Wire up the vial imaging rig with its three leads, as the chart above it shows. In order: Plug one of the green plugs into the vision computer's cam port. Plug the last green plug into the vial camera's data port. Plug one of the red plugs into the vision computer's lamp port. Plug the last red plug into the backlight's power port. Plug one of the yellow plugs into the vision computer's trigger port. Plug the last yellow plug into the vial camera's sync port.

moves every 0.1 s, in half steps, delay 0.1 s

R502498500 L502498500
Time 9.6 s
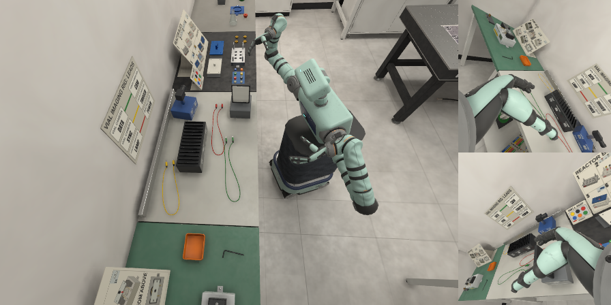C560 R532676509486518403408533520081t513490603i518589604m503589605e563729575 L564695368420512558551463578080t513510603i518411604m503411605e639733317

L495500497
L481506494502502498500
L463512490505506497500
L448518487507508495500
L434526486508508493500
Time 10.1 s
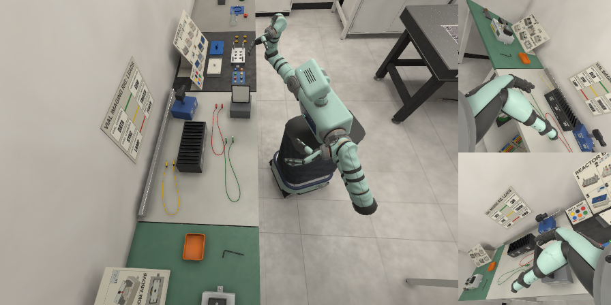C560 R532676509486518403408533520081t513490603i518589604m503589605e563729575 L558698366422512561552460575080t513510603i518411604m503411605e639734317

L421538487506510491500
L409552495504512491500
L403562505503514488500
L405570514499514487500e463446500
L414574518496512489500
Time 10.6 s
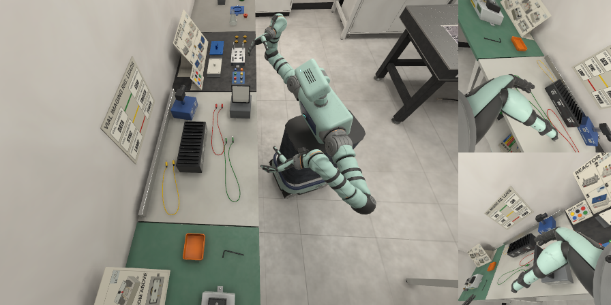C560 R532676509486518403408533520081t513490603i518589604m503589605e563729575 L533712366431517571557452567080t513510603i518411604m503410605e634728316

Re498502500 L421578524492512490500e416520500
R504496501 L425582535488514489500
L428584548485516484500
L434576549478516479500
L455542529474508468500
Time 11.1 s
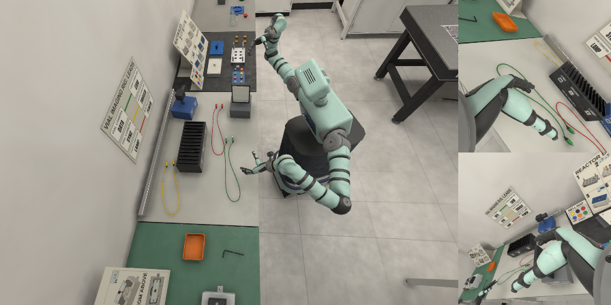C560 R532676509486518403408533520081t513490603i518589604m503589605e563729574 L512735375445533577559451564080t513510603i518411604m503410605e612732317

L494486489475494456500
L529444449483480455500
L551426425496470462500
L556428420508468471500
L553438428513470478500
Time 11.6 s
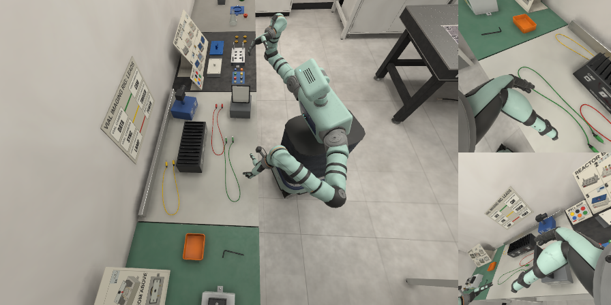C560 R532676509486518403408533520081t513490603i518589604m503589605e563729575 L515728365453560564530442576080t513510603i518411604m503410605e602718321

L546448438514474485500
L539458451515478489500
L532468466512484492500
L525476477507490495500
L516484485505494497500
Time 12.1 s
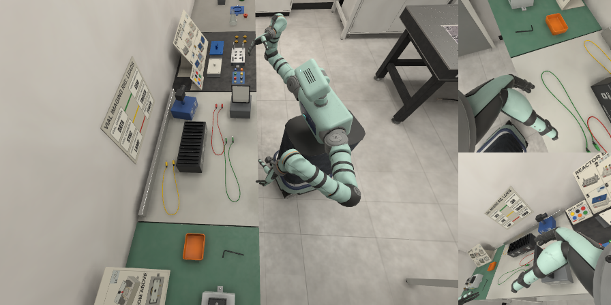C560 R532676509486518403408533520081t513490603i518589604m503589605e563729575 L525717351447558562507430571080t513510603i518411604m503410605e612710320

L508492493
hold
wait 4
L504496499
L504494499
hold
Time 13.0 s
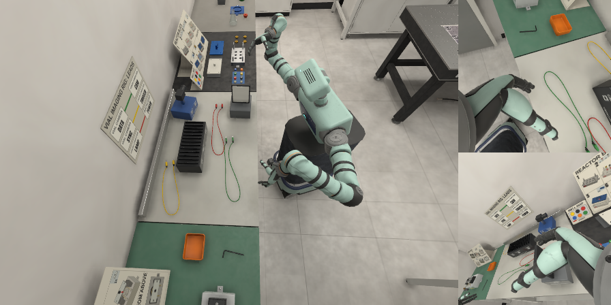C560 R532676509486518403408533520081t513490603i518589604m503589605e563729575 L527716350447558562505429571080t513510603i518411604m503410605e614709320

hold
hold
R500498498
R495500495500500498500
R488504489501498494500e493498496
R479506483500496490500e485498493
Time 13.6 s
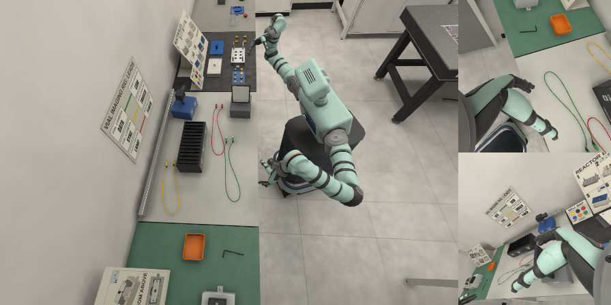C560 R531676509486519403408534520081t513490603i518589604m503589605e563728574 L527715350447558562505429571080t513510603i518411604m503410605e614709320

R472510478501496488500e478492487 L502498500
R466514470503498484500e474492486
R461520465504498482500e475486484
R458522460504498480500e475486484
R454526457507498479500e471484481
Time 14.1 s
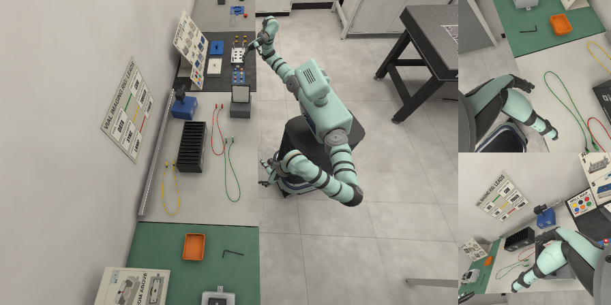C560 R522680501492522403413546518081t513490603i518589604m503589605e558726571 L527716350447558562505429571080t513510603i518411604m503410605e613709320

R452530457509500479500e470480479
R452536457509502477500e468480477
R450540456511504478500e470476477
R451542461513506478500e476472478 Le498496502
R454542467513510478500e480472479 Le498496502
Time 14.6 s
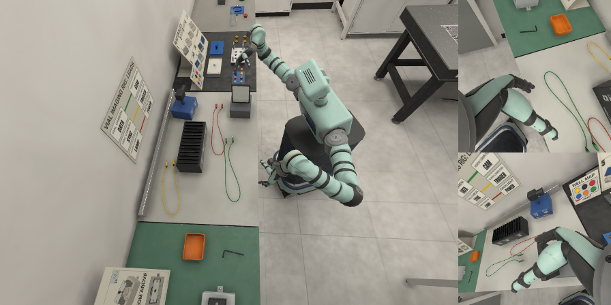C560 R508691489498532405425562523081t513490603i518589604m503589605e550720566 L527715350447558562505429571080t513510603i518411604m503410605e614709320

R457544474514512481500e482474480 Le490508500
R459544483514512483500e486472481
R461544490514514485500e489474483
R464540498513516486500e493474486
R468538505513516486500e496476489
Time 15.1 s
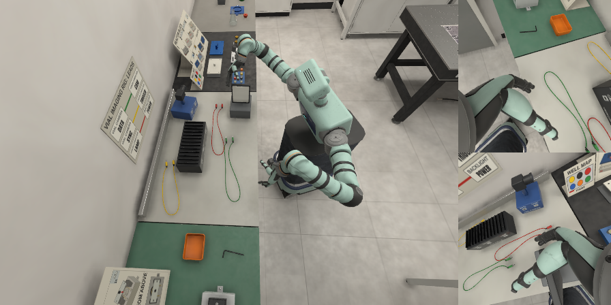C560 R495704482496546411441571539081t513490603i518589604m504589605e546712561 L527715350447558562505429571080t513510603i518411604m503410605e614709320

R474532509513514488500e494480489
R477528511510514492500e496484491
R483522513508512493500e497488493
R487518512507510495500e497490493
R492512508507508497500e495492493
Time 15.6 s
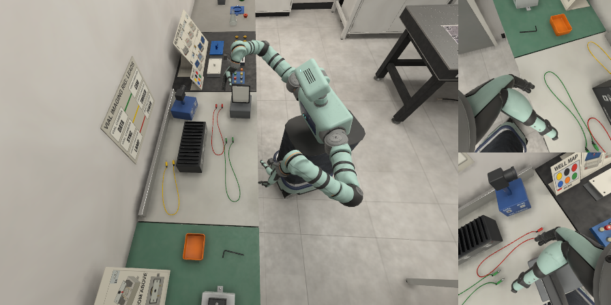C560 R487714485490555417454571553081t513490603i518589604m504589605e546706559 L527715350447558562505429571080t513510603i518411604m503410605e614709320

R497504505e497494495
hold
R502498502500500498500
hold
hold
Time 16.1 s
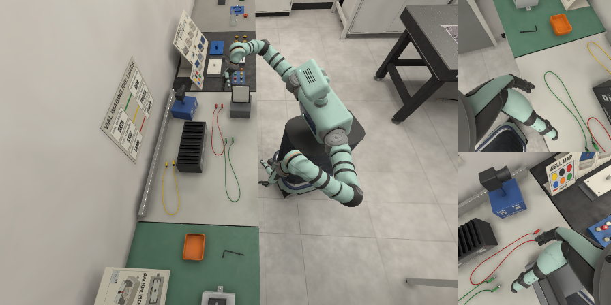C560 R486716486489558419458571557081t513490603i518589604m504589605e546705559 L527715350447558562505429571080t513510603i518411604m503410605e614710320

hold
hold
R504496501
R506494501
hold
hold
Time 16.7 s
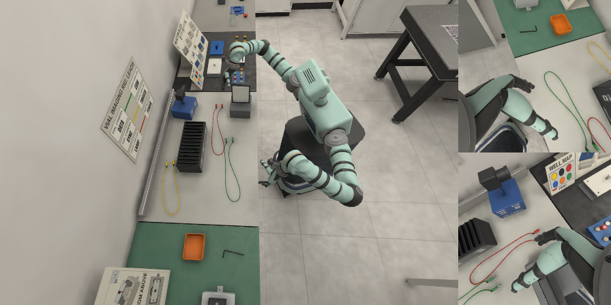C560 R486716486489558419458571557081t513490603i518589604m504589605e546705559 L527715350447558562505429571080t513510603i518411604m503410605e614710320

R502496500
B505497498
B516490495
B528482491
B537476488
B543472486
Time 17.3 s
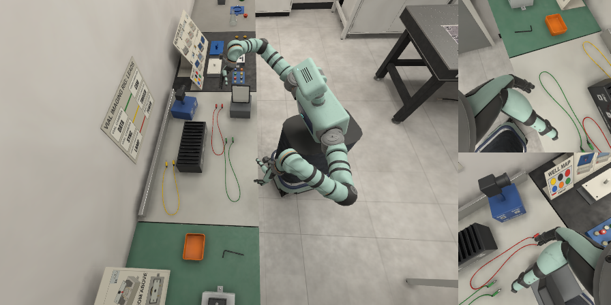C560 R480715490487558420458570558081t513490603i518589604m504589605e540705562 L519715353447557563506429570080t513510603i518411604m503410605e603710323

B544471485
R508492500500500502500 B540474487
B531480490
B519488494
R513490497
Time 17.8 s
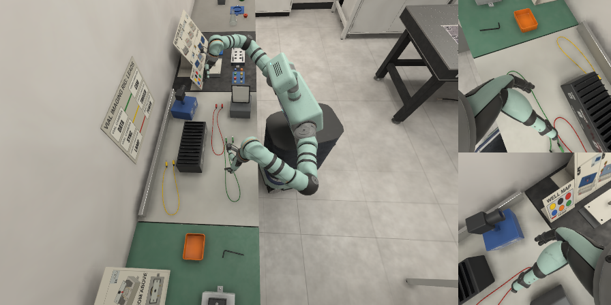C560 R455717507484558420462571559081t513490603i518589604m504589605e521705575 L487716369451558565509429570080t513510603i518411604m503410605e573709332

hold
hold
hold
hold
hold
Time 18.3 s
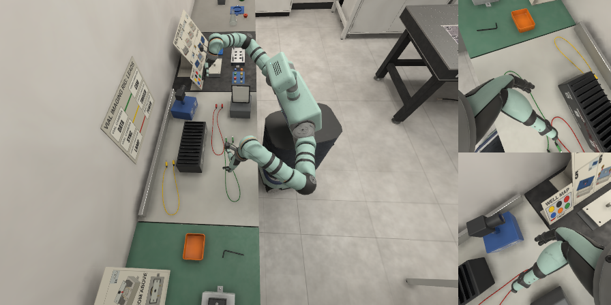C560 R455715508483558420461570560081t513490603i518589604m504589605e520704576 L486715369451558565510429570080t513510603i518411604m503410605e570709333

hold
hold
hold
Li499500500m500511500
Li497500500m500533492
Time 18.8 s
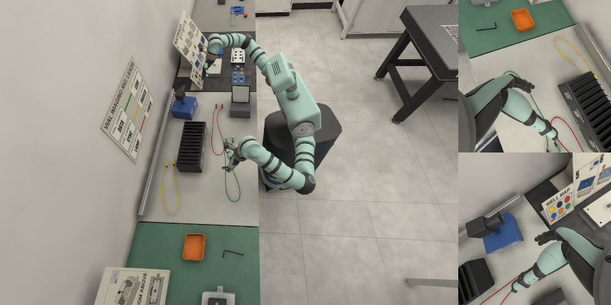C560 R455715508483558420462571560081t513490603i518589604m504589605e520705576 L486715369451558565510429570080t513510603i518411604m503410605e570709333

Li496500500m501547473
R502498500 Li496500500m502539461
Lm502519467
L502498500
Lm500501494
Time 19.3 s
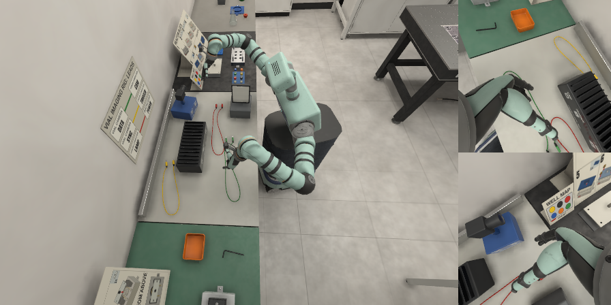C560 R454716508483558420462571560081t513490603i518589604m504589605e520705576 L486715369451558565510429570061t513510603i513412604m505462569e570710333

hold
L503498503500502500500t500496501i500505501
L504498509498506502500t500492500i500510497
L505502515493510505500t500489496i500512491
L507504522490516506500t500487490i500509488
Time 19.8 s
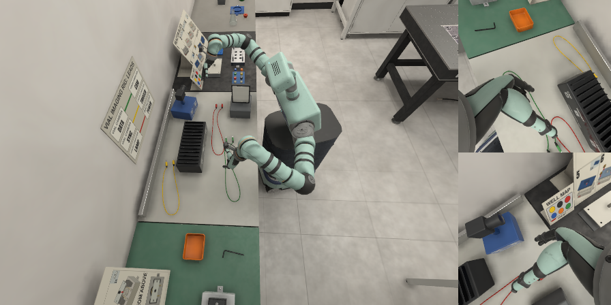C560 R454716508483558420462571560081t513490603i518589604m504589605e520705576 L486716370452558566511430570053t513507604i513419606m505463563e570710333

L508508528489522506500t500488487i500509488
L511512535486526507500t500489490i500510494
L510514541485530511500t500489495i501510498
L511516543485530511500t501490498i502510500
L511516543483530511500t502489500i501505500
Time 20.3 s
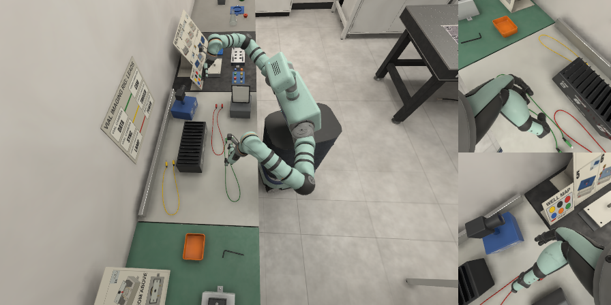C560 R454716508483558420462571560081t513490603i518589604m504589605e519705576 L488720379462563568532440574025t513487591i513436592m505463563e570711333

L511516543485532511500t501492500i501505500
L511518543487532512500t499502499i500503498m500500499
L513520542489530514500t499506500i500501500
L515520542488530516500t500501500i500501500
L515520544490532516500
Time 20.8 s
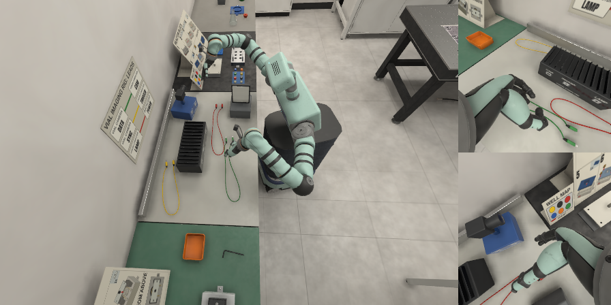C560 R454716508483558420462571560081t513490603i518589604m504589605e519705576 L491726391475569567559456567015t514481590i515444591m505463562e570713333

L515520544493532515500t501496500
L513520542492530517500t500497499i500504499
L512522539492530517500t501491496i502510496m500500498
L514524540494530517500t500498500i500500501m500500501
L514526540494530517500i499497501m500500501
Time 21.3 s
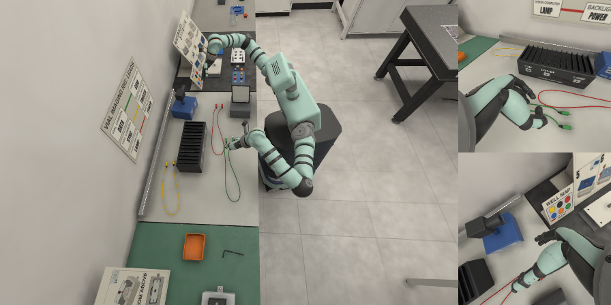C560 R454716508483558420462571560081t513490603i518589604m504589605e519705576 L494733403484572567583473549008t514476590i515448590m505463561e569716332

L514528540494532517500
L512532539494532517500
L510540539494530517500i500499500
L510546537496526518500
L510546531499522514500
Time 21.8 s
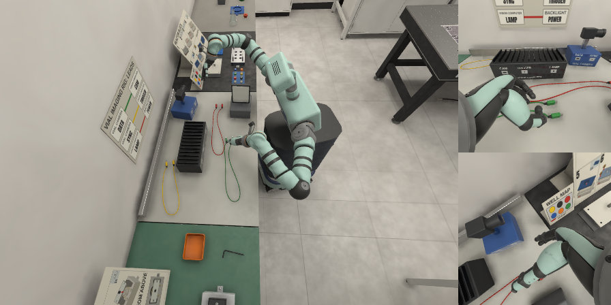C560 R454716508483558420462571560081t513490603i518589604m504589605e519705576 L497742414491575566597490523009t514476591i515445591m505463562e568723332

L509542524500518510500
L507532516500512508500
L507520508501508504500
L503508503
hold
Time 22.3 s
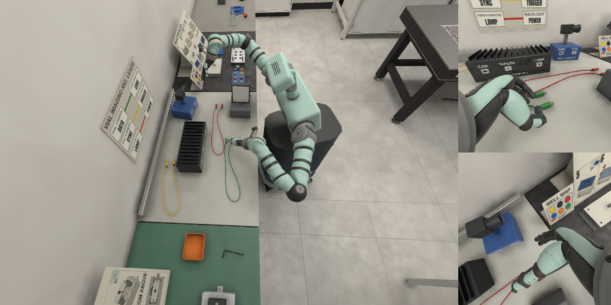C560 R454716508483558420462571560081t513490603i518589604m504589605e519705576 L499753420495574567600500508010t514476591i515445591m505463562e567730331

hold
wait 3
L500496500
hold
hold
L494508507
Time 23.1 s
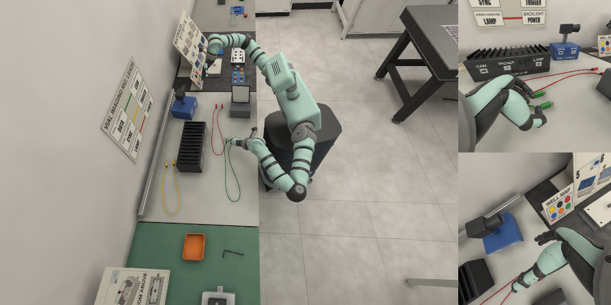C560 R454716508483558420462571560081t513490603i518589604m504589605e519705576 L499753420495574567600500508010t514476591i515445591m505463562e567731332

L488518516
L484530519
L481536520498500502500
L488536520
L495530515
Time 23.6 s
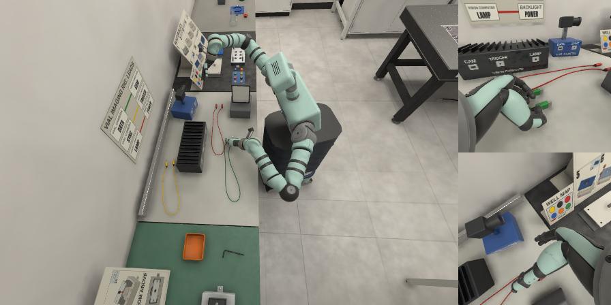C560 R454716508483558420462571560081t513490603i518589604m504589605e519705576 L494761424495575566600500508010t514476591i515445591m505463562e560737334

L500520510
L503510507
hold
hold
hold
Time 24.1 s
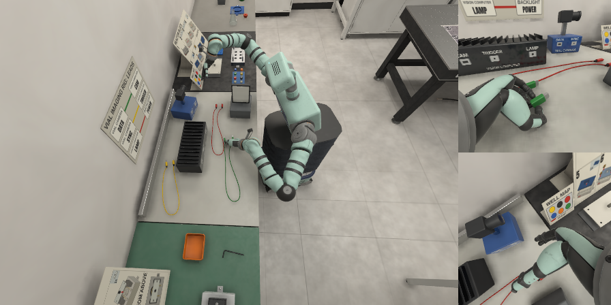C560 R454716508483558420462571560081t513490603i518589604m504589605e520705576 L494766426494575566600500508010t514476591i515445591m505463562e558742336

Lt500495500i500505500
hold
hold
Li500505500
Lt500504500i500505500
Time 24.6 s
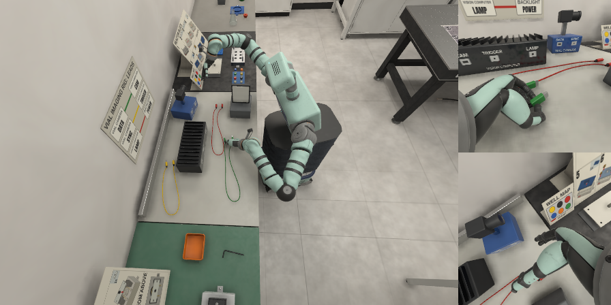C560 R454716508483558420462571560081t513490603i518589604m504589605e519705576 L494766426494575566600500508003t514472591i515449592m505463562e558742336

Lt500504500i501505500
Li501505500
Li501505500
Li500505499
L502500500t500498499i500501499
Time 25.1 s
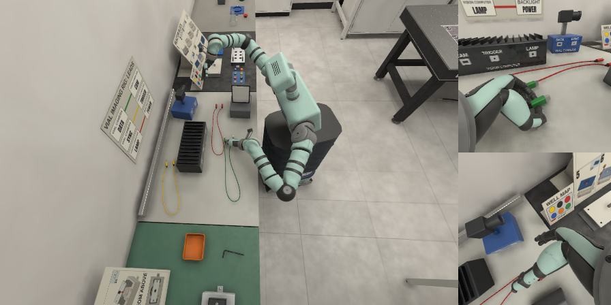C560 R454716508483558420462571560081t513490603i518589604m504589605e519705576 L494766426494575566600500508003t514476591i516456592m505463562e558742336

Lt501494498i501504497m500500499
Lt501491497i501506496m500500497
Lt501491497i501507496
L502500498i502508495m500500497
Lt501491496m500500497
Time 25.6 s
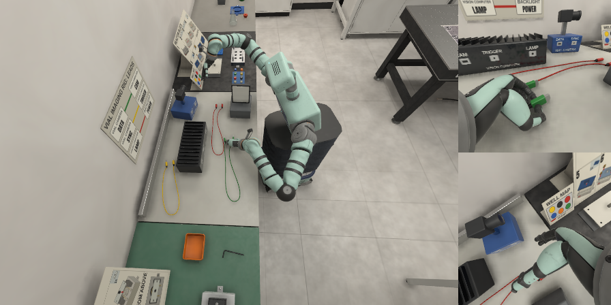C560 R454716508483558420462571560081t513490603i518589604m504589605e519705576 L494766426494575566600500508001t515474590i516457592m505463560e558742336

L502498500
Lm500500497
hold
hold
Lm500500498
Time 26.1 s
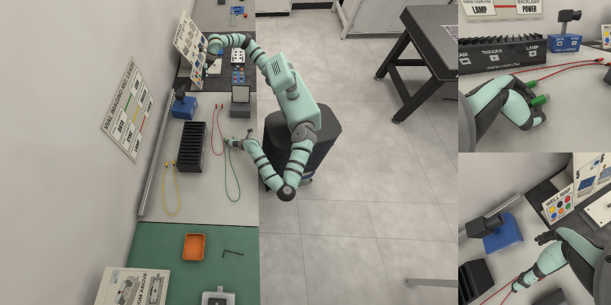C560 R454716508483558420462571560081t513490603i518589604m504589605e519705576 L494766426494575566600500508001t515474590i516457592m505463555e558742336

L502492498t501486494i503512492m500499498
L500486498501496496500t502481490i504517487
L500474498502494492500t502480489i504518486
L501460496500492490500m500500499
L498450491499488487500i505518485
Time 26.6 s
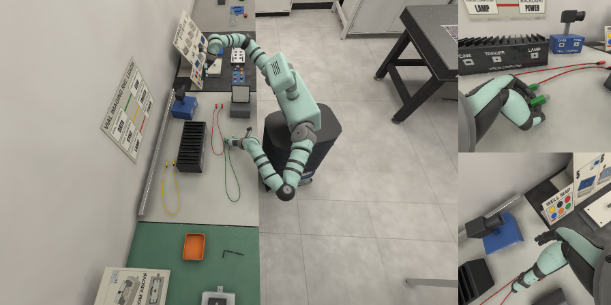C560 R454716508483558420462571560081t513490603i518589604m504589605e519705576 L494762426495575566599496511000t514472590i516457592m505462553e557740336

L494442489499484484500
L491442484503482478500
L488446479504478474500
L487456475506476473500
L486472470506478473500
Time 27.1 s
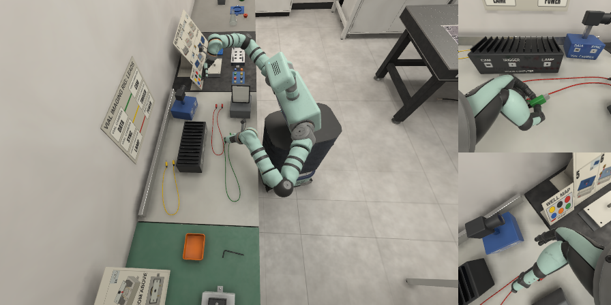C560 R454716508483558420462571560081t513490603i518589604m504589605e520705576 L491748421499574567593476528000t514472591i516457592m505462553e553729337

L484484468507478475500
L484492470507476475500
L484498470508476473500
L484498470510476473500
L483498468511478476500
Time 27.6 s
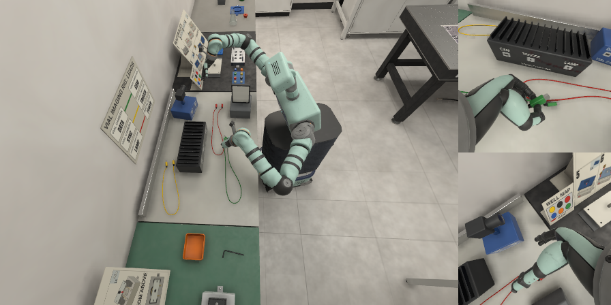C560 R454716508483558420462571560081t513490603i518589604m504589605e520705576 L487745414502569573577453543000t514472591i516457592m505462553e551725338

L483500466511478476500
L483500466513476476500
L483500466515476477500
L483500466517478477500
L481498467517478479500
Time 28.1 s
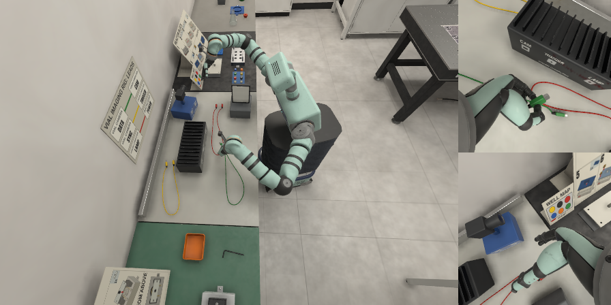C560 R454716508483558420462571560081t513490603i518589604m504589605e520705576 L481745404499557582550429549000t514472591i516457592m505462553e551726338

L481498467519478480500
L483500466521478480500
L485500466520478482500
L484498468522478484500t504481488i504517486
L482500469522478484500
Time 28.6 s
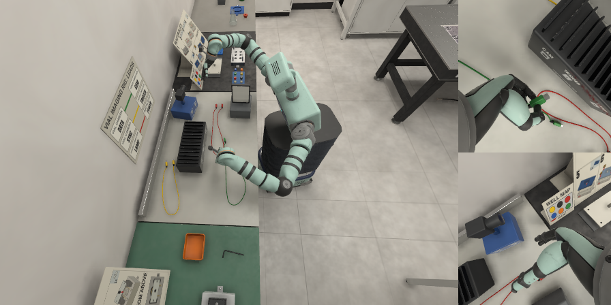C560 R454716508483558420462571560081t513490603i518589604m504589605e520705576 L475745395491540591525412541000t514472591i516457592m505462553e552728338

L482504471522478484500
L483510476524478485500
L484514480525478487500
L487520485527478489500
L490524492524480491500
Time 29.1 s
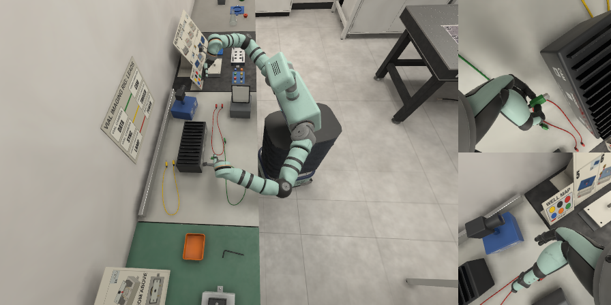C560 R454716508483558420462571560081t513490603i518589604m504589605e520705576 L469748388475521595504403522000t514472591i516457591m505462553e552733337

L491524496520482494500
L492522500517486496500
L495518503515490497500
L498514502511492498500
L498506500
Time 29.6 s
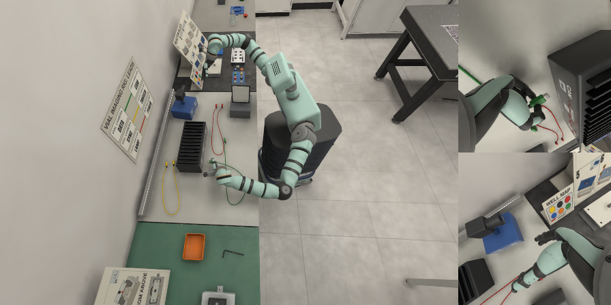C560 R454716508483558420462571560081t513490603i518589604m504589605e520705576 L466754387463506593497400505000t515472591i516457591m505462553e554742337

L500500500502498500500
hold
hold
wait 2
L503496503
hold
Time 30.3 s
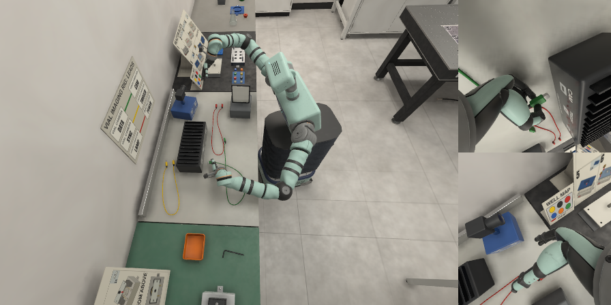C560 R454716508483558420462571560081t513490603i518589604m504589605e520705576 L465755387462504592497400503000t515472591i516457591m505462553e555743337

L504498501
Li504517488
hold
hold
L500496500502506498500
L498498502507514497500
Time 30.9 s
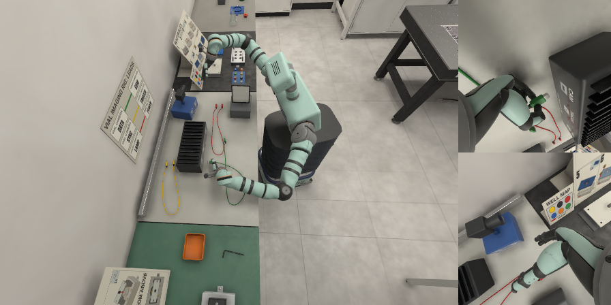C560 R454716508483558420462571560081t513490603i518589604m504589605e520705576 L466755387462504592497400503000t515472591i516457592m505462553e555743337

L495498503511520494500
L493498503511522494500
L497498503509516498500
L501498504504508499500
L502496502502504498500
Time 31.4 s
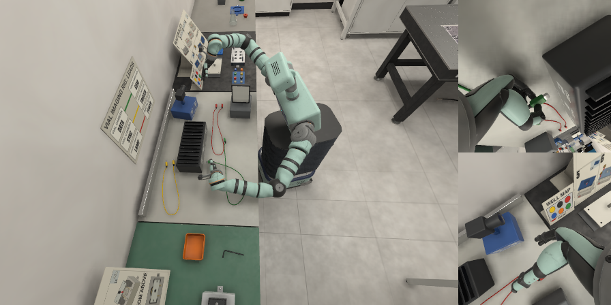C560 R454716508483558420462571560081t513490603i518589604m504589605e520705576 L464755388477497597493400495000t515472591i516457592m505462553e548743341

hold
hold
hold
L500498500t504480487i504517487
L496498499498500502500
L494496501
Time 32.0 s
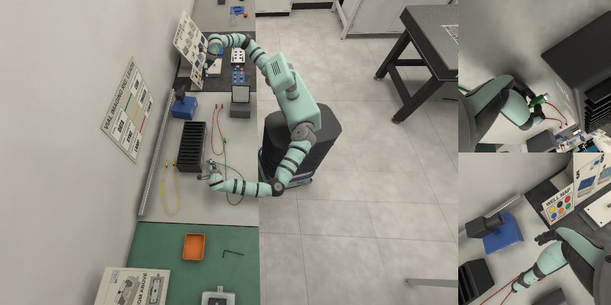C560 R454716508483558420462571560081t513490603i518589604m504589605e520705576 L464755388479496598492400494000t515472591i516457592m505462553e546743342

L494496501
L494496501498498502500
L494496501
L492498500
L492498500
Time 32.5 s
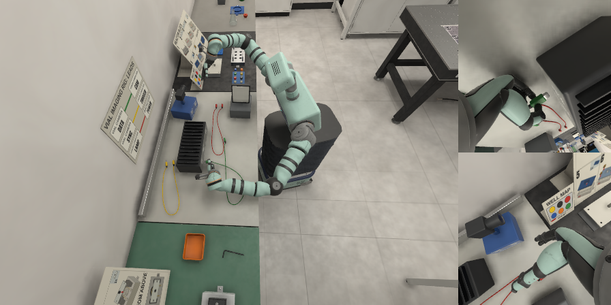C560 R454716508483558420462571560081t513490603i518589604m504589605e520705576 L462755388478498598493400496000t515472591i516457592m505462553e544742343

L494496501
L496496501
L498496502
L500496502
L500496500
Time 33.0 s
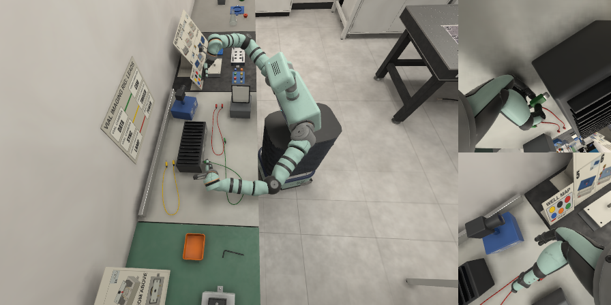C560 R454716508483558420462571560081t513490603i518589604m504589605e520705576 L459755388478498598493400496000t515472591i516457592m505462553e542742345

L500496500
L500496502
L500498502
L500498500
L498498500
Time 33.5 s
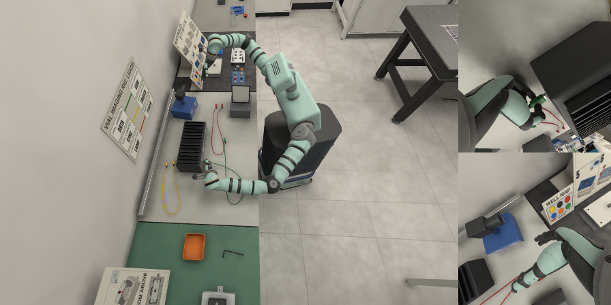C560 R454716508483558420462571560081t513490603i518589604m504589605e520705576 L458755388478498598493400496000t515472591i516457592m505462553e541742346

L498498502
L502498500
hold
hold
hold
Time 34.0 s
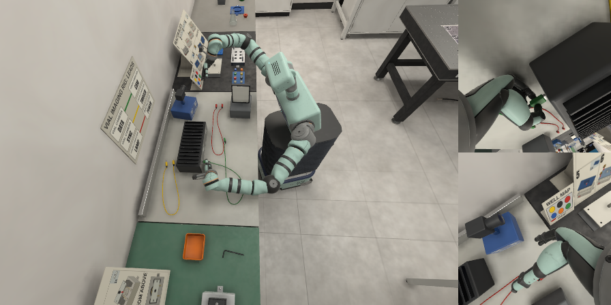C560 R454716508483558420462571560081t513490603i518589604m504589605e520705576 L458755388478498598493400496000t515472591i516457592m505462553e541742346

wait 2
L510498500
L514498501
hold
L505496503500502500500
hold
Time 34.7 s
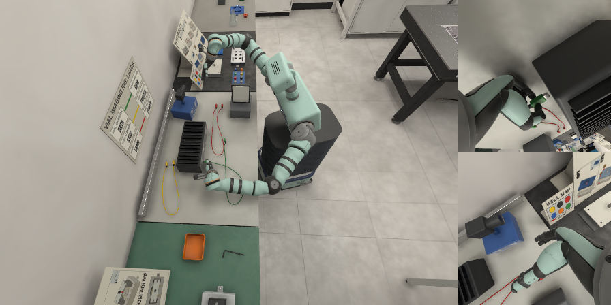C560 R454716508483558420462571560081t513490603i518589604m504589605e520705576 L459755388478498598493400496000t515472591i516457592m505462553e542742345

hold
hold
L502496500
L498496500
L498496502
L498496502
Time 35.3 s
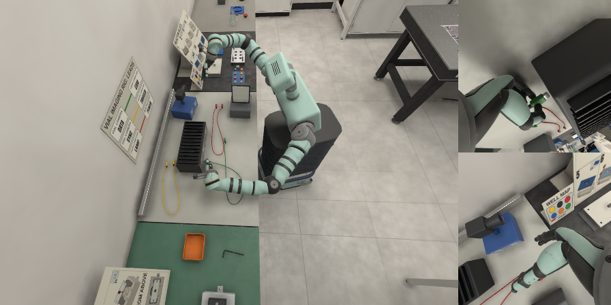C560 R454716508483558420462571560081t513490603i518589604m504589605e520705576 L459755388479498598493400496000t515472591i516457592m505462553e542742345

hold
L500496502
L500498502
hold
L498498502
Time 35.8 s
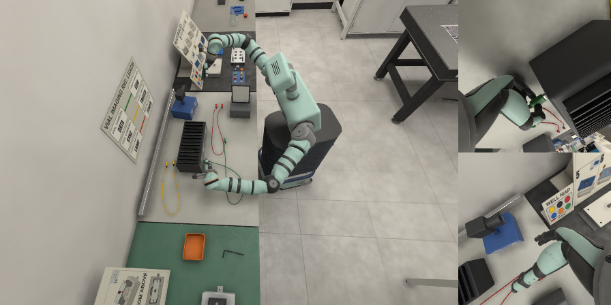C560 R454716508483558420462571560081t513490603i518589604m504589605e520705576 L458755389479498598493400496000t515472591i516457592m505462553e541741346

L496498501
L504498501
hold
hold
hold
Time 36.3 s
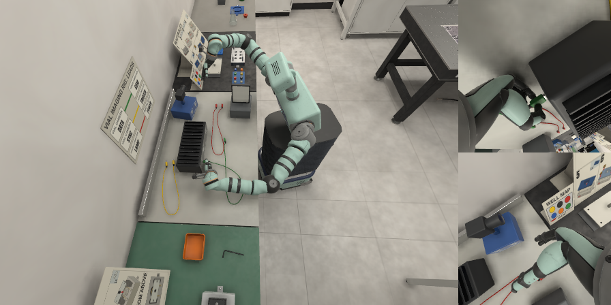C560 R454716508483558420462571560081t513490603i518589604m504589605e520705576 L458755389479498598493400496000t515472591i516457592m505462553e541741346

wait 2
L502498500
L498498502
L493498503500498500500
L493498503498490498500
L498498502498482498500
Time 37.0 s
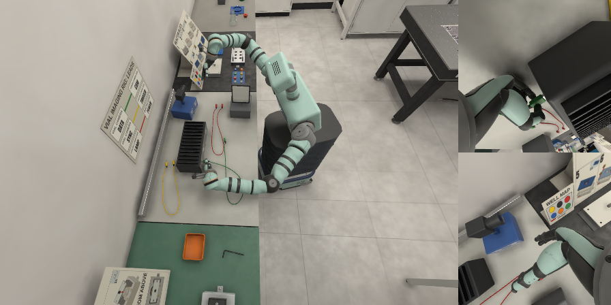C560 R455716508483558420462571560081t513490603i518589604m504589605e520705576 L458755389478498598493400496000t514472591i516457592m505462553e540741346

L500498502498480498500
L498496502498482498500
L492496500500490498500
L488498497
L486498499
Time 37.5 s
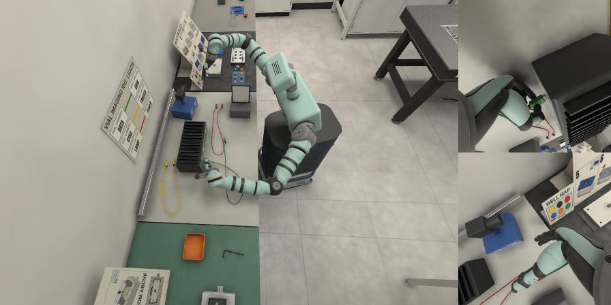C560 R455716508483558420462571560081t513490603i518589604m504589605e519705576 L456755389464500593491400496000t514472591i516457592m505462553e544743344

L484498499
L482498498
L502498500
hold
hold
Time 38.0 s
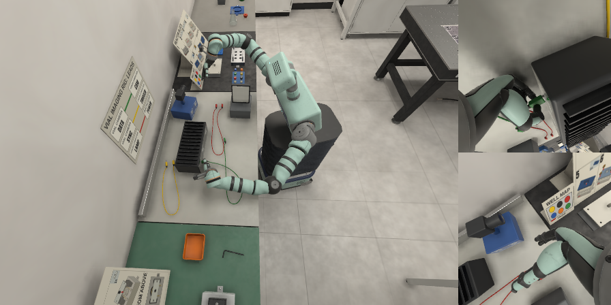C560 R454716508483558420462571560081t513490603i518589604m504589605e519705576 L455755389464500593491400496000t514472591i516457592m505462553e543743345

hold
hold
hold
L506496501
L508496502
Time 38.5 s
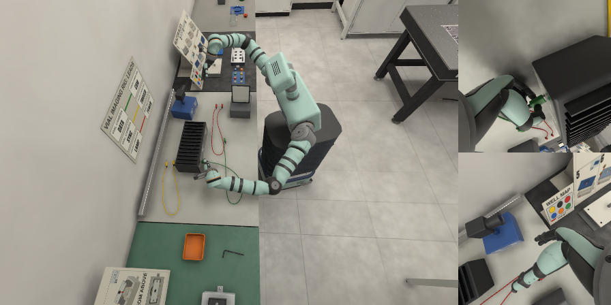C560 R454716508483558420462571560081t513490603i518589604m504589605e520705576 L455755389464500593491400496000t515472591i516457592m505462553e543743344

L508498502t505480487i504516488
hold
hold
hold
hold
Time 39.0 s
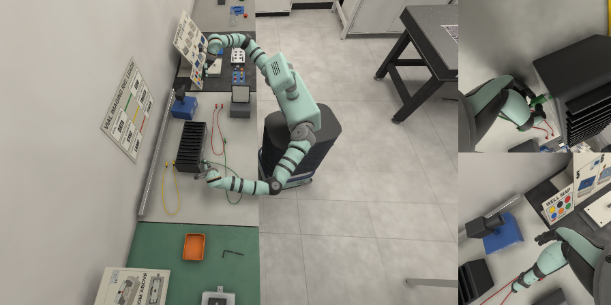C560 R454716508483558420462571560081t513490603i518589604m504589605e520705576 L455755389464500593491400496000t516473591i516458592m505462553e544743344

L516498499
L525498499
L527498498
L525496497
L523498499
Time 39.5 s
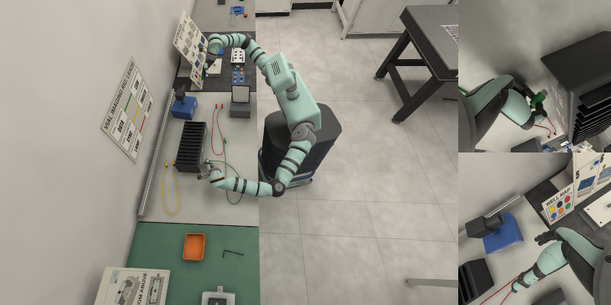C560 R455716508483558420462571559081t513490603i518589604m504589605e520705576 L460755389464500593491400496000t519472590i516457592m505462553e547744342

L523498499t499481489i504517487
L520496500500500500500
L515496499
L508496500
Lt499482489i504518485
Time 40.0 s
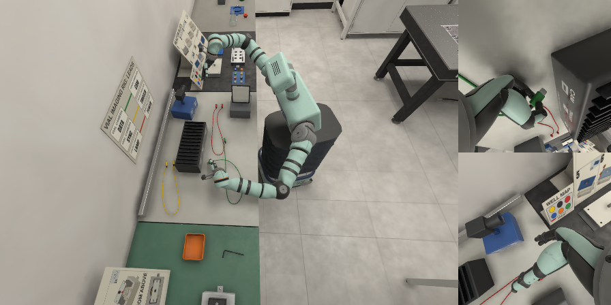C560 R454716508483558420462571560081t513490603i518589604m504589605e520705576 L464755388464500593491400496000t519471589i516457593m505462553e552744339

hold
hold
L502498500497504505500
L500496500492508510500
L500496498486512515500
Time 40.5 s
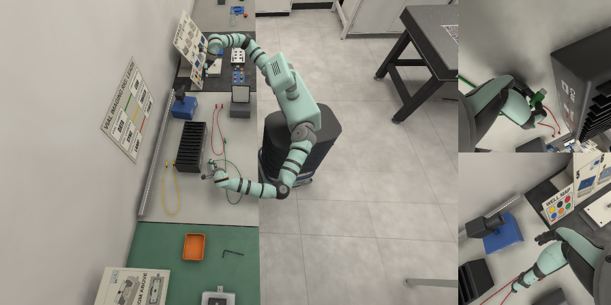C560 R454716508483558420462571560081t513490603i518589604m504589605e520705576 L464755388466501594494400499000t518471589i516457593m505462553e552744339

L498498498484514519500t499483490i504518484
L498498500484516519500
L498498500484516519500
L498498498483516521500
L498496498483516521500
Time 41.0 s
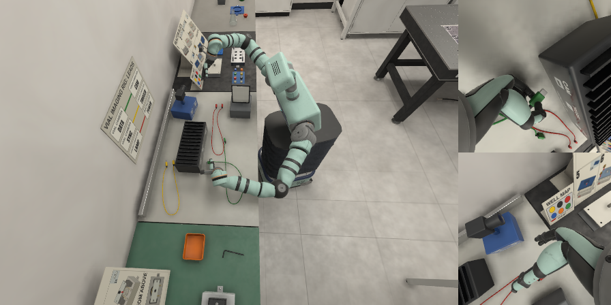C560 R454716508483558420462571560081t513490603i518589604m504589605e520705576 L464756388479510597512402513000t517471589i516457593m505462553e550741340

L498496498484514519500
L500496498484514517500
L500496500489510512500
L502496500494506507500t500484491i505519483
L502496500497502503500
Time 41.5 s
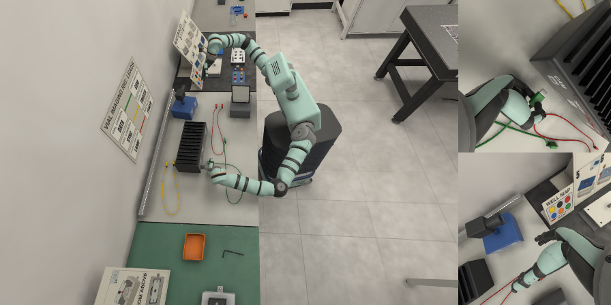C560 R454716508483558420462571560081t513490603i518589604m504589605e520705576 L463756387489521597529407523000t517471589i516457593m505462553e549739340

hold
hold
hold
L498498500499502496500
L494498501496502491500
L493496503494502490500t499484492i505519482
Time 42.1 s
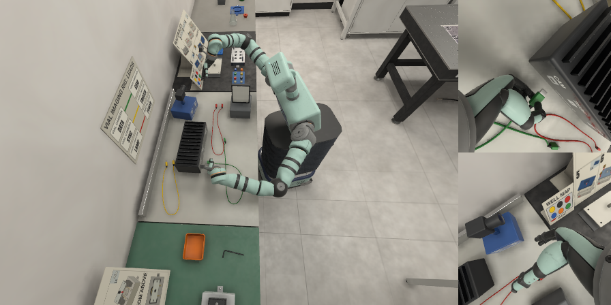C560 R454716508483558420462571560081t513490603i518589604m504589605e520705576 L463756387490522597529407524000t517471589i516457593m505462553e548738340

L493496503494500489500
L492496500494500489500
L492494500496502491500
L493494503497502493500
L493496503497500495500
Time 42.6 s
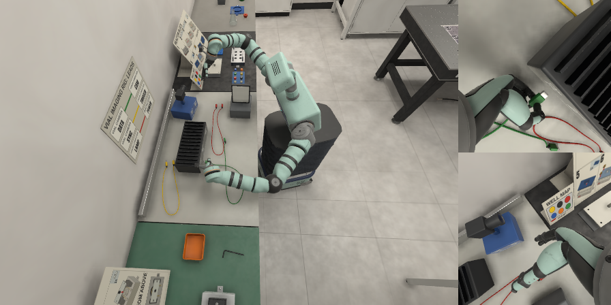C560 R454716508483558420462571560081t513490603i518589604m504589605e520705576 L460756387494527596520406528000t515471589i516457593m505462553e542734344

L496498501
L496498501
L498496502
L498496500
L498496500
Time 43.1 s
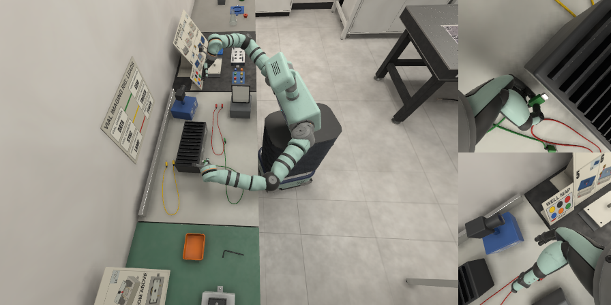C560 R454716508483558420462571560081t513490603i518589604m504589605e520705576 L458756388495529596517406529000t513471589i516457592m505462553e539733346

hold
L500498500
L500498500
L500496502
L500496502t505484493i505519482
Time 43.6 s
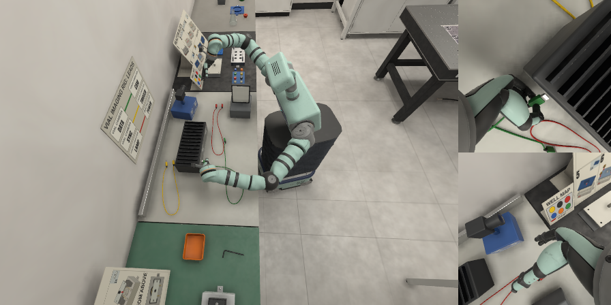C560 R454716508483558420462571560081t513490603i518589604m504589605e520705576 L457756387494529596517406529000t513471589i516457592m505462553e538733347

L500496502
L498496502
hold
L504498501
hold
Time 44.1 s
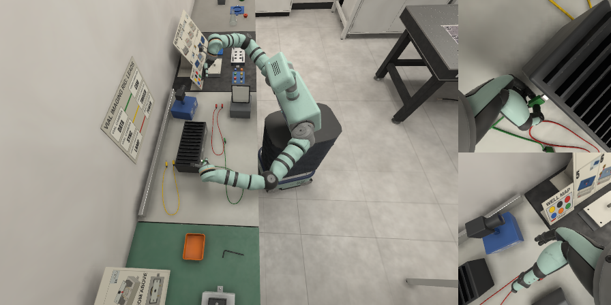C560 R454716508483558420462571560081t513490603i518589604m504589605e520705576 L456756388494529596517406529000t513472590i516457592m505462553e538733347

hold
hold
Lt505482491i505518484
L502496500
L504496499
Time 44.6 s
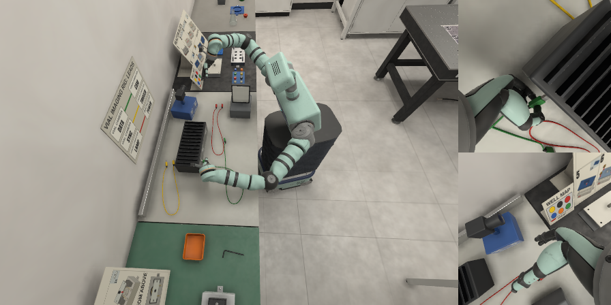C560 R454716508483558420462571560081t513490603i518589604m504589605e520705576 L457756388494529596517406529000t513473591i516458591m505462553e538733347

L510498500502500498500
L514498501506500493500
L514496501509498486500
L514498501514498481500i504517485
L514498501515500479500
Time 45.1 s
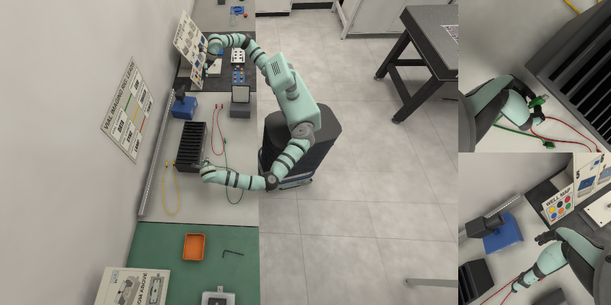C560 R454716508483558420462571560081t513490603i518589604m504589605e520705576 L459756388495525597512404525000t514473591i516458591m505462553e538733347

L514498501515500477500t504481489
L514498501515498477500
L514496501515498479500
L514498501513500478500
L514498503512500480500
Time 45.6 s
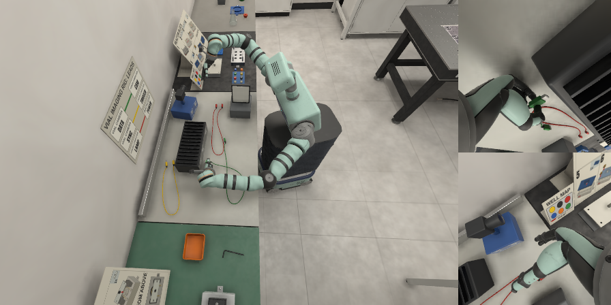C560 R454716508483558420462571560081t513490603i518589604m504589605e520705576 L462755388497511599491401511000t514473591i516458591m505462553e536734349

L510496502512498484500
L508498502508498490500
L506498501503500495500
L504496501t505481489i504516486
hold
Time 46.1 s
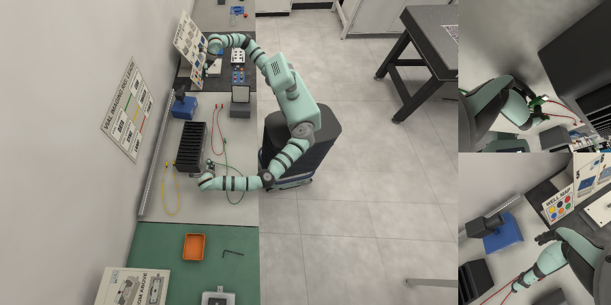C560 R454716508483558420462571560081t513490603i518589604m504589605e520705576 L463755388498503600477403502000t514473591i516458591m505462553e534734350

hold
hold
hold
L502498500502500502500
L498498502503500503500
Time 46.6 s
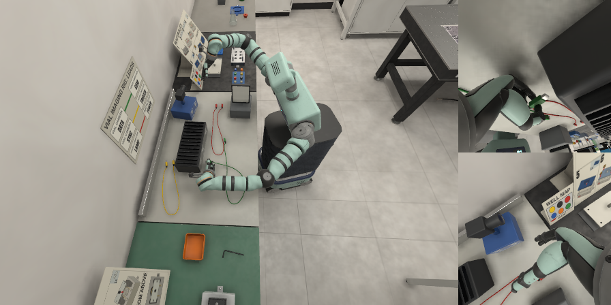C560 R454716508483558420462571560081t513490603i518589604m504589605e520705576 L463755388498503600477403502000t514473591i516458590m505462553e534734351

L496498501505500503500i504516488
L494498501505500505500
L494498501505498505500
L496498501505498503500
L495498503505500503500
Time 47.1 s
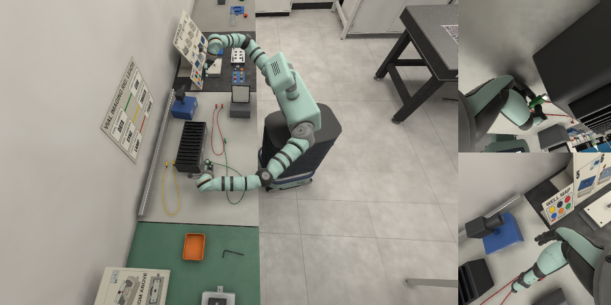C560 R454716508483558420462571560081t513490603i518589604m504589605e520705576 L461755388497498600481402498000t515473591i516458591m505462553e533735352

L493498503503500503500t504480488
L495498503
L498498502
L500498502
L500496500
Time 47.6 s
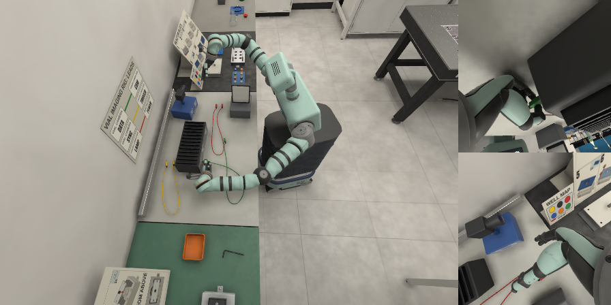C560 R454716508483558420462571560081t513490603i518589604m504589605e520705576 L459755388497495600482402495000t515473591i516458591m505462553e531735355

L500496500
L500496502
hold
L502496500
L504498501
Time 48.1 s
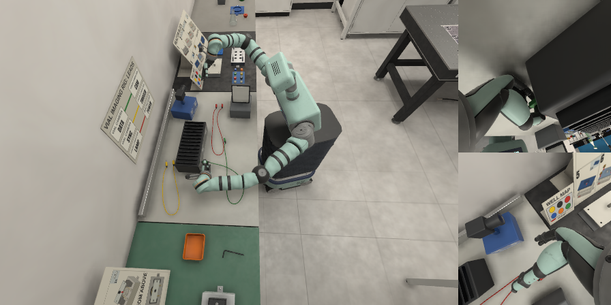C560 R454716508483558420462571560081t513490603i518589604m504589605e520705576 L458755388497496600482402495000t515473591i516458591m505462553e529735356

hold
hold
hold
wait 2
L510496502
L514496501
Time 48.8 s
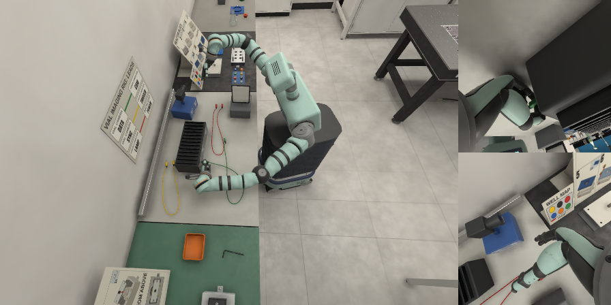C560 R454716508483558420462571560081t513490603i518589604m504589605e520705576 L458755388497496600482402495000t515473591i516458591m505462553e529735356

L512496501
L507496504
hold
hold
L504498501
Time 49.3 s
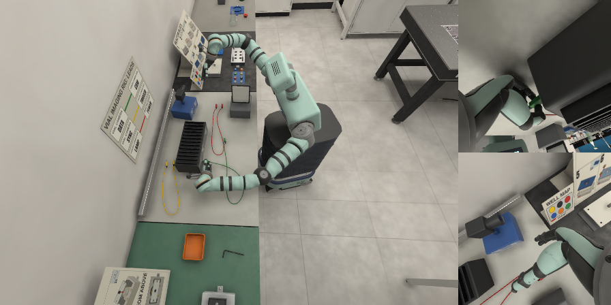C560 R454716508483558420462571560081t513490603i518589604m504589605e520705576 L459755388497496600482402495000t515473591i516458591m505462553e531735354

Lt505480487i504516488
hold
L502496502
L499496504
L499498504
L500498502t500481489
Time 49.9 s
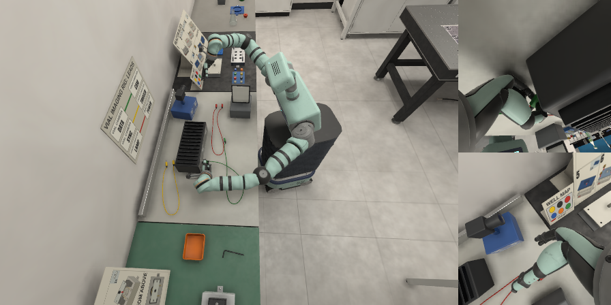C560 R454716508483558420462571560081t513490603i518589604m504589605e520705576 L458755389497495600482402495000t519472590i516458592m505462553e530735355

L500496500
L500496500
hold
L504498501
Lt499482489i505517485
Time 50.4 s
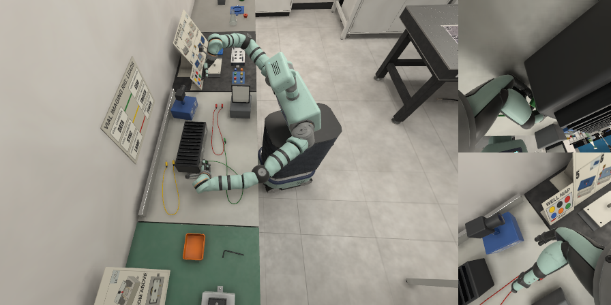C560 R454716508483558420462571560081t513490603i518589604m504589605e520705576 L457755389497496600482402495000t519471590i516457592m505462553e529735356

hold
hold
hold
hold
L509498504
L514498503t498482490
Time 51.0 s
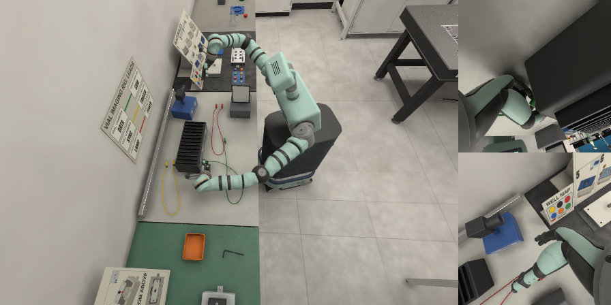C560 R454716508483558420462571560081t513490603i518589604m504589605e520705576 L457755388497496600482402495000t519471590i516457592m505462553e529735356

L513496499
L509494498
hold
L504496501
hold
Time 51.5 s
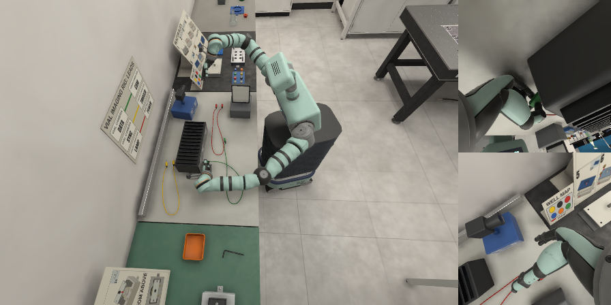C560 R454716508483558420462571560081t513490603i518589604m504589605e520705576 L459755388497496600482402495000t517471590i516457592m505462553e531735354

Li505518484
hold
hold
hold
L506498501
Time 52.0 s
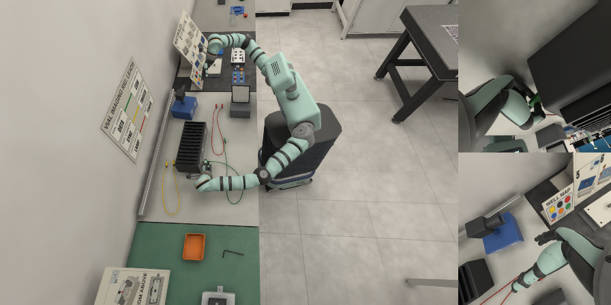C560 R454716508483558420462571560081t513490603i518589604m504589605e520705576 L459755388497496600482402495000t516471590i516457592m505462553e531735354

hold
L506496501
hold
Lt501483491
L503498503
L500498502
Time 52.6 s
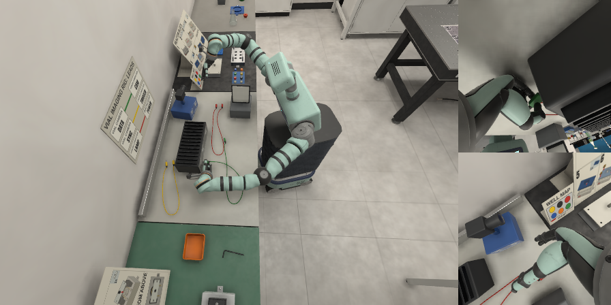C560 R454716508483558420462571560081t513490603i518589604m504589605e520705576 L459755388497496600482402495000t516471590i516457592m505462553e531735354

L498496502
L500496502
L502496500
L500496500
L500496502
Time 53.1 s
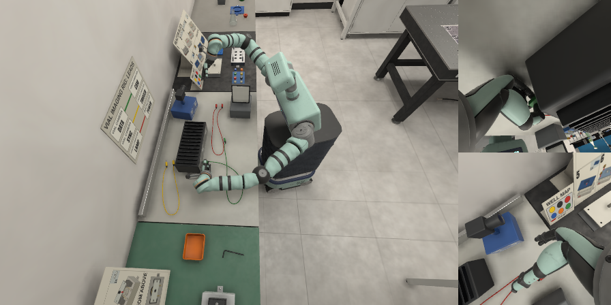C560 R454716508483558420462571560081t513490603i518589604m504589605e520705576 L458755388497495600482402495000t515471590i516457592m505462553e530735355

hold
hold
Li505519483
hold
hold
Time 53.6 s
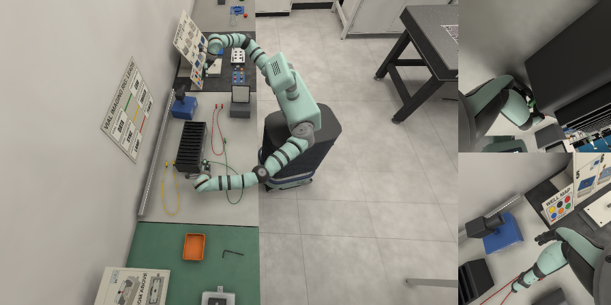C560 R454716508483558420462571560081t513490603i518589604m504589605e520705576 L457755388497496600482402495000t514471590i516457592m505462553e529734356

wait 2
L506498501
L510496500
L512496501
L511496498
hold
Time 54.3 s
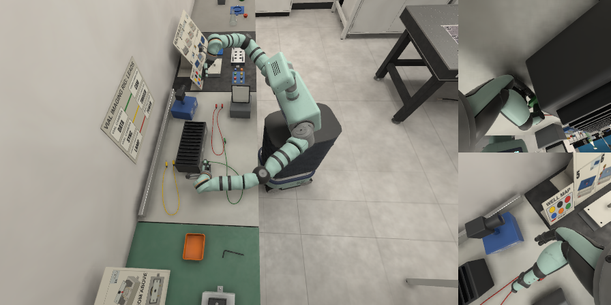C560 R454716508483558420462571559081t513490603i518589604m504589605e520705576 L458755388497496600482402495000t514471590i516457592m505462553e530735355

L504496499
L504496501
Lt504483492
hold
hold
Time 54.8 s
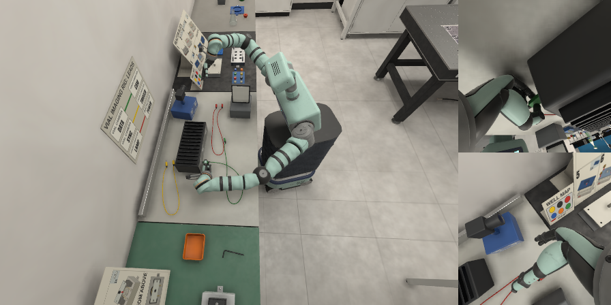C560 R454716508483558420462571560081t513490603i518589604m504589605e520705576 L458755388497496600482402495000t514471590i516457592m505462553e530735355

L502496500
L500496502
L500498502
L500498502
hold
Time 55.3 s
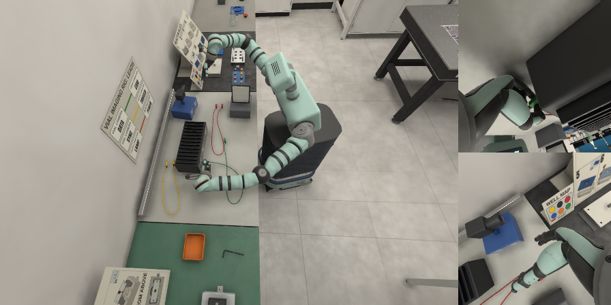C560 R454716508483558420462571560081t513490603i518589604m504589605e520705576 L458755388497496600482402495000t515472590i516457592m505462553e529734356

L502496502
L500496502
hold
L506498501
hold
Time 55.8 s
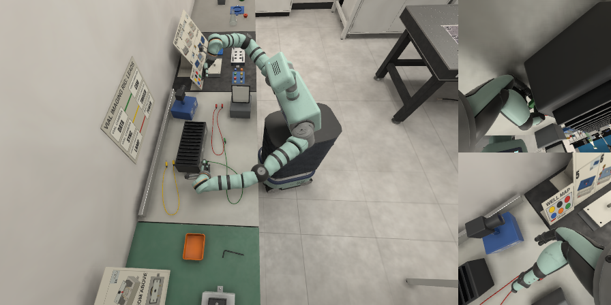C560 R454716508483558420462571559081t513490603i518589604m504589605e520705576 L457754388497496600482402495000t514472591i516458592m505462553e528734357

hold
hold
hold
hold
L502496500
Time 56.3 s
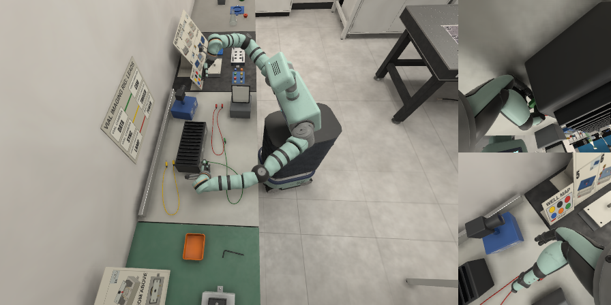C560 R454716508483558420462571560081t513490603i518589604m504589605e520705576 L457755388497496600482402495000t514472591i516458591m505462553e529734357

L500496502
L500498502500494500500
L500498500498484500500
L500498498498478500500
L502498498498474498500
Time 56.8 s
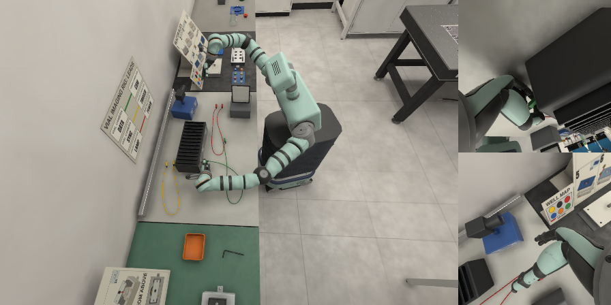C560 R454716508483558420462571559081t513490603i518589604m504589605e520705576 L456754388489496599483402495000t514472591i516458592m505462553e531735355

L502498498497474497500t505482490
L502498498497474497500
L502498498498474498500
L502498498498474498500
L498498498498478498500
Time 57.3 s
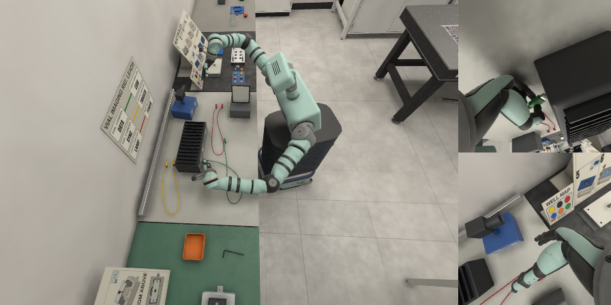C560 R454716508483558420462571559081t513490603i518589604m504589605e520705576 L456755389466499594482402493000t514472591i516458591m505462553e540740346

L495498497
L491498496
L489498495
L487498495
L485498493
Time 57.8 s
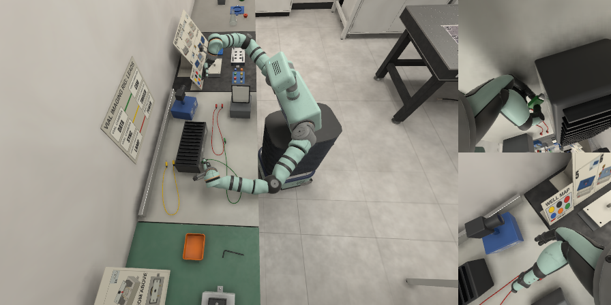C560 R455716508483558420462571559081t513490603i518589604m504589605e519705576 L454754389459500591481402492000t513472591i516458592m505462553e542741345

L486500491
L504500499
hold
Lt506481489i504517485
hold
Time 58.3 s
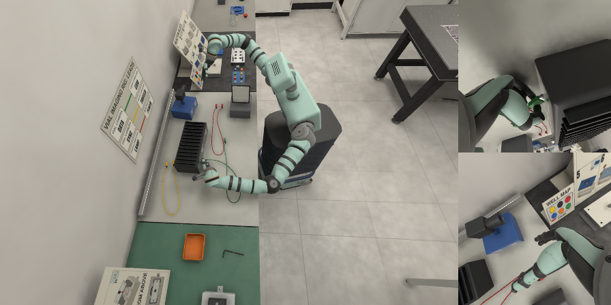C560 R454716508483558420462571560081t513490603i518589604m504589605e519705576 L453755389459500591481402492000t513472591i516458591m505462553e541741345

hold
hold
L507496497
L509496498
L508498500
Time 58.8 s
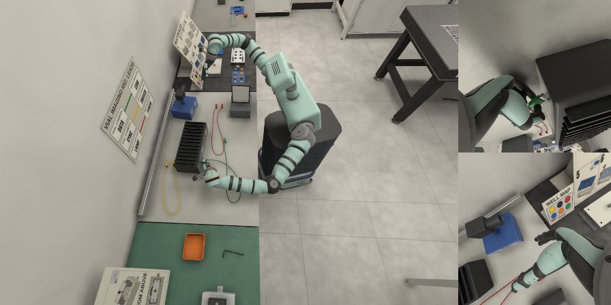C560 R454716508483558420462571559081t513490603i518589604m504589605e520705576 L454755389459500591481402492000t514472591i516458591m505462553e542741345

hold
hold
hold
hold
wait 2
L500498500
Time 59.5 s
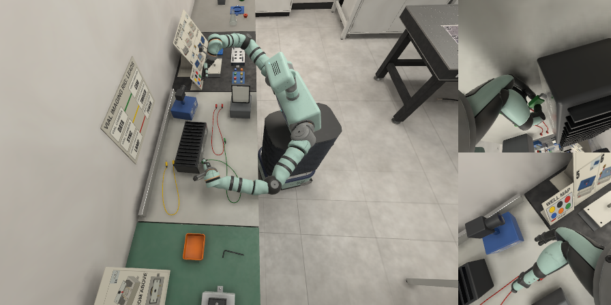C560 R454716508483558420462571560081t513490603i518589604m504589605e520705576 L454755389459500591481402492000t514472591i516458591m505462553e542741345

hold
hold
L506496499498500500500
L511496498494500501500
L519494498487500503500
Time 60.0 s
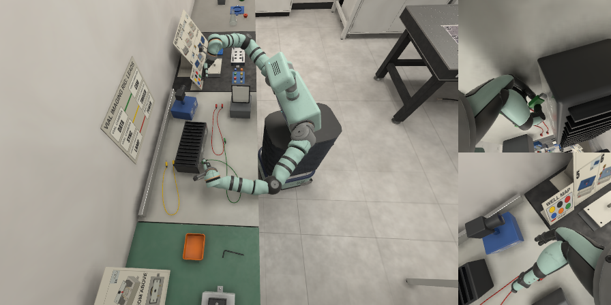C560 R454716508483558420462571560081t513490603i518589604m504589605e520705576 L455755389459502591481402493000t515472591i516458591m505462553e542741345

L527492498481498504500t505481489i504517487
L529490498475498503500
L529490498471498504500
L521494498468498505500
L513496499464498506500
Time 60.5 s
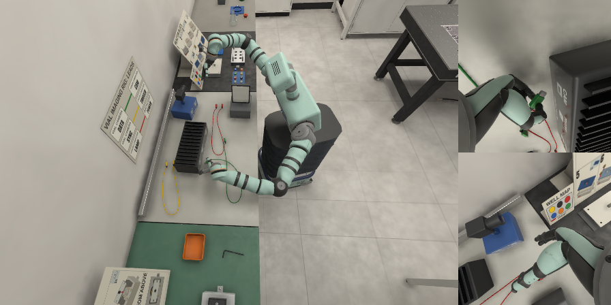C560 R454716508483558420462571559081t513490603i518589604m504589605e520705576 L461754388456520588485402515000t517473591i516458591m505462553e548736340

L508496500464498506500
L508498502464496506500
L508498500464496506500
L506498499464496504500
L506498501464496504500
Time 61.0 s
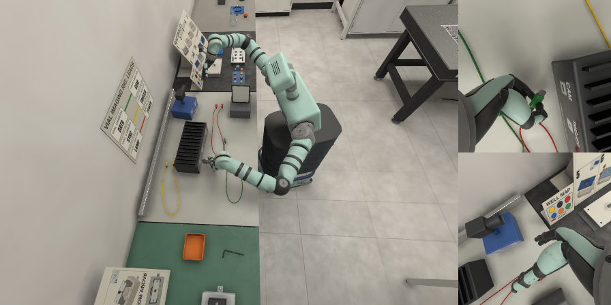C560 R454716508483558420462571560081t513490603i518589604m504589605e520705576 L463755388452546575490413547000t519473591i516458591m505462553e549728339

L508498502464498506500
L508498500464498506500
L508498500464496504500
L508498502464496504500
L507498504462496506500
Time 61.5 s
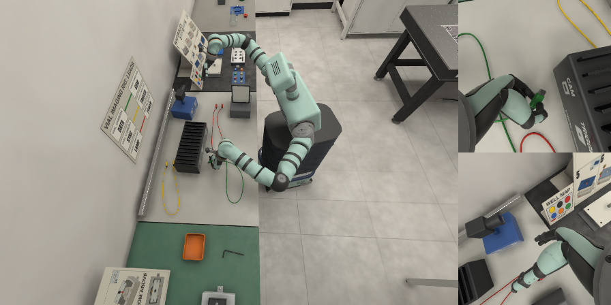C560 R454716508483558420462571560081t513490603i518589604m504589605e520705576 L464757387447566553492433574000t519472591i516458591m505462553e547722341

L505500503462496506500t499481489
L506500501464496506500
L508500502464496506500
L507500504464498506500
L507502504464498504500e473470529
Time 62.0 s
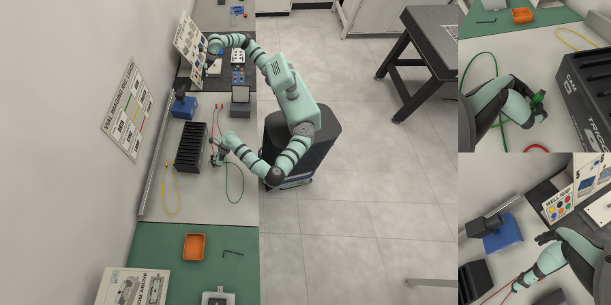C560 R454716508483558420462571560081t513490603i518589604m504589605e520705576 L465758387441577526492463593000t519472591i516458591m505462553e542716345

L508504502466496505500e472462535
L510510502468496505500e474466533
L511518498470496506500e474474533
L511522498476498505500e477480532
L511522498483498502500e480484528
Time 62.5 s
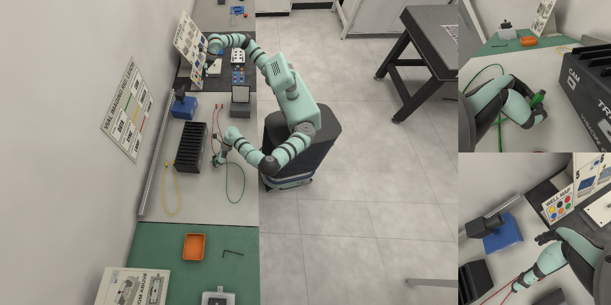C560 R454716508483558420462571560081t513490603i518589604m504589605e519705576 L467762386437578500491493599000t519472591i516458592m505462553e536706353

L509514498490498500500e485488521
L506508499494498499500
hold
L502500498
Lt498481489i504517486
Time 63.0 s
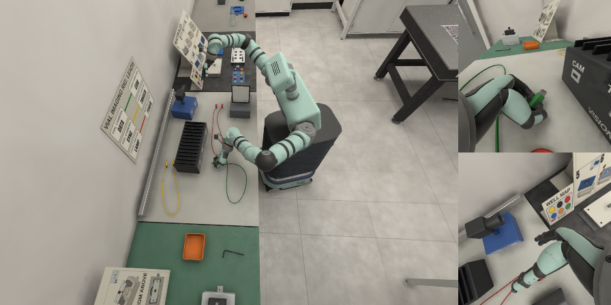C560 R454716508483558420462571559081t513490603i518589604m504589605e519705576 L468765386437577493490500599000t519472591i516458592m505462553e533703358

hold
hold
hold
hold
hold
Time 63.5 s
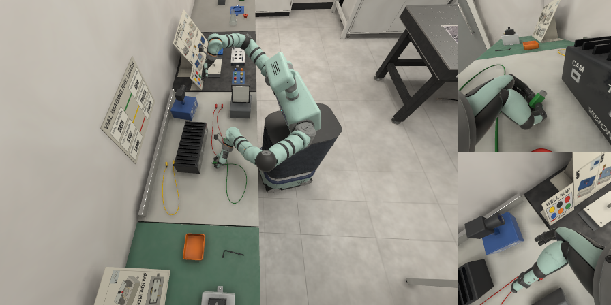C560 R454716508483558420462571559081t513490603i518589604m504589605e520705576 L468765386437577493490500599000t517472591i516458592m505462553e533703358

hold
hold
L504500499
L504504499e497498503
L502504498e496492507
L502502498e496494507
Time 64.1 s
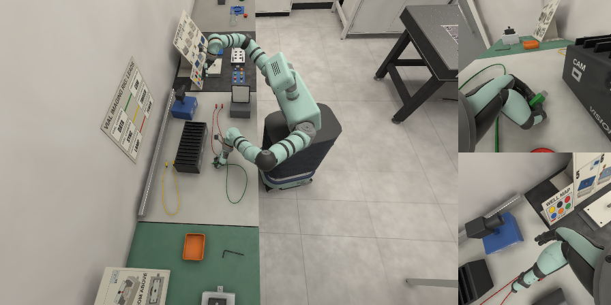C560 R454716508483558420462571559081t513490603i518589604m504589605e520705576 L468766386437577494490500599000t517472591i516458592m505462553e532703358

L502504500e494498507
Le494496509
L502498498
hold
hold
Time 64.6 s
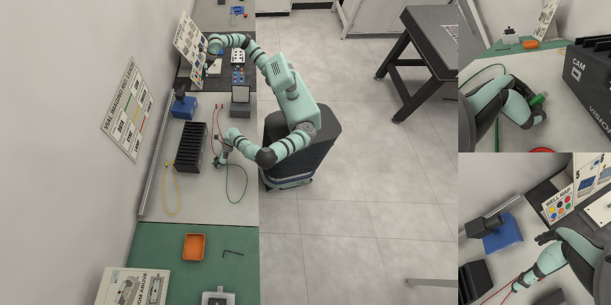C560 R454716508483558420462571559081t513490603i518589604m504589605e519705576 L468766386437577494490500599000t517472591i516458591m505462553e532700360

hold
hold
hold
hold
hold
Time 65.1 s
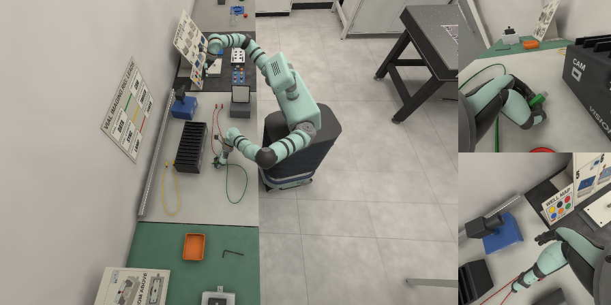C560 R454716508483558420462571559081t513490603i518589604m504589605e519705576 L468766386437577494490500599000t517472591i516458591m505462553e532700360

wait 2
L502500498499500512500t499483490i504516488
L502502498497500524500t498485491i503514490e492500510
L502504498496500526500t498487493i503512492e489486520
L502502500496500526500t497488494i502511493
L502504500498500526500t498489495i502510494
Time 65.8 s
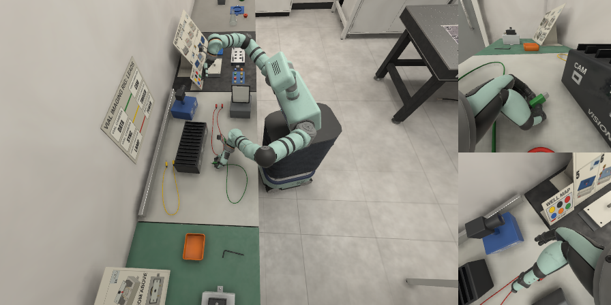C560 R454716508483558420462571559081t513490603i518589604m504589605e520704576 L467766386427568492489500599000t516473591i516458591m505462553e532698362

L502504498499500522500t498490495i502509494
L503502497499500514500t501489495
Lt501490496i502508495
hold
L501504496500500500500
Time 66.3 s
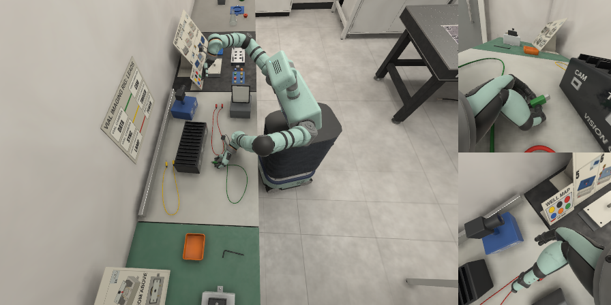C560 R454716508483558420462571559081t513490603i518589604m504589605e520704576 L467766386417555492490500599001t515474591i516458591m505463552e529692370

hold
hold
Lt500490496
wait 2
L500502498t501484492i503512491m500500501
L500500498t502479488i504517487
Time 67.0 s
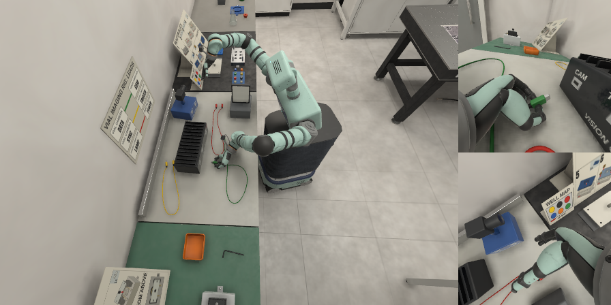C560 R454716508483558420462571559081t513490603i518589604m504589605e520704576 L467766386418556491489500599001t515474591i516458591m505463552e529692370

L500498498i504517486
L500496498
L502496498502502500500t502479488
L502494498504502501500
L502490498508504500500
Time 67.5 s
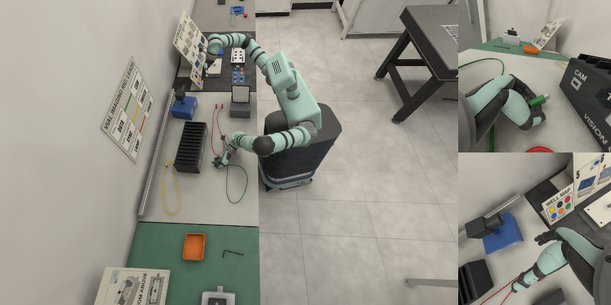C560 R454716508483558420462571559081t513490603i518589604m504589605e520704576 L467765386418556492490499600000t515473591i516458591m505463553e530691370

L500486500515506497500
L500484500520508494500
L500480498524510493500
L499482496530512492500
L497486495533514491500
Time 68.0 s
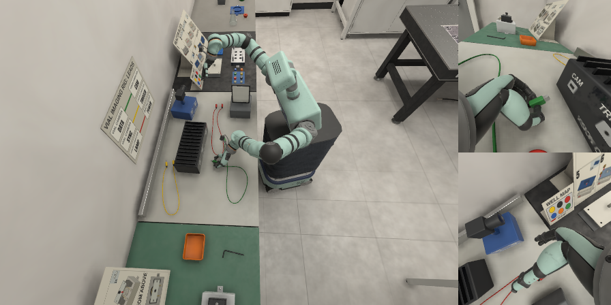C560 R454716508483558420462571559081t513490603i518589604m504589605e520704576 L467762387420560508496482598000t513473591i516458591m505463553e537691361

L497488493533514491500
L497490493533512491500
L497492493531514490500
L497492493533514491500
L497494493533514491500
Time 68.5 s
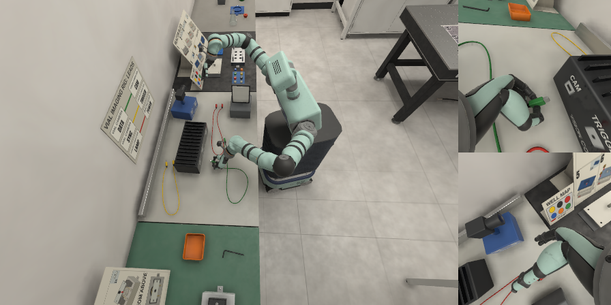C560 R454716508483558420462571559081t513490603i518589604m504589605e520704576 L466760386429560537505452588000t512472591i516458591m505463553e549695348

L497494493533514491500
L497494495533514491500
L497496495533512491500
L497496493533512491500
L497496493531514490500
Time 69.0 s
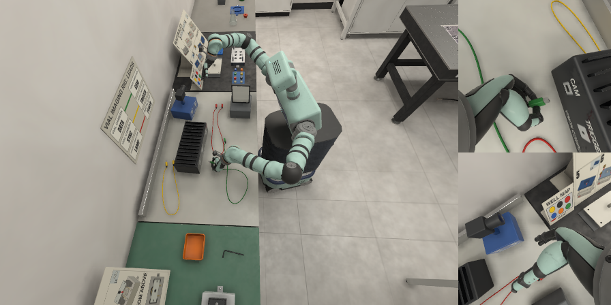C560 R454716508483558420462571559081t513490603i518589604m504589605e520704576 L464758386440550562509427568000t511472591i516459591m505463553e556700341

L497496495531514490500t508480487i504516487
L497496497533512491500
L497496497533512491500
L497496497533514491500
L497496497533514491500
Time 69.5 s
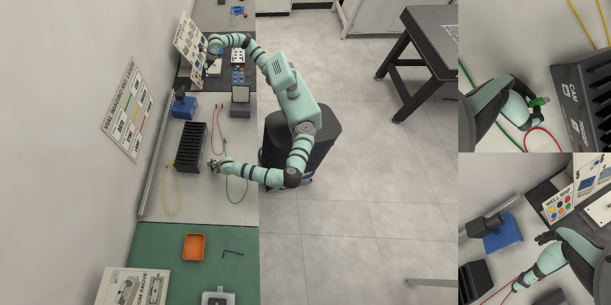C560 R454716508483558420462571560081t513490603i518589604m504589605e520704576 L463757385453533582508409541000t512473591i516459591m505463553e557706339

L496496499533514491500e479524504
L496498501530512492500
L496500501528512492500
L498500500524510493500
L500500502519506496500
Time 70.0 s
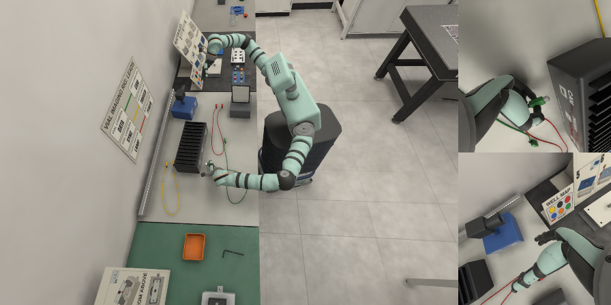C560 R454716508483558420462571560081t513490603i518589604m504589605e520705576 L462757385465511593503401513000t513473591i516459591m505463553e552713339

L502498502513504497500
L502500500509504498500
hold
hold
L500500502501504494500
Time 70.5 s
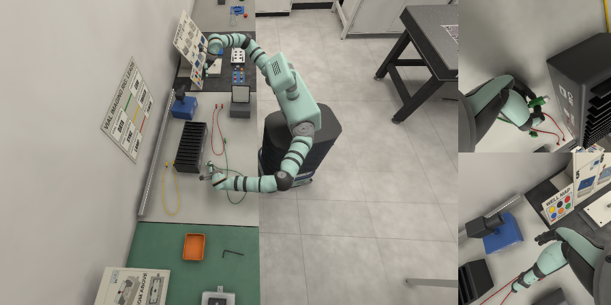C560 R454716508483558420462571560081t513490603i518589604m504589605e520705576 L462756385469503595501400504000t513473591i516459591m505463553e550716340

L499498504505508489500
L499498506508510483500i504516488
L501496506509512479500
L501496506509514477500
L501496506509514479500
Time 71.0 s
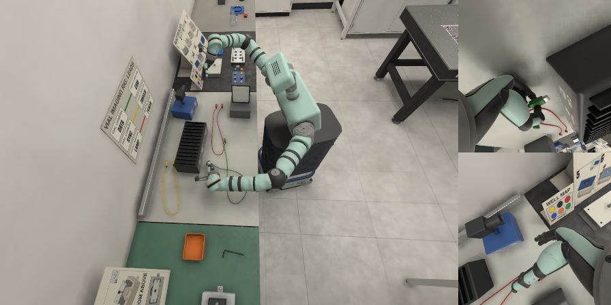C560 R454716508483558420462571560081t513490603i518589604m504589605e519705576 L461756386478501597486401498000t514473591i516459591m505463553e544718343

L501494504507510487500
L503494503504506493500
L503496503
hold
hold
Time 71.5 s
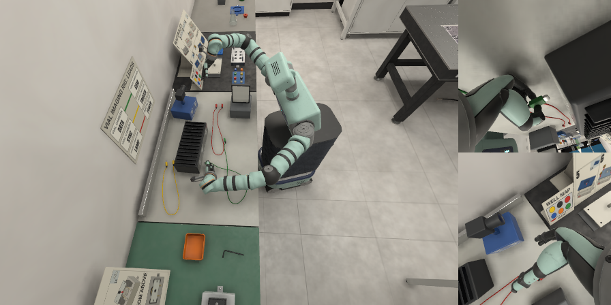C560 R454716508483558420462571560081t513490603i518589604m504589605e520705576 L461755386484499599477403495000t514473591i516458591m505463553e537719348

hold
L500496500500500502500
L496496501499500504500
L494496501499500506500
L494496501497502505500
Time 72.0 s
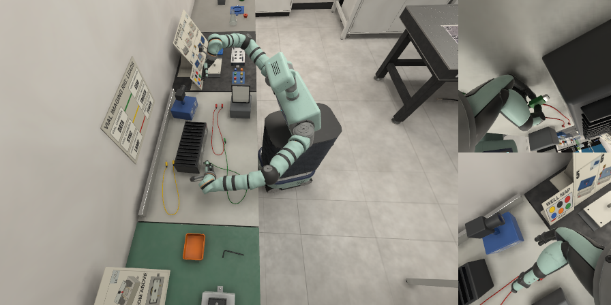C560 R454716508483558420462571560081t513490603i518589604m504589605e520705576 L460755386484499599479402496000t514473591i516458591m505463553e537720349

L493496503
L493496503500500502500
L494496501
L496496501500500502500
L498496502
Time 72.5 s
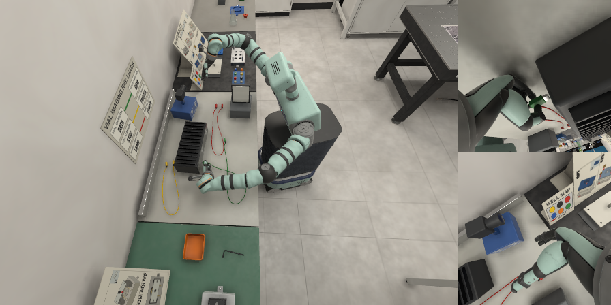C560 R454716508483558420462571560081t513490603i518589604m504589605e520705576 L457755386485500599481402497000t514473591i516458591m505463553e534720351

L498494502
hold
L500496502
hold
L500498502
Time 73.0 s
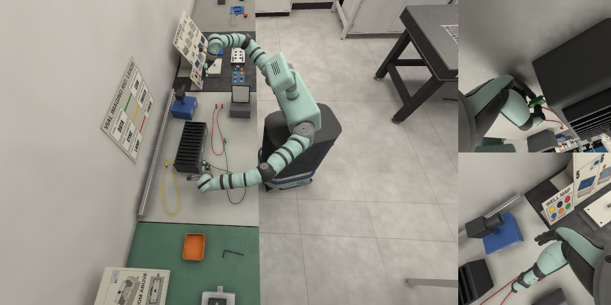C560 R454716508483558420462571560081t513490603i518589604m504589605e520705576 L456755387485500599482402497000t514473591i516458591m505463553e533720352

L500496502
L500496502
hold
L500498502
L504498501
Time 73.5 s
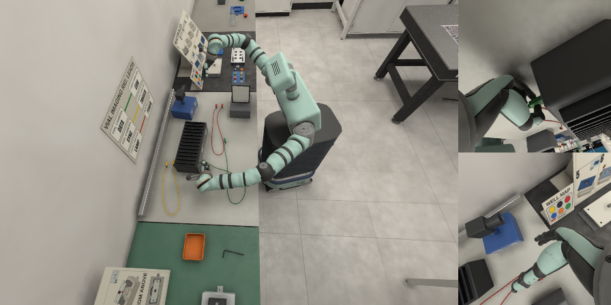C560 R454716508483558420462571560081t513490603i518589604m504589605e520705576 L455755387485500599482402497000t514473591i516458591m505463553e532721353

hold
hold
hold
hold
hold
L502496502
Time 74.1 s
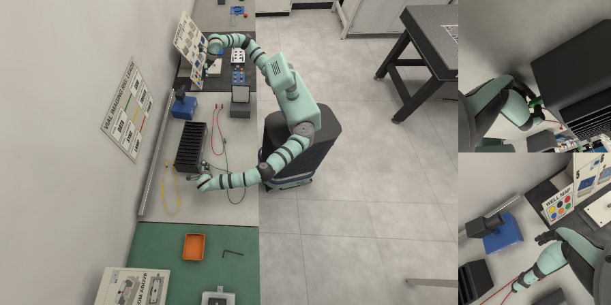C560 R454716508483558420462571560081t513490603i518589604m504589605e520705576 L455755387485500599482402497000t514473591i516458591m505463553e532721353

L497496503
L493496503
L491496502
L489498502
L487498503
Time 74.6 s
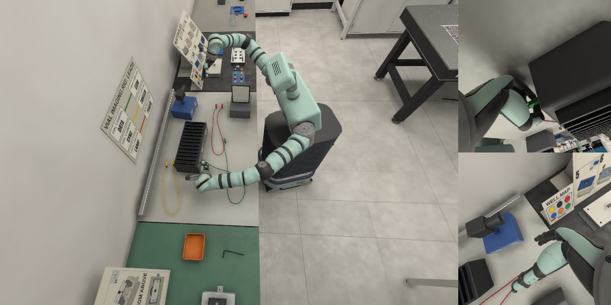C560 R455716508483558420462571560081t513490603i518589604m504589605e520705576 L454755387485500599482402497000t513472590i516458591m505463553e530721355

L487496505
L489496504
L490496506
L490496506
L488496508
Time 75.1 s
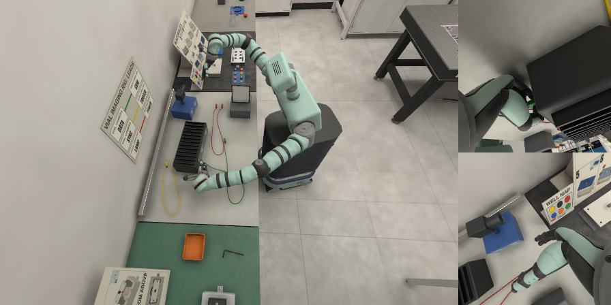C560 R455716508483558420462571560081t513490603i518589604m504589605e519705576 L452755387485500599481402497000t513472590i516458591m505463553e527723358

L488496508
L492496508t507481489i504517486
L503498503500500500500t505481489
hold
hold
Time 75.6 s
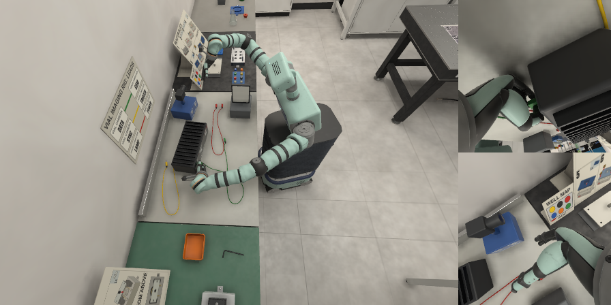C560 R454716508483558420462571560081t513490603i518589604m504589605e519705576 L450755386485500599481402497000t513472590i516458591m505463553e525724361

hold
hold
hold
L509496504
L511496505
L511496505
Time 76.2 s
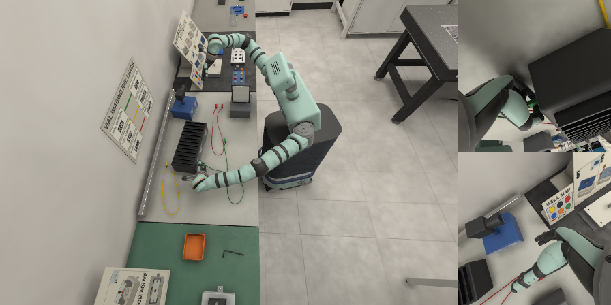C560 R454716508483558420462571560081t513490603i518589604m504589605e520705576 L450755386485500599481402497000t513472590i516458591m505463553e526723360

hold
hold
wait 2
L508496502
hold
hold
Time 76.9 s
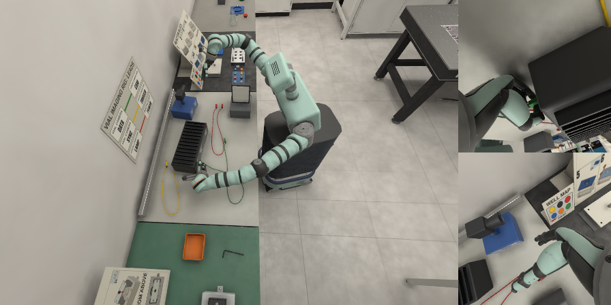C560 R454716508483558420462571560081t513490603i518589604m504589605e520705576 L450755387485500599481402497000t514472590i516458591m505463553e527723359

L508496502
Lt502487494i502511493
Lt500498499i500502499
Lt500501500i500499500
Lt500501500i500499500
Lt500502499i500499500
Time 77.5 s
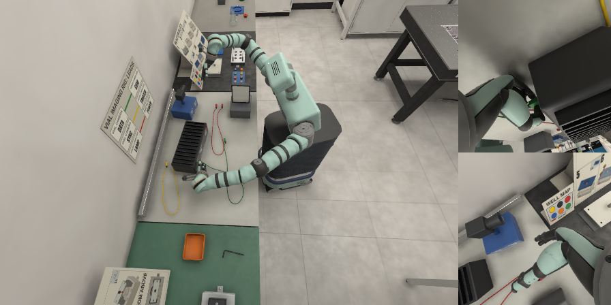C560 R454716508483558420462571560081t513490603i518589604m504589605e520705576 L451755387485500599481402497002t514474591i516456592m505463553e527723359

Lt500502500i500499500
Lt500507501i499490500m500501503
Lt500508500i498485499m500500505
Lt500504499i498488499m500500505
Lt500499500i498491500m500500505
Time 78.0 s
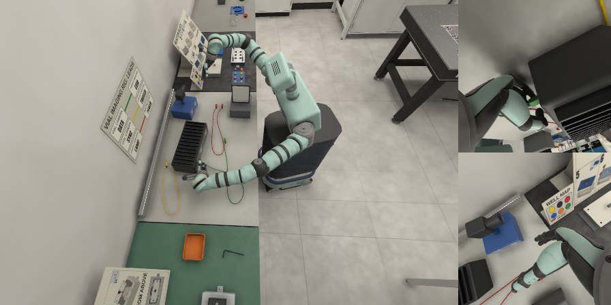C560 R454716508483558420462571559081t513490603i518589604m504589605e520705576 L451754387485500599482402497013t514482591i515448591m505463557e527723359

Lt501496500i499492500m500500505
Li499492500m500500505
Li498491501
Li498491501m500500504
L505506497i499490501m500499505
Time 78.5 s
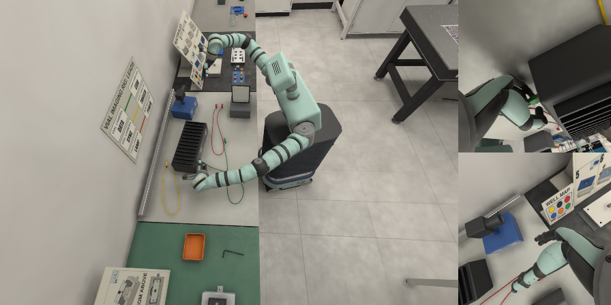C560 R454716508483558420462571559081t513490603i518589604m504589605e520705576 L451753387485500599482402498011t514478590i515445591m505464560e527722359

L509508488
L513506476i499491501
L519502461i499491501
L527486453i499491501m500500499
L533454460500500500500i499492501
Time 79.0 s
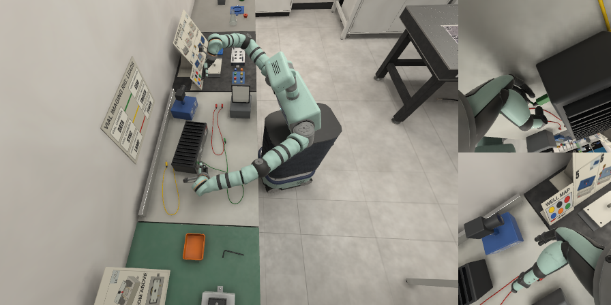C560 R454716508483558420462571559081t513490603i518589604m504589605e519705576 L453753382485501599481402498013t515478590i514441592m505463565e527722358

L536420475498500498500i500498500m500501498
L536400483497498497500i501505500
L533396489493496494500i501507499
L534406493484496490500m500500499
L536424494476494489500i500503500
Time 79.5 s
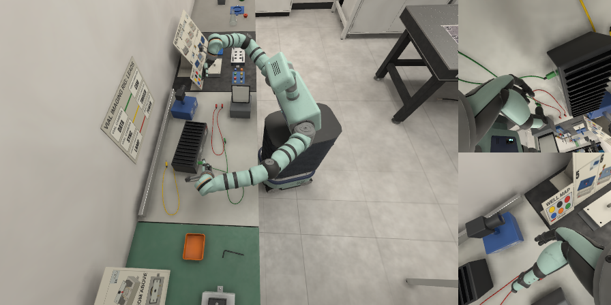C560 R455716508483558420462571559081t513490603i518589604m504589605e520705576 L461730375482507598478403502013t515478590i514441592m505464563e536710351

L538448496470492489500
L539468498467492493500i500501500
L538474496466494499500
L534478495464496504500e538462496
L532480495467496511500
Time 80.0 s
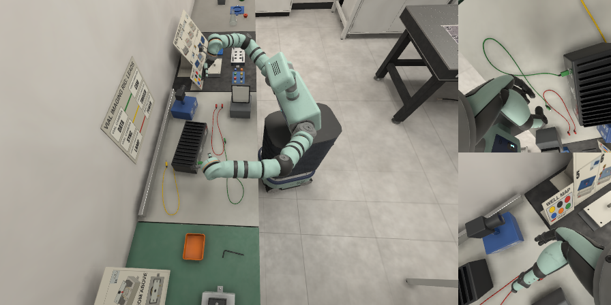C560 R454716508483558420462571559081t513490603i518589604m504589605e520705576 L471720373476537590471409530012t515478590i514443592m505464562e547696348

L532482495468498516500
L530484494469500518500
L528484496471500520500
L527486498474500525500
L528490496476502525500
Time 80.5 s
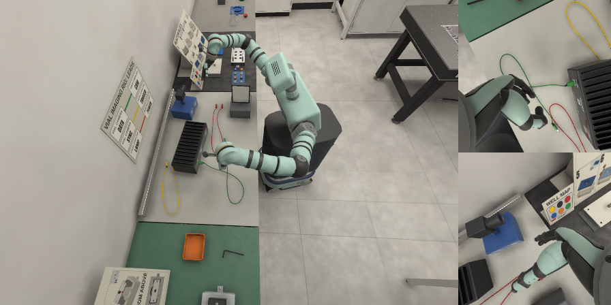C560 R454716508483558420462571559081t513490603i518589604m504589605e520705576 L478717371466556575486418555012t515478590i514443591m505464562e561690344

L528492496478502526500
L528492496482502525500
L525496497487502522500
L519498498492504519500
L513498499495504513500
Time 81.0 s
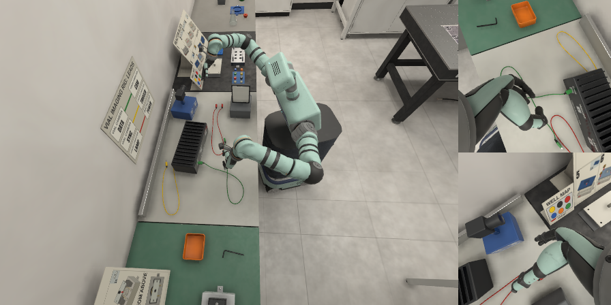C560 R454716508483558420462571559081t513490603i518589604m504589605e519705576 L484716370453559566505428569012t515478590i514443591m505464562e574693338

L508498500496502507500
hold
L504496501
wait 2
R504494501 L502494500
R504486501e497492497 L502486500e496490501
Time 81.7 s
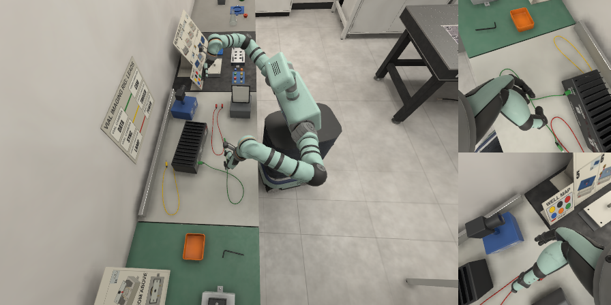C560 R454716508483558420462571560081t513490603i518589604m504589605e519705576 L485716370451558565510429570012t515478590i514443591m505464562e578695337

R506474501500500502500e499480496 L504472501500500502500e498480502
R508462500e503468497 L508462502e500468502
R508456502e503458495 L508456502e499458504
R504448501e504450493 L504450501e501448506
R502444500e502448490 L502444500e498448508
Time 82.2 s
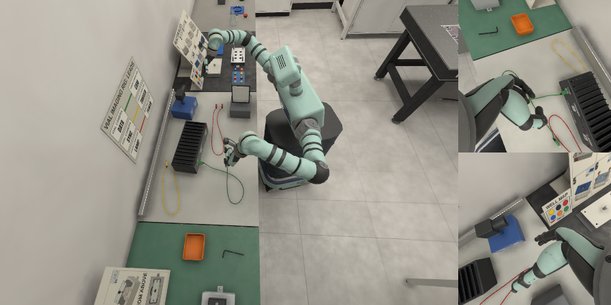C560 R455708508483558420461570559081t513490603i518589604m504589605e521698576 L486708370451558565510430570012t515478590i514443591m505464562e579688337

R500446500e502450490 L502446500e496450507
R500450500e504452491 L500450500e498452508
R502458500e506456493 L500456500500500502500e501456506
R502460500500500502500e505458495 L502460500e501460506
R502460500e503460495 L504460501e499462506
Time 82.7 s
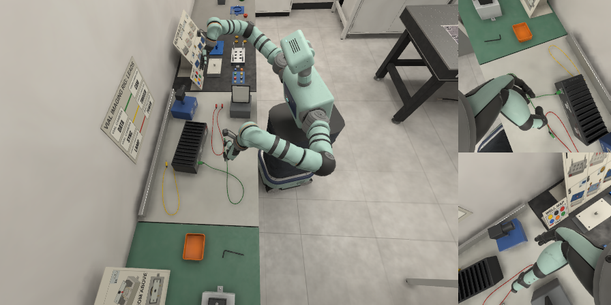C560 R455694508483558420461571559081t513490603i518589604m504589605e523683574 L486694370451558565511430570012t515478590i514443591m505464562e579674339

R502462500e504460493 L502462500e499462506
R502464500e504460493 L502464500e497462505
R502460500e502458492 L502460500e497460505
R502454500e502454490 L500456500e496456507
R502456500e502454490 L502456500e496456507
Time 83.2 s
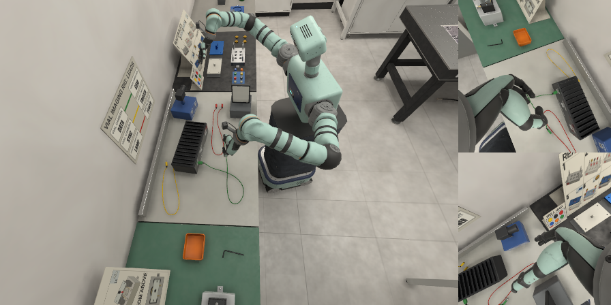C560 R455683508483557420461570559081t513490603i518589604m504589605e525671573 L486683370451558565511430570012t515478590i514443591m505464562e580663341

R500458500e502454490 L502456500e496458507
R500458500e502454490 L500458500e494458509
R500462500e502458490 L500462500e494462507
R502462500500502498500e502460490 L500462500500498498500e494464507
R502460500e500460490 L500460500e494464507
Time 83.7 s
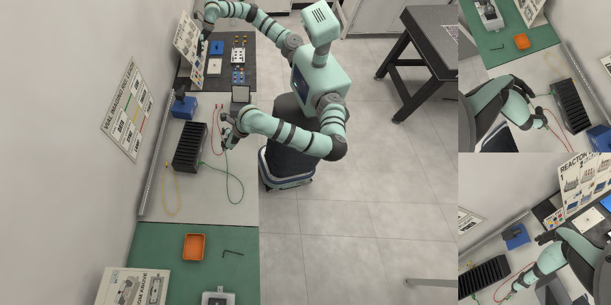C560 R455672508483557420461570559081t513490603i518589604m504589605e527659571 L486672370451558565511430570012t515478590i514443591m505464562e580651342

R500462500e502460492 L502462500500500500500e495466505
R500466500e503460495 L502466498e497466503
R502476500e503466495 L502476500e497472503
R502488500e499482496 L500488500e493488503
hold
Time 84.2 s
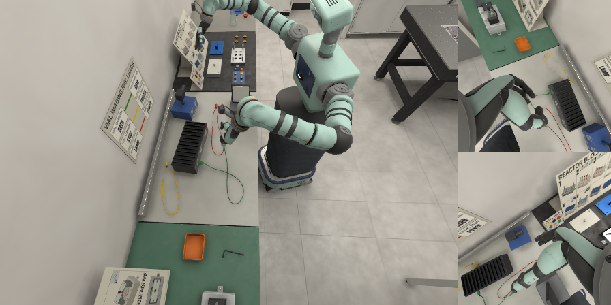C560 R455663508483558420462571559081t513490603i518589604m504589605e528647570 L486663370451558565510429570012t515478590i514443591m505464562e580642344

R500496500
L502496500500500500500
hold
hold
B501501502
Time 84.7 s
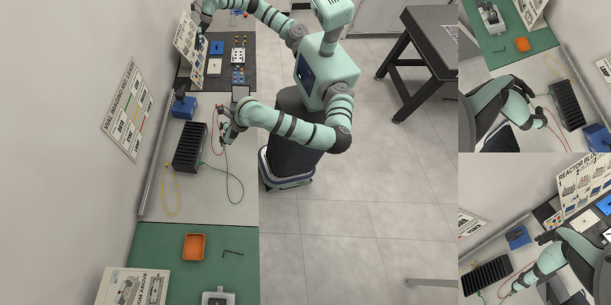C560 R454663508483558420462571559081t513490603i518589604m504589605e528647570 L485664369451558565509429570012t515478590i514443591m505464562e580642344

B503507511
B506515524
B509523538
L501502484 B511531550
B513538559
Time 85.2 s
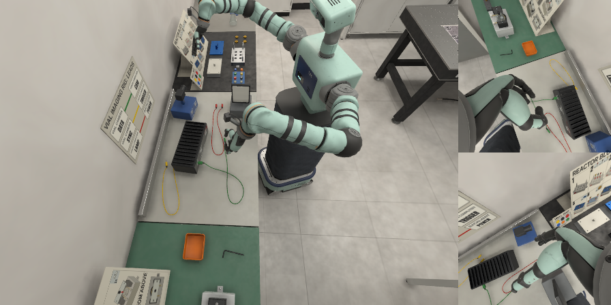C560 R451663492488557419458571556081t513490603i518589604m504589605e519647557 L491663356447558561505430571012t515478590i514443591m505464562e587642335

B514542566
B515544571
B515545572
B515544569
B514540563
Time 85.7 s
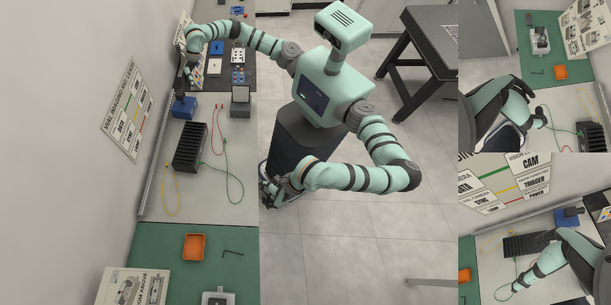C560 R449663425509558419445571544081t513490603i518589604m504589605e499647508 L523663304433558546487429569012t515478590i514443591m505464562e621642310

B512534555
B510528545
B507520532
B504511518
hold
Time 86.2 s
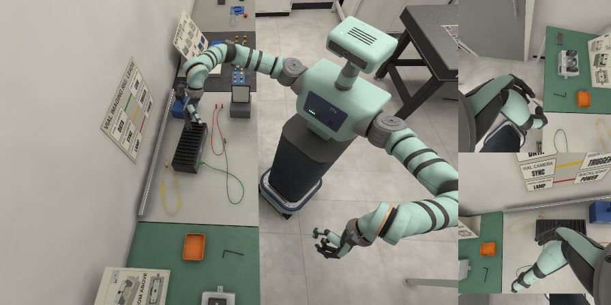C560 R460663376524558422437570533081t513490603i518589604m504589605e492647468 L555664271425558533474429565012t515478590i514443591m505464562e650642297

hold
hold
hold
hold
hold
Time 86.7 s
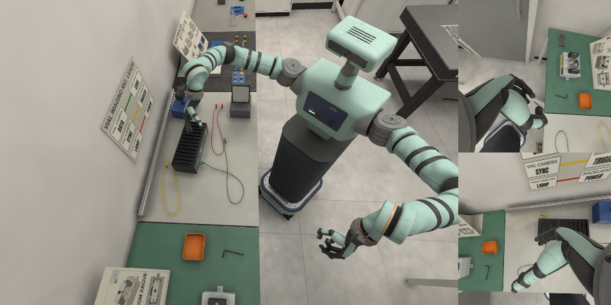C560 R459663375526557422437571532081t513490603i518589604m504589605e492647466 L556663272425558531473430566012t515478590i514443591m505464562e651642297

hold
hold
hold
hold
hold
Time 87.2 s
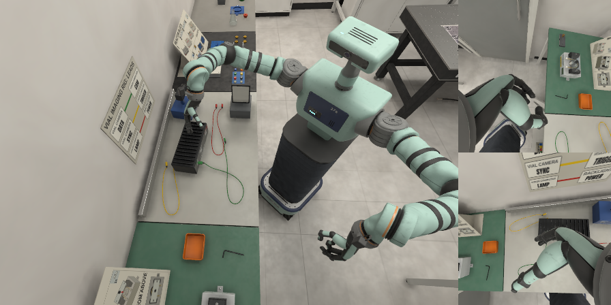C560 R460663375525558422437571532081t513490603i518589604m504589605e492647466 L556663271425558531473429565012t515478590i514443591m505464562e651642297

Ri499500500m500490501
Ri497500500m500463490
Ri496500500m501451469
Ri496500500m502463462
Rm501484471
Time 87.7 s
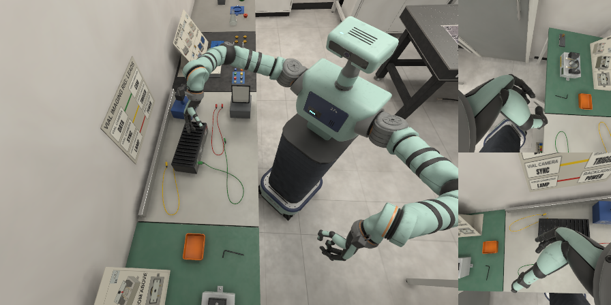C560 R460663375525558422437571532069t513490603i515589604m504553594e492647466 L556663271425558531473429565012t515478590i514443591m505464562e651642297

hold
Rm500498494
Rm500499496
R503500503500502500500t500505501i500495501
R505504505502506502500t500509500i500490496
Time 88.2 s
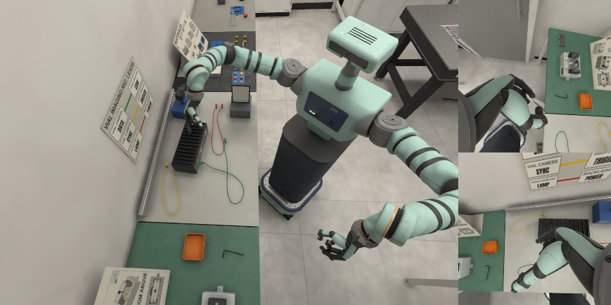C560 R460663375525558422437571532060t513489603i513588604m505536564e492647466 L556663271425558531473429565012t515478590i514443591m505464562e651642297

R508508510503514503500t500511496i500488491
R510512512505520503500t500513489i500491488
R511518515507524506500t500512487i500491489
R512524519507530508500t500511490i500490494
R514528521508534508500t501510495i501490497
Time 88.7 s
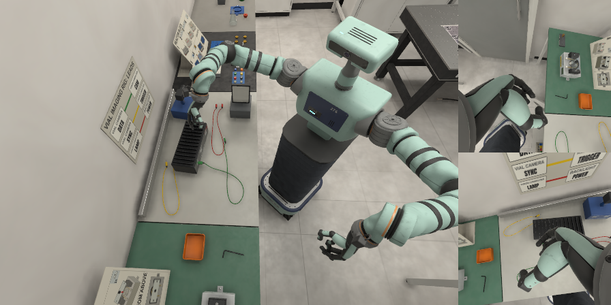C560 R461667377512561422440567544034t513507595i513571594m505536563e492647468 L556663271425558531473429565012t515478590i514443591m505464562e651642297

R514528519508536508500t501510498i501490499
R514528519508536508500t501510500i501495500
R514528521511536506500i501495500
R514528521511534506500t499498500i500499500
R514528521508534508500t500502498i501492497m500500498
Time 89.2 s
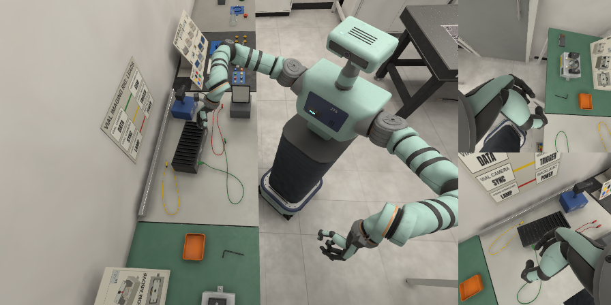C560 R463676383481567428455559567013t514521591i514558591m505536563e493646469 L556663271425558531473429565012t515478590i514443591m505464562e651642297

R512530521508536508500t500499500i500498500m501500500
R512530519511536506500t501503500
R512530519511536506500t500503499i500497500m500501500
R515534518511536506500t501510496i502491496m500500498
R515536518511536505500t500500501i500500501m499500500
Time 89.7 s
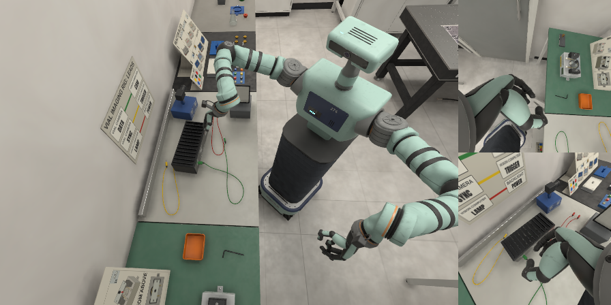C560 R466685389454570446477550584010t514523590i515554591m506536562e492646464 L556663271425558531473429565012t515478590i514443591m505464562e651642297

R515538518512534503500t500498502i499505502m500500501e498494461
R512540519512534503500t500496502i499506502e502484462
R512542521512536503500e503486460
R513544523510536500500e501498459
R512544521511536498500e499506459
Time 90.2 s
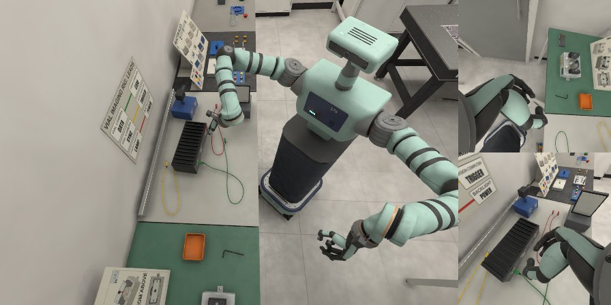C560 R468697394437572472505540592010t514524590i515555591m505537562e492644454 L556663271425558531473429565012t515478590i514443591m505464562e651642297

R510546521513536499500e498510461
R512548521513536499500
R512548519511536496500
R510548519509534496500e497528467
R510548521509534496500e499526469
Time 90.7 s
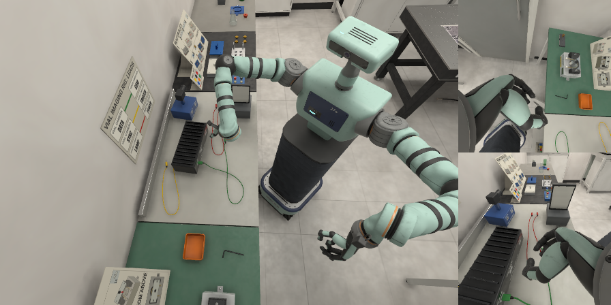C560 R471711401434575504538529588010t515524590i515555591m505537562e491648444 L556663271425558531473429565012t515478590i514443591m505464562e651642297

R510548521511536494500
R510548521510536494500
R510548521510534494500
R510550521510534494500
R510550521508536493500
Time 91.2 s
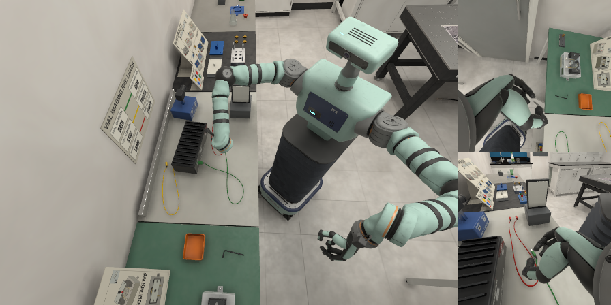C560 R474725407444576533567518572010t515524590i515555591m505537562e490658438 L556663271425558531473429565012t515478590i514443591m505464562e651642297

R510550521508534493500
R511552523508534492500
R511554523506534491500
R509554523506534493500
R508552520506530493500
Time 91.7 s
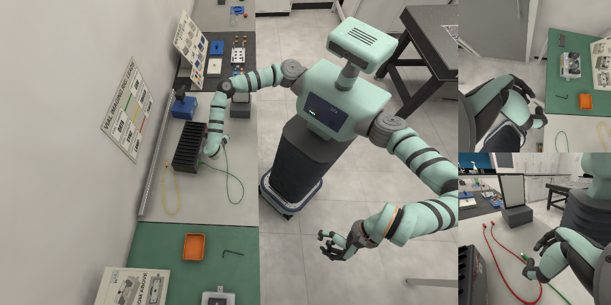C560 R477740413465575556588507546010t515524590i515555591m505537562e490672436 L556663271425558531473429565012t515478590i514443591m505464562e651642297

R504546517504524493500
R505534513501518494500
R506522510501514496500
R503512507500508498500
hold
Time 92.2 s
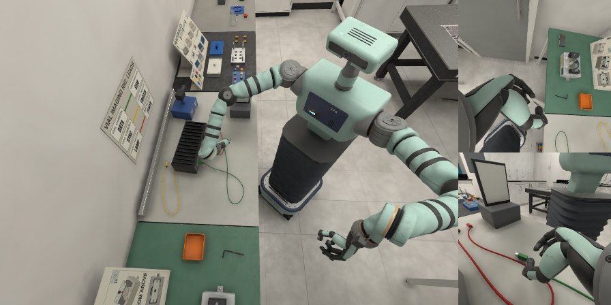C560 R479752417483575565597500525010t515524590i515555591m505537562e492682435 L556663271425558531473429565012t515478590i514443591m505464562e651642297

hold
R502496502500500502500
hold
hold
R508506512
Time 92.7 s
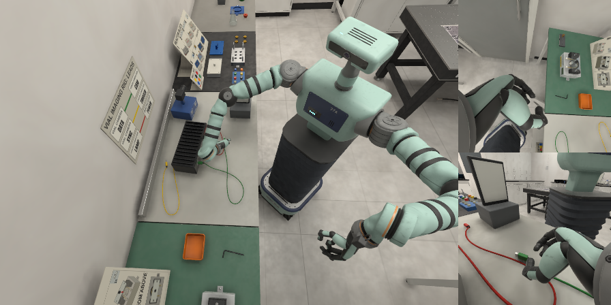C560 R479753417484574565597500524010t515524590i515555591m505537562e492683435 L556663271425558531473429565012t515478590i514443591m505464562e651642297

R516518522
R520528531500502500500
R519534535
R512534529500502500500
R506530520
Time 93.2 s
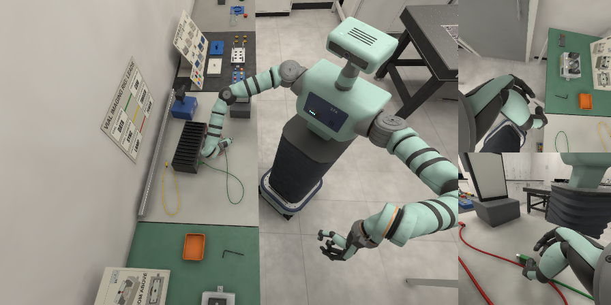C560 R482759423484574565597500524010t515524590i515555591m505537562e491687441 L556663271425558531473429565012t515478590i514443591m505464562e651642297

R502520511
R501510506
hold
R502498502
hold
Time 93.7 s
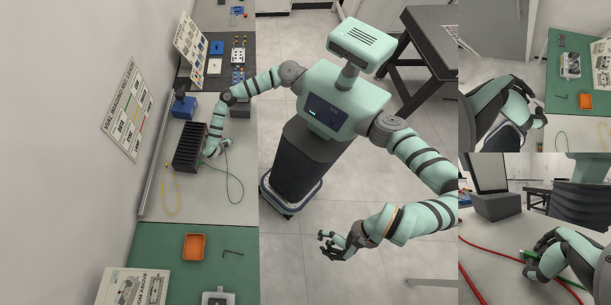C560 R483765426485574565597500523010t515524590i515555591m505537562e492690442 L556663271425558531473429565012t515478590i514443591m505464562e651642297

hold
Rt500505500i500495500
hold
Ri500495500
Ri501495500
Ri501495500
Rt500501500i501495500
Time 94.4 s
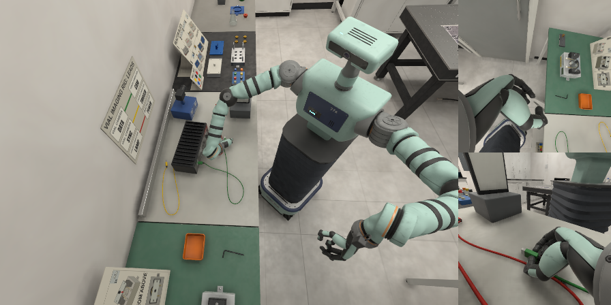C560 R483765426485574565597500523003t515528591i515549592m505537562e492690442 L556663271425558531473429565012t515478590i514443591m505464562e651642297

Rt500499499i500499499
Rt500503498i500497498m500500498
Rt501506496i501495496m500500497
Rt501507497
Rt501508497i501493497m500500497
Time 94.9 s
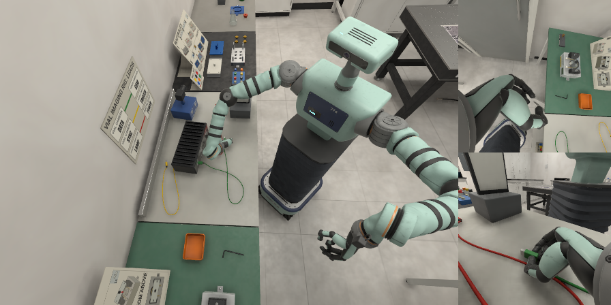C560 R483765426485574565597500523001t515528590i516546591m505537561e492690442 L556663271425558531473429565012t515478590i514443591m505464562e651642297

hold
Rm500500497
hold
Rm500500497
R502490502t502512494i503489493
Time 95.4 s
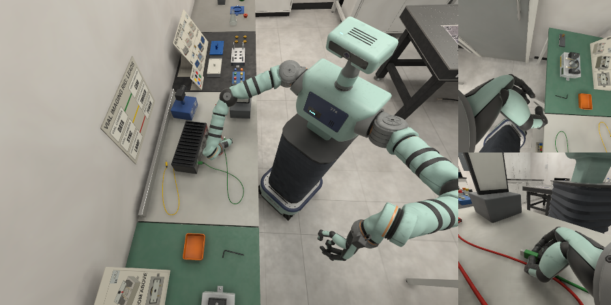C560 R483765426485574565597500523000t515529590i515546592m506537556e492690442 L556663271425558531473429565012t515478590i514443591m505464562e651642297

R502478502t503518489i504484488m500500498
R502460502m500501498
R502442502t503519489i504483488e491468514
R502426502e490458518
R502410500i504483487
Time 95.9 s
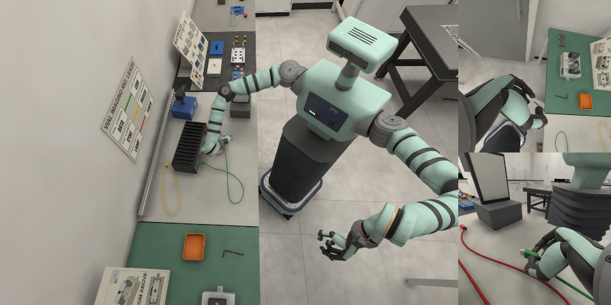C560 R483754426484575565597500523000t515529590i516546592m506538553e490685445 L556663271425558531473429565012t515478590i514443591m505464562e651642297

R502402502
R502398502
R502400502
R500404502
R502414500e506426491
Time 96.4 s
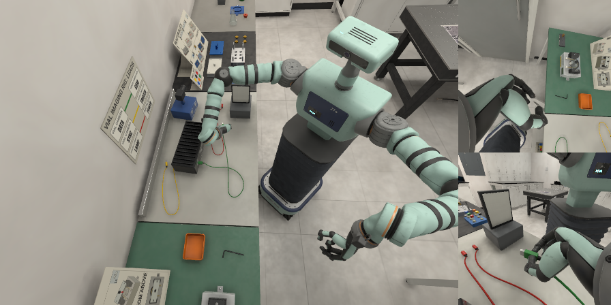C560 R482728426484575564597501523000t515530590i516546592m506538553e488666451 L556663271425558531473429565012t515478590i514443591m505464562e651642297

R502428498e509432488
R502444500e508454490
R504462501e506472493
R502480502e504484491
R502492502
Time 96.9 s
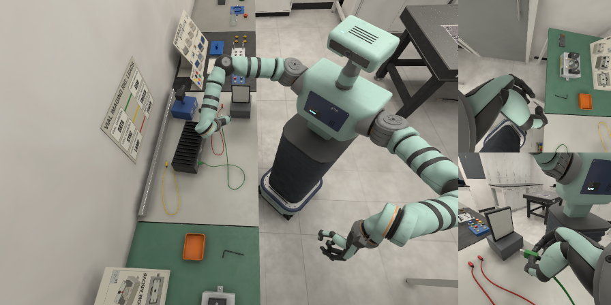C560 R483712425484575565597500523000t515529590i516547592m506538553e490651451 L556663271425558531473429565012t515478590i514443591m505464562e651641297

hold
hold
hold
hold
hold
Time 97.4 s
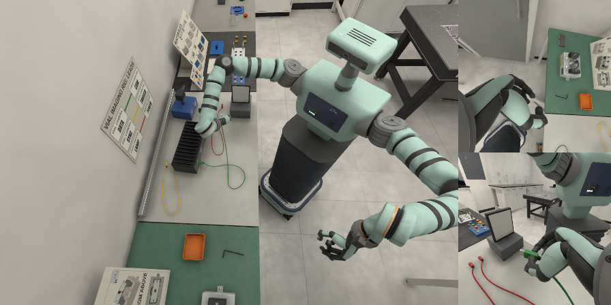C560 R483712425485574565597500523000t515529590i516547592m506538553e490650450 L556663271425558531473429565012t515478590i514443591m505464562e651642297

B493497500
B482490500
B471483500
B461478501
B453474501
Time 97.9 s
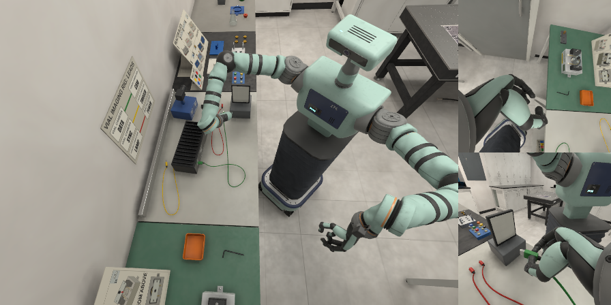C560 R486712434485574566597500523000t515529590i516547592m506538553e493650459 L560664280425558532473429565012t515478590i514443591m505464562e654642305

B449472500
B449472500
B452473501
B457476501
B465481500
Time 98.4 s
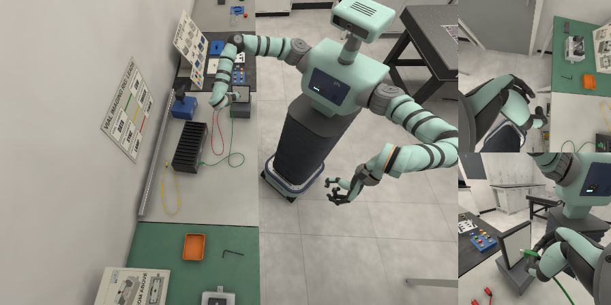C560 R496712466484575565597500523000t515529590i516547592m506538553e502650487 L571663312425558531473429565012t515478590i514443591m505464562e664642334

B476487500
B488493500
hold
hold
hold
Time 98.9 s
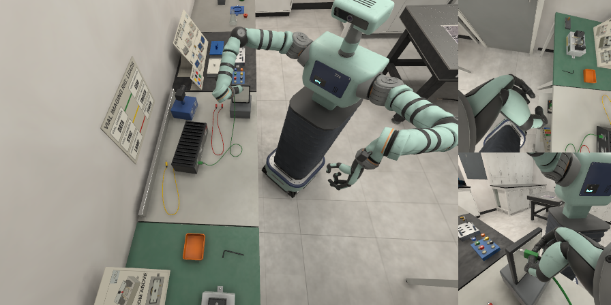C560 R499712475484574565597500523000t515529590i516547592m506538553e506650499 L573663321425558531473429565012t515478590i514443591m505464562e667642346

hold
hold
hold
hold
hold
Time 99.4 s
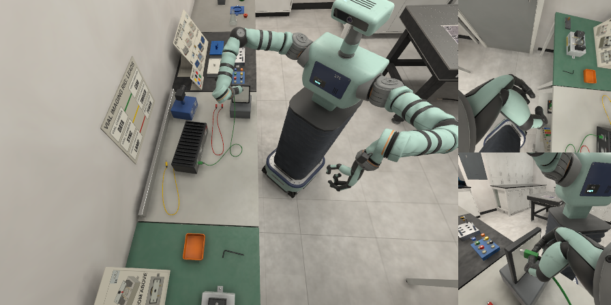C560 R499712475484575565597500523000t515529590i516547592m506538553e506650500 L574663321425558531473429565012t515478590i514443591m505464562e668642346

hold
hold
Ri504482486
hold
R497496503500498502500
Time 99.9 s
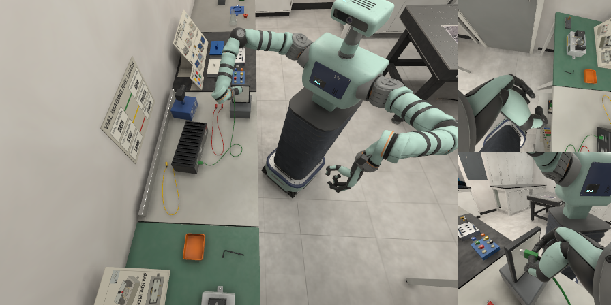C560 R499712474484574565597500523000t515529590i516547592m506538553e506650499 L573663320425558531473429565012t515478590i514443591m505464562e668642346

R487498501497496505500
R478498499495492511500
R469498499493488515500
R465498501490486518500
R465496503487482522500
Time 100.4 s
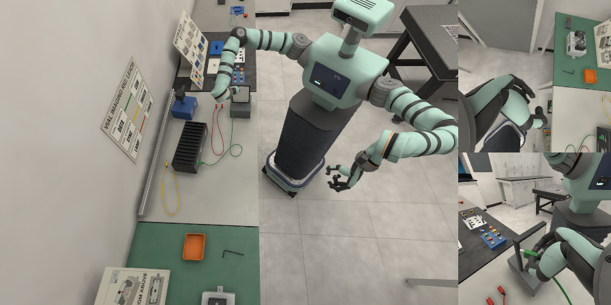C560 R493713474473575560595510530000t515529591i516546592m506538553e507649499 L573663320425558531473429565012t515478590i514443591m505464562e668642346

R465494503487480524500
R467494501484478525500
R471496502482478525500
R473498500481478522500
R473498500481478522500
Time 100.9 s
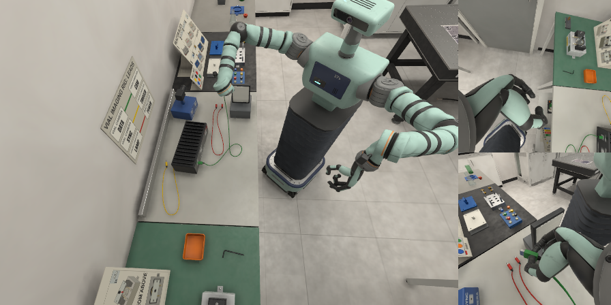C560 R482712473446574541582536544000t515529590i516546592m506538553e507647506 L573663320425558531473429565012t515478590i514443591m505464562e668642346

R473498500483478523500
R473498500481478522500
R473498502481480522500
R473498502481480522500
R473496500479478522500
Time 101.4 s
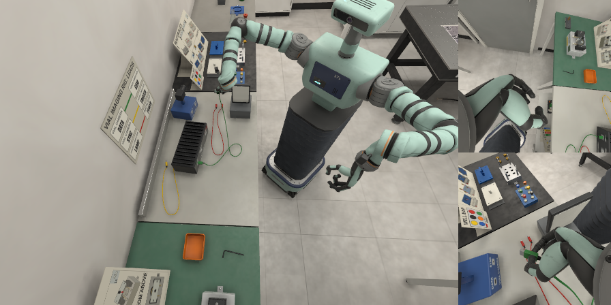C560 R473712472425564515562560550000t515529590i516546592m506538553e508648517 L573663320425558531473429565012t515478590i514443591m505464562e668642346

R471498500477478520500
R469498499477478520500
R471500502475478519500
R473500502476478517500
R473498502476478515500
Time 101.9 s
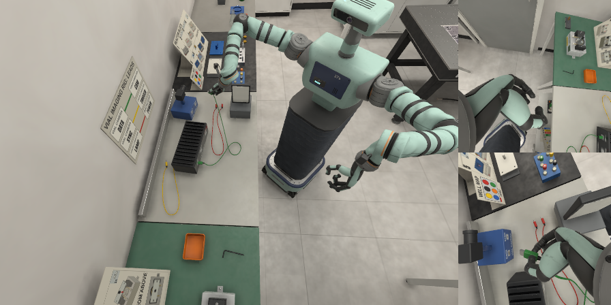C560 R464712471414549485539581545000t515529590i516546592m506538553e511650529 L573663320425558531473429565012t515478590i514443591m505464562e668642346

R473498500474476515500
R473498500474476515500
R473498500474478515500
R473498502472478514500
R471500502473476512500
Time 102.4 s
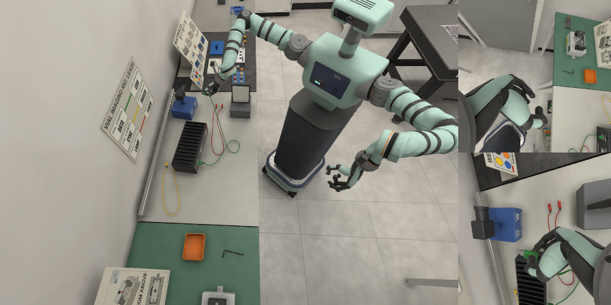C560 R456712469415530457518594530000t515529590i516546592m506538553e516651540 L573663321425558531473429565012t515478590i514443591m505464562e668642346

R471502502475476513500
R469508501475478513500
R469530501475480513500
R471562504477482511500
R479588504486486507500
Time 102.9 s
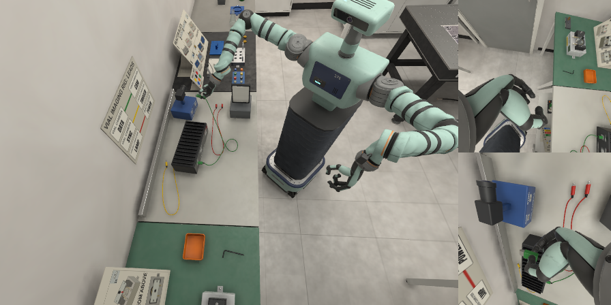C560 R447716468423507436502600508000t515530590i516546592m506538553e519654545 L573663321425558531473429565012t515478590i514443591m505464562e668642346

R487600503493492503500
R491600504
R493592505
R497580505
R498566508
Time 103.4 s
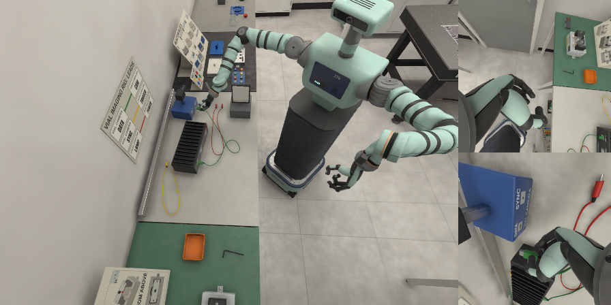C560 R444742468427502431500600503000t515530590i516546592m506538553e515674542 L573663321425558531473429565012t515478590i514443591m505464562e668642346

R501550506502502500500t503518490
R501534504
R500518502
R502504500
hold
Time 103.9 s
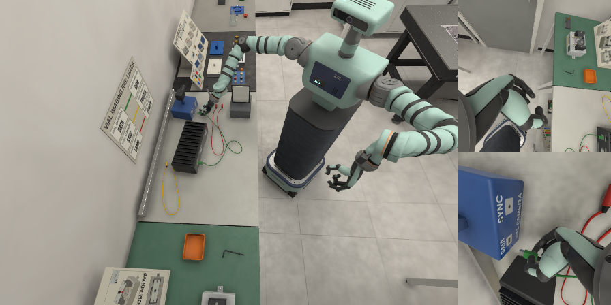C560 R443753469427503432500600504000t515529591i516546592m506538553e516686542 L573663321425558531473429565012t515478590i514443591m505464562e668642346

R502498500
hold
hold
R499498504500502500500
R492500507498504498500
R486502509497506495500e499510494
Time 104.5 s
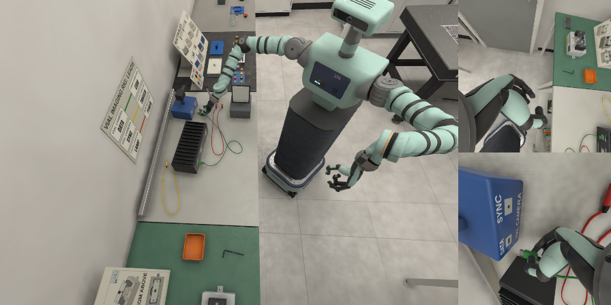C560 R443753469426503432500600504000t515529591i516546592m506538553e516687541 L573663321425558531473429565012t515478590i514443591m505464562e668642346

R484502509497508495500
R486502509497508497500
R490502506498504498500
hold
R500496502
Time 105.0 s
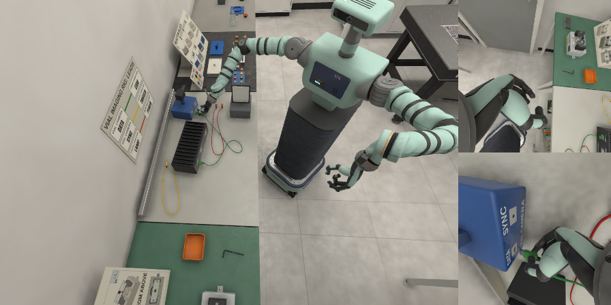C560 R438755471423504436503600502000t515529591i516546592m506538553e515689540 L573663321425558531473429565012t515478590i514443591m505464562e668642346

hold
hold
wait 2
R500498502499500504500
R497498503499500506500e507522504
R497496503499500506500e507520504
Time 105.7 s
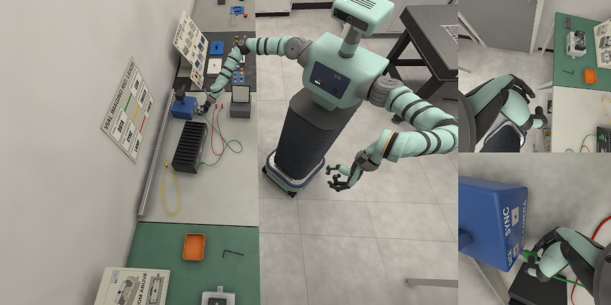C560 R438755472423503436503600502000t515529591i516546592m506538553e516689540 L573663321425558531473429565012t515478590i514443591m505464562e668642346

R498496502e504514499
R498498500e501510496
R500498502e499508496
R500496502e500504498
R500494502e500502498
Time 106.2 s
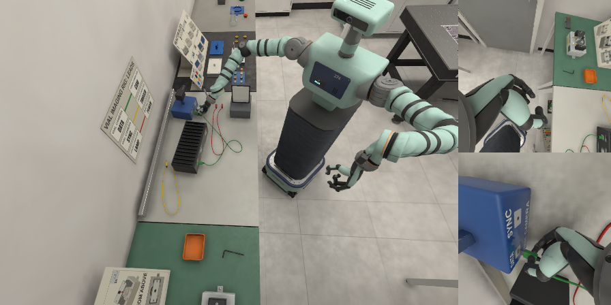C560 R436755472423501436500600501000t515529591i516546592m506538553e517693540 L573663321425558531473429565012t515478590i514443591m505464562e668642346

R500496502e500504498
R500496502e500504498
R500496502e500504498
R500498502
R498498502
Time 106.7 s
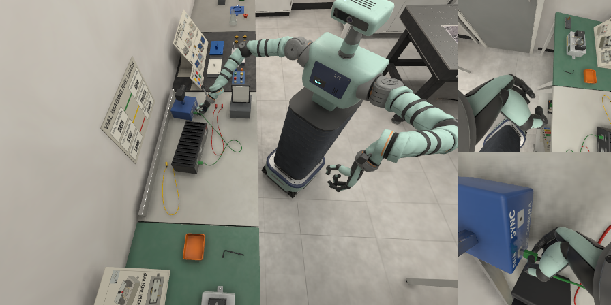C560 R436755472423501436500600501000t515529591i516546592m506538553e517693540 L573663321425558531473429565012t515478590i514443591m505464562e668642346

hold
R502498500
hold
hold
R502496502
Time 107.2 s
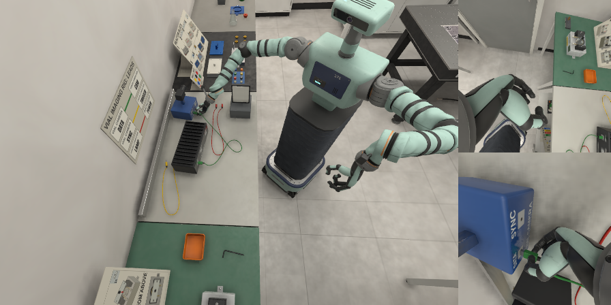C560 R435755472423501436500600501000t515530591i516545592m506538553e517694540 L573663321425558531473429565012t515478590i514443591m505464562e668642346

hold
hold
hold
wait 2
R500496502
R495496503
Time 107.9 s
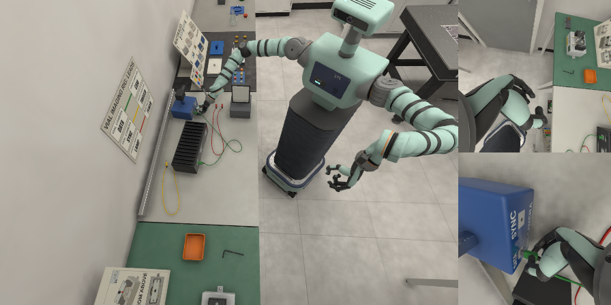C560 R435755472423501436500600501000t515530591i516545591m506538553e517693540 L573663321425558531473429565012t515478590i514443591m505464562e668642346

R491496504
R489496504
R489498504
R485496503
R483496502
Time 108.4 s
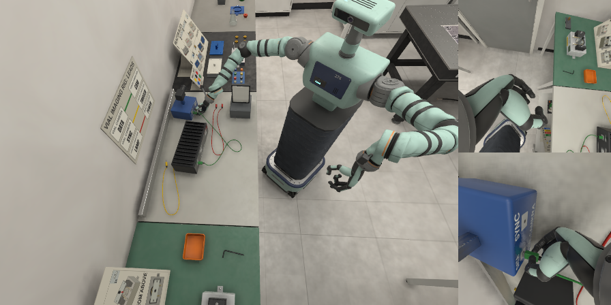C560 R434755473423501436500600501000t514530590i516546591m506538553e516693539 L574663320425558531473429565012t515478590i514443591m505464562e668642346

R485496505
R484496507
R500498502t504518489i504483488
hold
hold
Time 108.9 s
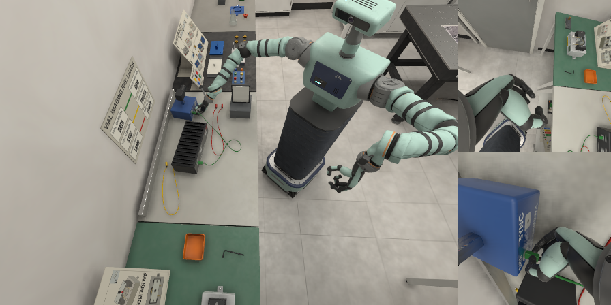C560 R433755473423501437500600501000t514530590i516546592m506538553e515692538 L574663320425558531473429565012t515478590i514443591m505464562e667642346

hold
hold
hold
R506496501
R508496500
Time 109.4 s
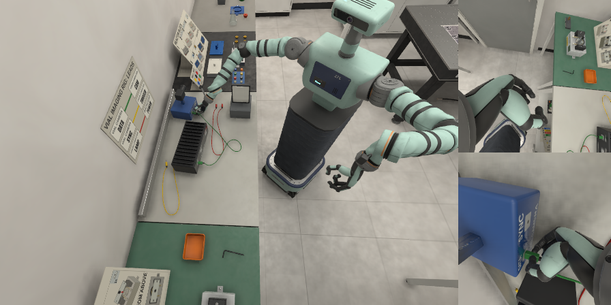C560 R433755473423501436500600501000t513530591i515546592m506538553e516692538 L573663320425558531473429565012t515478590i514443591m505464562e668642346

R509496498
hold
hold
hold
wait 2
R504496499
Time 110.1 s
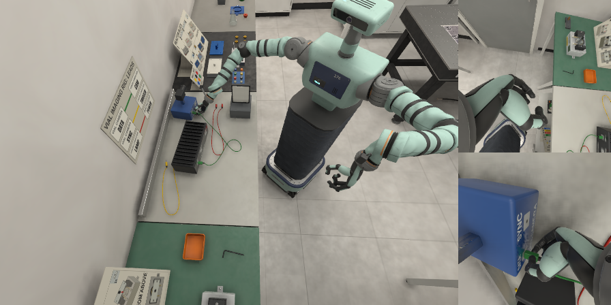C560 R433755473423501436500600501000t514530591i515546592m506538553e516693539 L573663321425558531473429565012t515478590i514443591m505464562e668642346

hold
Rt501510495i502490494
Rt500500499i500499500
Rt500499500i500501500
Rt500498500i499502500
Rt500498500i500502500
Rt500497500i500503500
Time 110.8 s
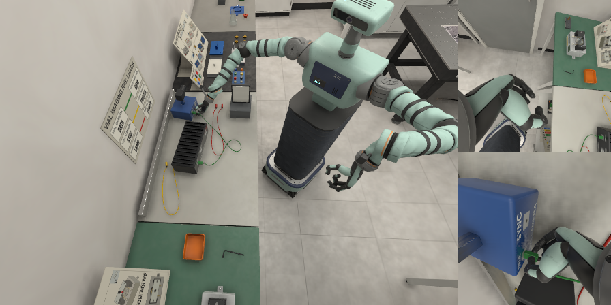C560 R434755473423501436500600501003t514528591i515548593m506538553e516693539 L573663321425558531473429565012t515478590i514443591m505464562e668642346

Rt500492500i499509499m500499503
Rt500494501m500500505
Rt500497500i498508499m500500505
Rt500500499i498507499m500500505
Ri499507500m500499504
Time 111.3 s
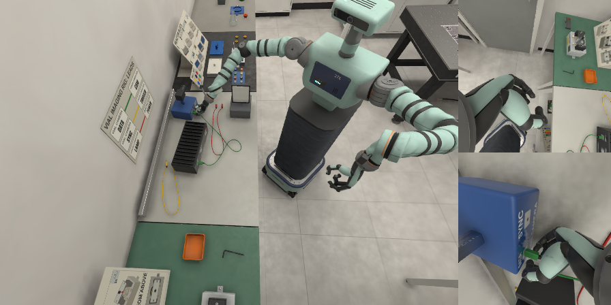C560 R433754473423501436500600501012t514521591i515553591m506537558e516692539 L574663321425558531473429565012t515478590i514443591m505464562e668642346

Ri499508500m500499504
hold
hold
Ri498508501
hold
R507506508498500500500i498508501
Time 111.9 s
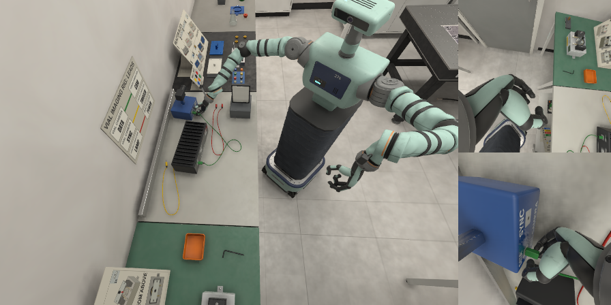C560 R433754472423501436500600502012t514522590i515555591m506536562e516692539 L574663320425558531473429565012t515478590i514443591m505464562e668642346

R512508513m499501500
R520506521
R532502533i498508500
R536484534
R535456526
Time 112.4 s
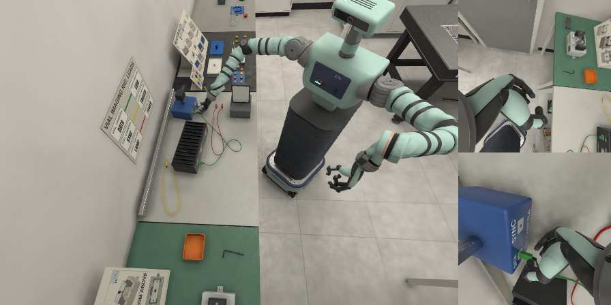C560 R438753477423501436501600501014t514522590i514559592m505537562e519692544 L573663320425558531473429565012t515478590i514443591m505464562e668642346

R533426519i500499500m501499500
R533412517i500495500
R533408517i501494500
R531408517
R527418518
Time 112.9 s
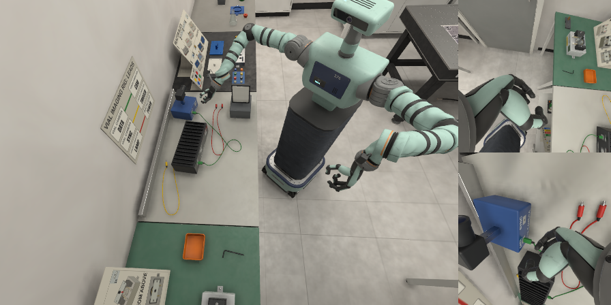C560 R447733482423501437500600501013t514522590i514559592m506536562e524677556 L573663321425558531473429565012t515478590i514443591m505464562e668642346

R521432517i500499500
R515448514
R510464508
R505478503
hold
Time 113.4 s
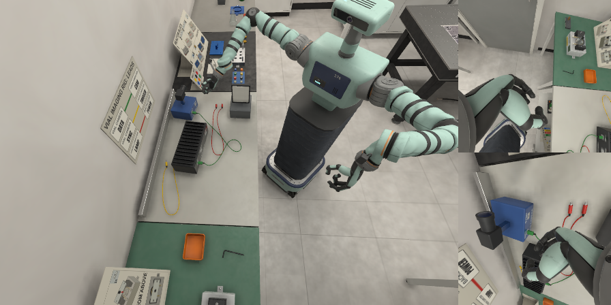C560 R451719486423501436500600501012t514522590i514557591m506536562e528658558 L573663321425558531473429565012t515478590i514443591m505464562e668642346

hold
R503496503
hold
hold
B502502500
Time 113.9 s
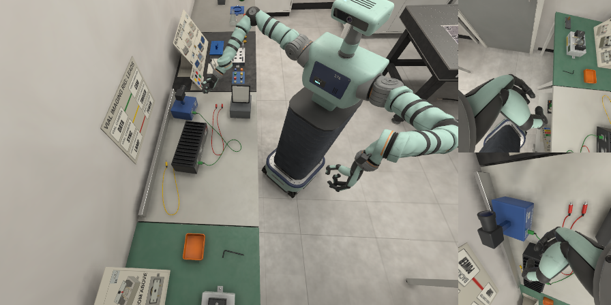C560 R451718486423501436500600501012t514522590i514557591m506536562e528657557 L573663321425558531473429565012t515478590i514443591m505464562e668642346

B510506500
B520513500
B529519500
B538524500
B545529500
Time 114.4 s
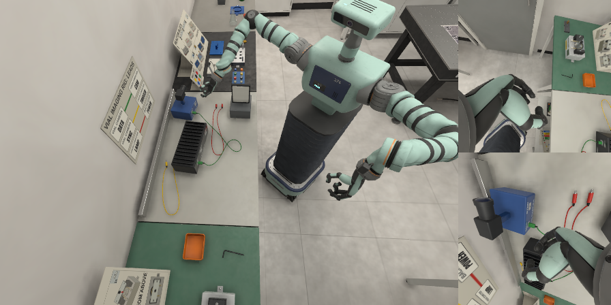C560 R448718475423500436500600500012t514522590i514557591m506536562e526657548 L571662310425558531473430566012t515478590i514443591m505464562e665642337

B549532500
B552534500
B552534500
B550532500
B546529500
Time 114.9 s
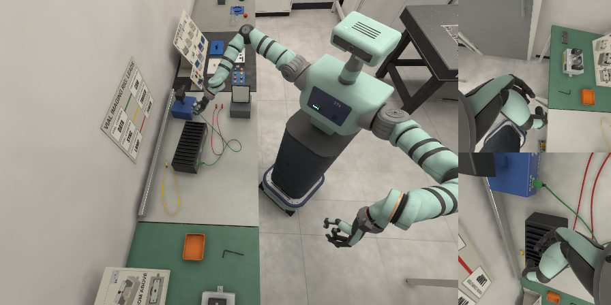C560 R439718441423501436500600501012t514522590i514557591m506536562e518657517 L562663276425558531473429565012t515478590i514443591m505464562e657642305

B539526500
B531521500
B522514500
B512507500
hold
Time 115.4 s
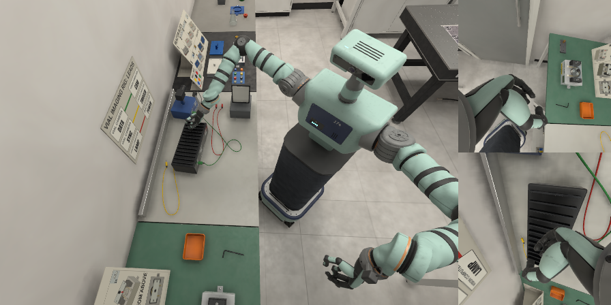C560 R434718420423501436500600501012t514522590i514557591m506536562e512656494 L557664255425558532473429565012t515478590i514443591m505464562e652642283

hold
hold
hold
hold
hold
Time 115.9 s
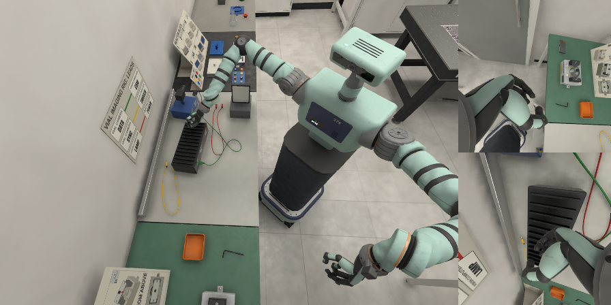C560 R434718422423501436500600501012t514522590i514557591m506536562e511657493 L557663257425558531473429565012t515478590i514443591m505464562e651642281

hold
hold
hold
hold
R507498508502504498500t500501500i500498500
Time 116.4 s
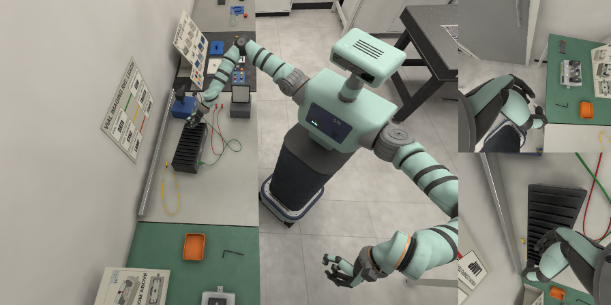C560 R434718421423501436500600501012t514522590i514557591m506536562e511657493 L557663256425558531473429565012t515478590i514443591m505464562e651642281

R508498512507508495500t501503499i501496499m500500498
R513500517511510494500t501500500i500499500m499500500
R517502524514514491500i500501500m500500501
R517502532519520488500t500499501
R519502537523522489500
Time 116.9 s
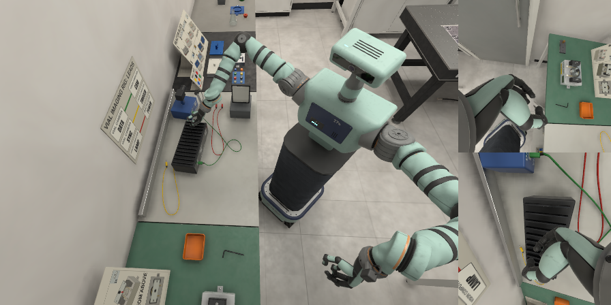C560 R436720426417511445507599510011t515523590i515556591m505536562e512651491 L556663256425558531473429565012t515478590i514443591m505464562e651642281

R520504539523522487500
R520506539524524485500
R519506537524524485500
R517508536523524487500
R518508539523524487500
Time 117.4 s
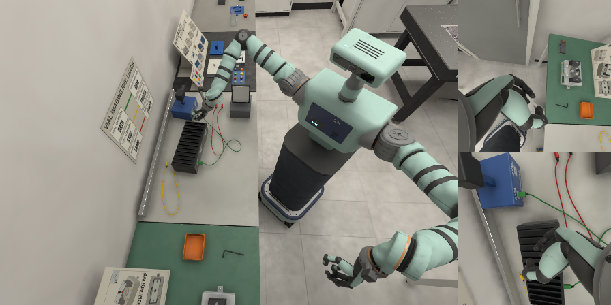C560 R440723437411532469523593529011t515523591i514556591m506536563e512647489 L556663256425558531473429565012t515478590i514443591m505464562e651642281

R520508541524524485500
R518508539522524482500
R518508539520524482500
R518510539521524480500
R518512539519524480500
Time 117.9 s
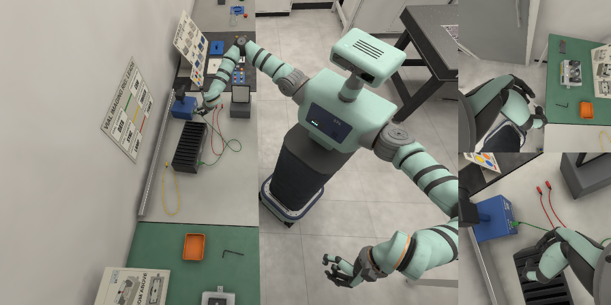C560 R444726448413550497545580540011t515523591i514556591m506536563e510657492 L556663256425558531473429565012t515478590i514443591m505464562e651642281

R519512537517524479500
R519510537517522477500
R520512539515522477500
R520512539515524477500
R520512539516524475500
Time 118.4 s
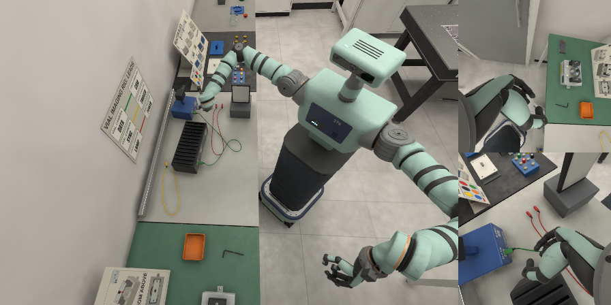C560 R450731460428566524569561539011t515523591i514556591m506536563e508664491 L556663256425558531473429565012t515478590i514443591m505464562e651642281

R518512539516522475500
R516514538515522477500
R516514538515522477500
R516514538515522477500
R517516536513522476500
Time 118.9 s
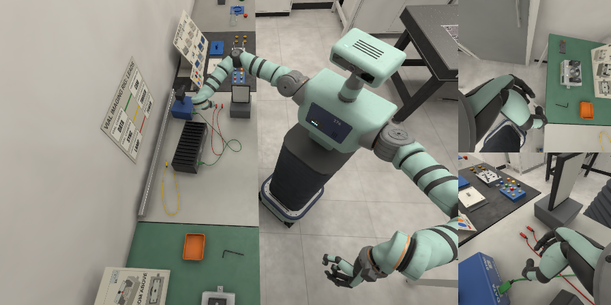C560 R454736471453575547588537529011t515523591i514556591m506536563e504669487 L556663256425558531473429565012t515478590i514443591m505464562e651642282

R518520539513522476500
R520524539513522476500
R518532539511522476500e482522471
R517538534509520477500e477522464
R514538528508516481500e479530465
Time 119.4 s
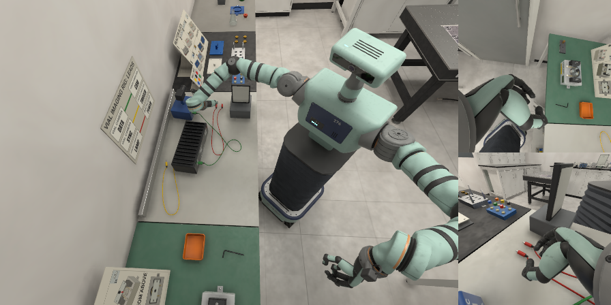C560 R459743481480576562598515513011t515523591i514556591m506536563e500675481 L556663256425558531473429565012t515478590i514443591m505464562e651642282

R511536523505512485500e484530468
R511530517503510488500
R508520510502506492500
R505508505
hold
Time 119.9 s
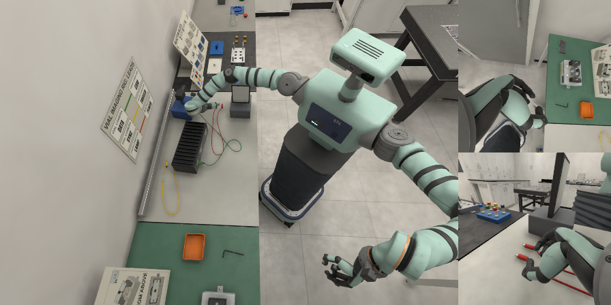C560 R462753487499575567600499502011t515523591i514556591m506536563e497683474 L556663256425558531473429565012t515478590i514443591m505464562e651642281

hold
R510508508
R519520516500502500500
R526528522
R529536527
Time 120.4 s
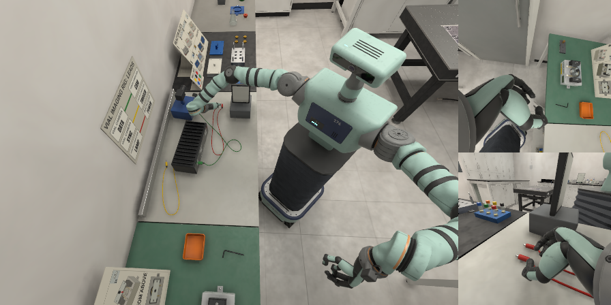C560 R465756489500574567600500501011t515523591i514556591m506536563e498684475 L556663256425558531473429565012t515478590i514443591m505464562e651642281

R521536525
R510530519
R504520511
R501510504
R502502502
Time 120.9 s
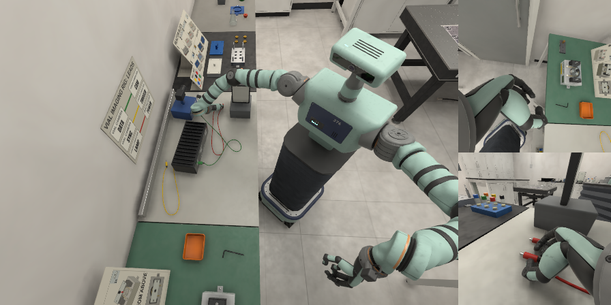C560 R468765495500574567600499501011t515523591i515556591m506536563e500690476 L556663256425558531473429565012t515478590i514443591m505464562e651642282

hold
hold
hold
hold
hold
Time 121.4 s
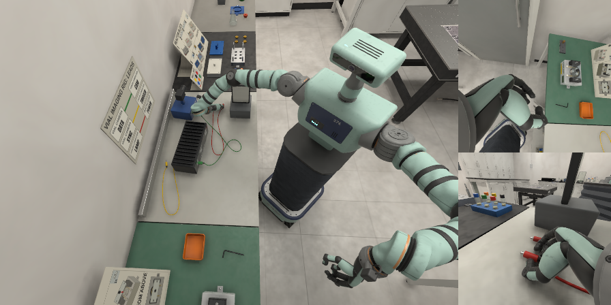C560 R468766495500575567600500501011t515523591i515556591m506536563e500690476 L556663256425558531473429565012t515478590i514443591m505464562e651642281

hold
hold
hold
hold
Rt500504499i500497500
Rt500505500i500495501
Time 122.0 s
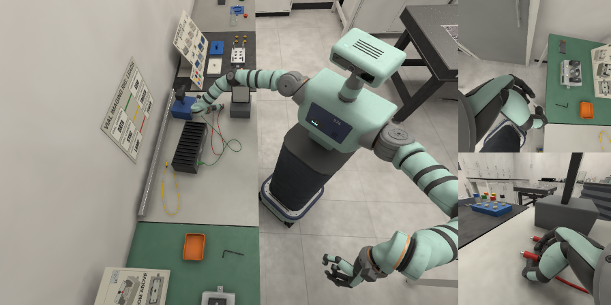C560 R468765495500574567600500501011t515523591i515556591m506536563e500690476 L556663256425558531473429565012t515478590i514443591m505464562e651642282

Ri500495500
Ri501495500
Rt500502500i501495500
Rt500497500i501495500
Rt500499499i500499499m500500499
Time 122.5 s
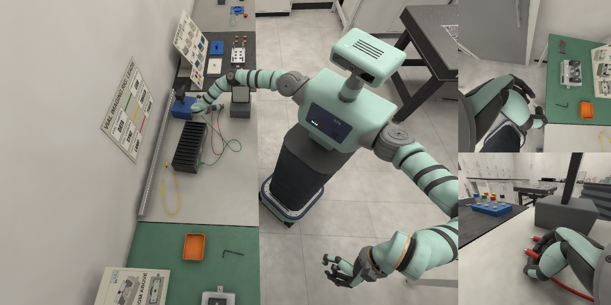C560 R468765495500574567600500501004t515527591i515550592m506536563e500690476 L556663256425558531473429565012t515478590i514443591m505464562e651642282

R502498500t500503497i500497497m500500498
R502500500t501508496i501495496m500500497
Rm500500497
Rt501508498i501494498m500500497
hold
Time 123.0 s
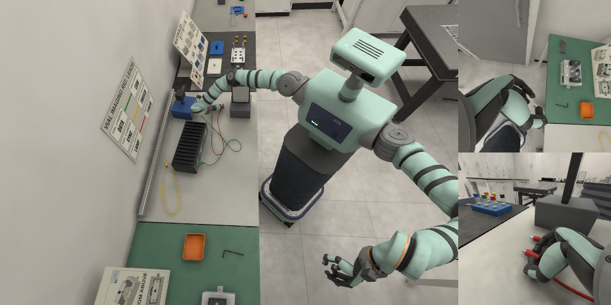C560 R468766495500575567600500501003t515527589i516548591m506537560e500691476 L556663256425558531473429565012t515478590i514443591m505464562e651642282

Rm500500497
R504500501t500507497i501493496
Rm500500497
R502498500
R502498500
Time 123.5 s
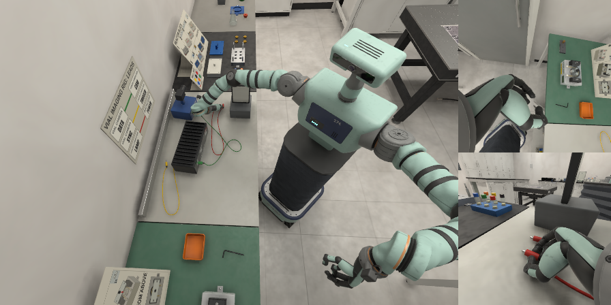C560 R468766495500574567600500501002t515528590i515548591m506537556e500691476 L556663256425558531473429565012t515478590i514443591m505464562e651642282

Rm500501498
hold
hold
R502490498500498502500t501508497i502491495
R503480497500496502500t502513493i503486491
R503464495500492502500t503516491i504484488
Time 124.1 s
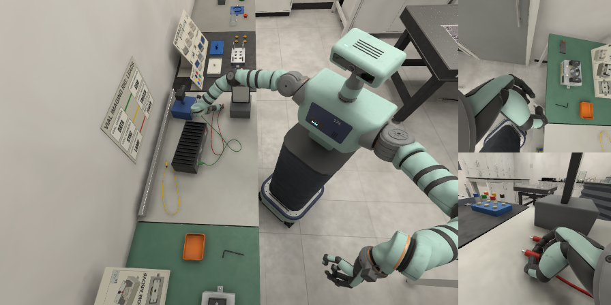C560 R468765495499575567600500502002t515528589i515548591m506538553e500690477 L556663256425558531473429565012t515478590i514443591m505464562e651642282

R504450491499490504500t503518491i504483488
R506440481497484503500i504483488
R504434470495478503500
R505438458493472505500
R505448448490468506500
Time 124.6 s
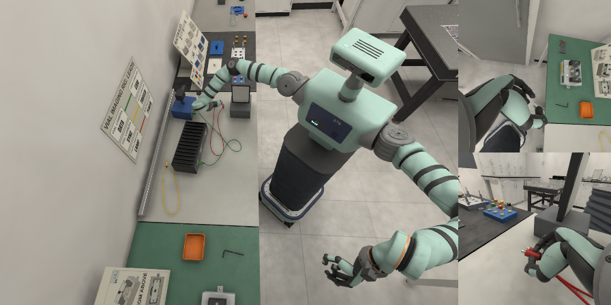C560 R468752490487576564599504516001t514529590i515548592m506538553e501676483 L556663256425558531473429565012t515478590i514443591m505464562e651642281

R507466440491466504500
R508484436491466504500
R506494434491466504500
R506496434491468504500
R507498432489468504500
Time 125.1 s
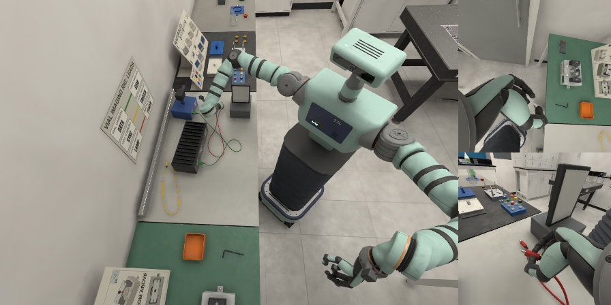C560 R469745473464579549588511546001t514529590i515548592m506538553e502668484 L556663256425558531473429565012t515478590i514443591m505464562e651642281

R505498429489466504500
R505498429491464504500
R506498434491466504500
R504498433489466504500
R504498433489466504500
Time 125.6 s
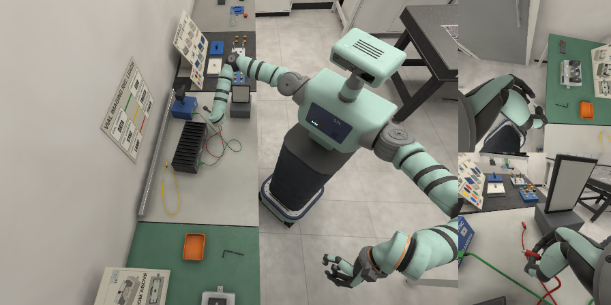C560 R469745452448581527568520571001t514529590i515548592m506538553e499670480 L556663256425558531473429565012t515478590i514443591m505464562e651642282

R506500434491466504500
R503502439491466504500t503515491i504484488m500500499
R501508447489466504500t503514493i504485490
R499514457489466504500t502513493i503486490
R494520470489468502500t502514493i503485490
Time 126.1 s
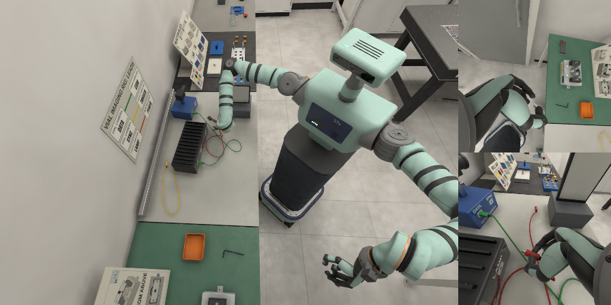C560 R470746434441581501540529587001t515529590i515548592m506538553e497674476 L556663256425558531473429565012t515478590i514443591m505464562e651642282

R492524482490470500500t503516491i504484488
R492524492492474500500t503517490i504482486
R492520498494480501500
R494516501496486499500t503516491i504484488
R496512501498490500500t502511495i503488492
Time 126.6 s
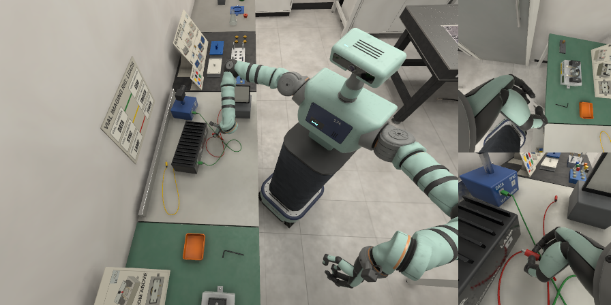C560 R467753428443579479517536592001t515529590i515547592m506538552e498677477 L557663256425558531473429565012t515478590i514443591m505464562e651642282

Rt501507497i502491494
hold
hold
hold
R496498507498502500500
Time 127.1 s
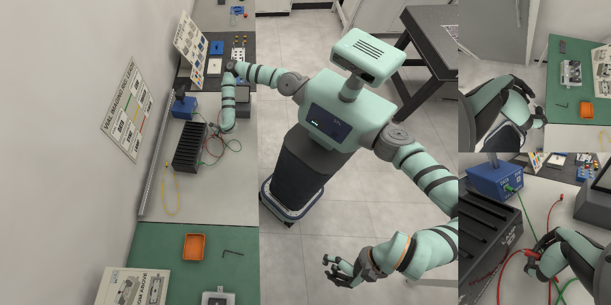C560 R467755428444579476513537592002t515528590i516547592m506538552e498677478 L556663256425558531473429565012t515478590i514443591m505464562e651642282

R489500512t501509496i502490494
R484502515500504498500
R482500517500504498500
R487500512
R494500507500502500500
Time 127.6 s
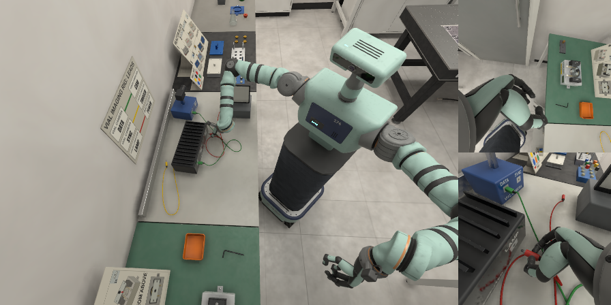C560 R463756431445580477515537592002t515528590i515547592m506538552e499677479 L556663256425558531473429565012t515478590i514443591m505464562e651642281

R499498504
hold
hold
hold
R498496500
R496496501500502502500
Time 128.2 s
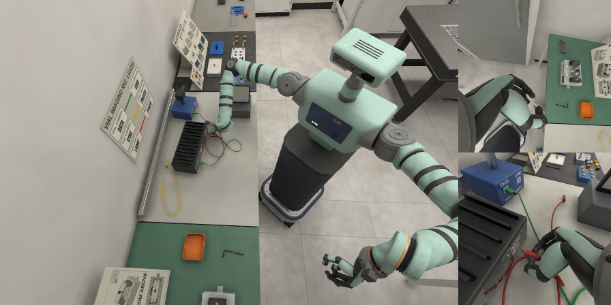C560 R462756432445580477516537591002t515528590i515547592m506538552e499676479 L556663256425558531473429565012t515478590i514443591m505464562e651642281

R496496501
R496496499500502500500
R496496499500502500500
hold
R498498502
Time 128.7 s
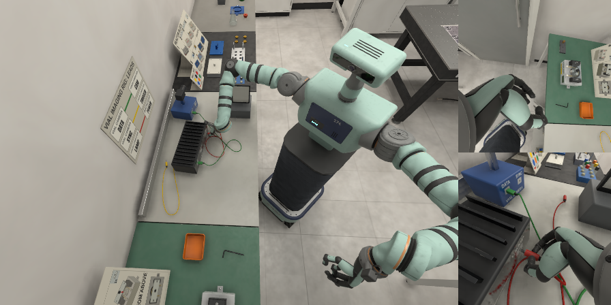C560 R460756431444580478518537591002t515528590i515547592m506538552e499677479 L556663256425558531473429565012t515478590i514443591m505464562e651642281

R498498502
R498496502
R498496502
R498496502
R498498502
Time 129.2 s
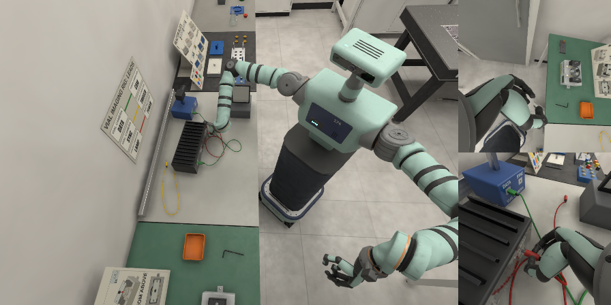C560 R459756432444580478518537591002t515528590i515547592m506538552e499677478 L557663256425558531473429565012t515478590i514443591m505464562e651642281

R496498501t502510496i503489493
Rt502512494i503487491
R502498500t503515493i504485490
Ri504485489
hold
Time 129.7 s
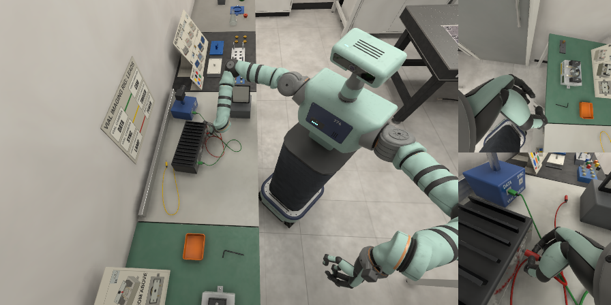C560 R459756432444580478518537591002t515528590i515547592m506538552e498677478 L557663256425558531473429565012t515478590i514443591m505464562e651642281

hold
hold
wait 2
R497496503
R493496505
R491498504t503516491i504484488
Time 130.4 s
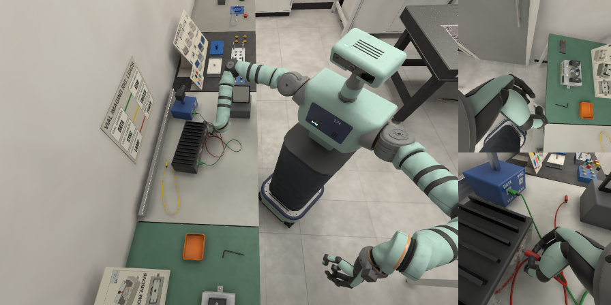C560 R459756432444580478518537591002t515528590i515547592m506538552e499677478 L556663256425558531473429565012t515478590i514443591m505464562e651642282

R487498503t503518490i504483487
R485498503
R485498503
R483498504
R483498504
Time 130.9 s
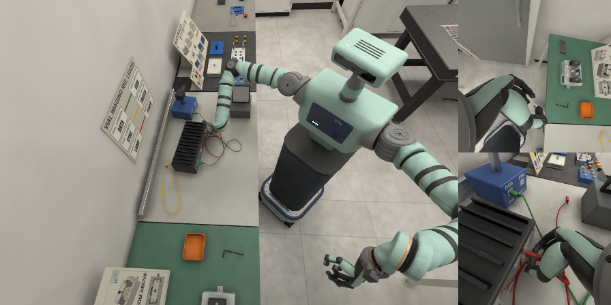C560 R457756432444580479518537591001t513529590i515547592m506538552e498677478 L557663256425558531473429565012t515478590i514443591m505464562e651642281

R483498504
R485496503
R487496503
hold
R496496499
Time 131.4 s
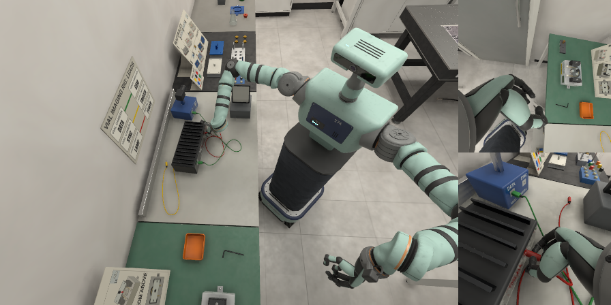C560 R455756433444580479518537591001t513529590i515547592m506538552e498677478 L557663256425558531473429565012t515478590i514443591m505464562e651642281

R498496498
hold
Rt506517491
hold
hold
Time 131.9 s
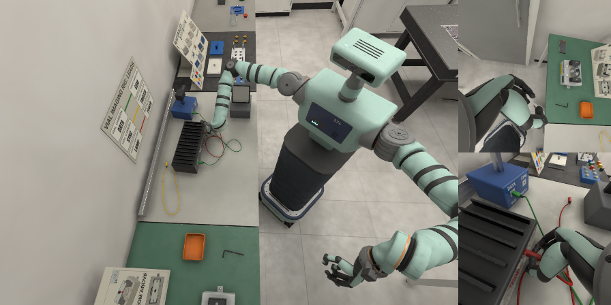C560 R455756433444580479518537591001t513529590i515547592m506538552e498677478 L557663256425558531473429565012t515478590i514443591m505464562e651642281

R498496500
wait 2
R500496498
R503496497
hold
R502496498
hold
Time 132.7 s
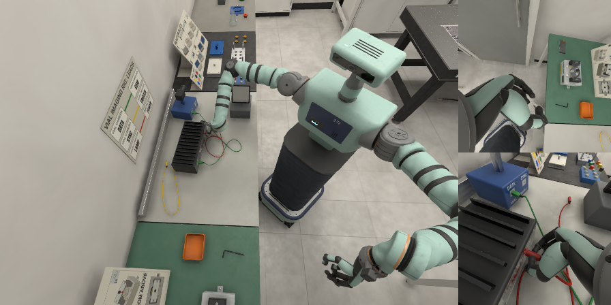C560 R456756433444580479518537591001t514529590i515547592m506538552e498677478 L556663256425558531473429565012t515478590i514443591m505464562e651642281

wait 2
Rt502509496i502490494
Rt499500500i500499500
Rt500499500i500501500
Rt500498500i500502500
Rt500498500i500502500
Rt500497500i500502499
Rt500494501i499507499m500499504
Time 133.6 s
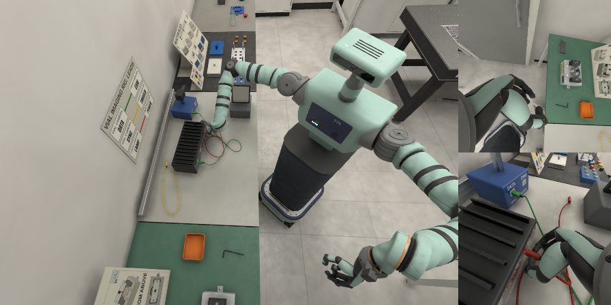C560 R456756432444580478518537591005t514527591i515550592m506538552e498677478 L556663256425558531473429565012t515478590i514443591m505464562e651642282

Rt500496500i499508499m500499505
Ri499505500m500500505
Ri500501500m500500505
Rm499500505
hold
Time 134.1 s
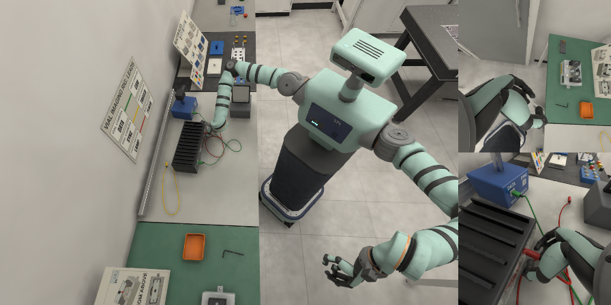C560 R456756432444580478518537591012t514522591i514557591m506537559e498677478 L556663256425558531473429565012t515478590i514443591m505464562e651642281

hold
Rm500500501
R506494501
R512488501
R520478502
R532468505
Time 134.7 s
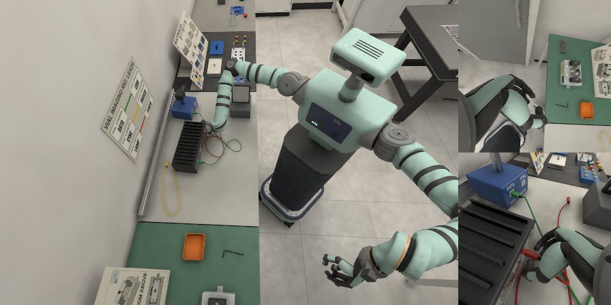C560 R457755432444580478518537591012t514522590i515557591m505537562e499676479 L556663256425558531473429565012t515478590i514443591m505464562e651642281

R538450506
R538428504
R536418512502506498500
R534424524504516499500
R526446532507524497500
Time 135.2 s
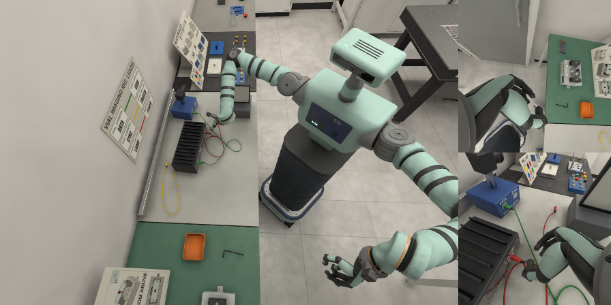C560 R466740434443580480519537591012t514522590i515557591m505537562e502665483 L556663256425558531473429565012t515478590i514443591m505464562e651642281

R514474538509532496500
R507492542509536496500
R504496546508536493500
R504496548508536493500
R504496546510536494500
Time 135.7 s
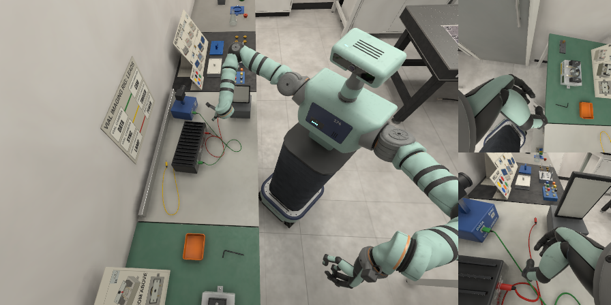C560 R470733446444583502546529584012t514522590i515557591m505537562e504659485 L556663256425558531473429565012t515478590i514443591m505464562e651642281

R505496544510536494500
R507496544508536493500
R507498544508534492500
R505498544508534492500
R502498546508534493500
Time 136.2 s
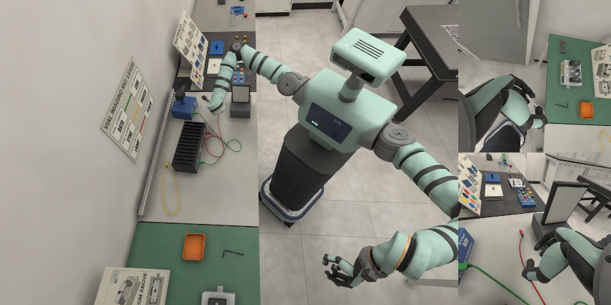C560 R471733458453585524571521567012t514522590i515557591m505537562e505659486 L556663256425558531473429565012t515478590i514443591m505464562e651642282

R502496546508536493500
R503496544508536493500
R503500544508534493500
R502506546508534493500
R502516546508534493500
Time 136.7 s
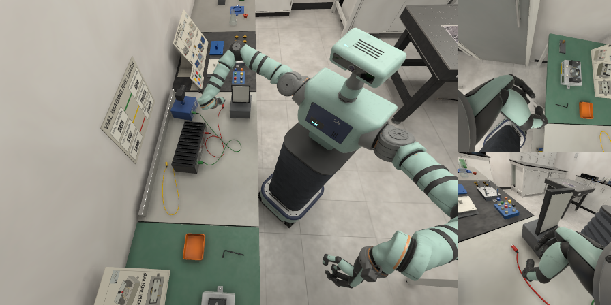C560 R472733472473585545592510537012t514522590i515557591m505537562e505659487 L556663256425558531473429565012t515478590i514443591m505464562e651642282

R503532542506534493500
R504552540506532493500
R503560535506528493500
R502560527503520497500
R504550517500512498500
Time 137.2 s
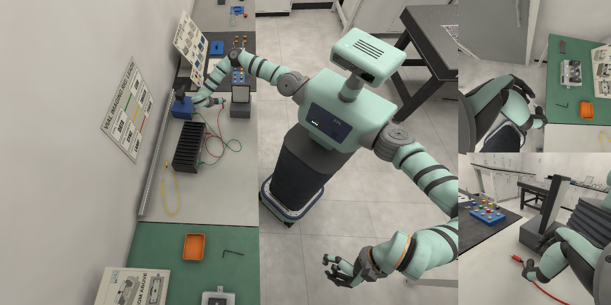C560 R473743483494583555600502509012t514522590i515557591m505537562e503669485 L556663256425558531473429565012t515478590i514443591m505464562e651642281

R506534511500506500500
R505518505500502500500
hold
R502498500
hold
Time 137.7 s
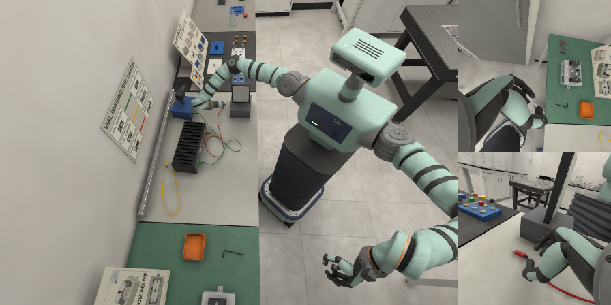C560 R473754486501583556600499499012t514522590i515557591m505537562e502676484 L556663256425558531473429565012t515478590i514443591m505464562e651642282

hold
hold
R509502506
R514510513
R519516518
R524522522
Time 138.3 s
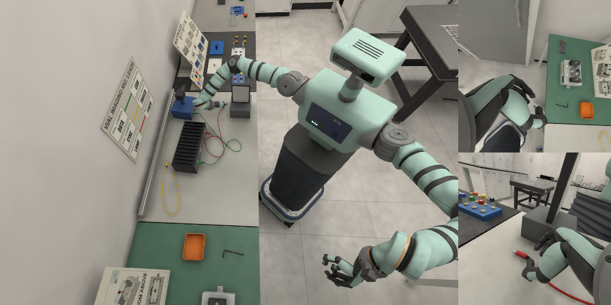C560 R475756488500583556600500500012t514522590i515557591m505537562e502676484 L556663256425558531473429565012t515478590i514443591m505464562e651642282

R524526522
R520528521
R513526517
R505520513
R502512509
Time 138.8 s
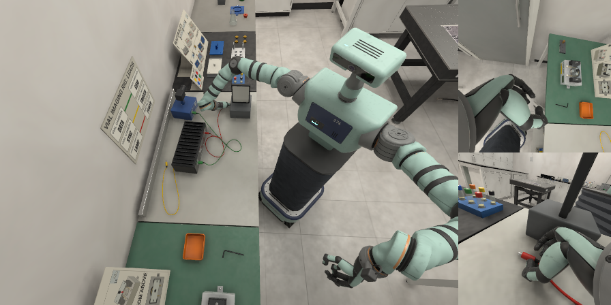C560 R479764494501583556600499500012t514522590i515557591m505537562e504679486 L556663256425558531473429565012t515478590i514443591m505464562e651642281

R501506504
hold
hold
hold
hold
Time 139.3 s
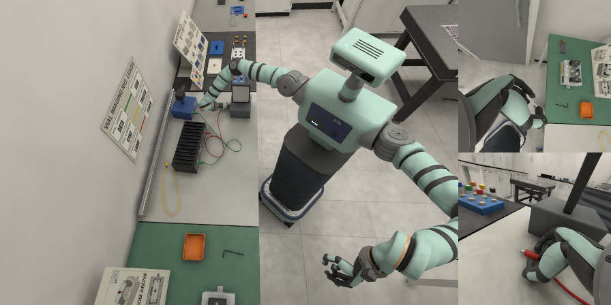C560 R479765495501583556600499500012t514522590i515557591m505537562e504681486 L556663256425558531473429565012t515478590i514443591m505464562e651642281

R504498501t500503500i500498500
Rt500505500i500496500
Ri500496500
Ri500495500
Ri500495500
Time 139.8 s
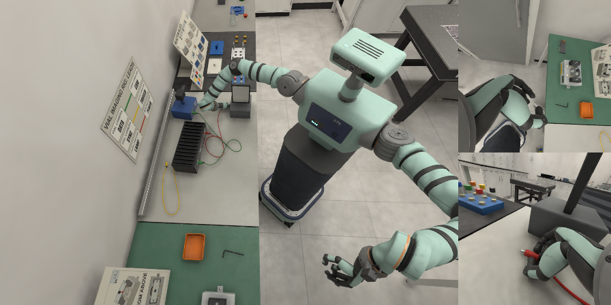C560 R479766495501583556600499500006t514526591i515553591m505537562e504681486 L556663256425558531473429565012t515478590i514443591m505464562e651642281

Rt500501500i500495500
Rt500502500i500495500
Rt501500500i500501500
Rt501501499i501498499
R502498500t501504497i501495497m500500498
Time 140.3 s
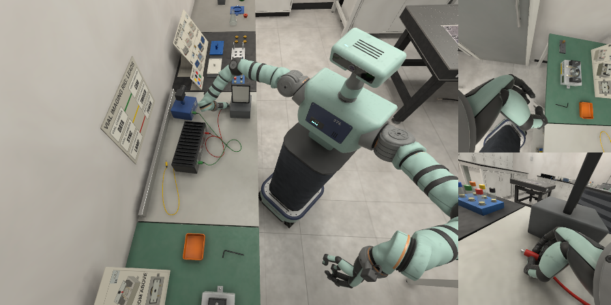C560 R479765495501583556600500500004t515527591i515550592m505537562e504681486 L556663256425558531473429565012t515478590i514443591m505464562e651642281

Rt500506497i501492496m500500497
R502498500
R502500500t500507497i501493497m500500497
hold
Rm500500497
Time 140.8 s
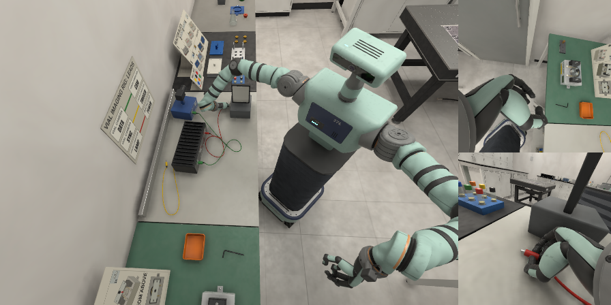C560 R479766495501583556600500500001t515528590i515548591m505537558e504681486 L556663256425558531473429565012t515478590i514443591m505464562e651642281

hold
hold
Rm500500498
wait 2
R500490498t501511495i502489494m500501499
R499482494500498502500t502517490i504484489m500501499
R500470492i503483488m500501499
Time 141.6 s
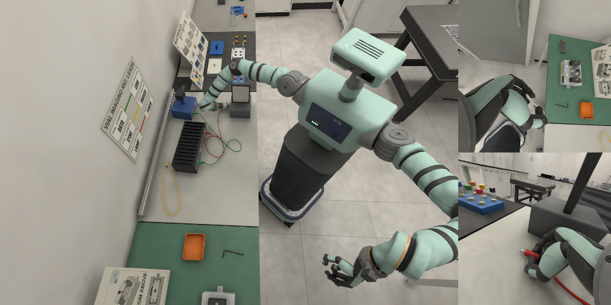C560 R479765494500583556600500500001t515528590i516547591m505537554e504681486 L556663256425558531473429565012t515478590i514443591m505464562e651642281

R499458485500496502500t503519490i503482488
R500448471499490504500t502515492i503486491m500500499
R503444458499486504500t501512494i502488493
R505448438499482506500t501509495i502490494m500500499
R505456421496476507500t502511494i503488492
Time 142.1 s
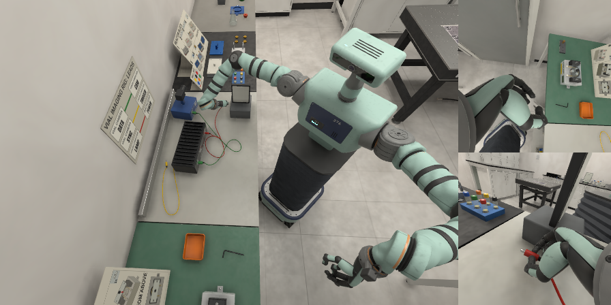C560 R478754488493583555600503508001t514529590i515547592m505538553e504671488 L556663256425558531473429565012t515478590i514443591m505464562e651642282

R505468413496472509500t502513493i502487491
R507480411496472509500t502515492i503485490
R508484416496474507500t502517490i504484488
R509484422494476507500t502518489i504482487
R508488436494478507500t502517490i504484488
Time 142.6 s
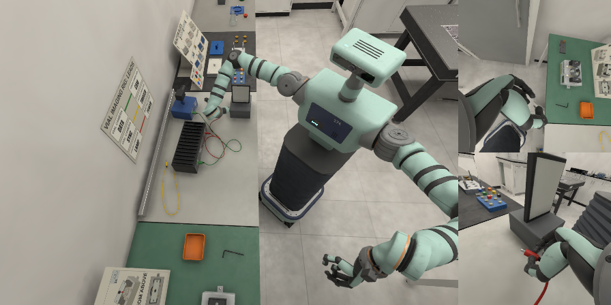C560 R479746464473584548594512532001t515529590i515547592m505538552e502669484 L556663256425558531473429565012t515478590i514443591m505464562e651642281

R504490452497482505500i504483488
R504492464499488504500i504484488
R503494476499492504500t502512494i503488492
R503496488t501508496i502491494
hold
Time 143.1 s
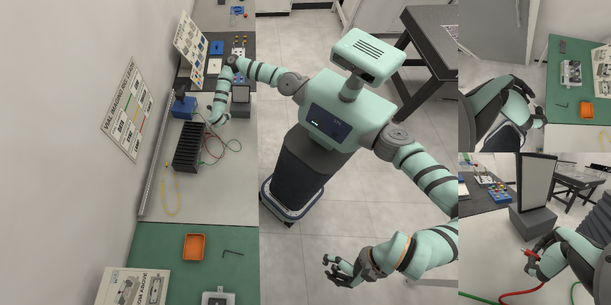C560 R479744451462583541587517546001t515529590i515547592m505538552e499672479 L556663256425558531473429565012t515478590i514443591m505464562e651642282

hold
B500501500
B496506497
B489515492
B482526486
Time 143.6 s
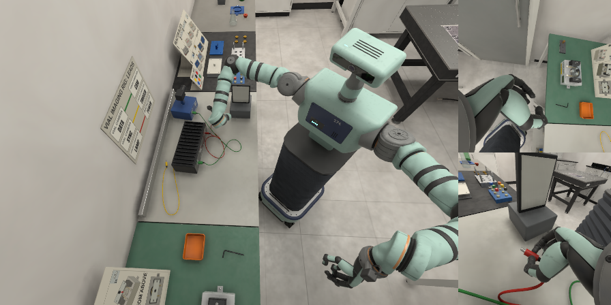C560 R480745451462583541587517546002t515528590i516547592m505538552e500672479 L556663256425558531473430565012t515478590i514443591m505464562e652642281

B476536481
B470543477
B467548475
B467550474
B468548475
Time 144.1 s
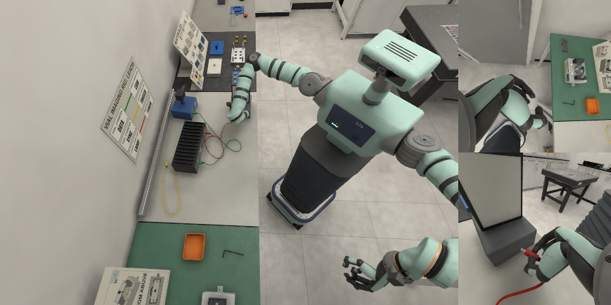C560 R505744454464583543590518540002t515528590i516547592m505538552e531671482 L569663255427558536477429567012t515478590i514443591m505464562e667642272

B469545477
B473539479
B479530484
B486520489
B494510495
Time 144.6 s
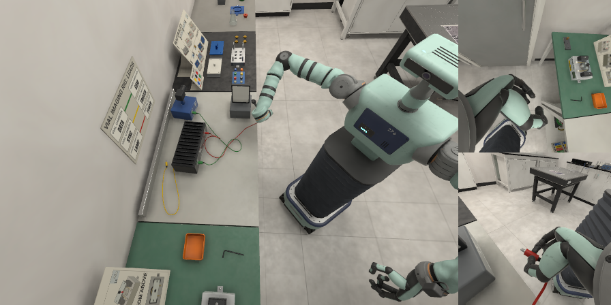C560 R541744455468583546593518532002t515528590i516547592m505538552e564672481 L586663251431558543484429569012t515478590i514443591m505464562e682642261

hold
hold
hold
hold
hold
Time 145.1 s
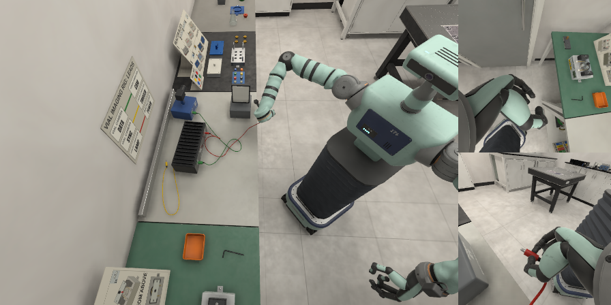C560 R542745456469583546594517531002t515528590i516547592m505538552e567672481 L585663251431558544484429569012t515478590i514443591m505464562e683642260

hold
hold
hold
hold
hold
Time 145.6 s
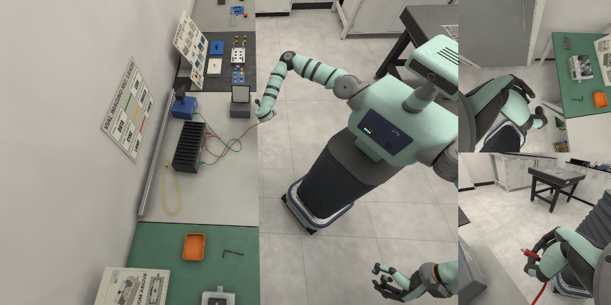C560 R543744456469583546594518531002t515528590i516547592m505538552e567672481 L586663251431558544484429569012t515478590i514443591m505464562e683642260

hold
hold
R503498505500494500500
R502500511498490500500
R503502515498484498500
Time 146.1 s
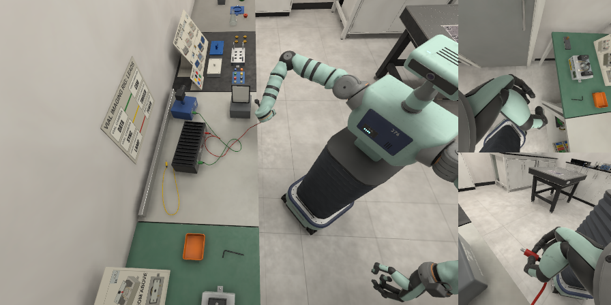C560 R543744456468583546593518532002t515528590i516547592m505538552e567671481 L586663251431558544484429569012t515478590i514443591m505464562e683642260

R504502517498478498500
R504502521497474497500
R503504525497470497500
R502504527497466497500
R502504529497464497500
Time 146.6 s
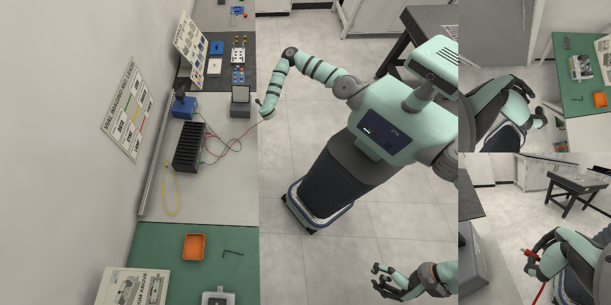C560 R543746461461585536584516551002t515528590i516547592m505538552e571668484 L586663251431558544484429569012t515478590i514443591m505464562e683642260

R500506529497464495500
R500506529497464495500
R499506531497464497500
R499506531497464497500
R499506531497464497500t501509496i502490493
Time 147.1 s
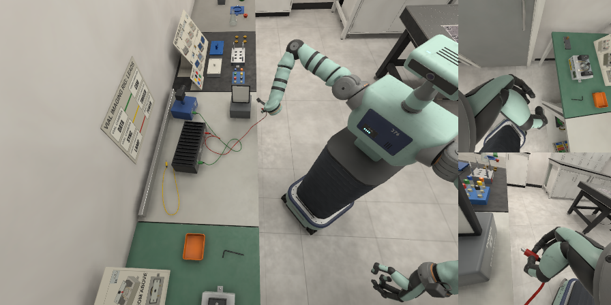C560 R542749468455587518562516577002t515528590i516547592m505538552e576661488 L586663251431558544484429569012t515478590i514443591m505464562e683642260

R501504531495464495500t501511495i502488492
R499506531495464495500t501513494i503487491
R496508528497464497500t502515492i503485489
R492508527498468498500t502517491i503484488
R488510526498470498500t502518490i504483487
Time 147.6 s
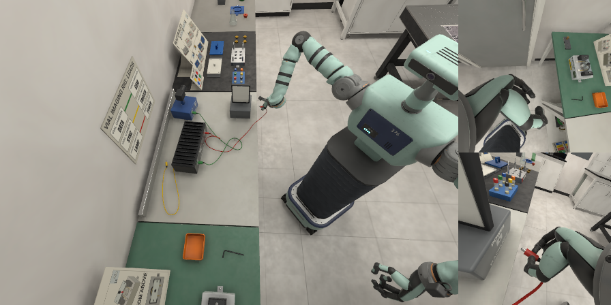C560 R541751476456590499532517593001t515528590i515547592m505538552e581653491 L586663251431558544484429569012t515478590i514443591m505464562e683642260

R485510523498474498500
R486510519498480498500i504483486
R487506514498486498500
R492502508500490500500t502516491i504484488
Rt502512494i503487491
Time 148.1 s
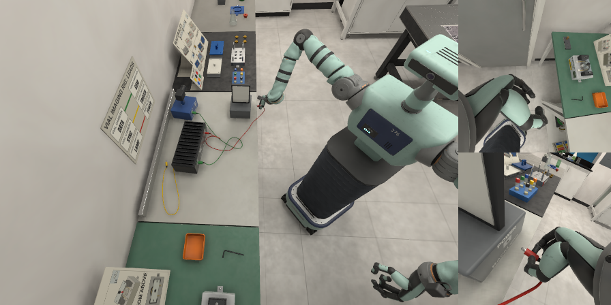C560 R537755481460591488512518598001t515529590i516547592m505538552e583652491 L586663251431558544484429569012t515478590i514443591m505464562e683642260

Rt501508497i502491494
R502496500500500500500
hold
hold
hold
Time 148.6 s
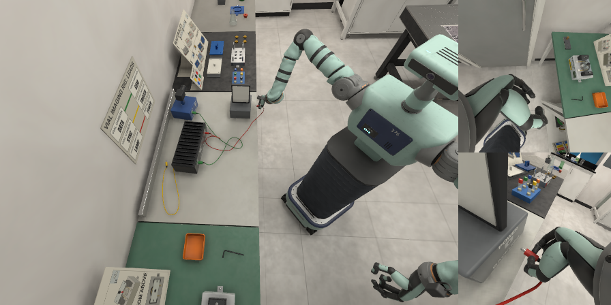C560 R537755482460591488509517598002t515528591i516547592m505538552e583652491 L586663251431558544484429569012t515478590i514443591m505464562e683642260

hold
hold
hold
R502498500
hold
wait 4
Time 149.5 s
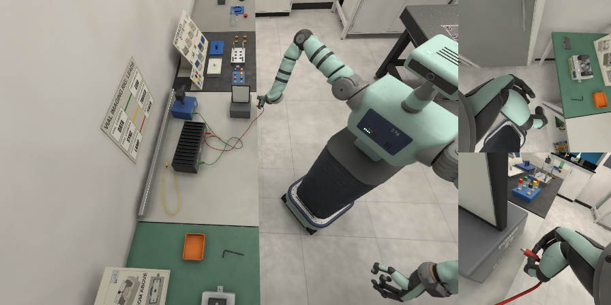C560 R536755482460591488509517598002t515528591i516546592m505538552e583652491 L586663251431558544484429569012t515478590i514443591m505464562e683642260

R500496500500500498500
R496496501499498496500
R491498502497498493500
R491496502499498494500
R491496502499498494500
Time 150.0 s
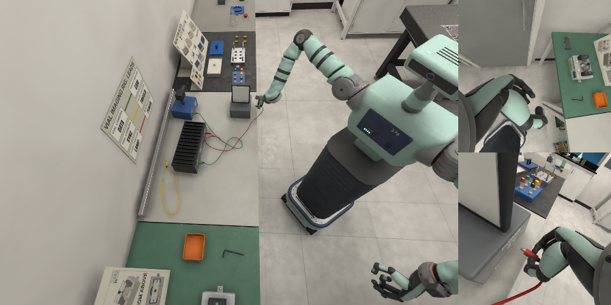C560 R535755482464592487509518598002t515528591i516547592m505538552e583652491 L586663251431558544484429569012t515478590i514443591m505464562e683642260

R491498502499498496500
R491498502499498496500
R492496500
R494496501
R496496501
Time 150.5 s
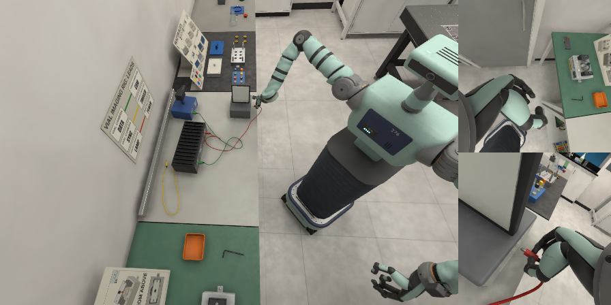C560 R532755482468593486508518598002t515528591i516547592m505538552e582653491 L586663251431558544484429569012t515478590i514443591m505464562e683642260

R496496501
R496498501
R498498502
R500496502
R500496502
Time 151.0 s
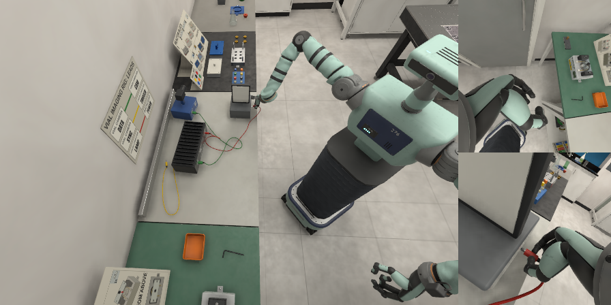C560 R531756483468594486508518598002t515528591i516547592m505538552e582654491 L586663251431558544484429569012t515478590i514443591m505464562e683642260

R498496500
hold
R498496500
R496496499
R496498499t500510495i502490494
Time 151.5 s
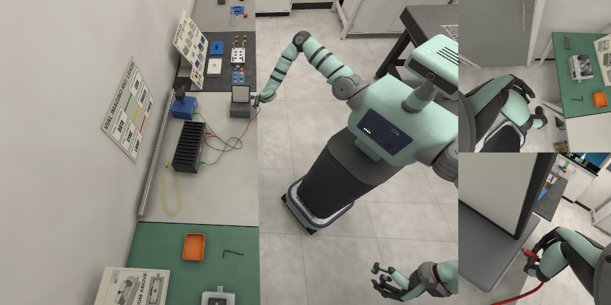C560 R530755483468593486508518598002t515528591i516547592m505538552e581654491 L586663251431558544484429569012t515478590i514443591m505464562e683642260

R502498500t501513494i503488492
Rt502514493i503487491
hold
hold
hold
hold
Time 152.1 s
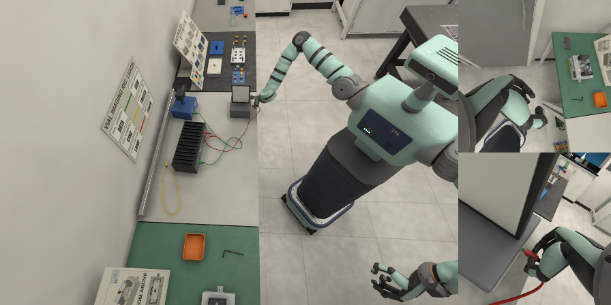C560 R530755483467593486508518598002t515528591i515547592m505538552e581654491 L586663251431558544484429569012t515478590i514443591m505464562e683642260

Rt501511494i502489492
R498496500t501509496i502491494
R494496501
R492496498500502510500t501510495i501489492
R495496497502504521500t502512494i501487491
R498498498501504523500t503514493i502485490
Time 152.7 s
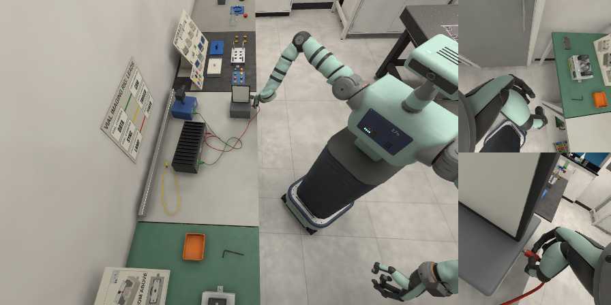C560 R529755483465593486509518598002t514529591i516547592m505538552e581654491 L586663251431558544484429569012t515478590i514443591m505464562e683642260

R498498498501506523500t503516491i503484488
R496498499501506525500t504517490i503482487
R496498499501504523500t504518489i504482486
R494496499501502515500
R490496500
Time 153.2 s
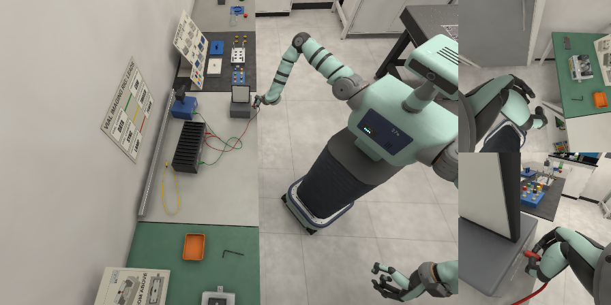C560 R528755483445583489509519598002t513529591i515547592m505538552e581656491 L586663251431558544484429569012t515478590i514443591m505464562e683642260

R487496501
R485496501
R485496501
R485496503
R483496502
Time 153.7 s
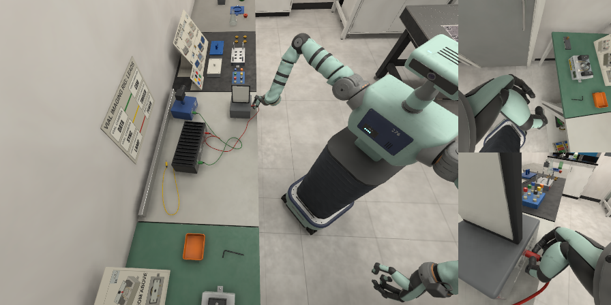C560 R527756483444582490509519598002t513529590i515548592m505538552e581657491 L586663251431558544484429569012t515478590i514443591m505464562e683642260

R502498500
hold
R502498500
hold
hold
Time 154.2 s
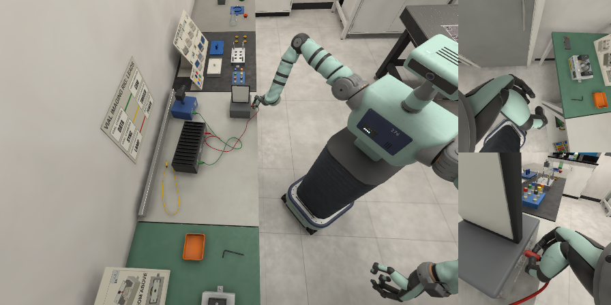C560 R527756483443582489509519598001t513529590i515548592m505538552e581657491 L586663251431558544484429569012t515478590i514443591m505464562e683642260

hold
R504496501
R508496500
hold
hold
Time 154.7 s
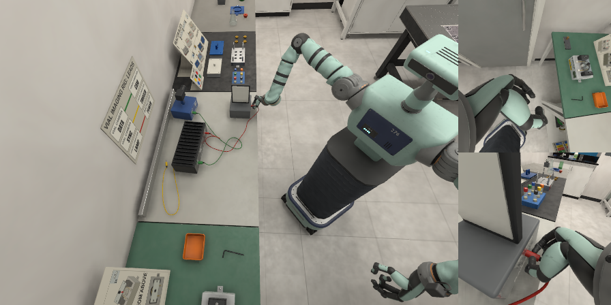C560 R527756483443582489509519598001t514529590i515547592m505538552e581657491 L586663251431558544484429569012t515478590i514443591m505464562e683642260

hold
hold
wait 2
Lt500503504i499497505
Lt500511511i498487512
Lt500522513i498476512
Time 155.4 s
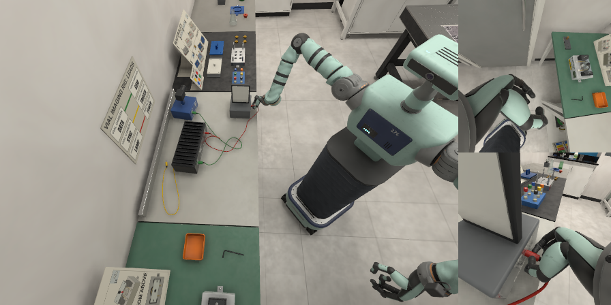C560 R527756483443582489509519598001t514529591i515547592m505538552e581657492 L586663251431558544484429569015t515480593i514441595m505464562e683642260

Lt500526509i500476507
Lt500521503i501482501
Lt498511499
Lt498505499
hold
hold
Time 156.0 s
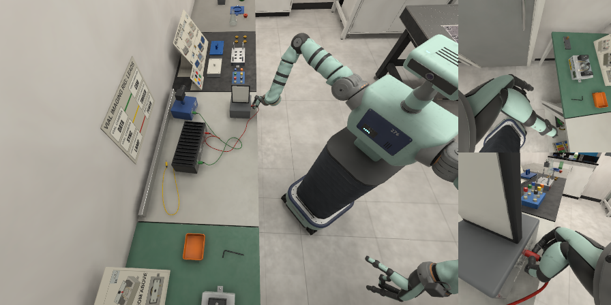C560 R527756483443582489509519598001t514529591i515547592m505538552e581657492 L586663251431558544484429569059t513510603i513413604m505464562e683642260

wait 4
R504496499
hold
Rt505518490
hold
R502496498
hold
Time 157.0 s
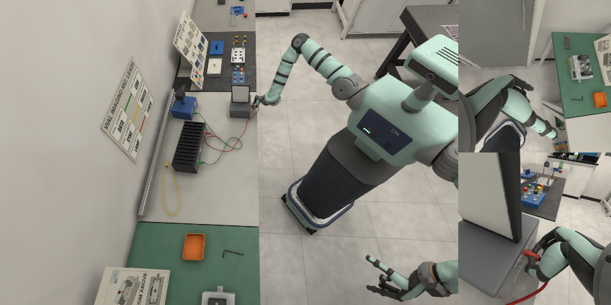C560 R527756483443582489509519598001t514529591i515547592m505538552e581657492 L586663251431558544484429569059t513510603i513413604m505464562e683642260

R502496500
hold
Rt504515492i504485489 L502498500t500494501i500502500
Rt501506497i501494496 L495502505496502499500t500488501i500508501
Rt500499500i500501500 L483506511492504498500t500485501i500512501
L469512518486506497500t500488500
Rt500498500i500502500 L458518524482508496500t500488500
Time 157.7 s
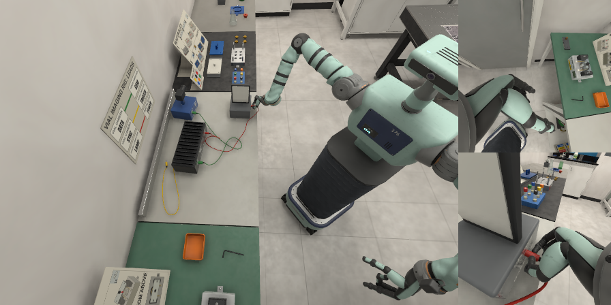C560 R527756483443582490509519598002t514528591i515548592m505538552e581657492 L584664252432560543485432571044t513499605i513422607m505464562e681642260

Rt500497500i500502500 L447526529477512495500t500487500i500505499
Rt500495500i499506499m500500501 L437530533473514494500t500488500i500508499
R510492500t500493500i499508499m500499505 L430534538470514496500t500490500i500509500
R520482502t500497500i499505500m500498506 L430538538470512496500t500498500i500511500
R530470502m500499506 L432540538470512496500t500498500i500505500
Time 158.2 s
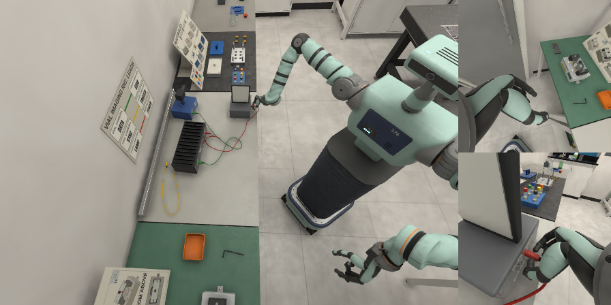C560 R527756483443582490509519598009t514524591i515553592m505538553e581656492 L570672259440571536490448585023t513483605i513432605m505464562e666642263

R539458500m500500505 L435542537470514498500t500498500i500506500
R541438499 L435546537468514497500t500493499i500507499
R537418498m500500502 L434548539470512498500t500499500i500502500
R528402492 L437550537471512500500i500501500
R520392484498498500500m500500501 L441550534471512500500t500502500
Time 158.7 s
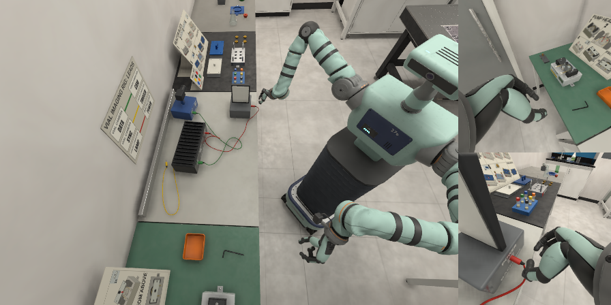C560 R537741483443581490509519598012t514522591i514556592m505536561e588640490 L548686270448583520501477597011t513477604i513443605m505464562e645645272

R511388478 L451544528476510499500
R503388476498496500500 L460536522480508500500
R497390475496494499500 L470524516485506501500
R493392474496494501500e573460485 L481514512491504502500
R492392472498494502500e580506530 L492508507496502501500
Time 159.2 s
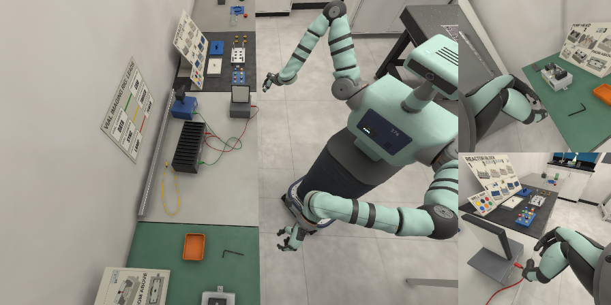C560 R539712478444582487507520598012t514522591i514556592m505536562e606618481 L535698277451587507510498599013t513479604i513443605m505464562e632651282

R494392470498494502500e571544558
R495394466494494499500e546550551
R490396459492490498500e519538533
R483404447492486498500e488536526
R476412433490482498500e463532521
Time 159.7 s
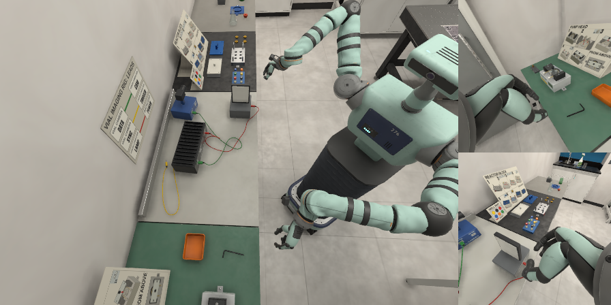C560 R537684469445581480501525597012t514522591i514556592m505536562e622624490 L533699278450587506511500599013t513479604i513443605m505464562e630652284

R472428420486478497500e446522511
R472444414484474497500
R473462408484472497500
R472474402483470494500
R471480398481468494500
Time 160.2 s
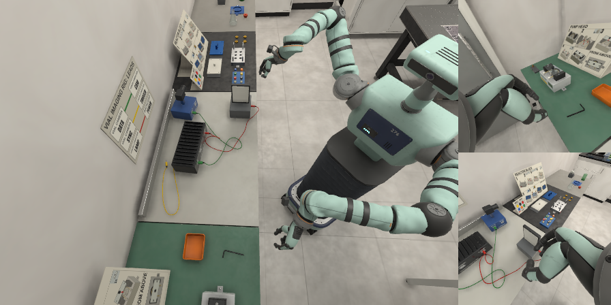C560 R529667447454579460482536592012t514522591i514556592m505536562e608630493 L533699278450587506511500599013t513479604i513443605m505464562e630652283

R471484398480468496500
R471484398480470496500
R472482396480470496500e378582459
R470484393481470494500e384576440
R469486391481470494500
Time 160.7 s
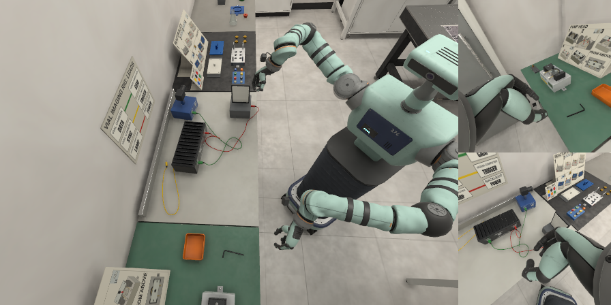C560 R521662418474573436460552576012t514522591i514556592m505536562e579645486 L533699278450587506511500599013t513479604i513443605m505464562e630652283

R467486388483472494500
R466488392485474495500
R469490397485476495500
R472492404487478495500
R475494417489482495500
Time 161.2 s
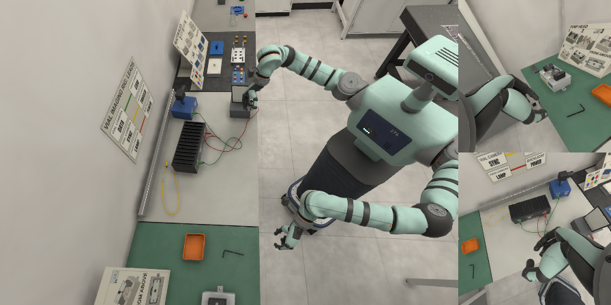C560 R513659388498564423447565555012t514522591i514556592m505536562e558655464 L533699278450587506511500599013t513479604i513443605m505464562e631652283

R480496430491486496500
R487496448494490499500
R493496466496494499500
R498498483
R501498494
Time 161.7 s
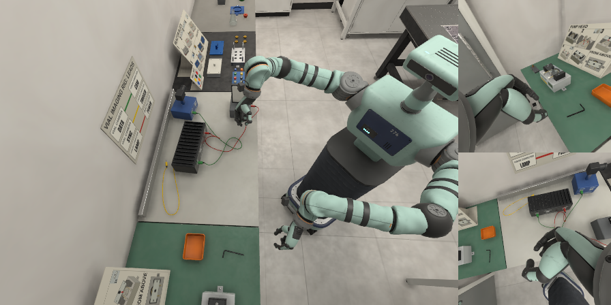C560 R507659371511558420444571543012t514522591i514556592m505536562e552656449 L533699278450587506511500599013t513479604i513443605m505464562e631652283

hold
hold
hold
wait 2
L505498497
R504496499
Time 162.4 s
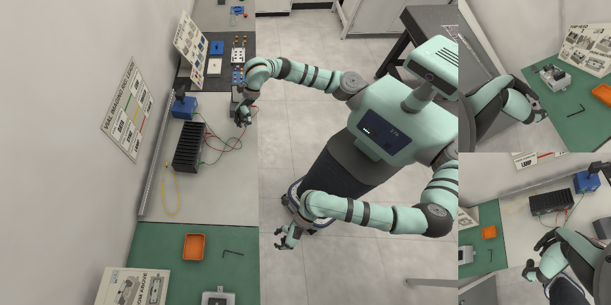C560 R507659371511558419444571543012t514522591i514556592m505536562e551656448 L533699278450587506511500599013t513479604i513443605m505464562e631652283

hold
hold
hold
B504501497
B511504490
B519507483
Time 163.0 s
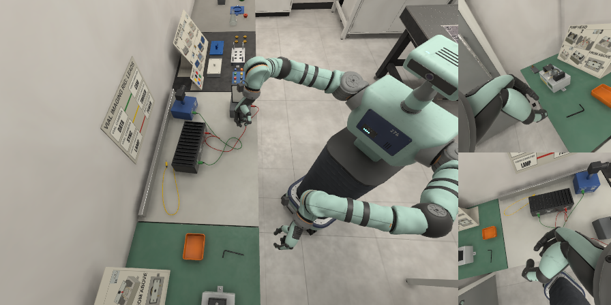C560 R507659371511558419444571543012t514522591i514556592m505536562e551656448 L533699278450587506511500599013t513479604i513443605m505464562e630652283

B527510476
B535513470
B542515464
B547516459
L502496500 B552518455
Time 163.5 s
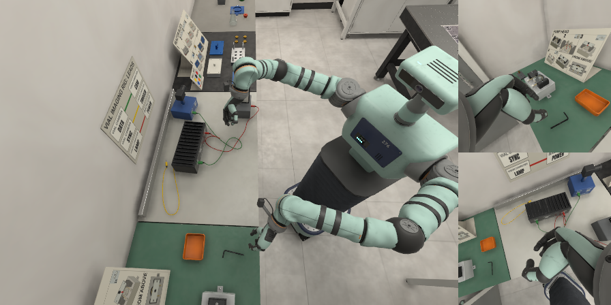C560 R493659373501558419449571550012t514522591i514556592m505536562e547656445 L508700278451587512523500597013t513479604i513443605m505464562e608652273

B556519451
B559520449
B561520448
B561520447
B560520448
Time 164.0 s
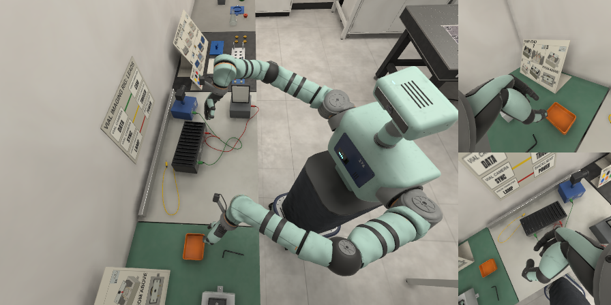C560 R471659382485558420460571558012t514522591i514556592m505536562e538656442 L467699285455587521541500591013t513479604i513443605m505464562e566652262

B558520450
B555519452
B550517456
R506496501 B545515461
B538514467
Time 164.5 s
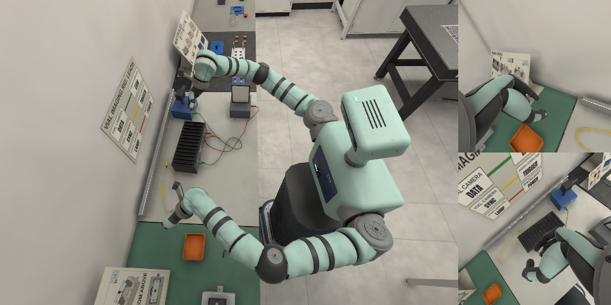C560 R452659393471558424471571565012t514522591i514556592m505536562e529656441 L430700299459587529557500582013t513479604i513443605m505464562e522652258

B531512472
B524508479
B516505486
B507503493
hold
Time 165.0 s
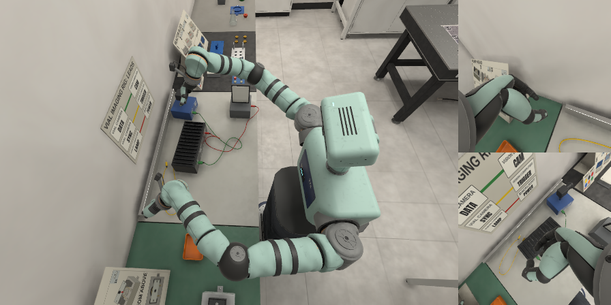C560 R444659400465558427477571567012t514522591i514556592m505536562e525656441 L414700308462587532564500577013t513479604i513443605m505464562e500651259

hold
hold
hold
hold
hold
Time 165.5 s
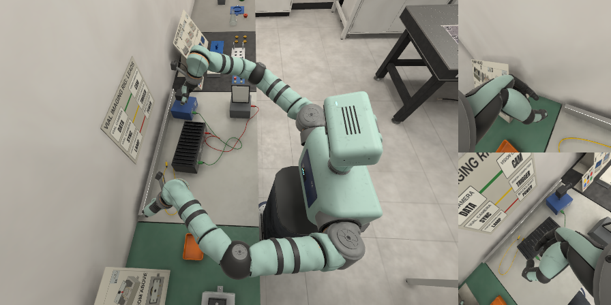C560 R445659400464558427477571567012t514522591i514556592m505536562e524656441 L415699309462587532564500577013t513479604i513443605m505464562e499652259

hold
hold
hold
hold
R501502496 L500504498
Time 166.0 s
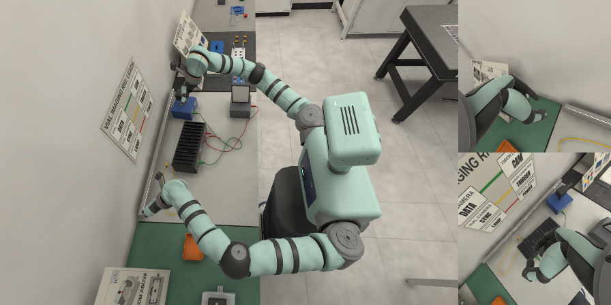C560 R445659400464558427477571567012t514522591i514556592m505536562e525656441 L415699309462587532564500577013t513479604i513443605m505464562e499652259

R498512498e500504500 L500514498e497512503
R500524498e501510504 L500524498e496518501
R500534498e499524504 L503534497e492528498
R500542498500500500500e497534505 L500542498e490536498
R502548498e498538508 L500550498500500498500e488542499
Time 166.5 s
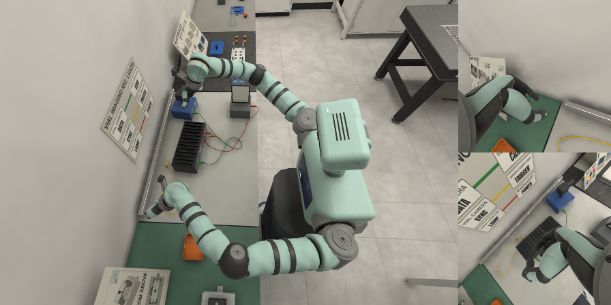C560 R444666400465558427477571567012t514522591i514556592m505536562e525659442 L415707309462587532564500577013t513479604i513443605m505464562e498656259

R502550498e498540508 L502550498e486544497
R503546497500500498500e495542505 L503546497e486542497
R503540497e491542504 L503540497e487540495
R502538498e491542504 L503538497e487540495
R503536497e493540505 L502538498e486538497
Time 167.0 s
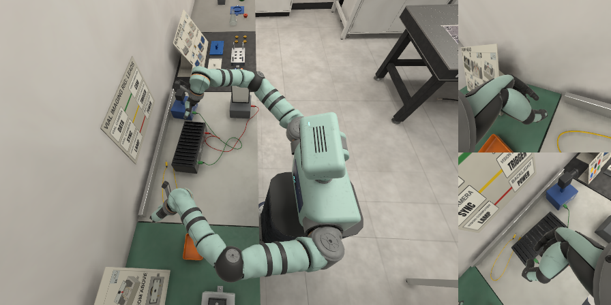C560 R443681400465559427478571567012t514522591i514556592m505536562e525670445 L414722308463587532564499577013t513479604i513443605m505464562e495667257

R502538498e493542505 L502540498e486540497
R502536498e491542504 L502536498e486538497
R502530498e491538504 L502530498e486536497
R503530497e491536502 L503530497e487536495
R503534497e491540504 L503534497e484538497
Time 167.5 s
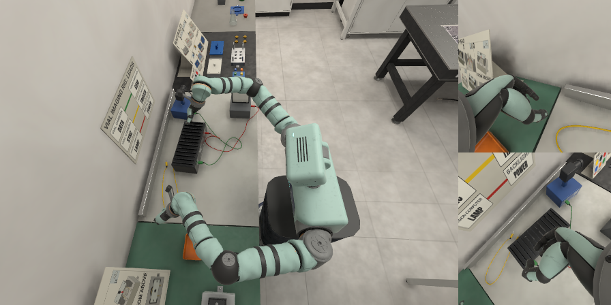C560 R443692400465559427478571567012t514522591i514556592m505536562e524681447 L414732309463587532564499577013t513479604i513443605m505464562e491676255

R503538497e489548504 L502538498e484542497
R502532498e491542504 L502532498e487536495
R504528499e491538504 L502530498e486534497
R507528497e491540504 L504528499e487534495
R505528497e491542504 L505526497e485536495
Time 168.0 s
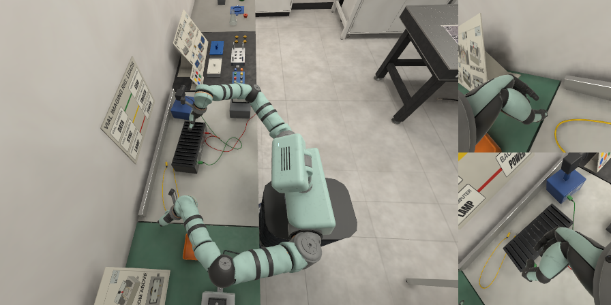C560 R444702400465559427478571567012t514522591i514556592m505536562e523692448 L414743309463587532564499577013t513479604i513443605m505464562e488685253

R505522497500500502500e485544501 L505522497e487536493
R505510497e489534502 L502510498500500502500e491524494
R507496497 L504498499
L507490497
hold
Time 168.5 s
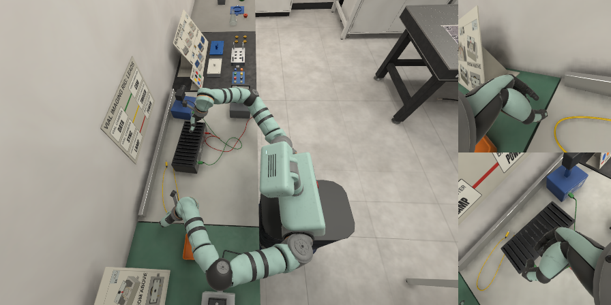C560 R444705400464558427477571567012t514522591i514556592m505536562e521700449 L415746308462587532564500577013t513479604i513443605m505464562e486691251

hold
hold
L494514507
L492524517500502500500
L491532523500504500500
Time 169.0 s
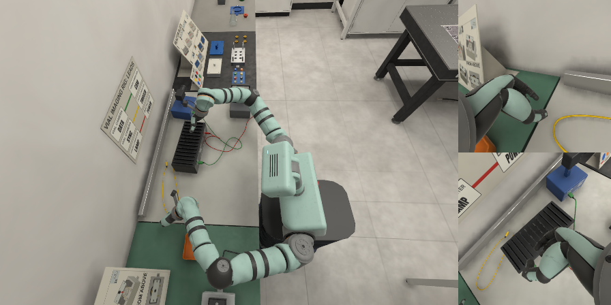C560 R444706400464558427478571567012t514522591i514556592m505536562e521700449 L414748310462587532564500577013t513479604i513443605m505464562e486692252

L488538526500504500500
L488544526502504500500
L489544524502504500500
L490538516
L496530509
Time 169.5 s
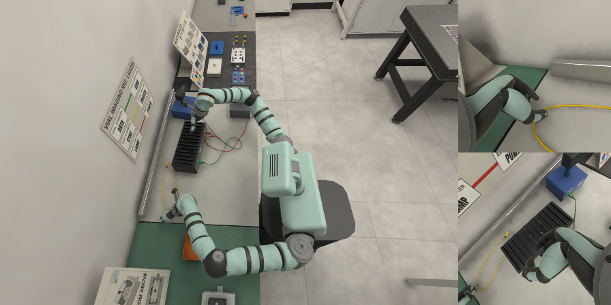C560 R444706400464558427478571567012t514522591i514556592m505536562e521700449 L410760317464587534567499574013t513479604i513443605m505464562e482700259

L499518504
L500510500
hold
L500508500i499499500
hold
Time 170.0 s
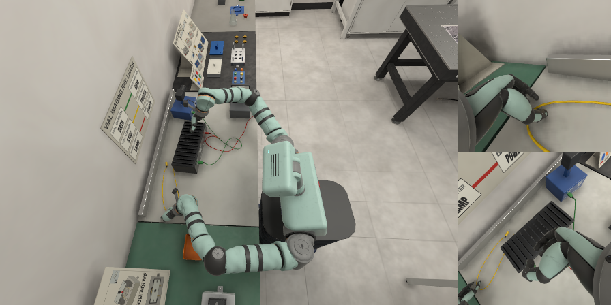C560 R445706400464558427477571567012t514522591i514556592m505536562e521700449 L410763318463586534567500574013t513479604i514443605m505464562e481703261

hold
Lt499498500i499502500
L500504500t499496500i499504500
L502502500i500504500
Lt499496500i500505500
Lt500497500i501506500
Lt500497500i500506500
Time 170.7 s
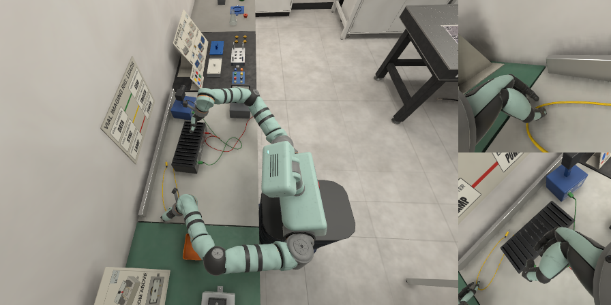C560 R444706400464558427478571567012t514522591i514556592m505536562e521700449 L410763318463587534567500574009t513475604i513445606m505464562e481702261

L502504498t500496500i501507499
L502498498500500500500i501507499
L502498498t500496500i501507499
L500500498t499496500i500504500
L503500497t499496500i500504500
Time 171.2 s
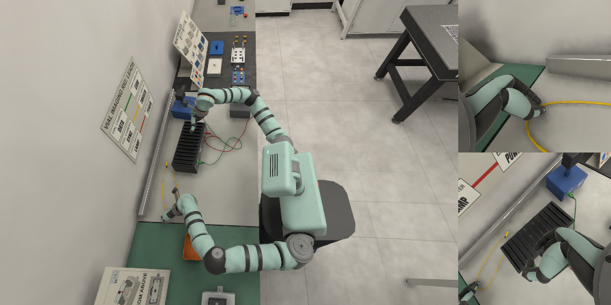C560 R444706400464558427478571567012t514522591i514556592m505536562e521700449 L410763318463587534567500574000t513471604i514453605m505464562e481702261

Lt499496500i500504500
Lt499495500i501504499
Lt499495500i501505499
Lt499494500
Lt499493499
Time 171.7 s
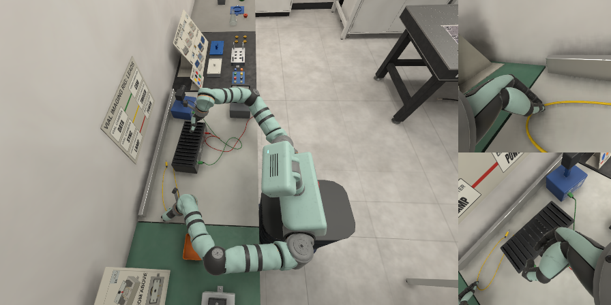C560 R445706400464558427477571567012t514522591i514556592m505536562e521700449 L410763318463586534567500574000t514467605i515458605m505464562e481702261

Lt499492498i500502499
Lt499488496i501509497m500500498
Lt500482493i502515494m500500497
Lt500481492i503517493
L500496498t500486494i502513495m500500499
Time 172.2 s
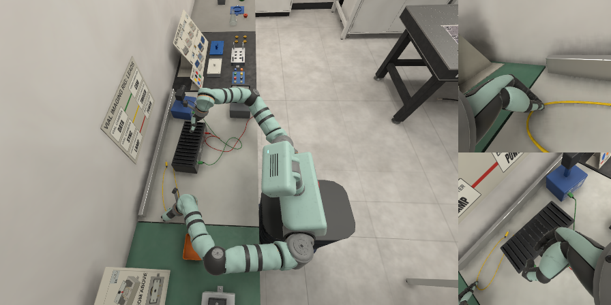C560 R445706400464558427478571567012t514522591i514556592m505536562e521700449 L410763318463587534567500574000t514464605i514458605m505464561e481702261

L500492498t499496497i500503498m500500501
L504490499t500504499i499494500m500500503
L508490502t500505499i499492500
L508494502
hold
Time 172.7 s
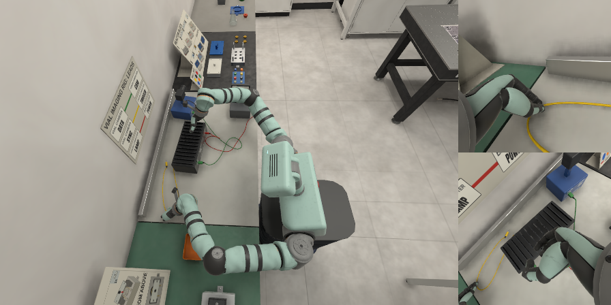C560 R444706400464558427478571567012t514522591i514556592m505536562e521700449 L410762318463587534567500574000t513468605i514455606m505464562e481701261

L502496498
hold
hold
hold
L500502498
L498506498
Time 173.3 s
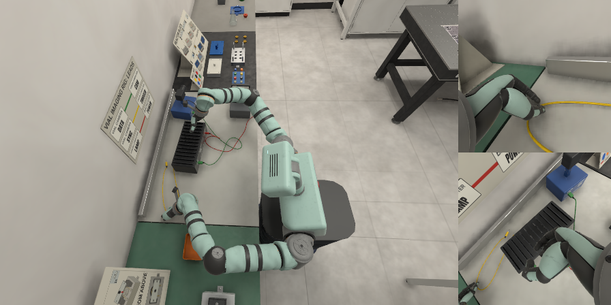C560 R444706400464558427477571567012t514522591i514556592m505536562e521700449 L410761319463587534567500574001t513471604i513450605m505464563e481701261

L497506497
L498504498
hold
hold
L500500498
Lt499501500
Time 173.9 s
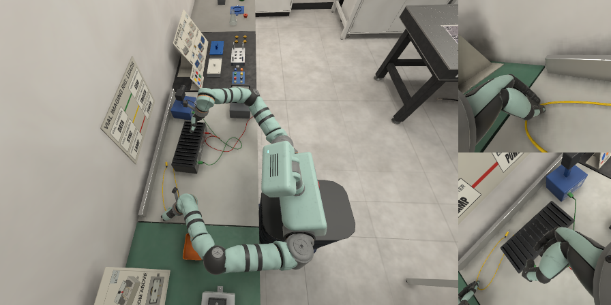C560 R445706400464558427477571567012t514522591i514556592m505536562e521700449 L409763319463587534567500574001t513470604i513450605m505464563e481703262

Lt499498500i500501500
L502502498t499496500i500504500
hold
Lt499496500i500504500
L500504498t499496500i501504500
Lt499496500i501504500
Lt499495500i501505499
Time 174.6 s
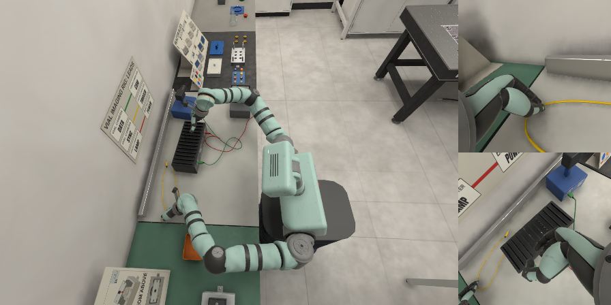C560 R445706400464558427477571567012t514522591i514556592m505536562e521700449 L410763319463586534567500574000t514467605i514455605m505464563e481703262

Lt499494500i501505499
Lt498493499i500505498
Lt499491496i501508497m500500499
Lt500482493i503516493m500500497
Lt501475489i504522489
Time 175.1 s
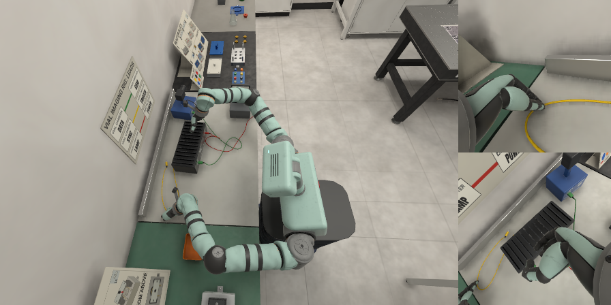C560 R445706400464558427477571567012t514522591i514556592m505536562e521700449 L410763319463586534567500574000t514465606i514457605m505464562e481703262

L499500496m500500497
L499494496m500500497
L501488496
L503482497t500479492i503519491m500500497
L502478498t501481493i503518492
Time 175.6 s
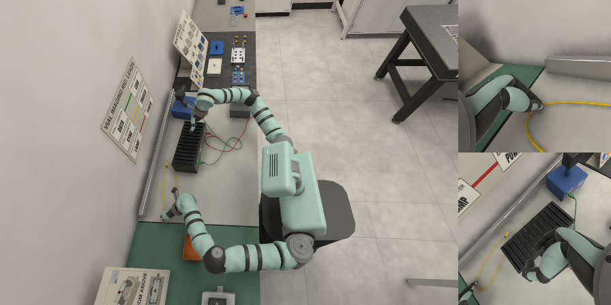C560 R444706400465558427478571567012t514522591i514556592m505536562e521700449 L409762319463587534567500574000t513464605i514457605m505463558e481702262

L502476498t502479492i503520491m500500497
L502484498t503477490i504521489
Lt501498499i499500500m500499498
Lt501498499m500500502
Li500501500m500500505
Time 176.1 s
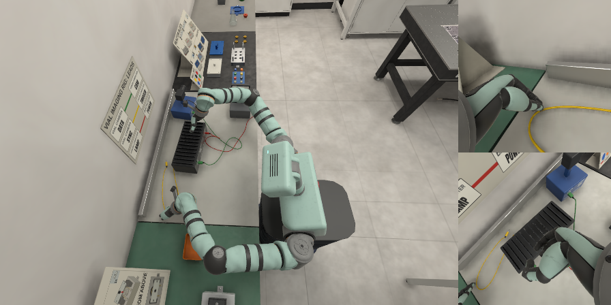C560 R444706400464558427477571567012t514522591i514556592m505536562e521700449 L409758319463587534567500574000t512465606i514457605m505463554e481700262

Lt502489496i502511496m500500504
Lt501487495i502512495m500500501
Li502512495
Lt502485494i503514494m500500499
Lt503481492i503518492m500500498
Lt504480491i504519491m500500498
Lt503483493i503516493m500500498
Lt503487495i502512495
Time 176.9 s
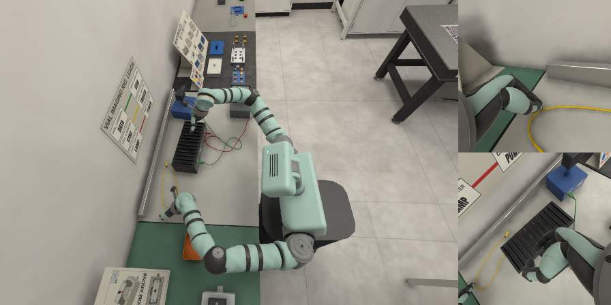C560 R444706400464558427478571567012t514522591i514556592m505536562e521700449 L409758319463587534567500574000t510463604i514458605m505463556e481700262

Lt504487495i502513495
hold
hold
Lt503494498i499505498m500500501
Lt502498500i497500500m500500503
Lt503492498i499506498m500500504
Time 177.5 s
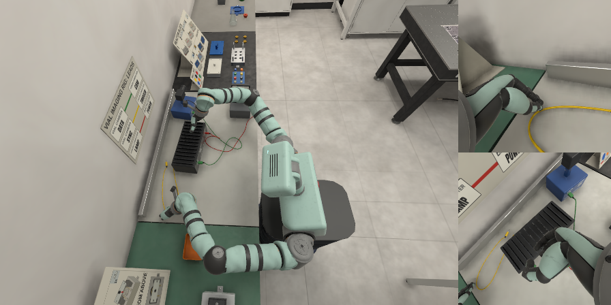C560 R444706400464558427478571567012t514522591i514556592m505536562e521700449 L409758319463587534567500574000t511464605i516458605m505463556e481700262

Lt503485494i501514494m500500502
Lt503488495i502512495m500500499
hold
Lt504485494i500515493
Lt505480491i500519490m500500498
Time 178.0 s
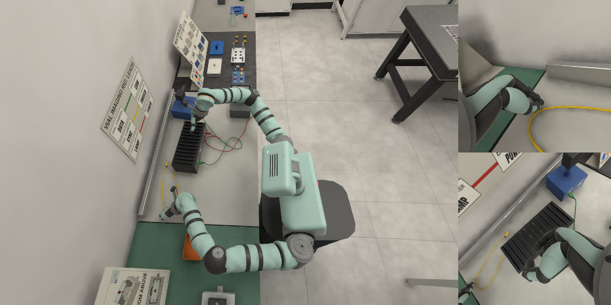C560 R444706400464558427478571567012t514522591i514556592m505536562e521700449 L409758319463587534567500574000t510462604i518460605m505463557e481700262

Lt505481492m500500498
L510498500498500498500t506486494i501513493m500500498
L518502504497498497500t505506503i498492503m500500499
L523512505497496497500m500501502
L523518505497496497500t507489495i502509495m500501501
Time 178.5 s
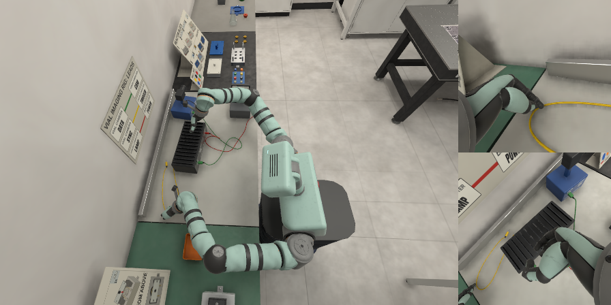C560 R444706400464558427478571567012t514522591i514556592m505536562e521700449 L411759319464588532566500575000t507458602i515464603m505462556e481700262

L518516502t506504502i499495502m500500501
L511510498t506504502m500500503
L505504497m500500504
Lm500501504
Lm500500503
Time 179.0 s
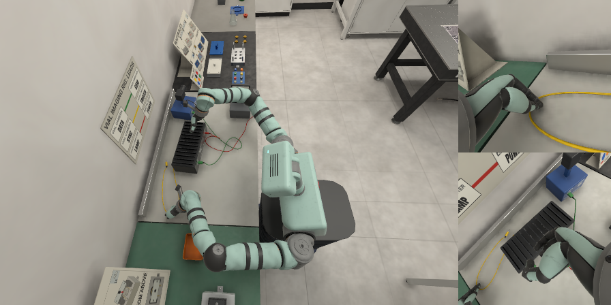C560 R445706400464558427477571567012t514522591i514556592m505536562e521700449 L414762320464588530565501576000t507459603i515462604m505463559e481700264

hold
Lm500500502
hold
L509502496500498498500
L520502494
L528504494498498498500
L536504494497496495500
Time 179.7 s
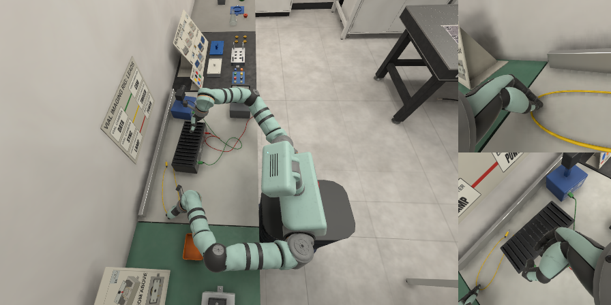C560 R444706400464558427478571567012t514522591i514556592m505536562e521700449 L416762320464589530565500576000t507459603i515462604m505463562e481699263

L545506491495496493500t508484493i504518490
L551508491495496493500t508482493m500500497
L556508488495494493500i503516491
L561508485494492490500
L563510483492492488500m500500497
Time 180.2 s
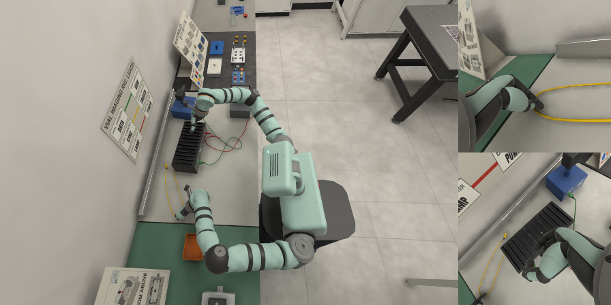C560 R445706400464558427477571567012t514522591i514556592m505536562e521700449 L428763318467591525562500579000t508455602i516467602m505462560e483695262

L562512481493492486500
L562512479493490486500
L562510479491490486500m500500498
L564510479491490486500m500500498
L563510481493490486500
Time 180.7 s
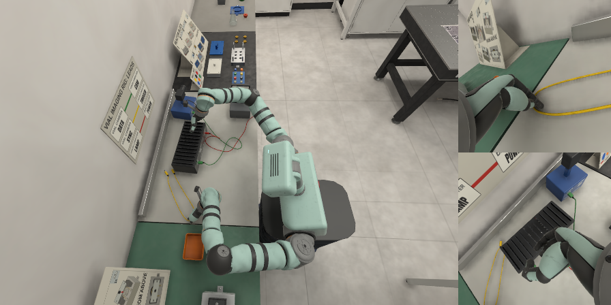C560 R445706400464558427477571567012t514522591i514556592m505536562e521700449 L445763313475595516555500583000t508453601i516466602m505460559e485689261

L565508483493490484500m500500498
L567506486493490484500
L566504488493490484500m500500498
L566502490493490484500
L565502492493490484500
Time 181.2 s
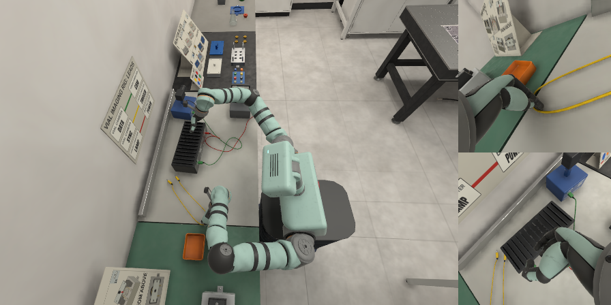C560 R444706400464558427478571567012t514522591i514556592m505536562e521700449 L462763309485599508548500588000t508453601i516466602m505459558e487685262

L565500494493490484500
L566498496493490484500
L566496498493490484500
L564496498493490484500
L564496498495490485500t508484493i503513492
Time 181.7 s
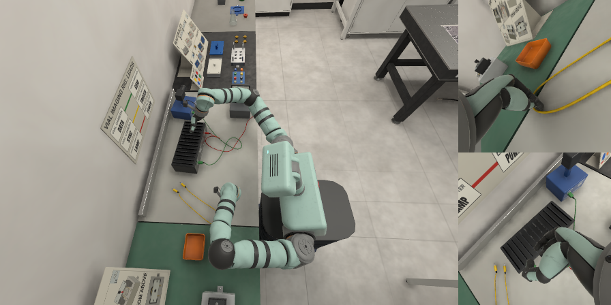C560 R444706400464558427478571567012t514522591i514556592m505536562e521700449 L480763308498600501539500592000t507455602i516467602m505459558e487684266

L564496500495490485500
L564498500495490485500
L562500499495490487500
L557500500495492487500
L551500501497492487500
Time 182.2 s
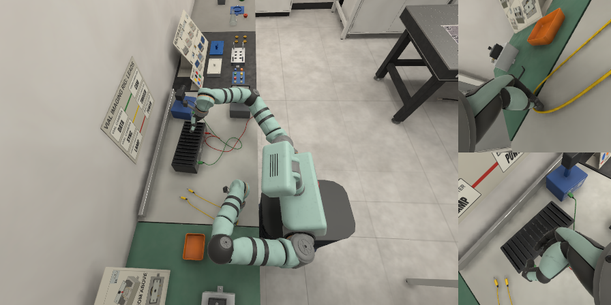C560 R445706400464558427477571567012t514522591i514556592m505536562e521700449 L496763308510599497531500595000t507455602i516468601m505459558e486686269

L543502501498494489500
L535500499498496491500
L527500498497496493500
L516500499
L507500497500498498500t508485494i502510494
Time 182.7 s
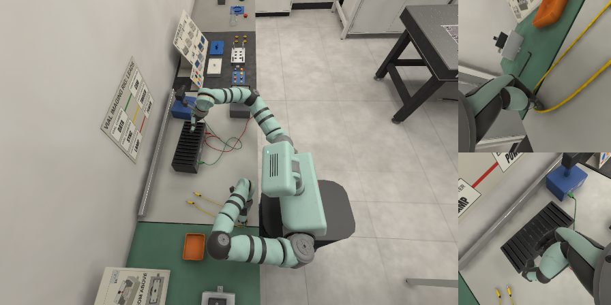C560 R444706400464558427478571567012t514522591i514556592m505536562e521700449 L508763308519598494526501597000t507455602i516468601m505459558e484690272

Lt508484493i502512493
L502500498
R503498497 L502498498
R509500488502502502500 L500490498t508489496i501507496m500501500
R518502475505504503500 L498480500t507504500i499493501
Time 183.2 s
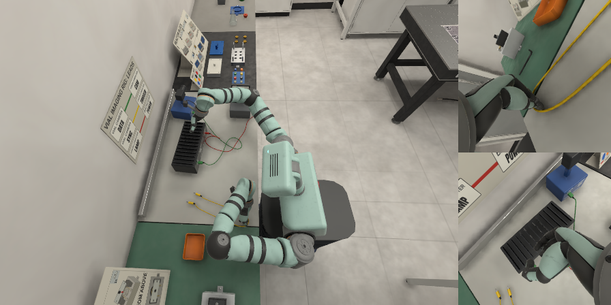C560 R444706400464558427478571567012t514522591i514556592m505536562e521700449 L509763309520598494525500597000t507455602i516468601m505458558e484691272

R529506459510508502500 L494462499t505517502i497480504m500503502
R537510443512512503500 L489446495t506514502m500505504
R544516428513516505500 L480428489503500503500t505518503
R551522415517518506500 L470414485507500504500m500502502
R554524410520520504500 L463412473515500507500t502506501
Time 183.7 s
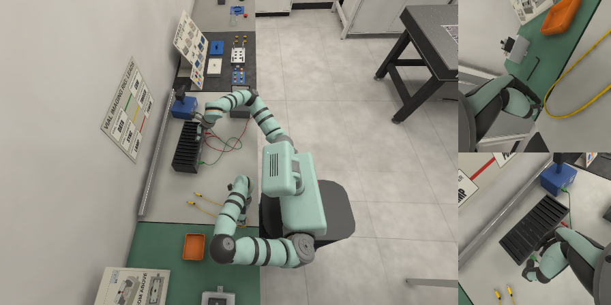C560 R452710388455563436482563575012t514522591i514556592m505536562e519699448 L505751308520598496525499597000t511468604i514450605m505463562e489681267

R553526407520520504500 L454418459520500512500
R546530403521522505500 L447422452523500515500
R537536404524524503500e430444397 L446426449525500516500
R524540409526524502500e442434381 L442432444527500518500
R510540418526524502500e454440371 L442436438527498518500
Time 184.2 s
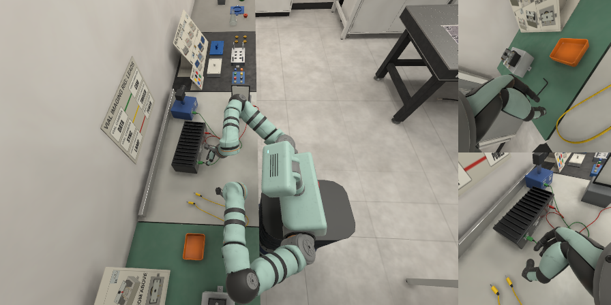C560 R465719363441571461497546589012t514522591i514556592m505536562e502689428 L492729298509598516526483595006t513474605i513448606m505464562e504669242

R495542427527524500500e465454370 L441446432529496517500
R483546435525524499500e473470369 L440456428529496517500
R476548440525524499500e481484371 L443468424529494519500
R471550445525524499500e485502370 L447476425527492516500
R466556448525524499500e491518371 L453480433524494513500
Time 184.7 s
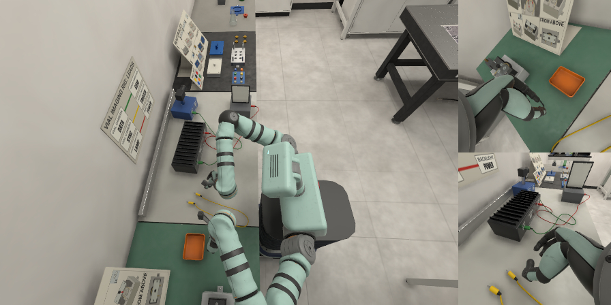C560 R462733344435576496520521596012t514522591i514556592m505536562e493677391 L474715280493590543527460588006t513474605i513448606m505464562e520675217

R461562453523522499500 L461484444520494512500
R464562466518518500500 L474488462514496509500
R471556481513512499500 L482490478509498506500
R481542494507506497500 L493492492
R489528502500502498500 L500494500500498502500
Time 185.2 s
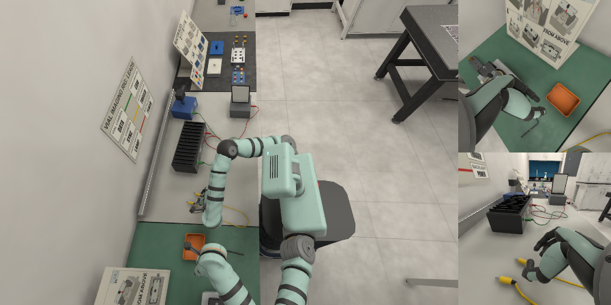C560 R452749333437574526539501592012t514522591i514556592m505536562e492686362 L464711266484580558528448581006t513474605i513448606m505464562e527683208

R495514505
R500504502500500500500
R502500500
hold
hold
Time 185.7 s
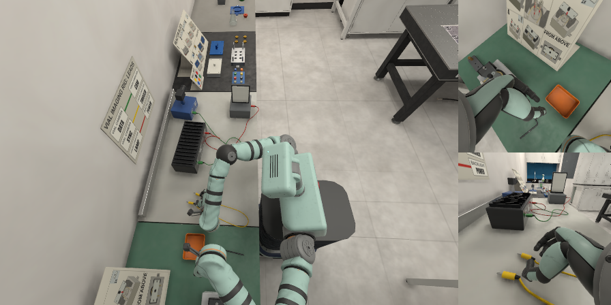C560 R450753333438573528540499592012t514522591i514556592m505536562e491690360 L464711265482580557528448581006t513474605i513448606m505464562e528684208

hold
R503496505 L503496505
R503496507 L503496507
L502496509
R501498504
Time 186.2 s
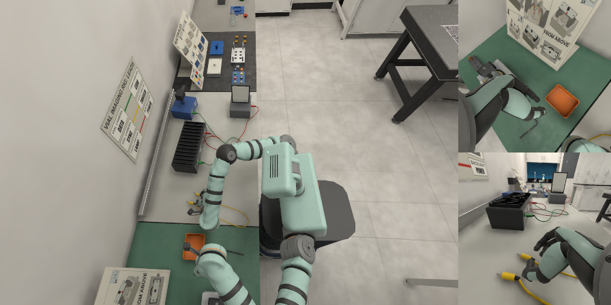C560 R450753334438574527540500592012t514522591i514556592m505536562e490690360 L464711266482580557528448581006t513474605i513448606m505464562e527683208

hold
hold
R503498503
R501506513
R501518523498500498500
R499530533
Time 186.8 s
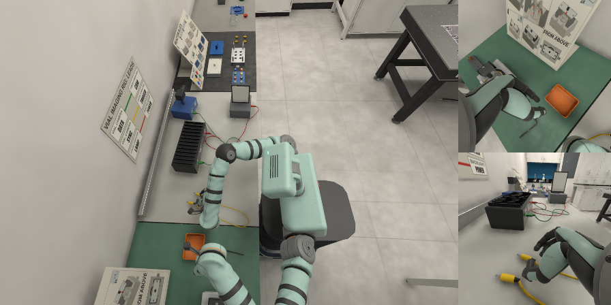C560 R450755336438574527540500592012t514522591i514556592m505536562e490690361 L464711266482580557528448581006t513474605i513448606m505464562e527683208

R496538536
R494536527
R495528515
R496518507
R497510503
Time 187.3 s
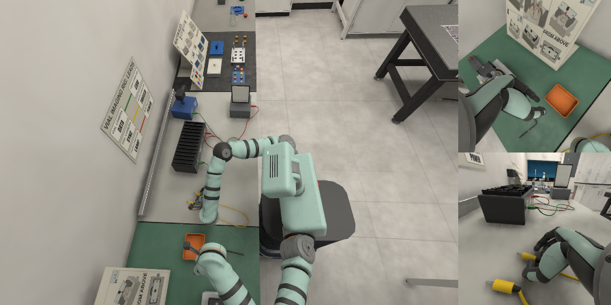C560 R448764342439575527540500592012t514522591i514556592m505536562e486696367 L464711266482580557527448581006t513474605i513448606m505464562e527683208

hold
R502498502
hold
hold
Rt501505500i501495500
hold
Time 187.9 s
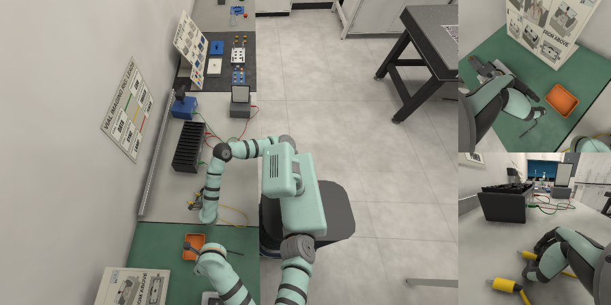C560 R448766342439575527540500592012t514522591i514556592m505536562e486697367 L464711266482580557528448581006t513474605i513448606m505464562e527683208

Ri500495500
R502498502i501495500
Ri501495500
Rt499497500i500495500
Rt500500498i500498498
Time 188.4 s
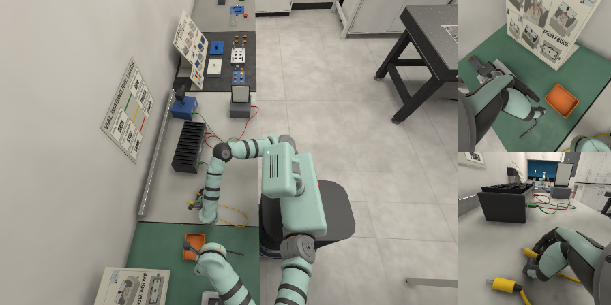C560 R448766342439575527540500592004t515526591i516549592m505536562e486697367 L464711266482580557528448581006t513474605i513448606m505464562e527683208

R502500500t500505498i501497497m500500498
Rt501508496i501495496m500500497
Rt500506498i500496498
Rt500505498i500497498m500500497
Ri501496498
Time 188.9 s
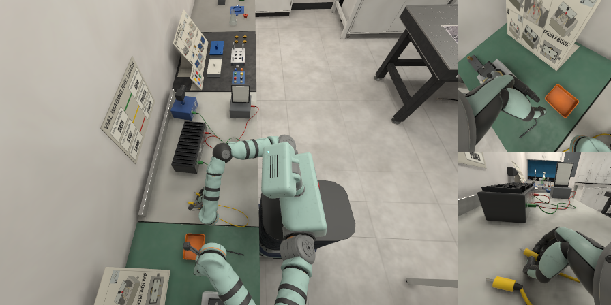C560 R448766342439574527540500592003t515527589i516547591m505537560e486698367 L464711266482580557527448581006t513474605i513448606m505464562e527683208

Rt500506498i501495498m500500497
hold
Rt500508497i501493497m500500497
hold
hold
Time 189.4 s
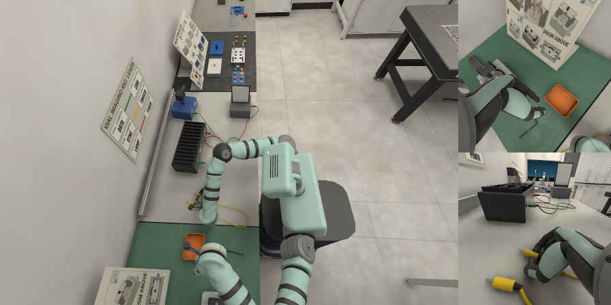C560 R448766342439575527540500592003t515527589i516547591m505537556e486698366 L464711266482580557528448581006t513474605i513448606m505464562e527683208

R502498502t501507498m500501498
R502494502t502512495i502489494
R503486505t503517491i504484489
R505474507498498502500t502513494i502487492
R504462509494496501500t501508497i501491495m500500499
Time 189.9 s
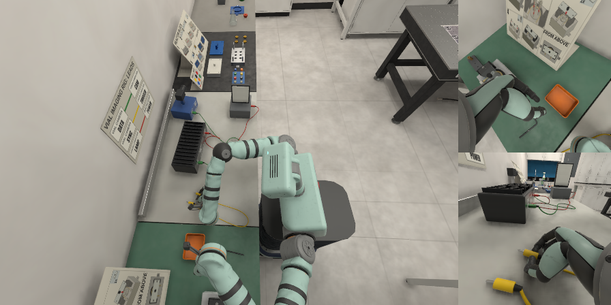C560 R448765342439575527540500592002t515528589i516547592m505538553e486697367 L464711266482580557527448581006t513474605i513448606m505464562e527683208

R506448518492496500500t501507497
R510438531490496500500i501492495
R516436549485494501500t502508497i502491495
R524442569482490500500t502510495i502489493
R531458584478488499500t502512494i502488492
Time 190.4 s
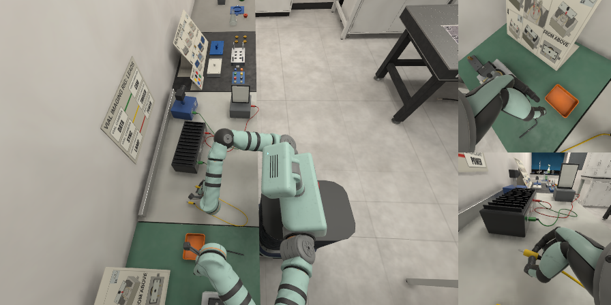C560 R450751349437576517535509593002t515528590i516547592m505538552e489685381 L464711266482580558528448581006t513474605i513448606m505464562e527683208

R532478597476488499500t502514493i501486490
R533490601476488499500t503516492i502484489e542512646
R536494600478488499500t503517490i502483487e556522645
R534496599478488499500
R534498599476488499500i504483488
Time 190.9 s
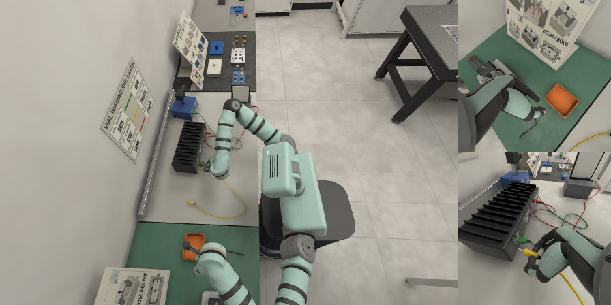C560 R458745373437577491523530593002t515528590i516547592m505538552e500683420 L464711267482580557528448581006t513474605i513448606m505464562e527683208

R531506593476488499500t503517491
R525516583476486499500
R513526564480488498500t502515492i503485490
R503534544482490498500t502514493i503487491
R495534523486492499500t501511495i502489493
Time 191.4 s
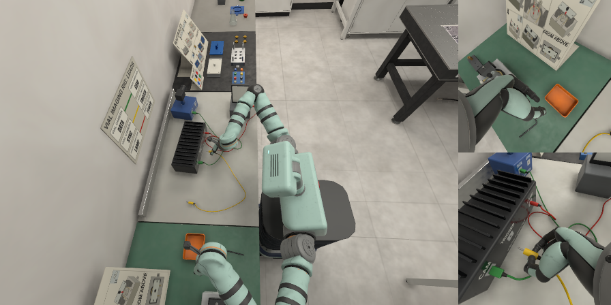C560 R465749396440573466512550586001t515529590i516547591m505538552e528693450 L464711267482580557528448581006t513474605i513448606m505464562e527683208

R494526509492494498500t502513494i503487492
R495514503496496499500t502515492i503486490
R500504500t502511495i502489493
Rt501507497i501492495
hold
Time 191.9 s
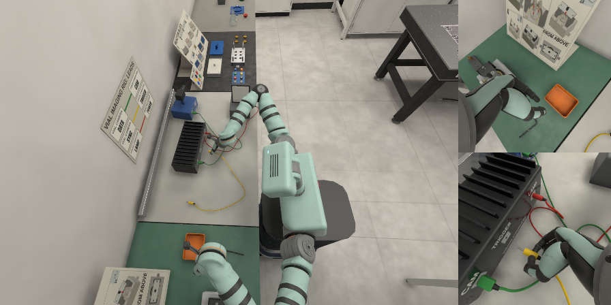C560 R463755399443570457508557582002t516528590i515547591m505538552e533697453 L464711267482580557527448581006t513474605i513448606m505464562e527683208

hold
hold
hold
R501496496
hold
hold
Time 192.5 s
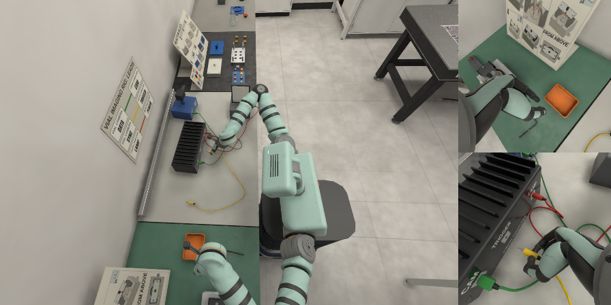C560 R463755399443570457508557582002t516528590i515547591m505538552e532697453 L464711267482580557528448581006t513474605i513448606m505464562e527683208

hold
R495498503498502502500
R486500507
R481502512500504500500
R479502514
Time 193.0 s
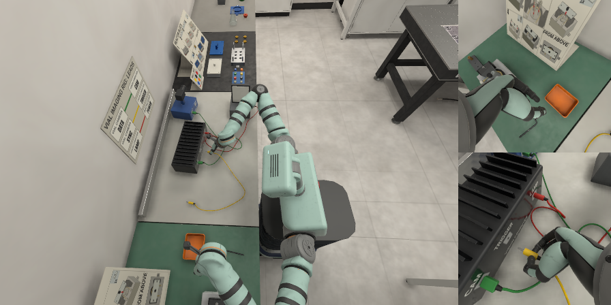C560 R462756399442569457509558581002t516528590i515547591m505538552e532697453 L464711267482580557528448581006t513474605i513448606m505464562e527683208

R483500511
R492498507500502502500
R498498502
hold
hold
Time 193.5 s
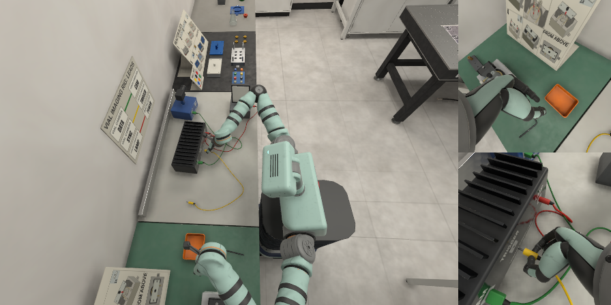C560 R458756402441569458510558581002t516528590i515547591m505538552e530697452 L464711267482580557527448581006t513474605i513448606m505464562e527683208

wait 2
R498496500
R496494499500500498500
hold
R498496500
R498498502
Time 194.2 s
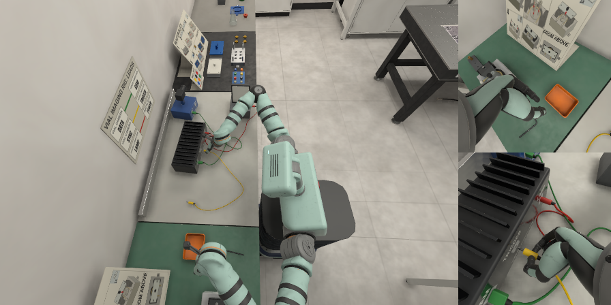C560 R457756402442570458511557581002t516528590i515547591m505538552e529697452 L464711267482580557527448581006t513474605i513448606m505464562e527683208

R498498502
hold
R500496500
R500498500
R500498500
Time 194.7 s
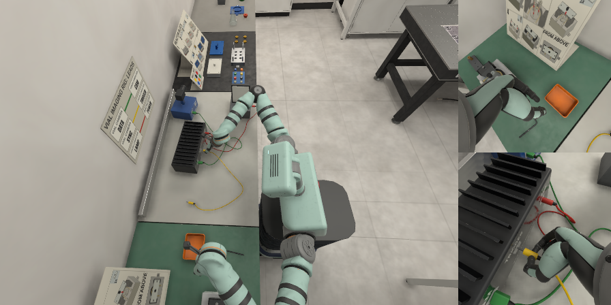C560 R456756402442570458511557581002t516528590i515547591m505538552e529697452 L464711267482580557528448581006t513474605i513448606m505464562e527683208

R498496500
R498496500
R498496502
hold
hold
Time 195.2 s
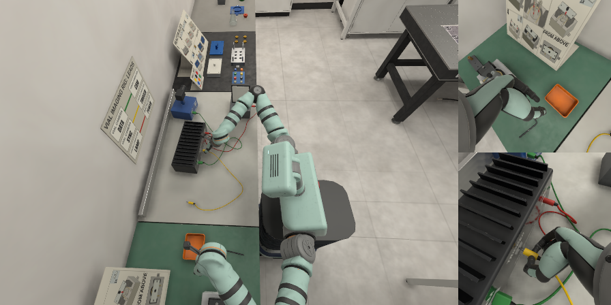C560 R455756402442570458511557581002t515528590i516547591m505538552e528697452 L464711267482580557528448581006t513474605i513448606m505464562e527683208

R500498500
hold
Rt502509497i502491495
Rt501511495i502490493
R498496500t502513493i502487491
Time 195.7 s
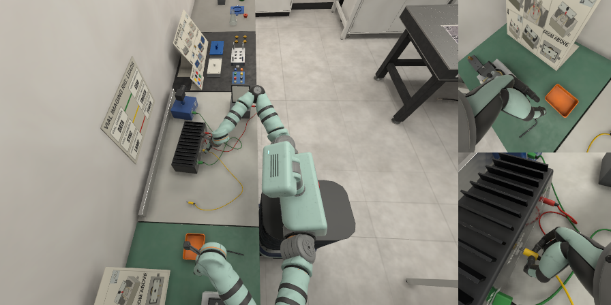C560 R455756402442570458511557581002t515528590i516547591m505538552e528697452 L464711267482580557528448581006t513474605i513448606m505464562e527683208

R494496501t502515492i502485489
R490496500t502516491i502484488
R490498500t503517491i503483488
R489498502
R487498503
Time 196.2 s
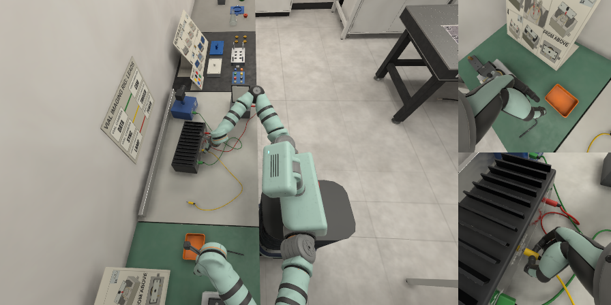C560 R453756402442570458511557581001t515529589i516547591m505538552e527697451 L464711267482580557528448581006t513474605i513448606m505464562e527683208

R485498501
R484496501
R484496501
R500498500
hold
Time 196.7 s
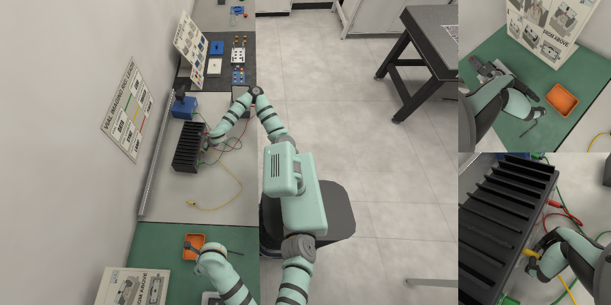C560 R451756402442570459511557581001t513529589i516547591m505538552e526697450 L464711267482580557528448581006t513474605i513448606m505464562e527683208

Rt503517490
hold
hold
hold
R502496498
R507496497
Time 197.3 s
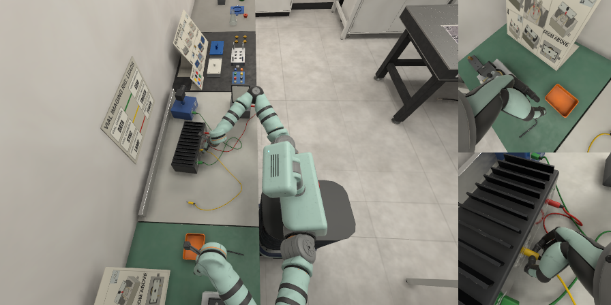C560 R452756402442570459511557581001t515529590i516547591m505538552e526697451 L464711267482580557528448581006t513474605i513448606m505464562e527683208

hold
Rt501513493i503487491
Rt500511494i502489493
Rt500512494i502488493
Rt501514493i503486491
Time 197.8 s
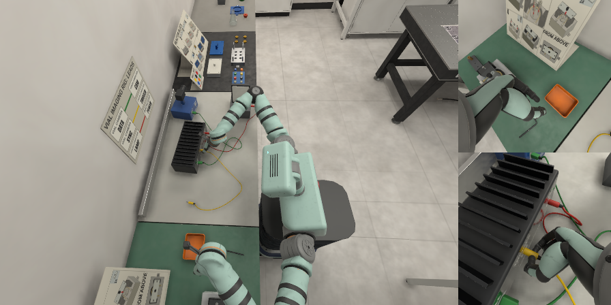C560 R452756402442570458511557581001t515529590i516547591m505538552e526697451 L464711267482580557527448581006t513474605i513448606m505464562e527683208

Rt501515491i503484489
Rt501517490i503483487
hold
Rt501513493i503487491
Rt500505498i501495498
Rt500499500i500501500
R504498499t500499500
Rt500498500i500501500
Rt500498500i500502500
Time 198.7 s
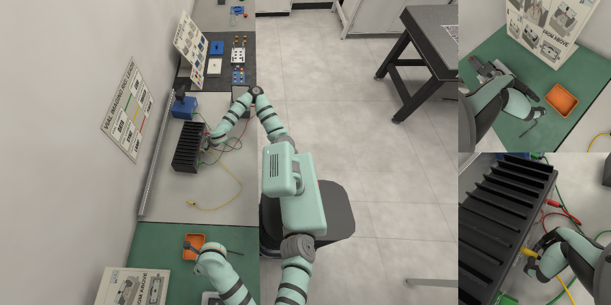C560 R452756402442570458511557581004t515527590i515549592m505538552e527697451 L464711267482580557528448581006t513474605i513448606m505464562e527683208

Rt499494500i499507500m500500502
Rt499494500i499508499m500499505
Rt499497500i499506499m500500506
Rt500501500i500502499m500500505
Rm500500505
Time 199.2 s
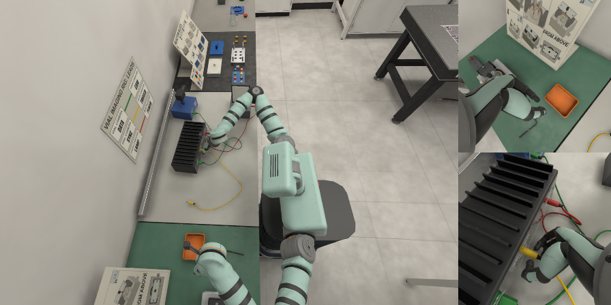C560 R452756402442570458511557581014t514521590i514557591m505537557e527697451 L464711267482580557527448581006t513474605i513448606m505464562e527683208

Rm500499504
hold
Ri500500501
R502496500m500500501
R508492502m500500501
R516486503
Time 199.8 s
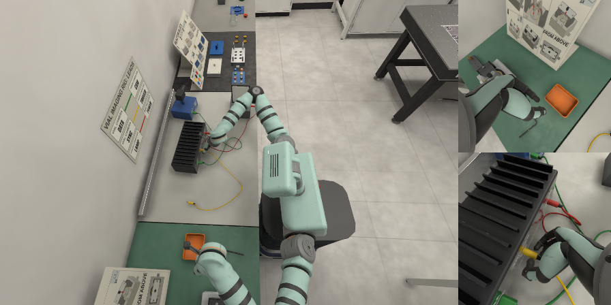C560 R453756402442570458511557581011t514523590i515557592m505536562e527697451 L464711267482580557527448581006t513474605i513448606m505464562e527683208

R527474506
R535462508
R539444510
R537432510
R531434507
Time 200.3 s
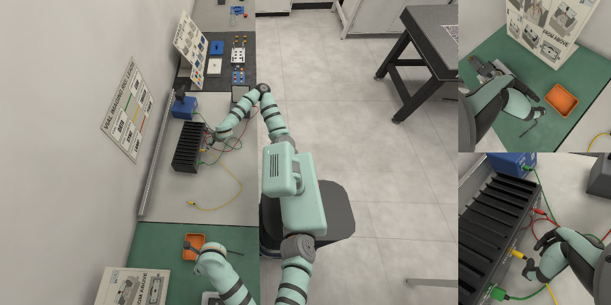C560 R461746405441570458511557581011t514523590i515557592m505536562e535696454 L464711267482580557528448581006t513474605i513448606m505464562e527683208

R523442505
R518458504
R512472501
R506484501
R502492500
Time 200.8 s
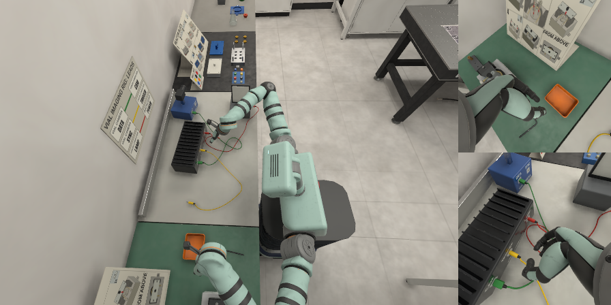C560 R466734406442570458511557581011t514523590i515557592m505536562e541695455 L464711267482580557527448581006t513474605i513448606m505464562e527683208

hold
hold
R502494500 L502496498
R504482499e498492500 L506482499e492500500
R506464499500500502500e498480500 L508464500500500502500e488492499
R506454499e496472501 L506454499e490478500
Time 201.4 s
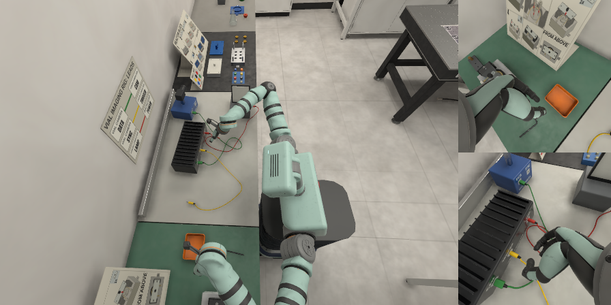C560 R466733406442570458511557581011t514523590i515557592m505536562e542694455 L464709267482580557527448581006t513474605i513448606m505464562e527683208

R504458499e492472500 L504458501e491470502
R500472500e485484501 L500474500e489480504
R496492499500500498500e484504501 L494492499500500498500e485498503
R496504499e487512501 L494502499e489508502
hold
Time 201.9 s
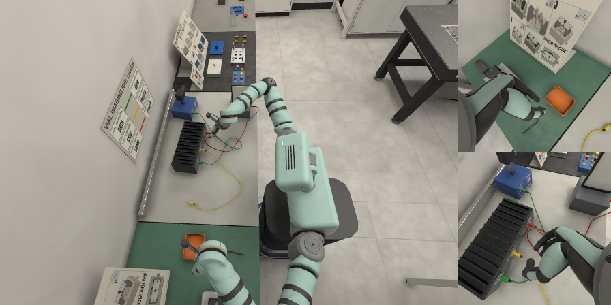C560 R466724406441569458510558581011t514523590i515557592m505536562e540689455 L465700267482580557528448581006t513474605i513448606m505464562e525678208

hold
hold
R501496486504502501500
R495500468508502502500
R489504448510504502500
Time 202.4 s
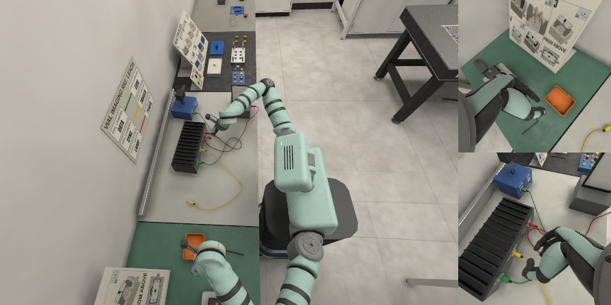C560 R465725405441570460511556582011t514523590i515557592m505536562e538691455 L464701267482580557528448581006t513474605i513448606m505464562e524679208

R484508433514506501500
R479510416518506502500
R479510401520506502500e386482414
R480512395522506503500e396460395
R480512395524506503500e409452382
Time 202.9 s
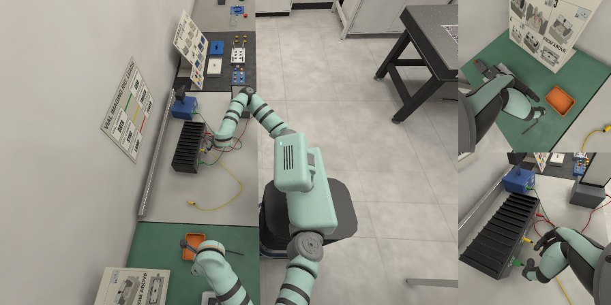C560 R460728385439574473515544588011t514523590i515557592m505536562e512691441 L464701267482580557528448581006t513474605i513448606m505464562e524679208

R478514395522506503500e424452371
R477516397522504503500e442454361 Le498500502
R475516398522504503500e458460354
R475520400520506502500e474470349
R474522402520504502500e483492353 L502496502
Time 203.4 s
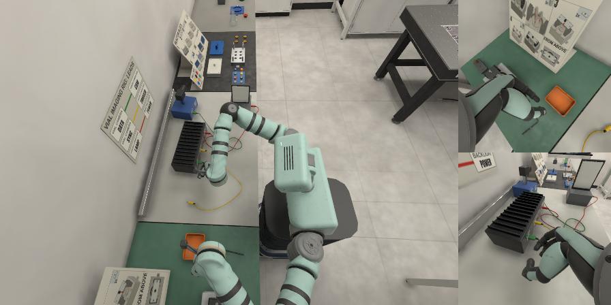C560 R453734356436577495520523595011t514523590i515557592m505536562e494678403 L464702266482580557527448581006t513474605i513448606m505464562e524679208

R475528407518502502500e489518363
R478538411516502501500
R483546417516502501500
R488550434512502501500
R491546455508500500500
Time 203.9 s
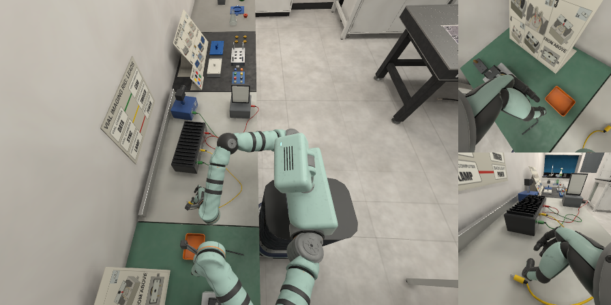C560 R446743331435575513524504597011t514523590i515557592m505536562e492682364 L464702266482580557528448581006t513474605i513448606m505464562e524679208

R496536472504500499500
R499526485
R501514494
R502502500500498500500
hold
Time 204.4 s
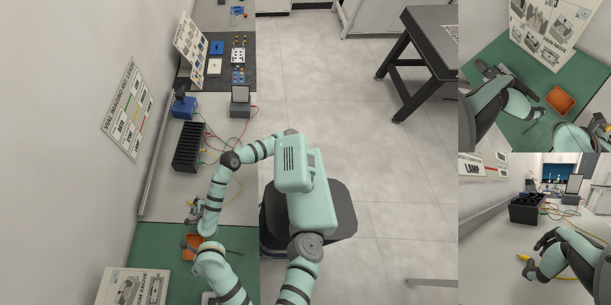C560 R444752323435574517525500597011t514523590i515557592m505536562e494691353 L464701266482580557528448581006t513474605i513448606m505464562e524679208

hold
hold
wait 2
R503498505
hold
hold
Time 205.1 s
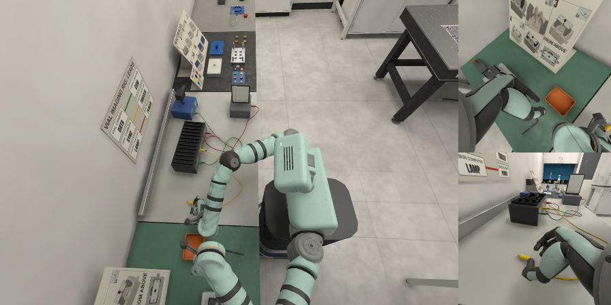C560 R444752323435574517524499597011t514523590i515557592m505536562e494691353 L464702266482580557528448581006t513474605i513448606m505464562e524679208

hold
R500506510
R498514518
R494520525
R492524529
R490528527
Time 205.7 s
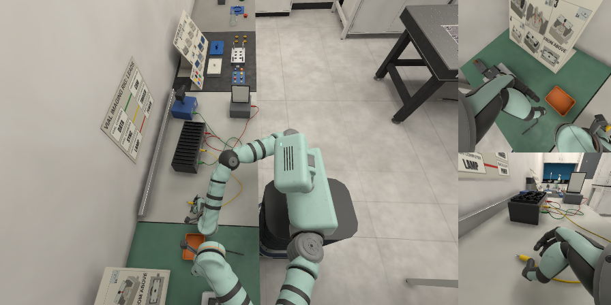C560 R443756326435574517524499597011t514523590i515557592m505536562e492693355 L464701266482580557528448581006t513474605i513448606m505464562e524679208

R491532523
R490528516498500500500
R492524510
R497514505
R500506502500500500500
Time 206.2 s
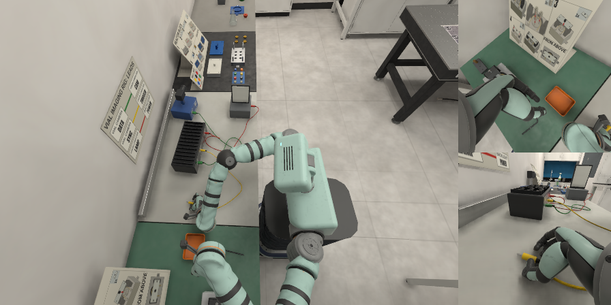C560 R439764331435574516524500597011t514523590i515557592m505536562e490699358 L464701266482580557528448581006t513474605i513448606m505464562e524679208

hold
hold
hold
Rt500504501i500495500
hold
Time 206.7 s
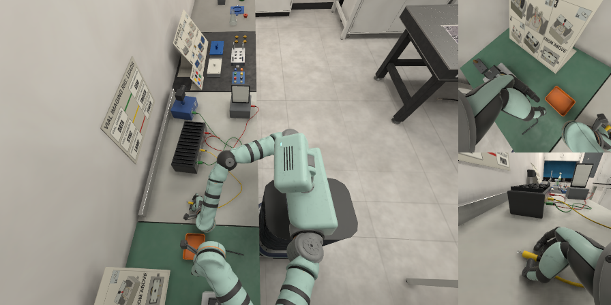C560 R439766331435574517525500597011t514523590i515557592m505536562e490700358 L464701266482580557528448581006t513474605i513448606m505464562e524679208

Rt500504500i500495500
Rt500498500i501495500
Ri501495500
Ri501495500
R502498502i501495500
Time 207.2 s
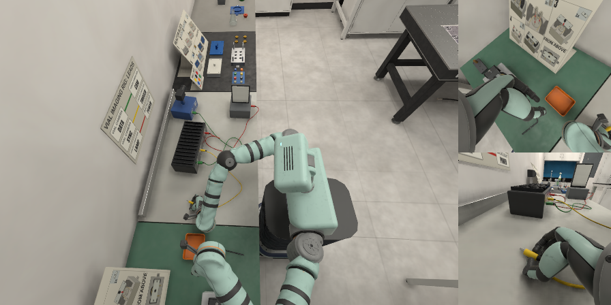C560 R439766331435574516524500597006t515524591i515549592m505536562e490700358 L464702266482580557528448581006t513474605i513448606m505464562e524679208

Ri500495499
R503498503t500503499i500498498
R503500503t500506498i500497497m500500498
Rt500508497i501495497m500500497
Ri501494497
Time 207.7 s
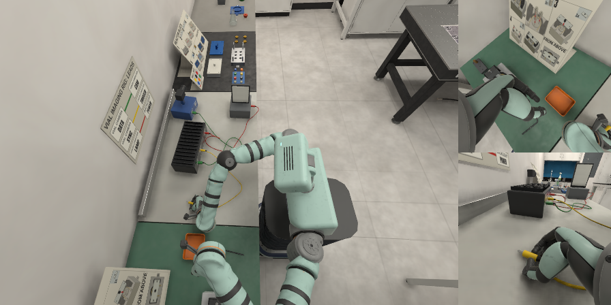C560 R439766331435574516524500597004t515525590i516545591m505536562e490700358 L464701266482580557528448581006t513474605i513448606m505464562e524679208

R502498502t500507497i501494496m500500497
hold
Rt500506497m500500497
hold
hold
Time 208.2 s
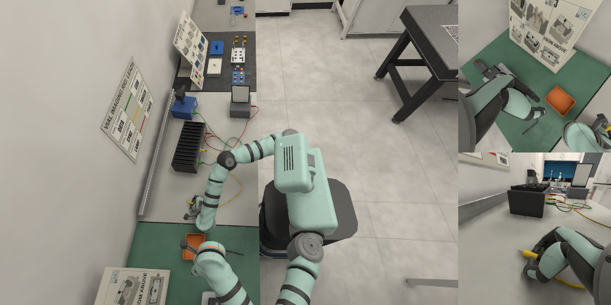C560 R439766331435574517525500597003t515526590i516546591m506537558e490700358 L464702266482580557528448581006t513474605i513448606m505464562e524679208

Rt500504498i501494497m500500497
R502492502t500507497i502492495
R502486502t501512494i503487492
R503474505m500501499
R505458507498500500500t501507497i500492495m500501498
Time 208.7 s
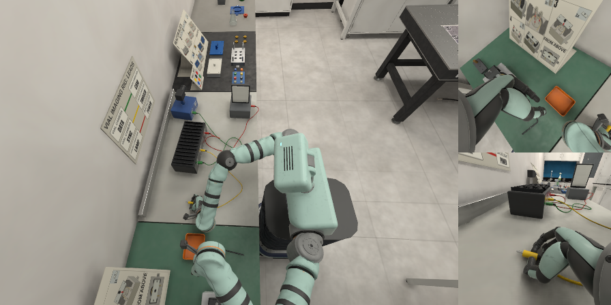C560 R439765331435574517524500597002t514527590i517546592m506537554e490699358 L464702266482580557528448581006t513474605i513448606m505464562e524679208

R505444507t501506497
R504430509498500500500
R505420515496500499500
R508410528496500499500
R512414550494500499500t501508496i500491493
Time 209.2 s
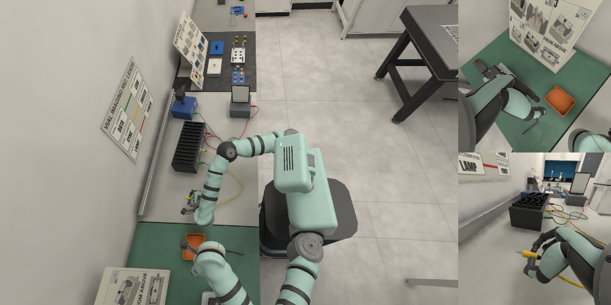C560 R440749333436575514524502597003t514526590i518546592m506538552e491686363 L464701266482580557528448581006t513474605i513448606m505464562e524679208

R517430571494500499500t501510495i500489492
R521452591494500499500t502512494i502487491e505462597
R523476601494502499500t502514493i503486490
R522492605495502497500t502516492i503485489
R522496607495500497500t503516491i504484488
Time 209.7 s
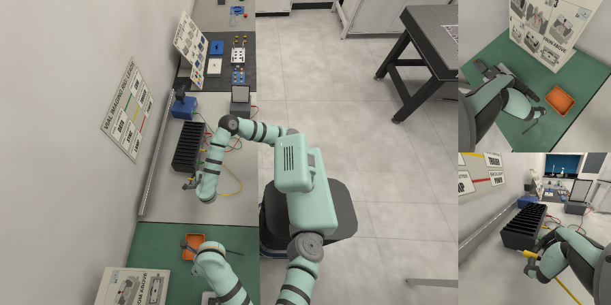C560 R444733353436576509523508597003t514527590i516545591m506538552e494671387 L464701266482580557528448581006t513474605i513448606m505464562e524679208

R524496607494500499500t503519490i504482487
R525496610494500499500
R526498608495502497500
R525500602495502497500
R525500600495500497500
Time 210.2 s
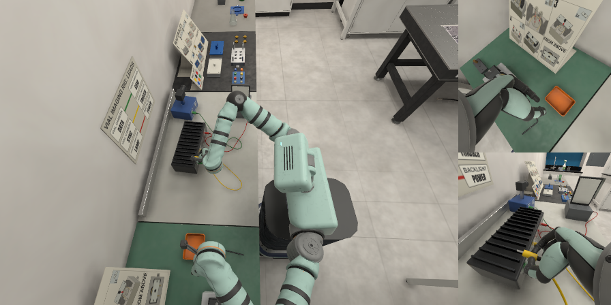C560 R450732383437577504523513596002t514527590i516545592m506538552e504669417 L464701266482580557528448581006t513474605i513448606m505464562e525679208

R527500602494500499500t502517491i504483488
R526498604494500499500t502518490i504483487
R525496604494500499500t502514493i503486490
R523494601494500499500
R523494601496500499500t502512494i503487491
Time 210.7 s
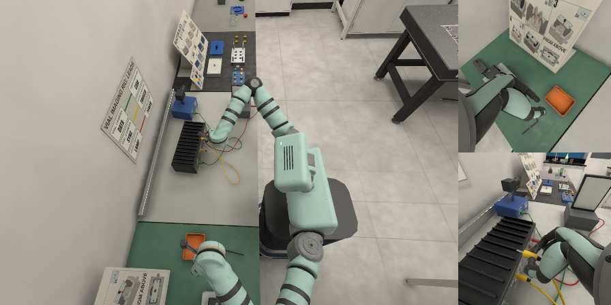C560 R457733411438579498522519596002t514527590i516545592m506538552e524674442 L464701267482580557528448581006t513474605i513448606m505464562e524679208

R523496601496500499500t502509496i502491494
R523496599494500499500t502511495i503489493
R523498601494500499500t501509496i502491494
R521502603494500499500
R515504601494500499500i502490493
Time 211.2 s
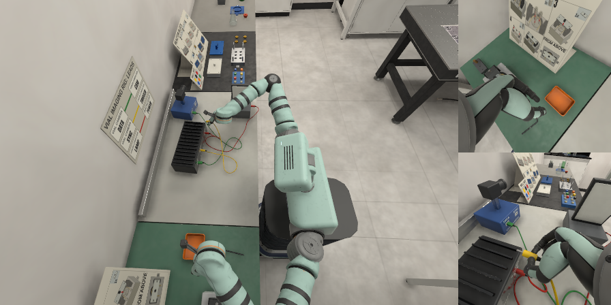C560 R463733439439579493522525594003t514526591i516545592m506538552e548684455 L464701267482580557528448581006t513474605i513448606m505464562e524679208

R503504601496500499500t502512494i503488492
R489506600496500499500t502514493i503487490
R474508599494500499500t502516492i503485489
R465514593494500499500t503517491i504484488
R462524588496498501500t503519489i504482486
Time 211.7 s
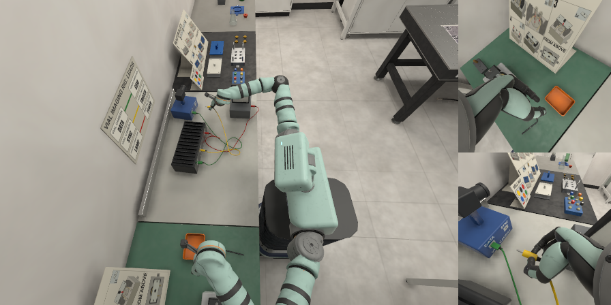C560 R461735468441580488522530593002t514527590i516545592m506538552e556688458 L464701267482580557528448581006t513474605i513448606m505464562e524679208

R465536574496498501500
R470548555494500501500
R474552533496500501500
R480552516498500502500
R485544505498500502500
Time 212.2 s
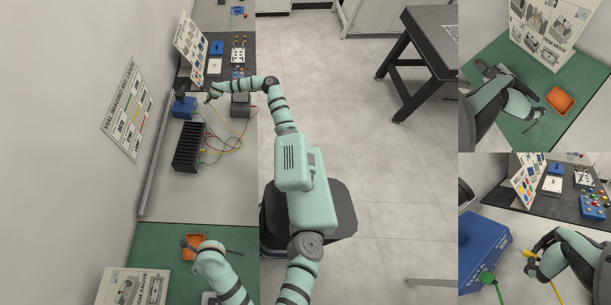C560 R452747486442579482520536591002t515527590i516545592m506538552e544688456 L464701267482580557528448581006t513474605i513448606m505464562e524679208

R490532500498500500500
R494518499
Rt502514493i503486490
Rt501510495i502489493
R503496497t501508496i502491494
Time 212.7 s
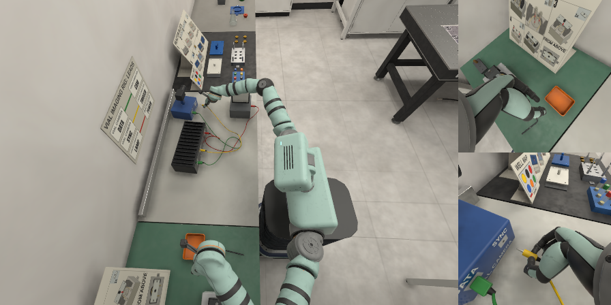C560 R449756488442579481520537591002t515527590i516545592m506538552e539689455 L464701267482580557528448581006t513474605i513448606m505464562e524679208

hold
R500496500498500498500
R494494501499500496500
R491494502499500494500
R491494502498500491500
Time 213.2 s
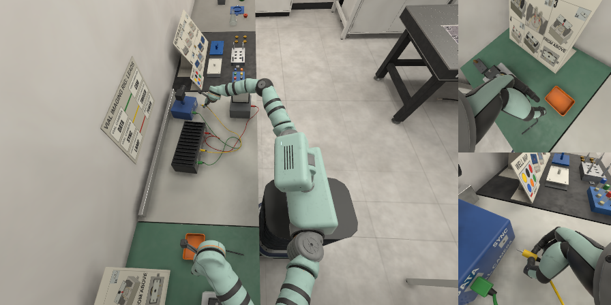C560 R449756488443580480521537590003t515526590i516545592m506538552e537689454 L464701267482580557528448581006t513474605i513448606m505464562e524679208

R492496500498500491500
R492496500499500494500
R491494502499500494500
R492494500500500492500
R492496500499500494500
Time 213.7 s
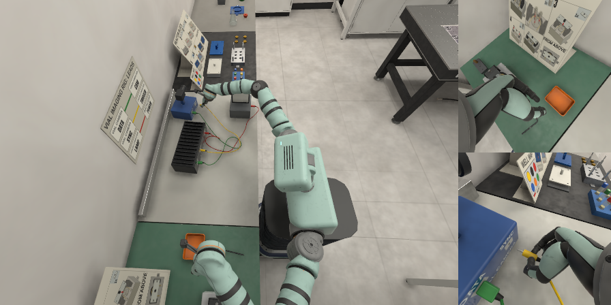C560 R446756489450584479524537590003t515526590i516545592m506538552e531690452 L464701267482580557528448581006t513474605i513448606m505464562e524679208

R490496500
R490496500
R494496501
R496494501
R496494499
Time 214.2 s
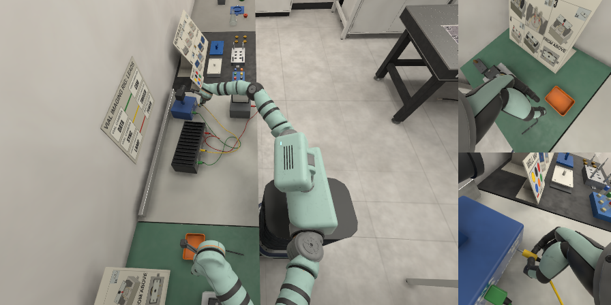C560 R443756489452585478525537590003t515526590i516545592m506538552e526691450 L464701267482580557528448581006t513474605i513448606m505464562e524679208

hold
R500496500
R498496500
hold
R502496498t502511495i503489492
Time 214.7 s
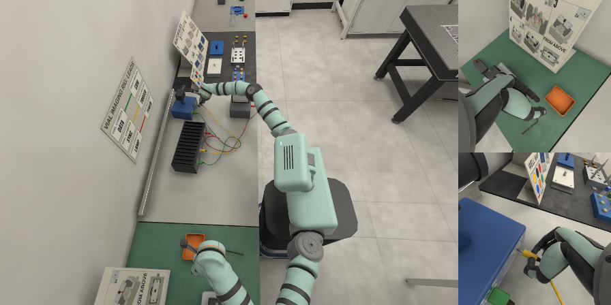C560 R442755490452585478525537590003t514526590i516545592m506538552e524692449 L464701267482580557528448581006t513474605i513448606m505464562e524679208

Rt502513494i503487491
hold
hold
hold
hold
Rt501511495i502489493
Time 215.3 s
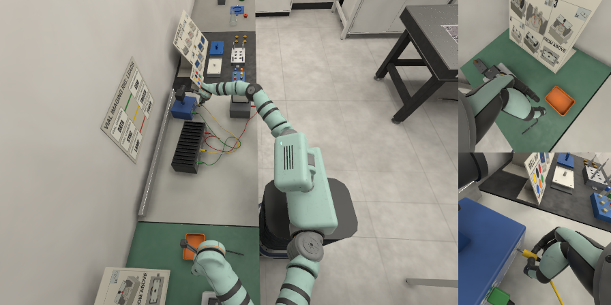C560 R442755490452585478525537590003t514526590i516545592m506538552e525692449 L464701267482580557528448581006t513474605i513448606m505464562e524679208

R498496498t501509496i502491494
R494496499i502490494
R490496498t502512495i502488492
R488498497500500500500t503513494i503486491
R486498499t503515493i503485489
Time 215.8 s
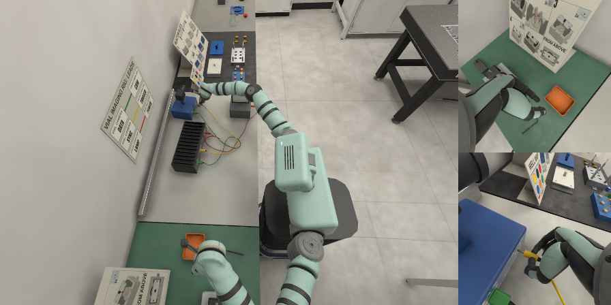C560 R441755490452585478525537590002t513527590i516545592m506538552e523692449 L464701267482580557528448581006t513474605i513448606m505464562e524679208

R484498499t504517491i504483487
R482500498t505518490i504482485
R484498499
R488494497500500500500
R488496497t505518491
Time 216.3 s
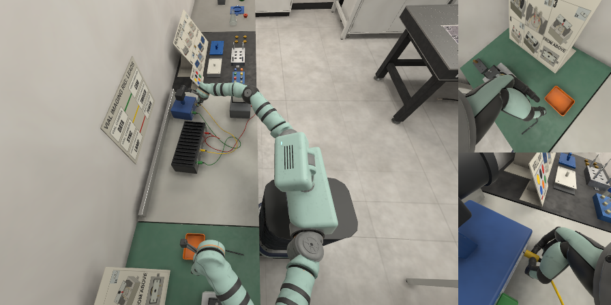C560 R438756491452585478525537589002t512527590i516545592m506538552e520694447 L464701267482580557528448581006t513474605i513448606m505464562e524679208

R486496499
R484496499
R503498497500500500500t505518490i504482486
R505498495
hold
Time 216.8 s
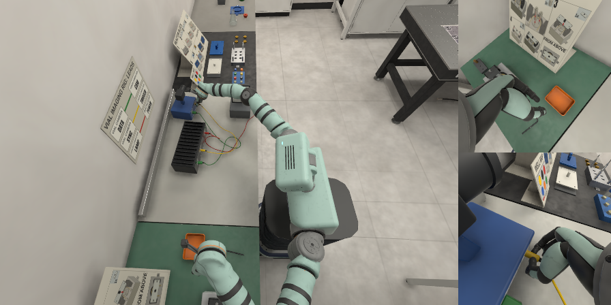C560 R437756491452585478526537589002t513527590i516545592m506538552e518695446 L464701267482580557528448581006t513474605i513448606m505464562e524679208

hold
hold
hold
R505496495
R508496493
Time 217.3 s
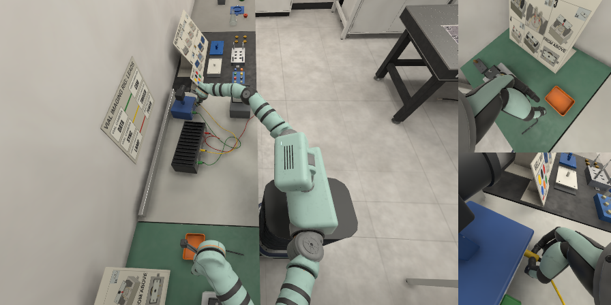C560 R437756491452585478526537589002t513527590i516545592m506538552e519695447 L464701267482580557528448581006t513474605i513448606m505464562e524679208

hold
R507494495
hold
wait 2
R505494497
hold
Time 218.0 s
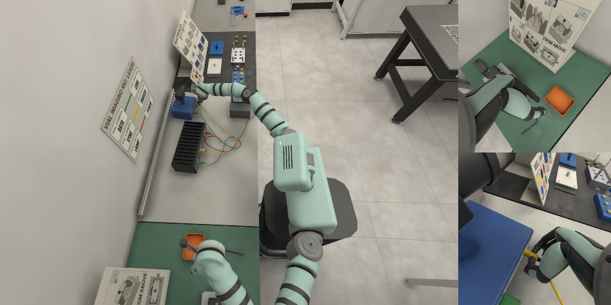C560 R438756491452585478526537589002t514527590i516545592m506538552e520694447 L464701267482580557528448581006t513474605i513448606m505464562e525679208

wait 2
Rt501512494i502488492
Rt500502499i500498499
Rt500499500i500501500
Rt500498500
Rt500498500i500501500
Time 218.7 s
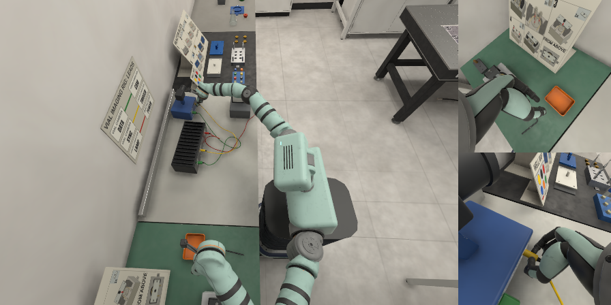C560 R438756491452585478526537589003t514527590i516546593m506538552e520694447 L464701267482580557528448581006t513474605i513448606m505464562e525679208

Rt500497500i500502500
Rt500494500i499510499m500499503
Rt500496500i498511498m500499506
Rt500499500i499507499m500499507
Rt500502500i499501500
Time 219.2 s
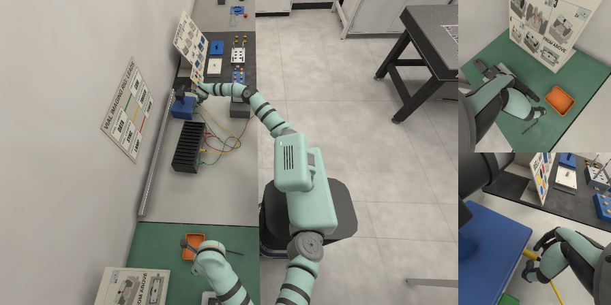C560 R438756491452585478526537589014t514520591i514557592m506536556e520694447 L464701267482580557528448581006t513474605i513448606m505464562e524679208

Ri500499500m500500504
Rm500500503
hold
hold
R505494497
R511490498
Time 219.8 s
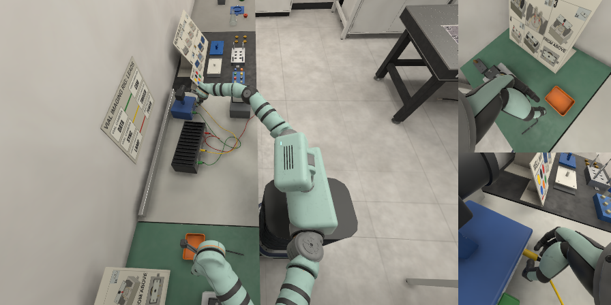C560 R438756491452585478526537589012t514522591i514557592m506536562e520694447 L464701267482580557528448581006t513474605i513448606m505464562e524679208

R520482500
R529470500
R533456499
R535436499
R533422497
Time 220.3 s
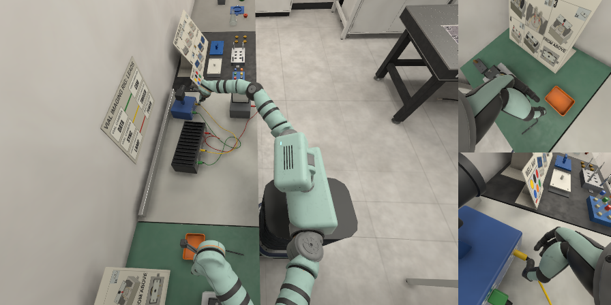C560 R443750491452585478526537589012t514523591i514557592m506536562e527690450 L464701267482580557528448581006t513474605i513448606m505464562e524679208

R529412490
R524410476498496502500
R515416458496494501500
R508424442496494501500
R507434430498496502500
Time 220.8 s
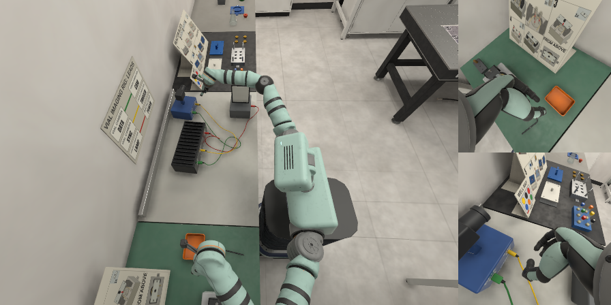C560 R450730488452584477524538589012t514523591i514557592m506536562e538683452 L464701267482580557528448581006t513474605i513448606m505464562e524679208

R509444420498496502500
R509450414
R510454414498498500500
R512456415
R513460421498498500500
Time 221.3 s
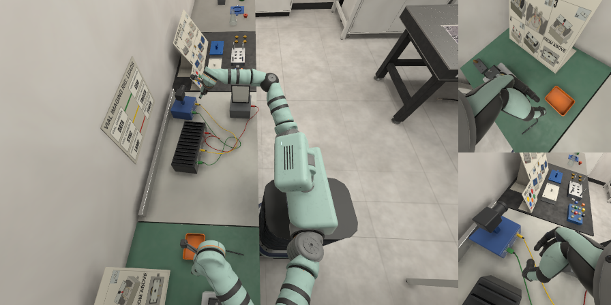C560 R452713465451583474520540589012t514523591i514557592m506536562e543680453 L464701267482580557528448581006t513474605i513448606m505464562e524679208

R511468431e496482491
R510476445
R508482463
R505488479
R504492491
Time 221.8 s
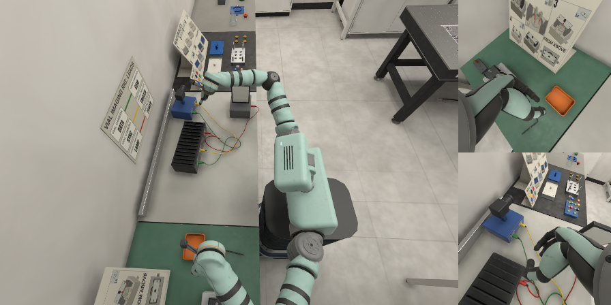C560 R455706449451583473520540589012t514523591i514557592m506536562e543677452 L464701267482580557528448581006t513474605i513448606m505464562e524679208

hold
hold
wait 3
R501496496
hold
R503496497
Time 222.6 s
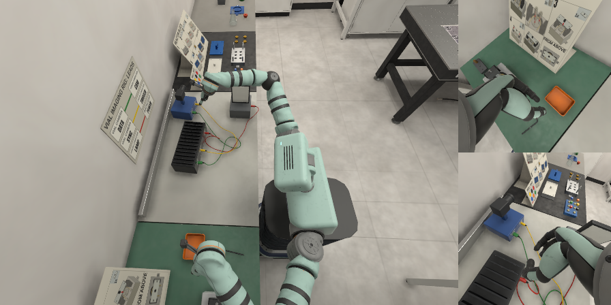C560 R455705447451583473520541589012t514523591i514557592m506536562e543676451 L464701267482580557528448581006t513474605i513448606m505464562e524679208

hold
hold
Rt500495500i500505500 Lt500503500i500497500
Rt499490501i499510500 Lt500509500i500491500
Rt499485503i499515503 Lt500514500i500486500
Rt499484508i499517509 Lt500517500i499483500
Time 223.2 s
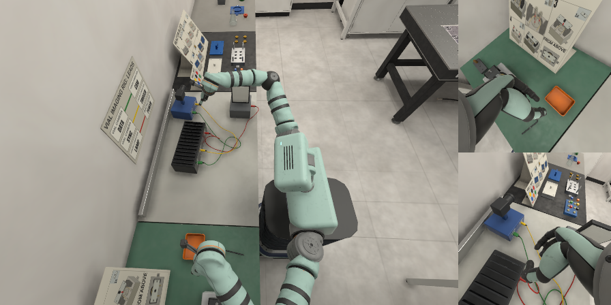C560 R455705447451583473520541589018t514518591i514561592m506536562e543676451 L464701267482580557528448581010t513477605i513444606m505464562e524679208

Rt500485512i499518513 Lt500518500i499482500
Rt501484510i500513509 Lt500518499i500482499
Rt502487504i501506502 Lt500518498i500484498
Rt500492500i501504499 Li500489498
Rt499496499i500503499 Li500494499
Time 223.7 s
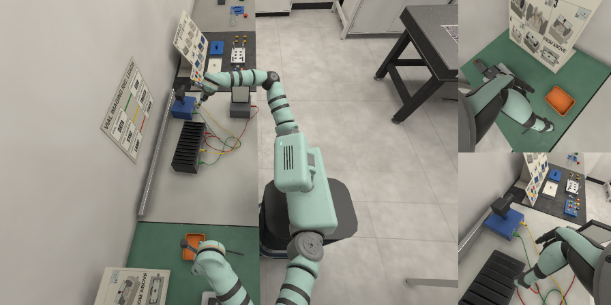C560 R455705447451583473520541589055t514494604i513586605m506536562e543676451 L464701267482580557528448581051t513503604i513417605m505464562e524679208

hold
hold
hold
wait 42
L503498497
L503498495
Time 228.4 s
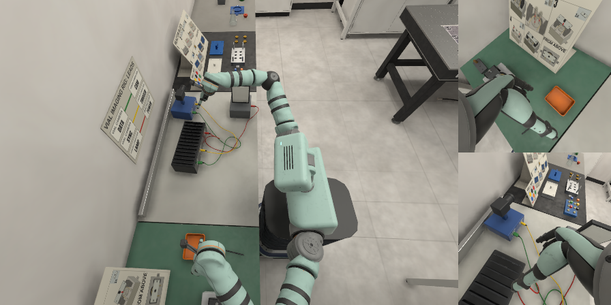C560 R455705447451583473520541589061t513490603i513589604m506536562e543676451 L464701267482580557528448581060t512510603i513412604m505464562e524679208

hold
hold
hold
hold
hold
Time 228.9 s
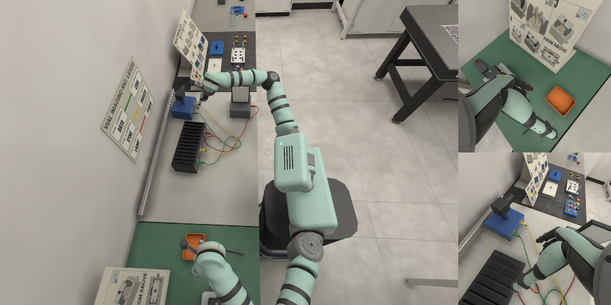C560 R455705447451583473520541589061t513490603i513589604m506536562e543676451 L464702266482580557528448581060t512510603i513412604m505464562e525679208

hold
hold
hold
hold
hold
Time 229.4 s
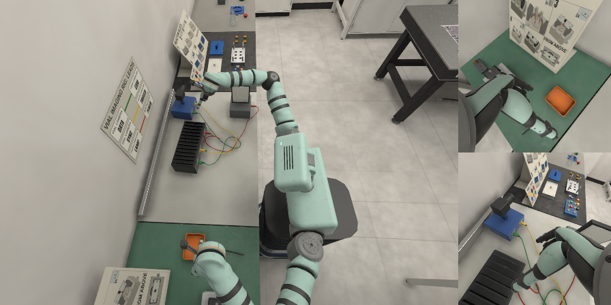C560 R455705447451583473520541589061t513490603i513589604m506536562e543676451 L464701266482580557528448581060t512510603i513412604m505464562e525679208

done
